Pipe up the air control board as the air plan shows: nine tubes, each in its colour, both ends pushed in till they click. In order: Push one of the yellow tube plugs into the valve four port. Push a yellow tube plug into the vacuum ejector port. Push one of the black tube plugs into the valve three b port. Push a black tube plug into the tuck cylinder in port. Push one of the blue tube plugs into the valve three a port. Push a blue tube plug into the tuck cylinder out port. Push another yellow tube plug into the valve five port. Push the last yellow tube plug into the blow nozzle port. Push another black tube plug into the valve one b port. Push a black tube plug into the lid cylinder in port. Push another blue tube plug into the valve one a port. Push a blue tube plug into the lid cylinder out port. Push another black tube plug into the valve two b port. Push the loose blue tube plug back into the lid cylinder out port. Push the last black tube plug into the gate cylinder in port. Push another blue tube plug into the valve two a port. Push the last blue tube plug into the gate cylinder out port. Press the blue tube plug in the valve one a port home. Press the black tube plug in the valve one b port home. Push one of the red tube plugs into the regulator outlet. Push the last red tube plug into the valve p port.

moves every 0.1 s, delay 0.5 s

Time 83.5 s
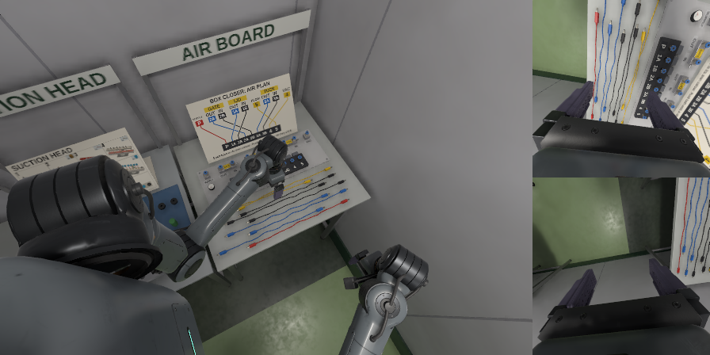C562 R566684269500600500457500590094e518646194 L503700350500600500457500590094e446654279 E565562

hold
L501497502500500499500
L503493506501500498500
L506486512503500495500
L509478517504500492500
L511473521504500491500
L512471523504500491500
L511471523505500491500
L510472522505500491500
L509478517504500493500
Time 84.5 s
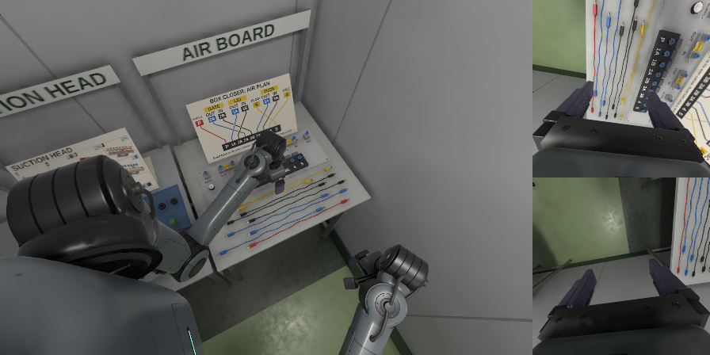C562 R566684269500600500457500590094e518646194 L505695353506600503457500590094e448654279 E565562

L507485512502500495500
L503491507501500497500
hold
hold
hold
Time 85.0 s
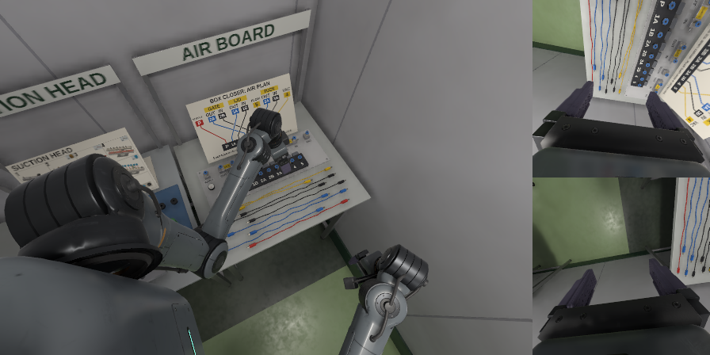C562 R566684269500600500457500590094e518646194 L511679366523597511457500590094e461652281 E565562

hold
R502502499501501499500
R506505498503501498500
R509509496505502498500
R512512494507503497500
R515514492509504495500
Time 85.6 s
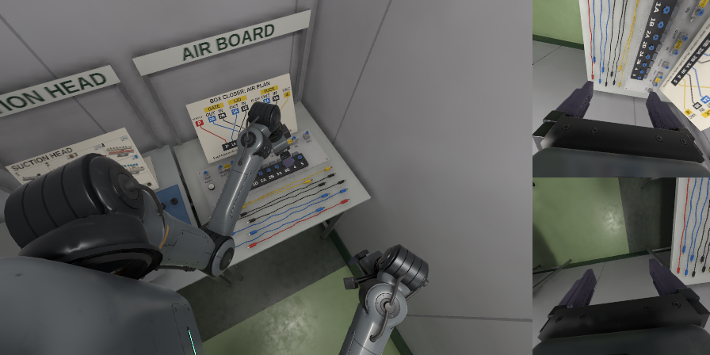C562 R566684269500600500457500590094e518646194 L512676368527596512457500590094e465651282 E565562

R517516489510505494500
R518517486512505494500
R519518482514506493500e478508479
R519518477515507492500e478508474
R519516469517508492500e474507471
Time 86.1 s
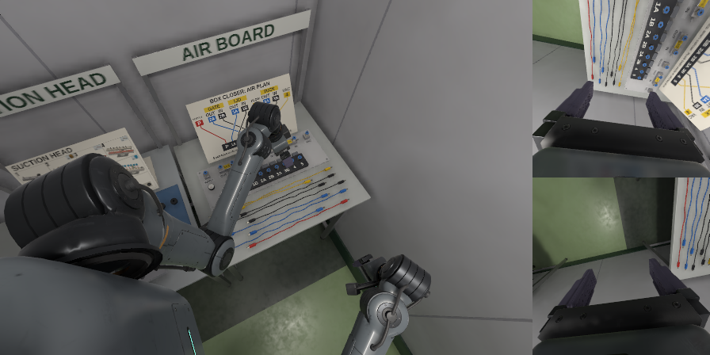C562 R570688267504600507460495592094e516648191 L512676368527596512457500590094e465651282 E565562

R515514464518508492500e471505471
R511511458518507492500e470503468
R505508450517506492500e468500465
R498505441516505493500e466497463
R490502434516504494500e465494460
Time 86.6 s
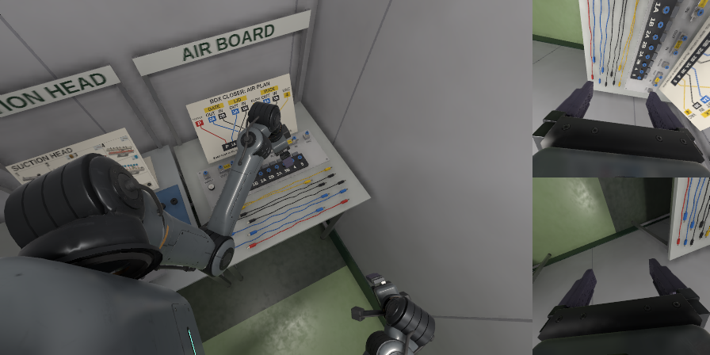C562 R580697258518594529469477592094e505652180 L512676368527596512457500590094e465651282 E565562

R481496431515502495500e465490458
R472490430514499497500e466485458
R464486426512497499500e468480456
R461489414504496501500e472475450
R467501397492496503500e482471444
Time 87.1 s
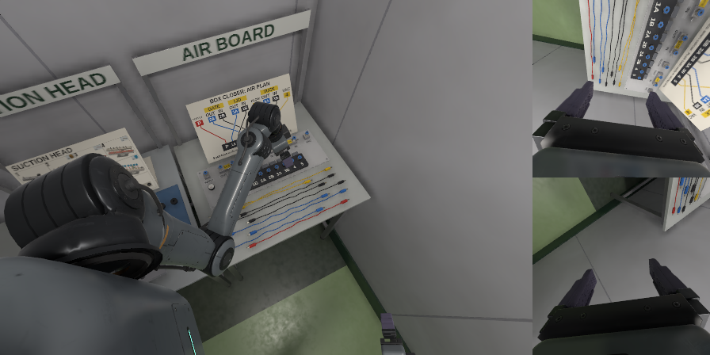C562 R585703232536576554475452584094e487653162 L512676368527596512457500590094e465651282 E565562

R481511389481496504500e495470444
R495513391475497503500
R503507400474497502500
R505500409475497501500
R508493418478497501500
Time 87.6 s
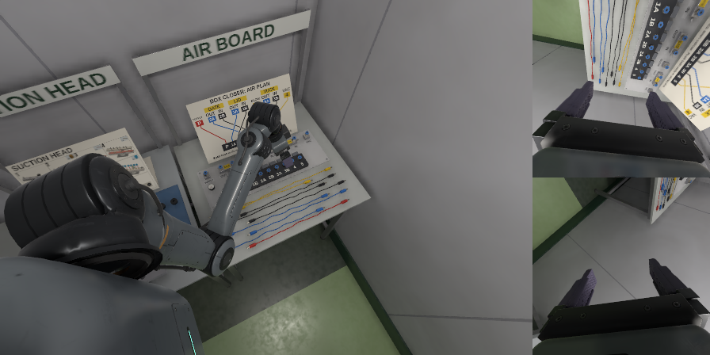C562 R568698190538562569472437572094e469644137 L512676368527596512457500590094e465651282 E565562

R509489430481497501500
R511487441483497500500
R509488454486498500500
R508489465489498500500e509484485
R506491475492498500500
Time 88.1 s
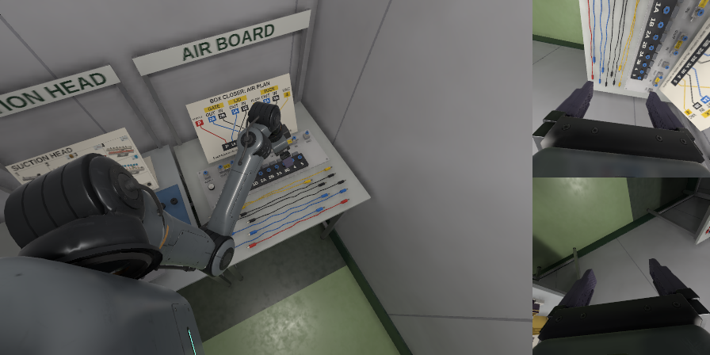C562 R563701133531586540469470590094e470628111 L512676368527596512457500590094e465651282 E565562

R504494485495500500500
R501498494
hold
hold
hold
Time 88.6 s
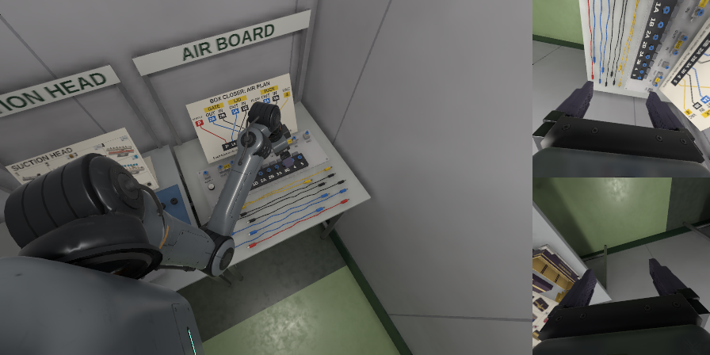C562 R568694103529594516464496593094e476616099 L512676368527596512457500590094e465651282 E565562

B500500502
B500500506
B500501512
B500502518
B500502524
B500502529
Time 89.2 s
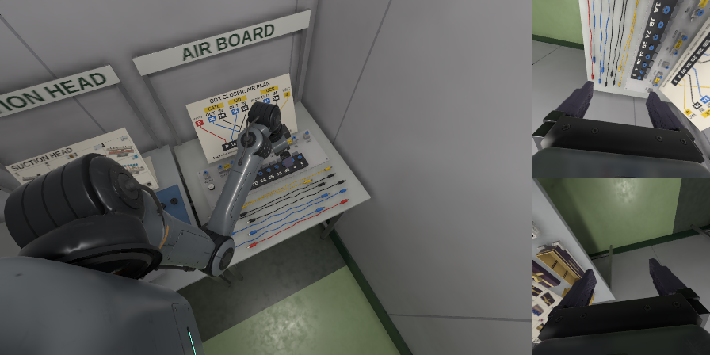C562 R569692099529595511464500593094e476615097 L512676368527596512457500590094e465651282 E565562

B500502534
B500503539
B500503544
B501504549
B501505553
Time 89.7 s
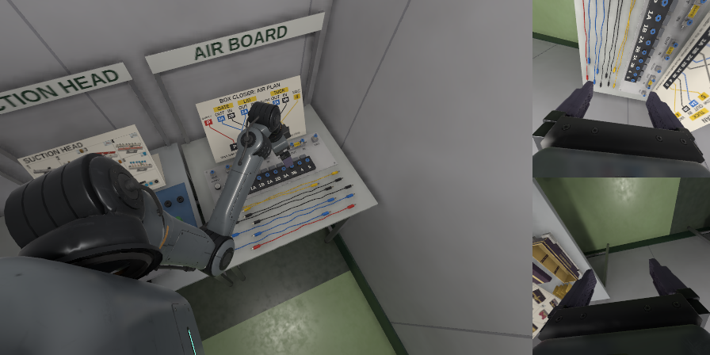C562 R569692099529595511464500593094e476615097 L512676368527596512457500590094e465651282 E565562

B501505557
B501505562
B502505566
B503506568
B503507571
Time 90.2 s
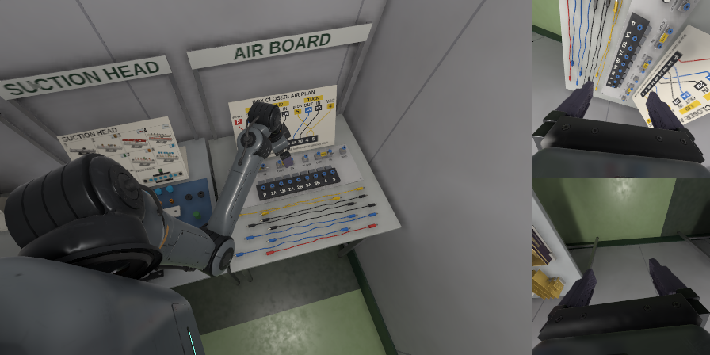C562 R569692099529595511464500593094e476615097 L512676368527596512457500590094e465651282 E565562

B503507574
B504507577
B504507579
B505507581
B506506582
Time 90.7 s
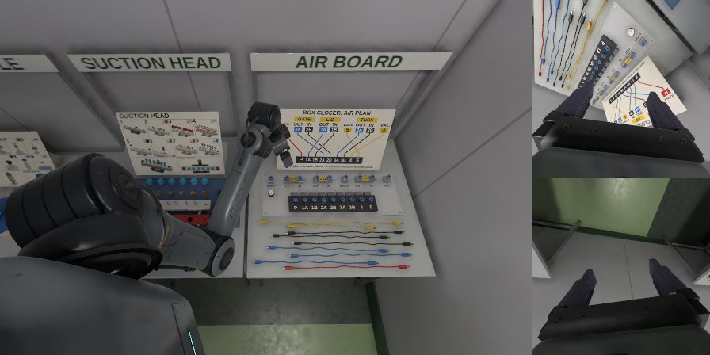C562 R569692099529595511464500593094e476615097 L512676368527596512457500590094e465651282 E565562

B506506582
B506506582
B506506583
B507506583
B507506582
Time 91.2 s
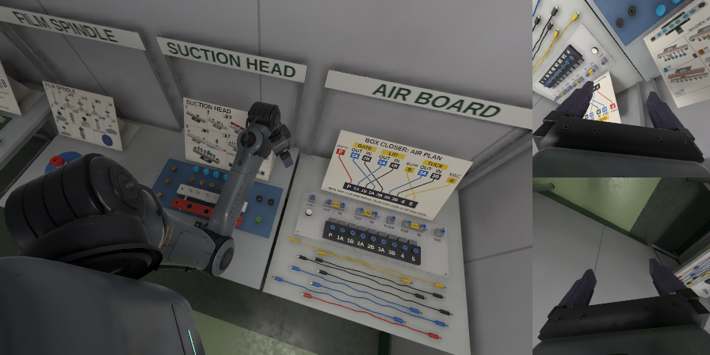C562 R569692099529595511464500593094e477615097 L512676368527596512457500590094e465651282 E565562

B506506581
B506506580
B506506578
B506505575
B506505573
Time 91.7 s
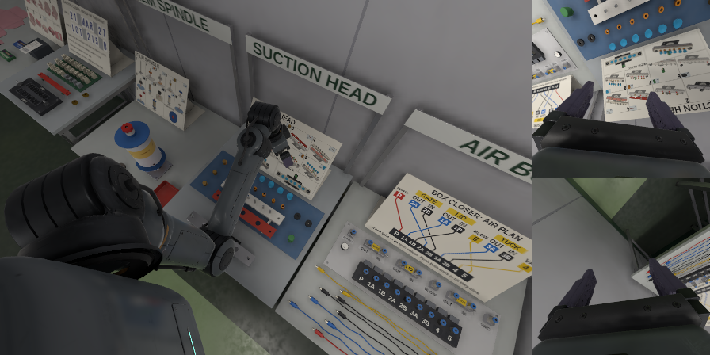C562 R569692099529595511464500593094e477615097 L512676368527596512457500590094e465651282 E565562

B506505570
B505505566
B505504563
B505504560
B505504555
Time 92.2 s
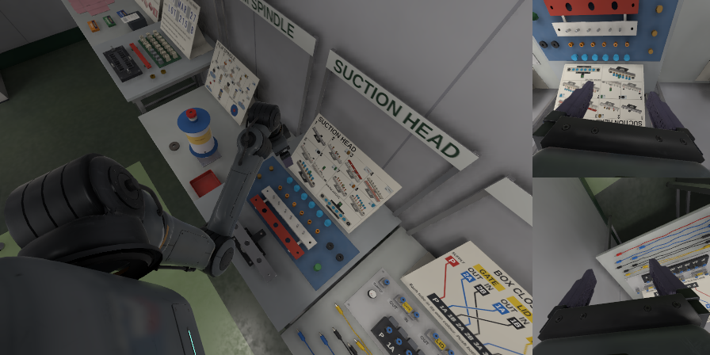C562 R569692099529595511464500593094e480615098 L512676368527596512457500590094e463651282 E565562

B504504550
B503503546
B503503542
B503503536
B503502531
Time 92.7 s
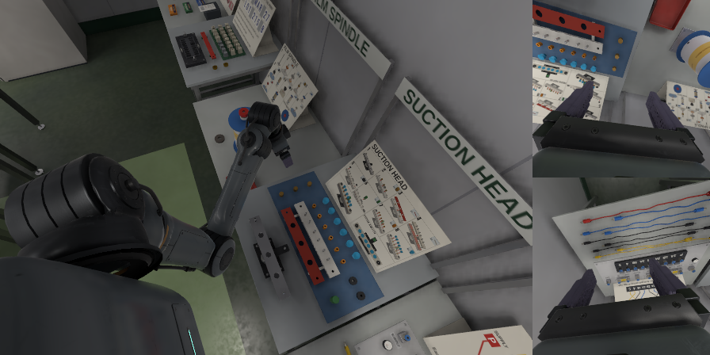C562 R569692099529595511464500593094e477615097 L512676368527596512457500590094e465651282 E565562

B502501526
B502501520
B501501514
B501501509
hold
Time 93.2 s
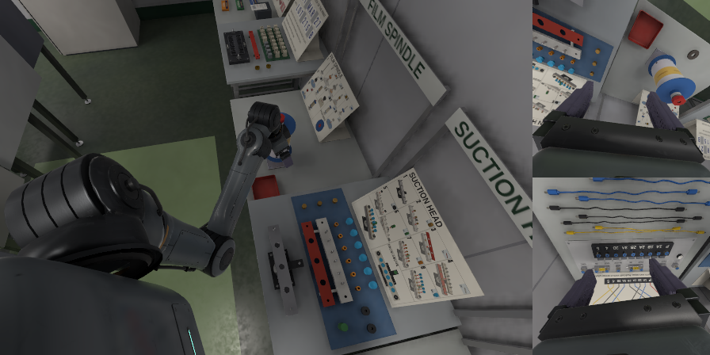C562 R569692099529595511464500593094e476615097 L512676368527596512457500590094e465651282 E565562

hold
hold
hold
hold
R500502500 L500502500
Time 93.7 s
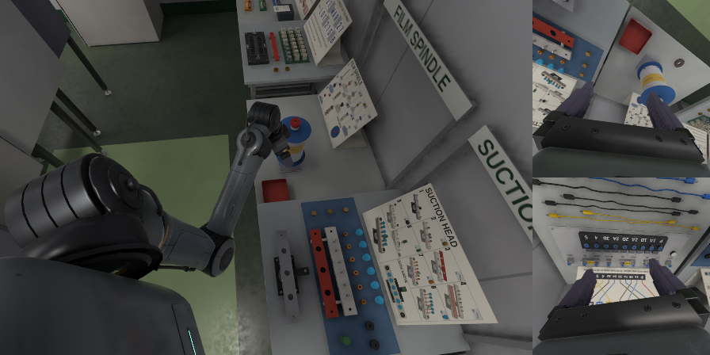C562 R569692099529595511464500593094e476615097 L512676368527596512457500590094e465651282 E565562

R500506500e500506500 L500506500e500506500
R500513500e500514500 L500513500e500514500
R500519500e500519500 L500519500e500519500
R500524500e500521501 L500524500e500520499
R500524500e500521501 L500524500e500520499
R500520500e500520500 L500521500e500520499
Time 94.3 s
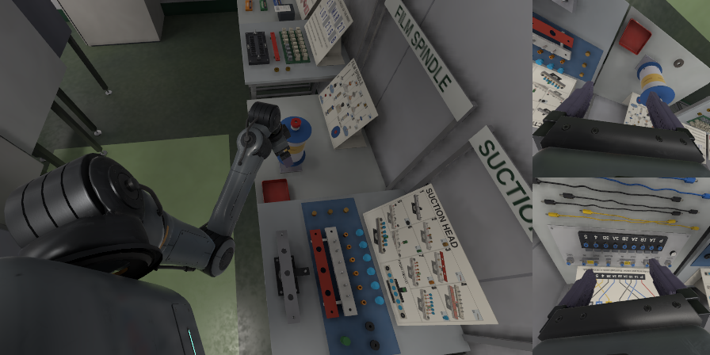C562 R569693099529595511464500593094e476615097 L512676368527596512457500590094e465651282 E565562

R500520500e500520500 L500521500e500520500
R500521500e500520500 L500520500e500520500
R500520500e500520500 L500519500e500520500
R500518500e500520500 L500519500e500520500
R500519500e500520500 L500520500e500520500
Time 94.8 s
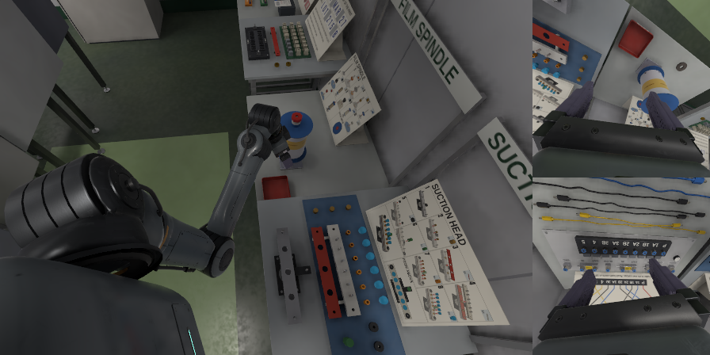C562 R569694099529595511464500593094e477617098 L512678368527596512457500590094e465653281 E565562

R500520500e500520500 L500520500e500520500
R500519500e500520500 L500519500e500520500
R500519500e500519500 L500518500e500520500
R500516500e500518499 L500516500e500520501
R500510500e500514498 L500510500e500516502
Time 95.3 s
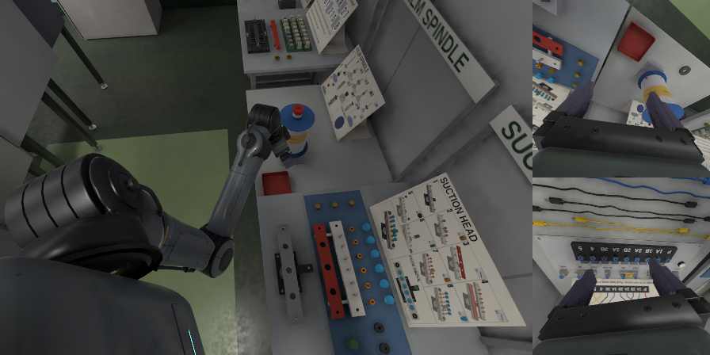C562 R569694099529595511464500593094e477615098 L512678368527596512457500590094e465652281 E565562

hold
hold
hold
hold
hold
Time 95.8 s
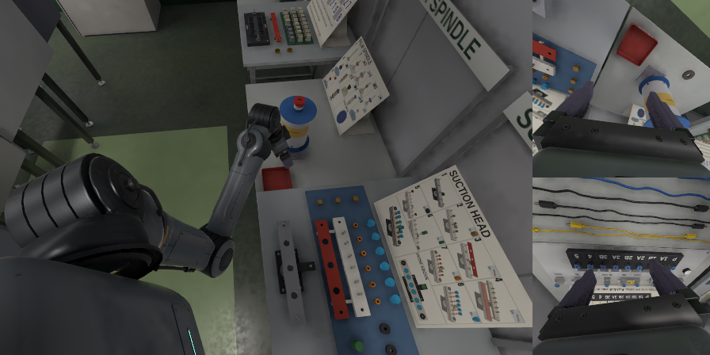C562 R569693099529595511464500593094e476615098 L512677368527596512457500590094e465651281 E565562

E498500
E487499
E467499
E442498
E417497
E394496
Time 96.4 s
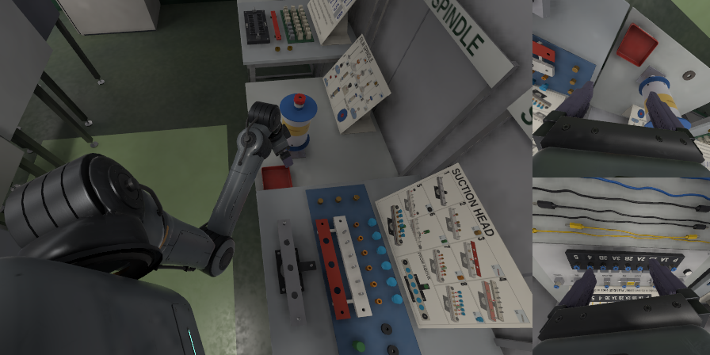C562 R569692099529595511464500593094e477615097 L512676368527596512457500590094e465651282 E565562

E373495
E355494
E341494
E332494
E327494
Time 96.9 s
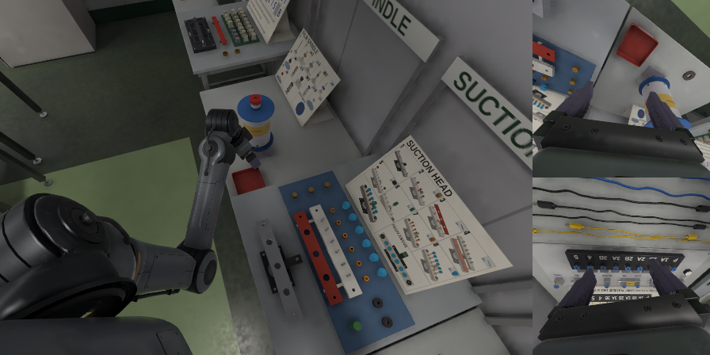C561 R603692123525595519440500580094e514615096 L475676367522596519434500576094e453652271 E549561

E326493
E330493
E339494
E352494
E369495
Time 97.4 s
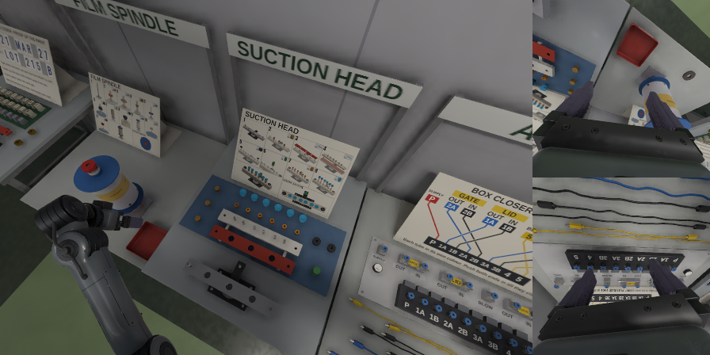C559 R651693238503595531400500508094e612615154 L384677305501596529400500502094e441652225 E501559

E389496
E413497
E438498
hold
hold
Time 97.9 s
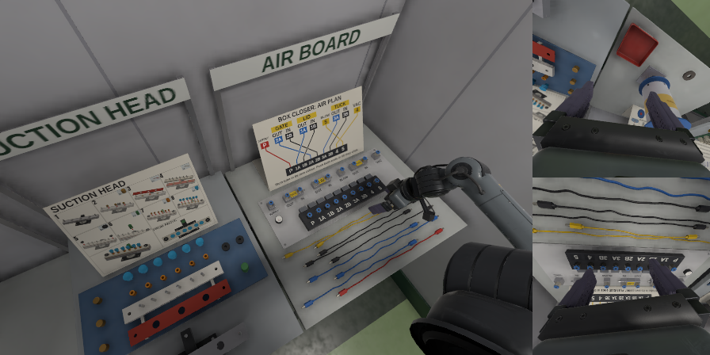C557 R598693348479595523427500432094e634616263 L368677197479596520431500427094e466653185 E453557

hold
hold
hold
hold
hold
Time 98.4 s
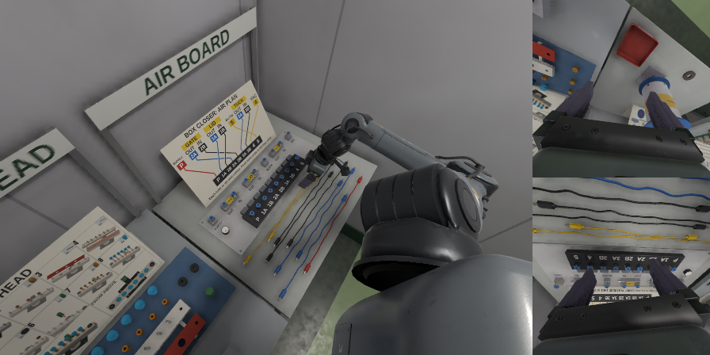C556 R534694381471595511466500406094e605616321 L399677142472596508472500404094e492653175 E426556

R501500504502498498460
R503501509504495496460
R506504519507491492460
R509507528510487488500
R512511535512484484460
R516514538513481481472
R520515537513480479500
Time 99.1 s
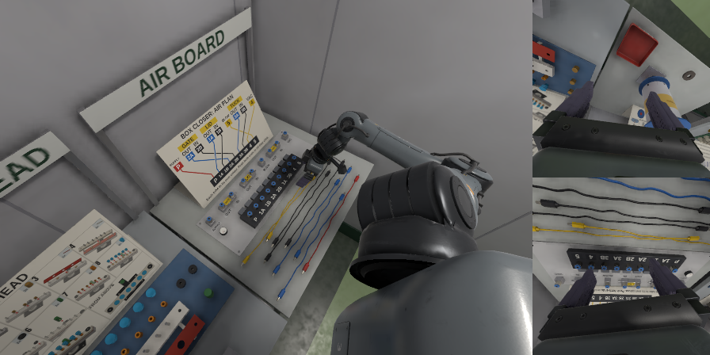C556 R533694383472595512469503405094e604616323 L400677141472596508473500404094e492653175 E425556

R524515535512480477500
R526516534509480476500
R528515533508481476500
R529514532507481475500
R529515531505482474500
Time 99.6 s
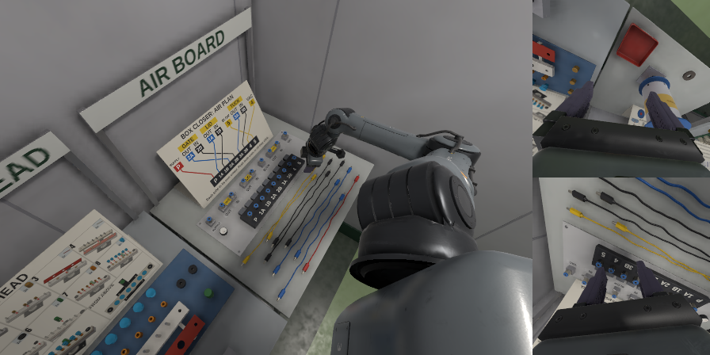C556 R540700400494596526502527404054e599610334 L400677141472596508473500404094e492653175 E425556

R528515531503483473500
R527514530502485474500
R522515525501488478500
R516516518500491482500
R509513509500494489500
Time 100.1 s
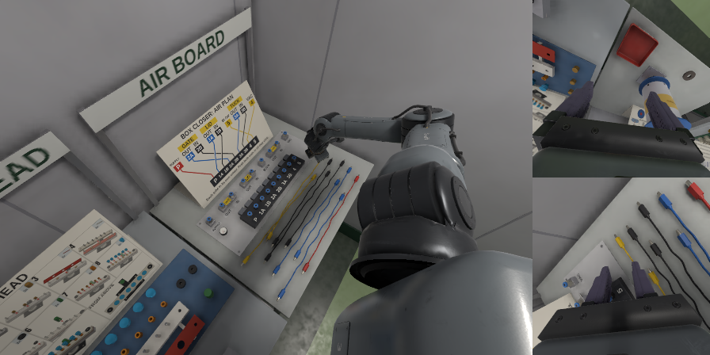C556 R556709418524586544551527418038e589602348 L400678141472596508473500404094e492653175 E425556

R503510503500497495500
R501506501
hold
hold
hold
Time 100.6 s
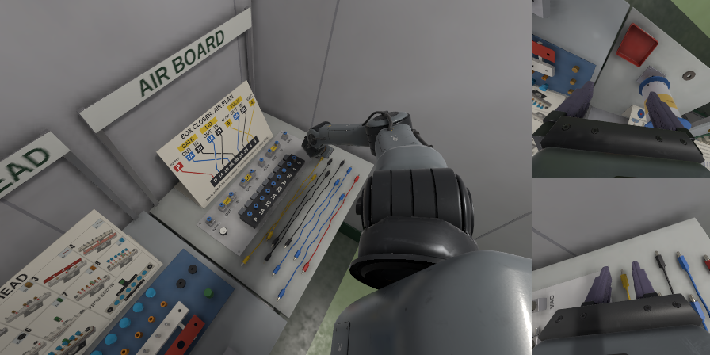C556 R568717432546571554575502434038e573610354 L400677141472596508473500404094e492653175 E425556

R498506499500499500483
R497511498500497500500
R497513497500496500500
R496513498500496500500
R496513499500496501500
R497513499500497500500
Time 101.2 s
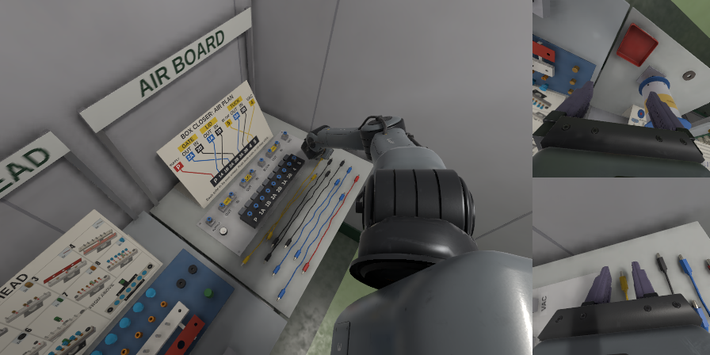C556 R568719433547569555576500435038e570613353 L400677141472596508473500404094e492653175 E425556

R499511499
R499508499
R500504500
R500502500500499501479
hold
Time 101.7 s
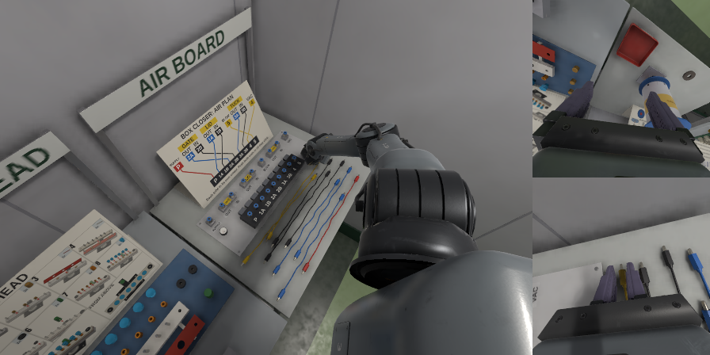C556 R566725432543570558580500440021e568617351 L400677141472596508473500404094e492653175 E425556

R500502500
hold
hold
R500502501500500500500
hold
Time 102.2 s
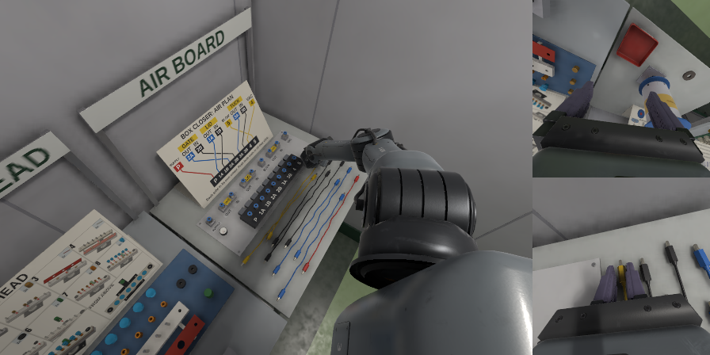C556 R566729432542569559581500441021e566620350 L400678141472596508473500404094e492653175 E425556

hold
R500497500
R500491500500501502500
R499483499500502507500
R496478497500503512500
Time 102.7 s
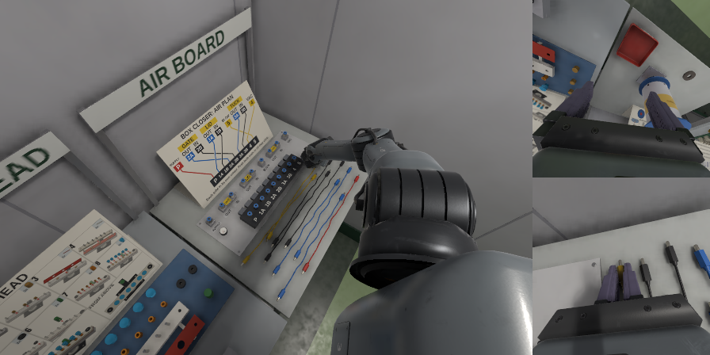C556 R566729432542569558581500442013e566620350 L400678141472596508473500404094e492653175 E425556

R493477496499504518500
R490480494498505523500
R488481491496507525500
R486482490495508527500
R484483490493509529500e530482489
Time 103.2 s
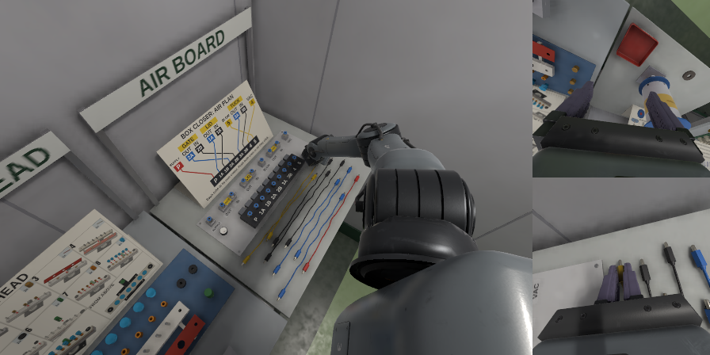C556 R566725431539571558580504440013e571615351 L400677141472596508473500404094e492653175 E425556

R483483489491510530500e538503474
R483484489489511531500e535520466
R481488490487512530500e522531466
R477494489485512529500e506534476
R474499487483511528500e495528488
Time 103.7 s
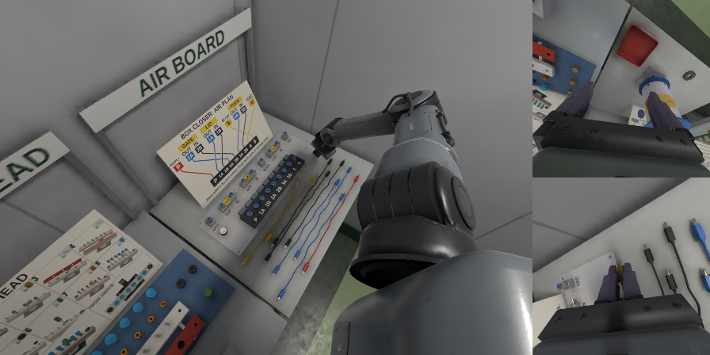C556 R560713427512585552564533431013e584595355 L400677141472596508473500404094e492653175 E425556

R473501487481511527500e487520498
R473502487479511525500
R473504488479509523500
R474507490482506518500
R475508494486504513500
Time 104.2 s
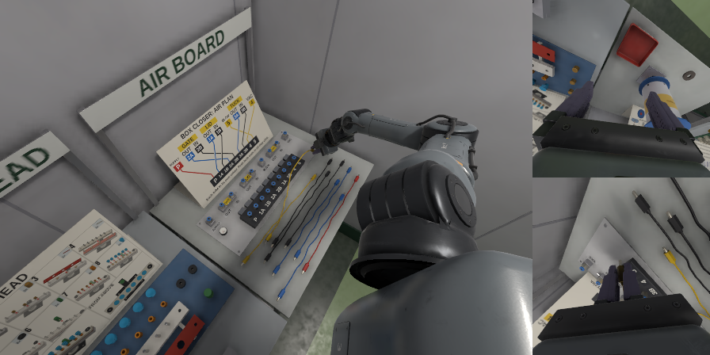C556 R549706421471590533525541412013e598606340 L400677141472596508473500404094e492653175 E425556

R477508498491503507500
R481507501496501503500
R487506500
R492503501500500500500
hold
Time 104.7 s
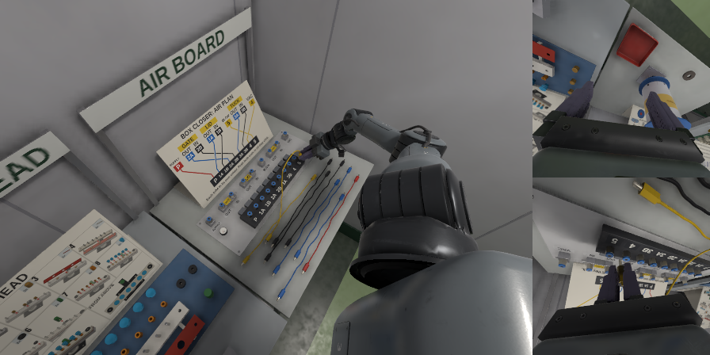C556 R536708415438578512496512401013e585615343 L400677141472596508473500404094e492653175 E425556

hold
R500500500
hold
hold
hold
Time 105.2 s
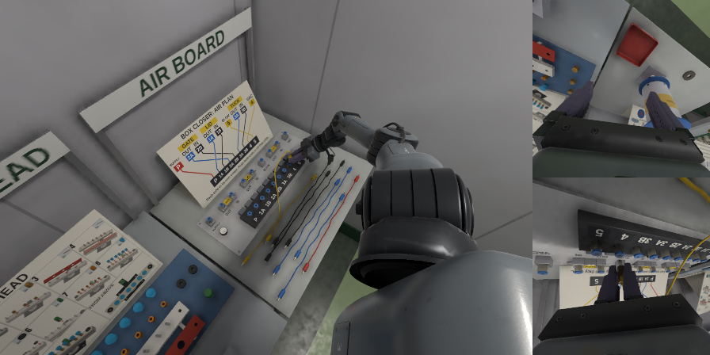C556 R525712414431572506492500400013e575617348 L400677141472596508473500404094e492653175 E425556

R501503499
R501506499
R500506499
R500505500
R500506500
R500505500
hold
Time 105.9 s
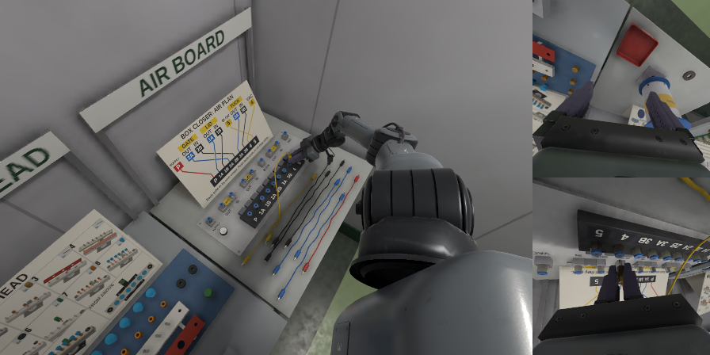C556 R525712414431572506492500400013e575617348 L400677141472596508473500404094e492653175 E425556

hold
R502507498499501498500
R504511497
R506512496499500498500
R507514495499500496500
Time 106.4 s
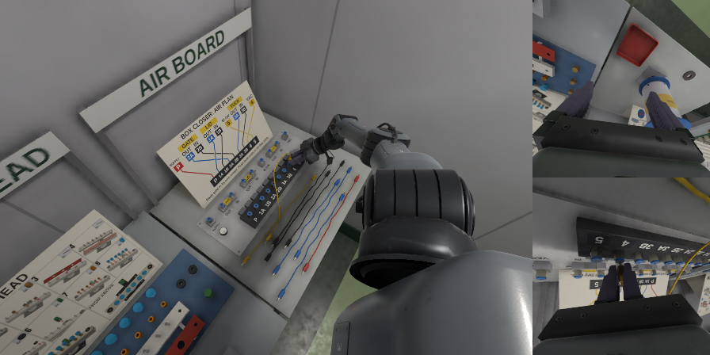C556 R525715414431572506492500400013e571618349 L400677141472596508473500404094e492653175 E425556

R506513495
R505510496
R503507497500500498500
R502504498
R500501499500500499500
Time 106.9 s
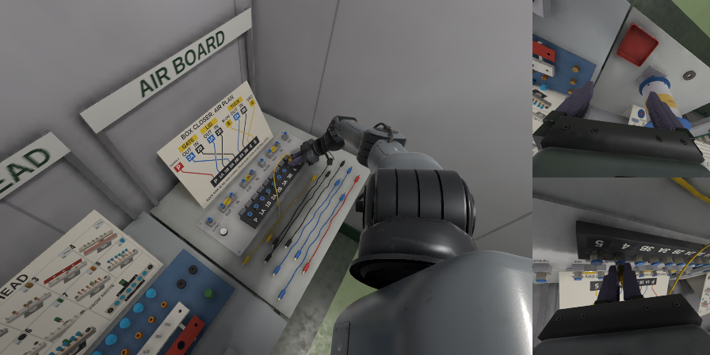C556 R525717414430571506492500400013e569618349 L400678141472596508473500404094e492653175 E425556

R499499499
hold
hold
R499499500500500501513
hold
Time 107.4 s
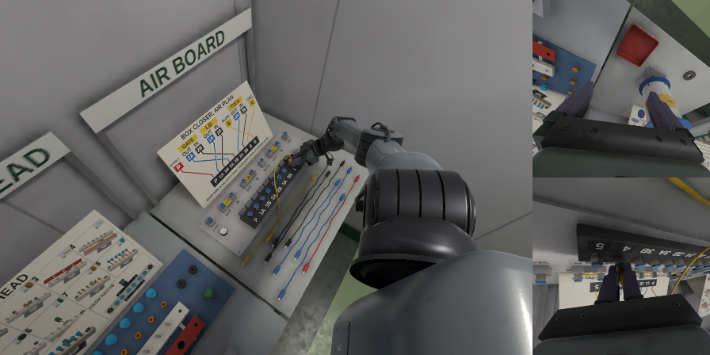C556 R525717414431572506492500400013e568618350 L400678141472596508473500404094e492653175 E425556

hold
hold
hold
hold
R501499500
R505495499
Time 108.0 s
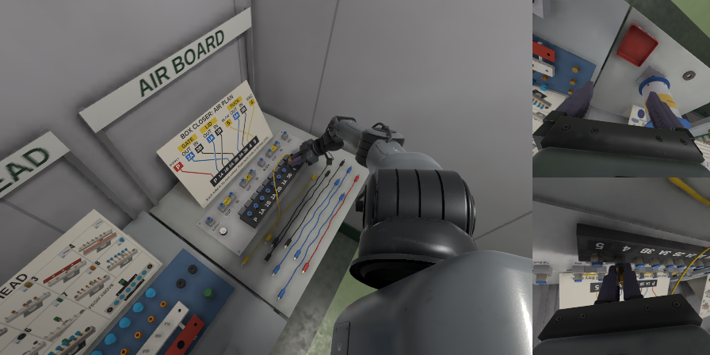C556 R525717414431572506491500400013e569619350 L400677141472596508473500404094e492653175 E425556

R510490499
R519483498
R525475497
R530469496
R530465495498501500500
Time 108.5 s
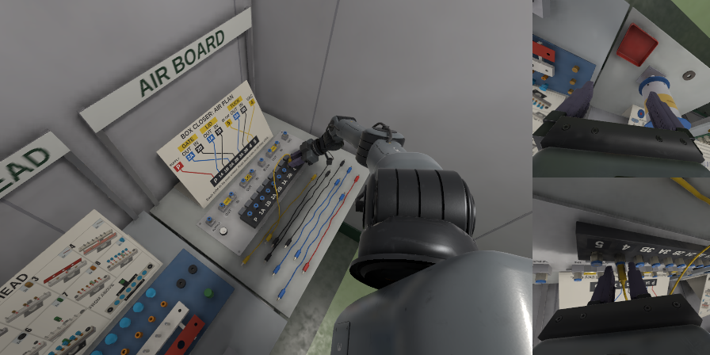C556 R525716414431572506492500400026e569618350 L400677141472596508473500404094e492653175 E425556

R523466489493504500500
R513469481487507500500
R500477469480511499500e523496482
R490485459475515498500
R483492452472517496500
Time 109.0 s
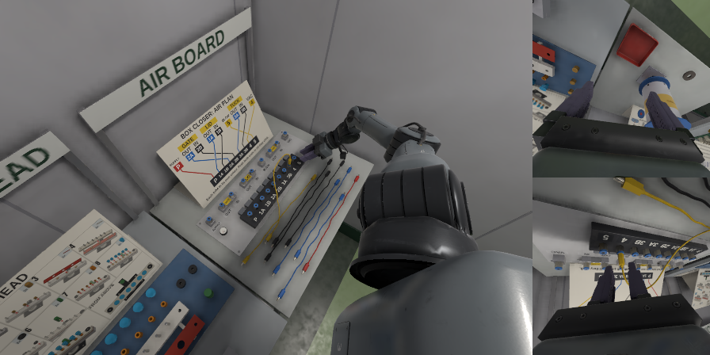C556 R538703412431572506491500400026e585614345 L400677141472596508473500404094e492653175 E425556

R481497448470518495500e509510480
R479499448470518494500e509504482
R479500448471518492500e508501487
R479499447471518491500e508498490
R480499448472519490500e506500491
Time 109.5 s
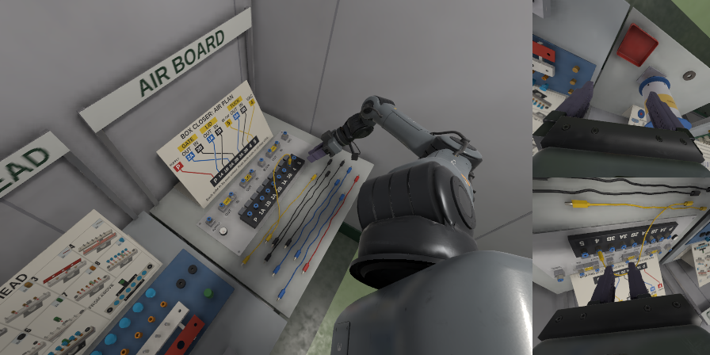C556 R540690397434575495470468410026e600610334 L400677141472596508473500404094e492653175 E425556

R479499448472519489500e504501494
R478501450473518488500e500502498
R478507456474518486500e495503505
R476514461474518485500e488506511
R473524469475518484500e479510519
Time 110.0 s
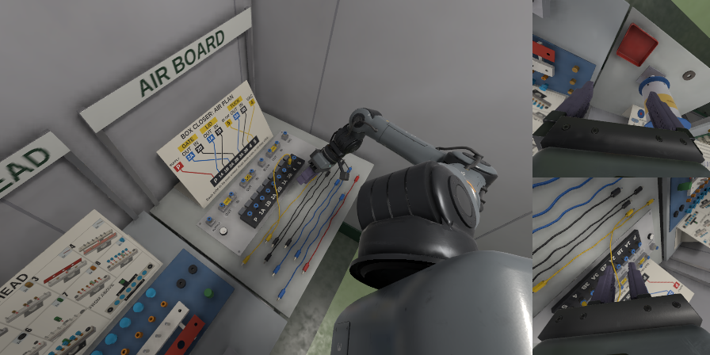C556 R529689368440576476437437455026e605613325 L400677141472596508473500404094e492653175 E425556

R472533476476518482512e470514523
R472537480477518481500e462522519
R472538483479517481500
R476536486482514483500
R481530489487510487500
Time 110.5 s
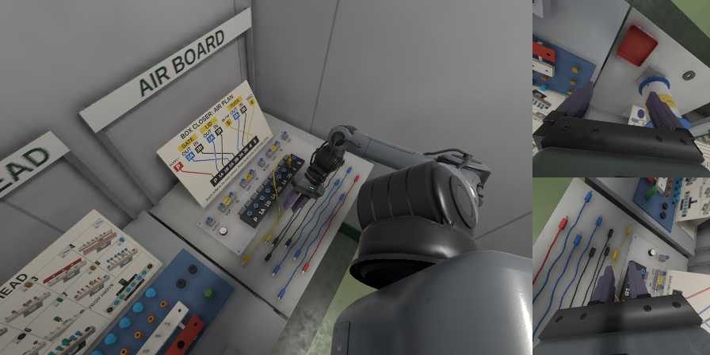C556 R516693343448574457415449513026e603615325 L400677141472596508473500404094e492653175 E425556

R489521493493506492500
R495513497497503495500
R499506499499501498500
hold
hold
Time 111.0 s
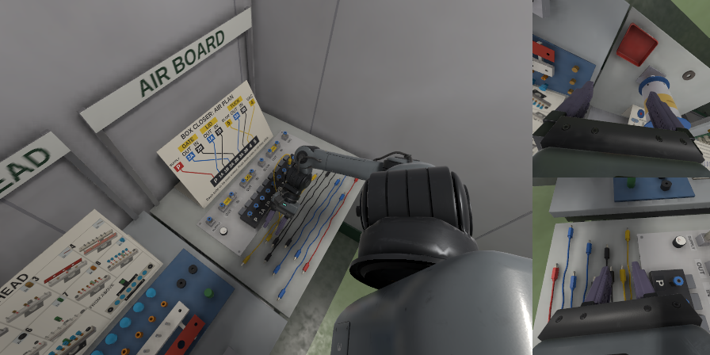C556 R501714333458570442415492553038e583627334 L400678141472596508473500404094e493653175 E425556

hold
R500506500500500500482
R501511500
R501513499
R501513499
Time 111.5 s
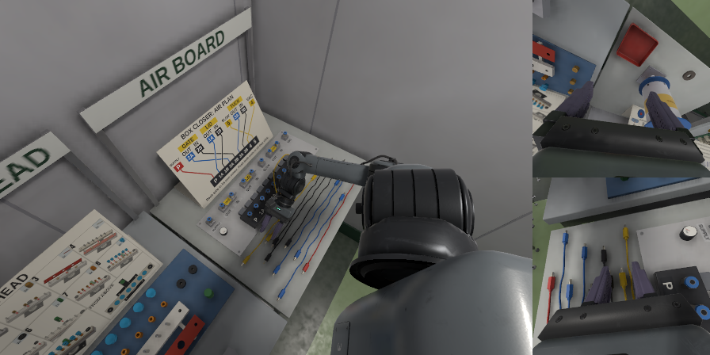C556 R499719332460570441417500556038e575631334 L400678141472596508473500404094e492653175 E425556

R501513499
R501512500
R500510500
R500508500
R500505500
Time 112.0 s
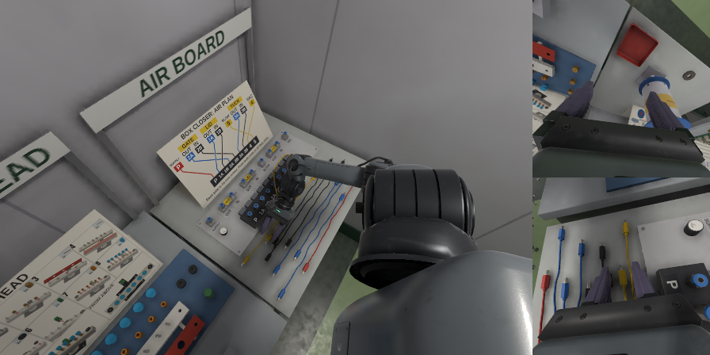C556 R500724331460569440417500556036e573632334 L400678141472596508473500404094e492653175 E425556

R500505500500500499480
hold
R500504500501500499500
hold
hold
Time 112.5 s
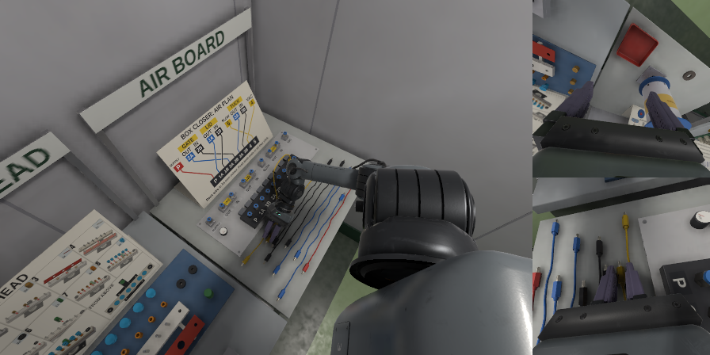C556 R500728331459569440417500556019e570634334 L400678141472596508473500404094e492653175 E425556

hold
R503501498
R503496498
R502489499
R501482501
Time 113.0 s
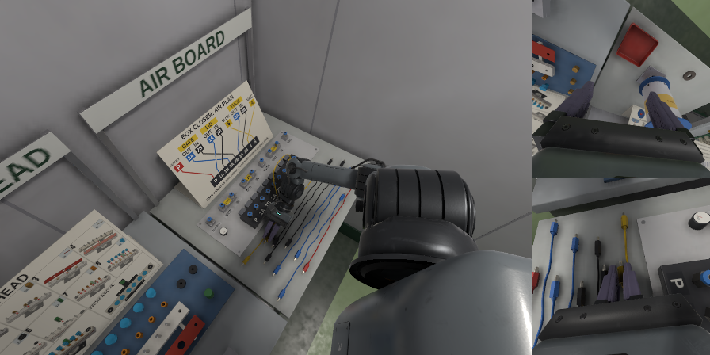C556 R499728332459569440417499556013e569634334 L400678141472596508473500404094e493653175 E425556

R501480502
R502482502
R502487502
R501492502e505493506
R500496501
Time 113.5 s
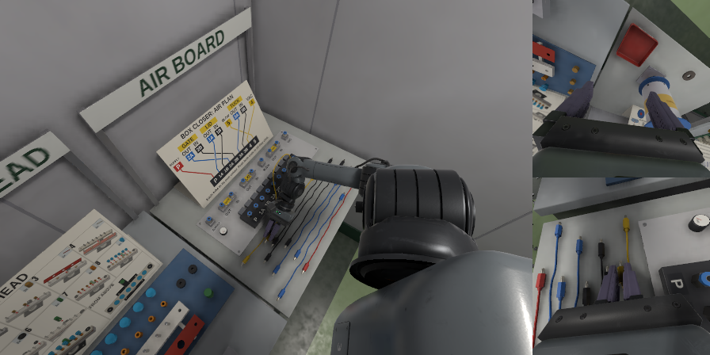C556 R500725331460570441417500556013e571633334 L400678141472596508473500404094e492653175 E425556

hold
hold
hold
B500499499
B498493491
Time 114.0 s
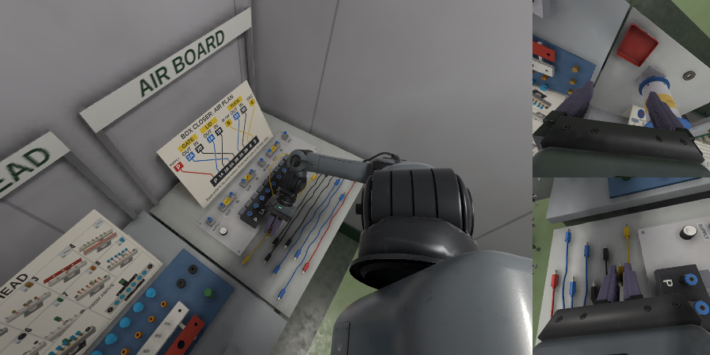C556 R501717332460570440417500556013e577629336 L400677141472596508473500404094e492653175 E425556

B495484479
B493481475
B495487483
hold
hold
hold
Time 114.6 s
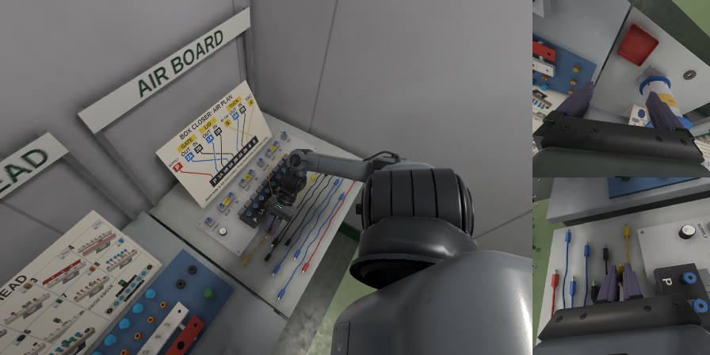C556 R500717332460570440417500556013e578629336 L400677141472596508473500404094e493653176 E425556

hold
hold
hold
hold
hold
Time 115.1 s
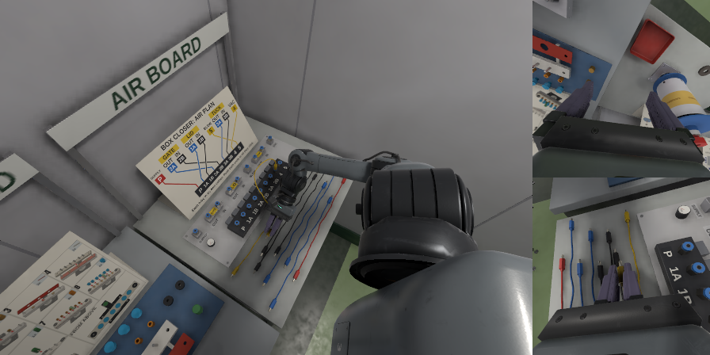C556 R501717332460569440417500556013e577629336 L400677141472596508473500404094e493653175 E425556

R500495501
R499488502501500500500
R496481508505499500500
R492477516510499500500
R489478530516498500500
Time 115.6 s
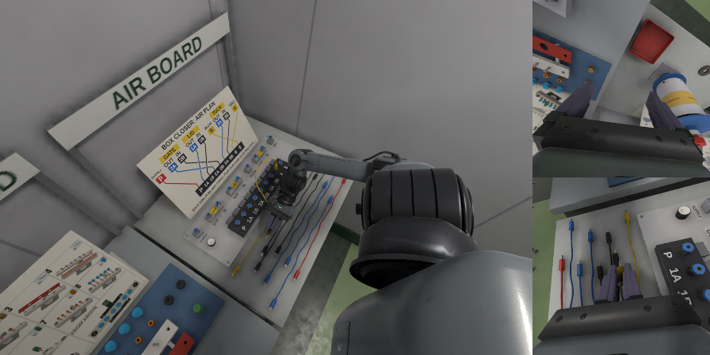C556 R501717332460570440417500556013e577629336 L400677141472596508473500404094e492653175 E425556

R488484543521497499500
R491492554524496498500
R496498560526496497500
R502501563526496496500
R505502564526495495500
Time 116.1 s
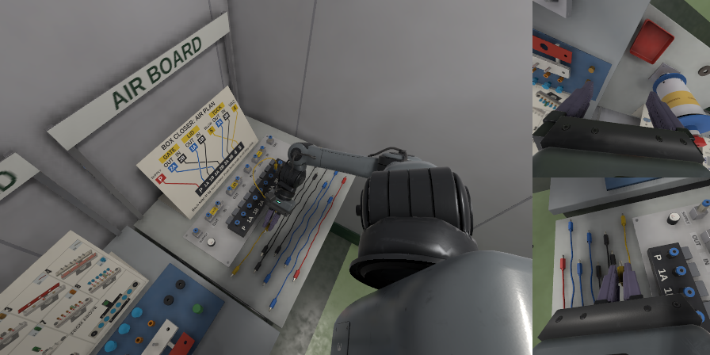C556 R499709336461574446417496555013e581626337 L400677141472596508473500404094e492653175 E425556

R506502565526494494500
R507502565526494493500e492485514
R507502565525495492500e490486514
R507502565525495491500
R507502565525494489500
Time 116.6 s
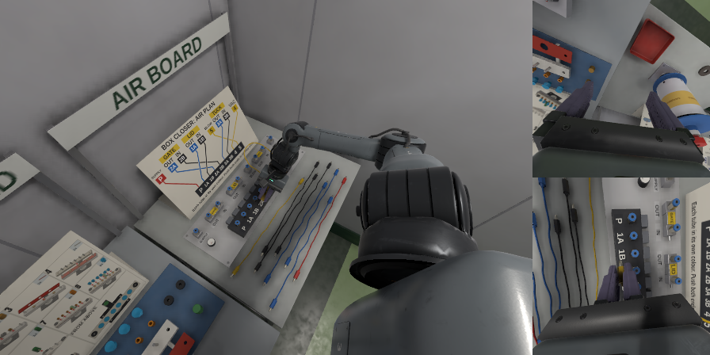C556 R496705366467593482412477542013e579617345 L400677141472596508473500404094e492653175 E425556

R507502565524495488500
R507502565524496488500
R507503563523496487500
R506506558519496488500
R505508551515497490500
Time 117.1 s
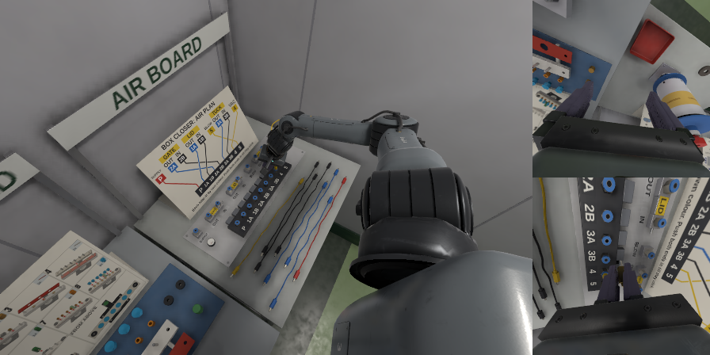C556 R499706403481595525405475519013e574610353 L400677141472596508473500404094e492653175 E425556

R503509539510499494500
R501510528506499497500
R501508518503499498500
R500505510
R500503504
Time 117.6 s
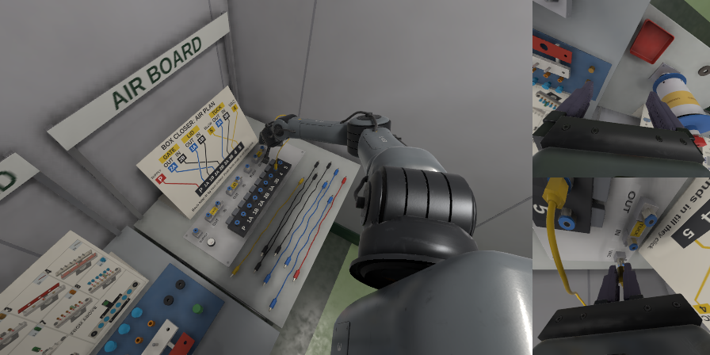C556 R503708438497579561400494504013e560614355 L400677141472596508473500404094e492653175 E425556

R500502501
hold
hold
hold
R500504498
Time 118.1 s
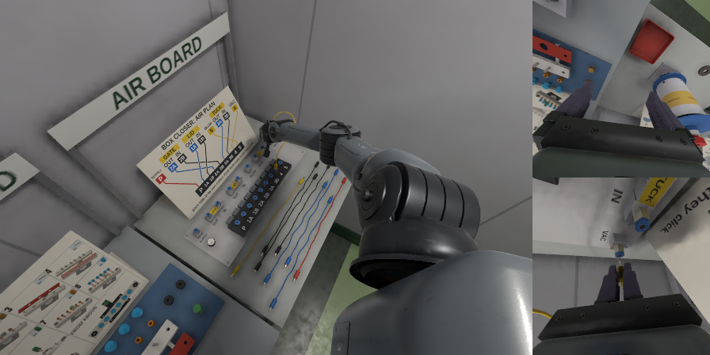C556 R504711453502572569400500502013e544620353 L400677141472596508473500404094e492653175 E425556

R500507497
R500507498
R500505500
R500505500
R500506499
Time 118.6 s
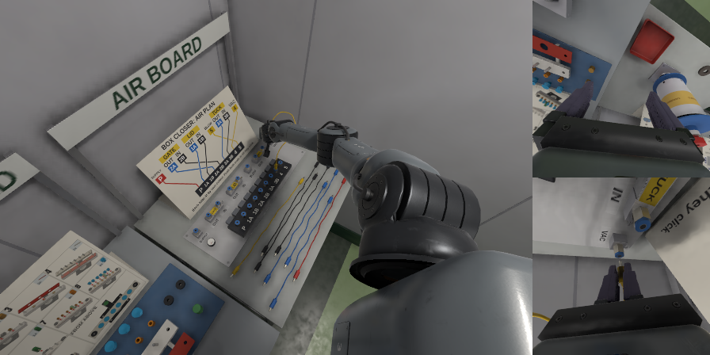C556 R504712453502572569400500502013e543620353 L400677141472596508473500404094e492653175 E425556

hold
hold
hold
R501506497499500500500
R501511495498500499500
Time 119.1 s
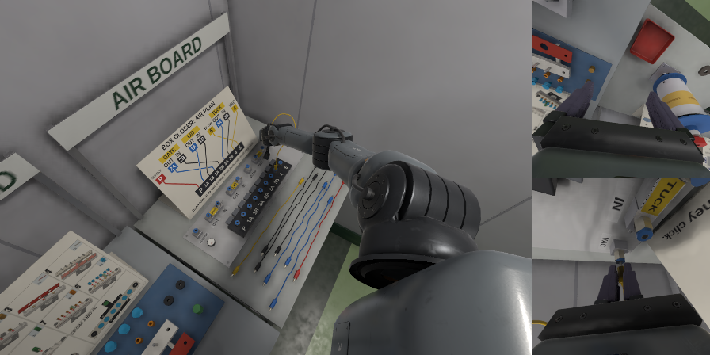C556 R504715452502572569400500502013e541622352 L400677141472596508473500404094e492653175 E425556

R501514493497499499500
R502517490496499499500
R502514491
R502512492497499499500
R501507494498500500500
R501503496499500500500
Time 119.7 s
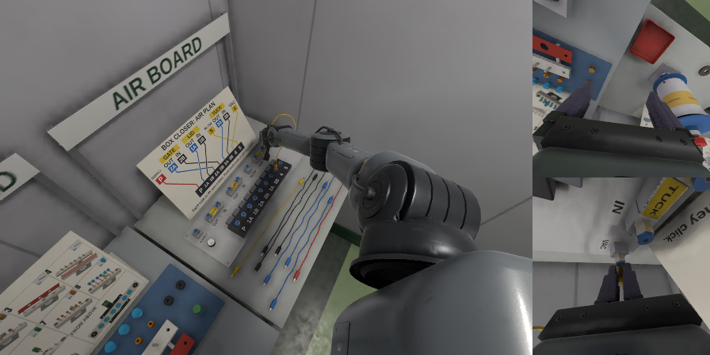C556 R504716452502572569400500503013e538623351 L400678141472596508473500404094e492653175 E425556

R501501498
R501499499
hold
R500499499500501500500
hold
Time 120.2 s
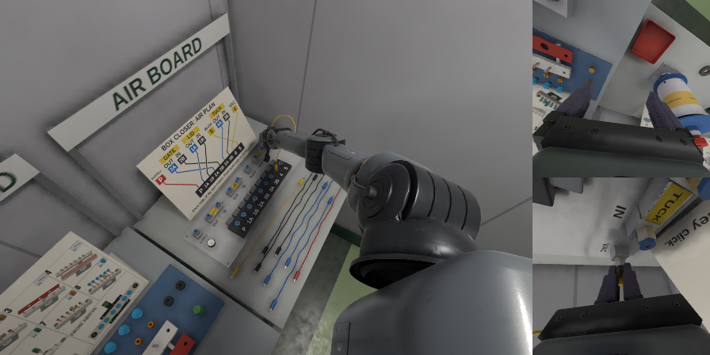C556 R504718452502572569400500502013e536624350 L400678141472596508473500404094e492653175 E425556

hold
R501503497499500500500
R501507495498500499500
R502511493498499499500
R502514491497499499500
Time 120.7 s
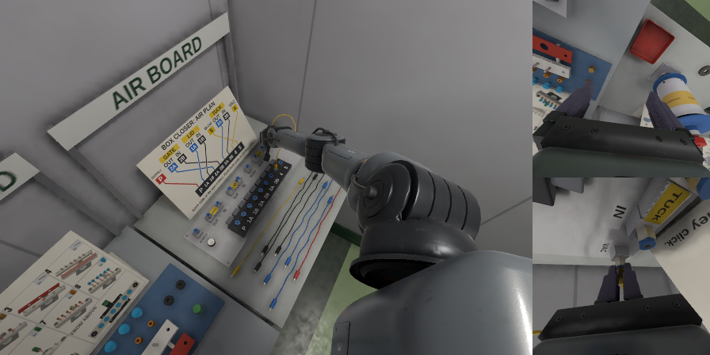C556 R504718452501572569400500502013e536623350 L400677141472596508473500404094e492653175 E425556

hold
R502511492497500499500
R502506494
R501503496498500500500
R501501497
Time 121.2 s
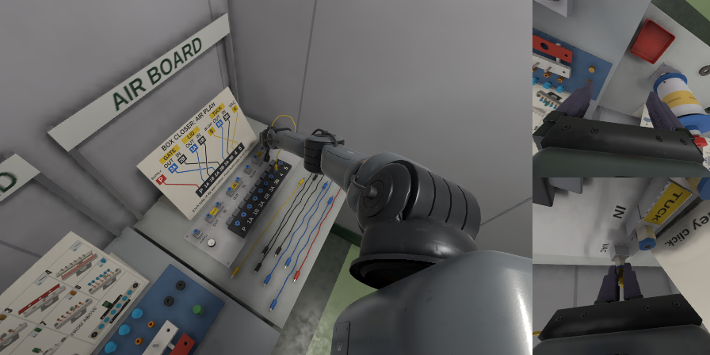C556 R504718452501572570400500502013e535624350 L400678141472596508473500404094e492653175 E425556

R501499498499500500500
R500499499
hold
hold
hold
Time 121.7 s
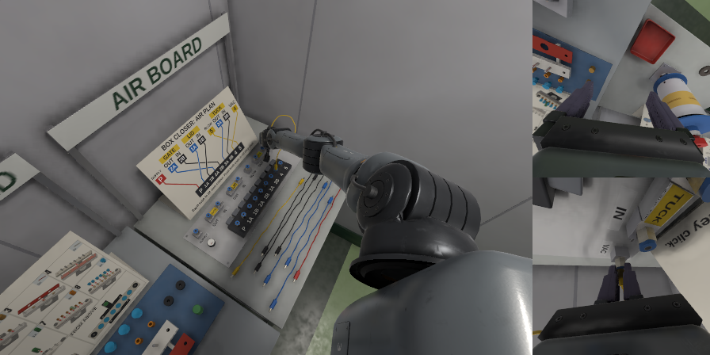C556 R504719452502572569400500502013e534624350 L400677141472596508473500404094e492653175 E425556

R501499499500500500513
hold
hold
hold
hold
hold
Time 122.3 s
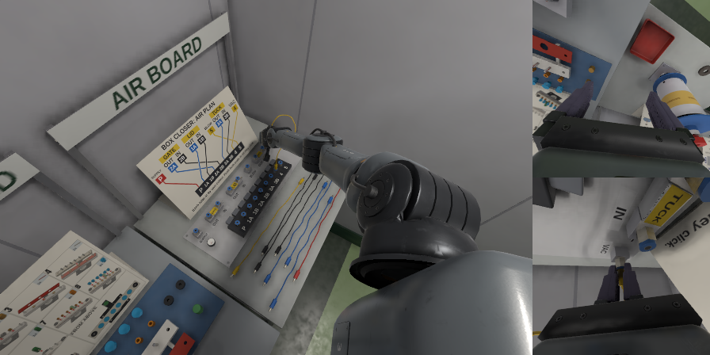C556 R504719452502573569400500502013e534623350 L400677141472596508473500404094e492653175 E425556

R499499500
R499495496e516496505
R500490490e532492508
R502482483
R500476477
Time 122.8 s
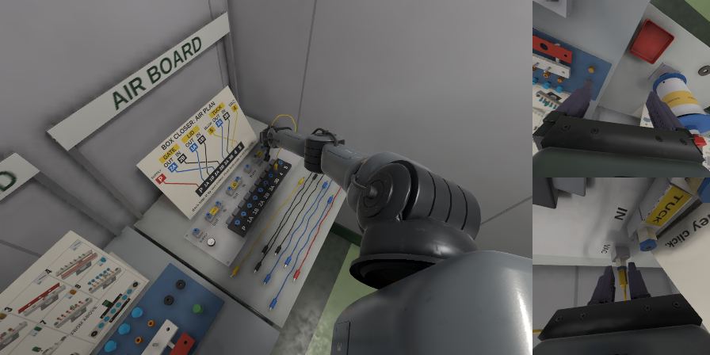C556 R504718452501573569400500502026e535623350 L400677141472596508473500404094e492653175 E425556

R499470472
R499465467
R499462465
R499462465e524467509
R501463467500499499500e517467509
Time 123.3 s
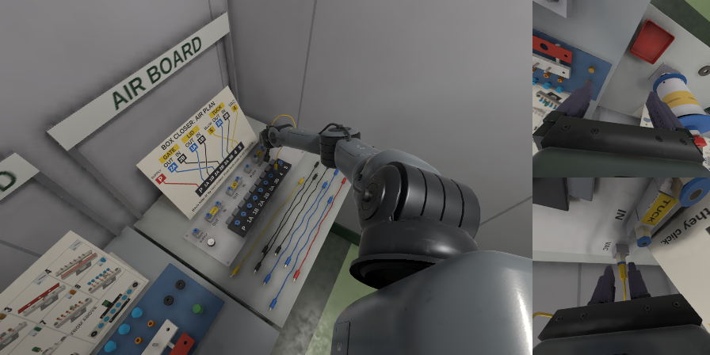C556 R504714448502573569400500502026e548620353 L400677141472596508473500404094e492653175 E425556

R504463470500498496500e514470507
R510463477500494491500
R516464485499490485500e510474504
R523466493498486479500e518493495
R530468499498482474500e525507487
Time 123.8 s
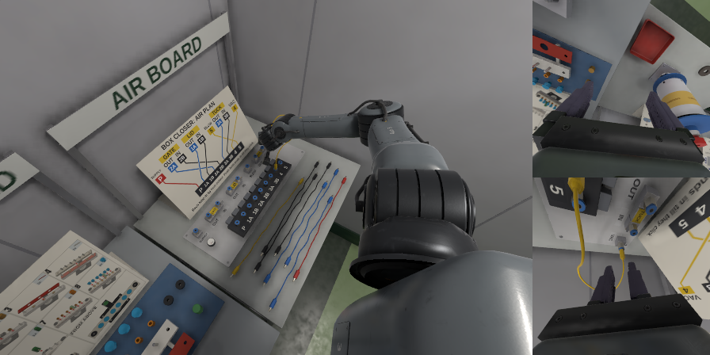C556 R503694429501572569400500502026e568604358 L400677141472596508473500404094e492653175 E425556

R535474502498481472500e526513484
R537481503497481472500e524515483
R538494503496481472500e522512484
R539507502495481472500e519508485
R536518502495481473500e515502488
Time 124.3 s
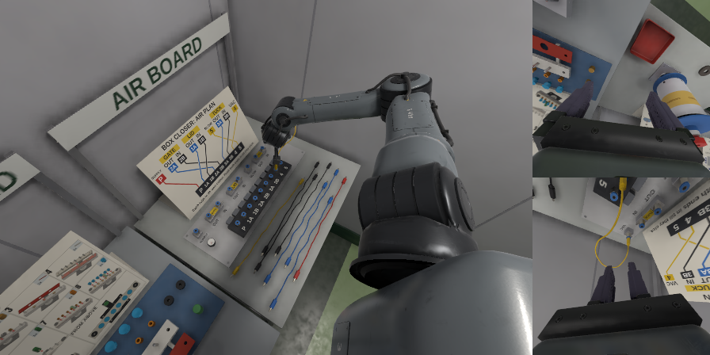C556 R508676418505572569402517488026e576590360 L400678141472596508473500404094e492653175 E425556

R533526502494482473500e510497495
R531529502493482473500e504497498
R528530502492481474500e502495501
R528531501492481474500e499495503
R528531501491481473500e495499504
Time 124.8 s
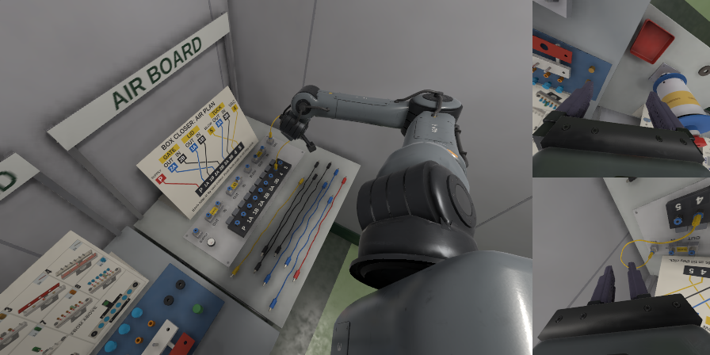C556 R530667418517571568440562451026e589596351 L400677141472596508473500404094e492653175 E425556

R527531501490482474500e491500506
R526531501489482475500e483496512
R526532500488482474500e474494518
R526531501488482474512
R526530502488483475500
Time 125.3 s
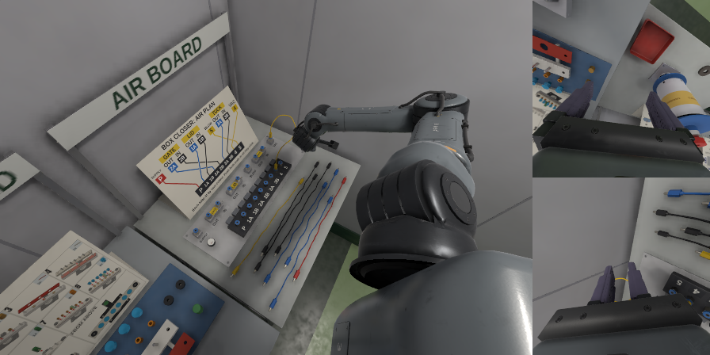C556 R547683419529568567498571429026e591594350 L400677141472596508473500404094e492653175 E425556

R526531501487484476500
R522530500487486479500
R517528500490488483500
R511521500493492489500
R506513499496496494500
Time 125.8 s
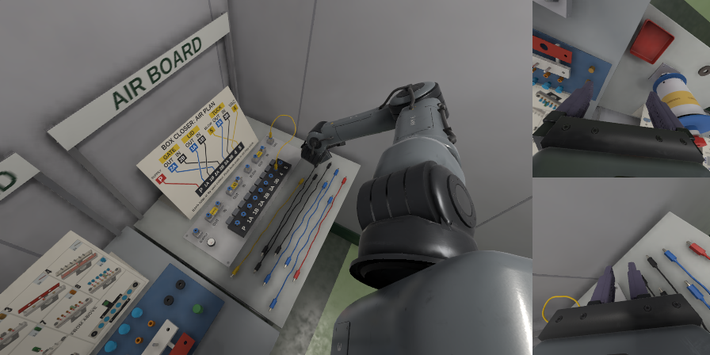C556 R562701420540565565554541426026e581593357 L400677141472596508473500404094e493653175 E425556

R502506500
hold
hold
R499506499500499500482
R499512499500498500500
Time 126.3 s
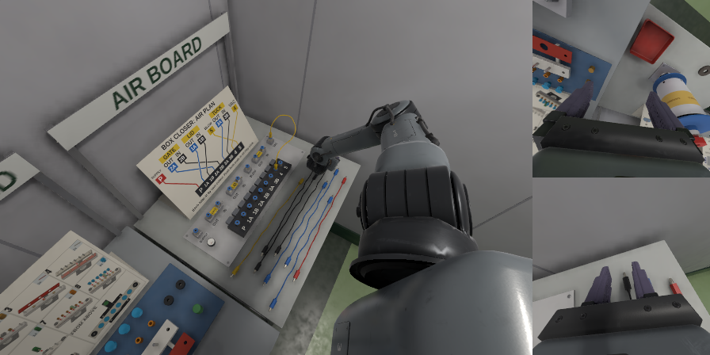C556 R572716420547562563578504438038e576605355 L400677141472596508473500404094e492653175 E425556

R499514498500498500500
R499513499500498500500
R499513499500498500500
R499512499500498500500
R499511499
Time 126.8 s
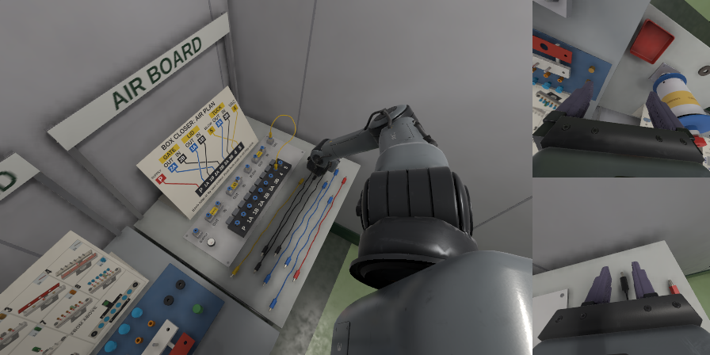C556 R573719420547561563580500440038e575607354 L400678141472596508473500404094e492653175 E425556

R499508500
R499505499
R500503500500500501481
hold
hold
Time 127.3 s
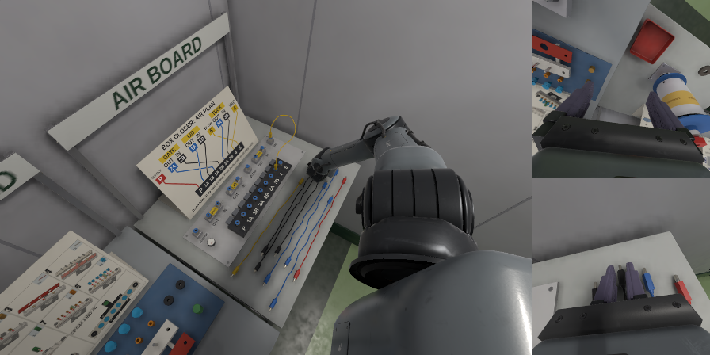C556 R572727420545562565582499443020e573613351 L400677141472596508473500404094e492653175 E425556

hold
hold
hold
hold
hold
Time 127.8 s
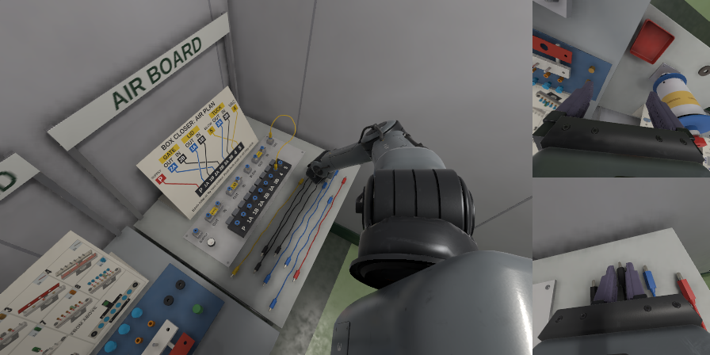C556 R572728420545561565582500443020e572615350 L400678141472596508473500404094e492653175 E425556

R500497500
R500490499500500502500
R500475499500501506500
R497463498501502511500
R489461495501504516500e500442524
R483466489500505520500e478434529
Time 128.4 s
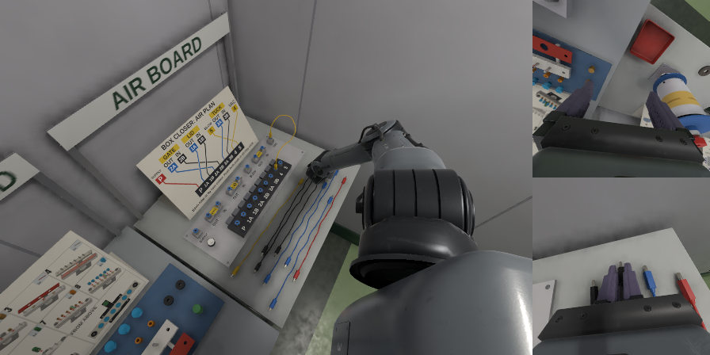C556 R572728420545562565582500443013e572615351 L400678141472596508473500404094e492653175 E425556

R474473480499507524500e459437528
R465483470497509527500e455449520
R458491464495510529500e466465511
R453497460494511530500e481478505 Le501499500
R449501459492512529500
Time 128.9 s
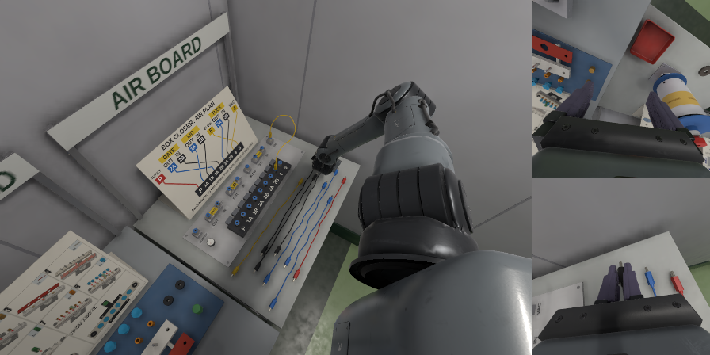C556 R569712417533569565578518440013e576595359 L400678141472596508473500404094e492653175 E425556

R448502459491512529500
R447502459489512528500
R447502459487512527500
R451502465486512527500
R457502476484513526500
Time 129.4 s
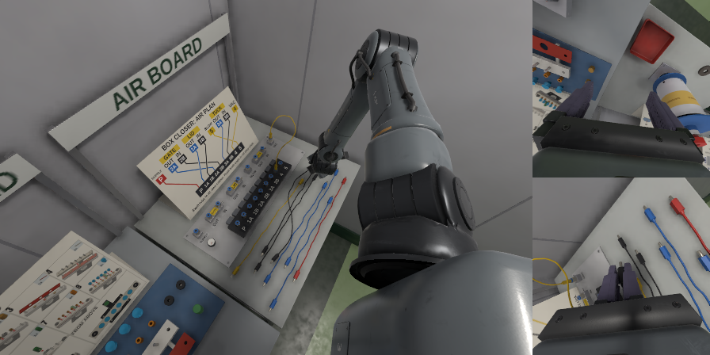C556 R547706399504583556547547426013e558571368 L400678141472596508473500404094e493653175 E425556

R468502497483512524500
R481502521482512523500
R491503536482511521500
R494505541484508517500
R492508534488505511500
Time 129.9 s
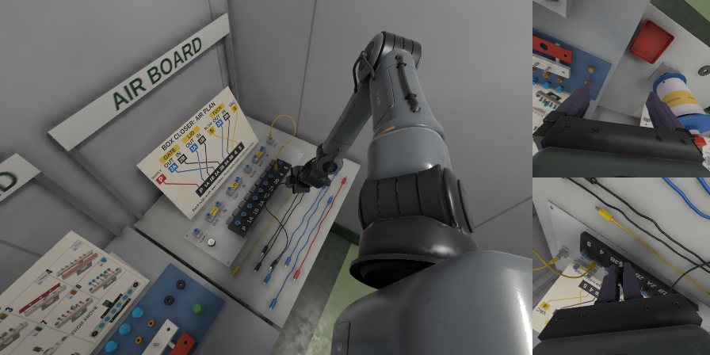C556 R519707379470587538502541409013e560573368 L400678141472596508473500404094e493653175 E425556

R488509522493503506500
R486508513497502503500
R489505507
R493503503
hold
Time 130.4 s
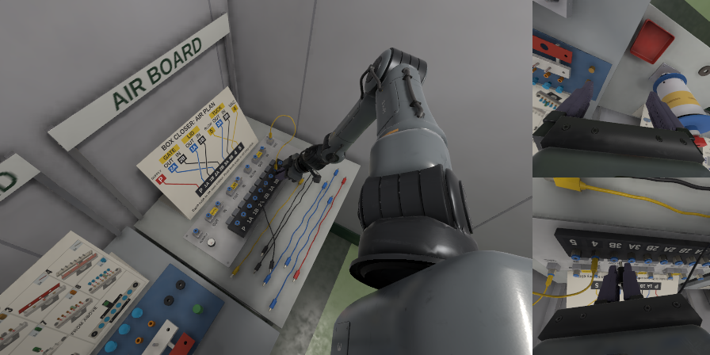C556 R510710393444580520474506403013e566580366 L400678141472596508473500404094e493653175 E425556

hold
hold
hold
hold
R500502500
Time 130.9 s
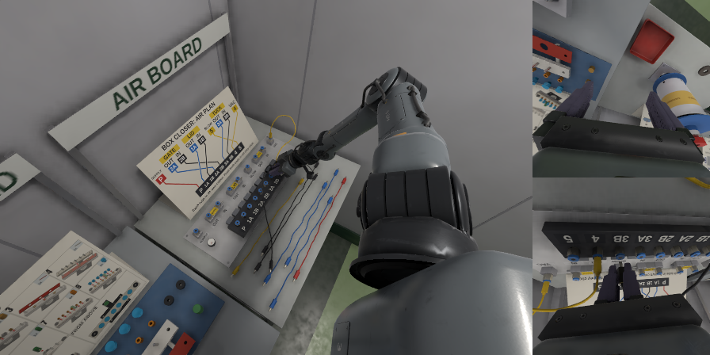C556 R505713398441579517472500404013e570589363 L400678141472596508473500404094e493653175 E425556

R501505499
R500506499
R500506500
R500505500
R500505500
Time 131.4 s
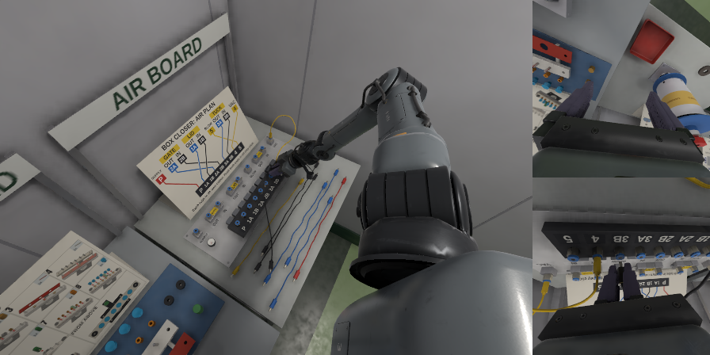C556 R505713398441579517472500404013e570589363 L400678141472596508473500404094e493653175 E425556

hold
hold
hold
R503506499499501499500
R505510497499501498500
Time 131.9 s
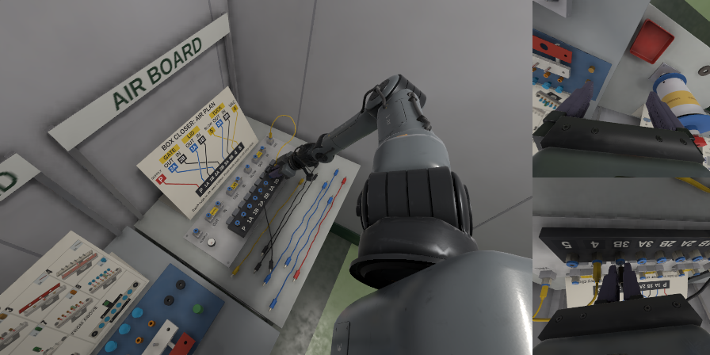C556 R505716398441579517472500404013e571593362 L400678141472596508473500404094e493653175 E425556

R507512496499500497500
R508514495
R508513495
R507509496
R505506497499501497500
R503503498500500498500
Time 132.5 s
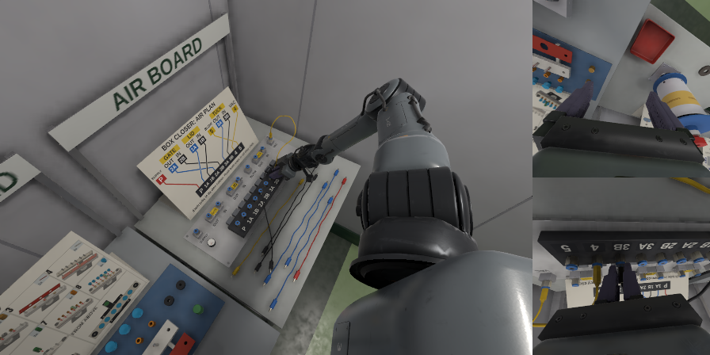C556 R505717398441579517472500404013e571595361 L400678141472596508473500404094e493653175 E425556

R501500500500500499500
R500498500
R500498501500500500500
hold
hold
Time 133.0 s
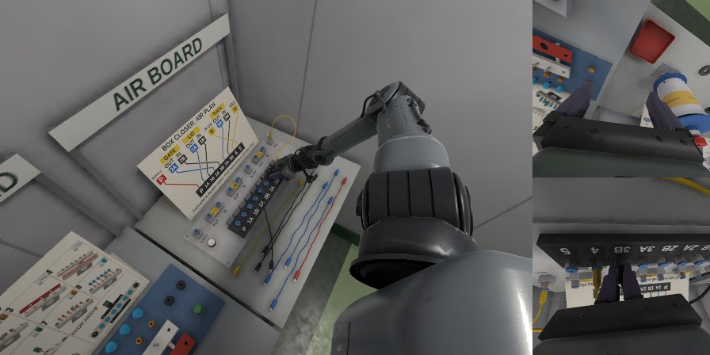C556 R505718398441579517472500404013e572596360 L400678141472596508473500404094e493653175 E425556

R500498501500500500513
hold
hold
hold
hold
hold
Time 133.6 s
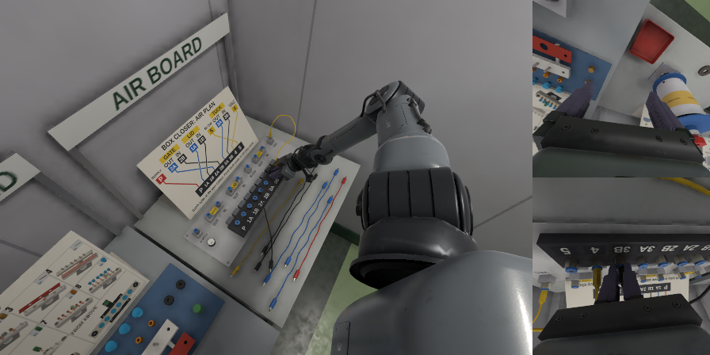C556 R505718398441579517472500404013e571596360 L400678141472596508473500404094e493653175 E425556

R502497499
R505492498
R512485497501500500500
R519476496
R523469494
R524465491499500500500
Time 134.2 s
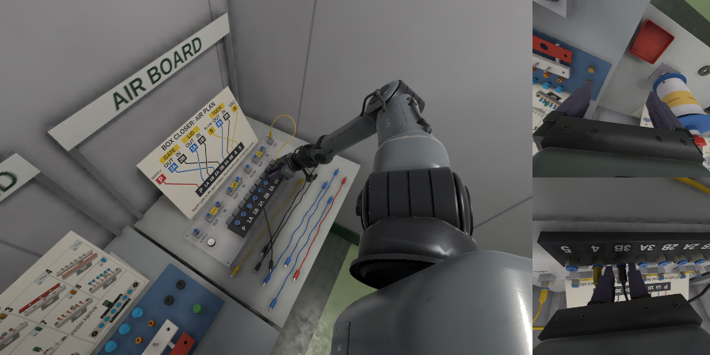C556 R505718398441579517472500404026e571595361 L400678141472596508473500404094e493653175 E425556

R521462487495501500500
R514459483491504500500
R503459476485507499500
R491461468478510498500
R483468459473512496500
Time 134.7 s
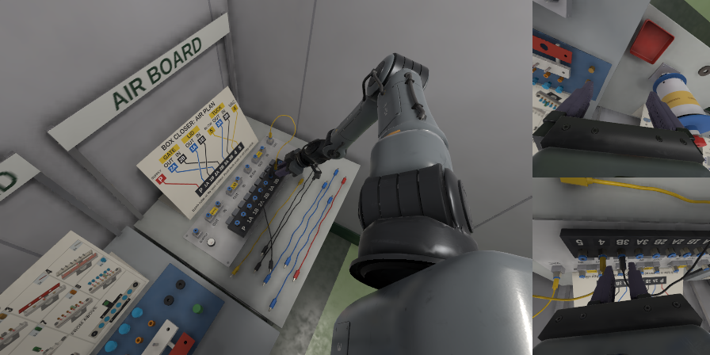C556 R513707396441579518472501404026e566580366 L400678141472596508473500404094e492653175 E425556

R480478451470513494500
R481487444470514492500
R484494439471514490500e486486494
R487499437472514488500e487495496
R491505438472514485500e493503500
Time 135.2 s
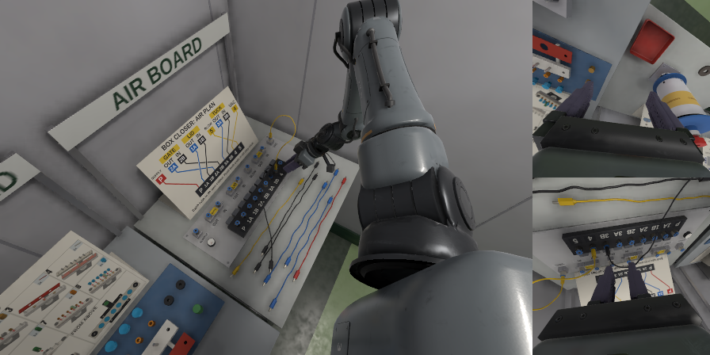C556 R517685384444583505462480410026e543555368 L400678141472596508473500404094e493653175 E425556

R493513443473514484500e510515506
R494524448474513482500e536534512
R495527460479510484500e544543511
R496520475487507489500e532536506
R498515485492504492500e521530502
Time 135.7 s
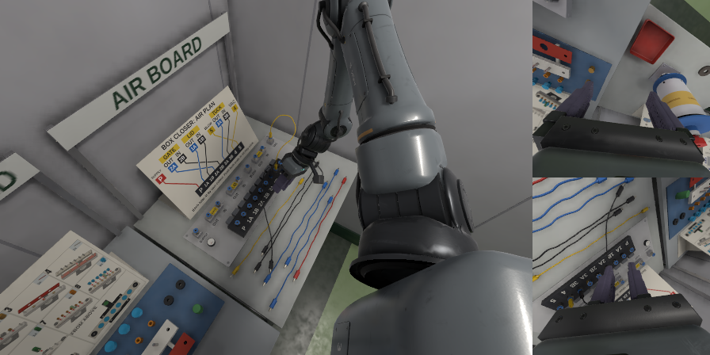C556 R508678353455585472435448445026e534543364 L400677141472596508473500404094e492653175 E425556

R498514489493503493500e523530501
R498515488493504493500e531539496
R498515489494504493500
R499515489494504493512e548561482
R500516487492504491500e534563478
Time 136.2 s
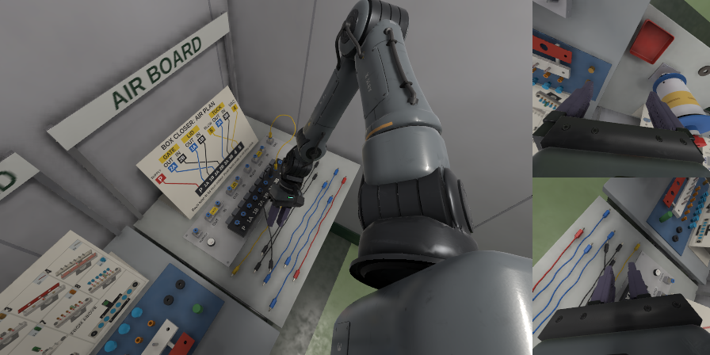C556 R505688329469579447413454482026e548560368 L400678141472596508473500404094e492653175 E425556

R499519483491504490500e513560479
R496521481491503489500e499554480
R497522481491503488500e492549480
R497525480491504487500e487548477
R498530478490505486500e478545478
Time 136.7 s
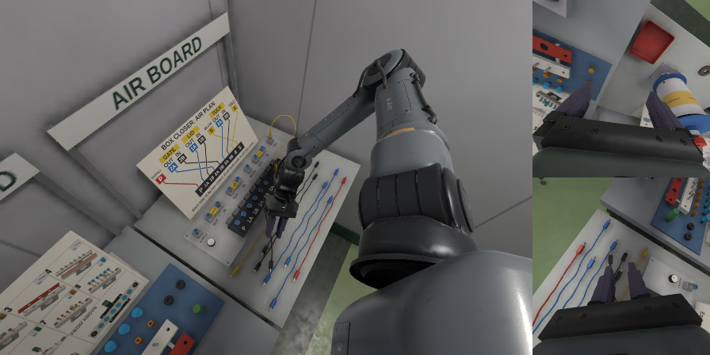C556 R504697322475574438406466496026e568585364 L400677141472596508473500404094e492653175 E425556

R498527481492503488500e476533483
R498518490496501493500
R500509497499501497500
hold
hold
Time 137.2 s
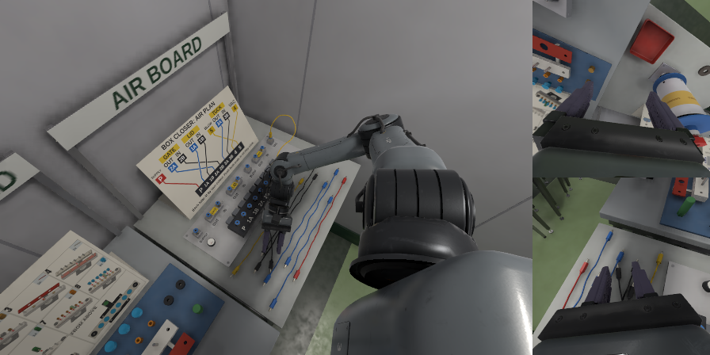C556 R502709312485566427401487508038e569615352 L400677141472596508473500404094e492653175 E425556

hold
R499501500500500500482
R500506500500499500500
R501511499
R502513499500499500500
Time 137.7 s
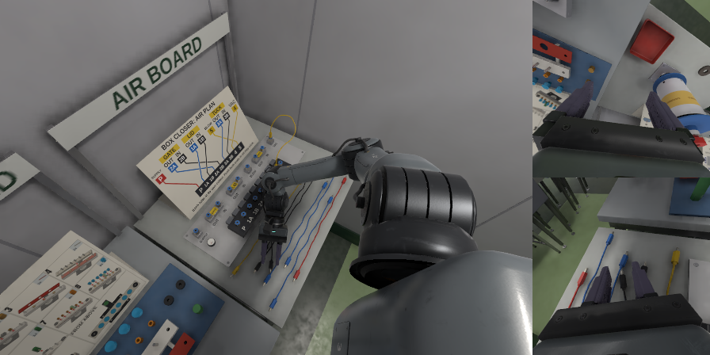C556 R502718306490561422401500513038e561625347 L400678141472596508473500404094e492653175 E425556

R502513500500498500500
R502513500
R501513500501499500500
R501512500
R500509500
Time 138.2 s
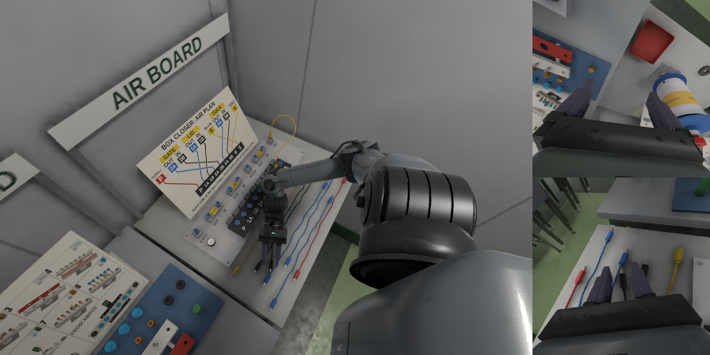C556 R502721306491561422401500512027e559627346 L400677141472596508473500404094e492653175 E425556

R500505500500500500500
R500504500501500500480
hold
hold
hold
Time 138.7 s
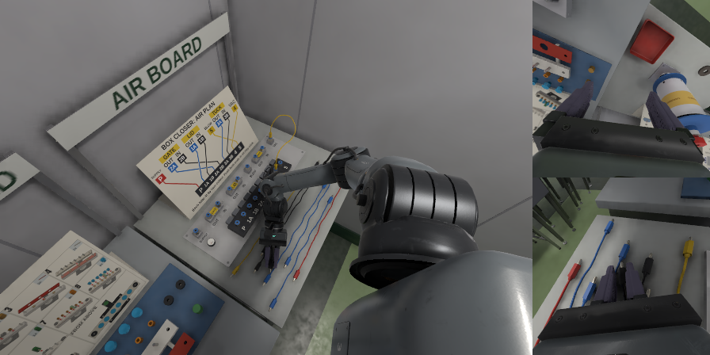C556 R503728306493562421400500509020e555630344 L400677141472596508473500404094e492653175 E425556

hold
R497504500
hold
hold
R497499501
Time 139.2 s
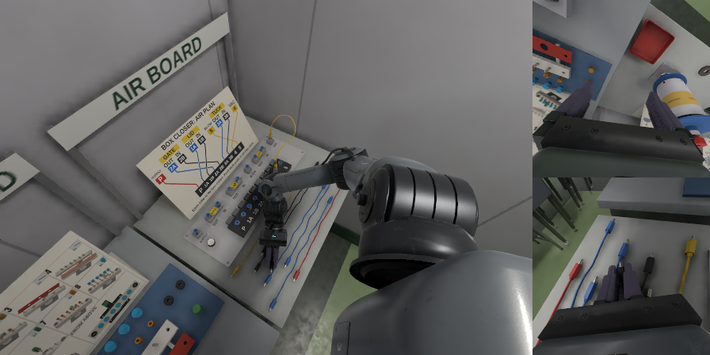C556 R503728306494561421400501509014e553631343 L400678141472596508473500404094e492653175 E425556

R497492502
R499480508505500501500
R502468516510500500500
R504462528516500500500
R504461537520500500500
R504469546523500499500
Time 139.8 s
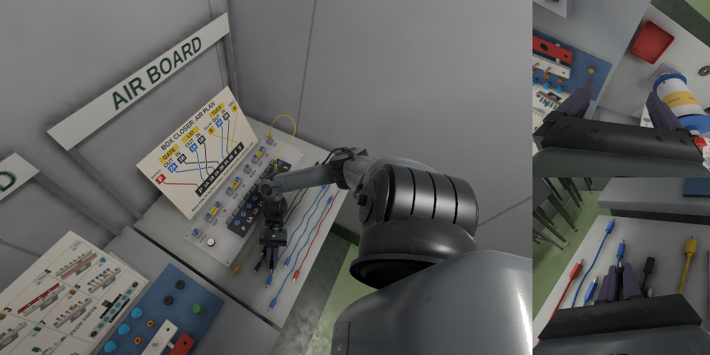C556 R503728306493562421400501509013e554630344 L400678141472596508473500404094e492653175 E425556

R504478552524500499500e510456519
R504484557525499499500e509468511
R505487560525499499500e509476506
R506486561525499499500e509479504
R505482561526499499500e508481503
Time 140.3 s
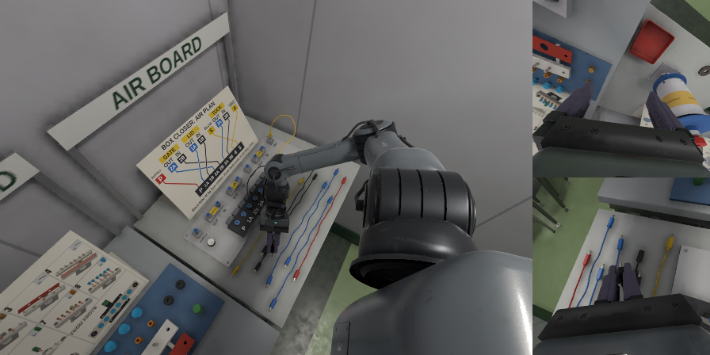C556 R504711318493579439400498509013e568613354 L400677141472596508473500404094e492653175 E425556

R501478560526500498500e504487502
R496477559526500498500e501497500
R489476558526499498500e493498503
R483475557526499497500e483498507
R479475557526500497500e482507505
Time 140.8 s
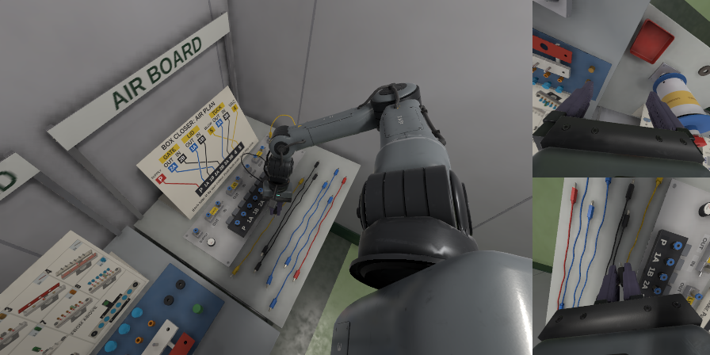C556 R506702346495597477400496507013e573595360 L400677141472596508473500404094e492653175 E425556

R478479555524500498500e485518500
R482491550520499498500e491530493
R487505546515500498500e497533490
R493522540509500499500e495523492
R497535537505500499500
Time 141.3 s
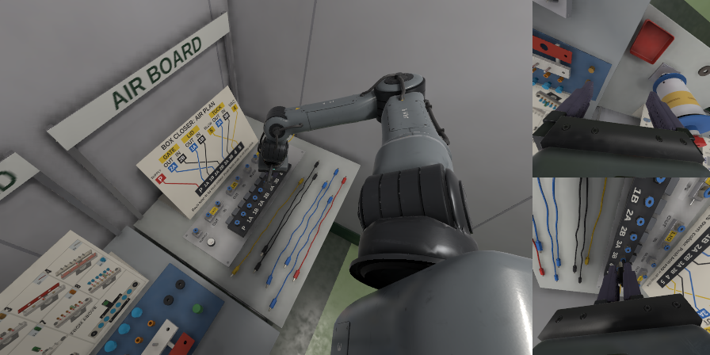C556 R502687382499595531400498503013e571591362 L400677141472596508473500404094e492653175 E425556

R500542535
R500544533
R500540532500499501500
R500534530
R500526527
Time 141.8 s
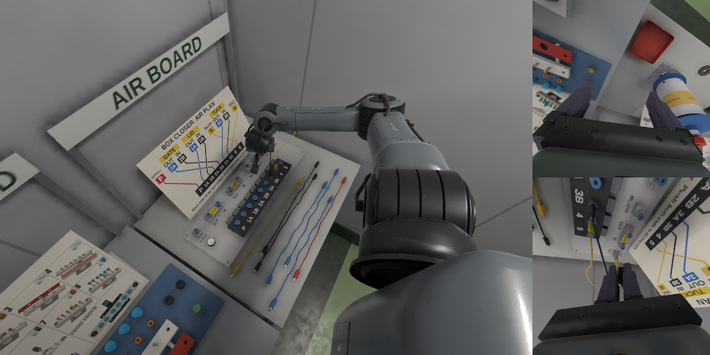C556 R494686409502580560400500503013e565604359 L400677141472596508473500404094e492653175 E425556

R500518522
R499511515500499500500
R499507509
R499504504
R500501501
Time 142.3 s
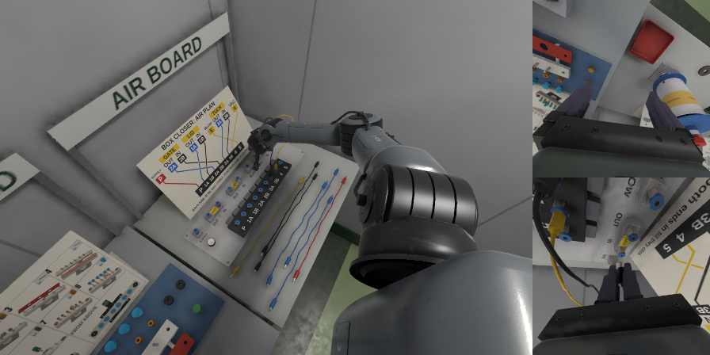C556 R494707429502579561400500503013e556614356 L400677141472596508473500404094e492653175 E425556

hold
hold
hold
R500503499
R500506499
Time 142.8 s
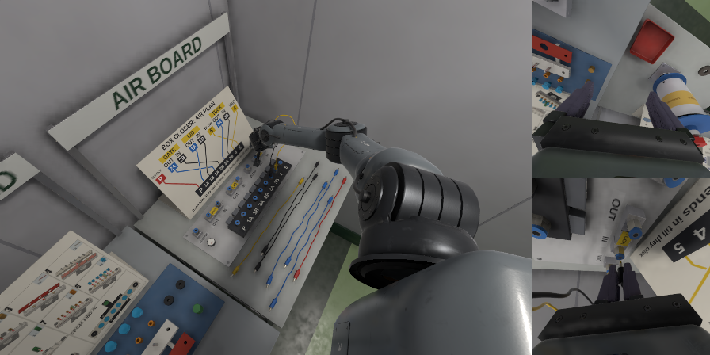C556 R494712437501579561400500502013e549618354 L400677141472596508473500404094e492653175 E425556

R499507500
R499506500
R500505500
R500505500
hold
hold
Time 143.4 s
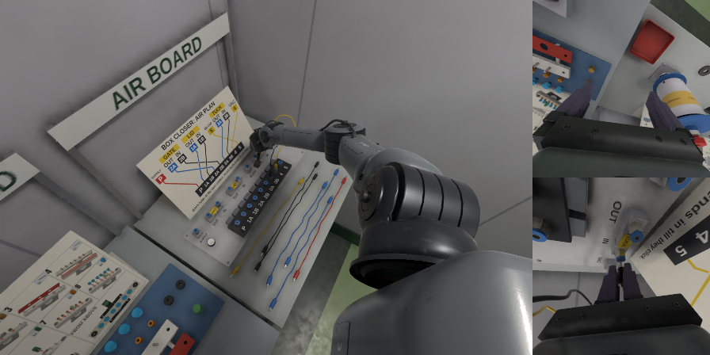C556 R494714436502579561400500502013e548619354 L400677141472596508473500404094e492653175 E425556

hold
R501506498
R502510496499499499500
R503513494498499499500
R503515493497499499500
R503514493
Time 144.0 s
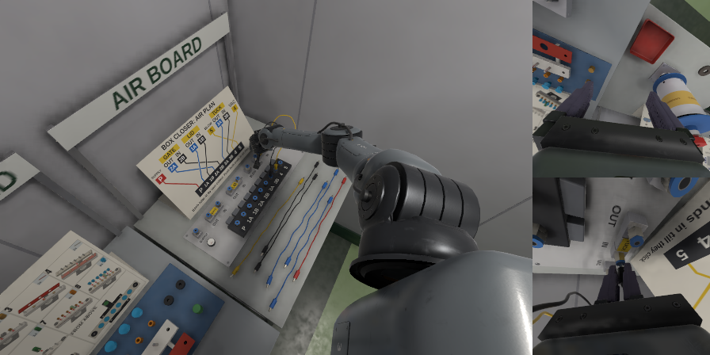C556 R494716436502579561400500502013e546620353 L400678141472596508473500404094e492653175 E425556

R503510494
R502507496498500499500
R501503498499501500500
R501500499
R500498501
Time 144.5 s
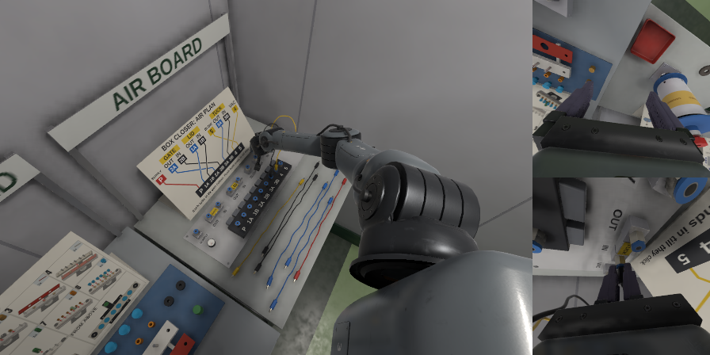C556 R494718436501579562400500501013e546621352 L400678141472596508473500404094e493653175 E425556

R500498501500500500500
hold
hold
R500498501500501500513
hold
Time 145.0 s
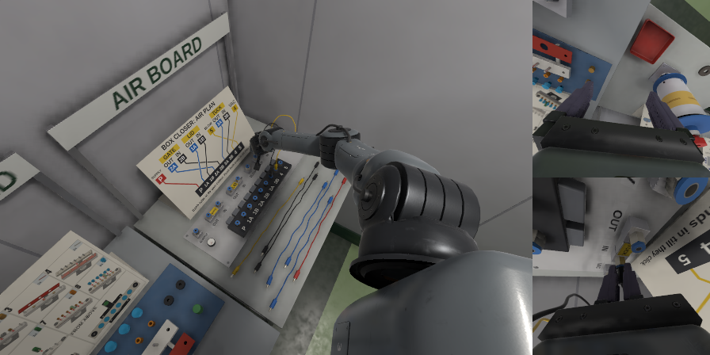C556 R494718436501579561400500502013e545621352 L400677141472596508473500404094e492653175 E425556

hold
hold
hold
hold
R500501498
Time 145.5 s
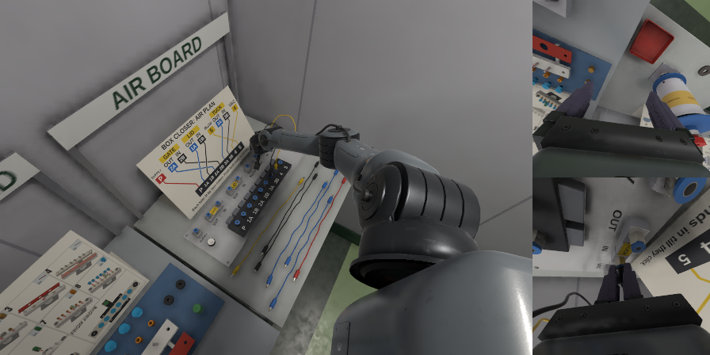C556 R494718437502579561400500503013e545621352 L400677141472596508473500404094e492653175 E425556

R500495494
R500488490e516490506
R500478484e523484509
R500469477e528480510
R500463471
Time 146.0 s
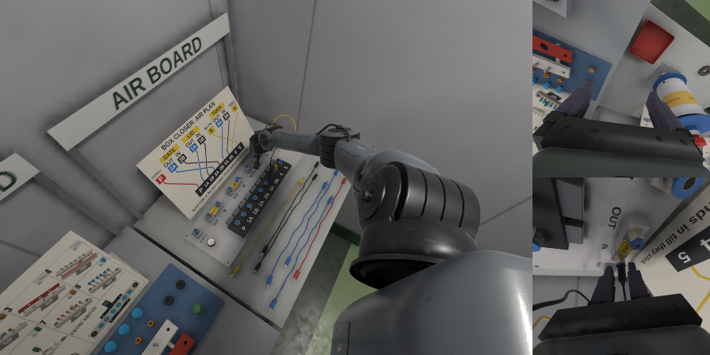C556 R494717437502579561400500503026e545621353 L400677141472596508473500404094e492653175 E425556

R499460469
R499459468
R500458469
R503458473500498497500e510480506
R507458479500495494500
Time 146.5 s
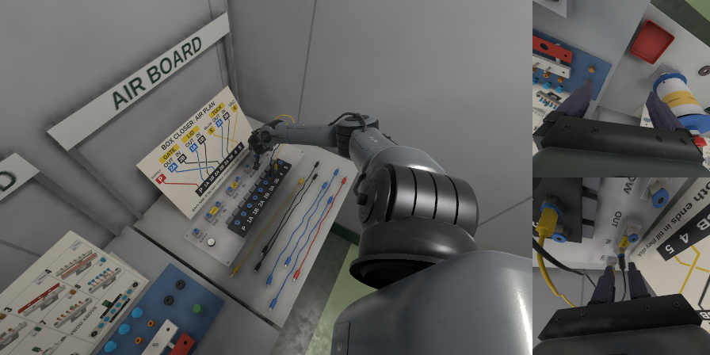C556 R494705427502579561400500503026e555614356 L400677141472596508473500404094e492653175 E425556

R516458492500490489500
R525462503500486484500e509467508
R532470513500483481500e518484498
R538480519499481478500e527502490
R545488524499480476500e532507486
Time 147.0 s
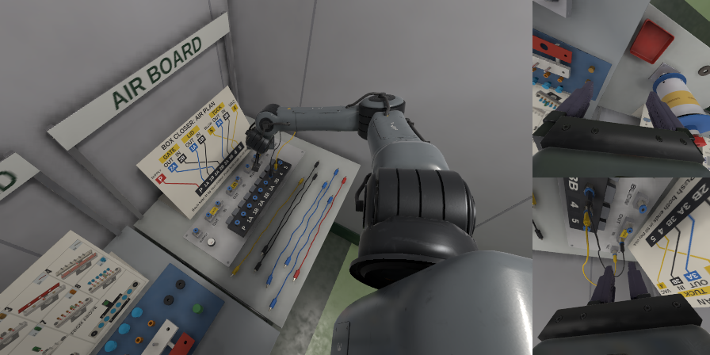C556 R494682411502579562400502499026e566603360 L400677141472596508473500404094e492653175 E425556

R549493529499479476500e532503484
R551496531499479476500e531508480
R553498531498478475500e528511478
R553500530497478474500e525509480
R552501530497478474500e520506483
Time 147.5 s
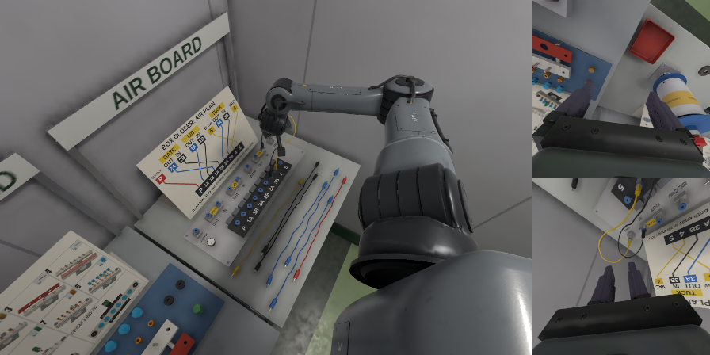C556 R510666415508577563412535469026e575592360 L400677141472596508473500404094e492653175 E425556

R548507524497478474500e517503485
R543516514496479474500e513499489
R536527500495479474500e511498491
R529537487494479473500e510499492
R526542477493479473500e509501491
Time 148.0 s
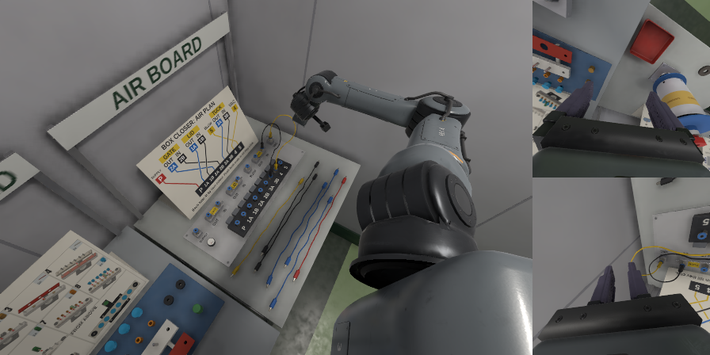C556 R539664432518574565457565437026e591596350 L400677141472596508473500404094e492653175 E425556

R524543473493479474500e507503491
R524544472492480474500e504505494
R523545472491481474512e499508497
R521544473491481474500e492505505
R522544473490481474500e484500515
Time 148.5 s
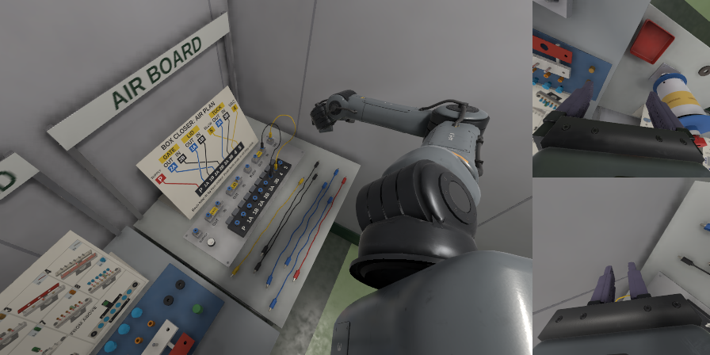C556 R560678434528569566520563425026e599596344 L400677141472596508473500404094e492653175 E425556

R519540477491484477500e480504516
R516535481492487482500
R511527486494492488500
R506517492497496493500
R502509497
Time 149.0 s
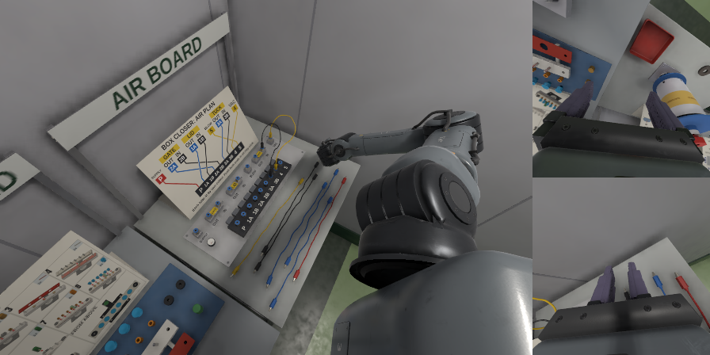C556 R573703418537564567571527435026e599599342 L400678141472596508473500404094e493653175 E425556

R500503499499499500500
hold
hold
hold
R500506500500500500482
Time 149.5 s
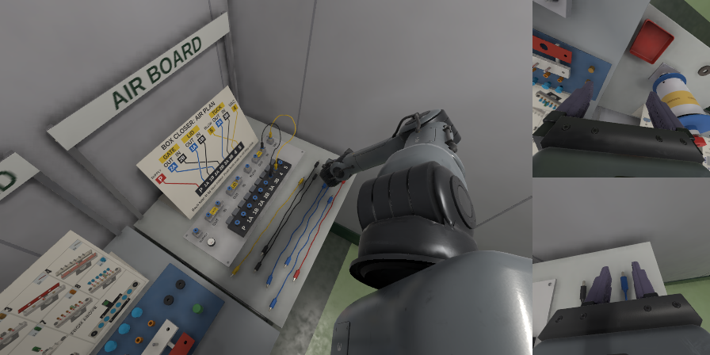C556 R580718411541561568585500448038e590604347 L400677141472596508473500404094e492653175 E425556

R500512500
R499514500
R499513500
R499513500
R499513500
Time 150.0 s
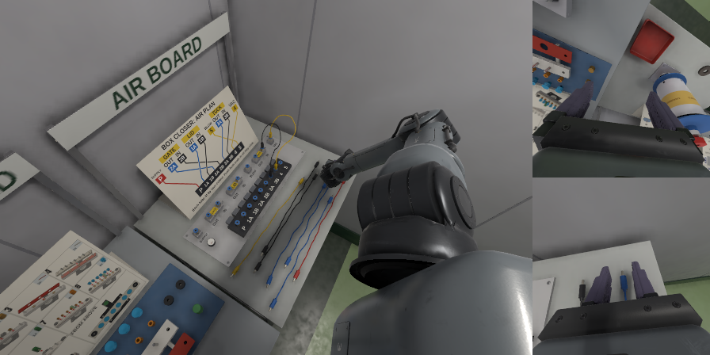C556 R580718411540562567586500449038e590604347 L400677141472596508473500404094e492653175 E425556

R499512500
R499509500
hold
hold
R499503500500500500480
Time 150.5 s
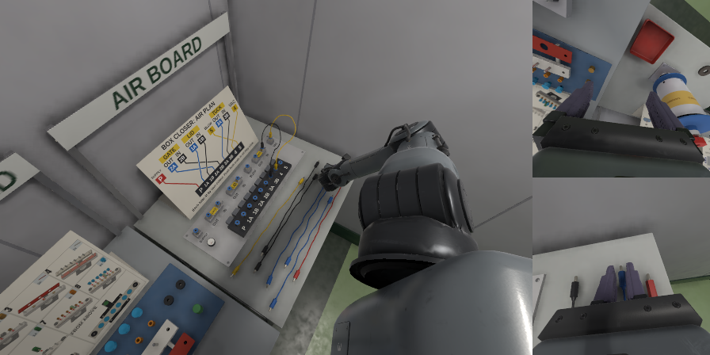C556 R579726411541562568586500448020e587610345 L400677141472596508473500404094e492653175 E425556

hold
hold
hold
hold
hold
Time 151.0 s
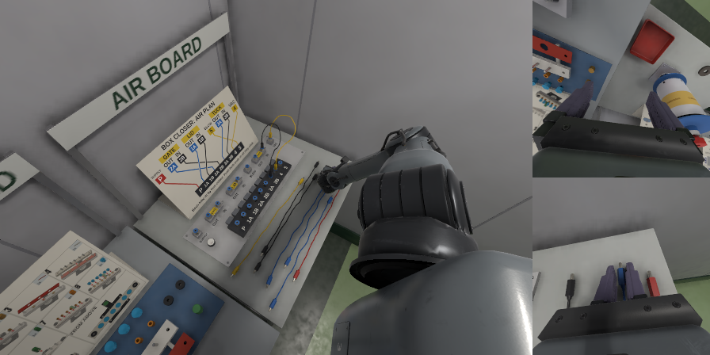C556 R579728411541561568586500448020e585614344 L400678141472596508473500404094e492653175 E425556

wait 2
R501498499
R500491499499500502500
R495479497500502506500
R489470494502504512500
R482466489502507520500
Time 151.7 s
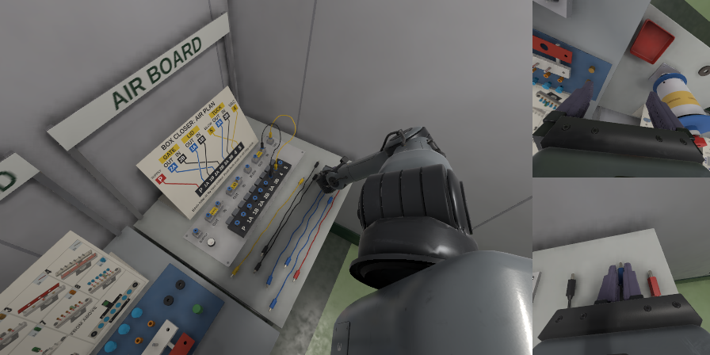C556 R579728411541561568586500448013e585614344 L400677141472596508473500404094e492653175 E425556

R474465484502509526500e531468490
R466470480501511530500e539488469
R461478477500513532500e539511452
R457487475499514532500e529532442
R453495474498514532500e516547436
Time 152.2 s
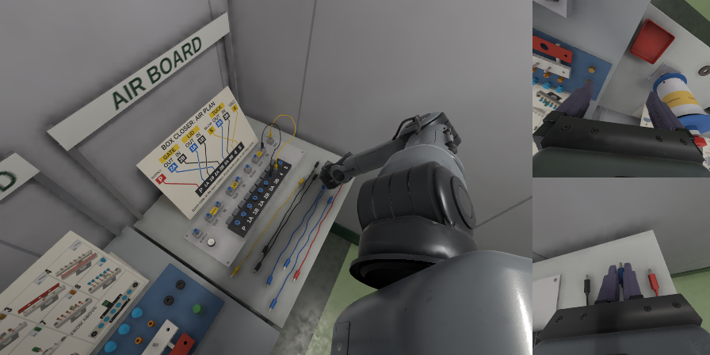C556 R576718408535566567582513445013e591605346 L400677141472596508473500404094e492653175 E425556

R450501472495515532500e501554435
R450503471493515531500e491547446
R449502471491516530500
R449502472489516529500
R450502473487516528500
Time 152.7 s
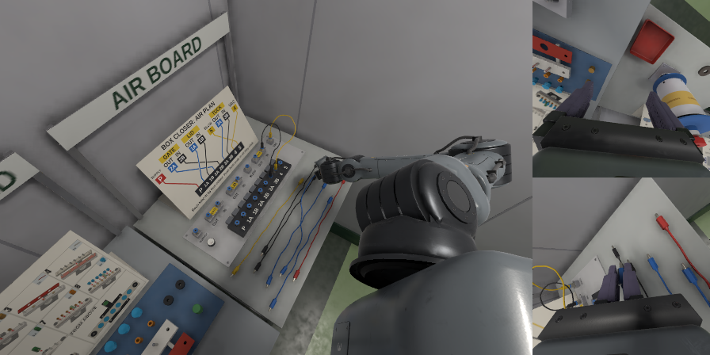C556 R555706396508579561547551428013e609604327 L400677141472596508473500404094e492653175 E425556

R452502476485516527500
R458502490484515526500e477521495
R465503505483514524500e477516510
R473505520484512520500
R478507527486510515500
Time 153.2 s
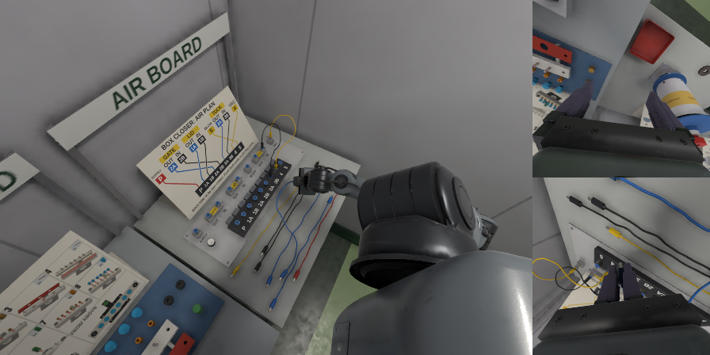C556 R527707380477583550491549414013e604628300 L400677141472596508473500404094e492653175 E425556

R481508524491506509500
R484508518496503504500
R488507510498501501500
R492504506
R496502503
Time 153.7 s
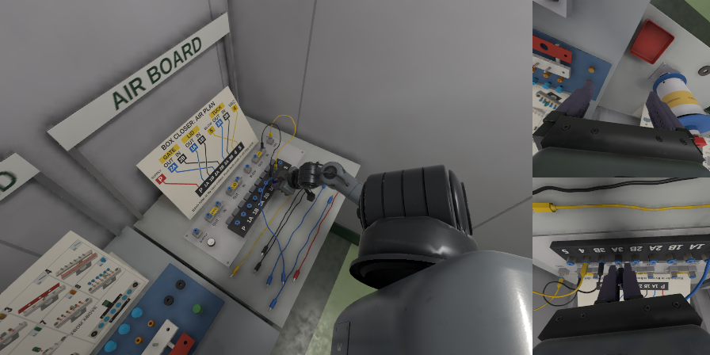C556 R506709381452580535452509413013e591640298 L400678141472596508473500404094e492653175 E425556

R500501501
hold
hold
hold
R500503499
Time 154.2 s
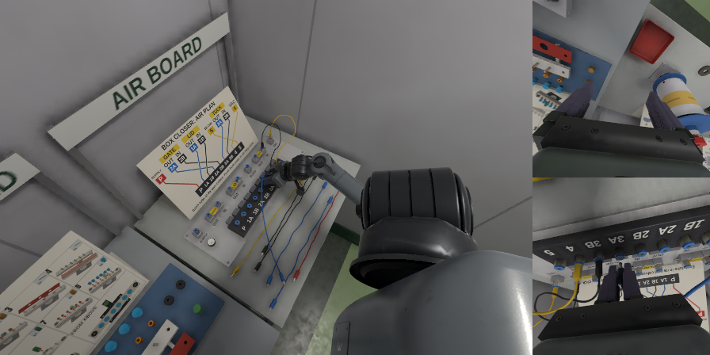C556 R499712389448579531448500414013e581643308 L400678141472596508473500404094e493653175 E425556

R500506498
R500506498
R500505500
R500505501
R500505500
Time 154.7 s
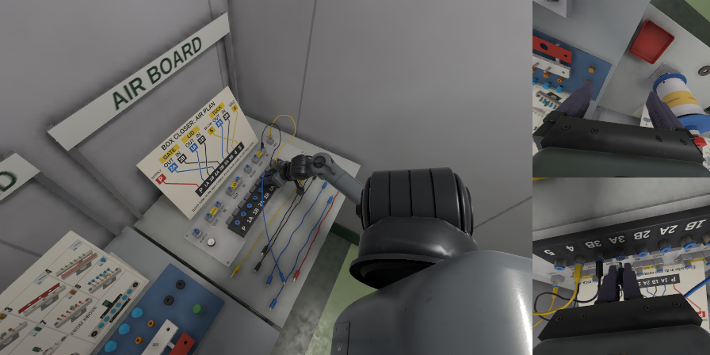C556 R499713389448580532448500414013e581643308 L400678141472596508473500404094e492653175 E425556

hold
R500503500500501500500
hold
hold
hold
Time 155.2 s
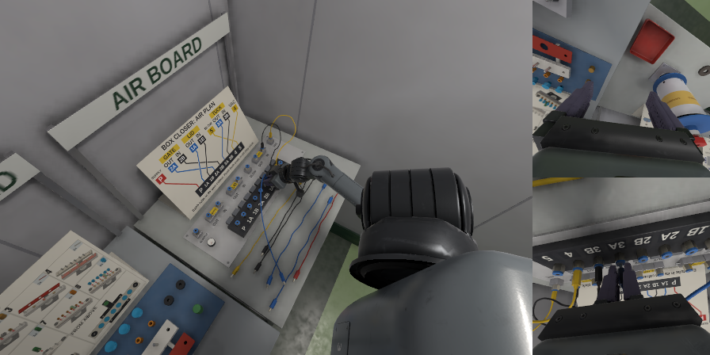C556 R499716388448579532448500414013e580644307 L400678141472596508473500404094e492653175 E425556

R501502499
R503506498499500499500
R505510497498500498500
R507514495498500497500
R508517494
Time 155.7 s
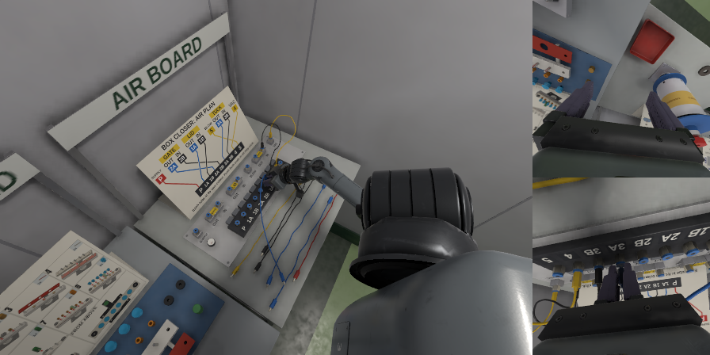C556 R499716388448579532448500415013e580644307 L400678141472596508473500404094e492653175 E425556

R508515494
R507512495
R504509496498501497500
R502504498499501498500
R500501499499500499500
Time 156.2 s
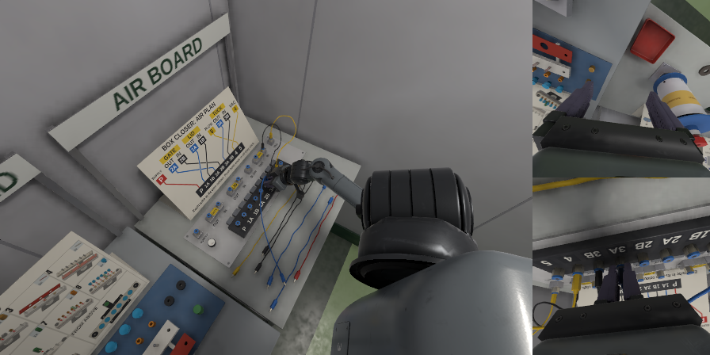C556 R500718388448579532448500414013e580644307 L400678141472596508473500404094e493653175 E425556

R499499500500500500500
R499498500
hold
hold
R499498500500499500513
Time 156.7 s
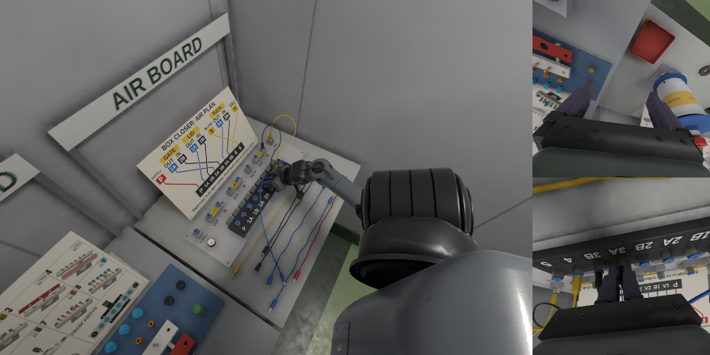C556 R499718388448579532448500415013e580644307 L400678141472596508473500404094e493653175 E425556

hold
R499498500500500501500
hold
hold
hold
R502500500
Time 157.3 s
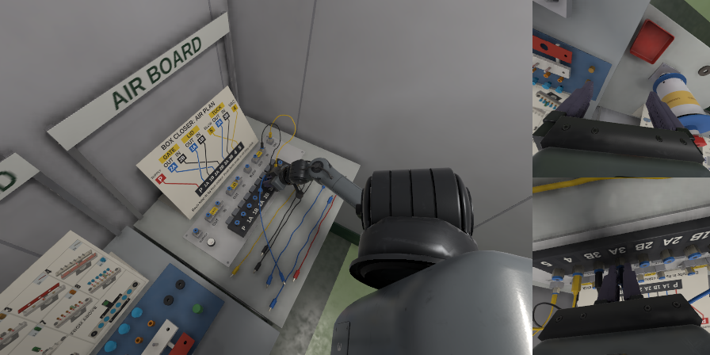C556 R499718388448579532448500415013e579644308 L400677141472596508473500404094e492653175 E425556

R504496498
R507490496
R513481492
R518473489
R522468487
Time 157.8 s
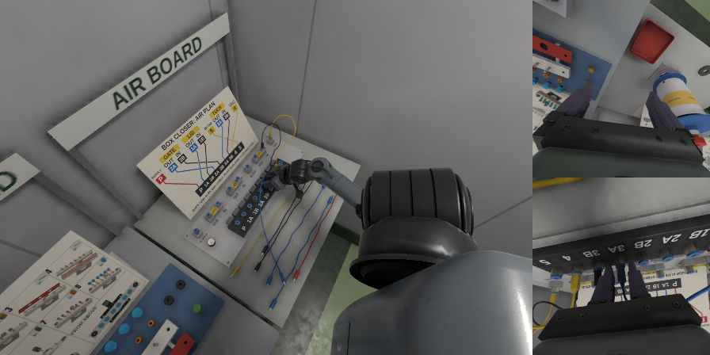C556 R499718388448579532448500415026e579644307 L400678141472596508473500404094e492653175 E425556

R523465485499500500500
R520465480495501498500
R515469474491501497500
R508476464485502495500
R503483453480504492500e512483526
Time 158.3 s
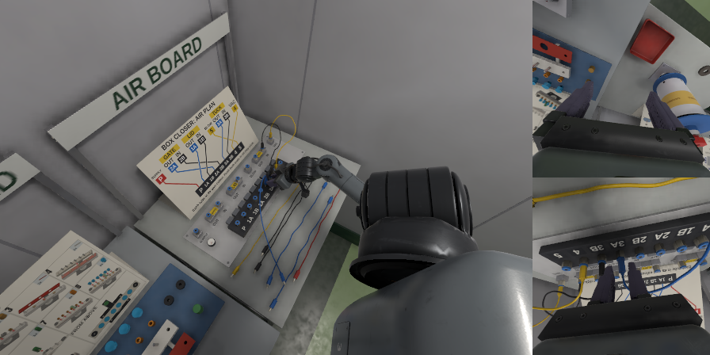C556 R504709385448579532448500415026e586641303 L400678141472596508473500404094e492653175 E425556

R500491445477505489500e517468544
R499497439475506488500e515457557
R499499437475506486500e504454564
R499500436476506485500e490453568
R499499436477506484500e476456566
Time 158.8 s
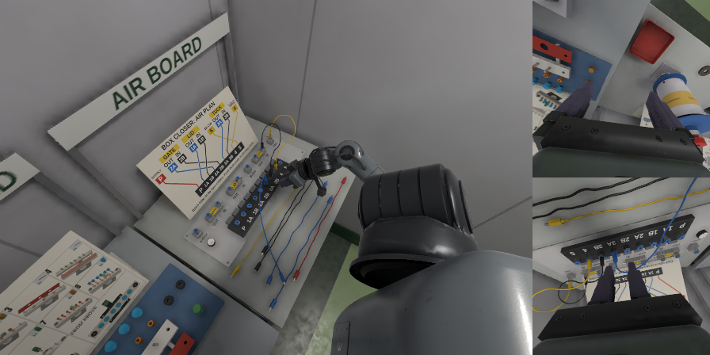C556 R514692371452585522446491417026e597634301 L400678141472596508473500404094e492653175 E425556

R499499436477506483500e463465560
R499499439478506482500e455477550
R499501443480506482500e451490538
R500508454483506482500e455504524
R500516467485505483500e462520509
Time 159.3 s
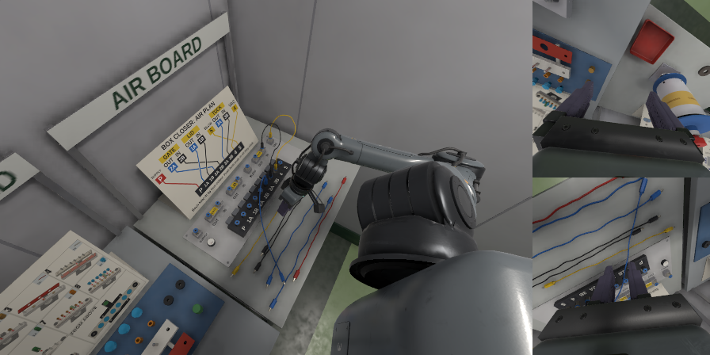C556 R513689338475596486432472432026e601612331 L400677141472596508473500404094e492653175 E425556

R499523474486504484512e468537494
R499536479485504482500e464547485
R498545483485503481500e454542486
R498545489488502483500e450530490
R499538494492501487500e455521491
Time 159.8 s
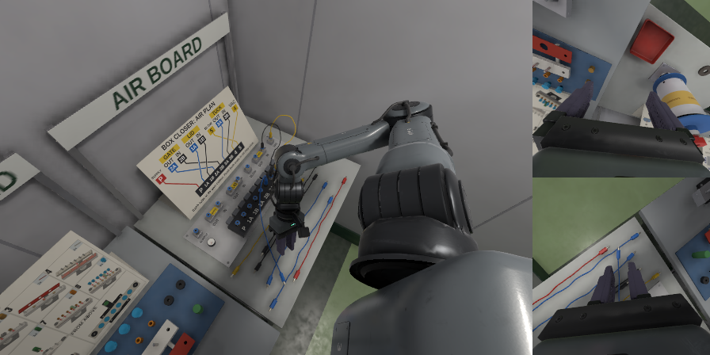C556 R513690306502588452416476452026e578604354 L400678141472596508473500404094e493653175 E425556

R500526497496501492500e470513493
R500515499498500496500e484506496
R501507501
hold
hold
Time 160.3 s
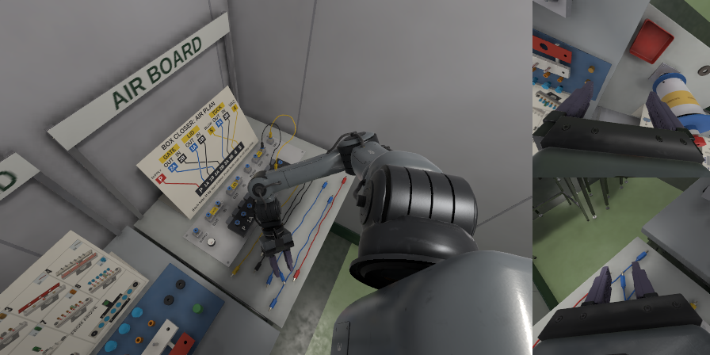C556 R512710296525567430408494462038e556624349 L400677141472596508473500404094e493653175 E425556

R500501500501500500482
R501506500
R501511500500501500500e495501499
R501513500e493501499
R501513501e494502498
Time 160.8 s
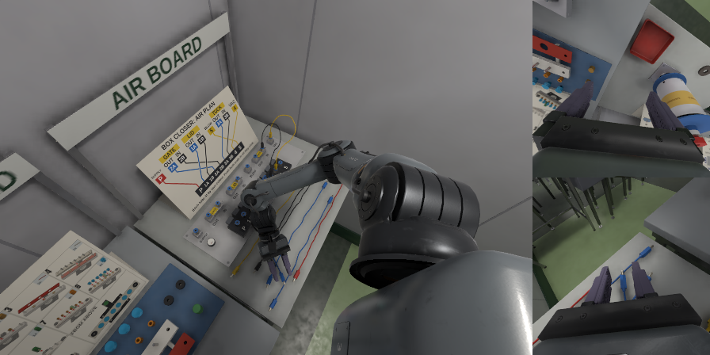C556 R512718295530561427407500462038e546628347 L400677141472596508473500404094e492653175 E425556

R501514500e493503497
R501513500500501500500e493503497
R501511501e494502498
R500509501e494501499
R500505500
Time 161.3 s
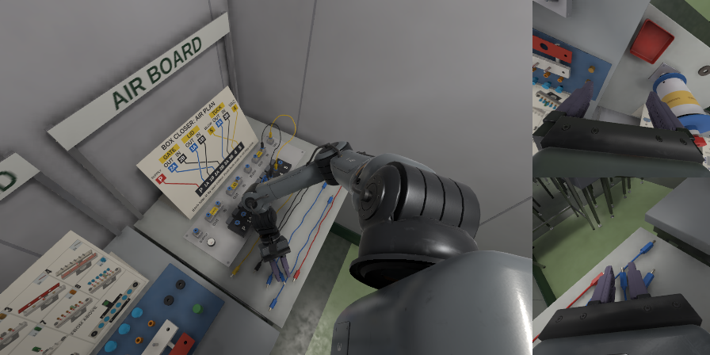C556 R513723295529562427407500463020e545629346 L400677141472596508473500404094e492653175 E425556

hold
R500503500501500500480
hold
hold
hold
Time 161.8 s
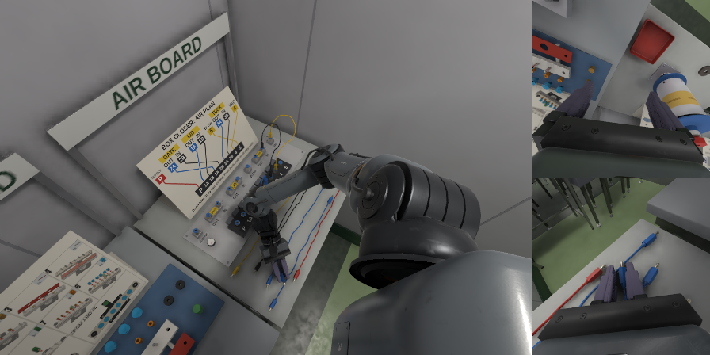C556 R513728295529561426407500464020e541630345 L400677141472596508473500404094e492653175 E425556

hold
hold
hold
hold
R500498500
R500491501502500501500e506490509
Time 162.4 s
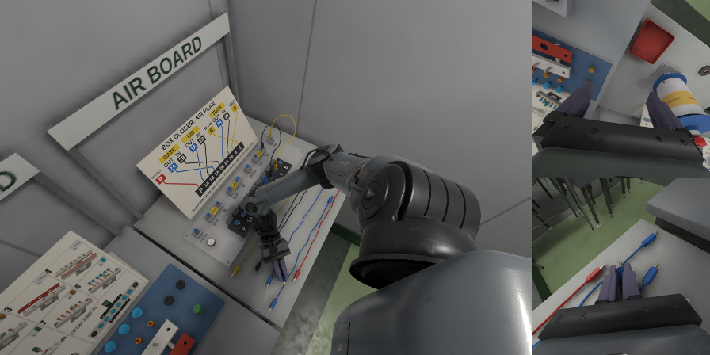C556 R513728295529561426407500464011e540630345 L400677141472596508473500404094e492653175 E425556

R499478507505500502500e512477520
R497468516509500502500
R495463527515501503500
R493463536520501505500
R492470545522500506500
R490478552523501506500
R488484556524501507500
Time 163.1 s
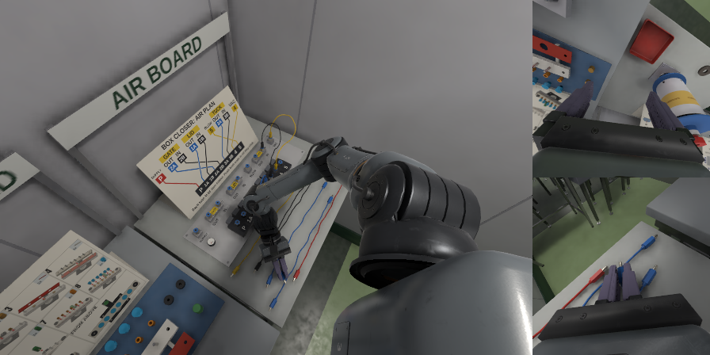C556 R513724296528565429407500464011e543625350 L400677141472596508473500404094e492653175 E425556

R488487559525501507500
R488484560525501508500
R488479560525501508500
R489477559525502508500
R488476558525502508500
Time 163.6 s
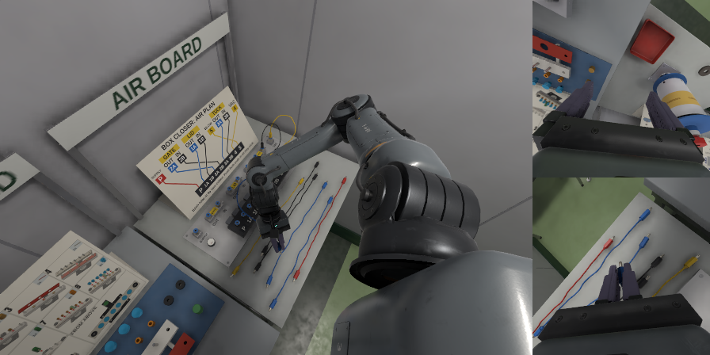C556 R509706318520589458406505466011e553603362 L400677141472596508473500404094e492653175 E425556

R489475558524501509500
R489475558524501509500
R489476558524501509500
R489480555522501509500
R490492551518501507500
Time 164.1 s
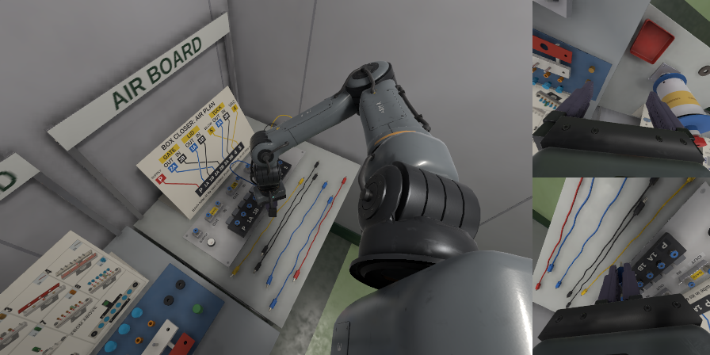C556 R502696352505600505404506471011e558586367 L400677141472596508473500404094e492653175 E425556

R490506546514500505500
R491522540508500503500
R492535535503500502500
R492542533
R493544531
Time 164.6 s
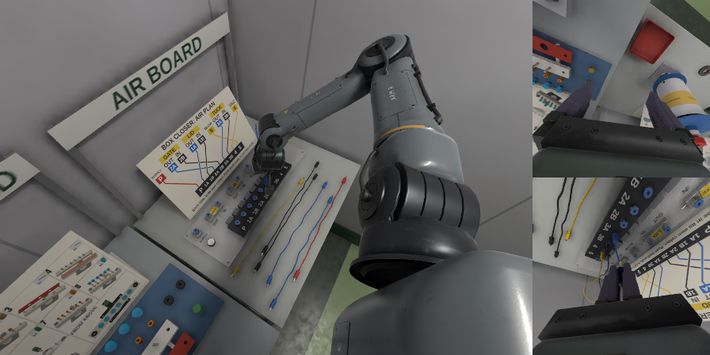C556 R496682384490587548403502476011e561574367 L400677141472596508473500404094e492653175 E425556

R493540530
R492534529
R493525525
R494517520
R496510515
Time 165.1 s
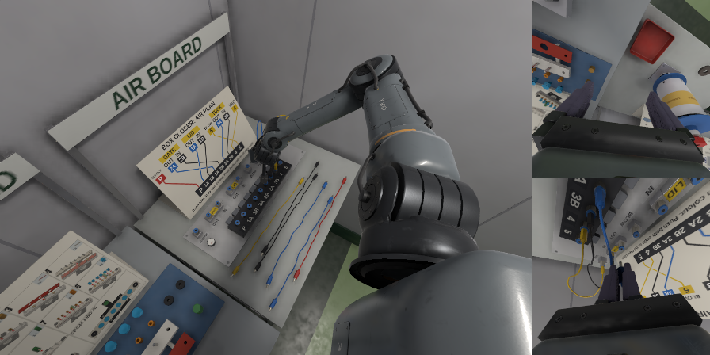C556 R491695406486579560403500477011e559587366 L400677141472596508473500404094e492653175 E425556

R497506509
R499503504
hold
hold
hold
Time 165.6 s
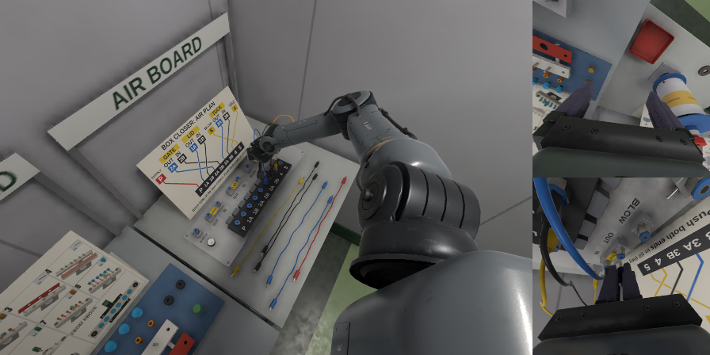C556 R487711422486579559403500477011e552604362 L400677141472596508473500404094e492653175 E425556

hold
R500503499
R499506499
R499506499
R500505500
R500505500
R500505500
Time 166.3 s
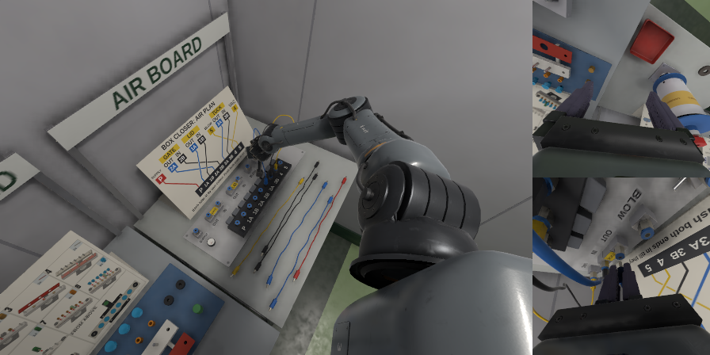C556 R487712424485579559403500476011e551606361 L400677141472596508473500404094e492653175 E425556

R500504500
hold
hold
R501507498
R501511496499499499500
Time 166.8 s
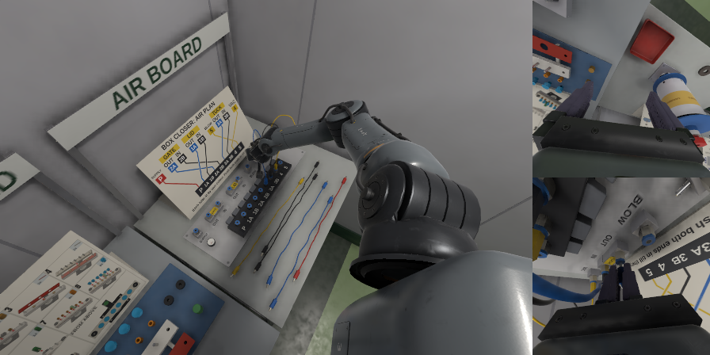C556 R486715424485579559403500476011e550608360 L400677141472596508473500404094e492653175 E425556

R502512494498499498500
R503514492497499498500
R503514493
R502510494
R502507496498500500500
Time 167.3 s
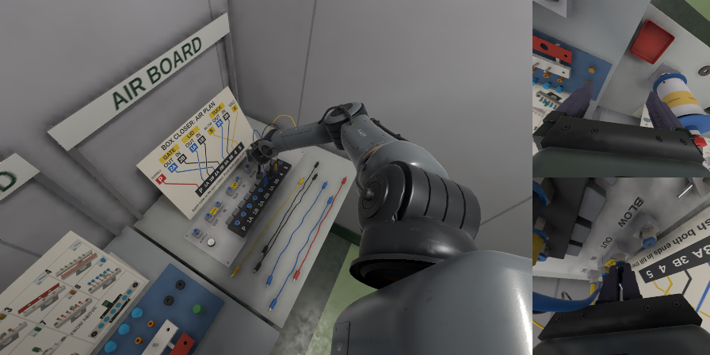C556 R486717424485579560403500476011e549609360 L400678141472596508473500404094e492653175 E425556

R501503498499500500500
R500501500499500500500
R500499501500501500500
hold
hold
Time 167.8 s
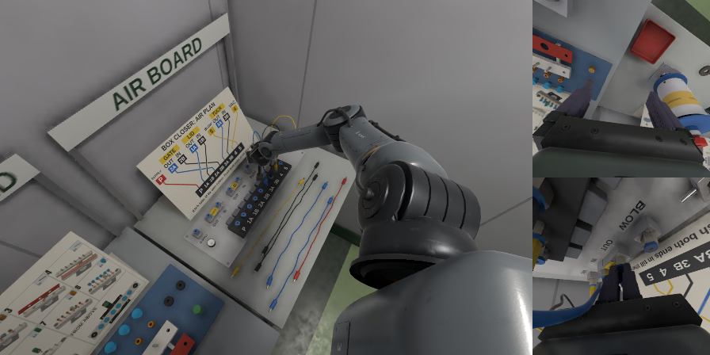C556 R486718424486579560403501476011e549610359 L400678141472596508473500404094e493653175 E425556

hold
R500498501500500500515
hold
hold
hold
hold
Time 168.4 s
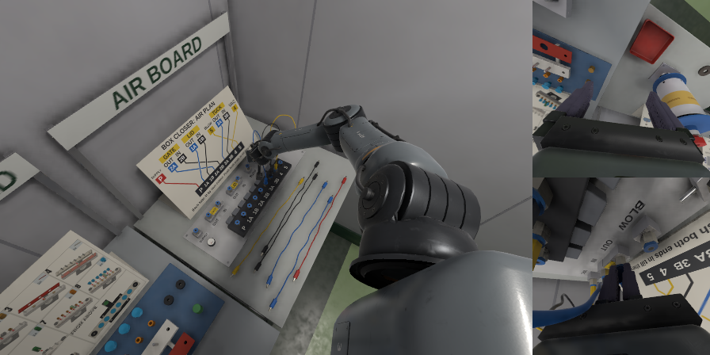C556 R486718424486579559403500476011e549610359 L400677141472596508473500404094e492653175 E425556

hold
R500501498
R501496495
R502488491
R504477484
R506469477
R507463472
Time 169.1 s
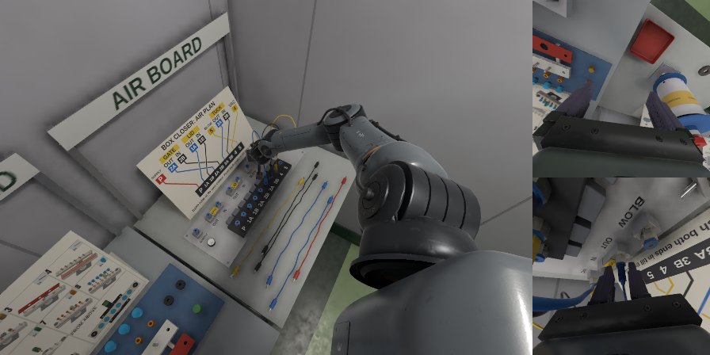C556 R486717425486579560403500477026e549610359 L400677141472596508473500404094e492653175 E425556

R507460469
R508458468
R508458469
R510459472500498497500
R512461476501495494500
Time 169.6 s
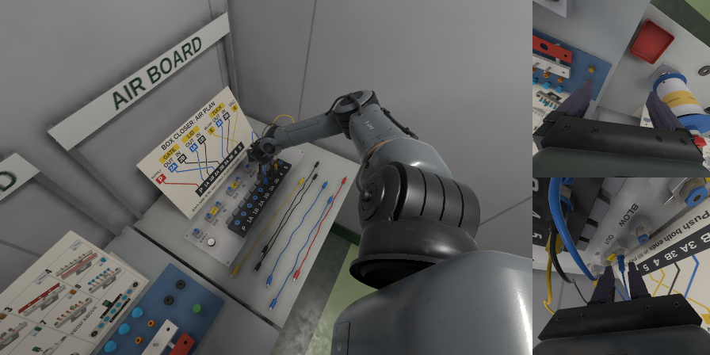C556 R488708417486579560403500477026e555600363 L400677141472596508473500404094e492653175 E425556

R517462483502491488500
R522465490503487482500
R527473496504483477500e504477497
R531482499504480473500e504486498
R532495500503480472500
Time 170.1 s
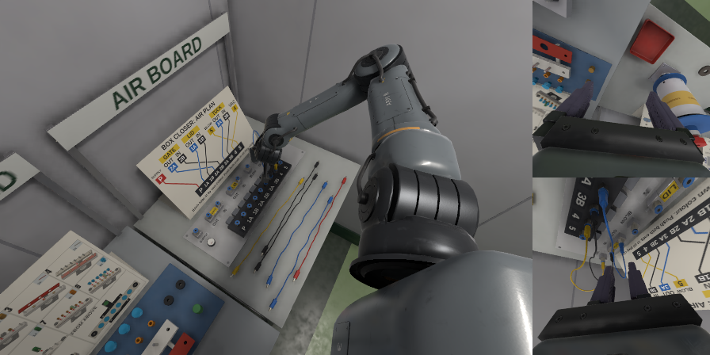C556 R493685400486579560403502475026e561577367 L400677141472596508473500404094e492653175 E425556

R531509501501480472500
R530521501500480472500
R529527501499480472500
R528530500498480472500
R528530500498481472500
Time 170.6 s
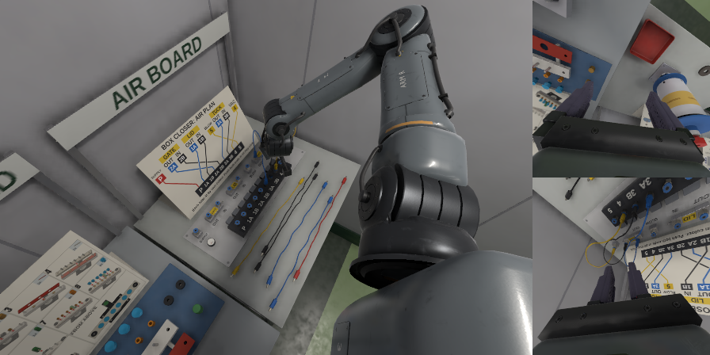C556 R506668394497578562421536451026e562561367 L400677141472596508473500404094e492653175 E425556

R527530500496481472500
R527530500495481472500
R526529500494482472500
R526530500493482472500
R524530501492482472500
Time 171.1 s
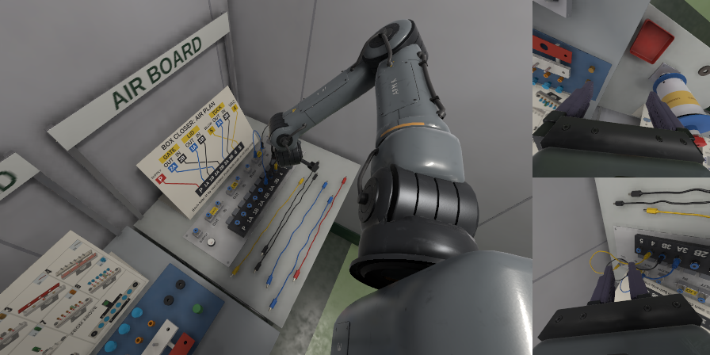C556 R522679395514576564474565429026e561570367 L400677141472596508473500404094e492653175 E425556

R521530502491482472512
R512530504490483473500
R503530506489485474500
R494528507490487478500
R489524507492490483500
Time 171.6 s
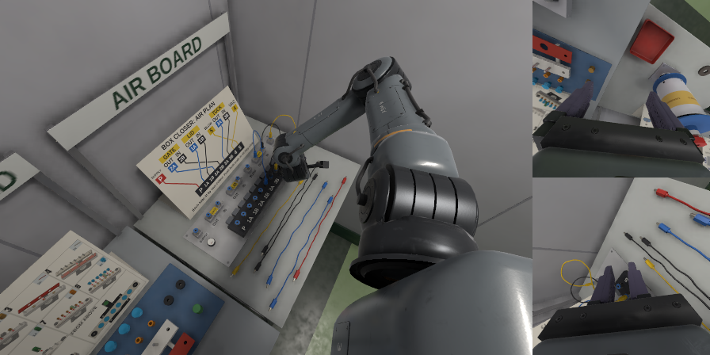C556 R537696395531570564536554424026e561587366 L400677141472596508473500404094e492653175 E425556

R492517505495494490500
R495511502498497495500
R499505501
hold
hold
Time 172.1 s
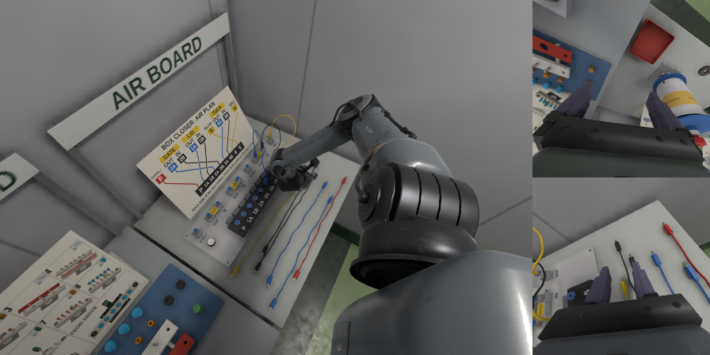C556 R542713398545564563575511435038e556606360 L400677141472596508473500404094e492653175 E425556

hold
hold
R499505500500499500482
R498511500
R497514499500498500500
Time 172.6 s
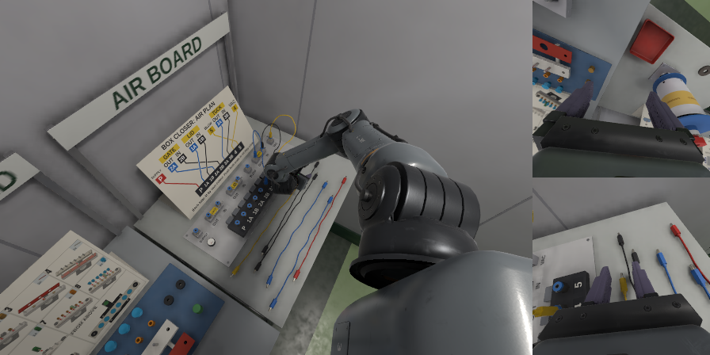C556 R540718399548561563580500439038e552613357 L400677141472596508473500404094e492653175 E425556

R496513499
R497513499500498500500
R498513499
R499511500
R499508500
R500505500
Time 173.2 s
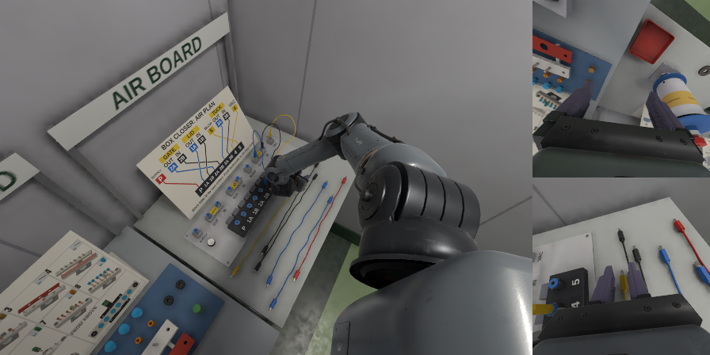C556 R539722399547561564581500441020e550615356 L400677141472596508473500404094e492653175 E425556

R500504499500500501479
hold
hold
hold
hold
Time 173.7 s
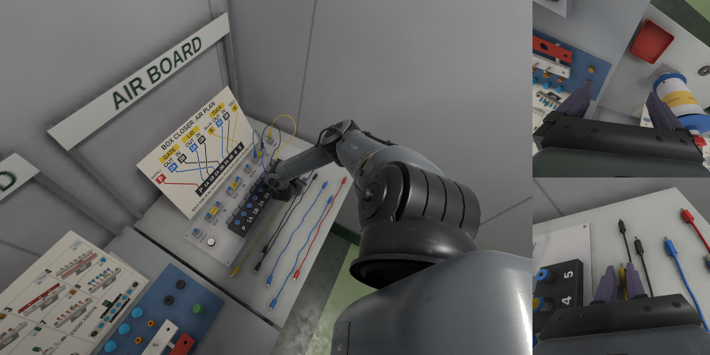C556 R538728399546561564582499442021e548619354 L400677141472596508473500404094e492653175 E425556

hold
hold
hold
R498498500
R498491500500500504500
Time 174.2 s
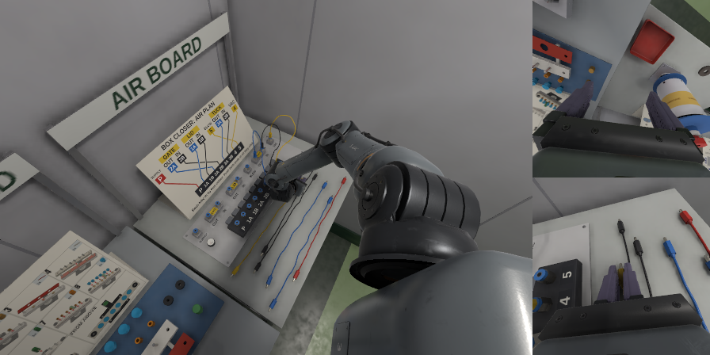C556 R538728399547561564582499442013e548619354 L400678141472596508473500404094e492653175 E425556

R498478500499501507500
R497464501499502512500
R495453501498504520500
R493445499496506526500
R491443498493507529500
R489444497491508530500
R486447498489509530500e504406497
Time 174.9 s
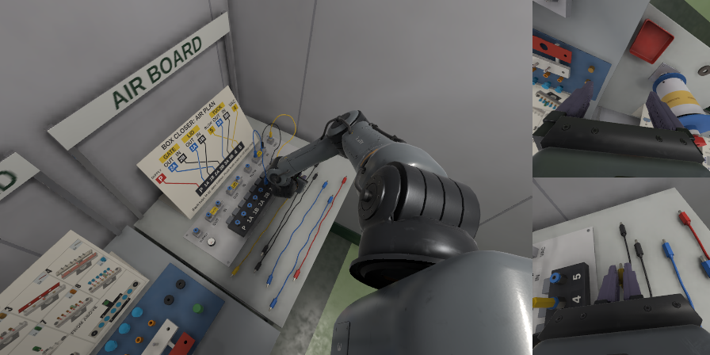C556 R537721398542565564581505441013e552614357 L400677141472596508473500404094e492653175 E425556

R483453500487510530500
R483467510486511530500
R485484522484512530500
R489505530482512529500
R494523533481511527500
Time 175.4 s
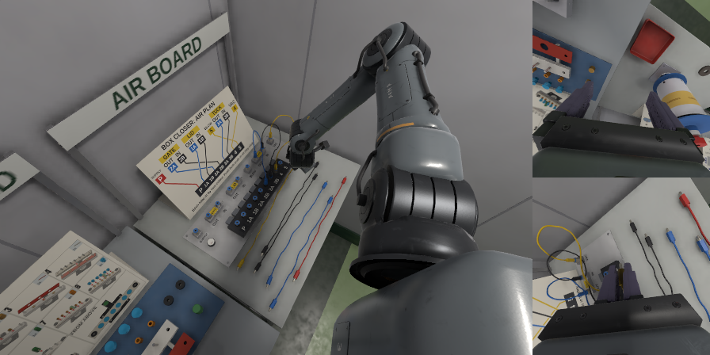C556 R533691398510585552561536430013e562569367 L400677141472596508473500404094e492653175 E425556

R497538526480510524500
R499548517480509521500
R496548510482508517500
R492544507484507514500
R489536505488505510500
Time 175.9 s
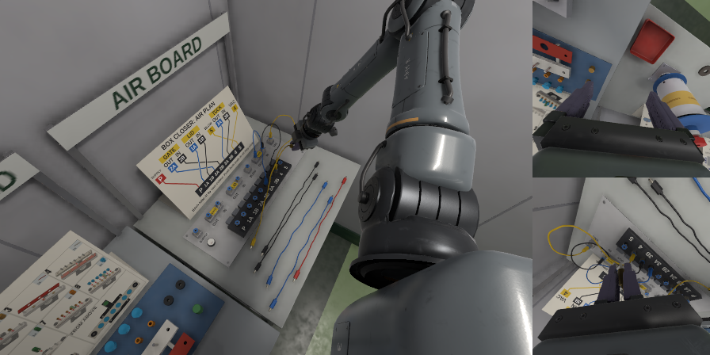C556 R525683408470591528522535409013e565548363 L400677141472596508473500404094e492653175 E425556

R486525502493503506500
R485515501497502503500
R488508501
R492503501
R496501501
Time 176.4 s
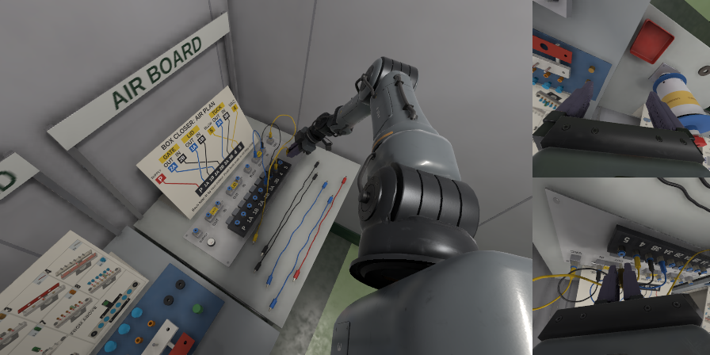C556 R522707416442582504500505400013e564584365 L400677141472596508473500404094e492653175 E425556

hold
hold
hold
hold
R501503499
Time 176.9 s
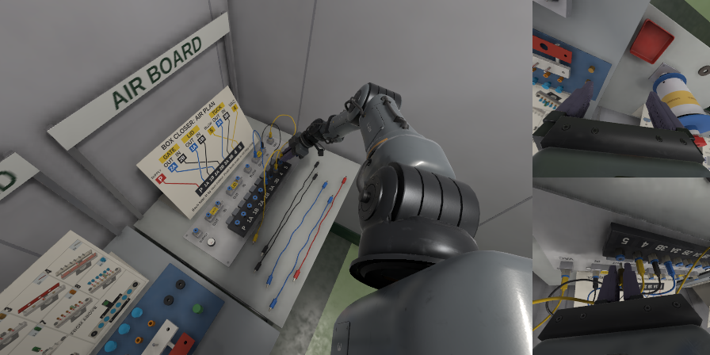C556 R516712416439579502498500400013e561598363 L400677141472596508473500404094e492653175 E425556

R501506499
R500507499
R500506500
R500505500
R501505500
hold
R501503499
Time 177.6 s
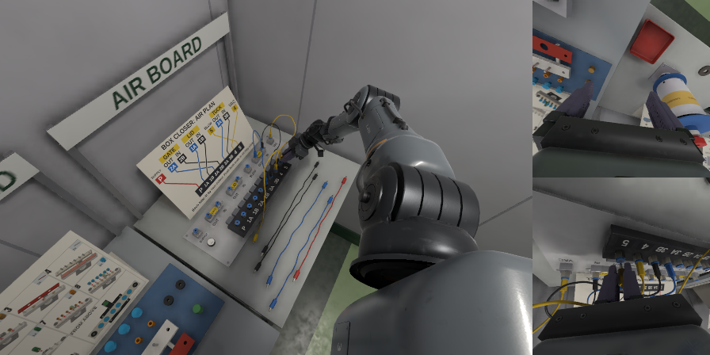C556 R516714416439579502498500400013e561600362 L400677141472596508473500404094e492653175 E425556

hold
hold
R502506498499500498500
R503510496
R504512494498500498500
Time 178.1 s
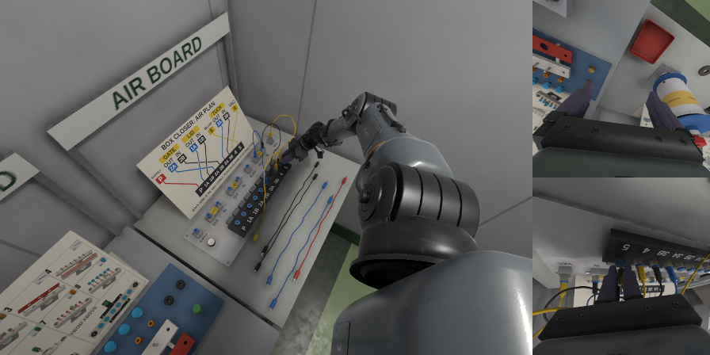C556 R516716416439579502498500400013e560603361 L400677141472596508473500404094e492653175 E425556

R505515493498501497500
R504514493
R503510494499500498500
R502507496
R501503497500499498500
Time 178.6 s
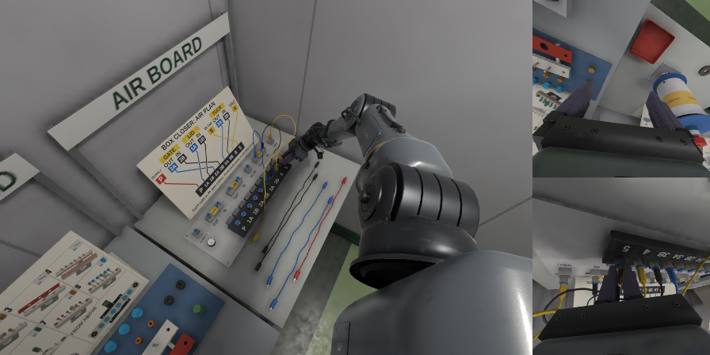C556 R516717416439579501498500400013e560604360 L400677141472596508473500404094e492653175 E425556

R500501499501499499500
R500499500
R500498500
hold
hold
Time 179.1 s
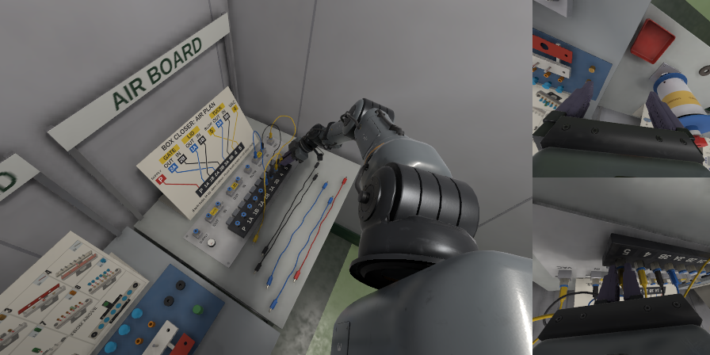C556 R516718416439579501497499400013e560606359 L400677141472596508473500404094e493653175 E425556

R500498500500500501513
hold
hold
hold
hold
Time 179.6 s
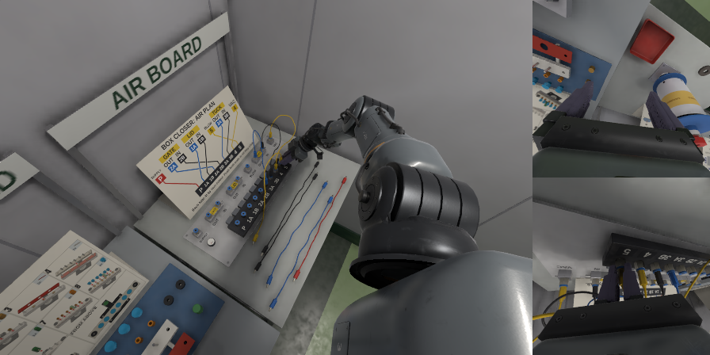C556 R516718416440580502498500400013e559605360 L400677141472596508473500404094e492653175 E425556

hold
hold
hold
R502498500
R506493500
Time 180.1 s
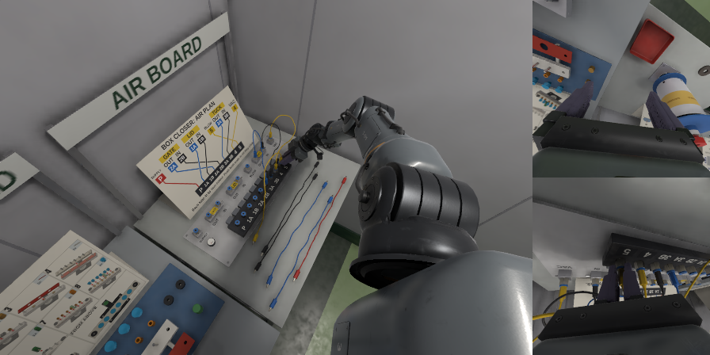C556 R516718416439579502498501400020e559605360 L400677141472596508473500404094e492653175 E425556

R512485500
R518476500
R523469500
R526465499
R523463496497501500500
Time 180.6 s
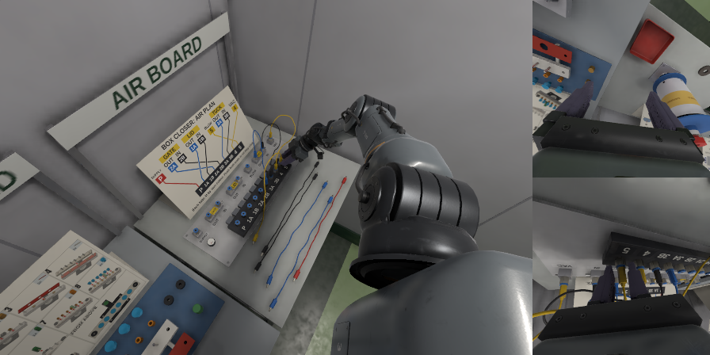C556 R517717416439579502498500400026e560604360 L400677141472596508473500404094e492653175 E425556

R516461490492504499500
R505461482487508498500
R494461473481513497500
R485466464476516495500
R478474457474517493500e498458496
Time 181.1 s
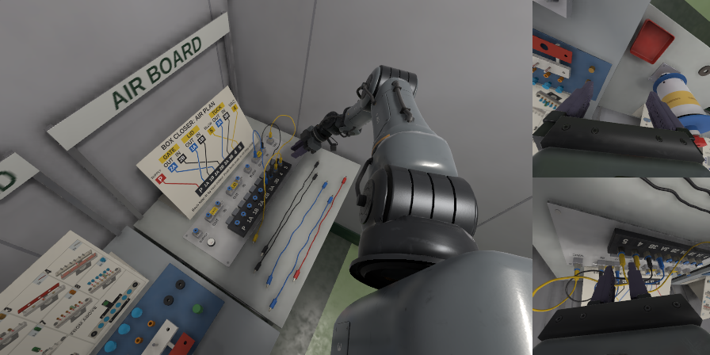C556 R528701415439579502497500400026e566588364 L400677141472596508473500404094e492653175 E425556

R473484451473518492500
R471492447473519491500
R470497445474518489500
R469498446475518487500
R470502448476518486500
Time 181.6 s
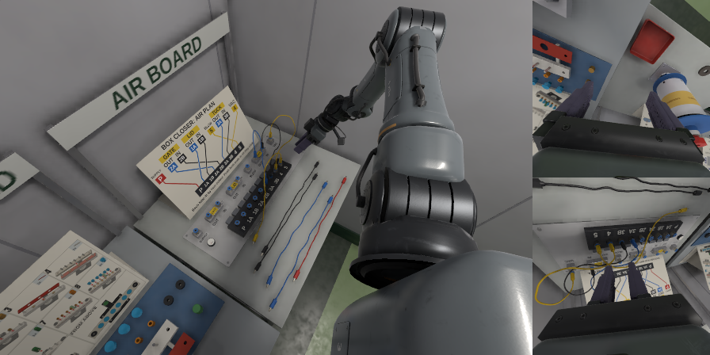C556 R527681401444582489474469408026e564561366 L400677141472596508473500404094e492653175 E425556

R472508450476518485500
R474518453477518484500
R476528459478518483500
R478536463479518482500
R479542465480517481500
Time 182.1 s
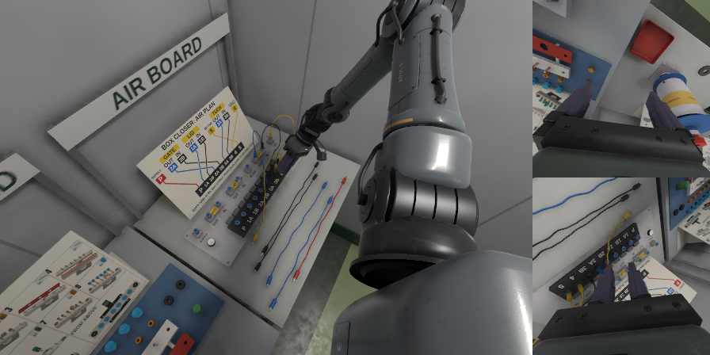C556 R511678372453582468437443448026e564550364 L400678141472596508473500404094e493653175 E425556

R481541468482515481512
R483537473485513482500e491562491
R485533477488511484500e492561485
R489533479489510485500e489559481
R490532480490509486500e483552480
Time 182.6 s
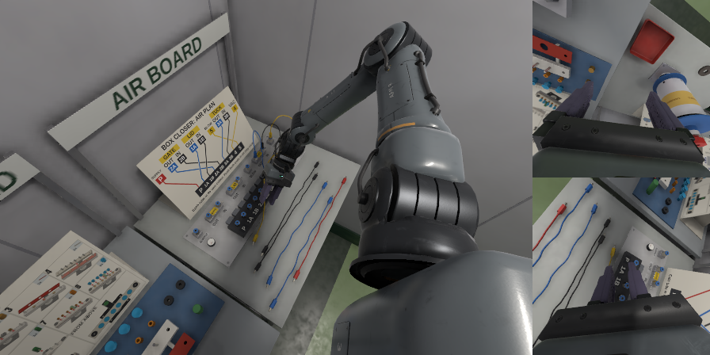C556 R497692348464577448410457499026e563569367 L400678141472596508473500404094e493653175 E425556

R491525485493507489500e482537484
R495516493497503494500e488521489
R499509498499501498500
hold
hold
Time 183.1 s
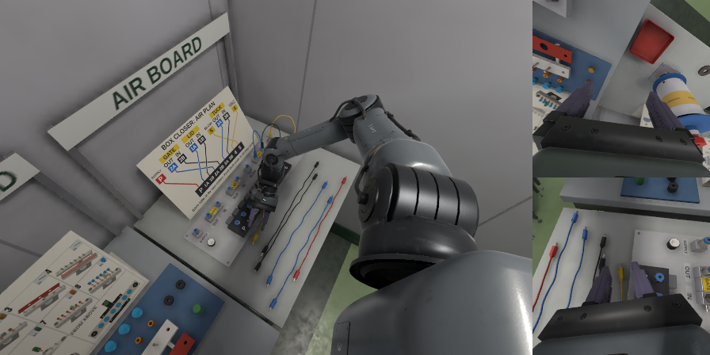C556 R488712334473571435405491529038e557604361 L400677141472596508473500404094e492653175 E425556

hold
R501505500501500500482
R502511499
R502513499500501500500e497512492
R502513499e498513491
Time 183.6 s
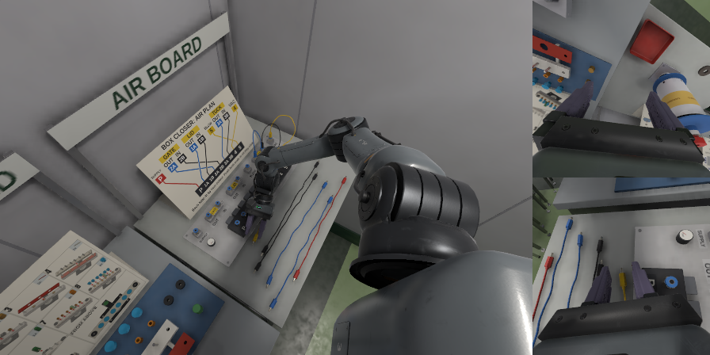C556 R486718331476569432406500534038e552616355 L400677141472596508473500404094e492653175 E425556

R503513498500501500500e497512492
R501513499500501500500e495511492
R501511500e494509493
R500508500e495507495
R500504500
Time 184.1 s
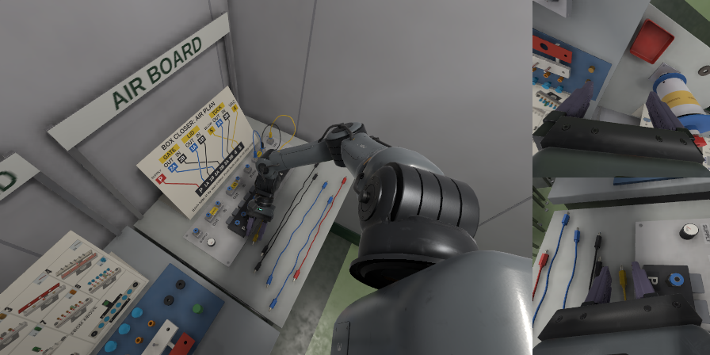C556 R487722331475570433406500534038e551619354 L400677141472596508473500404094e492653175 E425556

R500502500
R500502500500500500480
hold
hold
hold
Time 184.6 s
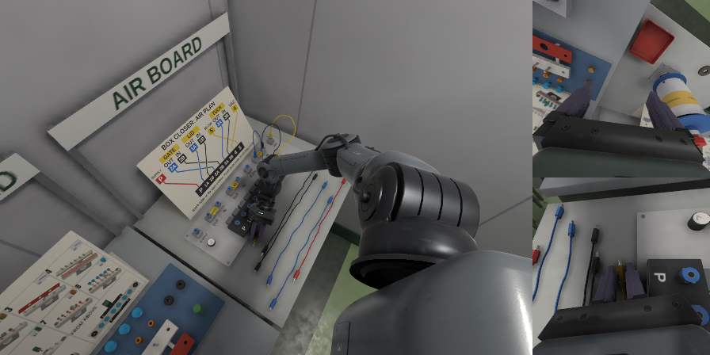C556 R488729330474569433406500535020e548625350 L400678141472596508473500404094e492653175 E425556

hold
hold
hold
hold
R500497500501500500500
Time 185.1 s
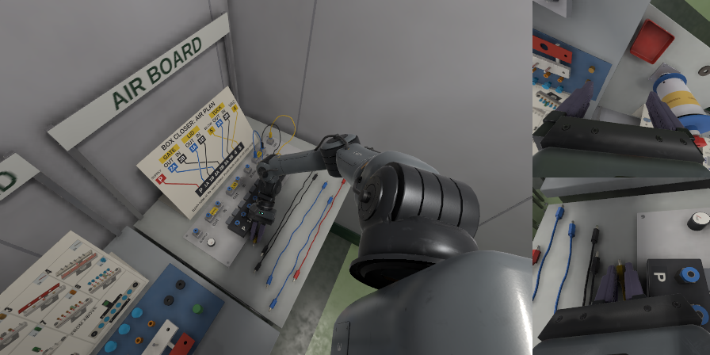C556 R488729330474569432406500535014e548625349 L400678141472596508473500404094e492653175 E425556

R500490501502500500500
R500479507506500501500
R499469514511499503500e531477513
R498461524518497504500e535467515
R496456531524496505500e534459516
R495454536528495505500e530461512
R495453537530494504500e525467507
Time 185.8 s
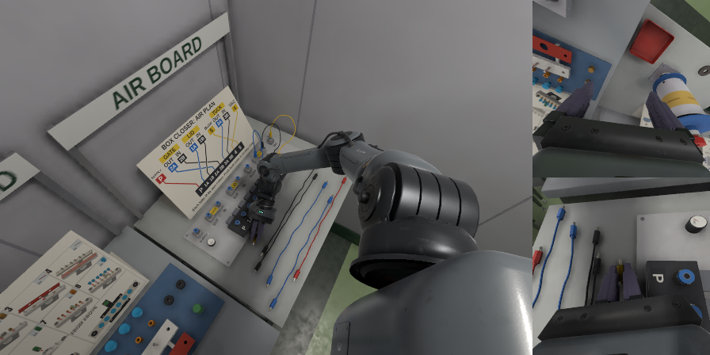C556 R488726331474571434406499535013e550623351 L400677141472596508473500404094e492653175 E425556

R495454538530494502500e517470506
R495454540531493501500e509470507
R495458542531493499500
R495465545531493497500
R494473550531493495500e490493505
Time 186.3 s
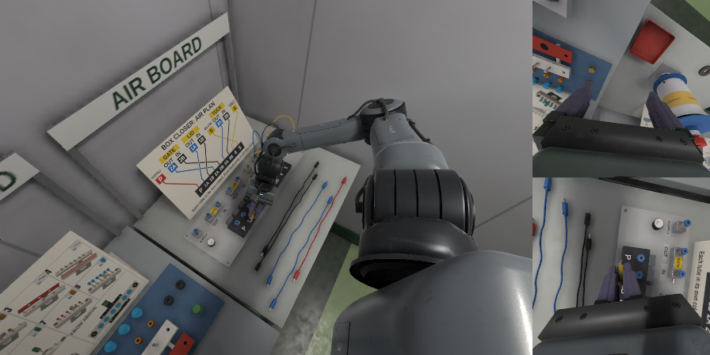C556 R486702347472590468405478523013e568604358 L400677141472596508473500404094e492653175 E425556

R494480555531494494500e490505502
R494486557530494493500e490513499
R494491556528495491500e492520498
R495503546523497492500e491518497
R496517533517498494500
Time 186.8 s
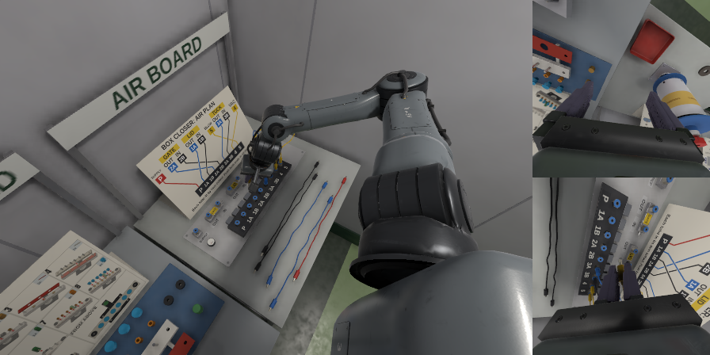C556 R483680370474594521403474494013e573589362 L400677141472596508473500404094e492653175 E425556

R499532519510499496500
R500545509505499498500
R500552503
R500552501
R499546504
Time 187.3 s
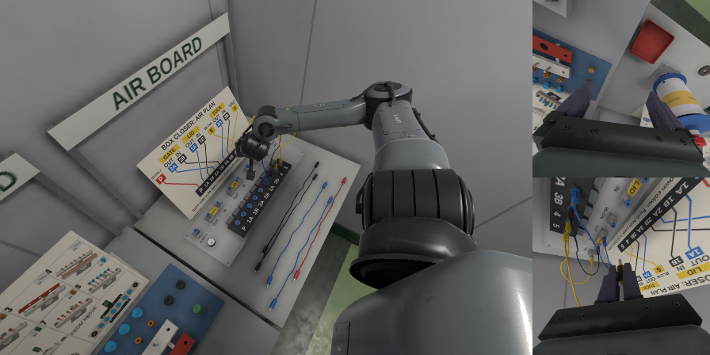C556 R480676398482576562403496477013e567596362 L400678141472596508473500404094e493653175 E425556

R497539508
R496528513
R495518515
R496510513
R497506508e493502501
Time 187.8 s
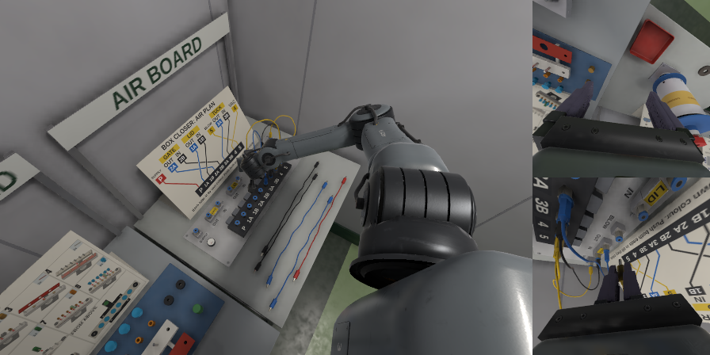C556 R480700403484572567403501477013e563608358 L400678141472596508473500404094e493653175 E425556

R498503504
hold
hold
hold
hold
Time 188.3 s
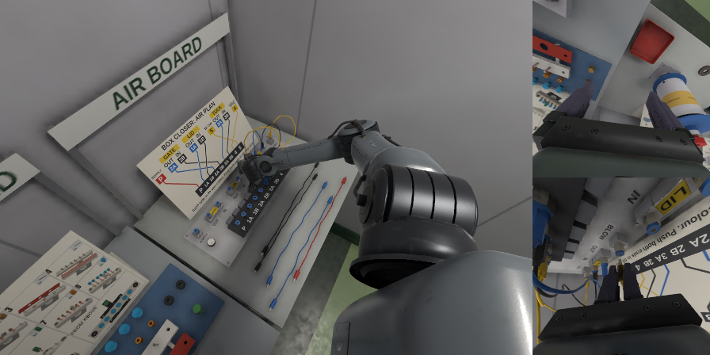C556 R479711409484572567403500476013e558617354 L400678141472596508473500404094e493653175 E425556

R500503500
R500506499
R500507499
R501506500
R500505500
R500505500
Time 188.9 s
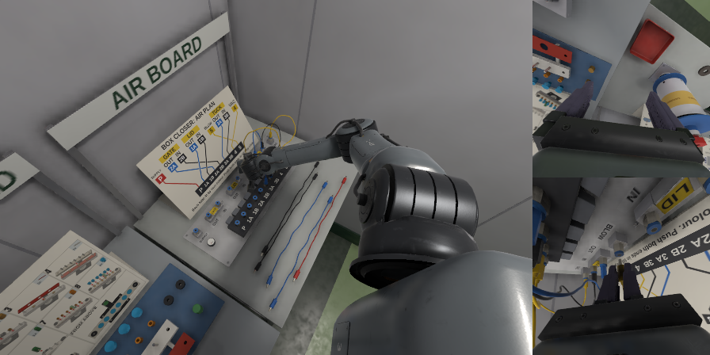C556 R478711410484572567403500476013e556617354 L400677141472596508473500404094e492653175 E425556

hold
R501503500
hold
hold
hold
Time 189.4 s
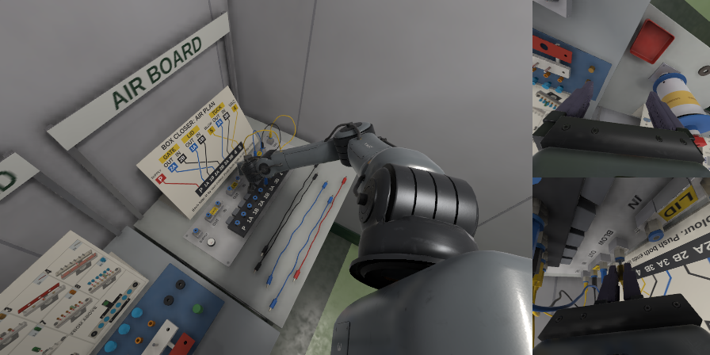C556 R478714410484572567403500476013e555618353 L400677141472596508473500404094e492653175 E425556

R501505498499500499500
R503509497
R504512495498499499500
R505515494498499498500
hold
R504510495
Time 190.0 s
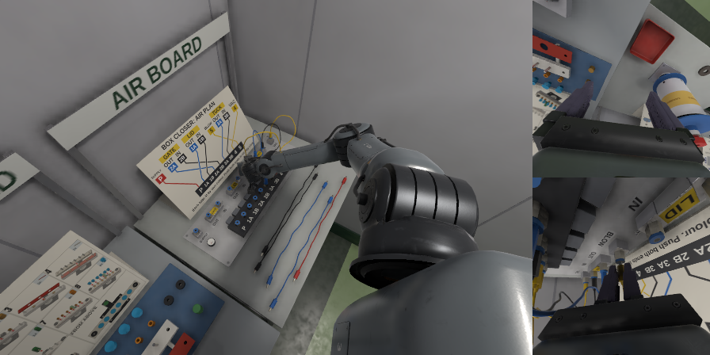C556 R478715410483572567403500476013e555619353 L400677141472596508473500404094e492653175 E425556

R503507496498500499500
R502504498
R501501499499501500500
R500499500
hold
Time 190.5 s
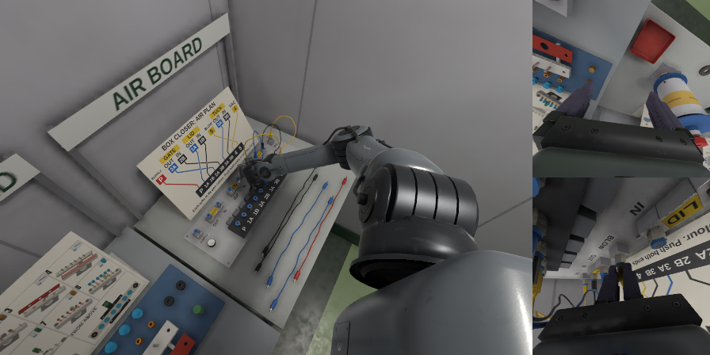C556 R478717410483572568403500476013e555620352 L400677141472596508473500404094e493653175 E425556

hold
hold
R500499501500500500513
hold
hold
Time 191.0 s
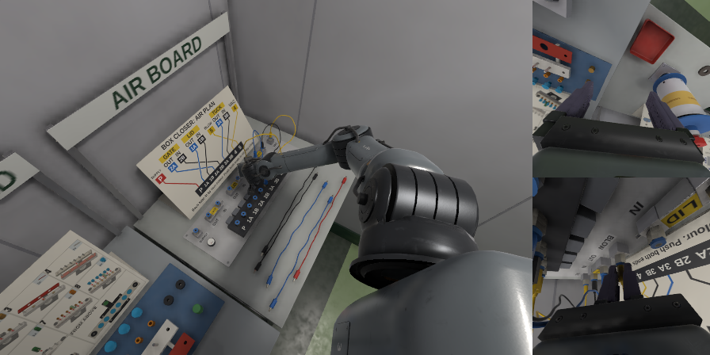C556 R478717410484572567403500476013e554620352 L400677141472596508473500404094e492653175 E425556

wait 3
R501498496
R502493492
R503485486
R505477479
R507470473e517477510
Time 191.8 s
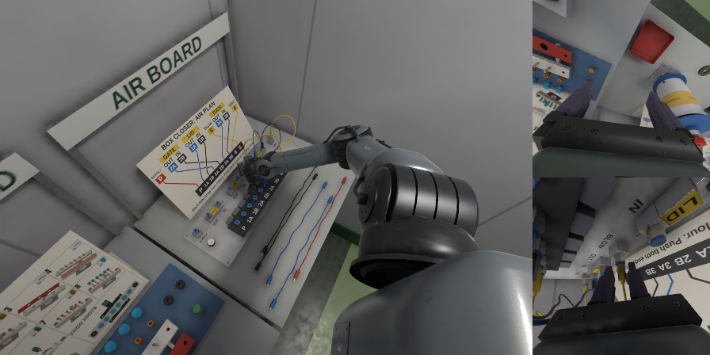C556 R478716411484572567403500476026e554620352 L400677141472596508473500404094e492653175 E425556

R508466468e517474510
R508464466e516476508
R509464466e515480506
R509466466499500500500
R508469466497501502500
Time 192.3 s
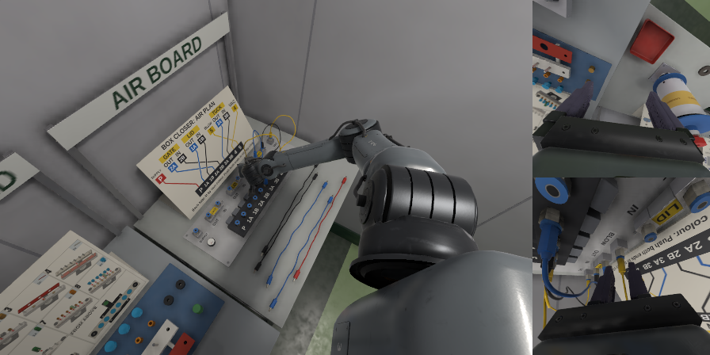C556 R479710404484572567403500476026e560615354 L400677141472596508473500404094e492653175 E425556

R507478466493502504500
R507491466488503507500
R507504465482504511500e526508484
R507514465476506513500e527506483
R506519466472507513500e526509480
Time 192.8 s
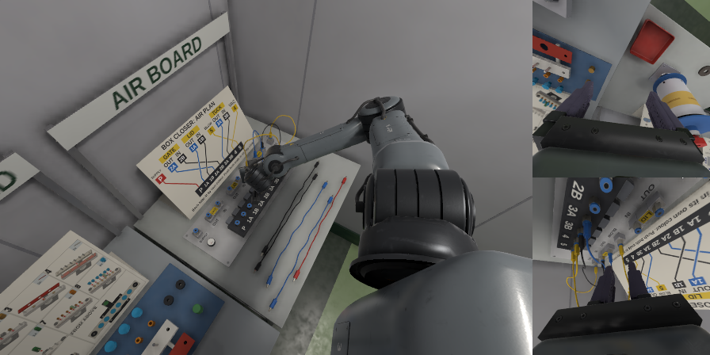C556 R484690385483572567403499476026e569603359 L400677141472596508473500404094e492653175 E425556

R505521465470507513500e523511478
R505521465470507511500e518512480
R506521466470508509500e512513482
R506521466469508507500
R506520466468507505500
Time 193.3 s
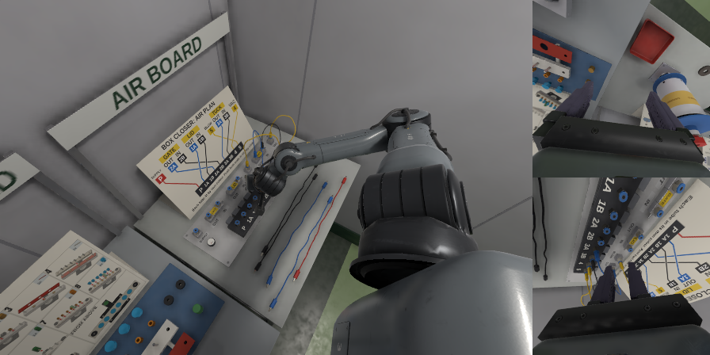C556 R488687366473585546404477486026e582607350 L400677141472596508473500404094e492653175 E425556

R505520466468507503500
R505520466468507500500
R506520467468506499512
R506520468468505498500
R505520471472503496500
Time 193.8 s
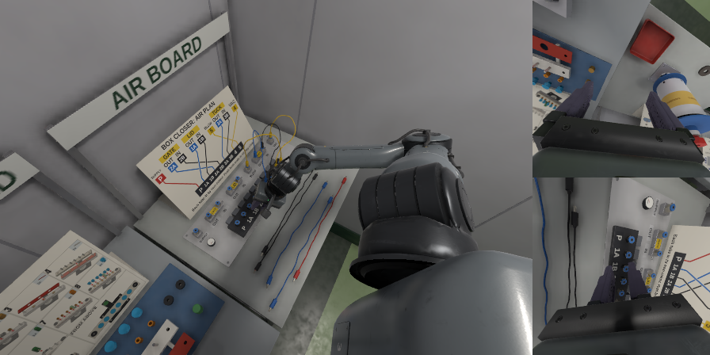C556 R491699346459591498410460520026e591614340 L400677141472596508473500404094e492653175 E425556

R503519477477502496500
R503516485484501497500
R502512493492501498500
R501507498497500499500
R500503499
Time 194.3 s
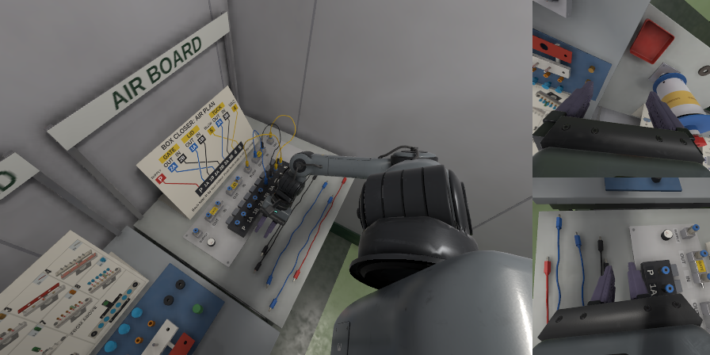C556 R494710328455575451416482550029e585624335 L400677141472596508473500404094e492653175 E425556

R500501500
hold
hold
hold
R500505499500506500482
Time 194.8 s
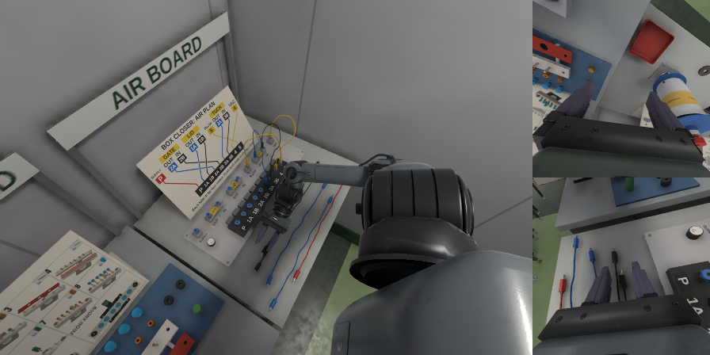C556 R495718320457561434416500555038e576630336 L400677141472596508473500404094e492653175 E425556

R501509499500511500500
R502511497500514500500
R501510499500516500500
R501511499500517500500
R502511499500517500500
R502511499500512500500e509508474
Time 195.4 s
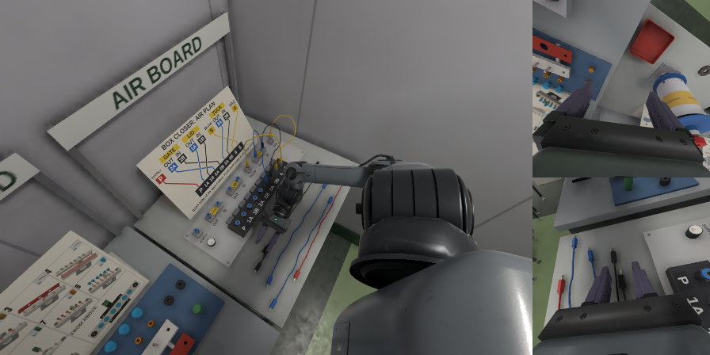C556 R495719320454561436418500558038e577631334 L400677141472596508473500404094e492653175 E425556

R501510500501505500500e500508483
R499509500
R499506500500501500500
R500505499500501500480
hold
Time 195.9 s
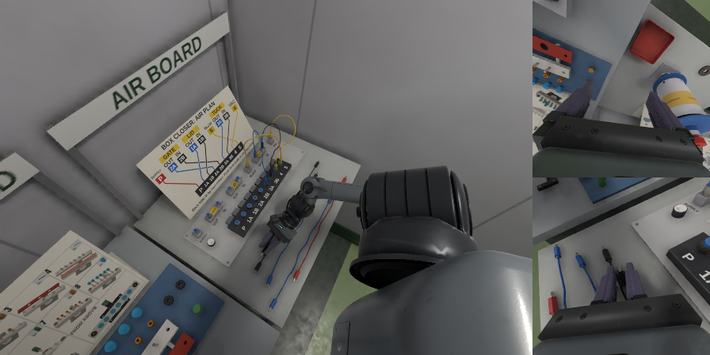C556 R496725319438561452439501579020e586634320 L400677141472596508473500404094e492653175 E425556

hold
hold
R500505500501500499500
hold
hold
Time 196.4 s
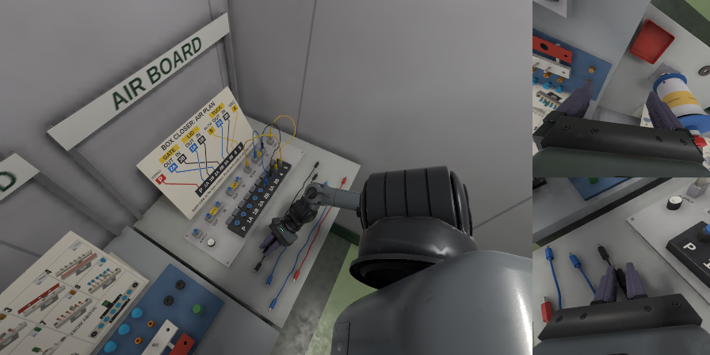C556 R496728319435561455443500582020e586637316 L400678141472596508473500404094e492653175 E425556

hold
R500500500
R500494501502500500500
R499486502506497502500
R499479505511495504500
R500478509518492506500
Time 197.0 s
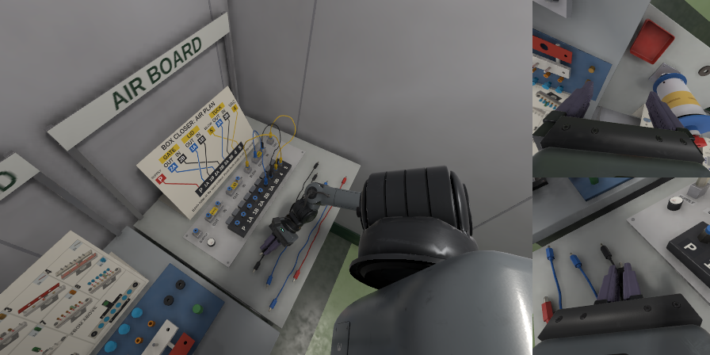C556 R496728319435561454443500582013e586637316 L400678141472596508473500404094e492653175 E425556

R500480510524488507500
R499482512527486508500
R499483513529485507500
R500483513530485506500
R500484514530484505500
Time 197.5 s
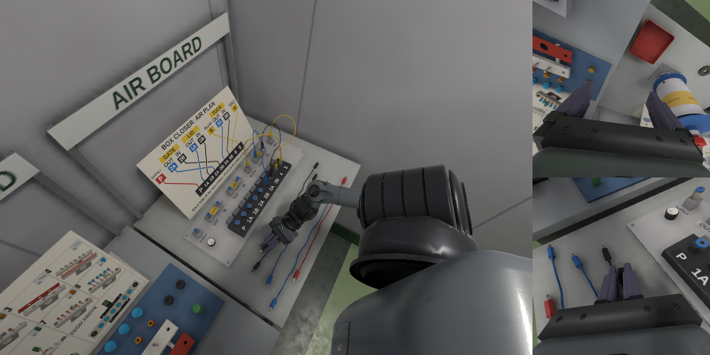C556 R496722321435563458440491579013e591634315 L400677141472596508473500404094e492653175 E425556

R499486515529483503500
R498488517529483502500
R499492519529483500500e505487510
R500497520529482499500e502489512
R498500523529481498500
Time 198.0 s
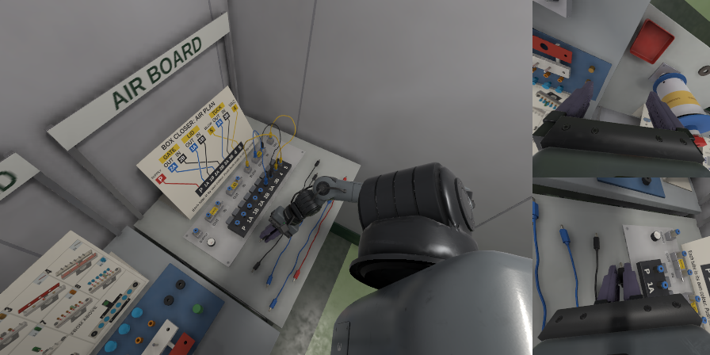C556 R496712327435572477427448544013e601626315 L400677141472596508473500404094e492653175 E425556

R497501524529482496500
R496501524528482494500
R495502523528481493500
R493503523527481492500
R491503522526482491500e486499518
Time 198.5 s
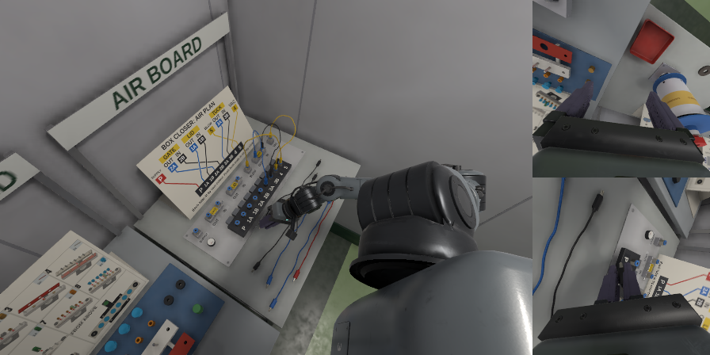C556 R496706336437578496423437490013e604618320 L400677141472596508473500404094e492653175 E425556

R489505521522485491500e484502518
R487507519517488493500e483506513
R485508515511492495500e483509509
R485508511505496497500e484510506
R488506508502499499500e488509503
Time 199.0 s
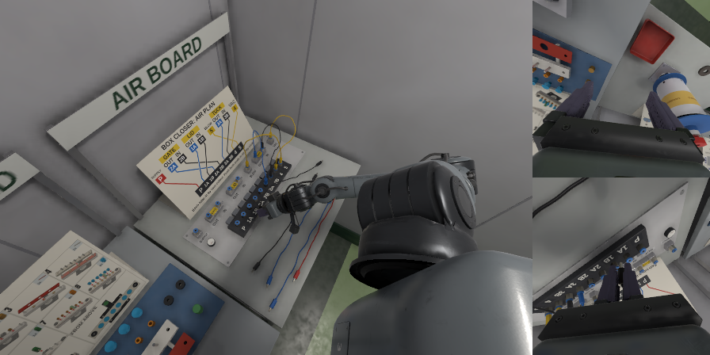C556 R493707350444580519434471431013e600617327 L400677141472596508473500404094e492653175 E425556

R492504506e492506501
R496502502e496503501
hold
hold
hold
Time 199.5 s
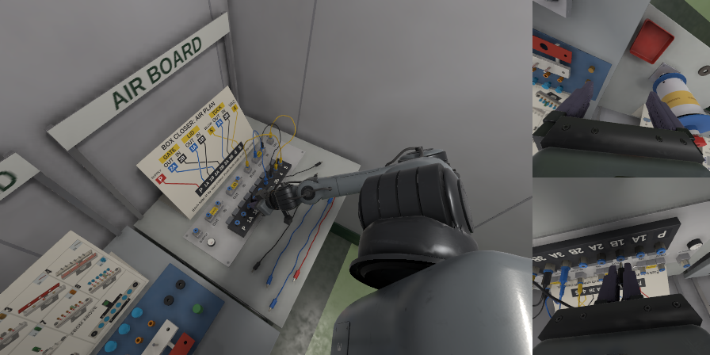C556 R485711360448580531448500415013e591620334 L400677141472596508473500404094e493653175 E425556

hold
R500503500
R501506499
R501507499
R500506500
R500505500
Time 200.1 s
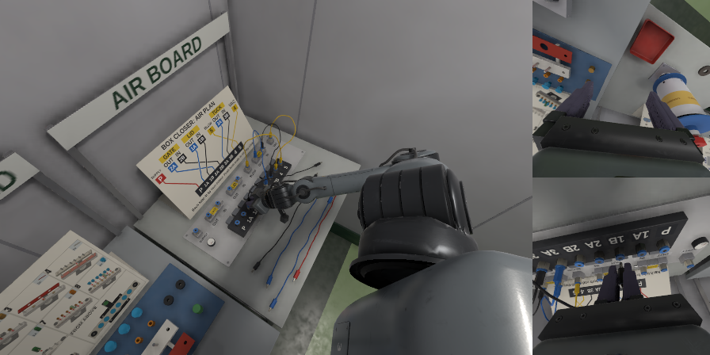C556 R483712361448579532448500415013e589622335 L400677141472596508473500404094e492653175 E425556

R500505500
hold
hold
hold
R503507499499500499500
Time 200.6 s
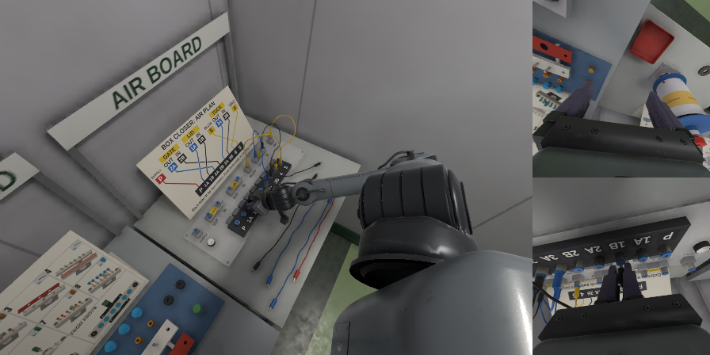C556 R483715361448579532448500415013e588623334 L400677141472596508473500404094e492653175 E425556

R505511499499500498500
R507513498499500497500
R509515498499500496500
R508514498
R507511498
R505507499499501497500
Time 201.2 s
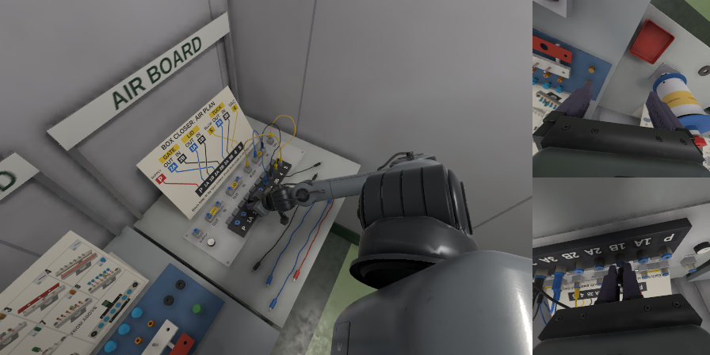C556 R483716361448579532448500414013e588624333 L400677141472596508473500404094e492653175 E425556

R502503499500501498500
R500500500500501499500
R499498500500500500500
hold
R499498500500500501500
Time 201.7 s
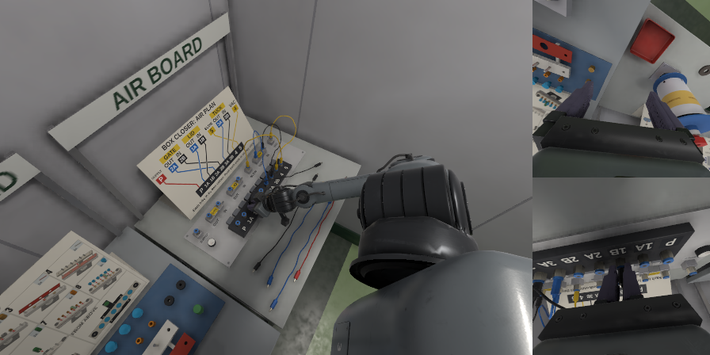C556 R484718361448579531449500414013e588625332 L400677141472596508473500404094e493653175 E425556

hold
hold
R499498500500500501513
hold
hold
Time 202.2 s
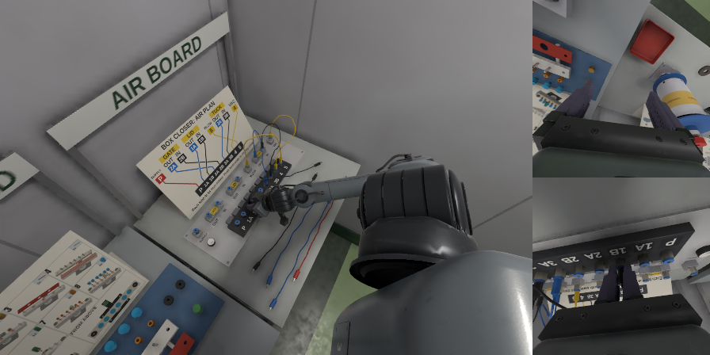C556 R483718361448580532448500415013e587625333 L400677141472596508473500404094e492653175 E425556

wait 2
R501500500
R503498499
R506493497
R511485494
R517475490
R522469488e523470504
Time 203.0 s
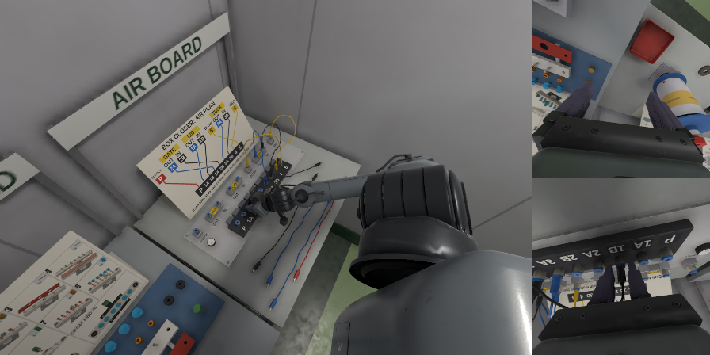C556 R483717361448579532448500415026e587625333 L400677141472596508473500404094e492653175 E425556

R525466487500500499500
R530468491502499496500
R537476497505497491500e524471494
R544486507508494484500e524484481
R551497517510491477500e521497473
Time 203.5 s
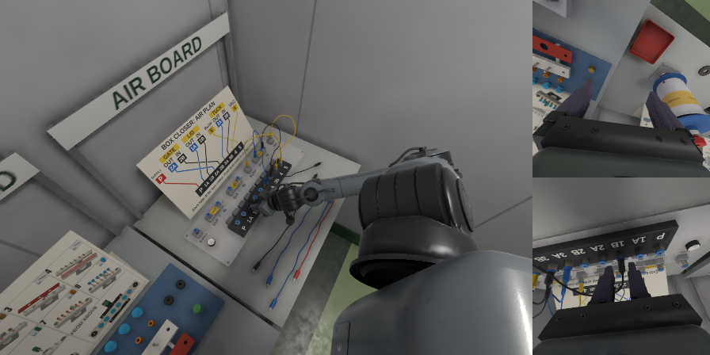C556 R489708358448579532448500415026e593619333 L400677141472596508473500404094e492653175 E425556

R554503527510490472500e513507475
R552503536509489469500e503516482
R547502545507488468500e491526491
R541501552505488467500e480534501
R538500555503488467500e469524521
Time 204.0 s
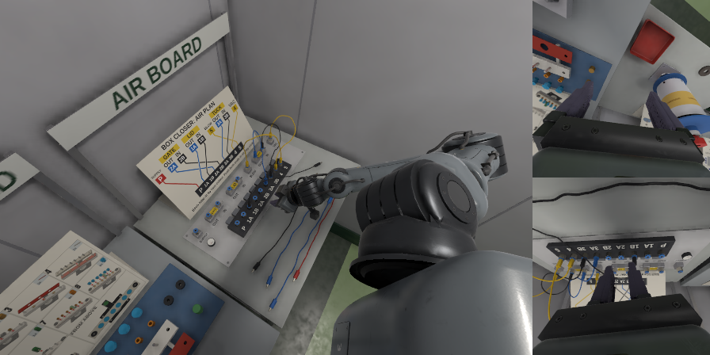C556 R510695357461585536456517412026e607603330 L400678141472596508473500404094e492653175 E425556

R536499556500488466500
R534502557498489466500
R531509553496490467500
R529519547494490467512
R526529542492491468500e445509528
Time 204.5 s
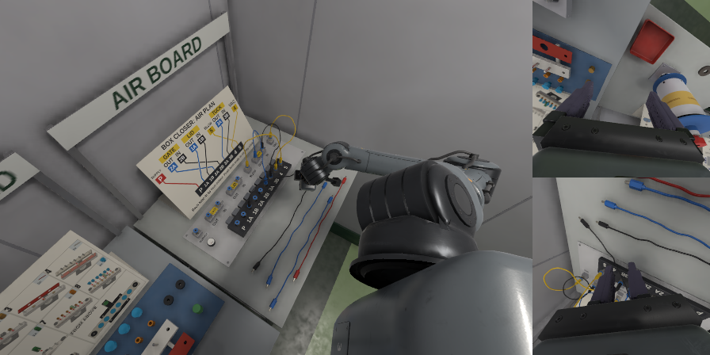C556 R535696380504590544496544410026e607613323 L400677141472596508473500404094e492653175 E425556

R522534536492493471500e446520514
R516536527492495476500e448521507
R511530519493497483500
R506519512497498491500
R502511506499498496500
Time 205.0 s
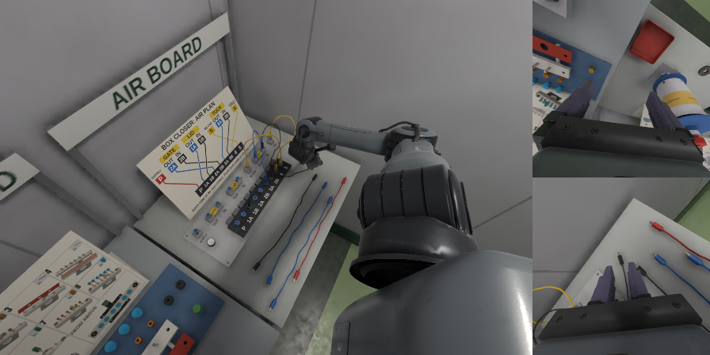C556 R553702408548576543539526412026e584613346 L400677141472596508473500404094e492653175 E425556

hold
hold
hold
hold
hold
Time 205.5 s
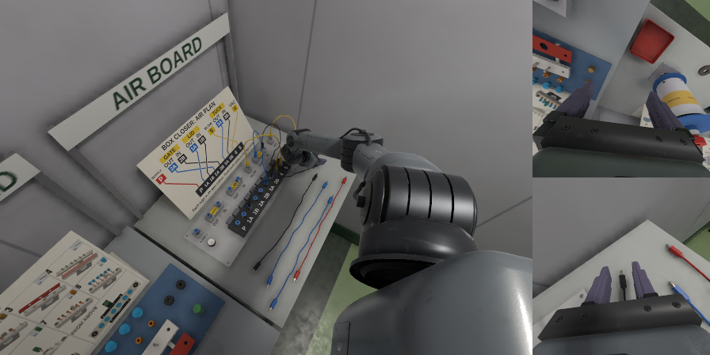C556 R560718420568562539549501413038e559622350 L400677141472596508473500404094e493653175 E425556

R500506501500500500482
R500511502
R500514501
R499514501
R499513502
R499512502
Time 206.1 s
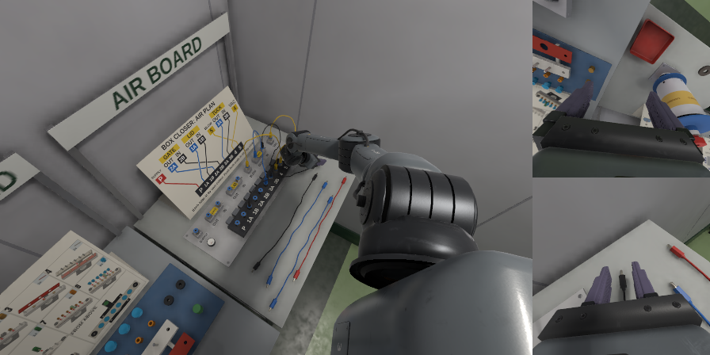C556 R560719420568562539550500413038e557623350 L400678141472596508473500404094e492653175 E425556

R500511501
R500509500
hold
hold
R500502500500499500480
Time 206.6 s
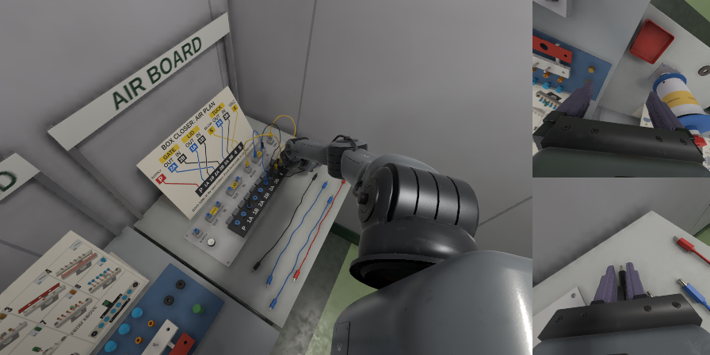C556 R560726421568562539550500413020e551626348 L400678141472596508473500404094e492653175 E425556

hold
hold
hold
hold
hold
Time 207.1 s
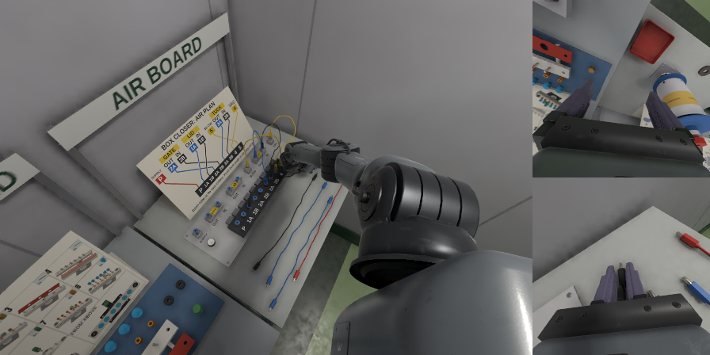C556 R560728421569561539550500413020e546628346 L400678141472596508473500404094e492653175 E425556

R500502499
hold
hold
hold
R500497499
R500490498500501502500
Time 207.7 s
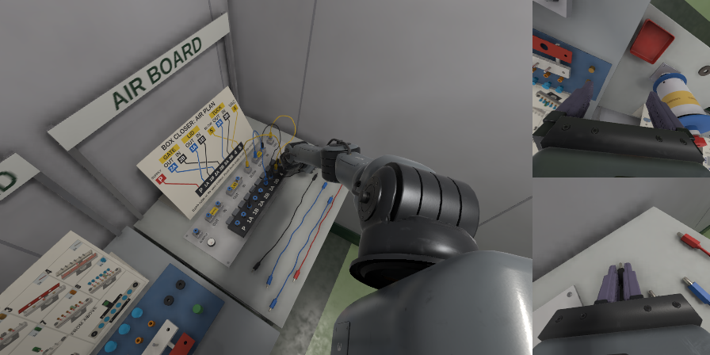C556 R560728421568561540550500414013e547628346 L400678141472596508473500404094e492653175 E425556

R500477498502502506500
R499464498504502510500
R497458497506503514500
R495457495506505517500e545466509
R492459491506505520500e541464506
R485464485506507523500e542469498
R479471478506508525500e541480488
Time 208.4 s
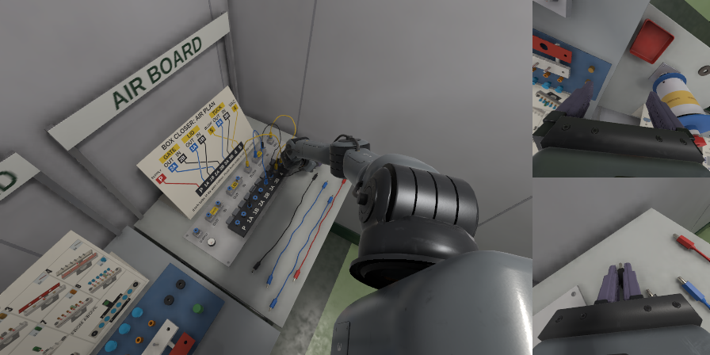C556 R559724420566564540549503413013e555625349 L400677141472596508473500404094e492653175 E425556

R470481469505509527500
R462490460504510529500
R457494456502511530500
R455495455500511530500
R454493455499511531500
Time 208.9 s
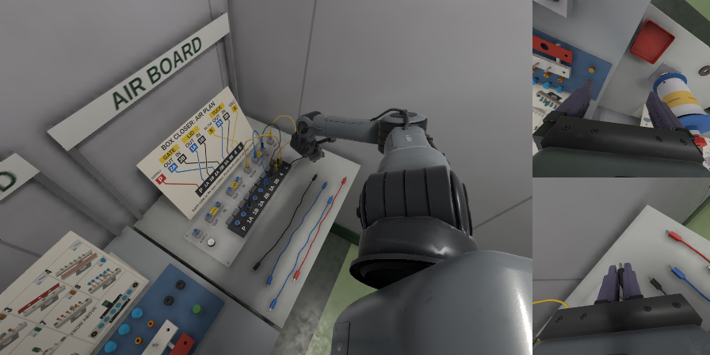C556 R555701415544578544536530412013e581607351 L400677141472596508473500404094e492653175 E425556

R454489455497511531500e519517460
R455484459494511530500e513517464
R455479467493511529500e506519467
R455476481491511528500e498519477
R455478495490509526500
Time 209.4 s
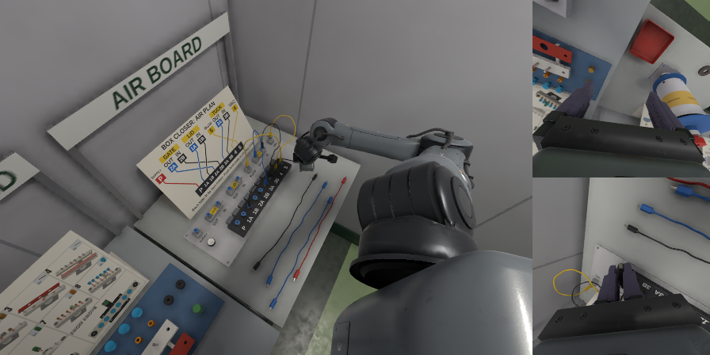C556 R534695394507590544497544410013e598611335 L400677141472596508473500404094e492653175 E425556

R457490509491507521500
R461505518493505515500
R465521519496502508500
R469533518499501503500
R471540517
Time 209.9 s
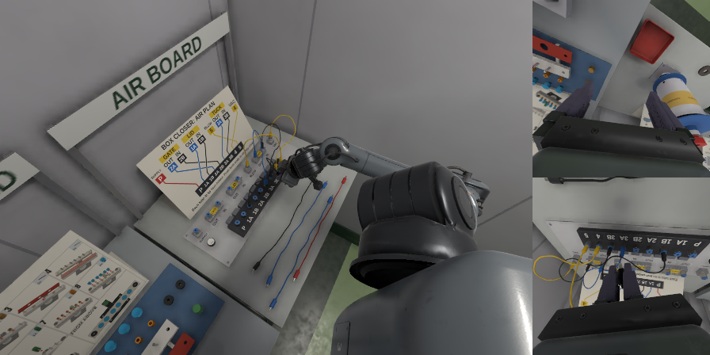C556 R509686375466586537458521412013e603622317 L400677141472596508473500404094e492653175 E425556

R472542517
R474537517
R475531516
R478523514
R481515511
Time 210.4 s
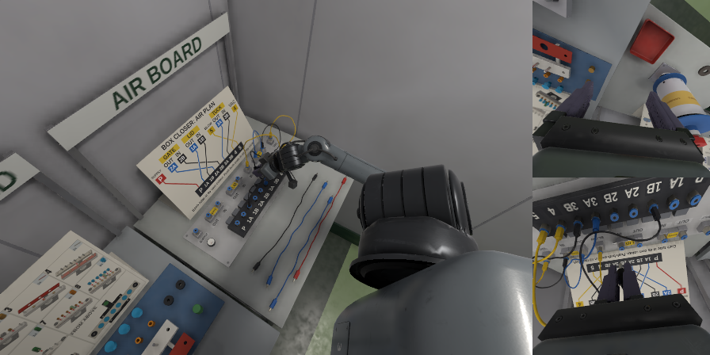C556 R490689382448580531448500414013e589632321 L400677141472596508473500404094e492653175 E425556

R487509508500500500500
R492505505
R497502503
hold
R500500500
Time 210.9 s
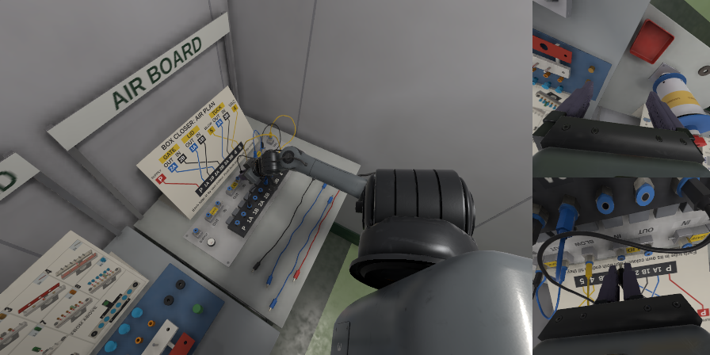C556 R473710392448579532448500415013e571639327 L400677141472596508473500404094e493653175 E425556

hold
hold
R500503499
R500506499
R500507499
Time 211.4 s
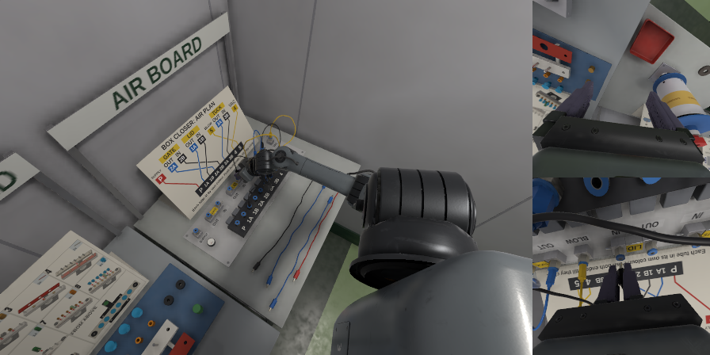C556 R469713395448579532448500415013e565640329 L400677141472596508473500404094e492653175 E425556

R500506499
R500505500
R500505500
hold
hold
R503508498499500499500
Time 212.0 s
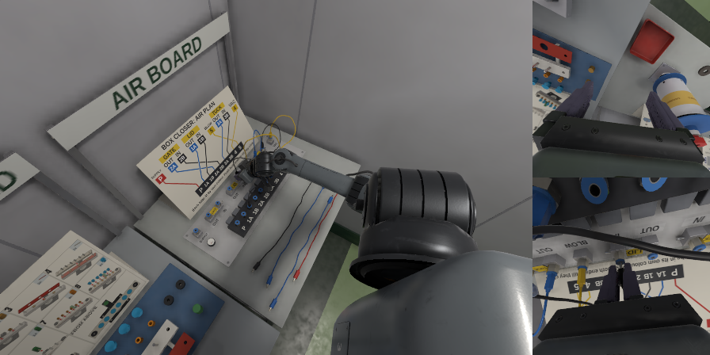C556 R469715394448579532448500415013e565640328 L400677141472596508473500404094e492653175 E425556

R505513497499500498500
R508516495499500497500
R509519494498500496500
hold
R507514495
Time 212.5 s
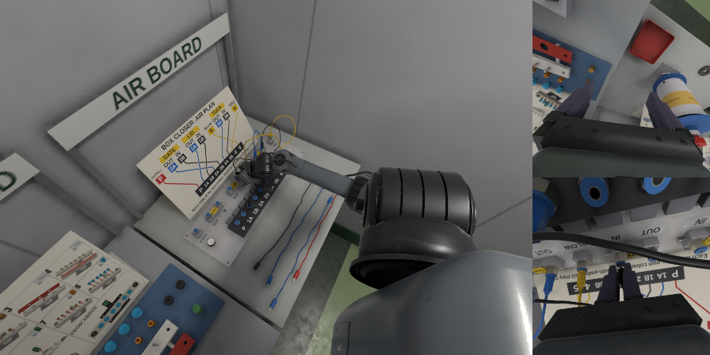C556 R469716394448579532448500415013e564640328 L400677141472596508473500404094e492653175 E425556

R505509496499501497500
R502505498499501498500
R500501499499500499500
R499499500500500500500
R499498500
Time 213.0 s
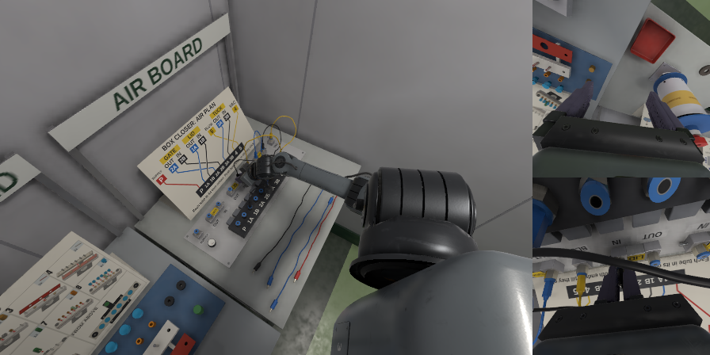C556 R469719394447579532448500414013e564641327 L400678141472596508473500404094e493653175 E425556

hold
hold
R499498500500500501513
hold
hold
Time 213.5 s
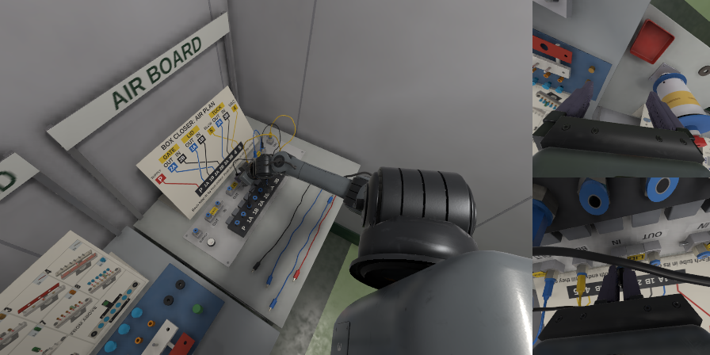C556 R469718394448579532448500415013e563641328 L400677141472596508473500404094e492653175 E425556

hold
hold
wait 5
R503498499
R506492497
R512483493
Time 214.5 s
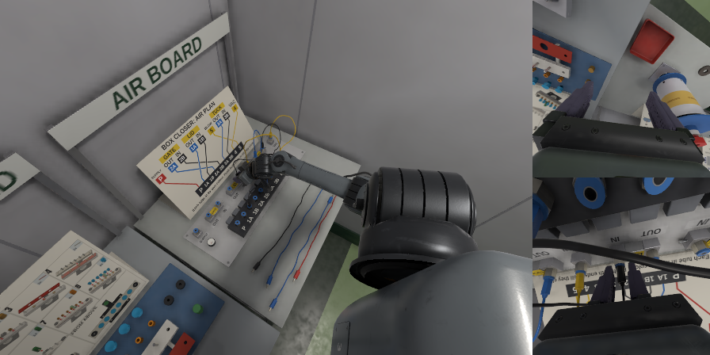C556 R468718395447579532448500415026e563641328 L400677141472596508473500404094e492653175 E425556

R518473489
R524465486
R527460484
R528458483
R528458483
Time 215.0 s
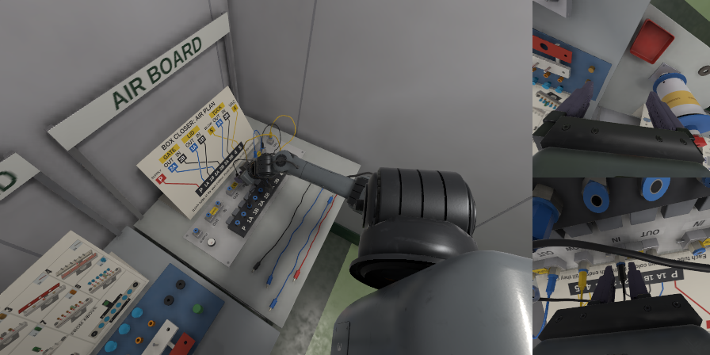C556 R471715393448579532448500415026e566640327 L400677141472596508473500404094e492653175 E425556

R529462482498500500500
R532469480495502501500e530483488
R535481476490505503500
R537495471483508505500
R532506463477511505500
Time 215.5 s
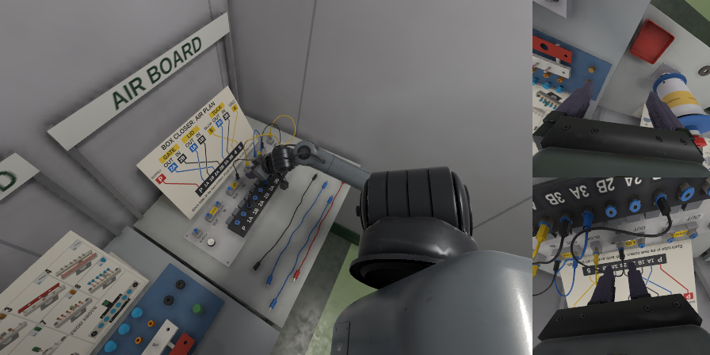C556 R485694385448579532448500415026e584635322 L400677141472596508473500404094e492653175 E425556

R524513454473513504500
R513515445471515503500
R503512438471515502500
R497508435471515500500
R495504435471515498500
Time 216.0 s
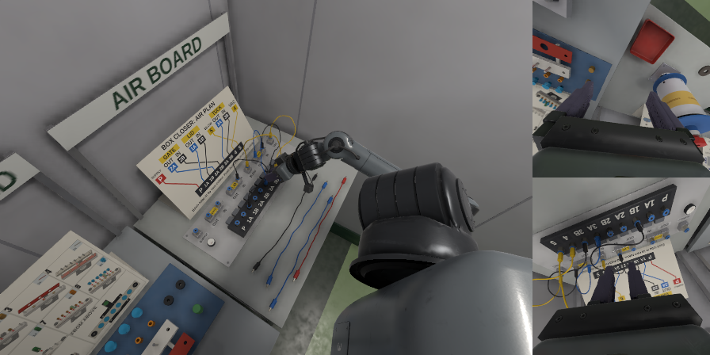C556 R504683371446581522440481422026e600627313 L400678141472596508473500404094e492653175 E425556

R495500434471514497500e505496494
R496499434470514495500e508492499
R496501435471514493500e504497499
R494504437472514492500e502498502
R495512441471513490500e496505500
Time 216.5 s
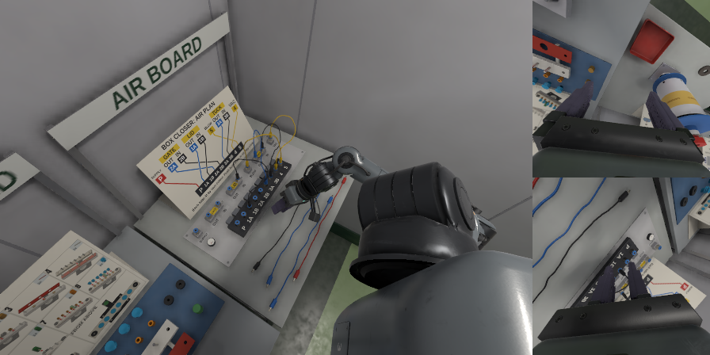C556 R508689339445583492424447462026e604628300 L400677141472596508473500404094e492653175 E425556

R497523448472512489500e488514494
R495534452473512487512e483518495
R496542456474511486500e481517506
R497543464477509486500e478517506
R499539473482507488500e477518500
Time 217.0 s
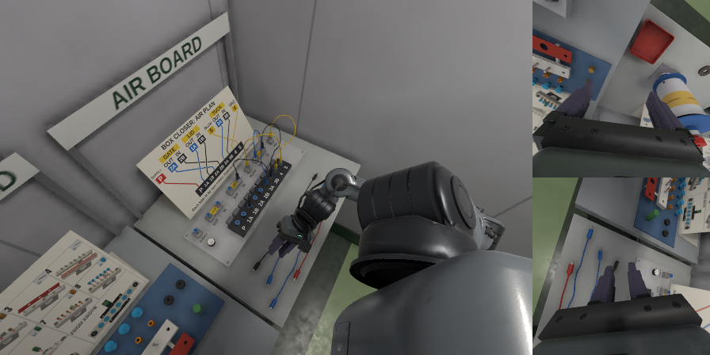C556 R505690303449577463414451515026e606627298 L400677141472596508473500404094e492653175 E425556

R498530481487505491500
R499520489493503495500
R500510496498501498500
hold
hold
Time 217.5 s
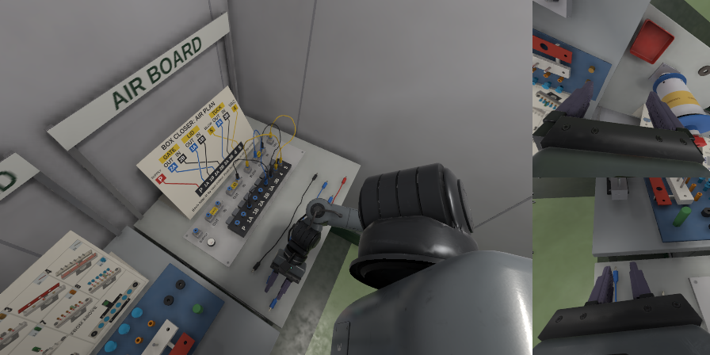C556 R503711279457565437413489549038e597636298 L400678141472596508473500404094e492653175 E425556

R500500501
hold
hold
hold
R500506500500501500482
R501511499
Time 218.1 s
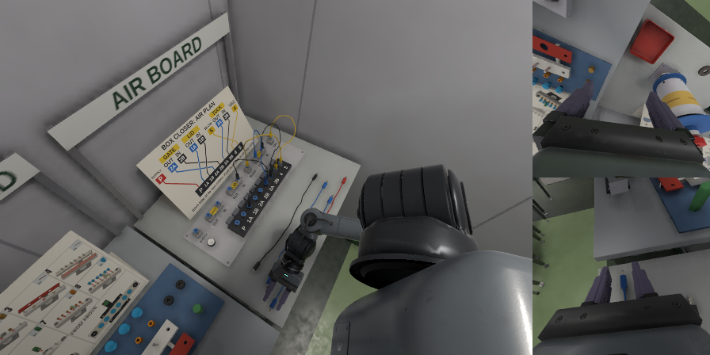C556 R503718275458562433415500553038e591640297 L400677141472596508473500404094e492653175 E425556

R501513498500502500500
R500513499500502500500
R501513500500502500500
R501513500
R500511500
R499509500
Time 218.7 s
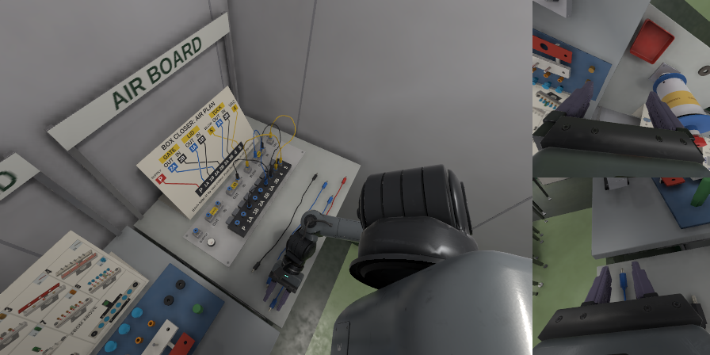C556 R503721275458562434416500554035e590641296 L400677141472596508473500404094e492653175 E425556

hold
hold
R501502500500501499480
hold
hold
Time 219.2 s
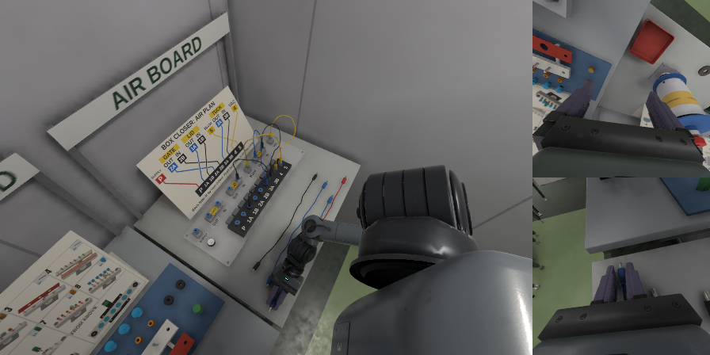C556 R503728274456561435417500556020e588642295 L400677141472596508473500404094e492653175 E425556

hold
hold
hold
hold
hold
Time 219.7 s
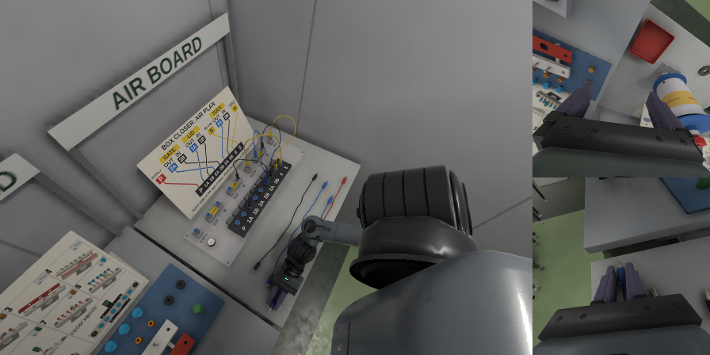C556 R503728274456561434417500556020e587643295 L400678141472596508473500404094e493653175 E425556

R500497499501500500500
R500491500502499500500
R499481505505498502500
R497474510510497505500
R496469516517495509500
R494467522522493511500
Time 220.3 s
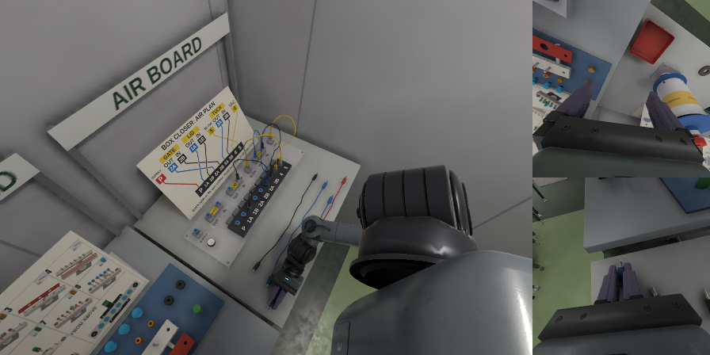C556 R503728275455561435417500556013e587642295 L400678141472596508473500404094e492653175 E425556

R492471528526491511500
R490476532529490511500
R489485536530489509500
R489493540530488507500
R488498543530487505500
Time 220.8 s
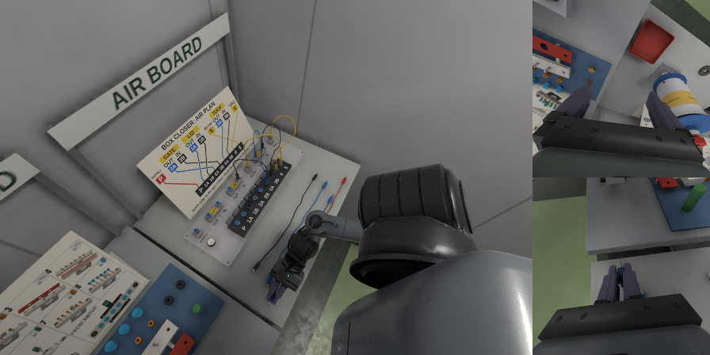C556 R502717279454568443415484551013e595637294 L400677141472596508473500404094e492653175 E425556

R487501545530487503500
R486502545531487501500
R487502545531486499500
R488502545530486497500
R487502547530487495500
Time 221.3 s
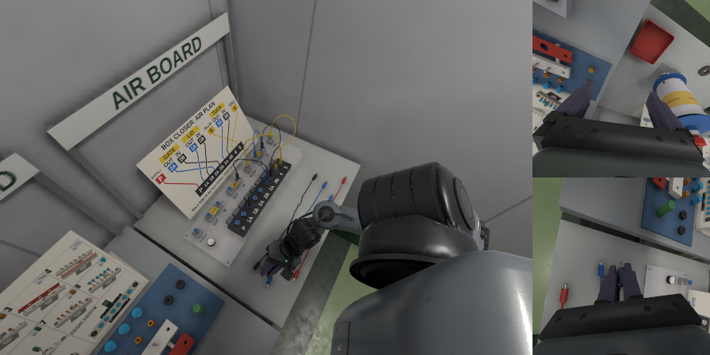C556 R496706298449582475414450513013e603631295 L400677141472596508473500404094e492653175 E425556

R487503546530487493500
R487504544528487492500e484504530
R487506541524490491500e480504531
R486508536519493492500e477506526
R486509526511495495500
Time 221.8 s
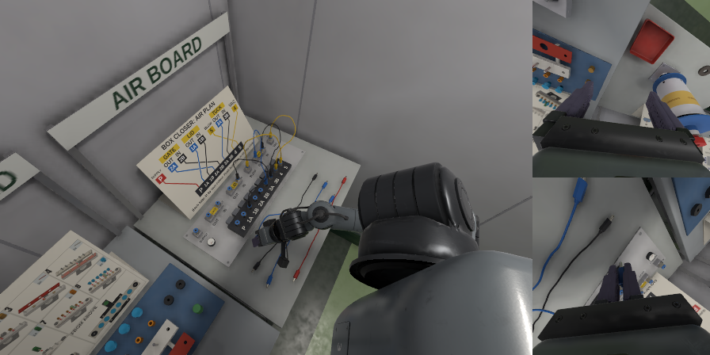C556 R489707323450586511418457461013e600632300 L400677141472596508473500404094e492653175 E425556

R487509519505498498500
R490507513
R493504507
R497502503
hold
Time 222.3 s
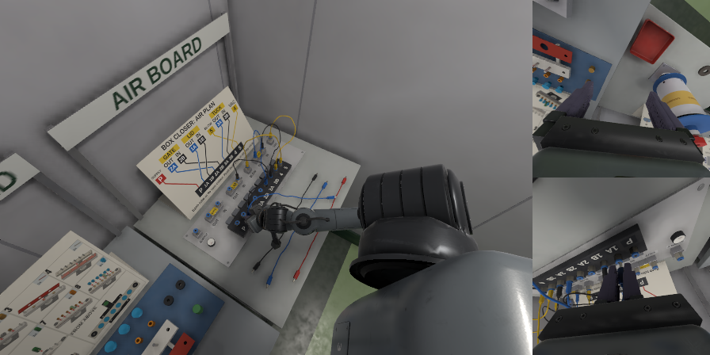C556 R482709346457580541426495433013e590635314 L400677141472596508473500404094e492653175 E425556

R500500500
hold
hold
R500503499
R500505499
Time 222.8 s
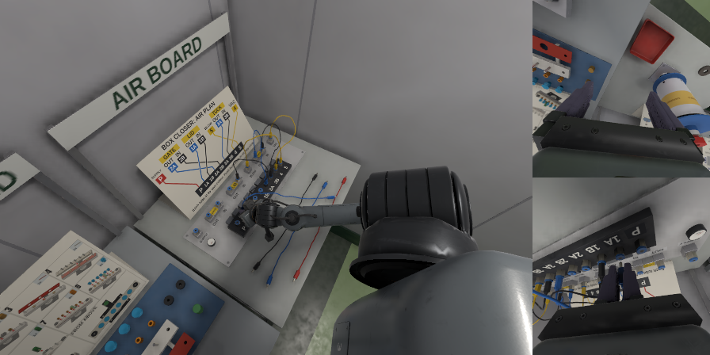C556 R477712353458579544427500431013e584638317 L400677141472596508473500404094e492653175 E425556

R500506499
R500505500
R500505500501499500500
R500505500
R500504500
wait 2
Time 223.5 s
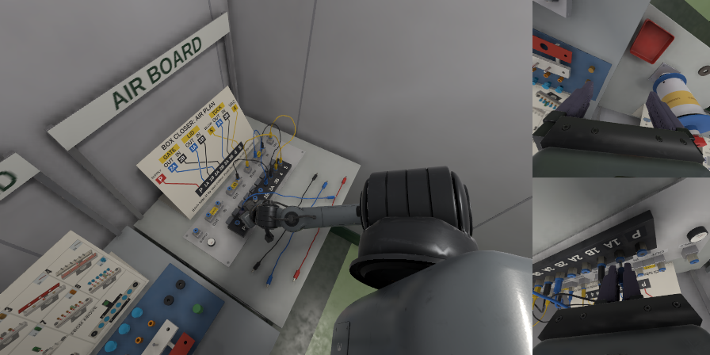C556 R477714352458579544427500431013e584638316 L400677141472596508473500404094e492653175 E425556

R502507499499500498500
R505511498
R507513498499500497500
R509516497
R508514498
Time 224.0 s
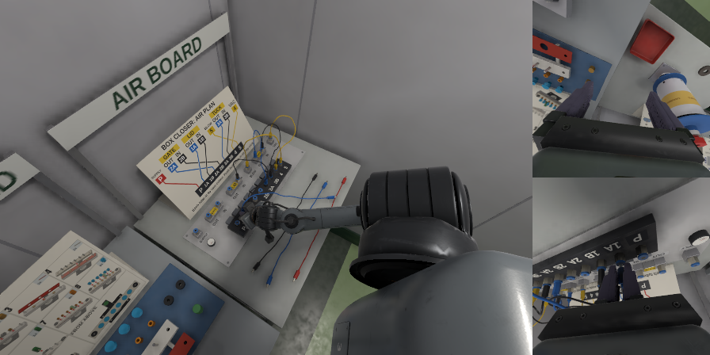C556 R477716352457579545428500431013e583638316 L400678141472596508473500404094e492653175 E425556

R507511498
R505508498498501497500
R502504499499501498500
R501501500499501499500
R499498500499500500500
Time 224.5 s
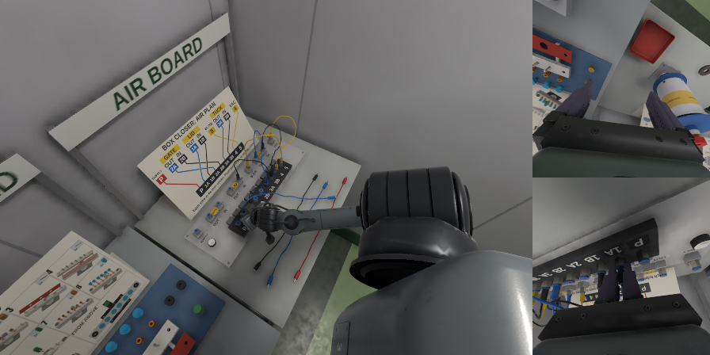C556 R477718352457579545428500430013e583639316 L400678141472596508473500404094e493653175 E425556

hold
hold
R499498500500500501513
hold
hold
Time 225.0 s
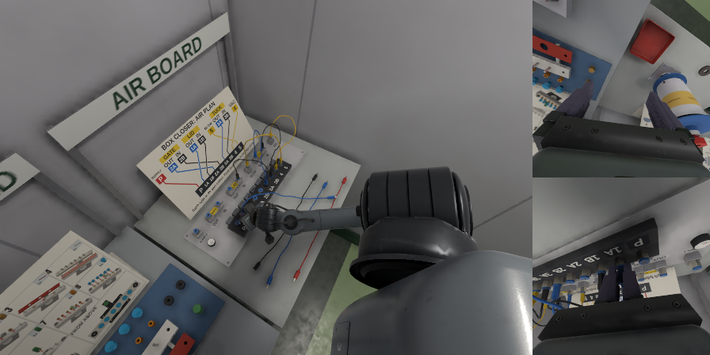C556 R477718352458579544428500431013e583639316 L400677141472596508473500404094e493653175 E425556

hold
hold
hold
R503498498
R505493496
R509485492
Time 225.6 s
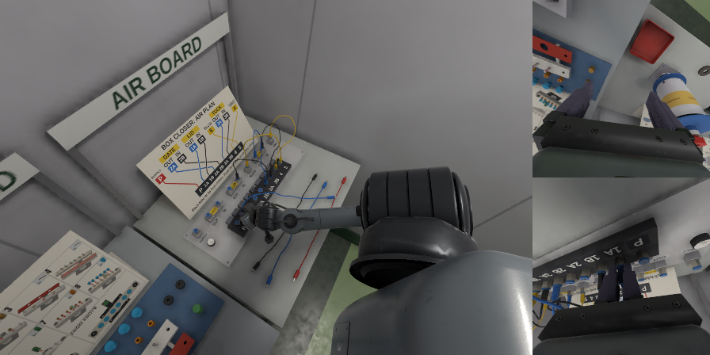C556 R477718352458579544428500431014e583639316 L400677141472596508473500404094e492653175 E425556

R514476487
R518469482e522483503
R520466480501500499500
R524470478501499495500
R530478475502498490500
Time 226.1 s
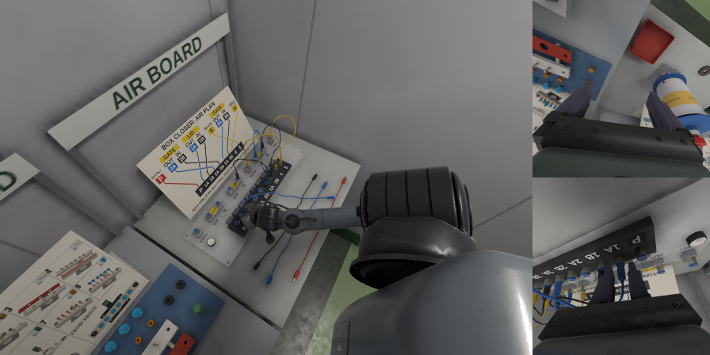C556 R478715351457579544428499431026e584638316 L400677141472596508473500404094e492653175 E425556

R537490477503495484500
R543502481503492476500e492486533
R547509491502491471500e485486538
R550513506501490469500e498490514
R550514517499489468500e514502479
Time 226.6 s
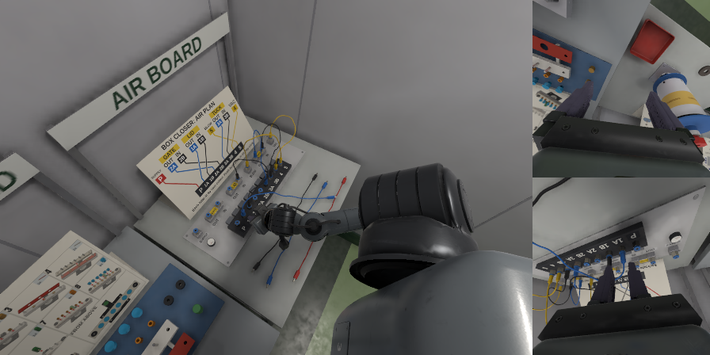C556 R490698340461581544429504430026e596629317 L400677141472596508473500404094e492653175 E425556

R549514526497489468500
R547513532495489469500
R548513536492489469500
R549512537490489469500
R549512537488489470500
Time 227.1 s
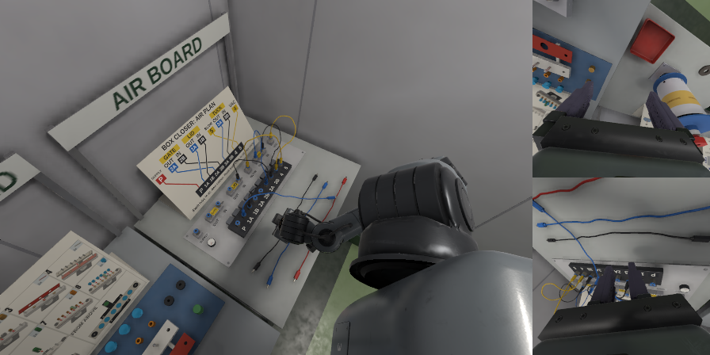C556 R515700336496590544452536420026e596621327 L400677141472596508473500404094e492653175 E425556

R548511538486490471512
R546512537484491471500
R543513535484492473500
R535513529486494479500
R525514521489496485500
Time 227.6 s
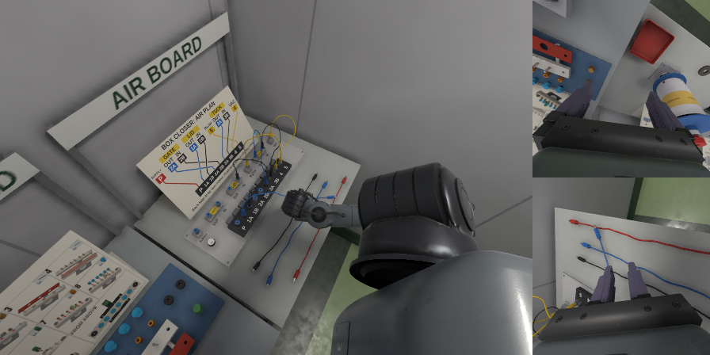C556 R542708354540585534496539408026e600630308 L400677141472596508473500404094e492653175 E425556

R514512513493498491500
R506508506497499496500
R501504502
hold
hold
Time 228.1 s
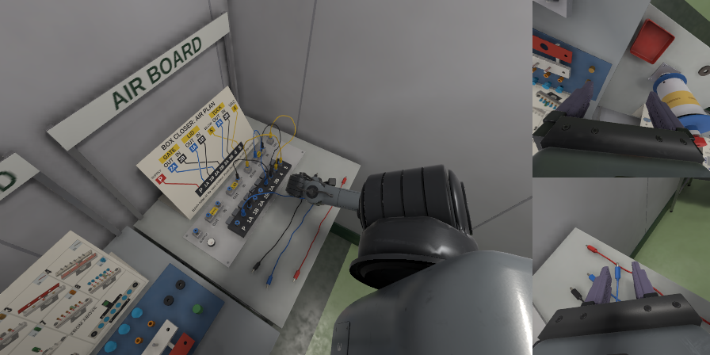C556 R564714371571567521521508402038e590635313 L400677141472596508473500404094e492653175 E425556

R501505502500502500482
R502511504500505500500
R501513505500507500500
R500513505500507500500
R501513504500506500500
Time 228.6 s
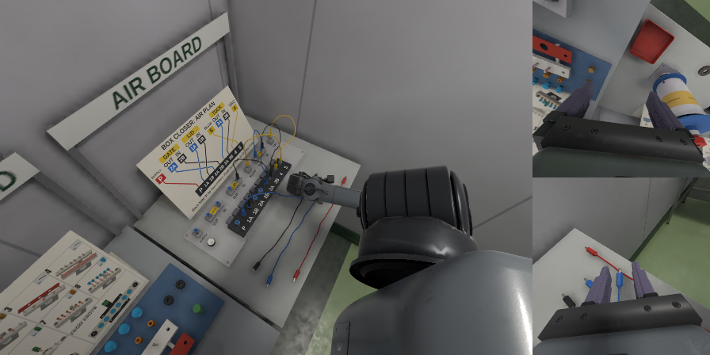C556 R568718374577562518523500403038e586637316 L400677141472596508473500404094e492653175 E425556

R501513503501504500500
R501511501
R500508500
R500505500
hold
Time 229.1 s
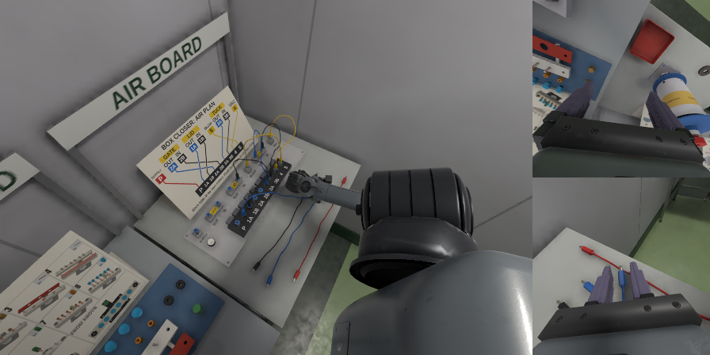C556 R569724376578562510512500401024e580640317 L400677141472596508473500404094e492653175 E425556

R500502500500500501479
hold
hold
hold
hold
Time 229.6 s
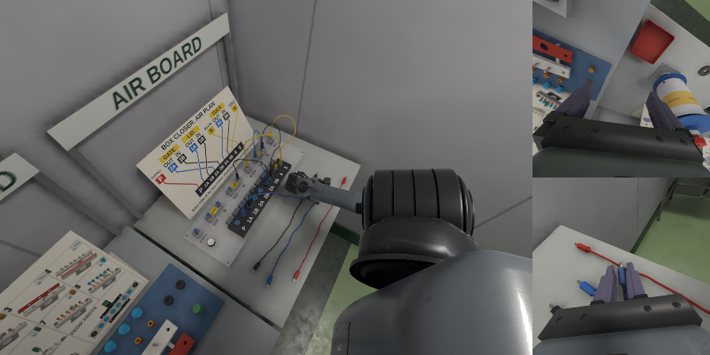C556 R569728377579561508510500400021e575642318 L400677141472596508473500404094e492653175 E425556

hold
hold
hold
hold
hold
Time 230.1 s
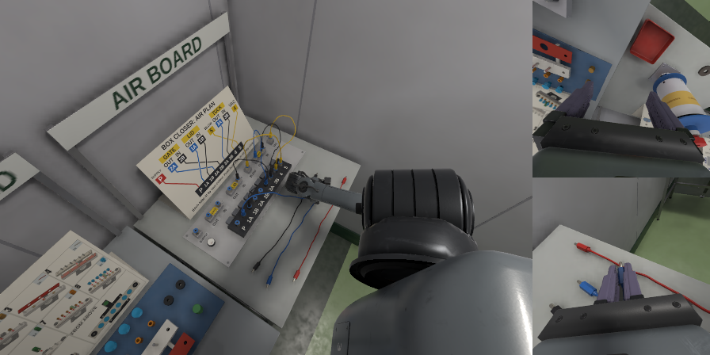C556 R569728377578562507510500400013e575642318 L400677141472596508473500404094e492653175 E425556

R500497500
R498491500500500501500
R493480500500500505500
R486471501500500511500
R477465501500500518500
R467463502500501524500
R458467503500501528500
R452473504500501530500
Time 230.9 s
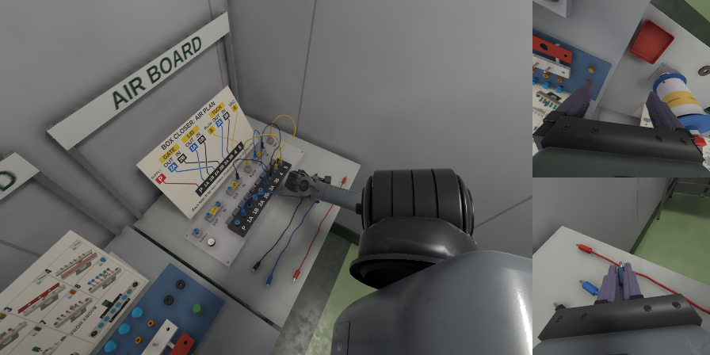C556 R568725377577563508510500400013e576642317 L400677141472596508473500404094e492653175 E425556

R447476504500502531500
R445478504500502531500
R444476503499501530500e420512483
R445473503498501530500e416502493
R446471503498502531500e414492501
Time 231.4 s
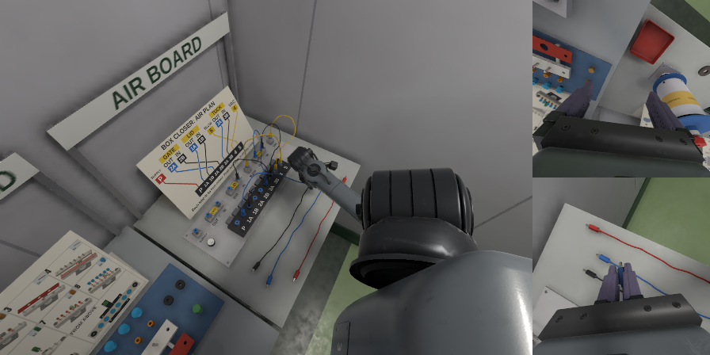C556 R551707378544590507508504400013e578646301 L400677141472596508473500404094e492653175 E425556

R446471503498502530500e418483508
R447474503498501528500
R449479503497500526500
R454493502497500520500
R459509502498501513500
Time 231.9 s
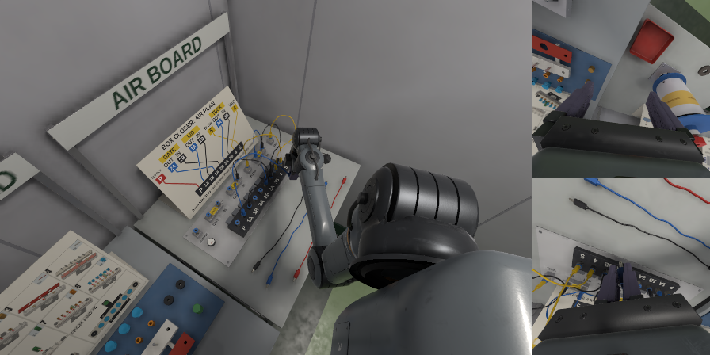C556 R521693380485599505501505400013e537655288 L400677141472596508473500404094e493653175 E425556

R463525501499501506500
R466535501500500502500
R468540500
R469540500
R470535501
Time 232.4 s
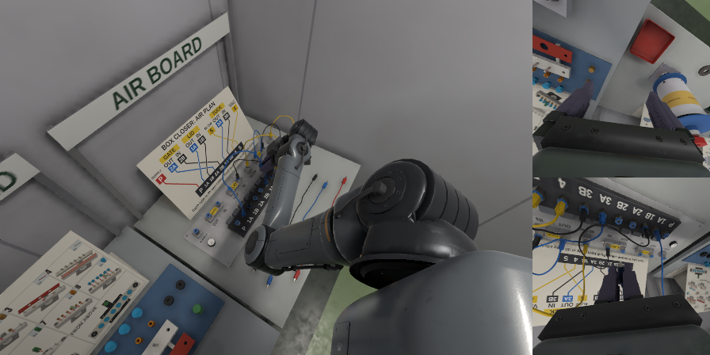C556 R493684382442581501498500400013e500643294 L400677141472596508473500404094e493653175 E425556

R472529501
R475521501
R479514501
R485508501
R491504501
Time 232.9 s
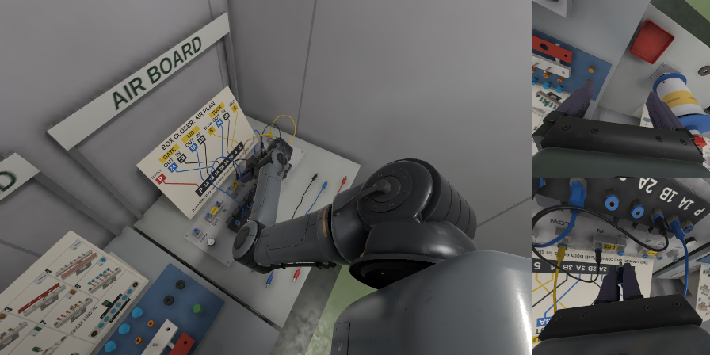C556 R474703382438579501498499400013e494638295 L400677141472596508473500404094e492653175 E425556

hold
R499500500
hold
hold
hold
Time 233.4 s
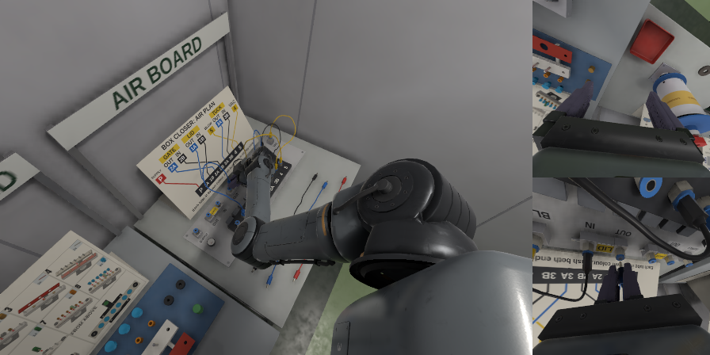C556 R462712382439579501498500400013e493638297 L400677141472596508473500404094e492653175 E425556

R501501500
R500503499
R500506499
R500506499
R500505500
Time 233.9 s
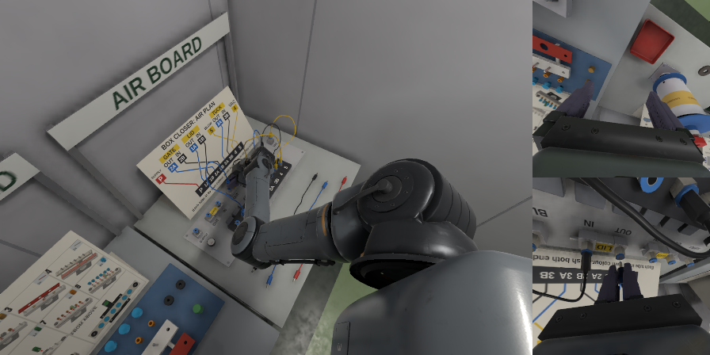C556 R461712383439579501498500400013e493637297 L400677141472596508473500404094e492653175 E425556

R500505500
R500505500
R501504499
R501503499
hold
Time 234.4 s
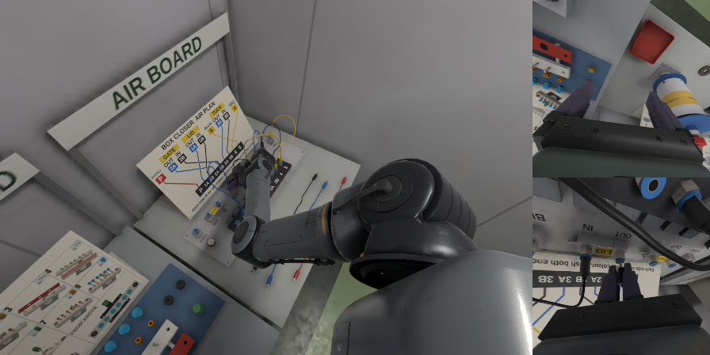C556 R461715382439579501498500400013e493638297 L400677141472596508473500404094e492653175 E425556

hold
hold
hold
R501506498
R501509497
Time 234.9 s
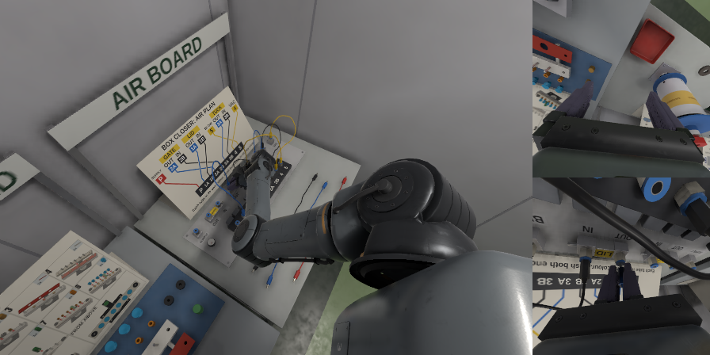C556 R461716382438579501498500400013e493638298 L400677141472596508473500404094e492653175 E425556

R502511496499501499500
R502512495
R502511495
R502508496
R501506497
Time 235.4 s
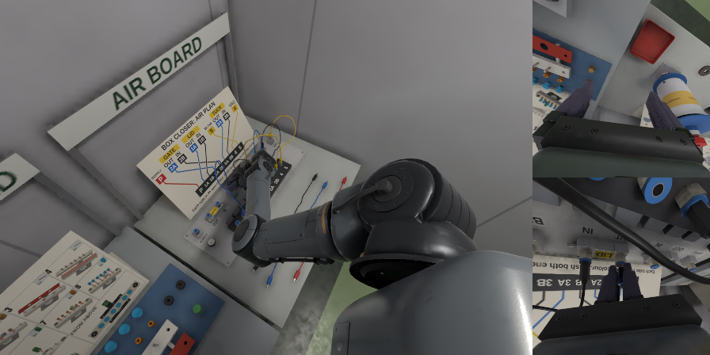C556 R461717382438578501498500400013e493638298 L400677141472596508473500404094e492653175 E425556

R501503498500500498500
R501501499
R501499500500499499500
hold
hold
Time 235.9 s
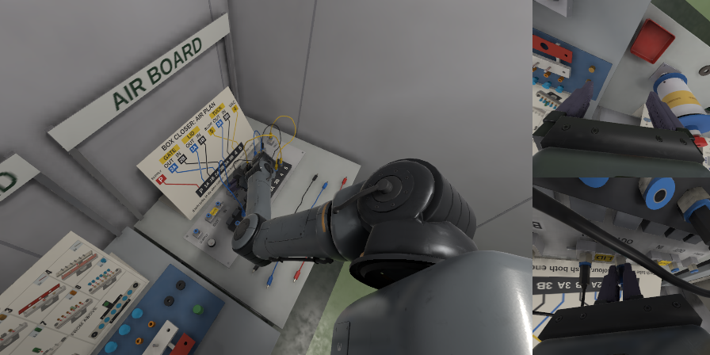C556 R461718382437578502497500400013e493638298 L400678141472596508473500404094e493653175 E425556

hold
hold
hold
R501499500500500500513
hold
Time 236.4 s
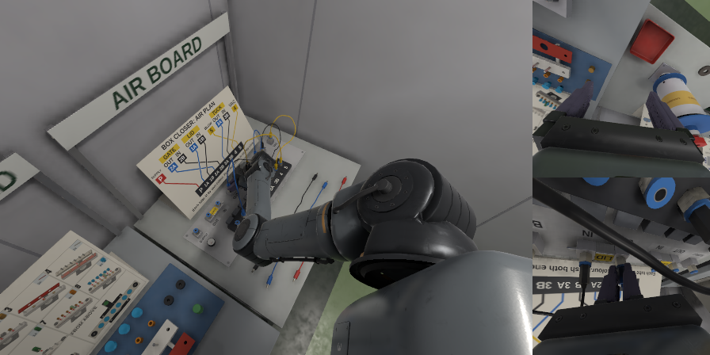C556 R461718382438579502498500400013e494638299 L400677141472596508473500404094e492653175 E425556

hold
hold
hold
R502496500
R507490500
R515481499
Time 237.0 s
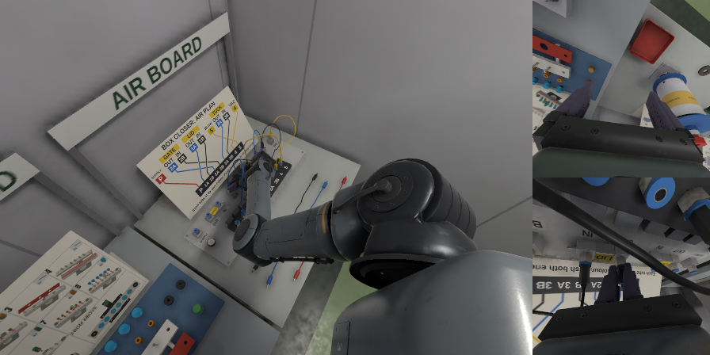C556 R461718382438579502498500400018e494638299 L400677141472596508473500404094e492653175 E425556

R523471499
R528464500
R531460500
R533457500
R534456501e506504500
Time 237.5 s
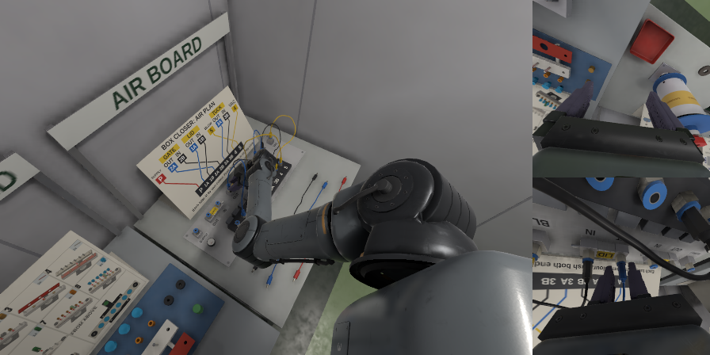C556 R464714382438579502498501400026e493638298 L400677141472596508473500404094e492653175 E425556

R541449510503500499500
R551443520506499498500
R547467512508495493500
R547480512513492488500
R550492515518490484500
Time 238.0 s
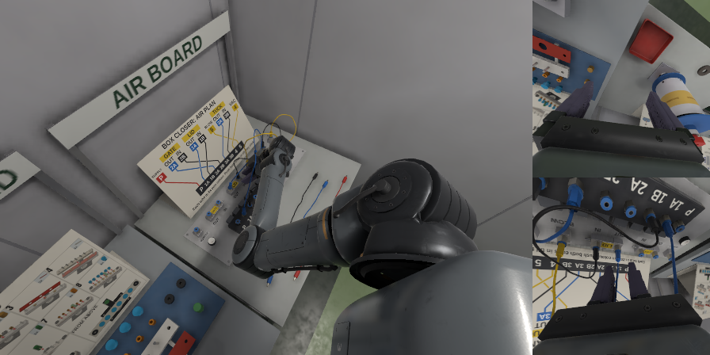C557 R478697379439579501499500400026e494639293 L400677140472596508473500404094e493653176 E425556

R553498518521488480500
R551505518521486477500
R547513517519486475500
R542522516518487474500
R537531514516487474500
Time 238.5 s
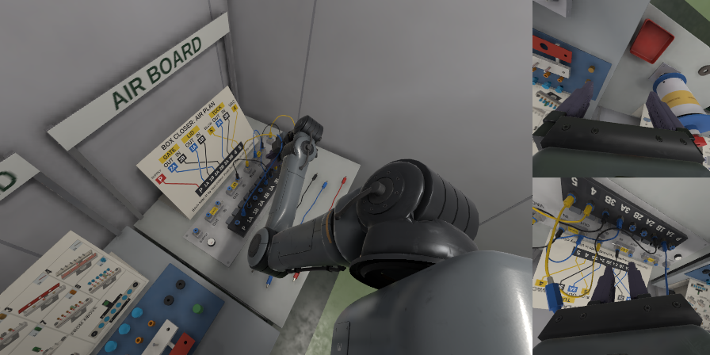C556 R504678386452586514508520402026e502644293 L400677141472596508473500404094e492653175 E425556

R533537512514488474500e589506484
R532539511512488473500e590495497
R531541510510488471512e588485515
R532542510508489470500e574479533
R530540508506491472500e547480539
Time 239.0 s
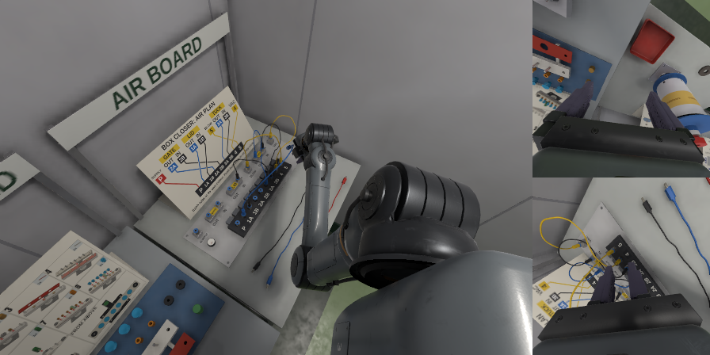C556 R530685395488591539547540422026e526654287 L400677141472596508473500404094e492653175 E425556

R524535507505493476500e520486535
R517527505503495483500
R510517503501498491500
R504509501500499496500
hold
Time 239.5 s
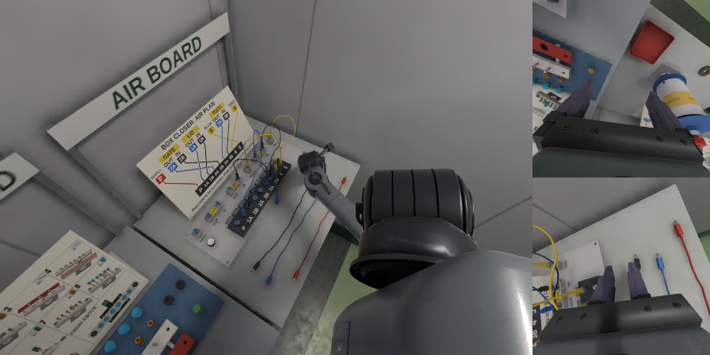C556 R548707402524579557580517443026e574650291 L400677141472596508473500404094e492653175 E425556

hold
hold
hold
R500506500500502500482
R499512500500503500500
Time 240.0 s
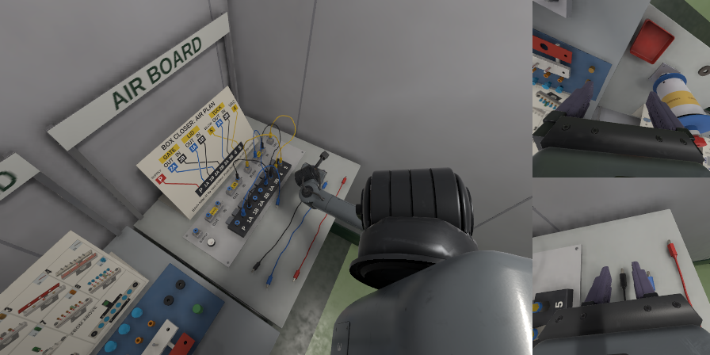C556 R554718404537569562586500449038e578646303 L400678141472596508473500404094e492653175 E425556

R498513500500504500500
R498513500500505500500
R499513500500504500500
R499512500500502500500
R499511500500501500500
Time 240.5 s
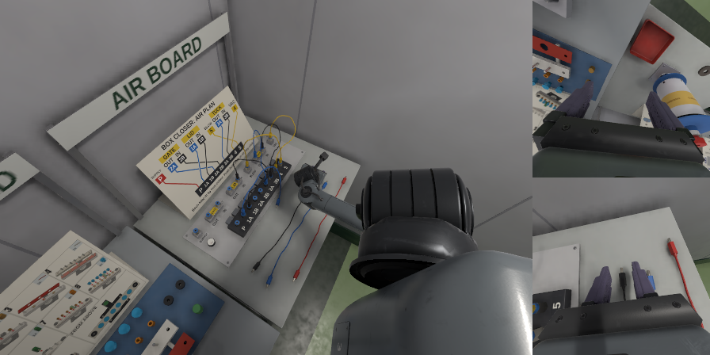C556 R554719404538569561585500447038e577646303 L400678141472596508473500404094e492653175 E425556

R500509500
hold
hold
R500503500500500500480
hold
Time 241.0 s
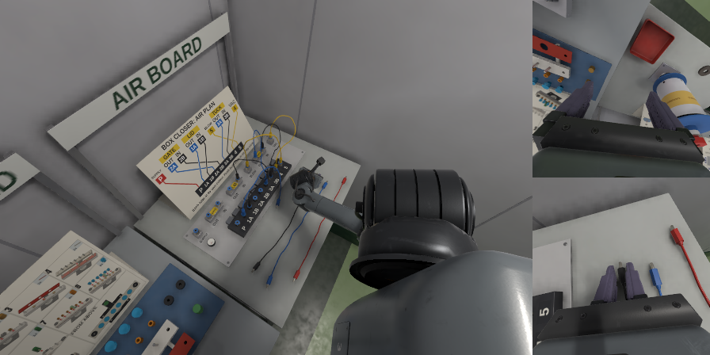C556 R554727404542569558581500442020e570648306 L400677141472596508473500404094e492653175 E425556

hold
hold
hold
hold
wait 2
R500498500
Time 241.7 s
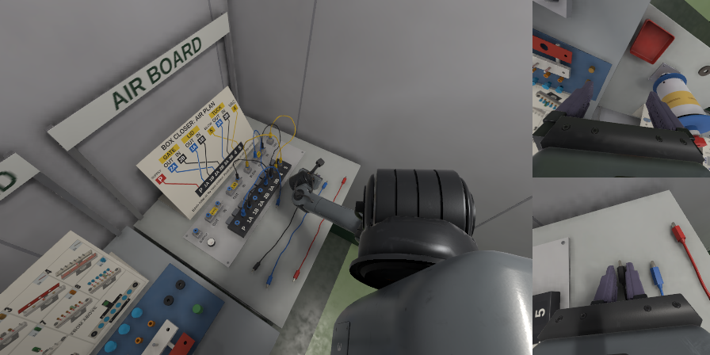C556 R554729403542569559581500441020e569649306 L400678141472596508473500404094e492653175 E425556

R499492500500500502500
R496482501500502506500
R493476500501503512500
R489473497502506520500e504505469
R486472492501508526500e492510458
R483472489500510529500e477512454
R483472488499511531500e459513455
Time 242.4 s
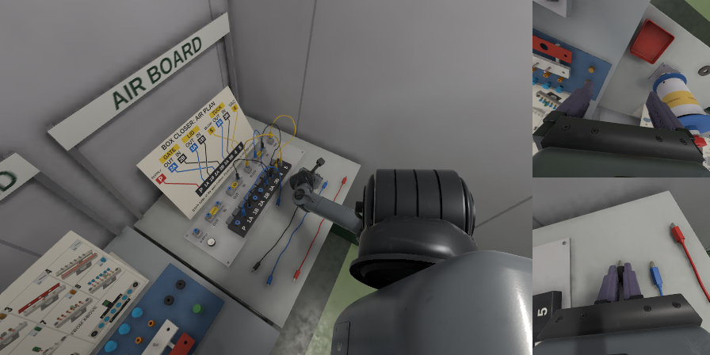C556 R553727403542570559581501441013e570648305 L400677141472596508473500404094e492653175 E425556

R482473487497511530500e441512465
R483474486495511529500e429508480
R484479486493511526500
R485485487492510523500
R484488488492509521500
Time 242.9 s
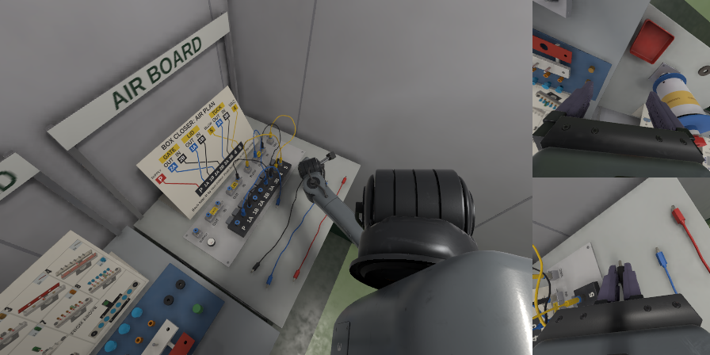C556 R547712401518581555566532432013e568652288 L400677141472596508473500404094e492653175 E425556

R481491486490509521500
R478495484488510523500
R474497482485511524500
R471499479483511525500
R470501480481510524500
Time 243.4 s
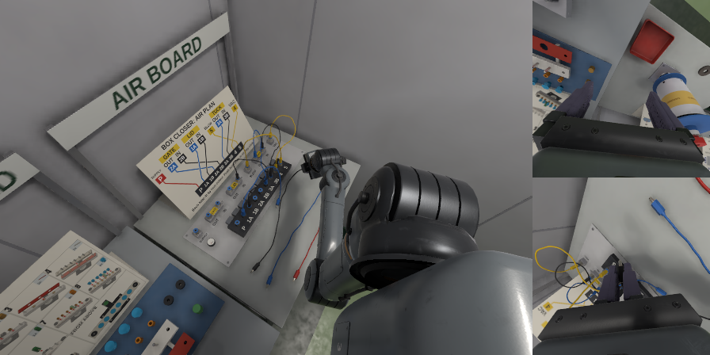C556 R537699393484587547526550417013e529654280 L400677141472596508473500404094e492653175 E425556

R468503482481509522500
R469509488484507517500
R468518495489505512500
R468523502493503507500
R468525507
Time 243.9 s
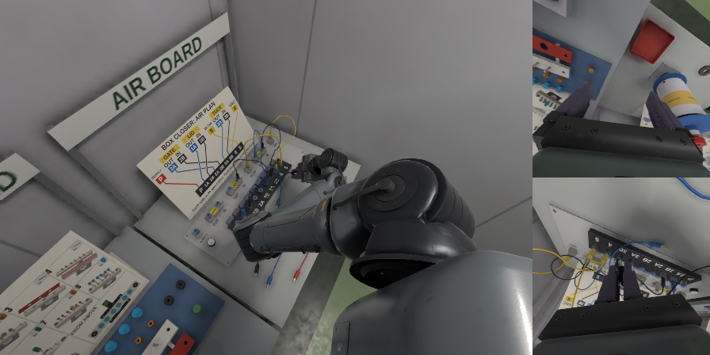C556 R524697382454582533489532406013e492635303 L400677141472596508473500404094e492653175 E425556

R472521508
R477515507
R483509506
R489505504
R495502503
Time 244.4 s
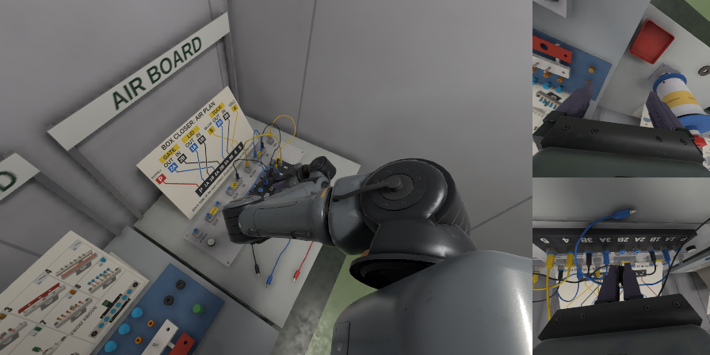C556 R506704377434572519472500404013e488630307 L400677141472596508473500404094e492653175 E425556

R498501501
hold
hold
hold
R500503500
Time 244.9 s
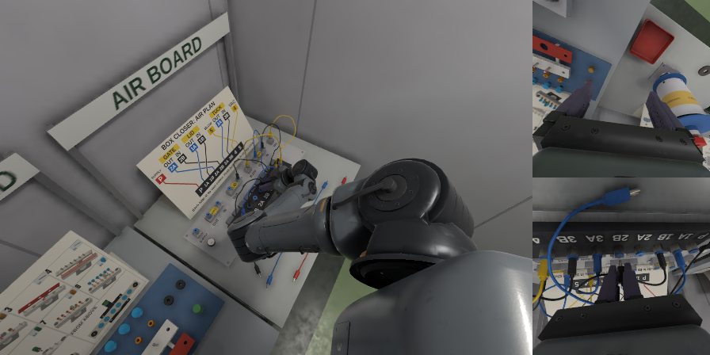C556 R494712380434573519472500404013e491635300 L400677141472596508473500404094e492653175 E425556

R500505499
R500506499
R500505500
R500505500
R500505500
R500504500
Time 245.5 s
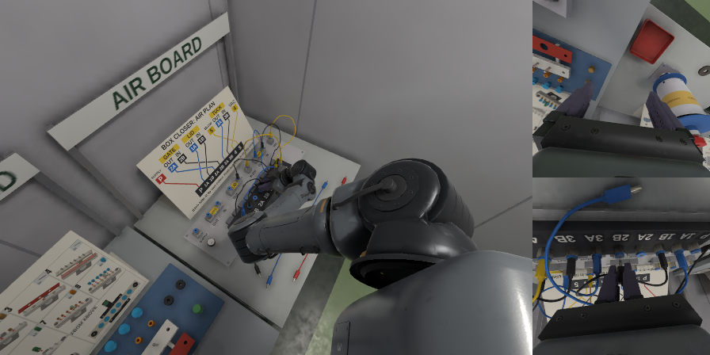C556 R494713380434572519472500404013e492636300 L400677141472596508473500404094e492653175 E425556

hold
hold
hold
R500504499
R500507498499500500500
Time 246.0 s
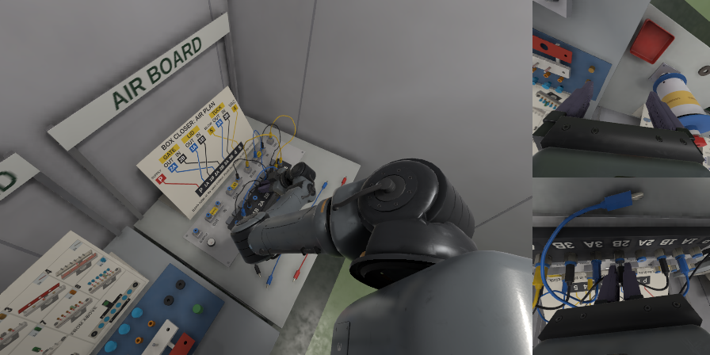C556 R493715380434572519472500404013e493637300 L400677141472596508473500404094e492653175 E425556

R500509497
R500510496
R500510496
R500506497
R500504498
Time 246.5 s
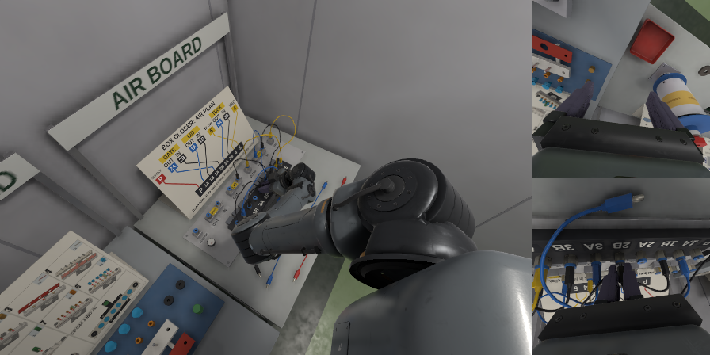C556 R493716380434572520472500404013e493637300 L400678141472596508473500404094e492653175 E425556

R500502499
R500500500500500499500
R500499500
hold
hold
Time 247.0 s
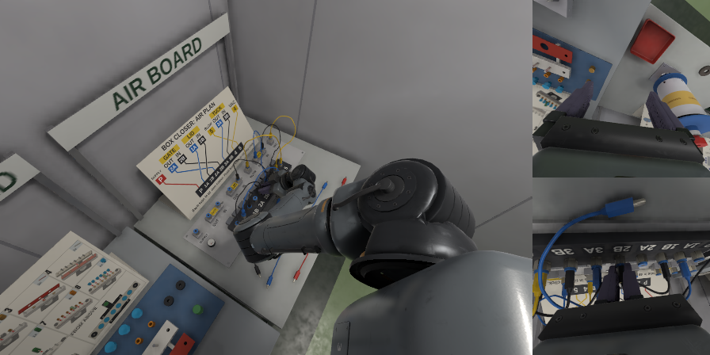C556 R494718380433572519472500404013e494638300 L400678141472596508473500404094e492653175 E425556

R500499500500500500513
hold
hold
hold
hold
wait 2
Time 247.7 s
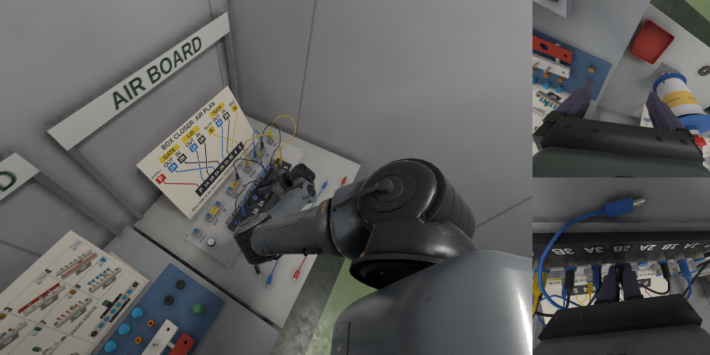C556 R493717380434572519472500404013e494638300 L400677141472596508473500404094e492653175 E425556

hold
R502497500
R506493499
R512487498
R519480496
R524474493
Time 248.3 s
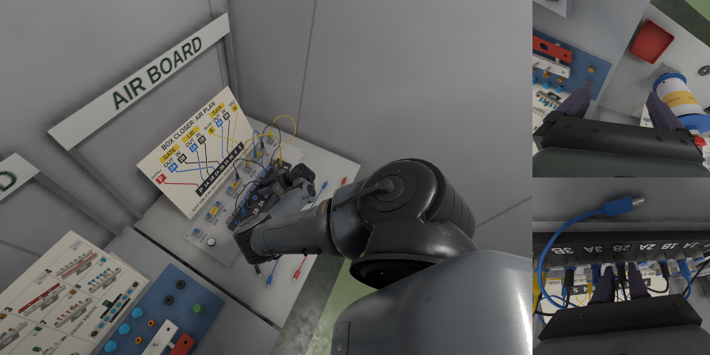C556 R493717380434572519472500404026e494638300 L400677141472596508473500404094e492653175 E425556

R527471491
R530470489499500498500
R531472485498500495500e491490504
R534475478497499489500e496502482
R536479470495499483500e503514463
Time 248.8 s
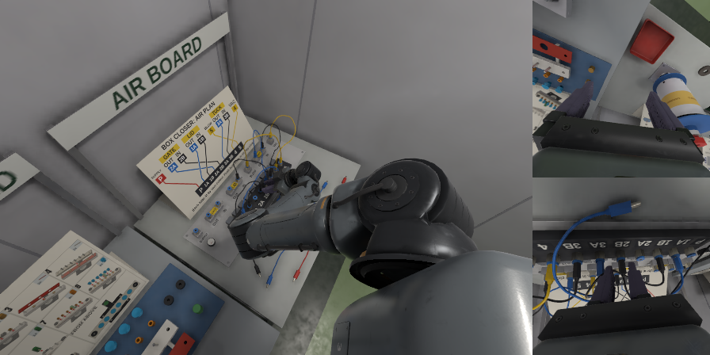C556 R499711379434572520472500404026e491635302 L400677141472596508473500404094e492653175 E425556

R537483466493500479500e511522454
R537486468493500478500
R532490475494500481500
R523493483496500486500
R513496491498500492500e509507490
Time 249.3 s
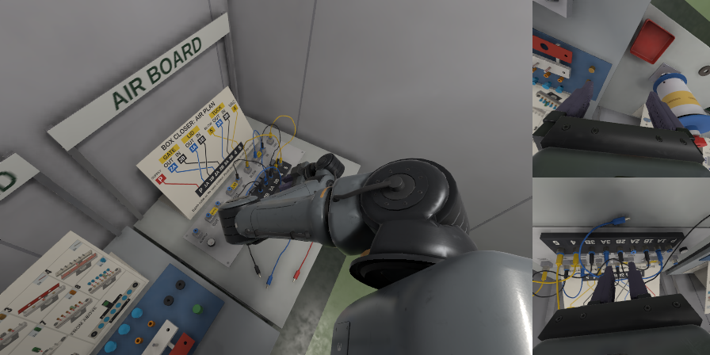C556 R516695371441579518472501404026e485629305 L400678141472596508473500404094e492653175 E425556

hold
R500500500
hold
hold
R500501500500499500500
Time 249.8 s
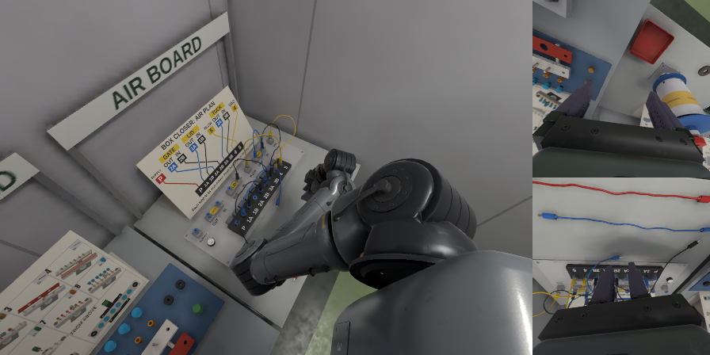C556 R534688356473596508472500404026e495640283 L400677141472596508473500404094e492653175 E425556

R499501501
R498501503500498500500
R497501505501496499500
R495502508502494499500
R493503509502493499500
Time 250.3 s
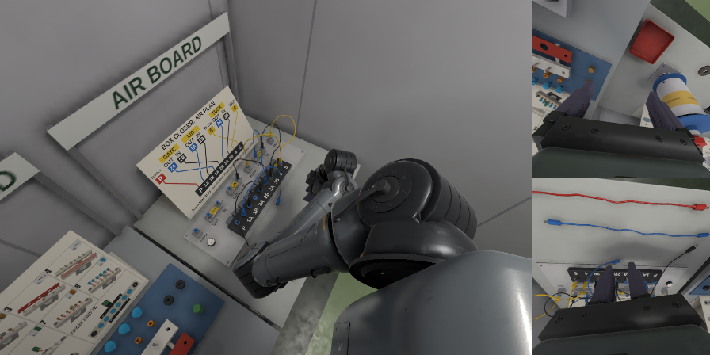C556 R535688355475597508472501404026e495640283 L400677141472596508473500404094e492653175 E425556

R492504511502491499500e508505499
R491505512503489499500e510506499
R488506512503488499500e510506499
R485507512503486499500e511506499
R483509512503484499500
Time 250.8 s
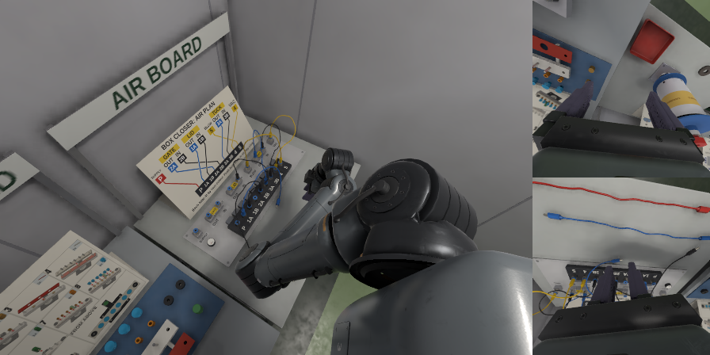C556 R533688357476597508478502402026e496641284 L400677141472596508473500404094e492653175 E425556

R481511511503483498500
R479513508502481498500
R477515505502479498500e518508498
R477516503502478497500e521509496
R480518499501477496500e522509499
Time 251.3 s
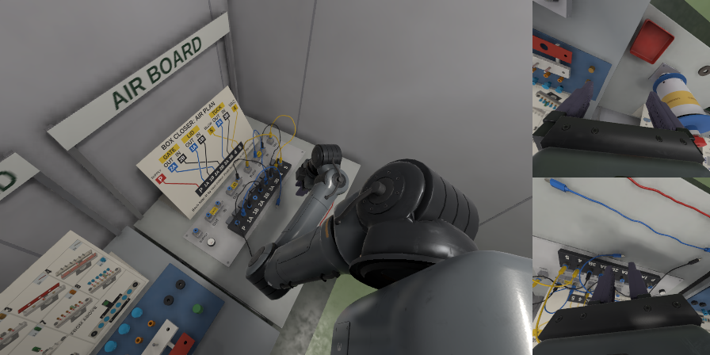C556 R527692364476597507500507400026e502645283 L400677141472596508473500404094e492653175 E425556

R486516498501477494500e524509502
R494513499502476491500e528509504
R505509501502475488500e533509508
R516505504502475484500
R524502505503475481500
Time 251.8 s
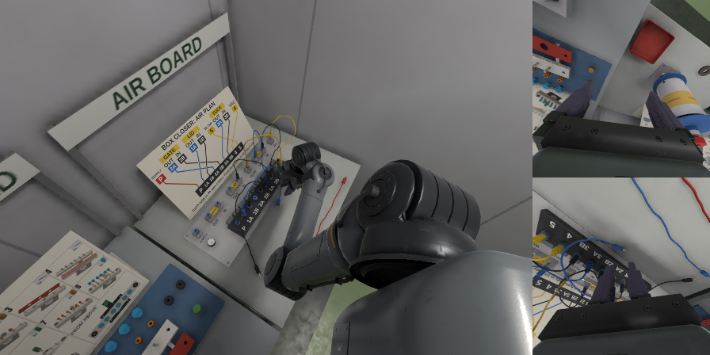C556 R515699368479598502538510408026e512649283 L400678141472596508473500404094e492653175 E425556

R529501505503476479500
R532500504503476477500
R530500504504476477500
R515501504505479483500e539495518
R483504502507485494500e523494520
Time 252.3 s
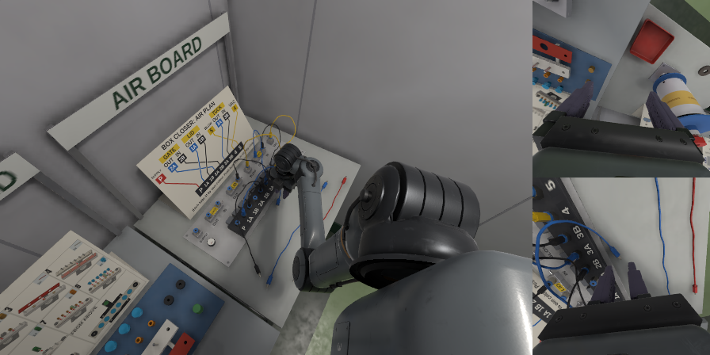C556 R515706368501600499577499437026e530654286 L400677141472596508473500404094e492653175 E425556

R444507497508493509500e508495522
R417507489507500521500e495496523
R408505480503505526500e488497523
R409503470498507527500e486496522
R417502461493508526500e486495521
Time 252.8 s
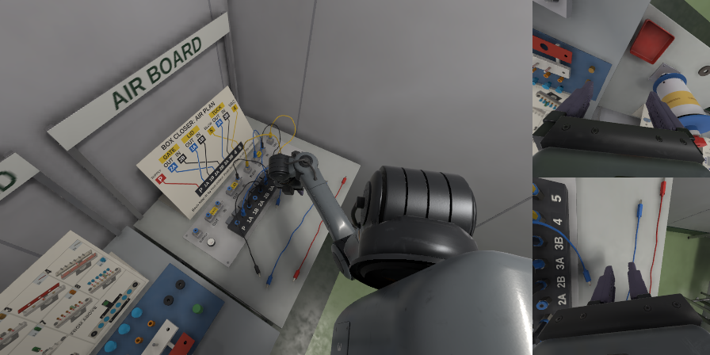C556 R529706370538591516591467475026e555654295 L400678141472596508473500404094e492653175 E425556

R426500455489509523500e486494521
R427496447486510522500e484494520
R419492436483510523500e482494519
R498502499500502499495 B500500499
hold
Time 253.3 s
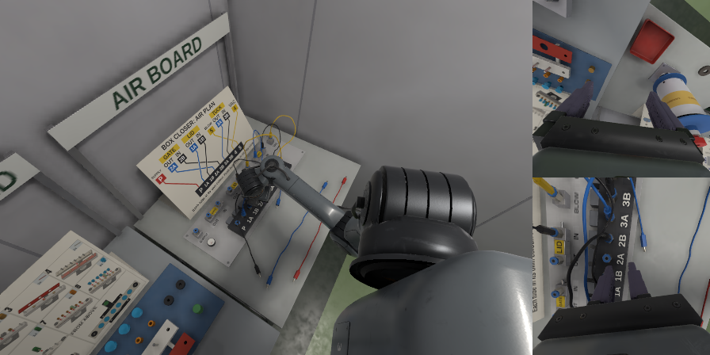C556 R488709362506596526596501473026e554651308 L400677141472596508473500404094e492653175 E425556

R506501505500500500500
R496500499
hold
hold
hold
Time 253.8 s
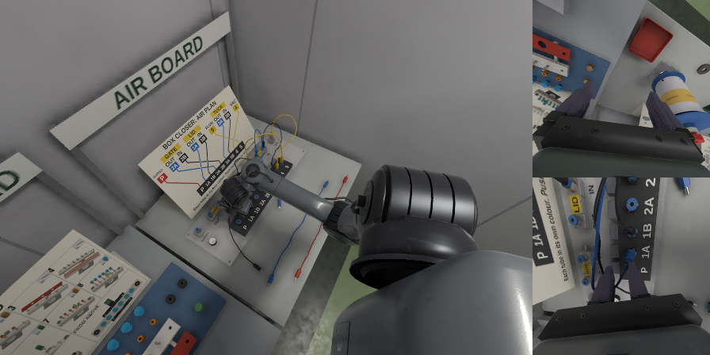C557 R472710352494598520591513461026e550650314 L399677140472596508473500404094e493653175 E425556

hold
hold
Re500502493
Re500506483
Re500508477
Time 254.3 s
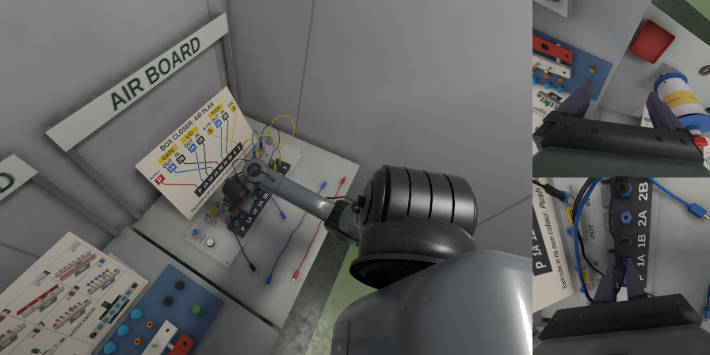C556 R474711353494598520591513461021e551649315 L400678141472596508473500404094e492653175 E425556

Re501507478
Re503505481
Re504503484
Re505503486
Re505502488
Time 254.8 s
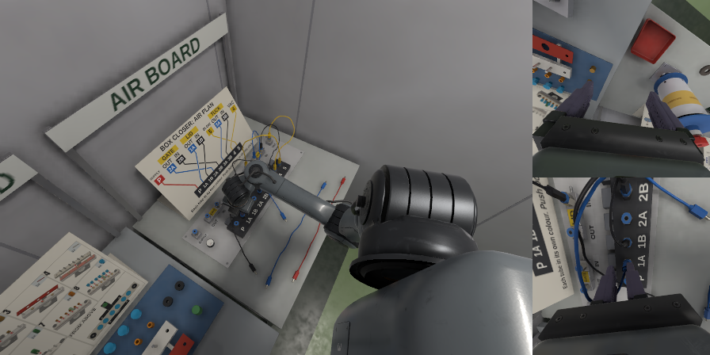C556 R473711353494598520591513461021e551651311 L400678141472596508473500404094e493653175 E425556

Re504502489
Re504501491
Re504501492
R500499500501500500505
R500497500
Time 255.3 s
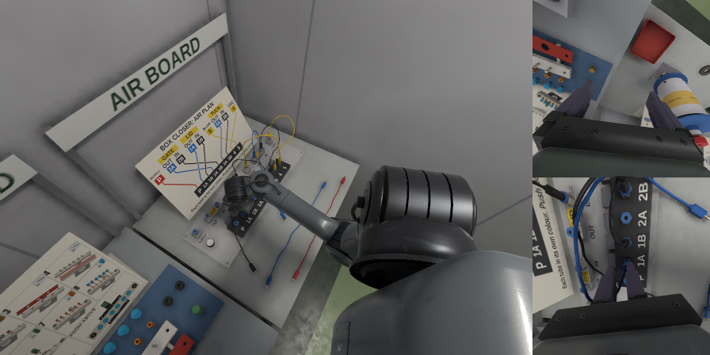C556 R474711353494598519591513461021e551654300 L400678141472596508473500404094e492653175 E425556

R500494501
R499488500
R499482499
R500477499
R500474500e493502488
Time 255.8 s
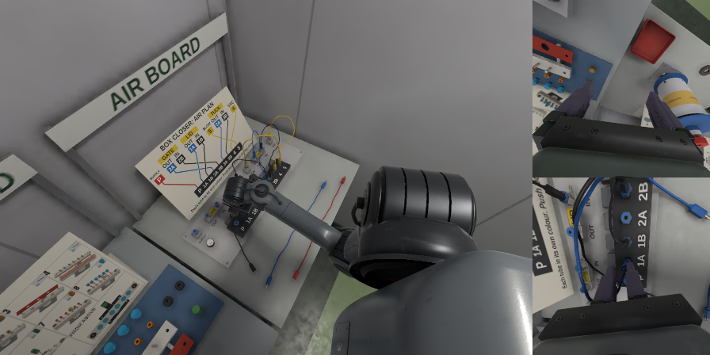C556 R474711353494598520591513461020e552654295 L400678141472596508473500404094e492653175 E425556

R501472499e493501489
R503471498e492501489
R506473496e494501489
R510476494e497501488
R513481493e501500487
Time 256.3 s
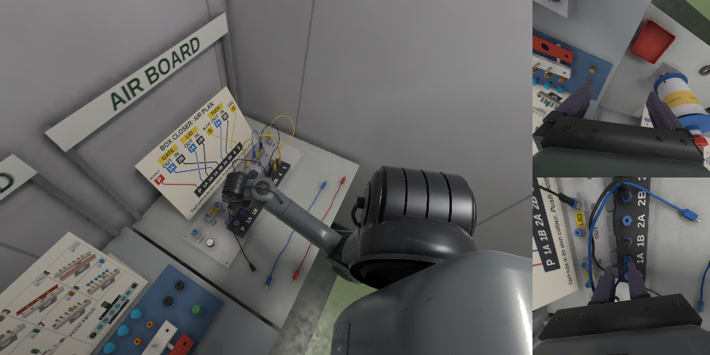C556 R474703353494598520591513461025e551655292 L400678141472596508473500404094e492653175 E425556

R514486492e504499486
R513491492e505499488
R510496494e505499491
R506499497e503500495
Re501500499
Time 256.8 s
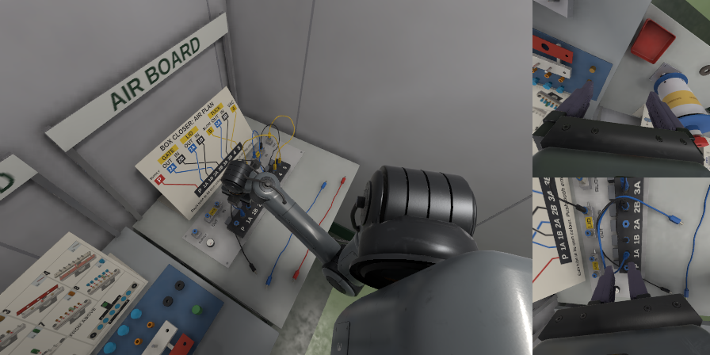C556 R477687351494598520591514461026e547655285 L400677141472596508473500404094e492653175 E425556

hold
hold
hold
hold
R499499501500501501500
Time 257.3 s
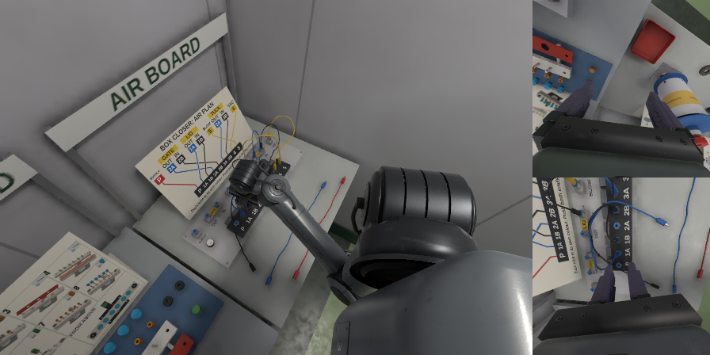C556 R482683348494598520591514461026e549655279 L400678141472596508473500404094e492653175 E425556

R497498502501502501500
R494496503502503502500
R493494505503504503500
R490493507504505503500
R488491508505505504500
R486489508505506506500
R484489507505508507500
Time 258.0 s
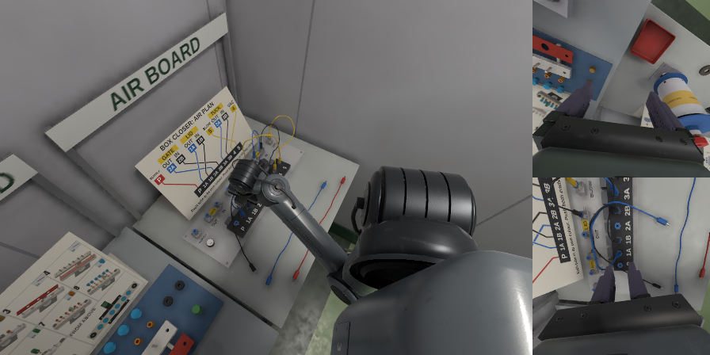C556 R482683348494597521590515460026e549655280 L400678141472596508473500404094e492653175 E425556

R482488507506509508500
R481487507506509509500e505497522
R480486505505509510500
R478487503504509512500
R478487501504509513500
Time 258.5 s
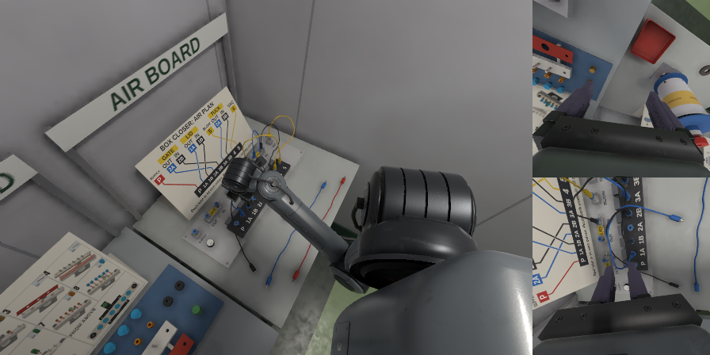C556 R475678352488594531584526452026e552655287 L400678141472596508473500404094e492653175 E425556

R479488499503509513500e507492529
R479490496502509513500e506491529
R480492493501508514500e506488530
R482494492499508515500
R485498490497508514500
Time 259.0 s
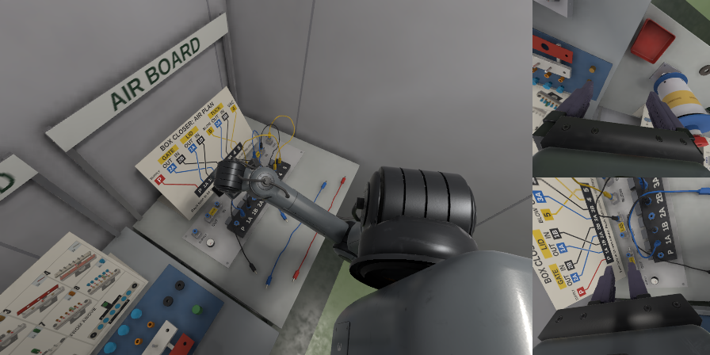C556 R465671355479588542569544443026e555653301 L400678141472596508473500404094e493653175 E425556

R488501487496508514500
R491504485495508514500e507478534
R495508485493507512500e504477532
R499511486491507511500e504477529
R504515486490508510500e505475527
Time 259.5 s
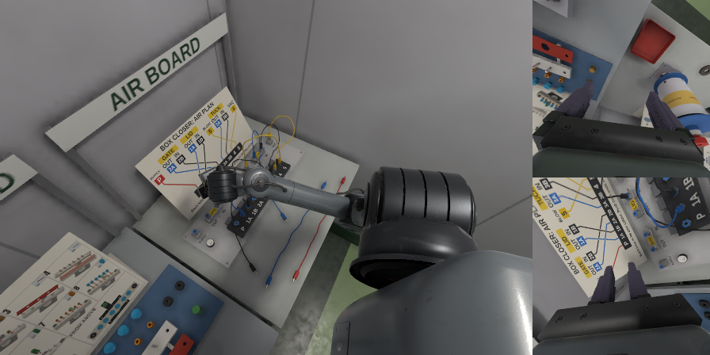C556 R453666352463579550541562433026e559646319 L400678141472596508473500404094e492653175 E425556

R509518487489509509500e505474526
R514519488488509507500e504472525
R518521491488510506500e503470523
R523522493488511504500e503469522
R527523496487511503500e502468520
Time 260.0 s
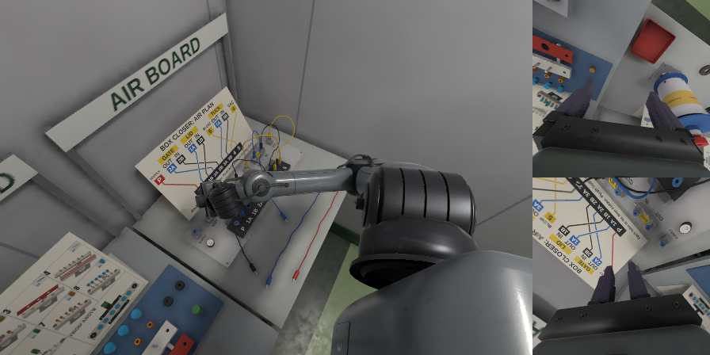C556 R450670344452574547515560421026e563633338 L400678141472596508473500404094e493653175 E425556

R530522500488512502500e501467519
R534521503488514500500e500468517
R537519505489515499500e499467516
R539517507490515499500e499466514
R539515510491515498500e498468512
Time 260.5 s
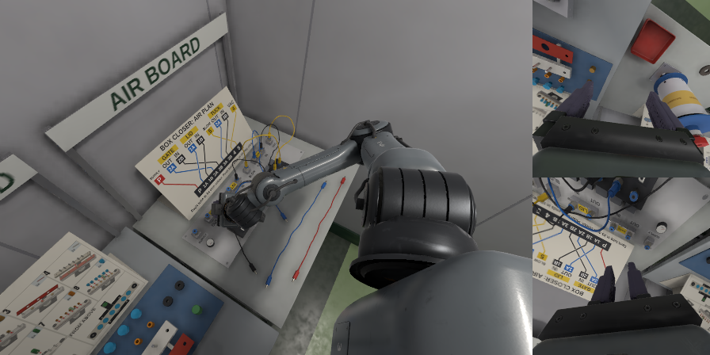C556 R460681339452578540492541409026e565616353 L400678141472596508473500404094e492653175 E425556

R540513511492515497500e497470510
R539510512493516498500e496470508
R538508513494516498500
R536505514495515497500
R534503513496514497500
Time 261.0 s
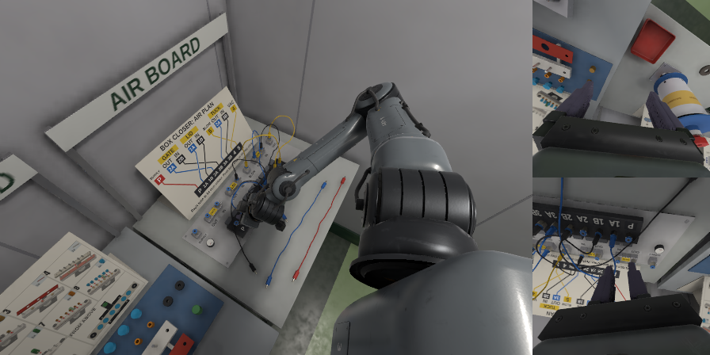C556 R480692341462586534467522408026e565598362 L400678141472596508473500404094e492653175 E425556

R530501512497513498500
R527501511498512498500
R525500510499510498500
R521499509499508498500
R517499508499507499500
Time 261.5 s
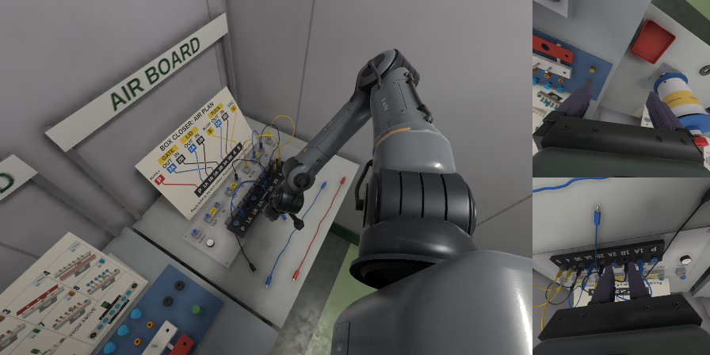C556 R501696348476591533442514420026e563582366 L400678141472596508473500404094e492653175 E425556

R512499506499506499500
R508499503499504499500
hold
R501500501
hold
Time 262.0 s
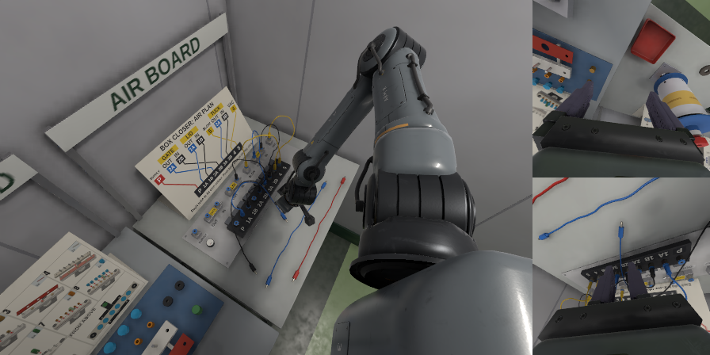C556 R515696354485593534427513433026e561571367 L400678141472596508473500404094e492653175 E425556

hold
hold
R499499499498501499500
R499499498495501497500
R498502498489502495500
R498508498482504492500
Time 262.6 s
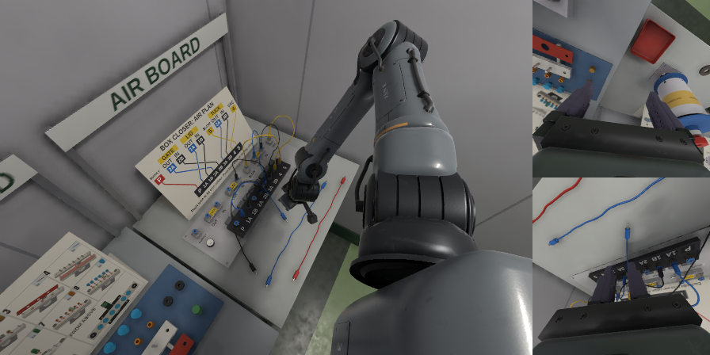C556 R518696356488593534424513436026e560569367 L400678141472596508473500404094e492653175 E425556

R498515499477506489500
R499520499475506487500
R499522498474506486500e501555494
R499522498474507485512e491564490
R498521498476506487500e479561488
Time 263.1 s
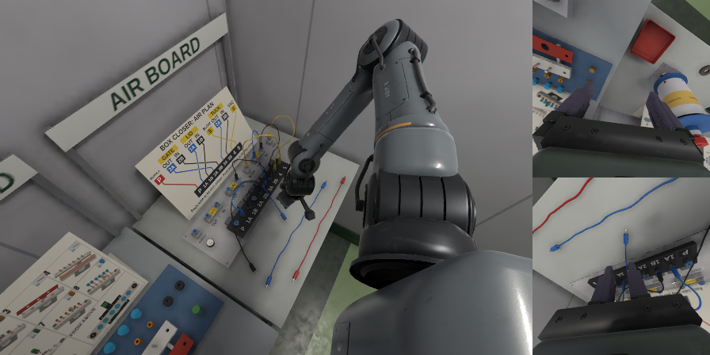C556 R517697355494597522423510437026e560568368 L400678141472596508473500404094e492653175 E425556

R499520497479504488500e466552487
R500518497483503489500e458540488
R499515498487503491500e457528489
R500514498489502493500e456518490
R500512501493501495500e460510492
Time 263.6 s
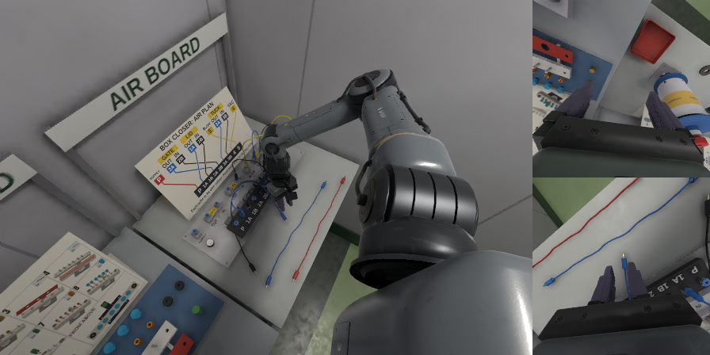C556 R517708354519595473417501445026e560591365 L400678141472596508473500404094e492653175 E425556

R499509503497501497500e471507493
R500506503e484505495
R501503501500500499500e494502498
hold
hold
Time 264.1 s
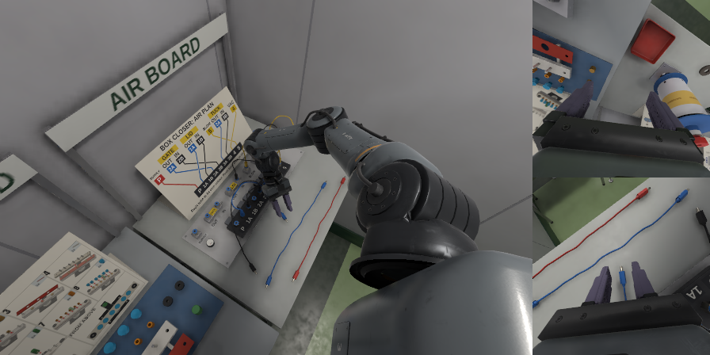C556 R516717353531579446414499449038e538611359 L400678141472596508473500404094e493653175 E425556

hold
R501505500500500500497
R501511500500500500496
R501514499
R502514500500499500500e485508491
R502514501500499500497
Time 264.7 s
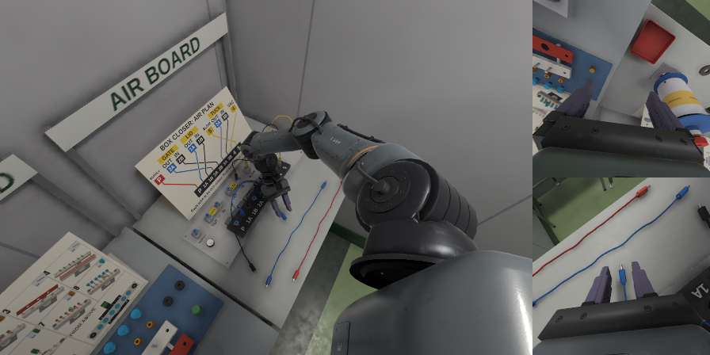C556 R516719353532577445413500450038e530613356 L400678141472596508473500404094e492653175 E425556

R501512501
R500508500501500500497
R500504501e498500499
R501501501500500500497e499498501
hold
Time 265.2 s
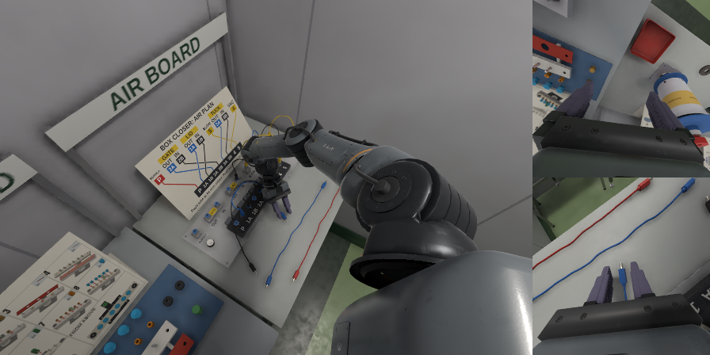C556 R517724353532577445413500450034e524617353 L400677141472596508473500404094e493653175 E425556

R499500500500500500497
hold
R500500500500500500497
hold
R501500500500500500497
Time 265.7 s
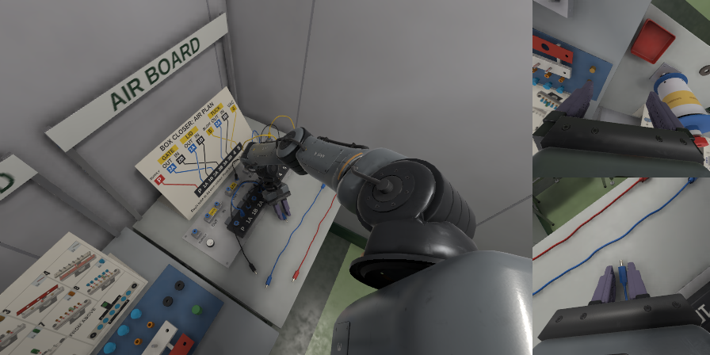C556 R517728354533577445414500449024e520620349 L400678141472596508473500404094e493653175 E425556

hold
R500500500500500500497
hold
hold
hold
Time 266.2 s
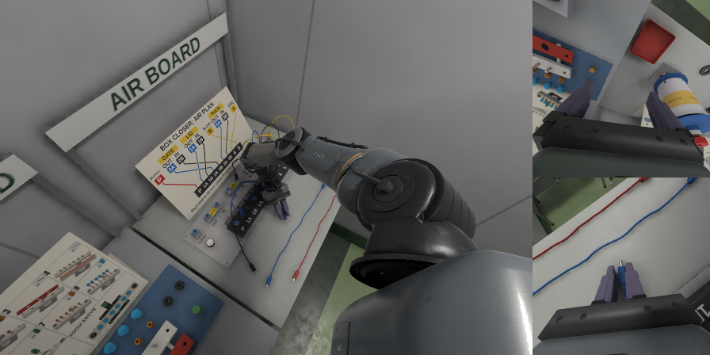C556 R517728354533577445414500449018e520620349 L400678141472596508473500404094e493653175 E425556

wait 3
R500502500
R500504500
R500505500500500500497e495502497
R500505500500500500496
R500505500501500500509
R500506500e500501499
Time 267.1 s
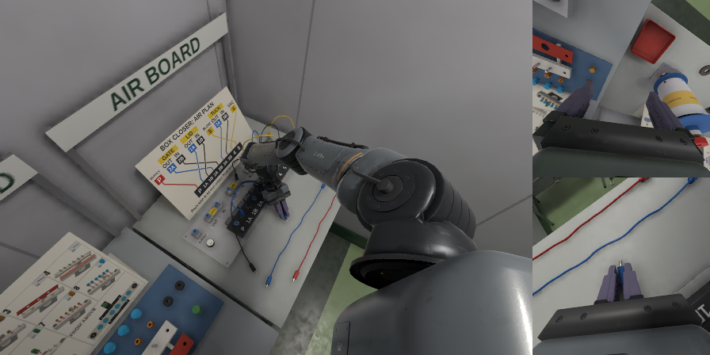C556 R517728354533577445414500449013e520620349 L400678141472596508473500404094e493653175 E425556

R500505500e502498502
R500503500501499500509e504496505
Re503497504
hold
R500503500501500501509
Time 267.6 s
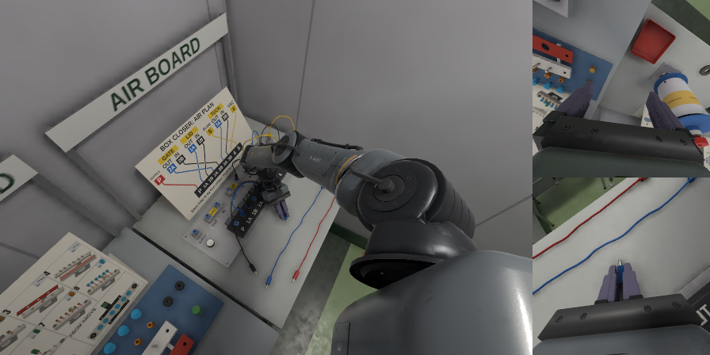C556 R517729354533576444414500450012e517621347 L400678141472596508473500404094e493653175 E425556

hold
hold
hold
R500503500500500500490
hold
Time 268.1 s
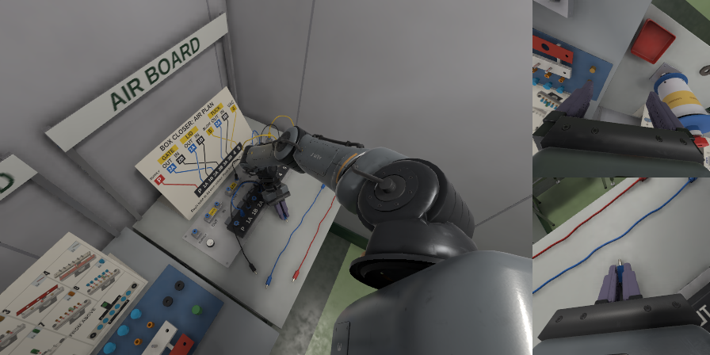C556 R517729354533576445414500449012e518619349 L400678141472596508473500404094e492653175 E425556

hold
hold
hold
hold
hold
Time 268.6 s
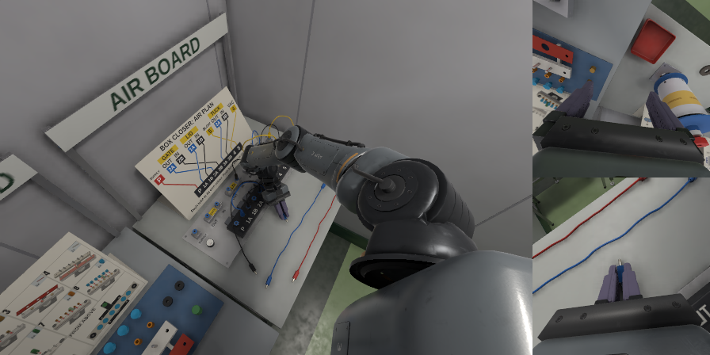C556 R517729354533576444414500449012e518619349 L400678141472596508473500404094e492653175 E425556

R501498500
R502491500501500502500
R505480505502499505500
R507470512503498510500
R504464516505497516500
R499461518506496521500
R489458518509494525500
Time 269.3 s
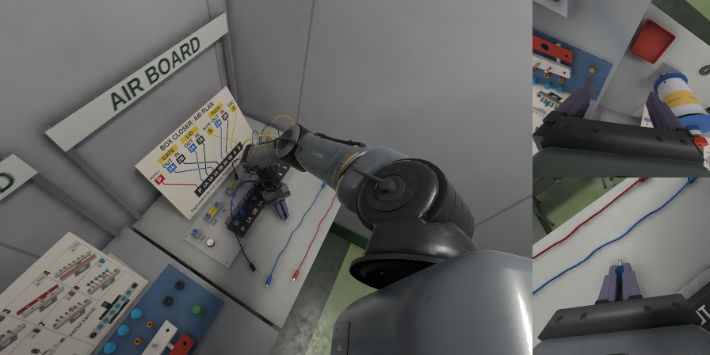C556 R517728353533577445414500449011e519618350 L400677141472596508473500404094e493653175 E425556

R477454516511492528500
R468452514513491528500
R463453512515491528500
R461453512517491527500
R461453512519492526500
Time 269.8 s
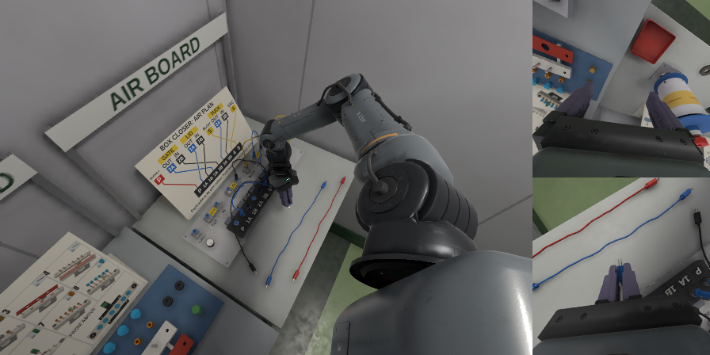C556 R518710361512588455420482443011e548595366 L400677141472596508473500404094e492653175 E425556

R460455513520492525500
R459458514522492524500
R456471515524492522500
R455487515524493520500
R459508514522495517500
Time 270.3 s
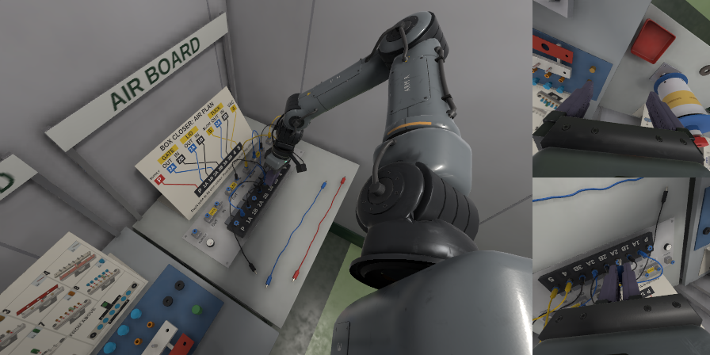C556 R499683369470594481446467422011e568564365 L400678141472596508473500404094e492653175 E425556

R468528512518497513500
R480543507513498509500
R491552503507499504500
R497556501503500501500
R499556500
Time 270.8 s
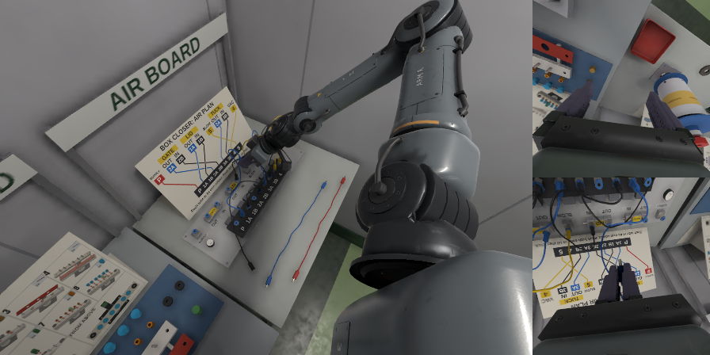C556 R476668377435575512469488406011e572557363 L400677141472596508473500404094e492653175 E425556

R498551500
R494544501
R489532503
R485521504
R486512504
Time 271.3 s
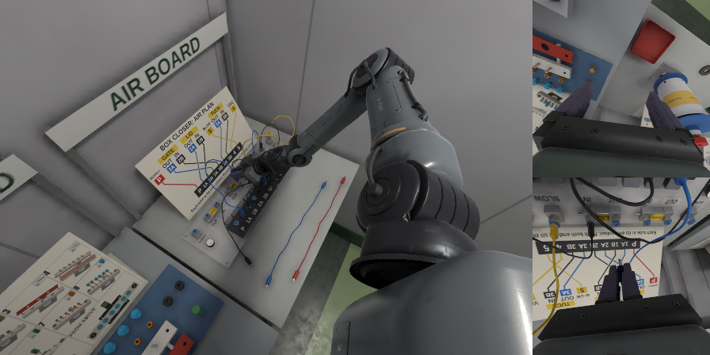C556 R468692380426564521472500404011e560581367 L400677141472596508473500404094e493653175 E425556

R489507503
R494503502
hold
hold
R500500500
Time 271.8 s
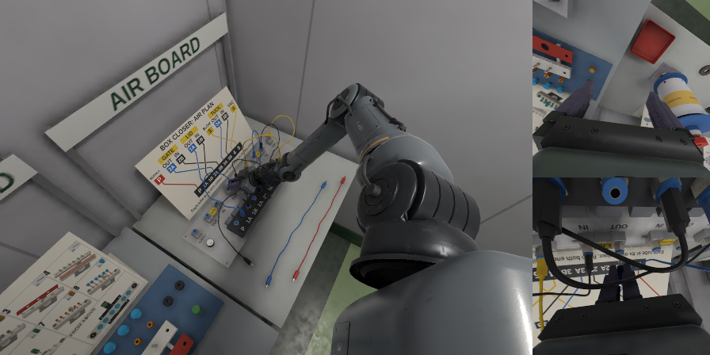C556 R462711381426564521472500404011e552600364 L400677141472596508473500404094e493653175 E425556

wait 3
R500503500
R499506500
R499506499
R500505499
R500505500
R500505500
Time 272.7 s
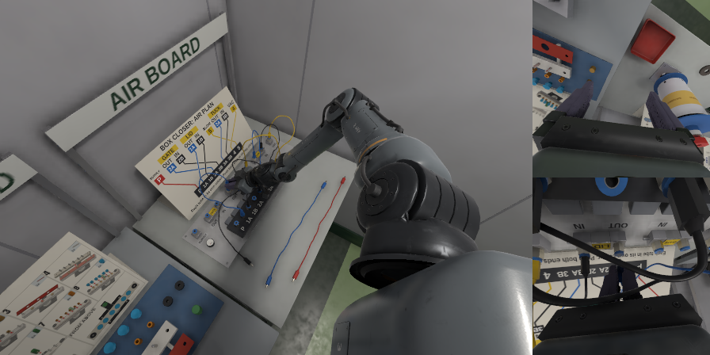C556 R460712382427565521472501404011e550602363 L400677141472596508473500404094e492653175 E425556

hold
hold
hold
R502507498
R504512497499500498500
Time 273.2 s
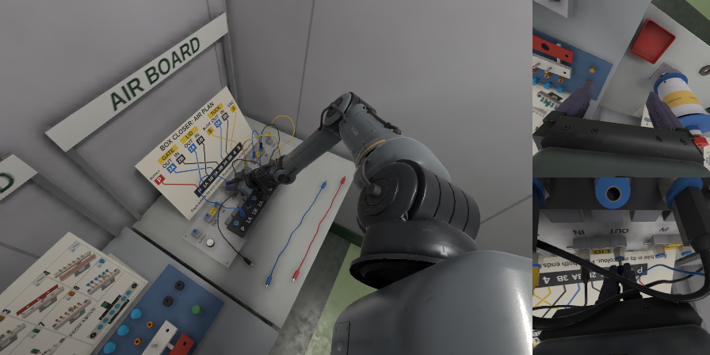C556 R460715382427564521472501404011e549605362 L400678141472596508473500404094e492653175 E425556

R506514496499500497500
R508517495499499496500
R507515495
R506514496
R504510497499500498500
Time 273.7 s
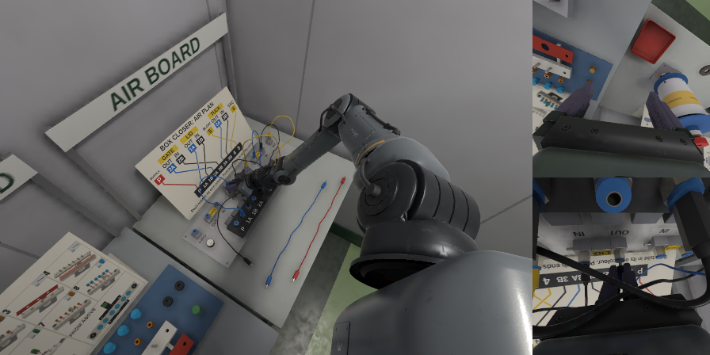C556 R460715382426564522472500404011e548606361 L400678141472596508473500404094e492653175 E425556

R502506498
R501504499500500499500
R500503499500500500500
hold
hold
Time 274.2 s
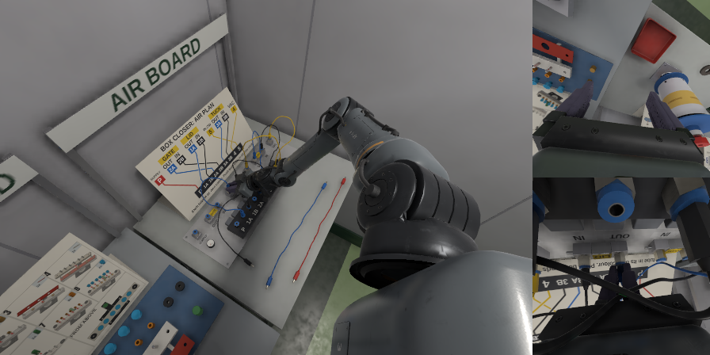C556 R460717381426564521473500404011e548607361 L400678141472596508473500404094e493653175 E425556

R503506498499500498500
R506510497499500497500
R509516495499500496500
R511520494499499495500
hold
R509518494499500496500
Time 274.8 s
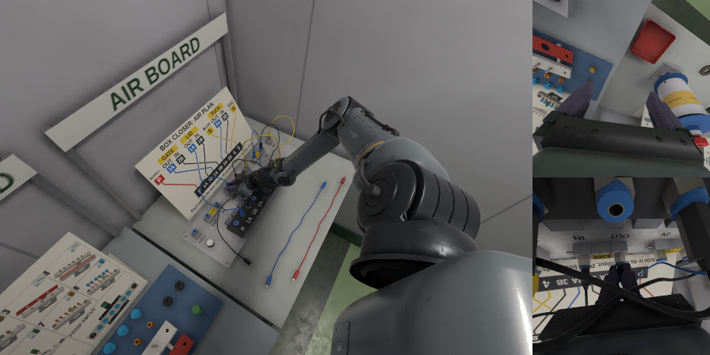C556 R460717382426564521472501404011e548607361 L400677141472596508473500404094e492653175 E425556

R506513496499500497500
R503508498499500498500
R501505499499501499500
R500503499
R500502499500500500500
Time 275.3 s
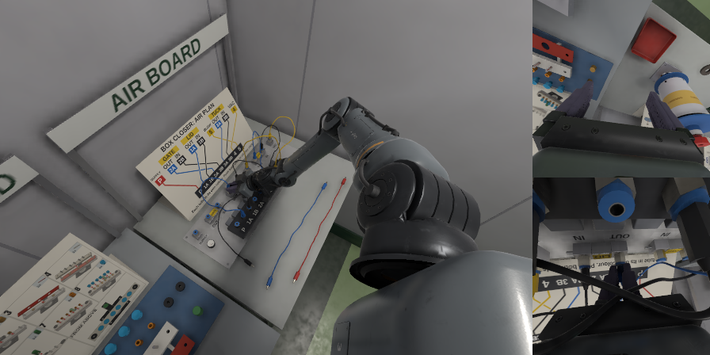C556 R460717381426564521473501404011e549607361 L400678141472596508473500404094e493653175 E425556

hold
hold
R504507498499500498500
R507512496499500496500
R509516495498499492500
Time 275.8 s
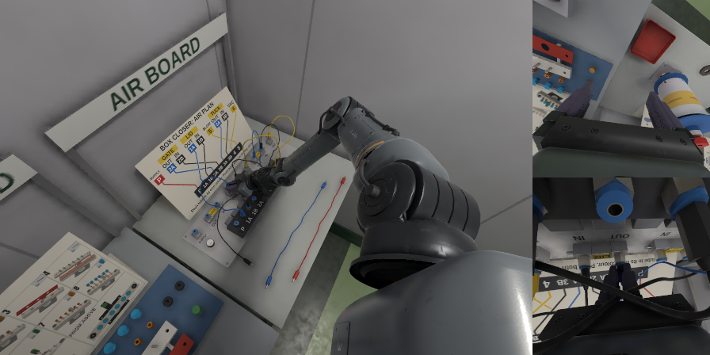C556 R460717382427564522472500404011e548607361 L400677141472596508473500404094e492653175 E425556

R510520494497499488500
R510521494496500487500
R510521494496500488500
R511521493498499493500
R511520493500499499500
R512521493501500502500e496513494
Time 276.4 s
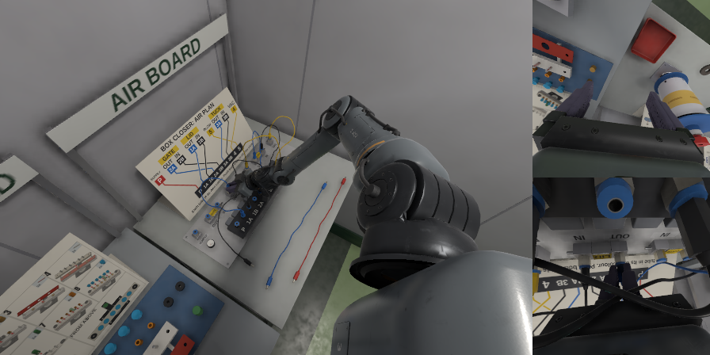C556 R460717382429567521473500404011e548606361 L400678141472596508473500404094e493653175 E425556

R512521493501500503500
R512521493500500503500
R512521493500500503500
R512522493500500503500
R513522493500500502500
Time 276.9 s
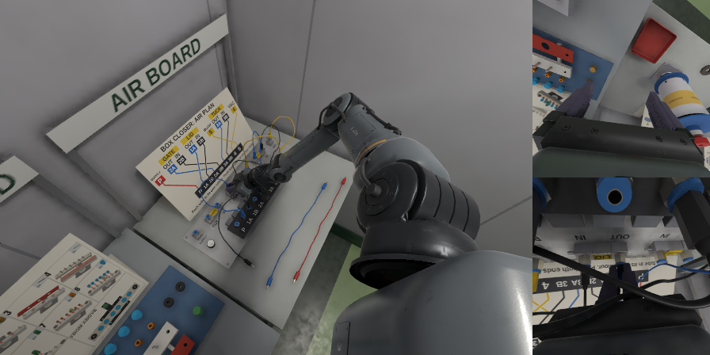C556 R460717381430569520473501404011e548605362 L400678141472596508473500404094e493653175 E425556

R512523493499500496500
R510522494498500490500
R507516495498500489500
R503509497498500490500
R501506499498500494500
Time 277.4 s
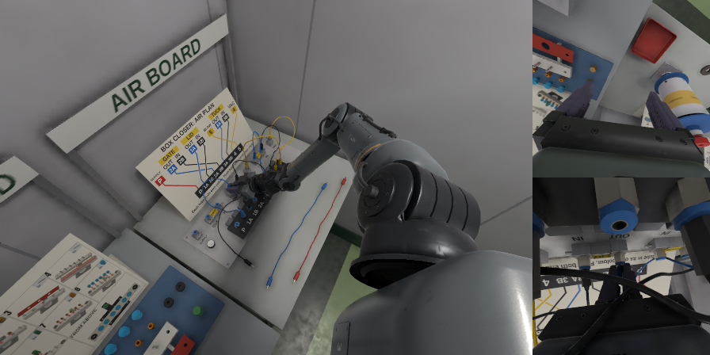C556 R460717381421557522473500404011e549610359 L400678141472596508473500404094e493653175 E425556

R500503499
R500502500500501499500
hold
hold
hold
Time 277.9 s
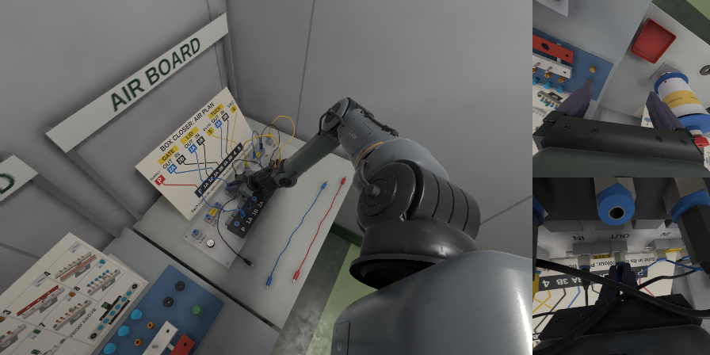C556 R460717382426564521473500404011e548607361 L400678141472596508473500404094e493653175 E425556

R504507498499499498500
R507512496499499496500
R509516495498500492500
R510520494497500488500
R510521494496499487500
R510521493496499488500
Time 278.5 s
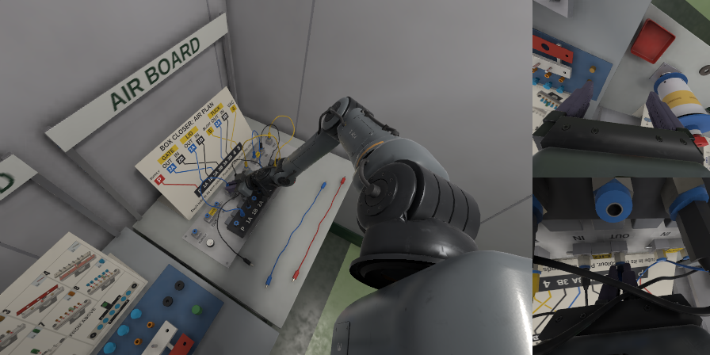C556 R460717382426564522472500404011e548607361 L400677141472596508473500404094e492653175 E425556

R511520493498499493500
R511520493500500499500
R512520493501500502500
R512520493501500503500
R512521493500500503500
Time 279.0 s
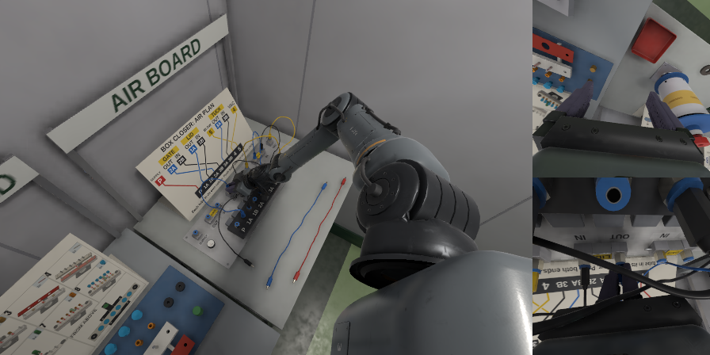C556 R460718382433571519473500404011e548605362 L400678141472596508473500404094e493653175 E425556

R513521493500500503500
R513522493500500503500
R513522493500500502500
R512523493499500496500
R511522494498500490500
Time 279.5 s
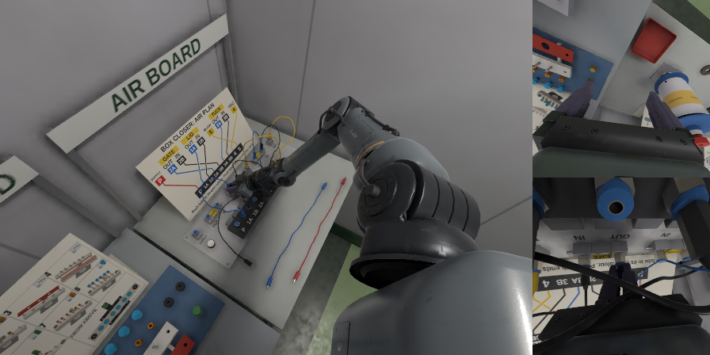C556 R460717381426564522473501404011e548607361 L400678141472596508473500404094e493653175 E425556

R507516495497500489500
R503509497498500490500e493491505
R502506499
R501503499499500497500
R501502500
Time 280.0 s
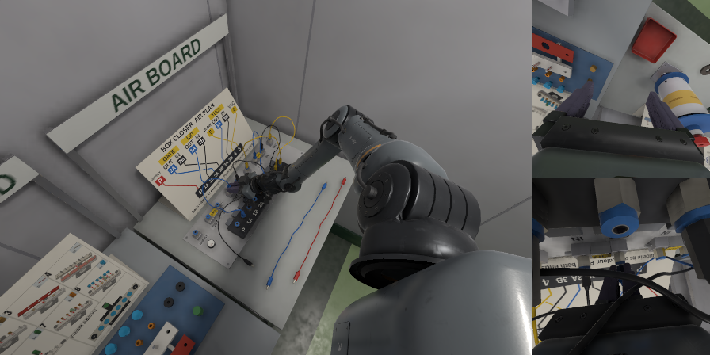C556 R460717381421557522473500404011e549611358 L400678141472596508473500404094e493653175 E425556

hold
hold
R500501500
R500500500500500500510
R500500500500500500509
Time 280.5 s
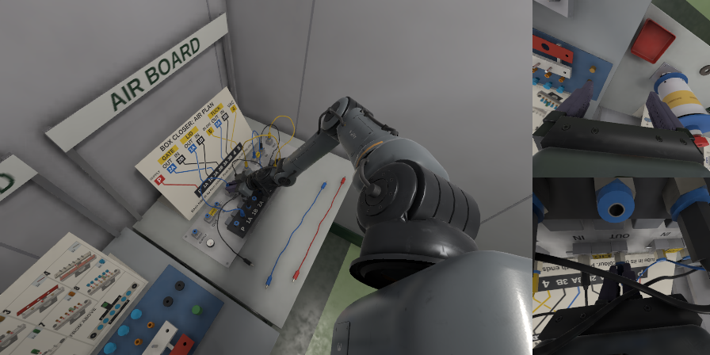C556 R460717382426564521473500404011e548607361 L400678141472596508473500404094e493653175 E425556

hold
hold
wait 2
R500500500
R500499500
R500498500
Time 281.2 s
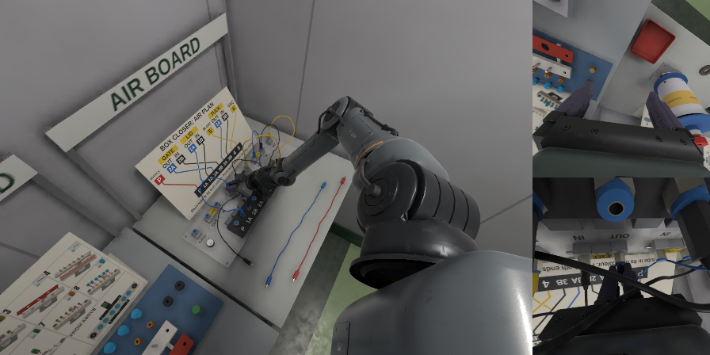C556 R459717382426564521473500404020e548607361 L400678141472596508473500404094e492653175 E425556

R500498500
hold
R500499499
R500500499500500500480
hold
hold
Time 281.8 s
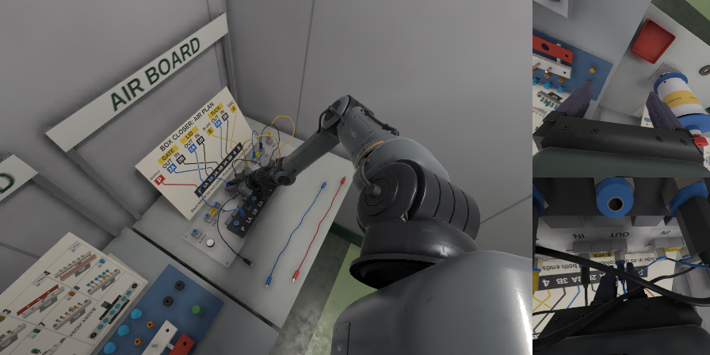C556 R460716382426564521473500404020e548606361 L400678141472596508473500404094e493653175 E425556

R500500500
hold
hold
hold
hold
R502504499500500499500
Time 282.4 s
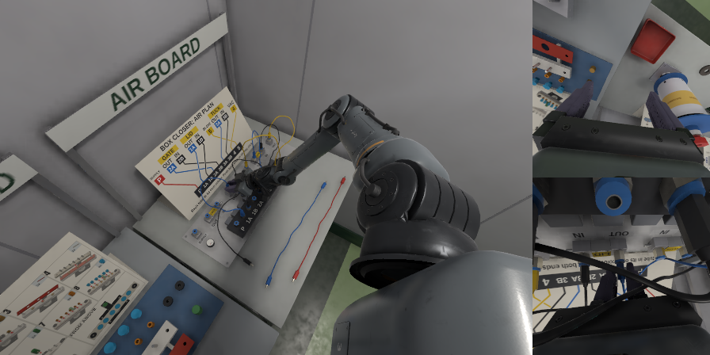C556 R460716382426564521473500404020e548606361 L400678141472596508473500404094e493653175 E425556

R504507498499500498500
R506512496499500497500
R508515495
hold
R507512496
R504509497499500496500
R502505498499500498500
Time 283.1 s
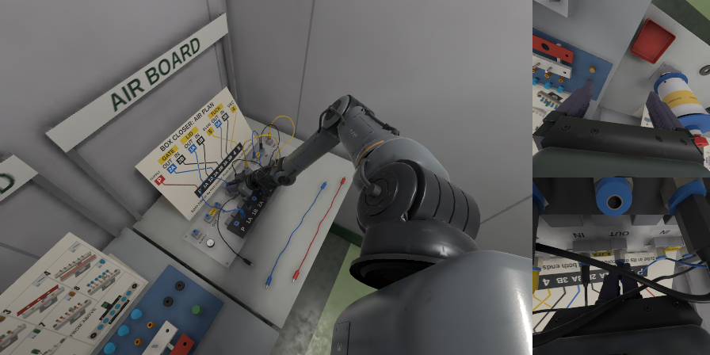C556 R460716382426564521472500404011e548606361 L400678141472596508473500404094e493653175 E425556

R500502499
R499499500500500499500
R499499500500500500500
hold
hold
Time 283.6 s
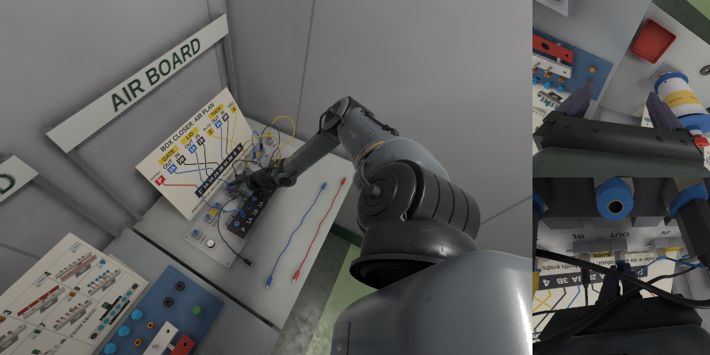C556 R460717382426564522472501404011e548607361 L400678141472596508473500404094e493653175 E425556

hold
hold
R498498500
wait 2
R498498500500500501515
hold
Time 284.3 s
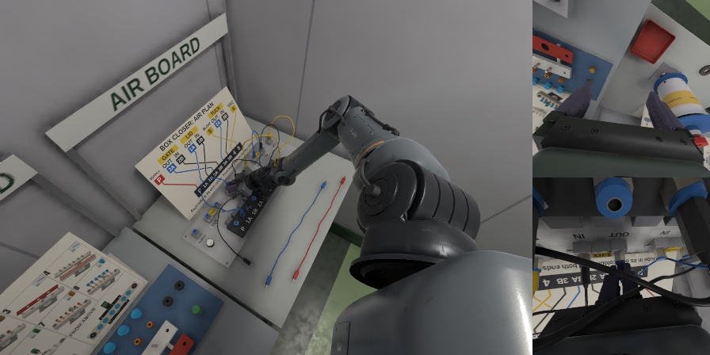C556 R460716382426564522472500404011e548606361 L400678141472596508473500404094e492653175 E425556

hold
R499499500
hold
hold
R503498499
R508494498
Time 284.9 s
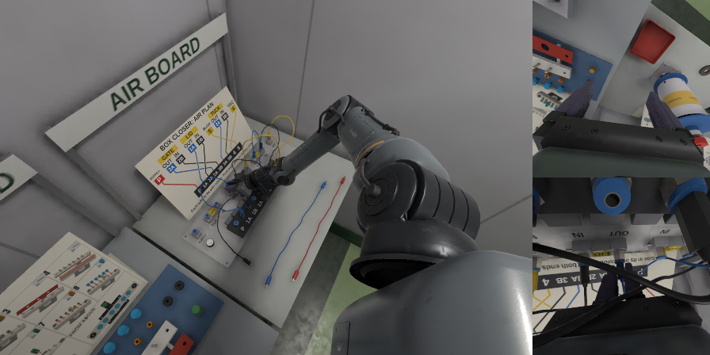C556 R459716382426564522472500404024e548606361 L400678141472596508473500404094e492653175 E425556

R516487496
R525480493
R531473492
R535470491
R537468490
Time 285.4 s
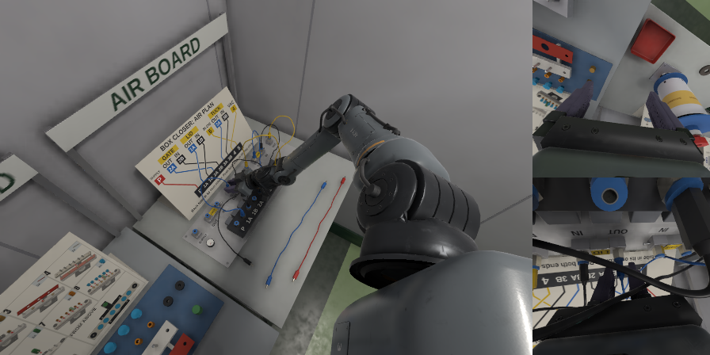C556 R460715381426564522472500404026e548605361 L400678141472596508473500404094e493653175 E425556

R537467489
R535466487499500499500
R531465485497500497500
R524463480494500492500
R517460473490500487500e518441490
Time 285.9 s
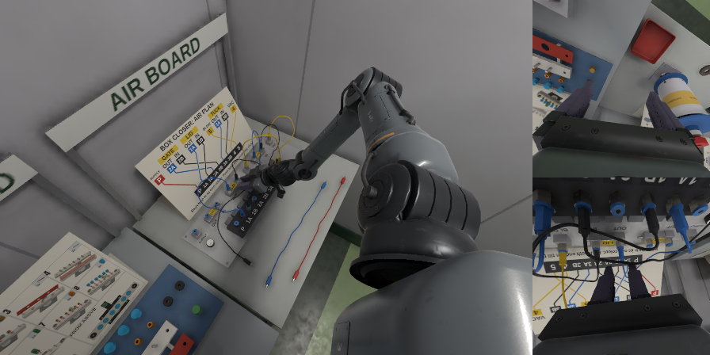C556 R476701377426564522472501404026e558591365 L400678141472596508473500404094e493653175 E425556

R508459466487501483500
R503463459485501479500
R501475455484501476500
R501493453484502475500
R501511454486503475500
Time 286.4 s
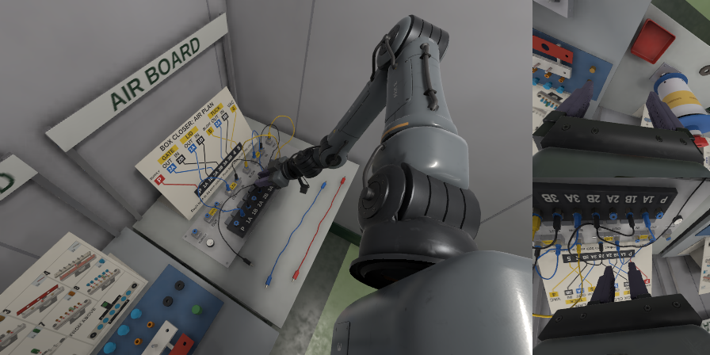C556 R492683369431570519471498404026e567565366 L400678141472596508473500404094e492653175 E425556

R501527458487503474500
R500537461487503474500
R499541462488503475500
R499543463490503475500e452588492
R496544463490503473500e439574484
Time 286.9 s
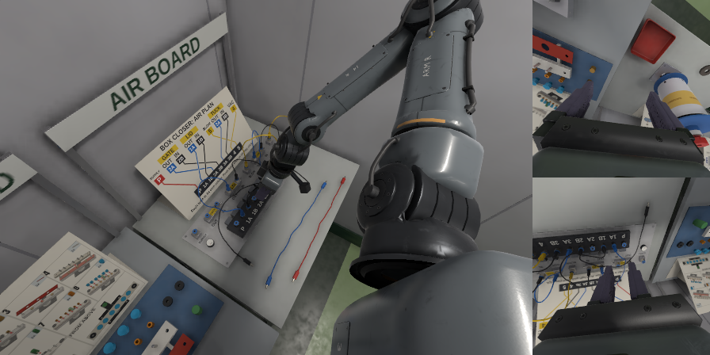C556 R494669344468595496464484408026e571549362 L400677141472596508473500404094e492653175 E425556

R490544465490503473512e428557478
R485540472492502475500e424538474
R482535479494501478500e423523470
R481531486496501481500e427514465
R482527491497501485500e436510461
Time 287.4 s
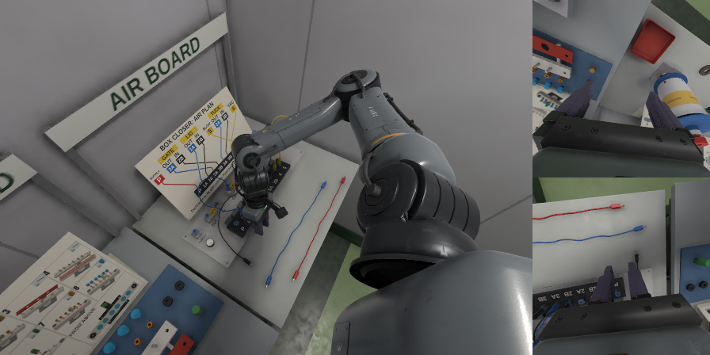C556 R495690323514596474451484415026e551592366 L400677141472596508473500404094e492653175 E425556

R484525494498500488500e442509455
R488521497499500491500e456508457
R492514499e474509470
R497508501500500498500e489504483
Re496502493
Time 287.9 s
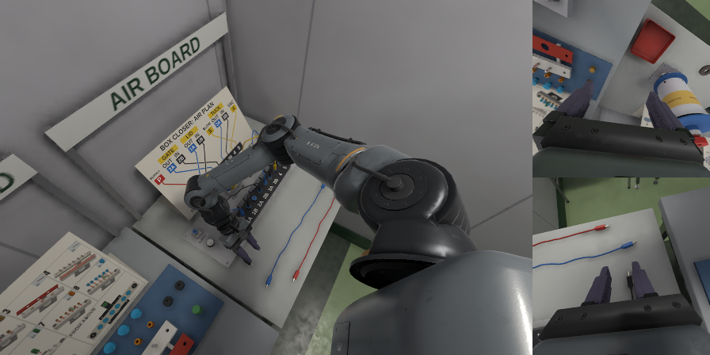C556 R486710310551577461443496418038e511612351 L400677141472596508473500404094e493653175 E425556

hold
hold
hold
R500500500
R500500500500500500482
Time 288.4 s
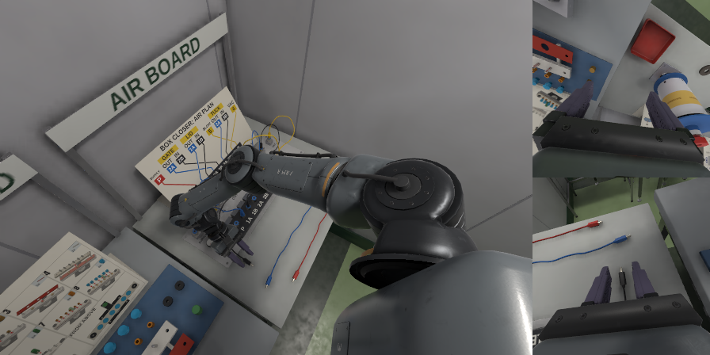C556 R481718309559569459443500418038e490616332 L400678141472596508473500404094e493653175 E425556

R500504500
R501509501
R502513500e496504489
R502514501e495504487
R501514501e495507484
R501514501
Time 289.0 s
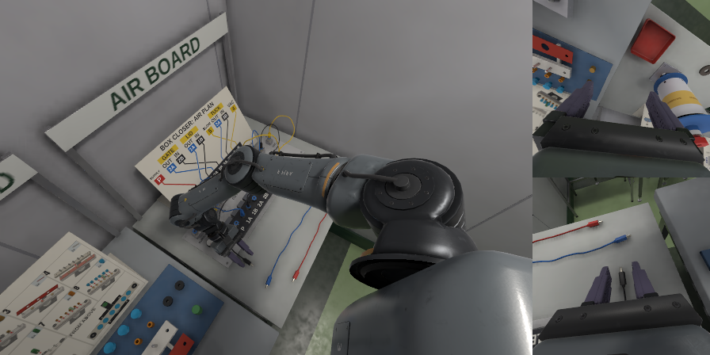C556 R481718309559570459443500418038e490616332 L400677141472596508473500404094e492653175 E425556

R501512500
R500510500e497506487
R500506501e498502493
hold
R499502501501500501480
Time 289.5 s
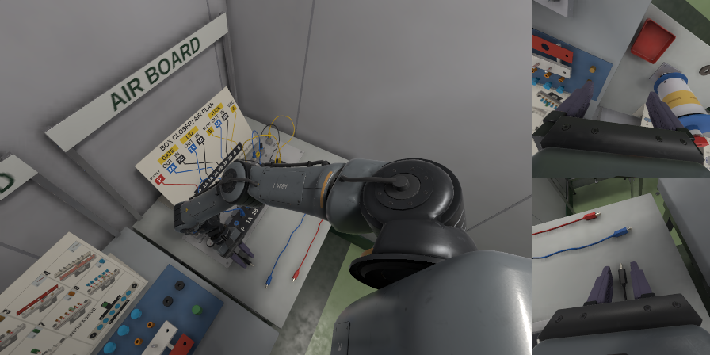C556 R482726309559569459443500418026e487619324 L400677141472596508473500404094e493653175 E425556

hold
hold
hold
hold
hold
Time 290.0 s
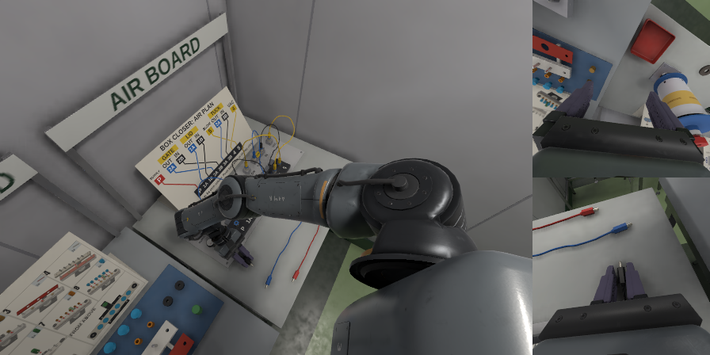C556 R483729309559569459443500418020e485622318 L400678141472596508473500404094e493653175 E425556

R501498501
R503492501
R506484502502500502500
R507479503504500504500e523475552
R507478505505500505500
R510476505507501506500
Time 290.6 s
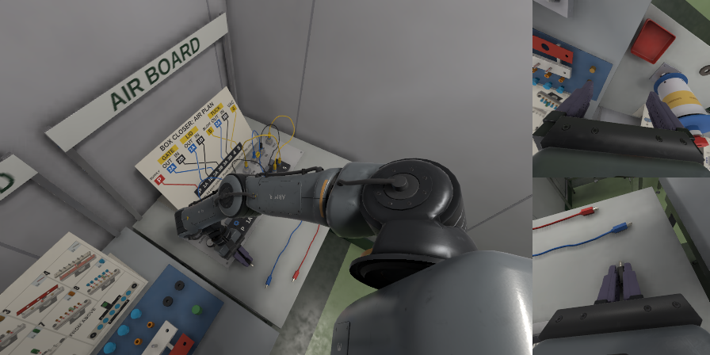C556 R482729309559570459443500418013e486622319 L400678141472596508473500404094e492653175 E425556

R512473507509501509500
R513470510511501511500
R508465513513501514500
R499457519516501517500
R488453525518501520500
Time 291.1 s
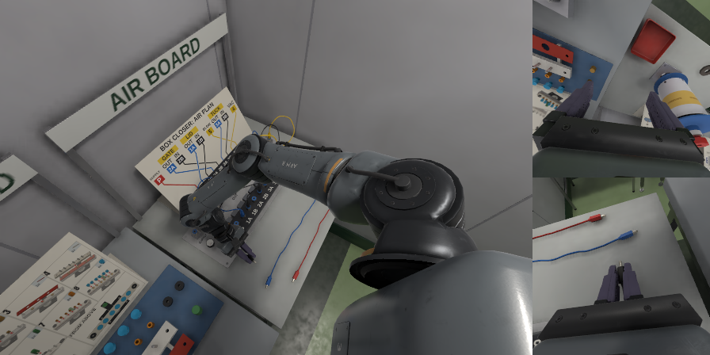C556 R486721311555575464443502418013e495612340 L400678141472596508473500404094e492653175 E425556

R479452529519502521500
R474452530519502521500
R472452530519502521500e518477508
R472456532519502522500e517480506
R470460534518502522500e517485505
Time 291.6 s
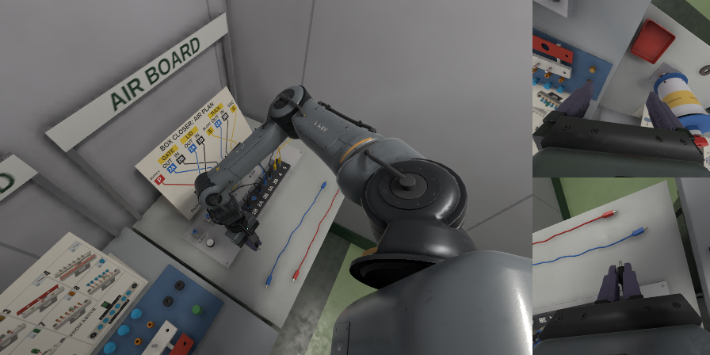C556 R489702318533593484440508421013e517596361 L400678141472596508473500404094e492653175 E425556

R467471536517501522500
R464487537517501523500
R469503533515501520500
R478517525511501515500
R484525519508500512500
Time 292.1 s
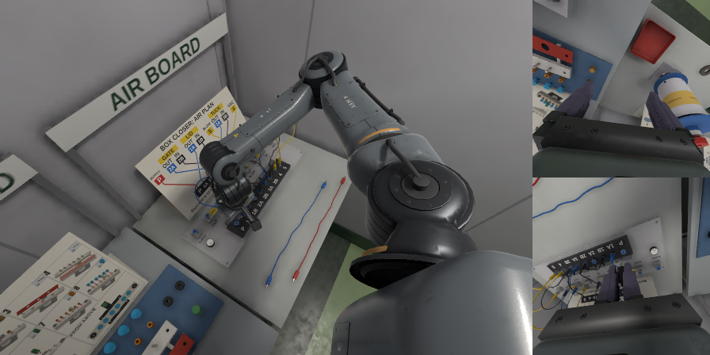C556 R475675335492598519433509427013e532581368 L400678141472596508473500404094e492653175 E425556

R489535514505500508500
R494547508503500505500
R497555503502499503500
R500556501
R498552502e475523491
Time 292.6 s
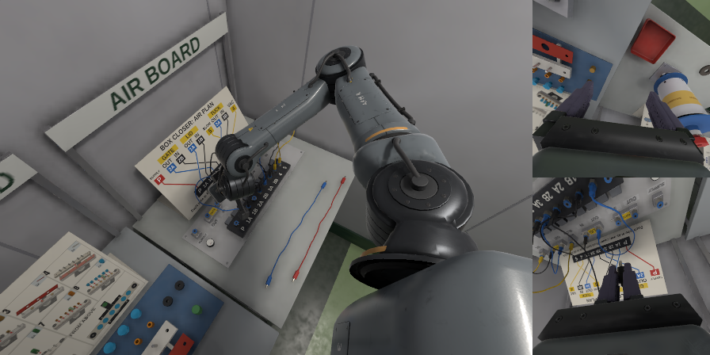C556 R459670353459579546428503431013e540581368 L400677141472596508473500404094e492653175 E425556

R495546504e475521490
R491535507500499500500e481517491
R490523510
R490513510
R492507508
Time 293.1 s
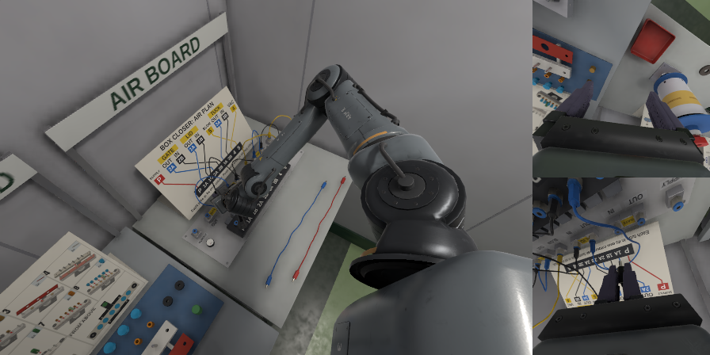C556 R455694358452572551427500432013e535592366 L400677141472596508473500404094e492653175 E425556

R496503504
R499501501
hold
R500500500
hold
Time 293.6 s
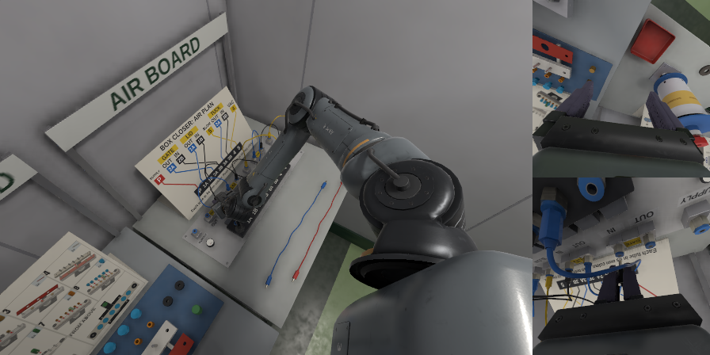C556 R451711363452571551428500431013e526600362 L400678141472596508473500404094e493653175 E425556

hold
hold
hold
R501501500
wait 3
R500503500
R500506500
R500507500
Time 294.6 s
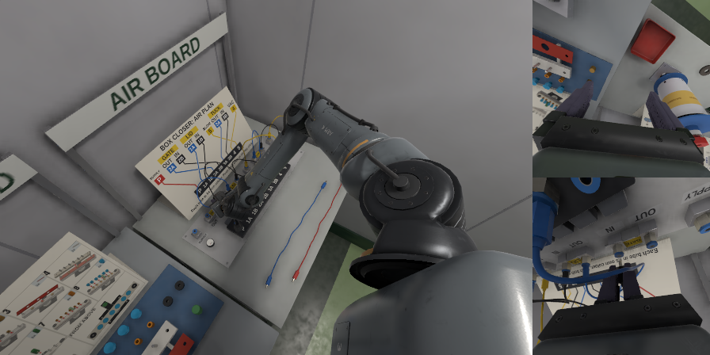C556 R450712364452572551428500431013e525601361 L400678141472596508473500404094e492653175 E425556

R500506500
R500505500
R501505500
R501504500
hold
hold
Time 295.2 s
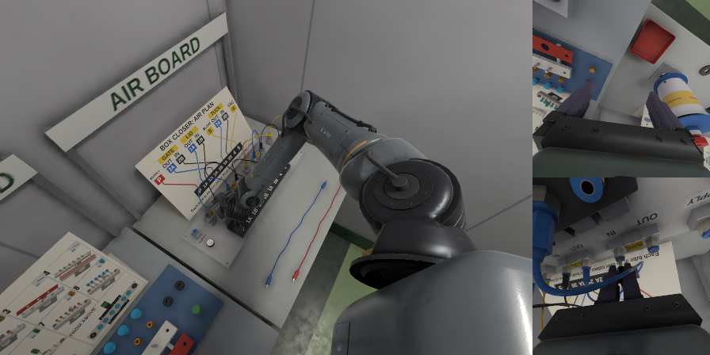C556 R450714364452572551428500431013e524602361 L400678141472596508473500404094e492653175 E425556

hold
R502505499
R503509498499499499500
R505511497499499498500
R506513496499499497500
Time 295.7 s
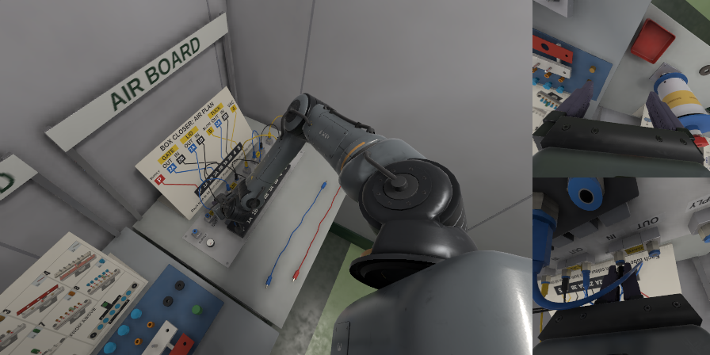C556 R450716364452571551428500431013e524603360 L400678141472596508473500404094e493653175 E425556

R506512496
R505509497
R504507498499500498500
R502504499499500499500
R502503500
R501502500e497498500
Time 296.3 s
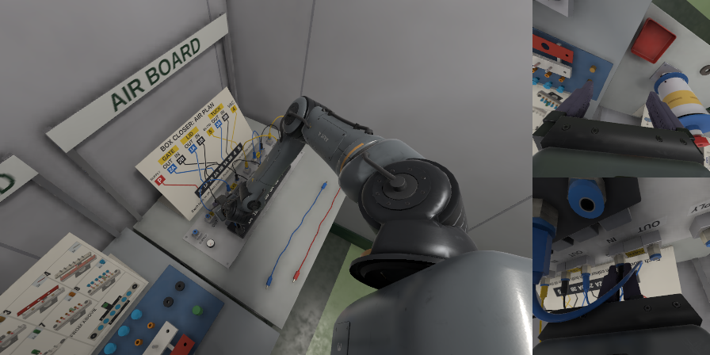C556 R450718364451571551428500430013e523605359 L400678141472596508473500404094e493653175 E425556

hold
hold
R501501500500500500513
hold
hold
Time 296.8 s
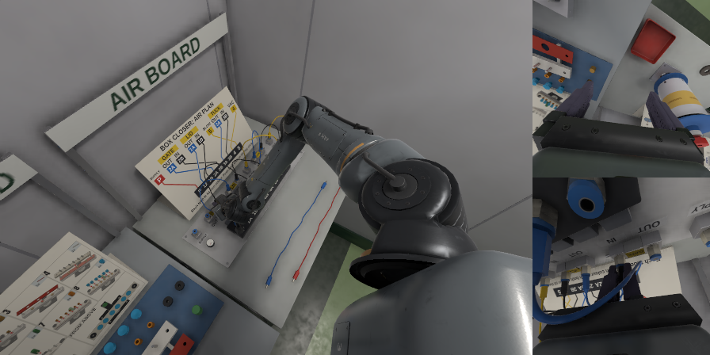C556 R450718364451571550428500430013e523605359 L400678141472596508473500404094e493653175 E425556

hold
R501500499
R503495496
R508489493
R513480487
R519472481
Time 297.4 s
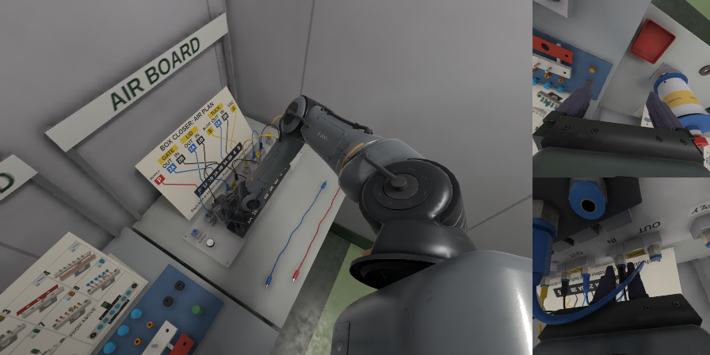C556 R450718364451571550428500430026e523604359 L400678141472596508473500404094e492653175 E425556

R523466477
R524464474e519479510
R525464472501500499500
R525467471502499498500
R527477466504497493500
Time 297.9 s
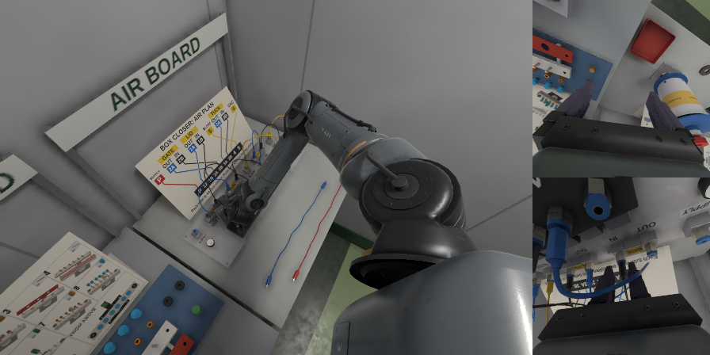C556 R453713360451572550428500430026e526601362 L400678141472596508473500404094e492653175 E425556

R528488462507495488500
R528499463510492483500
R530507469512489479500
R537512486512488475500
R541513505511488473500
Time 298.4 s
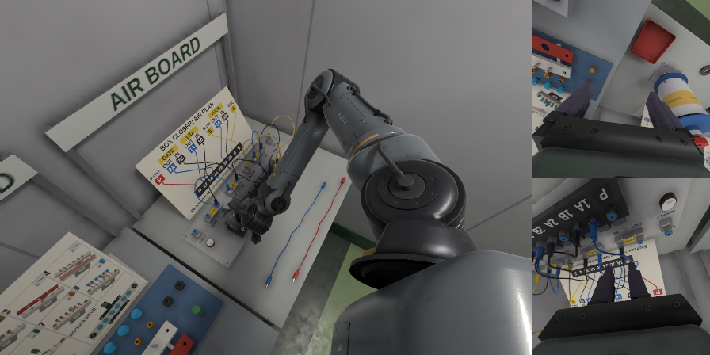C556 R467693345452572551429502430026e537592366 L400678141472596508473500404094e492653175 E425556

R544513522509488474500
R542512532507488476500
R538510532506489478500
R533509527504490480500
R528508524503492483500
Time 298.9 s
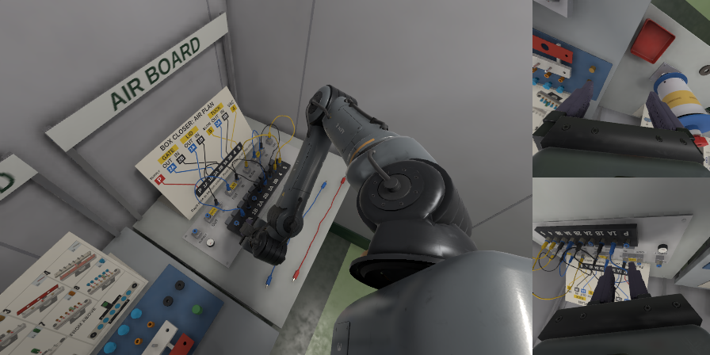C556 R484693329469576558449538423026e539602363 L400677141472596508473500404094e493653175 E425556

R528508523503492484500e524507491
R525507523502492484500e525511488
R524507521501493485500e530512484
R525507521501493485500e531512481
R525507522501493485500e530511480
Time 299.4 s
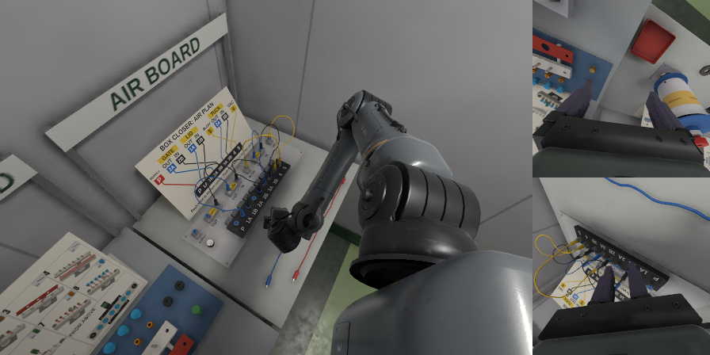C556 R506699344491577563489562423026e559603361 L400678141472596508473500404094e492653175 E425556

R527508525500492483500e534512473
R532508529500491480500e536511470
R537509532499490478500
R541510537497489474500
R545511541496489471512
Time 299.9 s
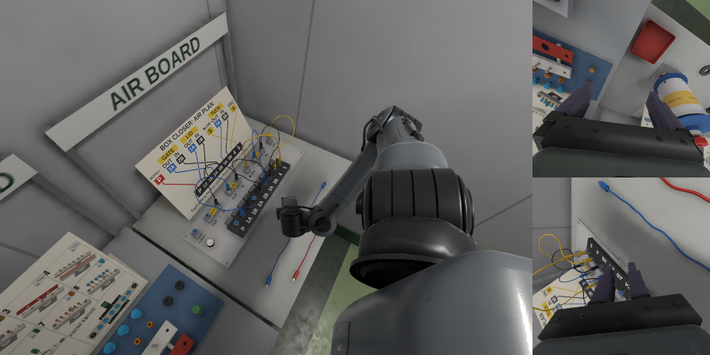C556 R521703356505576565519563425026e576609353 L400677141472596508473500404094e492653175 E425556

R547512541494489471500
R544513538493490473500
R537515531493492477500
R526515524494494483500
R514512513496497490500
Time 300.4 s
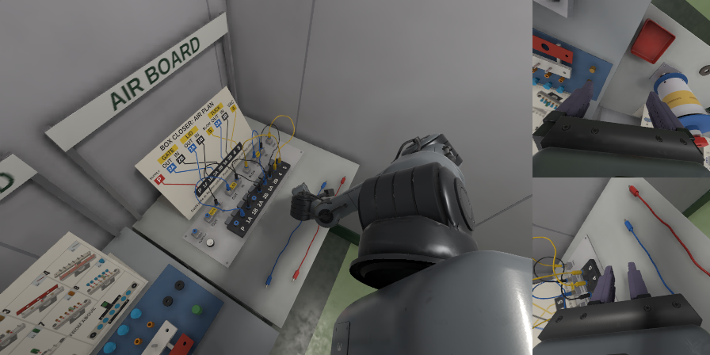C556 R540708373524572566555545430026e595614336 L400677141472596508473500404094e492653175 E425556

R507509505498498495500
hold
R500501501
hold
hold
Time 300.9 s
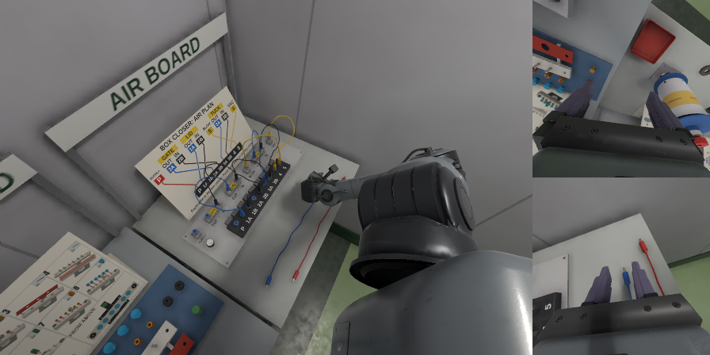C556 R562716392545563563579505439038e596618332 L400677141472596508473500404094e492653175 E425556

R500501499500500500482
R499506499500499500500
R498511500500498500500
R497512500500497500500
R497513500500497500500e493506500
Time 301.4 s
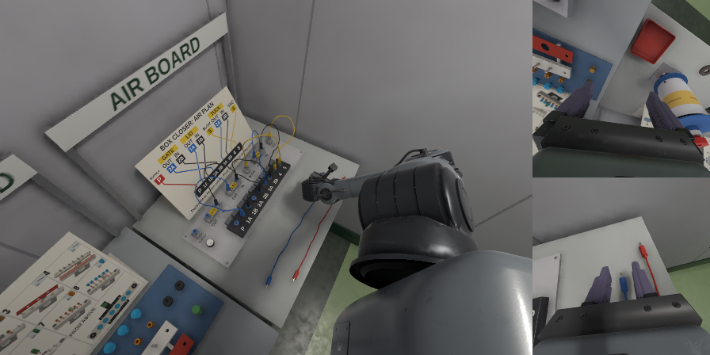C556 R564718394547562563580500440038e594619332 L400677141472596508473500404094e492653175 E425556

R497513500500497500500e493507499
R498513499500498500500
R499511500
R499508500
R500505499
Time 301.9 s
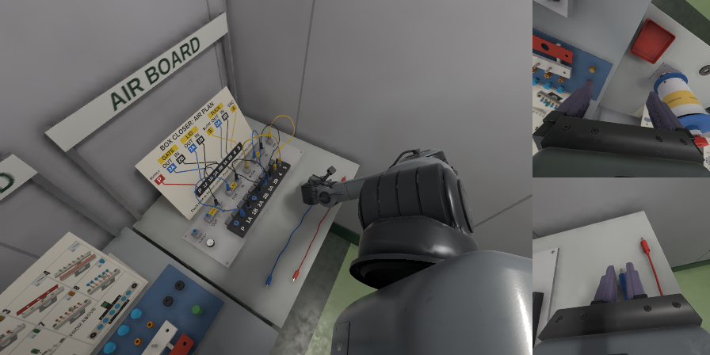C556 R563723394545562565582500443020e592620333 L400677141472596508473500404094e492653175 E425556

R500503499500499501500
R500503499500499501480
hold
R500503499499500500500
hold
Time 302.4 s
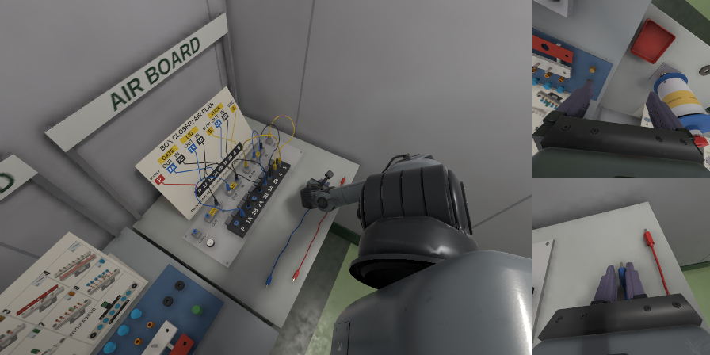C556 R562728394543561566584500445020e588624333 L400678141472596508473500404094e492653175 E425556

hold
hold
hold
hold
R499498500
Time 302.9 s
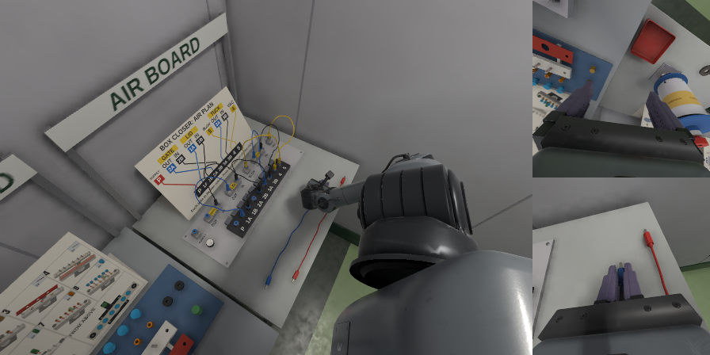C556 R562728393543561566584500446013e588624333 L400678141472596508473500404094e492653175 E425556

R498491499500500502500
R496481497500502507500
R493474494500503512500
R488470489500505519500
R482469484500507526500
R478471482499509530500
R475476480497510532500
R472483478495511532500
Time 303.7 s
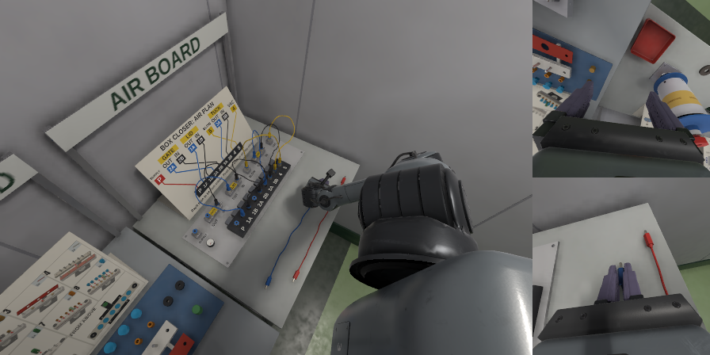C556 R561724393540564565583504444013e592621332 L400677141472596508473500404094e492653175 E425556

R469490475493512531500
R465495473491513530500
R463498472489513530500
R463497473486513529500
R464494475484513527500e482517483
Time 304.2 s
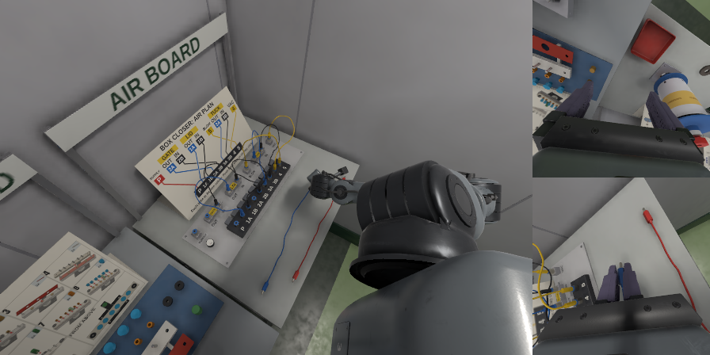C556 R551708384514579559563539433013e609619309 L400678141472596508473500404094e492653175 E425556

R463490482482513526500e483514499
R461488489481513525500e482515511
R460489497480512523500
R460493504480510520500
R461503508484508514500
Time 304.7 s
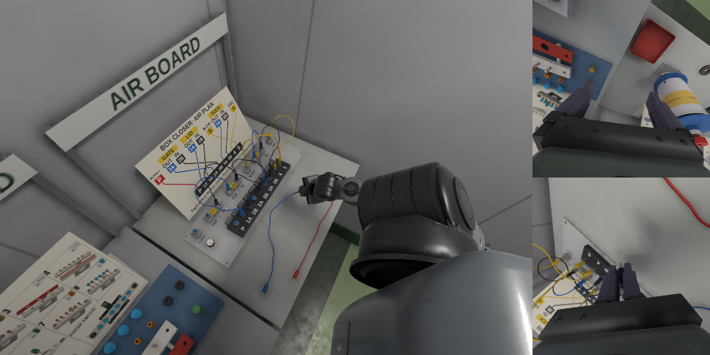C556 R532705369478587545515548414013e601633282 L400677141472596508473500404094e492653175 E425556

R463514509489505509500
R466523508494502505500
R470526508498501502500
R475521508
R479514506
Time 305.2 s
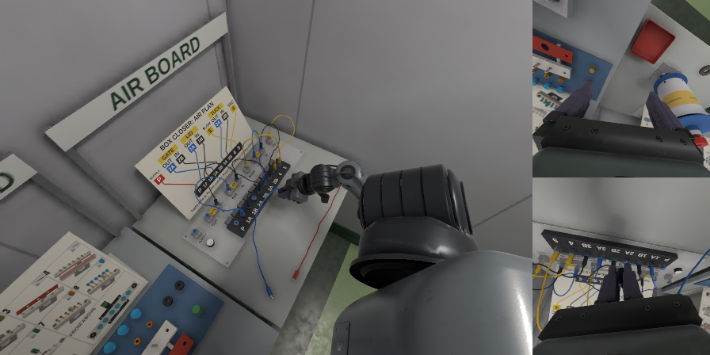C556 R510699364447582523478513403013e591641287 L400677141472596508473500404094e492653175 E425556

R485508504
R490504503
hold
hold
R500500500
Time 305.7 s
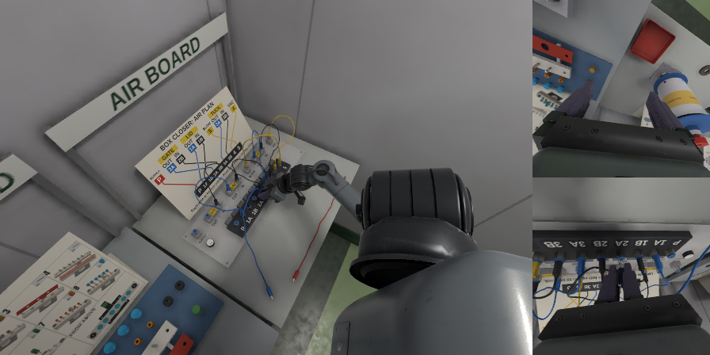C556 R492710369440579517472500404013e578647297 L400677141472596508473500404094e493653175 E425556

hold
hold
hold
R500504500
R500507500
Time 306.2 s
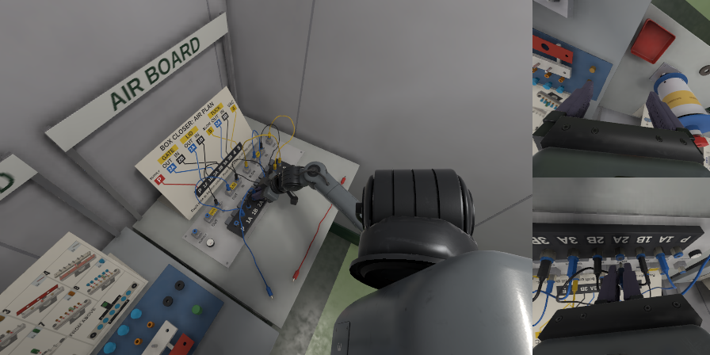C556 R488713370441579517472500404013e574648299 L400677141472596508473500404094e492653175 E425556

R500506500
R500505500
R500505500
R500505500e496502497
R500504500
hold
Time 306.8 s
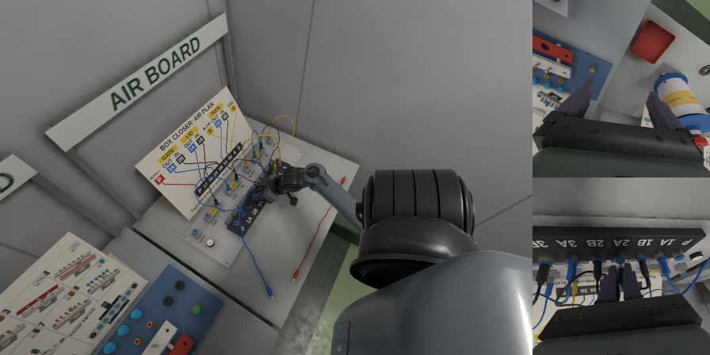C556 R487715371441579517472500404013e574649299 L400677141472596508473500404094e492653175 E425556

R500502500
hold
R500502500
R502506498500500499500
R504511497499500498500
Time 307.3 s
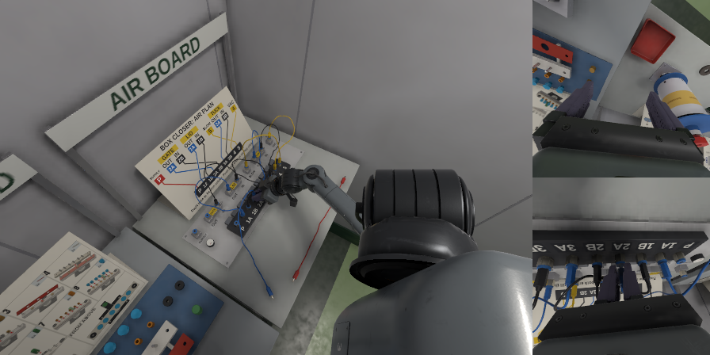C556 R487716370440578517472500404013e572649298 L400677141472596508473500404094e492653175 E425556

R506514496498501497500
R507517495498501496500
R507514495
R506513495
R504509497499500497500
R502505498499500498500
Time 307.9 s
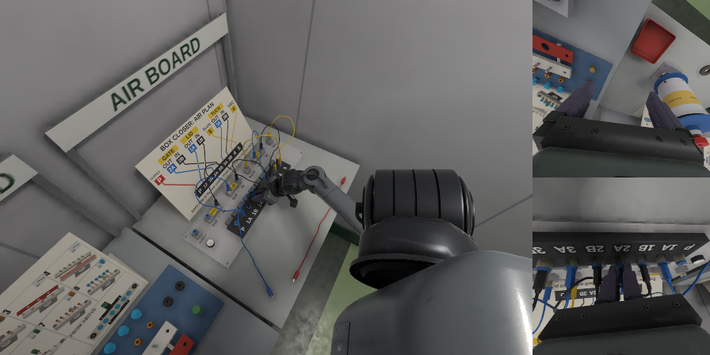C556 R488718370440578517473500404013e573649298 L400678141472596508473500404094e493653175 E425556

R500502499500500499500
R499499500
hold
hold
hold
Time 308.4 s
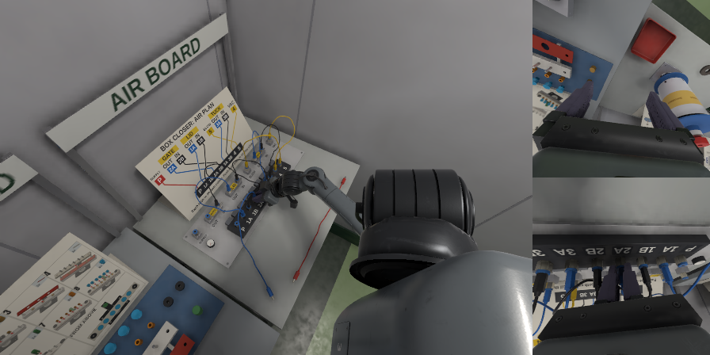C556 R487718370440578517472500404013e573649298 L400678141472596508473500404094e493653175 E425556

R499499500500500501513
hold
hold
hold
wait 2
R503498500
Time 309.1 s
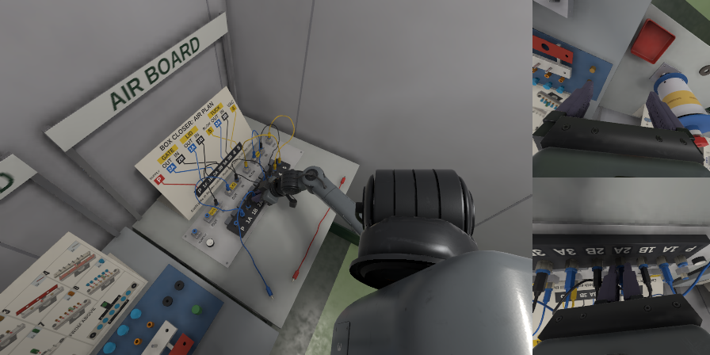C556 R487718370441579517472500404013e572649298 L400677141472596508473500404094e492653175 E425556

R506493499
R512485497
R519476494
R524469493
R527465492
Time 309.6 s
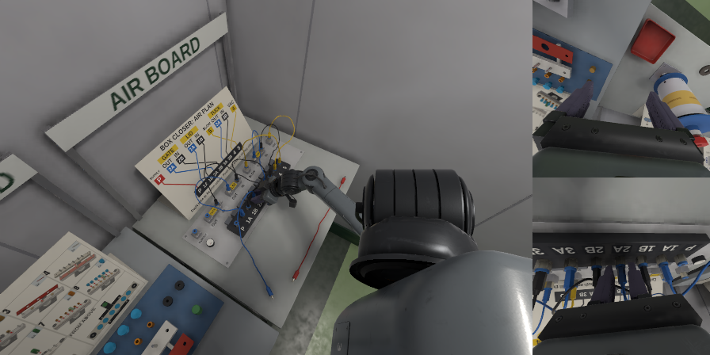C556 R487718370440578517472500404026e572649298 L400677141472596508473500404094e492653175 E425556

R532468492497501498500
R539477490492501496500
R541486486487503493500
R539495479482505490500e529474523
R528501468479505487500e531467534
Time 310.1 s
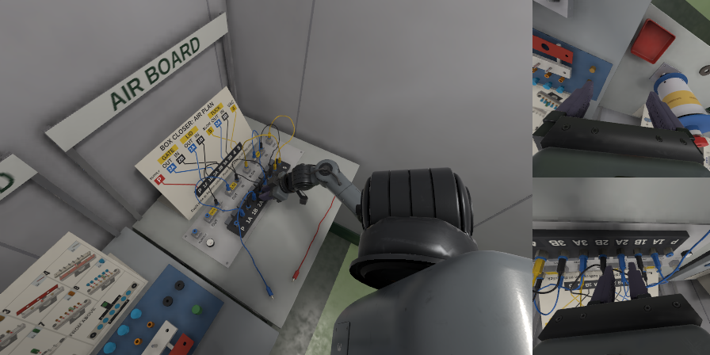C556 R497705368441578518472500404026e580647295 L400677141472596508473500404094e492653175 E425556

R513502456478506485500e523466542
R498501446478507483500e511468551
R488500439478508481500e497468562
R484499437480508480500e481470569
R483498436481507480500e464473571
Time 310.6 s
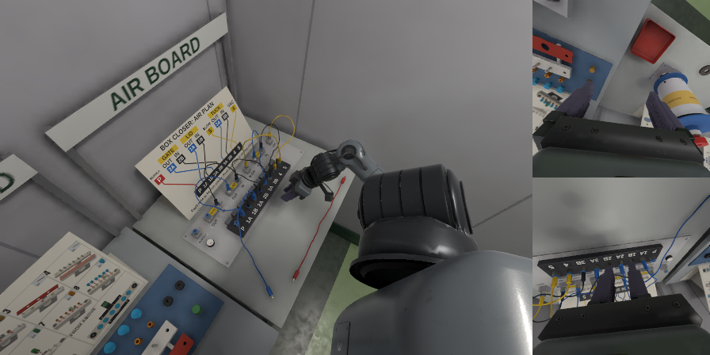C556 R517696359452588502465483408026e595637299 L400677141472596508473500404094e492653175 E425556

R484498439482507480500e451479564
R487498447485507481500e446488549
R488499453488506482500e447500532
R489502456488505481500e449519511
R487505455488505480500e448528499
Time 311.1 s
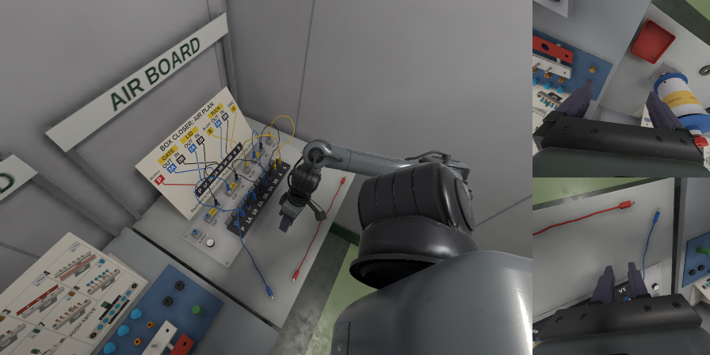C556 R514696327482594471443466425026e598619328 L400678141472596508473500404094e493653175 E425556

R486512457488505479512e444525498
R489525466489505477500e441520496
R492534476491504478500e442518490
R494539485493503481500e448517485
R497536492495502486500e458514484
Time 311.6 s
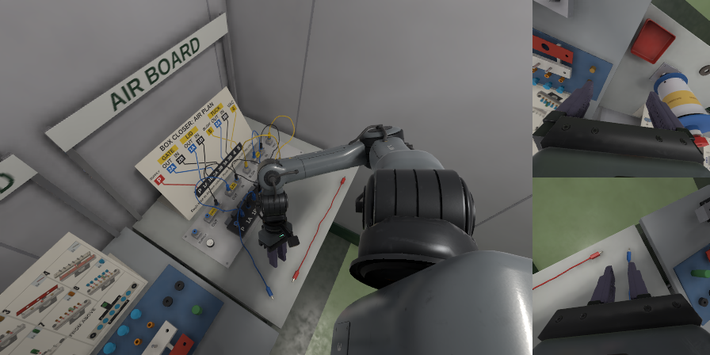C556 R507697299510585448424473441026e570618350 L400678141472596508473500404094e493653175 E425556

R499525497498501492500e473508489
R500514499500500497500e486503494
hold
R500501500500500500500
hold
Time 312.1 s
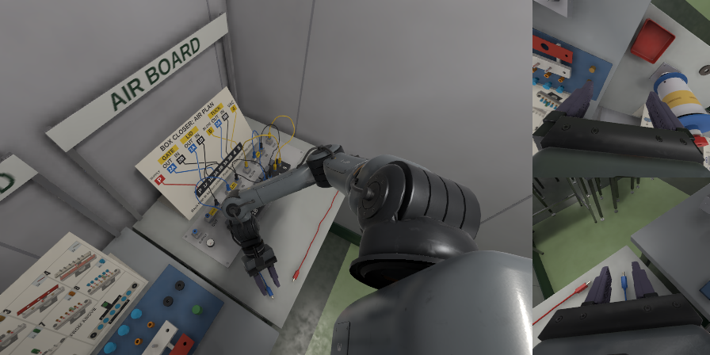C556 R502713284536565433413496451038e539630345 L400678141472596508473500404094e493653175 E425556

hold
R501506500500501500482
R501512501e496501499
R502514501500501500500e494500499
R500513501e495500498
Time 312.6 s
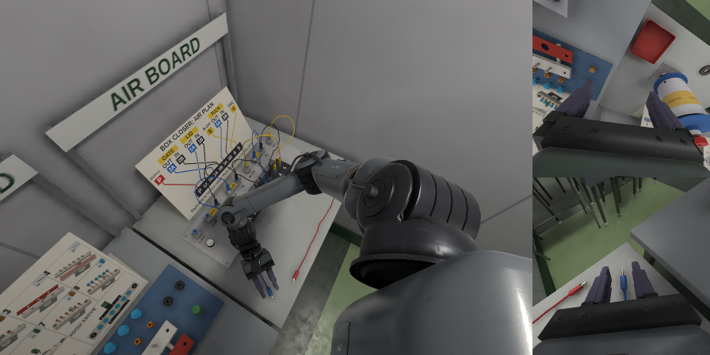C556 R501718283539562432413500451038e531632341 L400678141472596508473500404094e493653175 E425556

R501513500500502500500e495501498
R501513500e495501497
R500511501e494501497
R499509501e494501498
Re497500499
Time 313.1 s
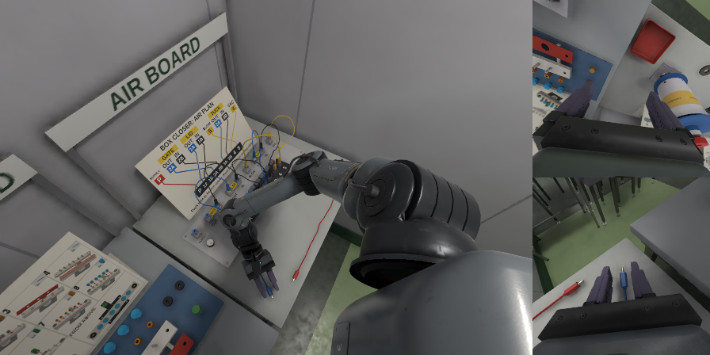C556 R502723284538562431412500452027e530632341 L400678141472596508473500404094e493653175 E425556

R500503500501500500480
hold
hold
hold
hold
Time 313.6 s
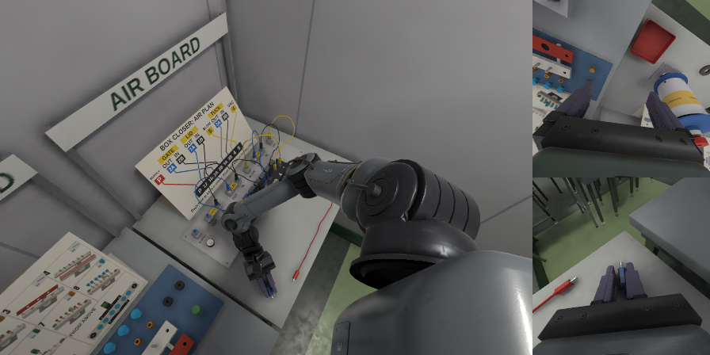C556 R502728284537561430411500453020e526633339 L400677141472596508473500404094e493653175 E425556

hold
hold
hold
R501498501
R500491501502500501500e506492511
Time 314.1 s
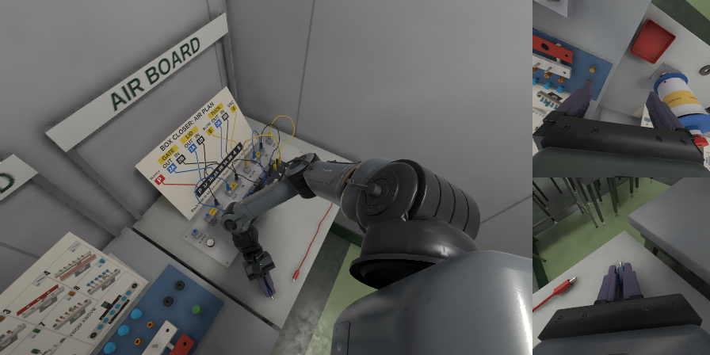C556 R502728284537561430412500453013e526633339 L400678141472596508473500404094e493653175 E425556

R494479502505500505500e511482521
R487470506508500508500e516477525
R478464510513499513500
R469463512518498517500
R460469515522498520500
R453479518524497521500
R451489523525497520500
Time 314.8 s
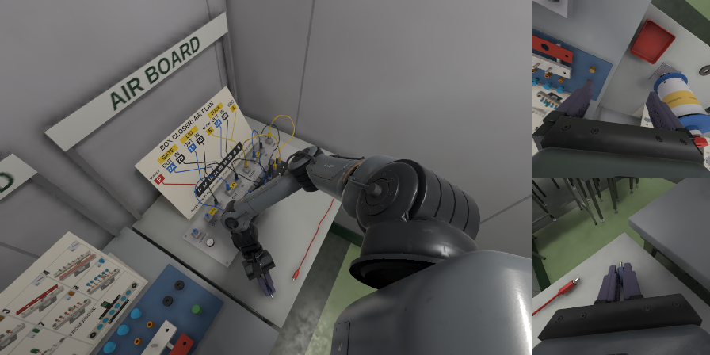C556 R501724284535565433412499453013e529629344 L400677141472596508473500404094e492653175 E425556

R453494529525496520500
R461493538526496519500
R470490547528496518500
R478486553528496518500
R483484555528496517500
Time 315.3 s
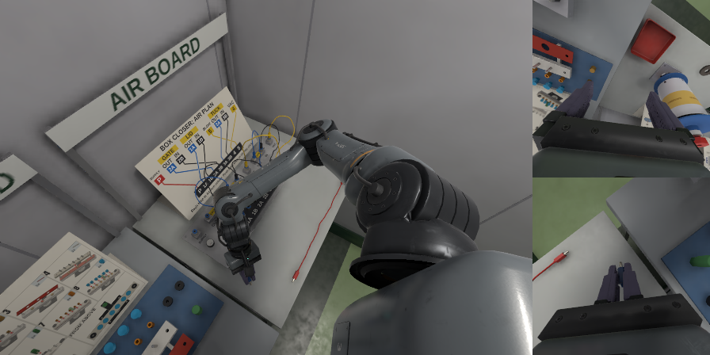C556 R482707292510592463416489448013e533617354 L400678141472596508473500404094e492653175 E425556

R486488553526497514500
R485494548522498511500
R483507542516498508500
R481520536510499505500
R480526530506499502500e486503497
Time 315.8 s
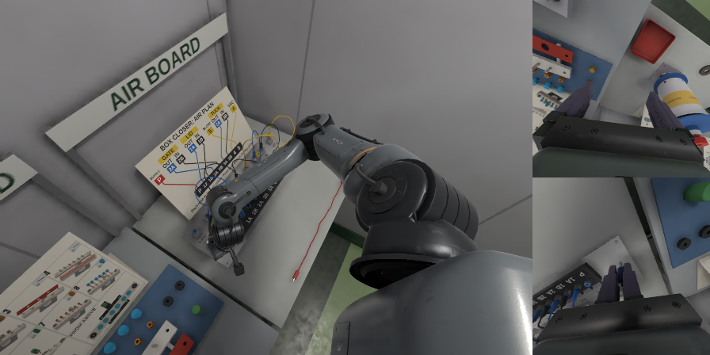C556 R462701315476596512424489436013e532613357 L400678141472596508473500404094e493653175 E425556

R480528524502499501500e484507494
R481523520e487508494
R485517516e489506495
R489510512
R493505508
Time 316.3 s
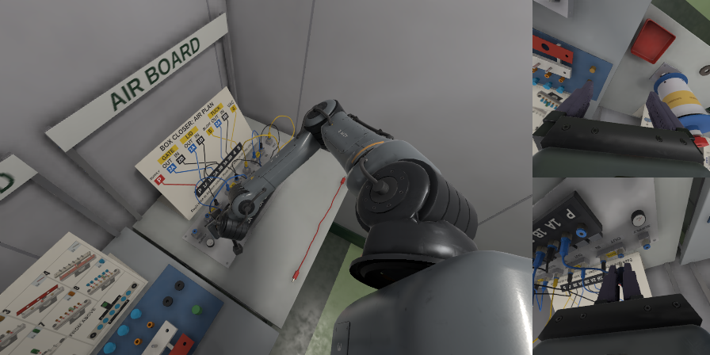C556 R452701340458580543427500431013e535608360 L400678141472596508473500404094e492653175 E425556

R497502504
R499501501
hold
hold
hold
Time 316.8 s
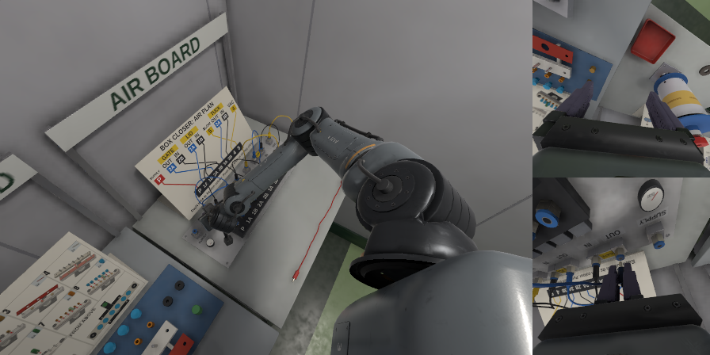C556 R443712350457579545428500431013e529611357 L400677141472596508473500404094e493653175 E425556

hold
R500503500
R500506500
R500506499
R500506500
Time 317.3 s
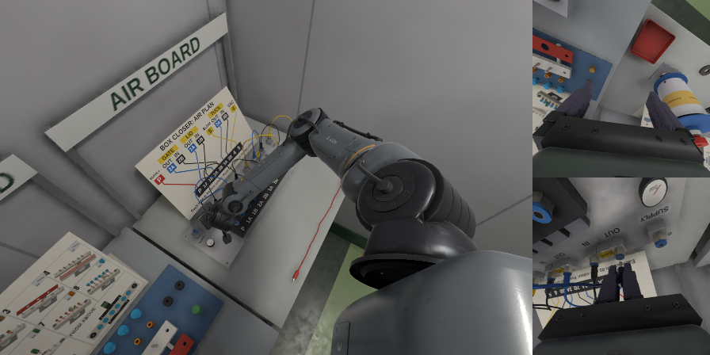C556 R442712351457579545428500431013e528612357 L400677141472596508473500404094e492653175 E425556

R500505500
R500505500
hold
R500503500
hold
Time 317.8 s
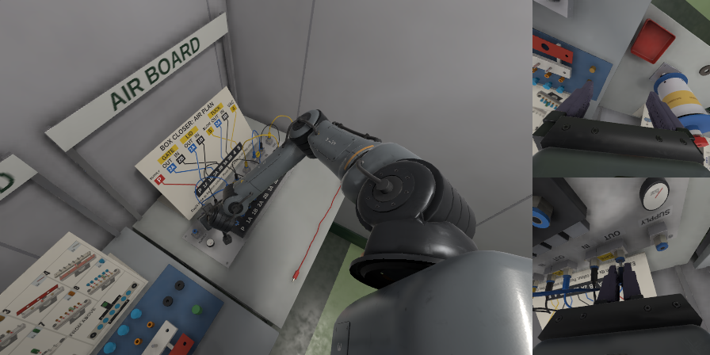C556 R442714351457579544428500431013e528613356 L400677141472596508473500404094e492653175 E425556

hold
R501505499500500499500
R503508498499499498500
R505511498
R506513497499499498500
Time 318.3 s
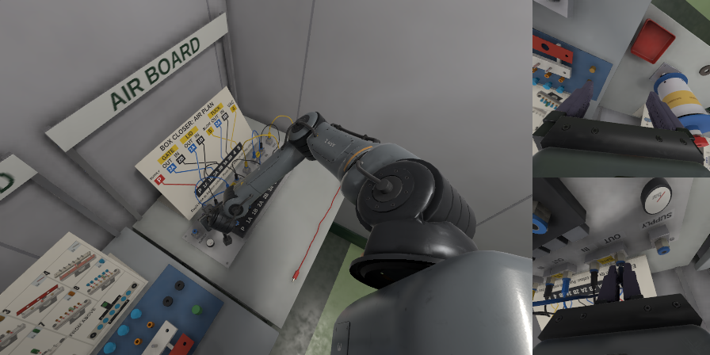C556 R442716351457579545428500431013e527614356 L400678141472596508473500404094e492653175 E425556

R506513497
R505509498
R503506498499500498500
R502503499499500499500
R500501499
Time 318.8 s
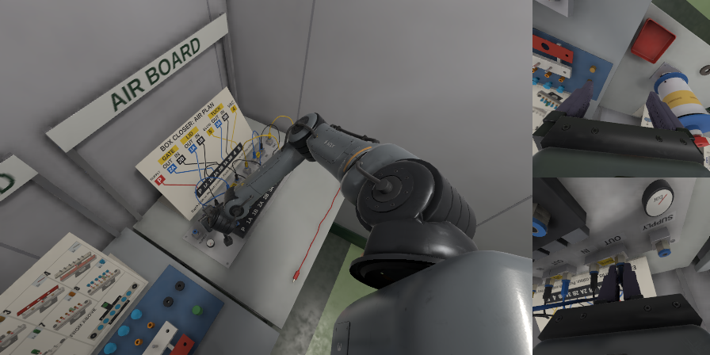C556 R442718351457579544428500430013e527614355 L400678141472596508473500404094e493653175 E425556

R500499500499501500500
R499499500
R499499500500500500500
hold
hold
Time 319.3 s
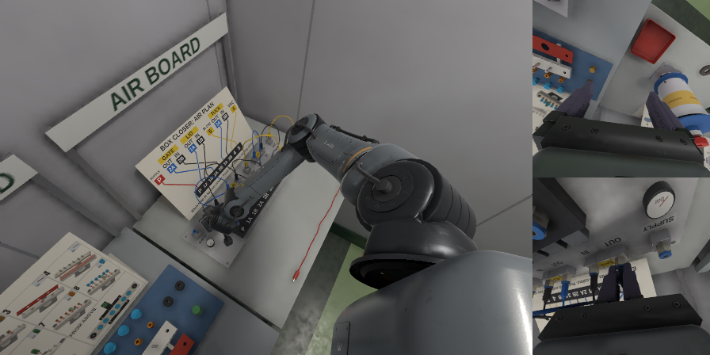C556 R442718351457579545428500430013e527614355 L400678141472596508473500404094e493653175 E425556

R499499500500500500513
hold
hold
hold
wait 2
R503498498
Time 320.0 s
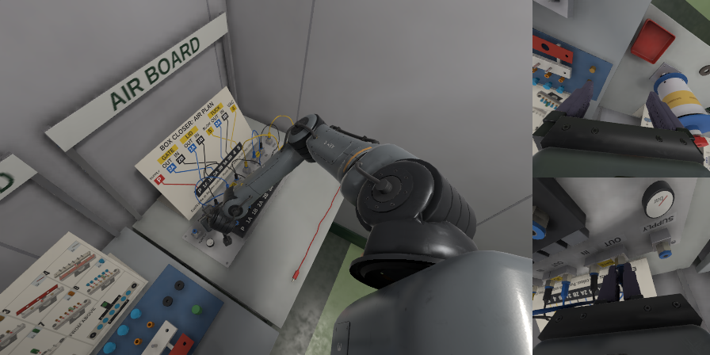C556 R442718351458579544428500431013e527615355 L400677141472596508473500404094e492653175 E425556

R505493495
R509484491
R514475487
R517468483e513484511
R520464480
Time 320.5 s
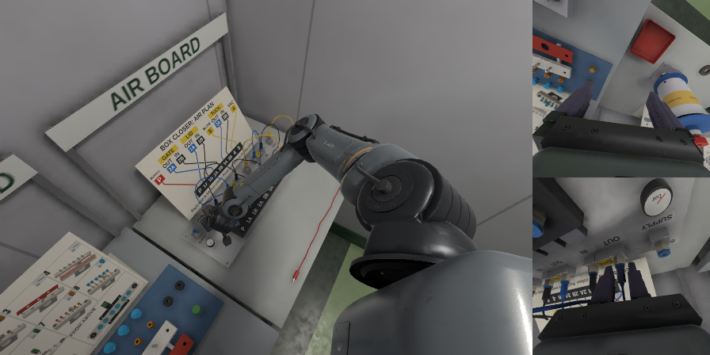C556 R442717351458579544428500431026e527615355 L400677141472596508473500404094e492653175 E425556

R520462479
R521462479
R523462483501499500500
R527464490501498500500
R531471498500497500500
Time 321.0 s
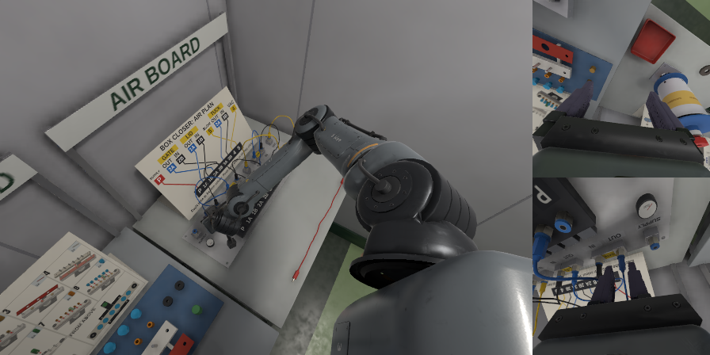C556 R448707345458579544428500431026e532609359 L400678141472596508473500404094e492653175 E425556

R535482507500496500500
R537489511500495500500
R532497511500495501500
R527505510500496501500
R524509511501496501500
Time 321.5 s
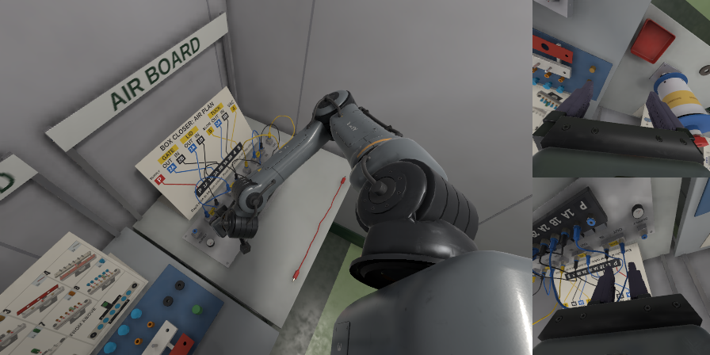C556 R461685335456579544429500429026e543602363 L400677141472596508473500404094e492653175 E425556

R523513512501496501500
R524524513501494501500
R521536512501493502500
R508541510501493502500
R494539508501494501500
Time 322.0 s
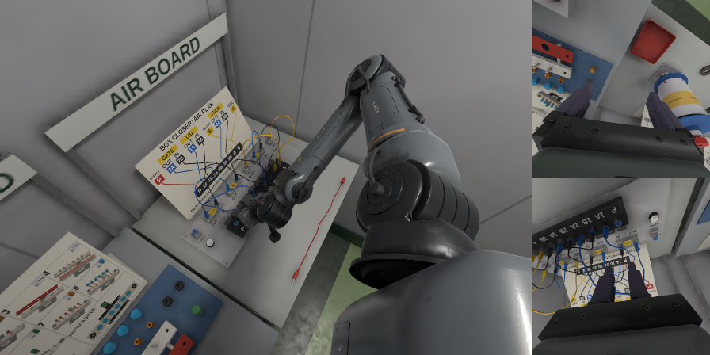C556 R478680339453579540435500424026e558584367 L400678141472596508473500404094e492653175 E425556

R485533506501496501500e486523497
R483525505500498500500
R487515504500499500500
R494508503
R498503502
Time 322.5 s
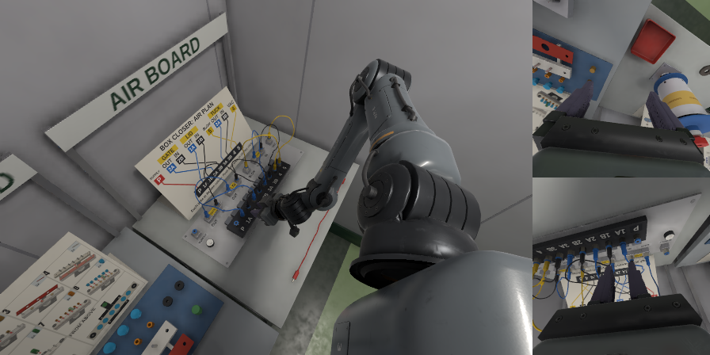C556 R490696346447577536445500417026e561587366 L400678141472596508473500404094e492653175 E425556

hold
R500500500
hold
hold
R499501500
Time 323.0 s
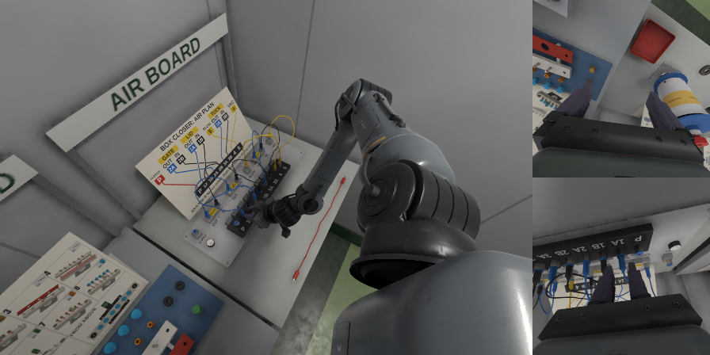C556 R483709348444576534448500414026e555597364 L400678141472596508473500404094e493653175 E425556

R495507502
R491512505
R489514506
R490513506
R492510504
R495508503
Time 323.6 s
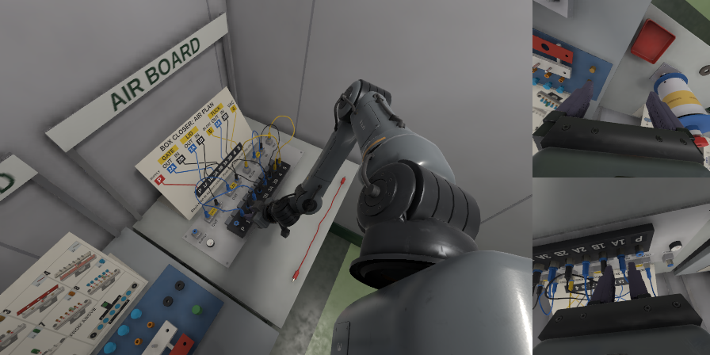C556 R483709349445576534448500414026e555597364 L400678141472596508473500404094e493653175 E425556

R497505502
R499502501
hold
hold
R500500500500500500474
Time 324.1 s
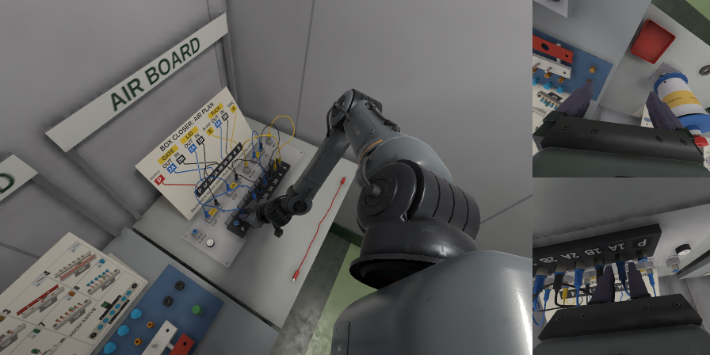C556 R477716352444576534448500414026e552602363 L400678141472596508473500404094e493653175 E425556

hold
hold
hold
hold
hold
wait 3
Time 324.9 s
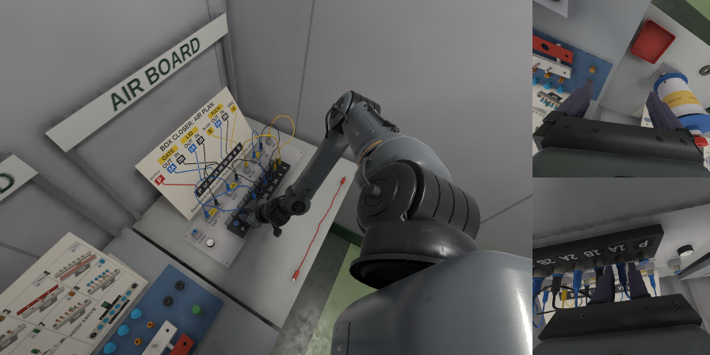C556 R477717352444576534448500414021e551603362 L400678141472596508473500404094e493653175 E425556

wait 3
R502503499500500499500
R503505499500499498500
R505509498
R507511498
R506510498499500497500
R505509498499500496500
R504506499499500498500
R502503499
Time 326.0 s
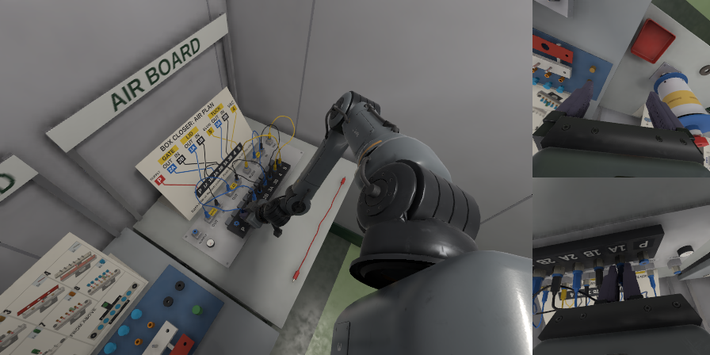C556 R477718352444576534449501414013e551603362 L400678141472596508473500404094e493653175 E425556

R500501500499501499500
R499499500
R499499500500501500500
hold
hold
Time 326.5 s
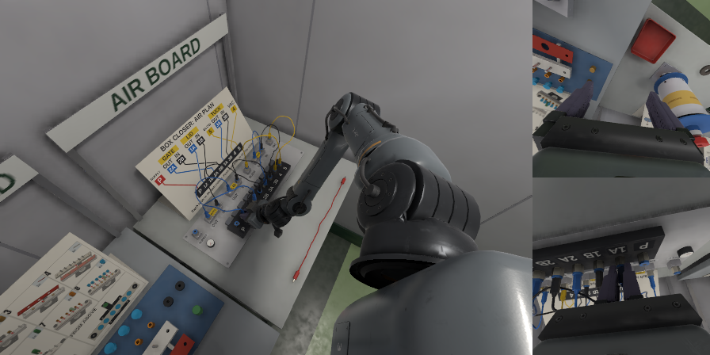C556 R477718352444576533449500414013e551604362 L400678141472596508473500404094e493653175 E425556

hold
hold
R499498500
hold
R498498500
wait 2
R498498500500500501513
hold
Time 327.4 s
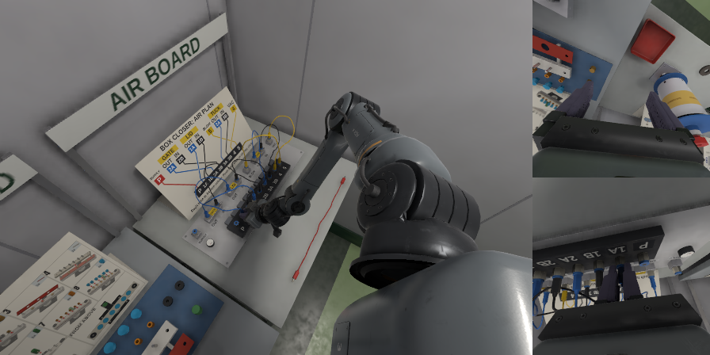C556 R477718352445576534448500415013e551604362 L400678141472596508473500404094e493653175 E425556

hold
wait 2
R502501500
R502498499
R505494498
R510489497
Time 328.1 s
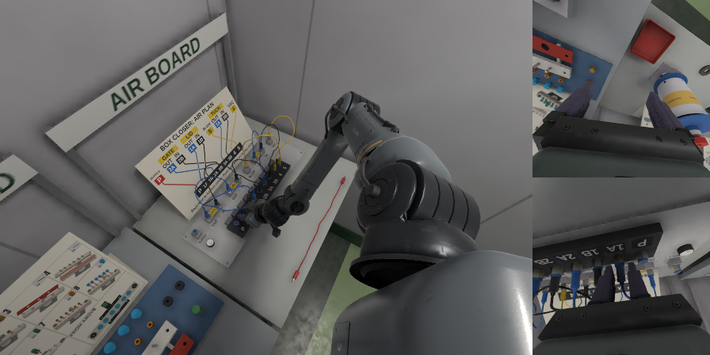C556 R476717352444576534448500415026e551604362 L400678141472596508473500404094e493653175 E425556

R516483498
R520482503
R520486511
R516492514
R510498514
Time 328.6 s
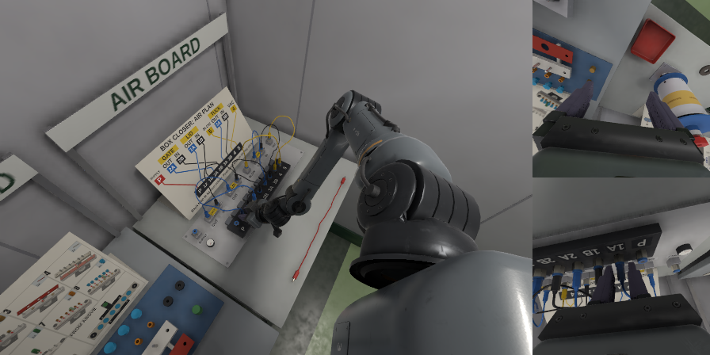C556 R477716351444576534448500415026e552603362 L400678141472596508473500404094e493653175 E425556

R505501510
R501501505
hold
R500500500
hold
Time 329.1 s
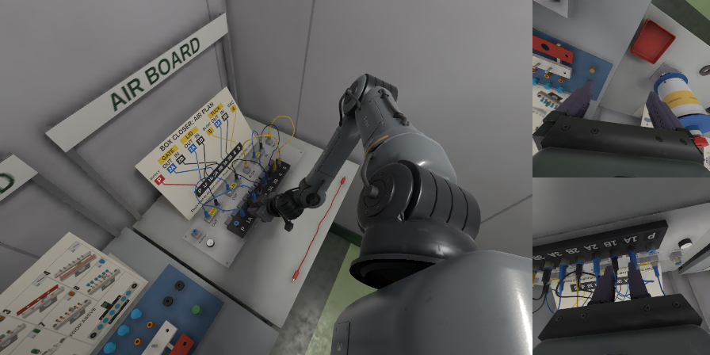C556 R487708355445576534448500415026e558593365 L400678141472596508473500404094e493653175 E425556

hold
hold
hold
R501501500
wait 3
R495508503
R490515506
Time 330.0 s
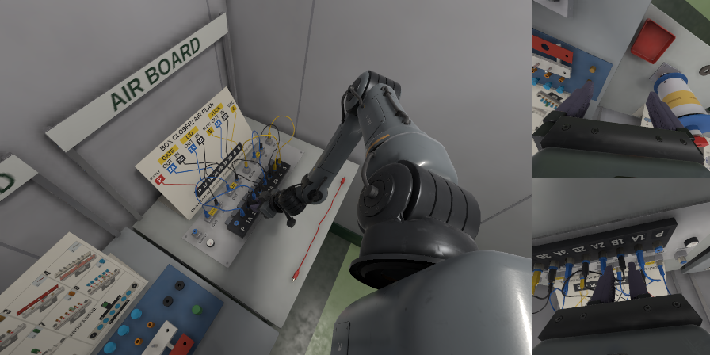C556 R488709357444576534448500415026e558592365 L400678141472596508473500404094e493653175 E425556

R489515506
R490513506
R492510505
R494507503
R497504502
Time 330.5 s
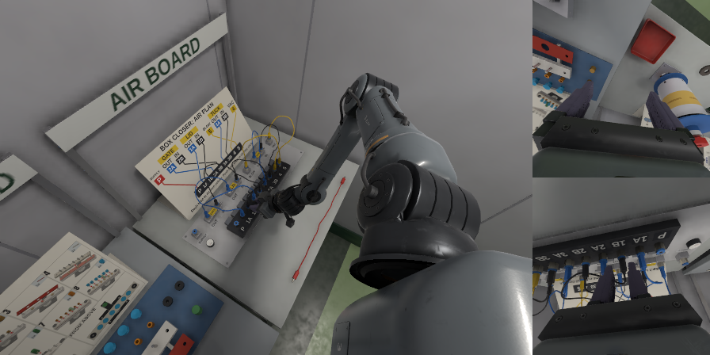C556 R487711358444576534448500415026e558593365 L400678141472596508473500404094e493653175 E425556

R499503501
hold
hold
R500500500500499499474
hold
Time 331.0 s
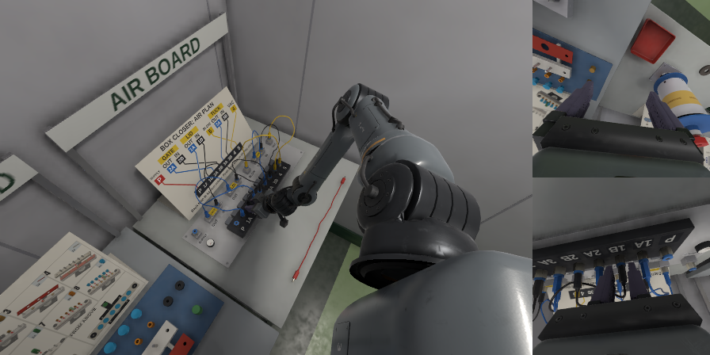C556 R482717361444576534448500415026e555599363 L400678141472596508473500404094e493653175 E425556

R500500500500500500500
R500500500
hold
hold
hold
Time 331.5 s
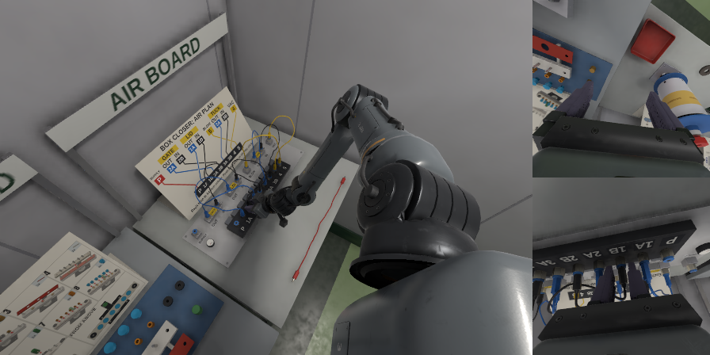C556 R482718361445576533449500414026e554600363 L400678141472596508473500404094e493653175 E425556

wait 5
R502503499
R504505498500500499500
R506508497500499497500
R507511497e495502500
hold
R506509497
R504506498499500498500
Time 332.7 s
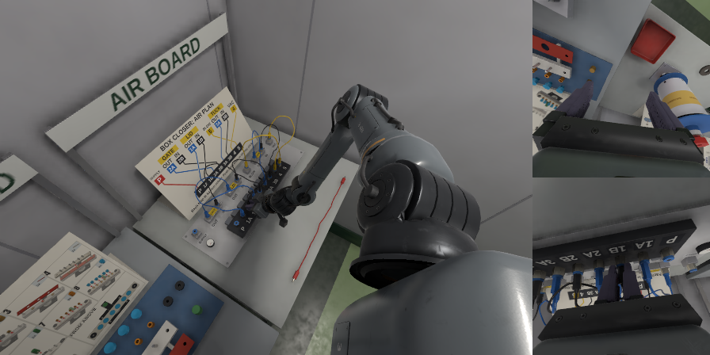C556 R482718361445576534448500414013e554600363 L400678141472596508473500404094e493653175 E425556

R502503499
R501501500499501499500
R500499500
hold
hold
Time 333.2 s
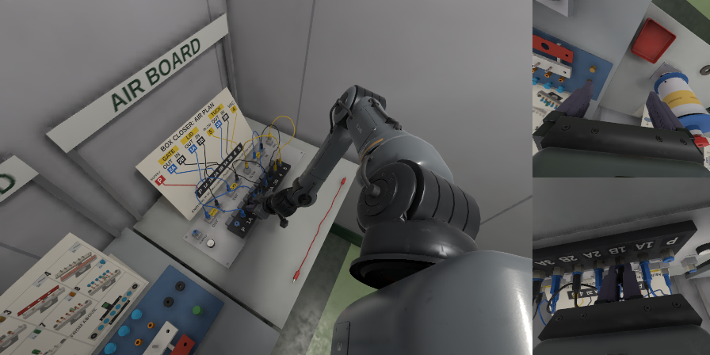C556 R482718361444575534449501414013e553600363 L400678141472596508473500404094e493653175 E425556

R500499500500500501513
hold
hold
hold
hold
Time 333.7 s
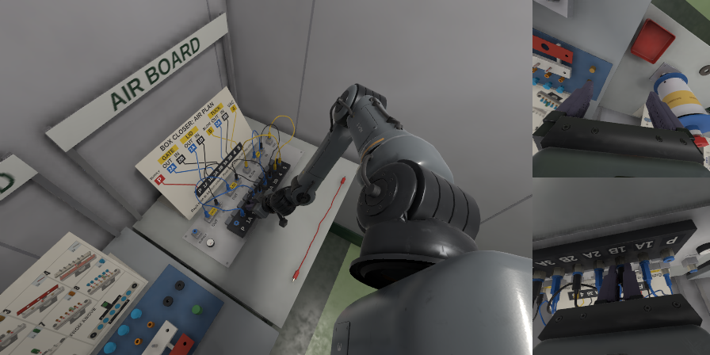C556 R482718361445576534448500414013e553599364 L400678141472596508473500404094e493653175 E425556

hold
R501499500
R504495498
R508489495
R514480492
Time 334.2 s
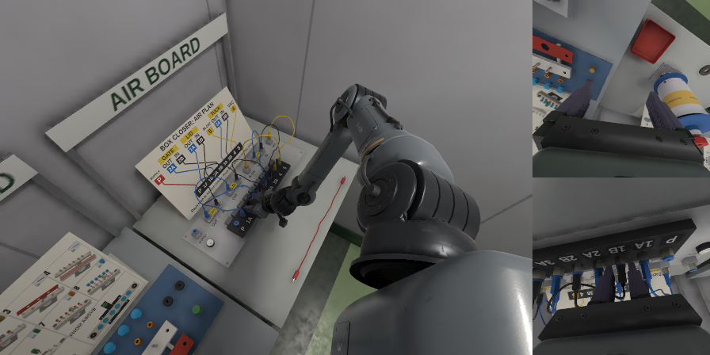C556 R482718361444576534448500414026e553599363 L400678141472596508473500404094e493653175 E425556

R520473489
R525468487501500499500
R528467486502499498500
R532474492505497495500
R537484500509494491500
R543495509513491485500
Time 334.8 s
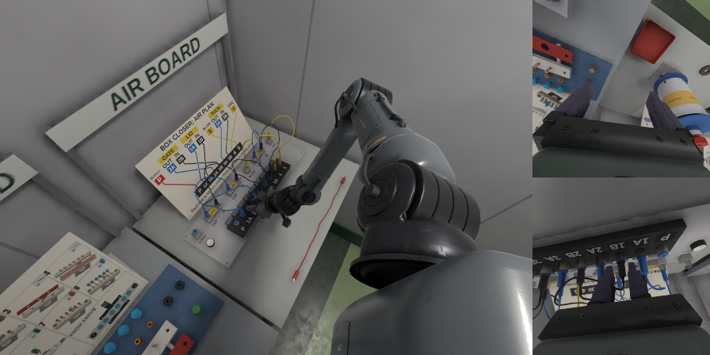C556 R486712359444576534448500414026e556595365 L400678141472596508473500404094e493653175 E425556

R548505517517488479500
R549510522518486476500
R550511524517485474500
R549511526515485472500
R548511527513485471500
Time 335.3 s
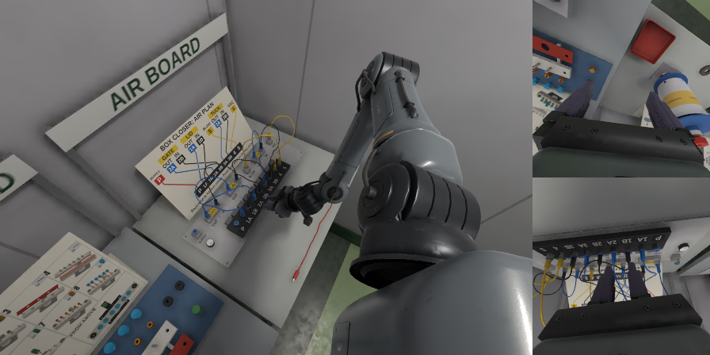C556 R503698354449578537453511412026e564581366 L400678141472596508473500404094e493653175 E425556

R547511527512485470500
R547511527510486470500
R547510528508486469500
R547510528506486468500
R546510527503487468500
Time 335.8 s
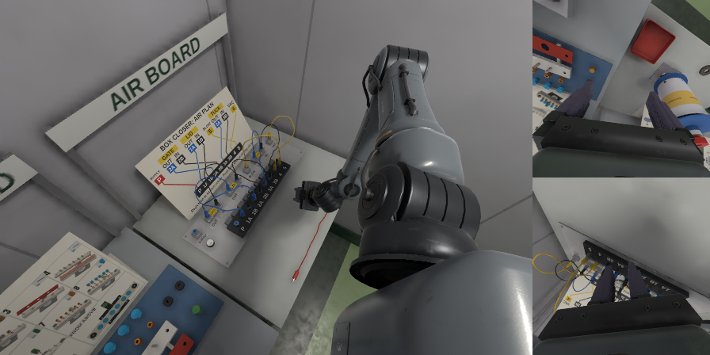C556 R530702366475582552493552415026e566577366 L400678141472596508473500404094e492653175 E425556

R545509527502488468512
R544510527500489468500
R543511525498490468500
R535513521498492473500
R526514516498494479500
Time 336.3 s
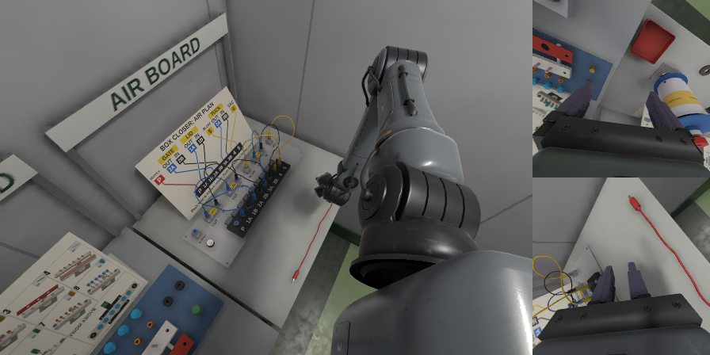C556 R557708382506577564550553431026e566578366 L400678141472596508473500404094e493653175 E425556

R516513509498497487500e490522497
R507510504499499494500
R501505501500500498500
hold
hold
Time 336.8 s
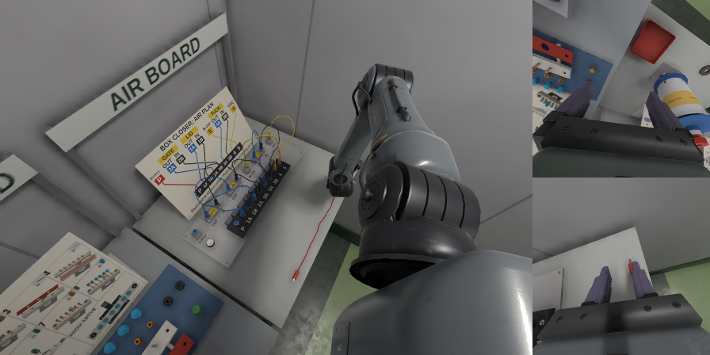C556 R580714396534565568583513446038e563589365 L400678141472596508473500404094e493653175 E425556

R500501500
hold
hold
R500506500500500500482
R499511501
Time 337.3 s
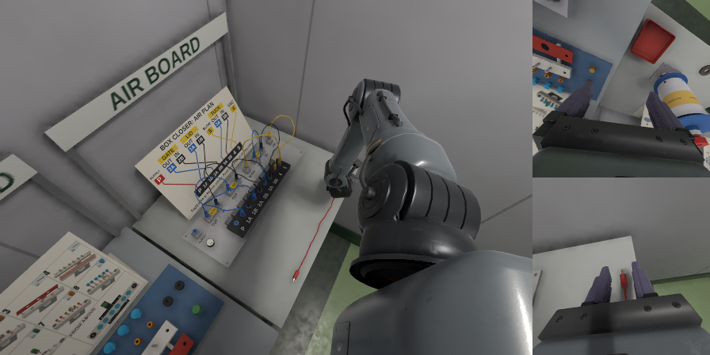C556 R585718398540562568586501449038e560595364 L400677141472596508473500404094e492653175 E425556

R499513501
R500513502
R500514502
R499513501
R499511500
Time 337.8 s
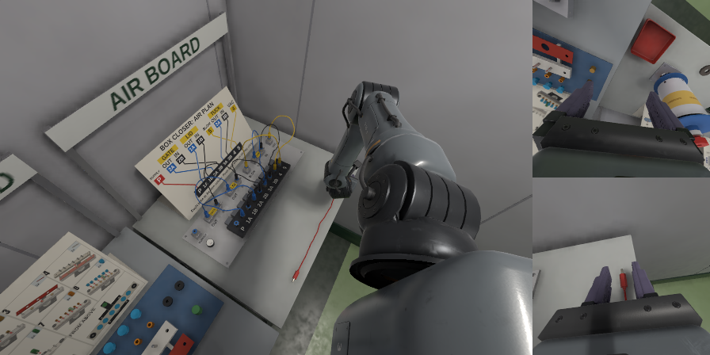C556 R585720398540562568586501449038e560596363 L400677141472596508473500404094e492653175 E425556

R500508500500499500500
R500504500
R501503500499500500480
hold
hold
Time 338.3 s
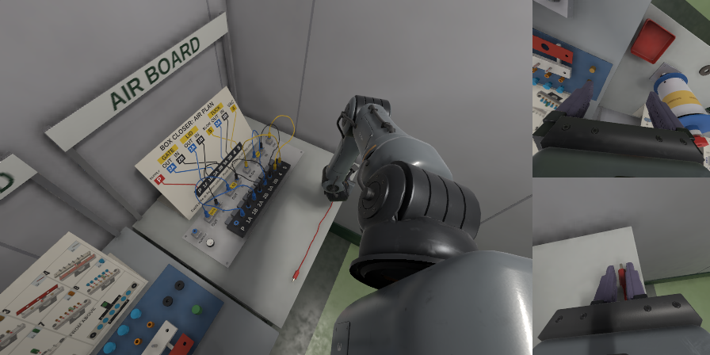C556 R585727399540562568586501449020e558604361 L400677141472596508473500404094e492653175 E425556

hold
hold
hold
hold
hold
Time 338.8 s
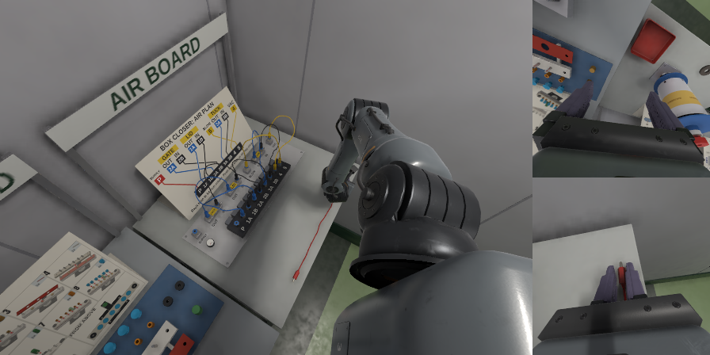C556 R585728399540562568586500449020e558605360 L400677141472596508473500404094e492653175 E425556

R500498500
R498491500500500501500
R493479499500500503500
R485470496500501506500
R476463492499502509500
R467459488498502512500
R462458487498503514500
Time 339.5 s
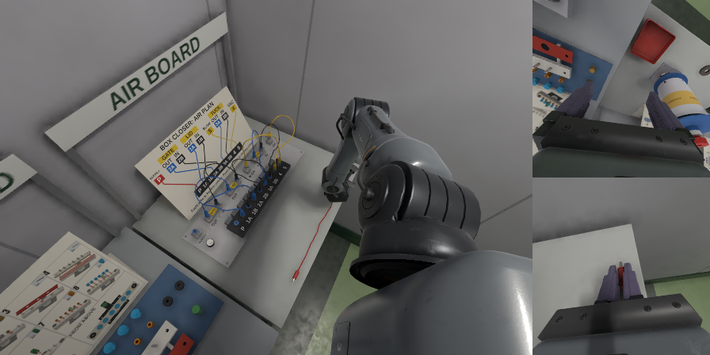C556 R585727399539562568586500449013e558605361 L400677141472596508473500404094e492653175 E425556

R459458486497503516500
R457458485497503516500
R457459485496504516500
R454462483496504516500
R453465482495504515500
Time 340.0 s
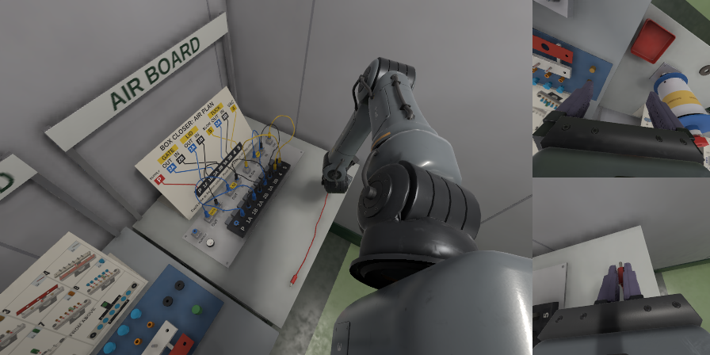C556 R572708395531569565584513447013e563584366 L400677141472596508473500404094e492653175 E425556

R450469480495505515500
R448472479495505515500e510493495
R448474478494505514500
R449475478493505514500
R448478476493505514500
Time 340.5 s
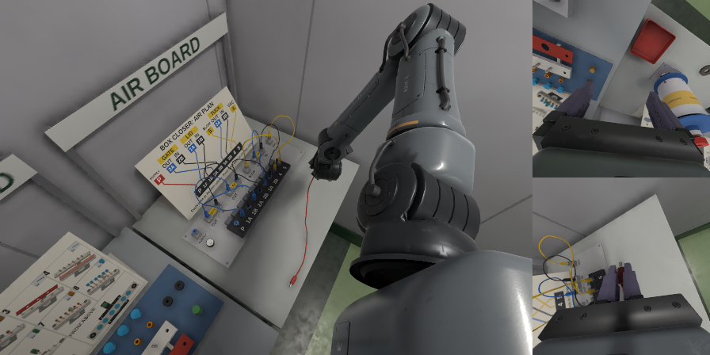C556 R548686386512580559572534439013e571560364 L400677141472596508473500404094e492653175 E425556

R449481473493506514500
R450486469493506513500
R450491465492505513500
R450495462491505513500
R451497461491506513500
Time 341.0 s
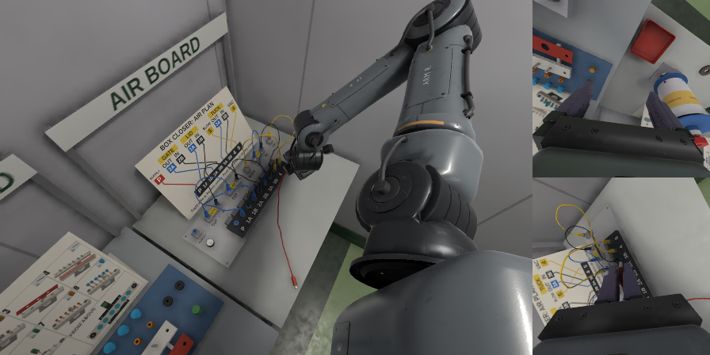C556 R519670374494587549555544429013e575556362 L400677141472596508473500404094e492653175 E425556

R450500462491506512500
R449504464490505512500
R449509466490505512500
R449514468490505512500
R451521474489505511500e475524497
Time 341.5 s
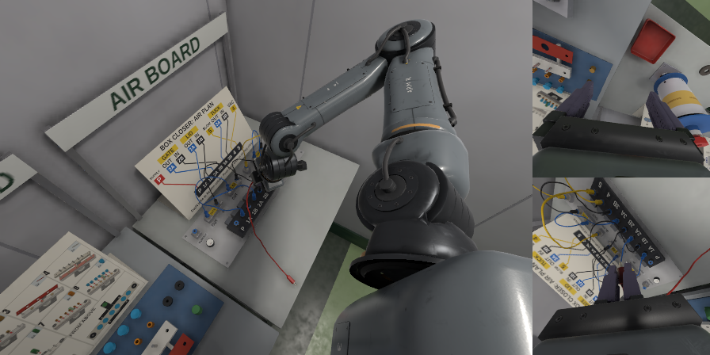C556 R491664355476590537535543417013e566567366 L400677141472596508473500404094e492653175 E425556

R455528481488505511500
R462537492488505511500
R470547501488505510500
R477553506488505510500
R482555508488504510500
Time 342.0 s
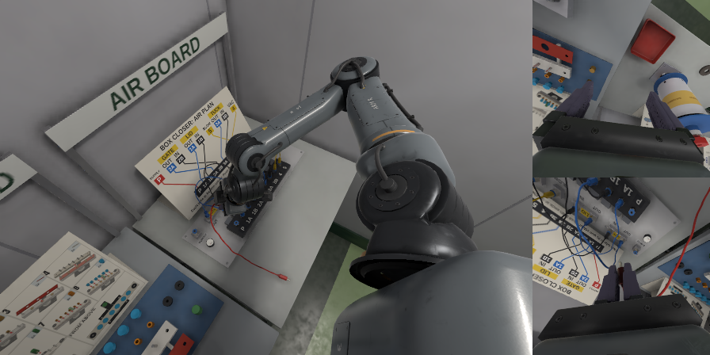C556 R462669336459588523516532407013e548585368 L400677141472596508473500404094e492653175 E425556

R484550508490503509500
R485542506493503506500
R484530503495502504500
R484519502e486513492
R487510502
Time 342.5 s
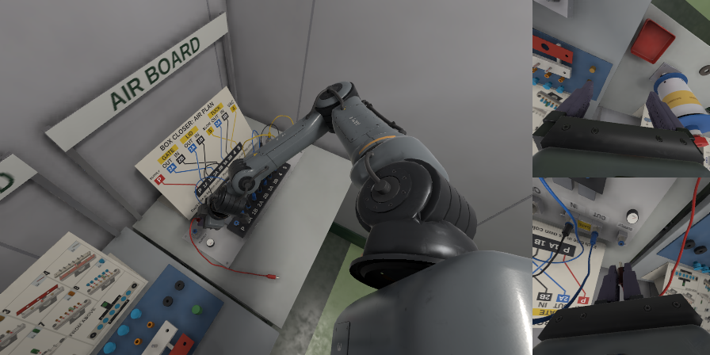C556 R444694333445583508502511401013e542599364 L400677141472596508473500404094e493653175 E425556

R491504502500500500500
R496502501
hold
hold
hold
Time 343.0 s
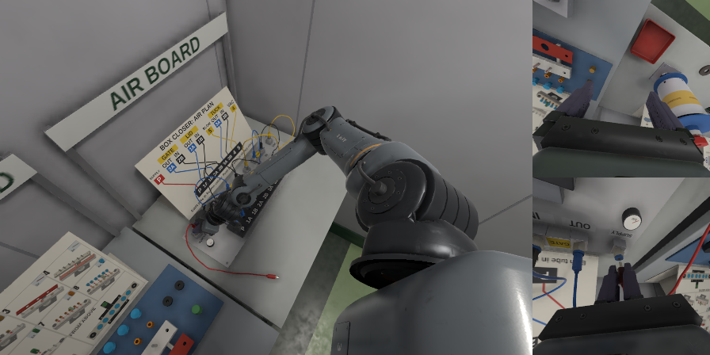C556 R434712335438578501498500400013e536611358 L400677141472596508473500404094e492653175 E425556

hold
R501503501
R501506502
R500506501
R500505500
R500505499
R500505500
hold
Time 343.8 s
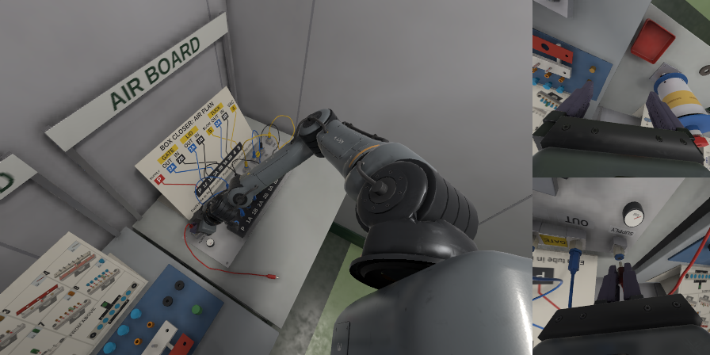C556 R433713336438578501498500400013e534613357 L400677141472596508473500404094e492653175 E425556

hold
hold
R503507501501500499500
R505511501501500498500
R508513501501500497500
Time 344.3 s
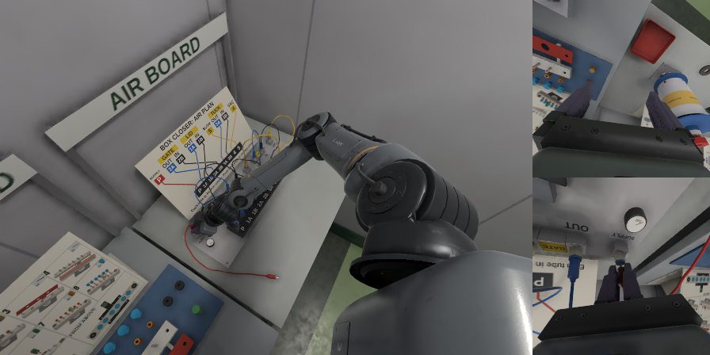C556 R433715336437578501498500400013e533614356 L400677141472596508473500404094e492653175 E425556

R510516501501500496500
R509515501
R508511501
R505508501500500497500
R503504501500501498500
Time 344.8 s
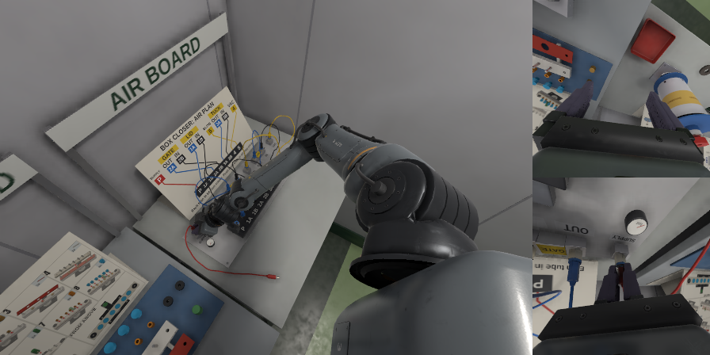C556 R433717336437578501498500400013e533615356 L400677141472596508473500404094e493653175 E425556

R501501501500501499500
R499499501
R499498501
hold
R499498501500500501500
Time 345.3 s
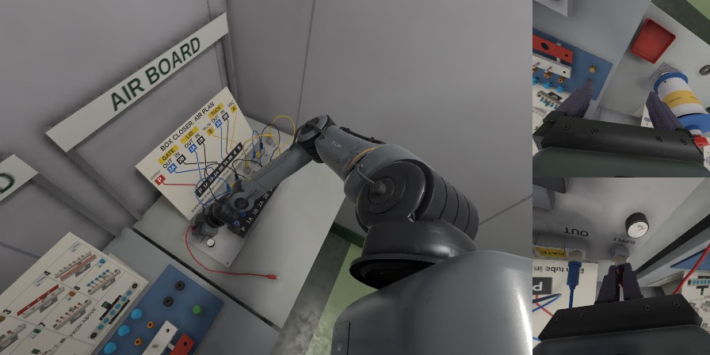C556 R433718336437578501499500400013e533616355 L400677141472596508473500404094e493653175 E425556

hold
hold
R499498501500500501513
hold
hold
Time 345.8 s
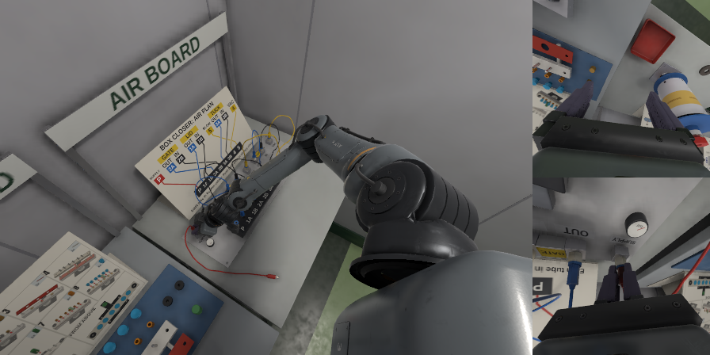C556 R433718336438579501498500400013e532616355 L400677141472596508473500404094e492653175 E425556

hold
R502500499
R506496498
R510489500
R517480501
R524472500
R529465499
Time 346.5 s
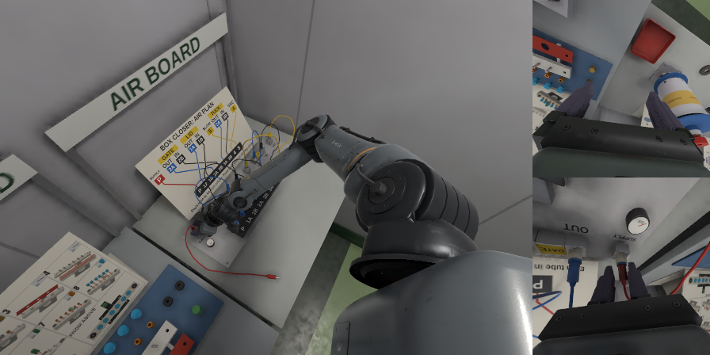C556 R432717336437578501498500400026e533615355 L400677141472596508473500404094e492653175 E425556

R530462499
R531462499500500499500
R531465498500500497500
R531475493499500493500
R532487486498500487500
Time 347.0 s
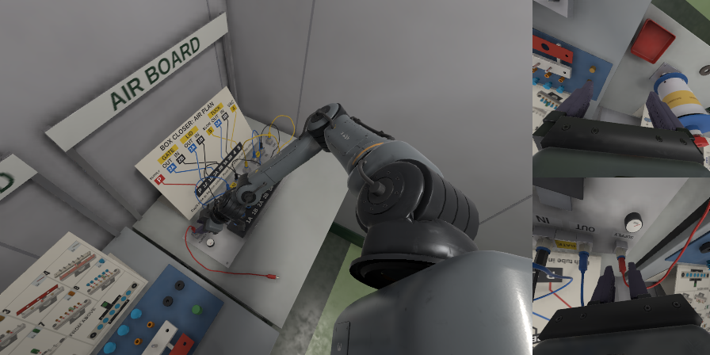C556 R440708336437578501498500400026e540608360 L400677141472596508473500404094e492653175 E425556

R532502478497500479500
R532514474496501471500e472517498
R532520471496501468500e457529493
R532523470497501466500e447536487
R533524468498502465500e441538481
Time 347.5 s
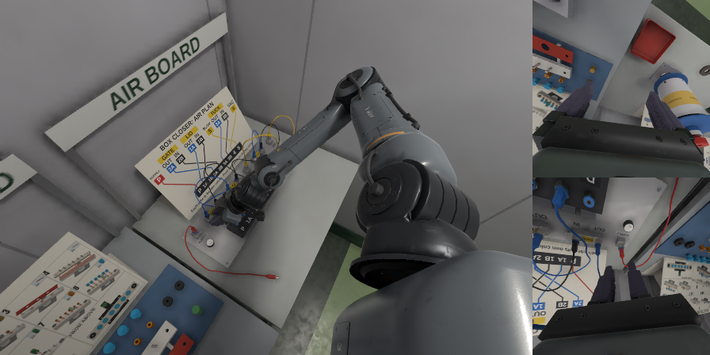C556 R458689334442581501498500400026e553590366 L400677141472596508473500404094e492653175 E425556

R532523467498502465500e437531476
R533523469498501465500e434522472
R533522470499501465512e432514467
R534522472499501465500e433510460
R533521475499501466500e439511453
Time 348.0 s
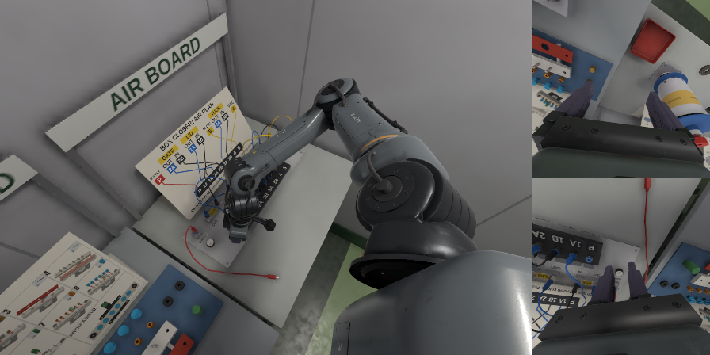C556 R476696320489599495495495400026e538599364 L400678141472596508473500404094e493653175 E425556

R528520481500500472500e452515451
R521519486501500479500e466517454
R512515492501500487500e480513466
R505510497500500494500e490507480
hold
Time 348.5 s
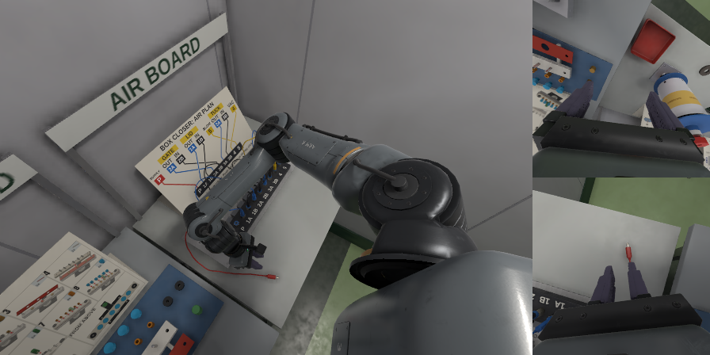C556 R495709303552585491489496401026e504610348 L400678141472596508473500404094e493653175 E425556

R500502500
hold
hold
hold
R500505501500500500482
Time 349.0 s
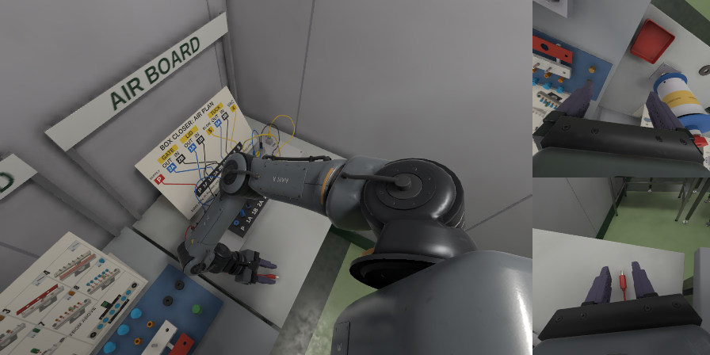C556 R505718296578562491488500401038e487617328 L400677141472596508473500404094e493653175 E425556

R500511501e497503492
R500513501500501500500e495503490
R499513501e496504489
R499513502e497505489
R500513501e498505489
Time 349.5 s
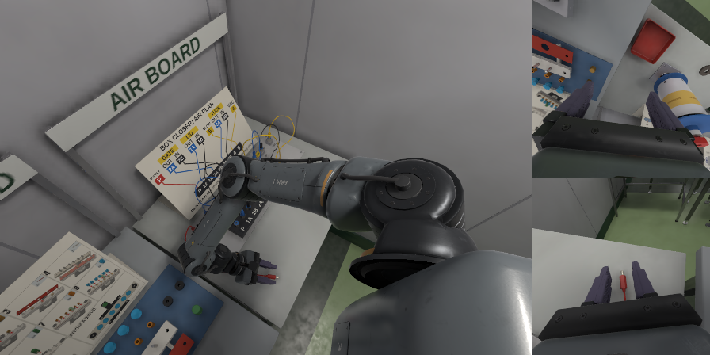C556 R505719296578562491488500401038e487617327 L400678141472596508473500404094e493653175 E425556

R500511500e498504490
R500509500e498503492
R500505500e499502495
hold
R500502500500500501480
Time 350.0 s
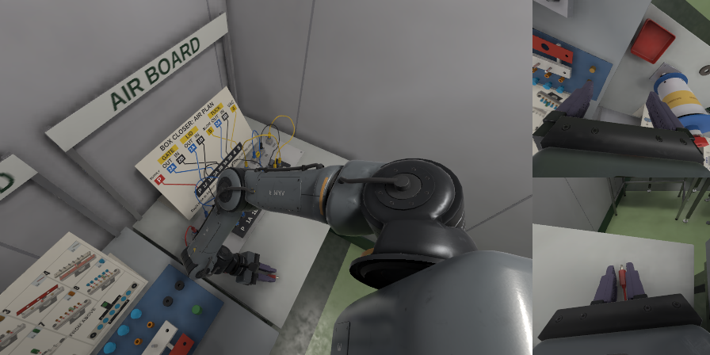C556 R505726297578562490487500401020e485620321 L400677141472596508473500404094e492653175 E425556

hold
hold
hold
hold
hold
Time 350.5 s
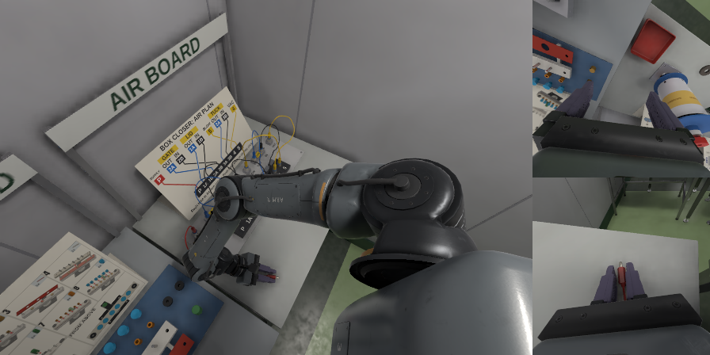C556 R505728297578561490487500401020e484621317 L400678141472596508473500404094e492653175 E425556

hold
hold
R501498501
R500492501501500501500
R499483505502500505500
R498476509503500510500
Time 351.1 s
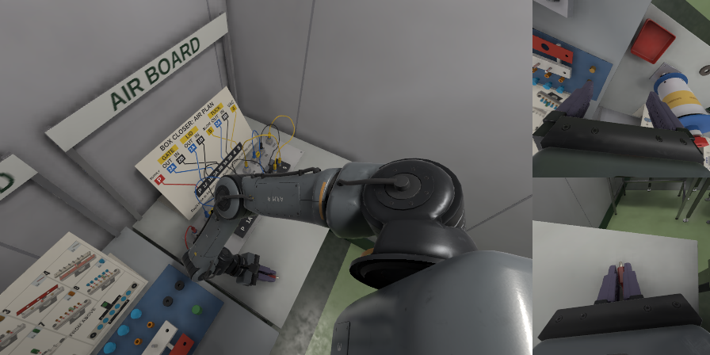C556 R505728297578562490487500401013e484621318 L400677141472596508473500404094e492653175 E425556

R496473515505501517500
R494472518506501524500
R493472521507501528500e544465556
R492475523507501530500
R491480526507502531500
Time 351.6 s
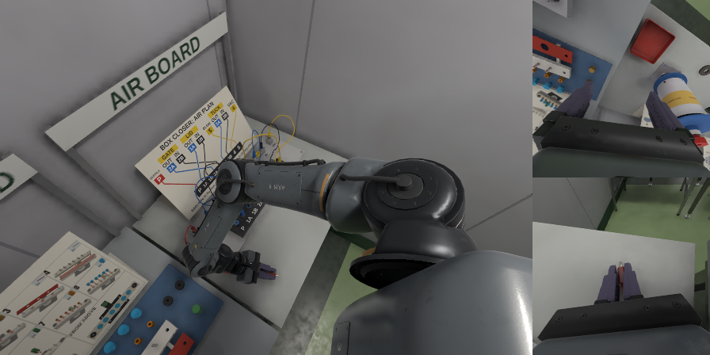C556 R504723298574567492488502401013e485617325 L400677141472596508473500404094e492653175 E425556

R489485528506502532500
R488489531506501532500
R489492532505501531500
R491492528504502527500
R492490525504502524500
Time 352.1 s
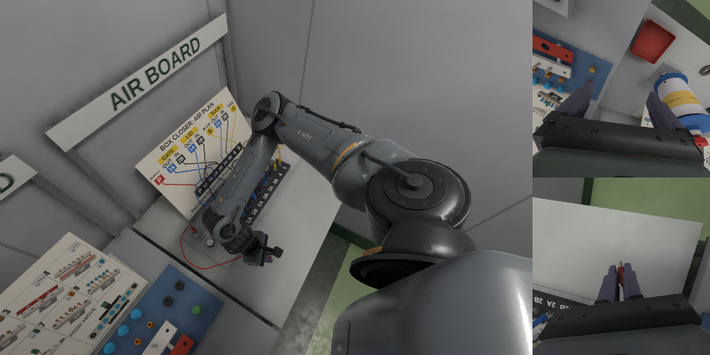C556 R500709310533595501483507402013e505598355 L400678141472596508473500404094e492653175 E425556

R490490523504501523500e552489499
R488492524504500523500e538494497
R487495525503500523500
R481504522503500519500
R477516517502499513500
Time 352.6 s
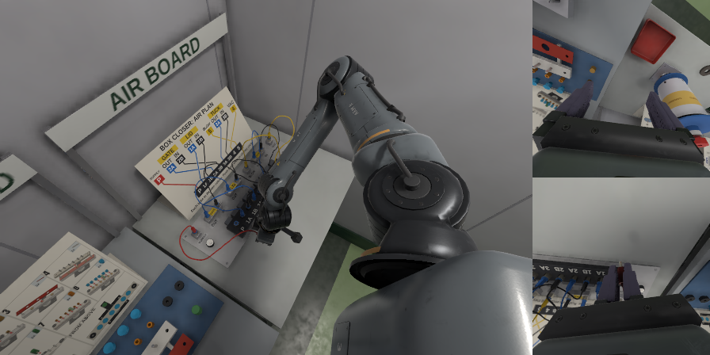C556 R494702326478597511475505403013e542586368 L400678141472596508473500404094e492653175 E425556

R473525511501499507500
R473527508
R475521506
R479514505
R485508504
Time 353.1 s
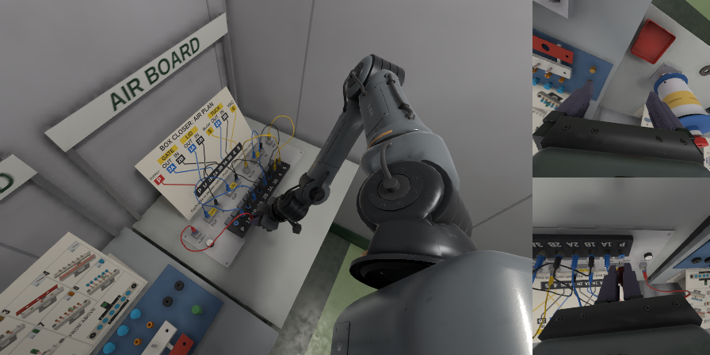C556 R486701339444581517472501404013e557584367 L400678141472596508473500404094e492653175 E425556

R491504502
R496502501
hold
hold
hold
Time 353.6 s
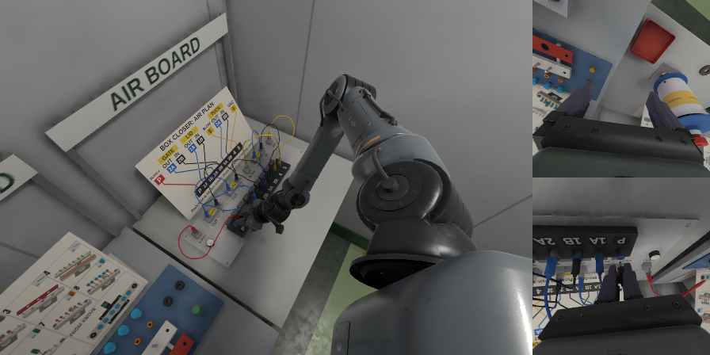C556 R473712343440578518472500404013e546595366 L400678141472596508473500404094e493653175 E425556

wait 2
R500503500
R501505499
R500506499
R500506500
R500505500
R501505499
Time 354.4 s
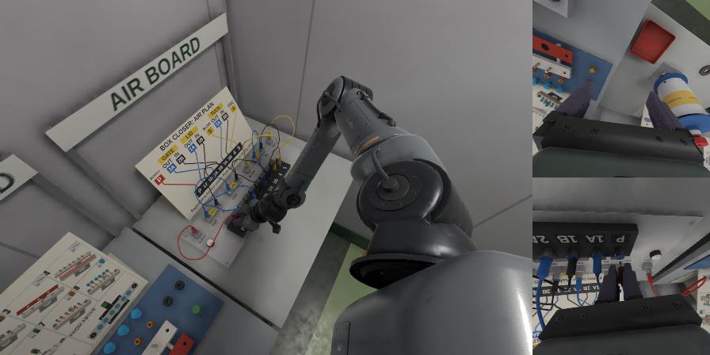C556 R471712344441579517472500404013e544596365 L400678141472596508473500404094e493653175 E425556

hold
hold
hold
R502506499
R504510499500499498500
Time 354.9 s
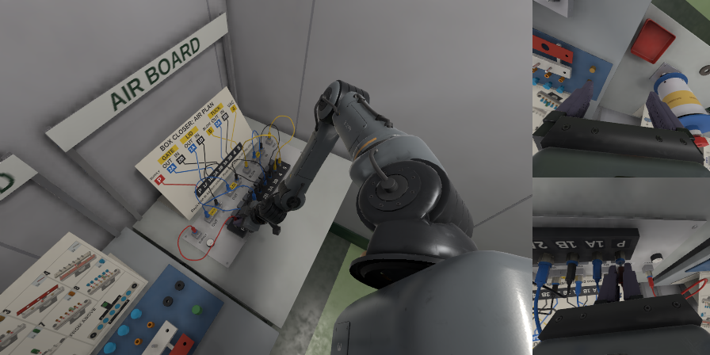C556 R471715343440578518472500404013e543598365 L400678141472596508473500404094e493653175 E425556

R506511499500499497500
R508513499
R507512499
hold
R504506499500500497500
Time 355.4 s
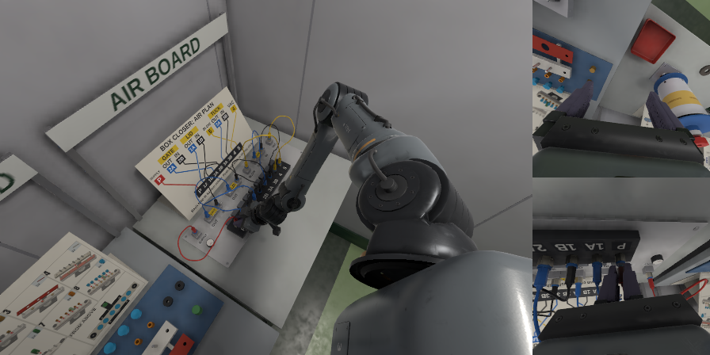C556 R471716343440578518472500404013e543599364 L400678141472596508473500404094e493653175 E425556

R502503499500500498500
R501501499
R500499500500501499500
hold
R500499500
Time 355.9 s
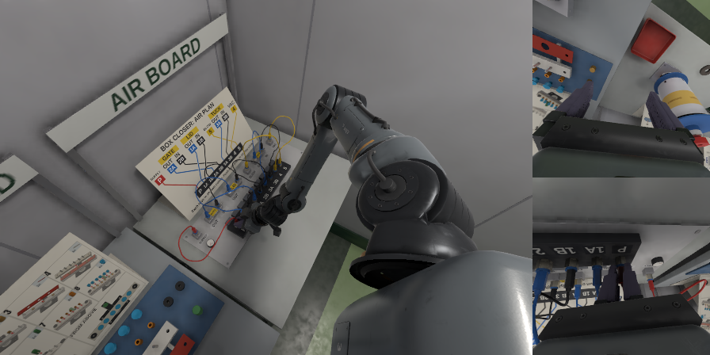C556 R471718343440578517473500404013e542600364 L400678141472596508473500404094e493653175 E425556

hold
hold
R500499500500500501513
hold
hold
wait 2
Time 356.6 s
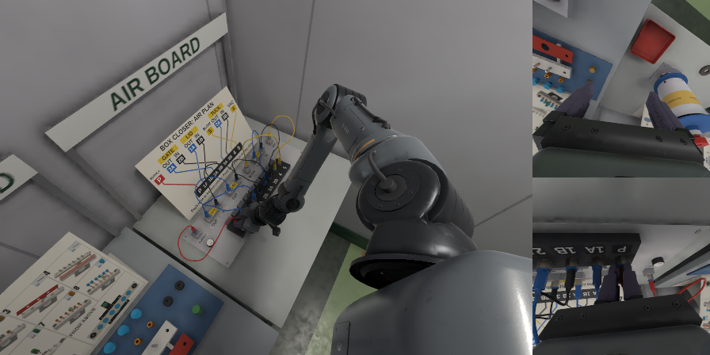C556 R471718343441578518472501404013e542600364 L400677141472596508473500404094e492653175 E425556

hold
R502497499
R506492498
R512485497
R519477495
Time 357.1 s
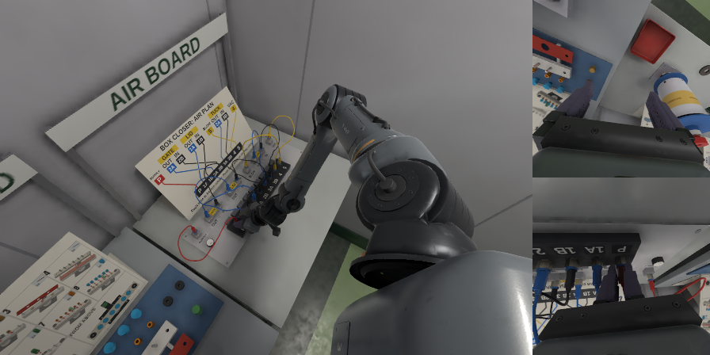C556 R471718343440578518472500404022e542600364 L400678141472596508473500404094e492653175 E425556

R524470494
R527465494
R531468498499502499500
R535476506499504499500
R539486517499508498500
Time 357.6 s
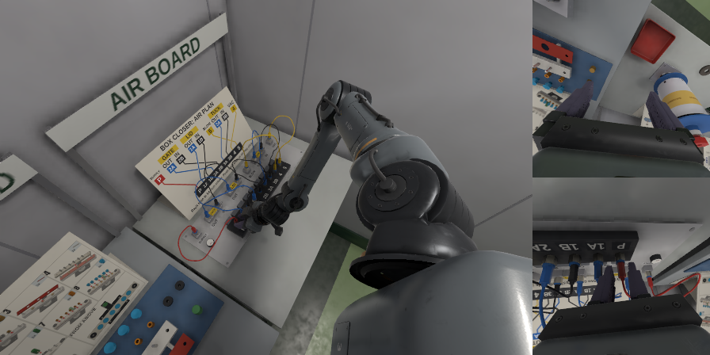C556 R474714342440578518472500404026e545597365 L400678141472596508473500404094e493653175 E425556

R543496528498512497500
R546503535498514497540
R548507540498515497540
R546507539499515497540
R542507536499514497540e511490497
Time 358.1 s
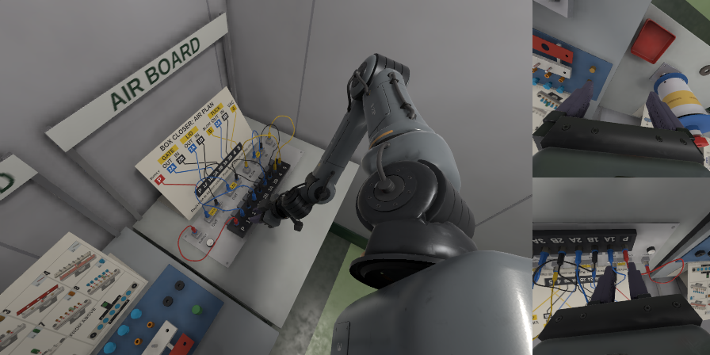C556 R490697342442579519469500405026e561582367 L400678141472596508473500404094e492653175 E425556

R534506528499512498540e509494497
R523503520500508499540e506495499
R513501511500504499540
R505501505500502500528
hold
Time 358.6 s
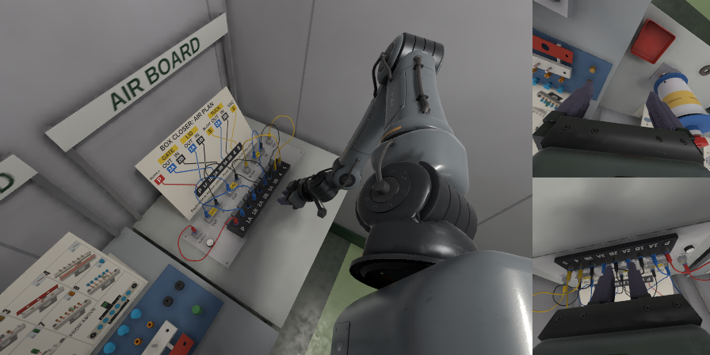C556 R515698361453583531445500417026e570571365 L400678141472596508473500404094e492653175 E425556

hold
hold
hold
hold
hold
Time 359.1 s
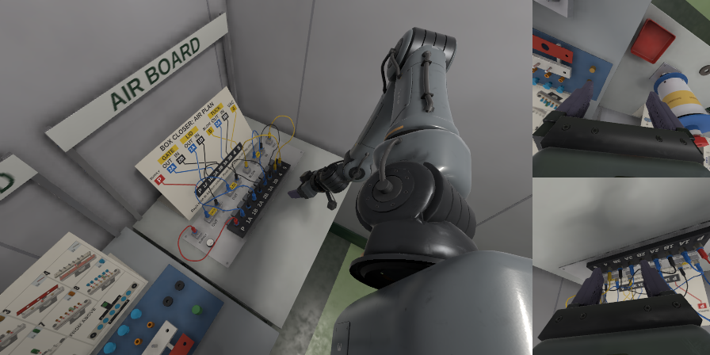C556 R527700370459584536434500425067e573569364 L400678141472596508473500404094e492653175 E425556

hold
hold
hold
hold
hold
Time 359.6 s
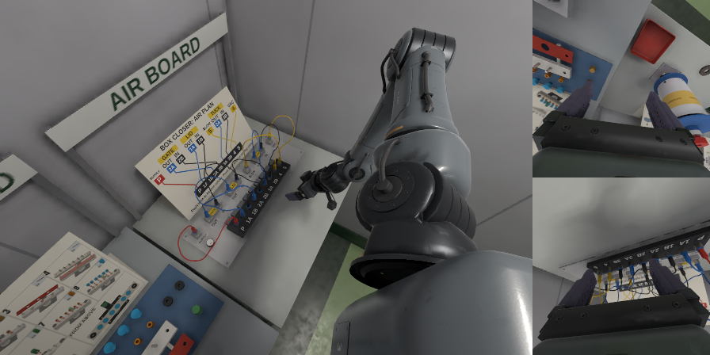C556 R527700370459584536434500425094e573569364 L400677141472596508473500404094e492653175 E425556

hold
hold
hold
hold
hold
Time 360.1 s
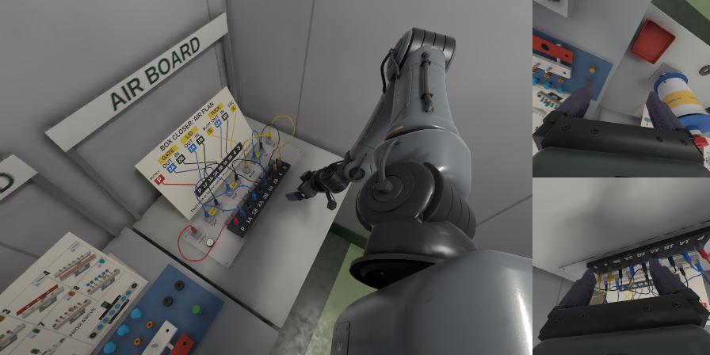C556 R527700370459584536434500425094e573569364 L400677141472596508473500404094e492653175 E425556

done
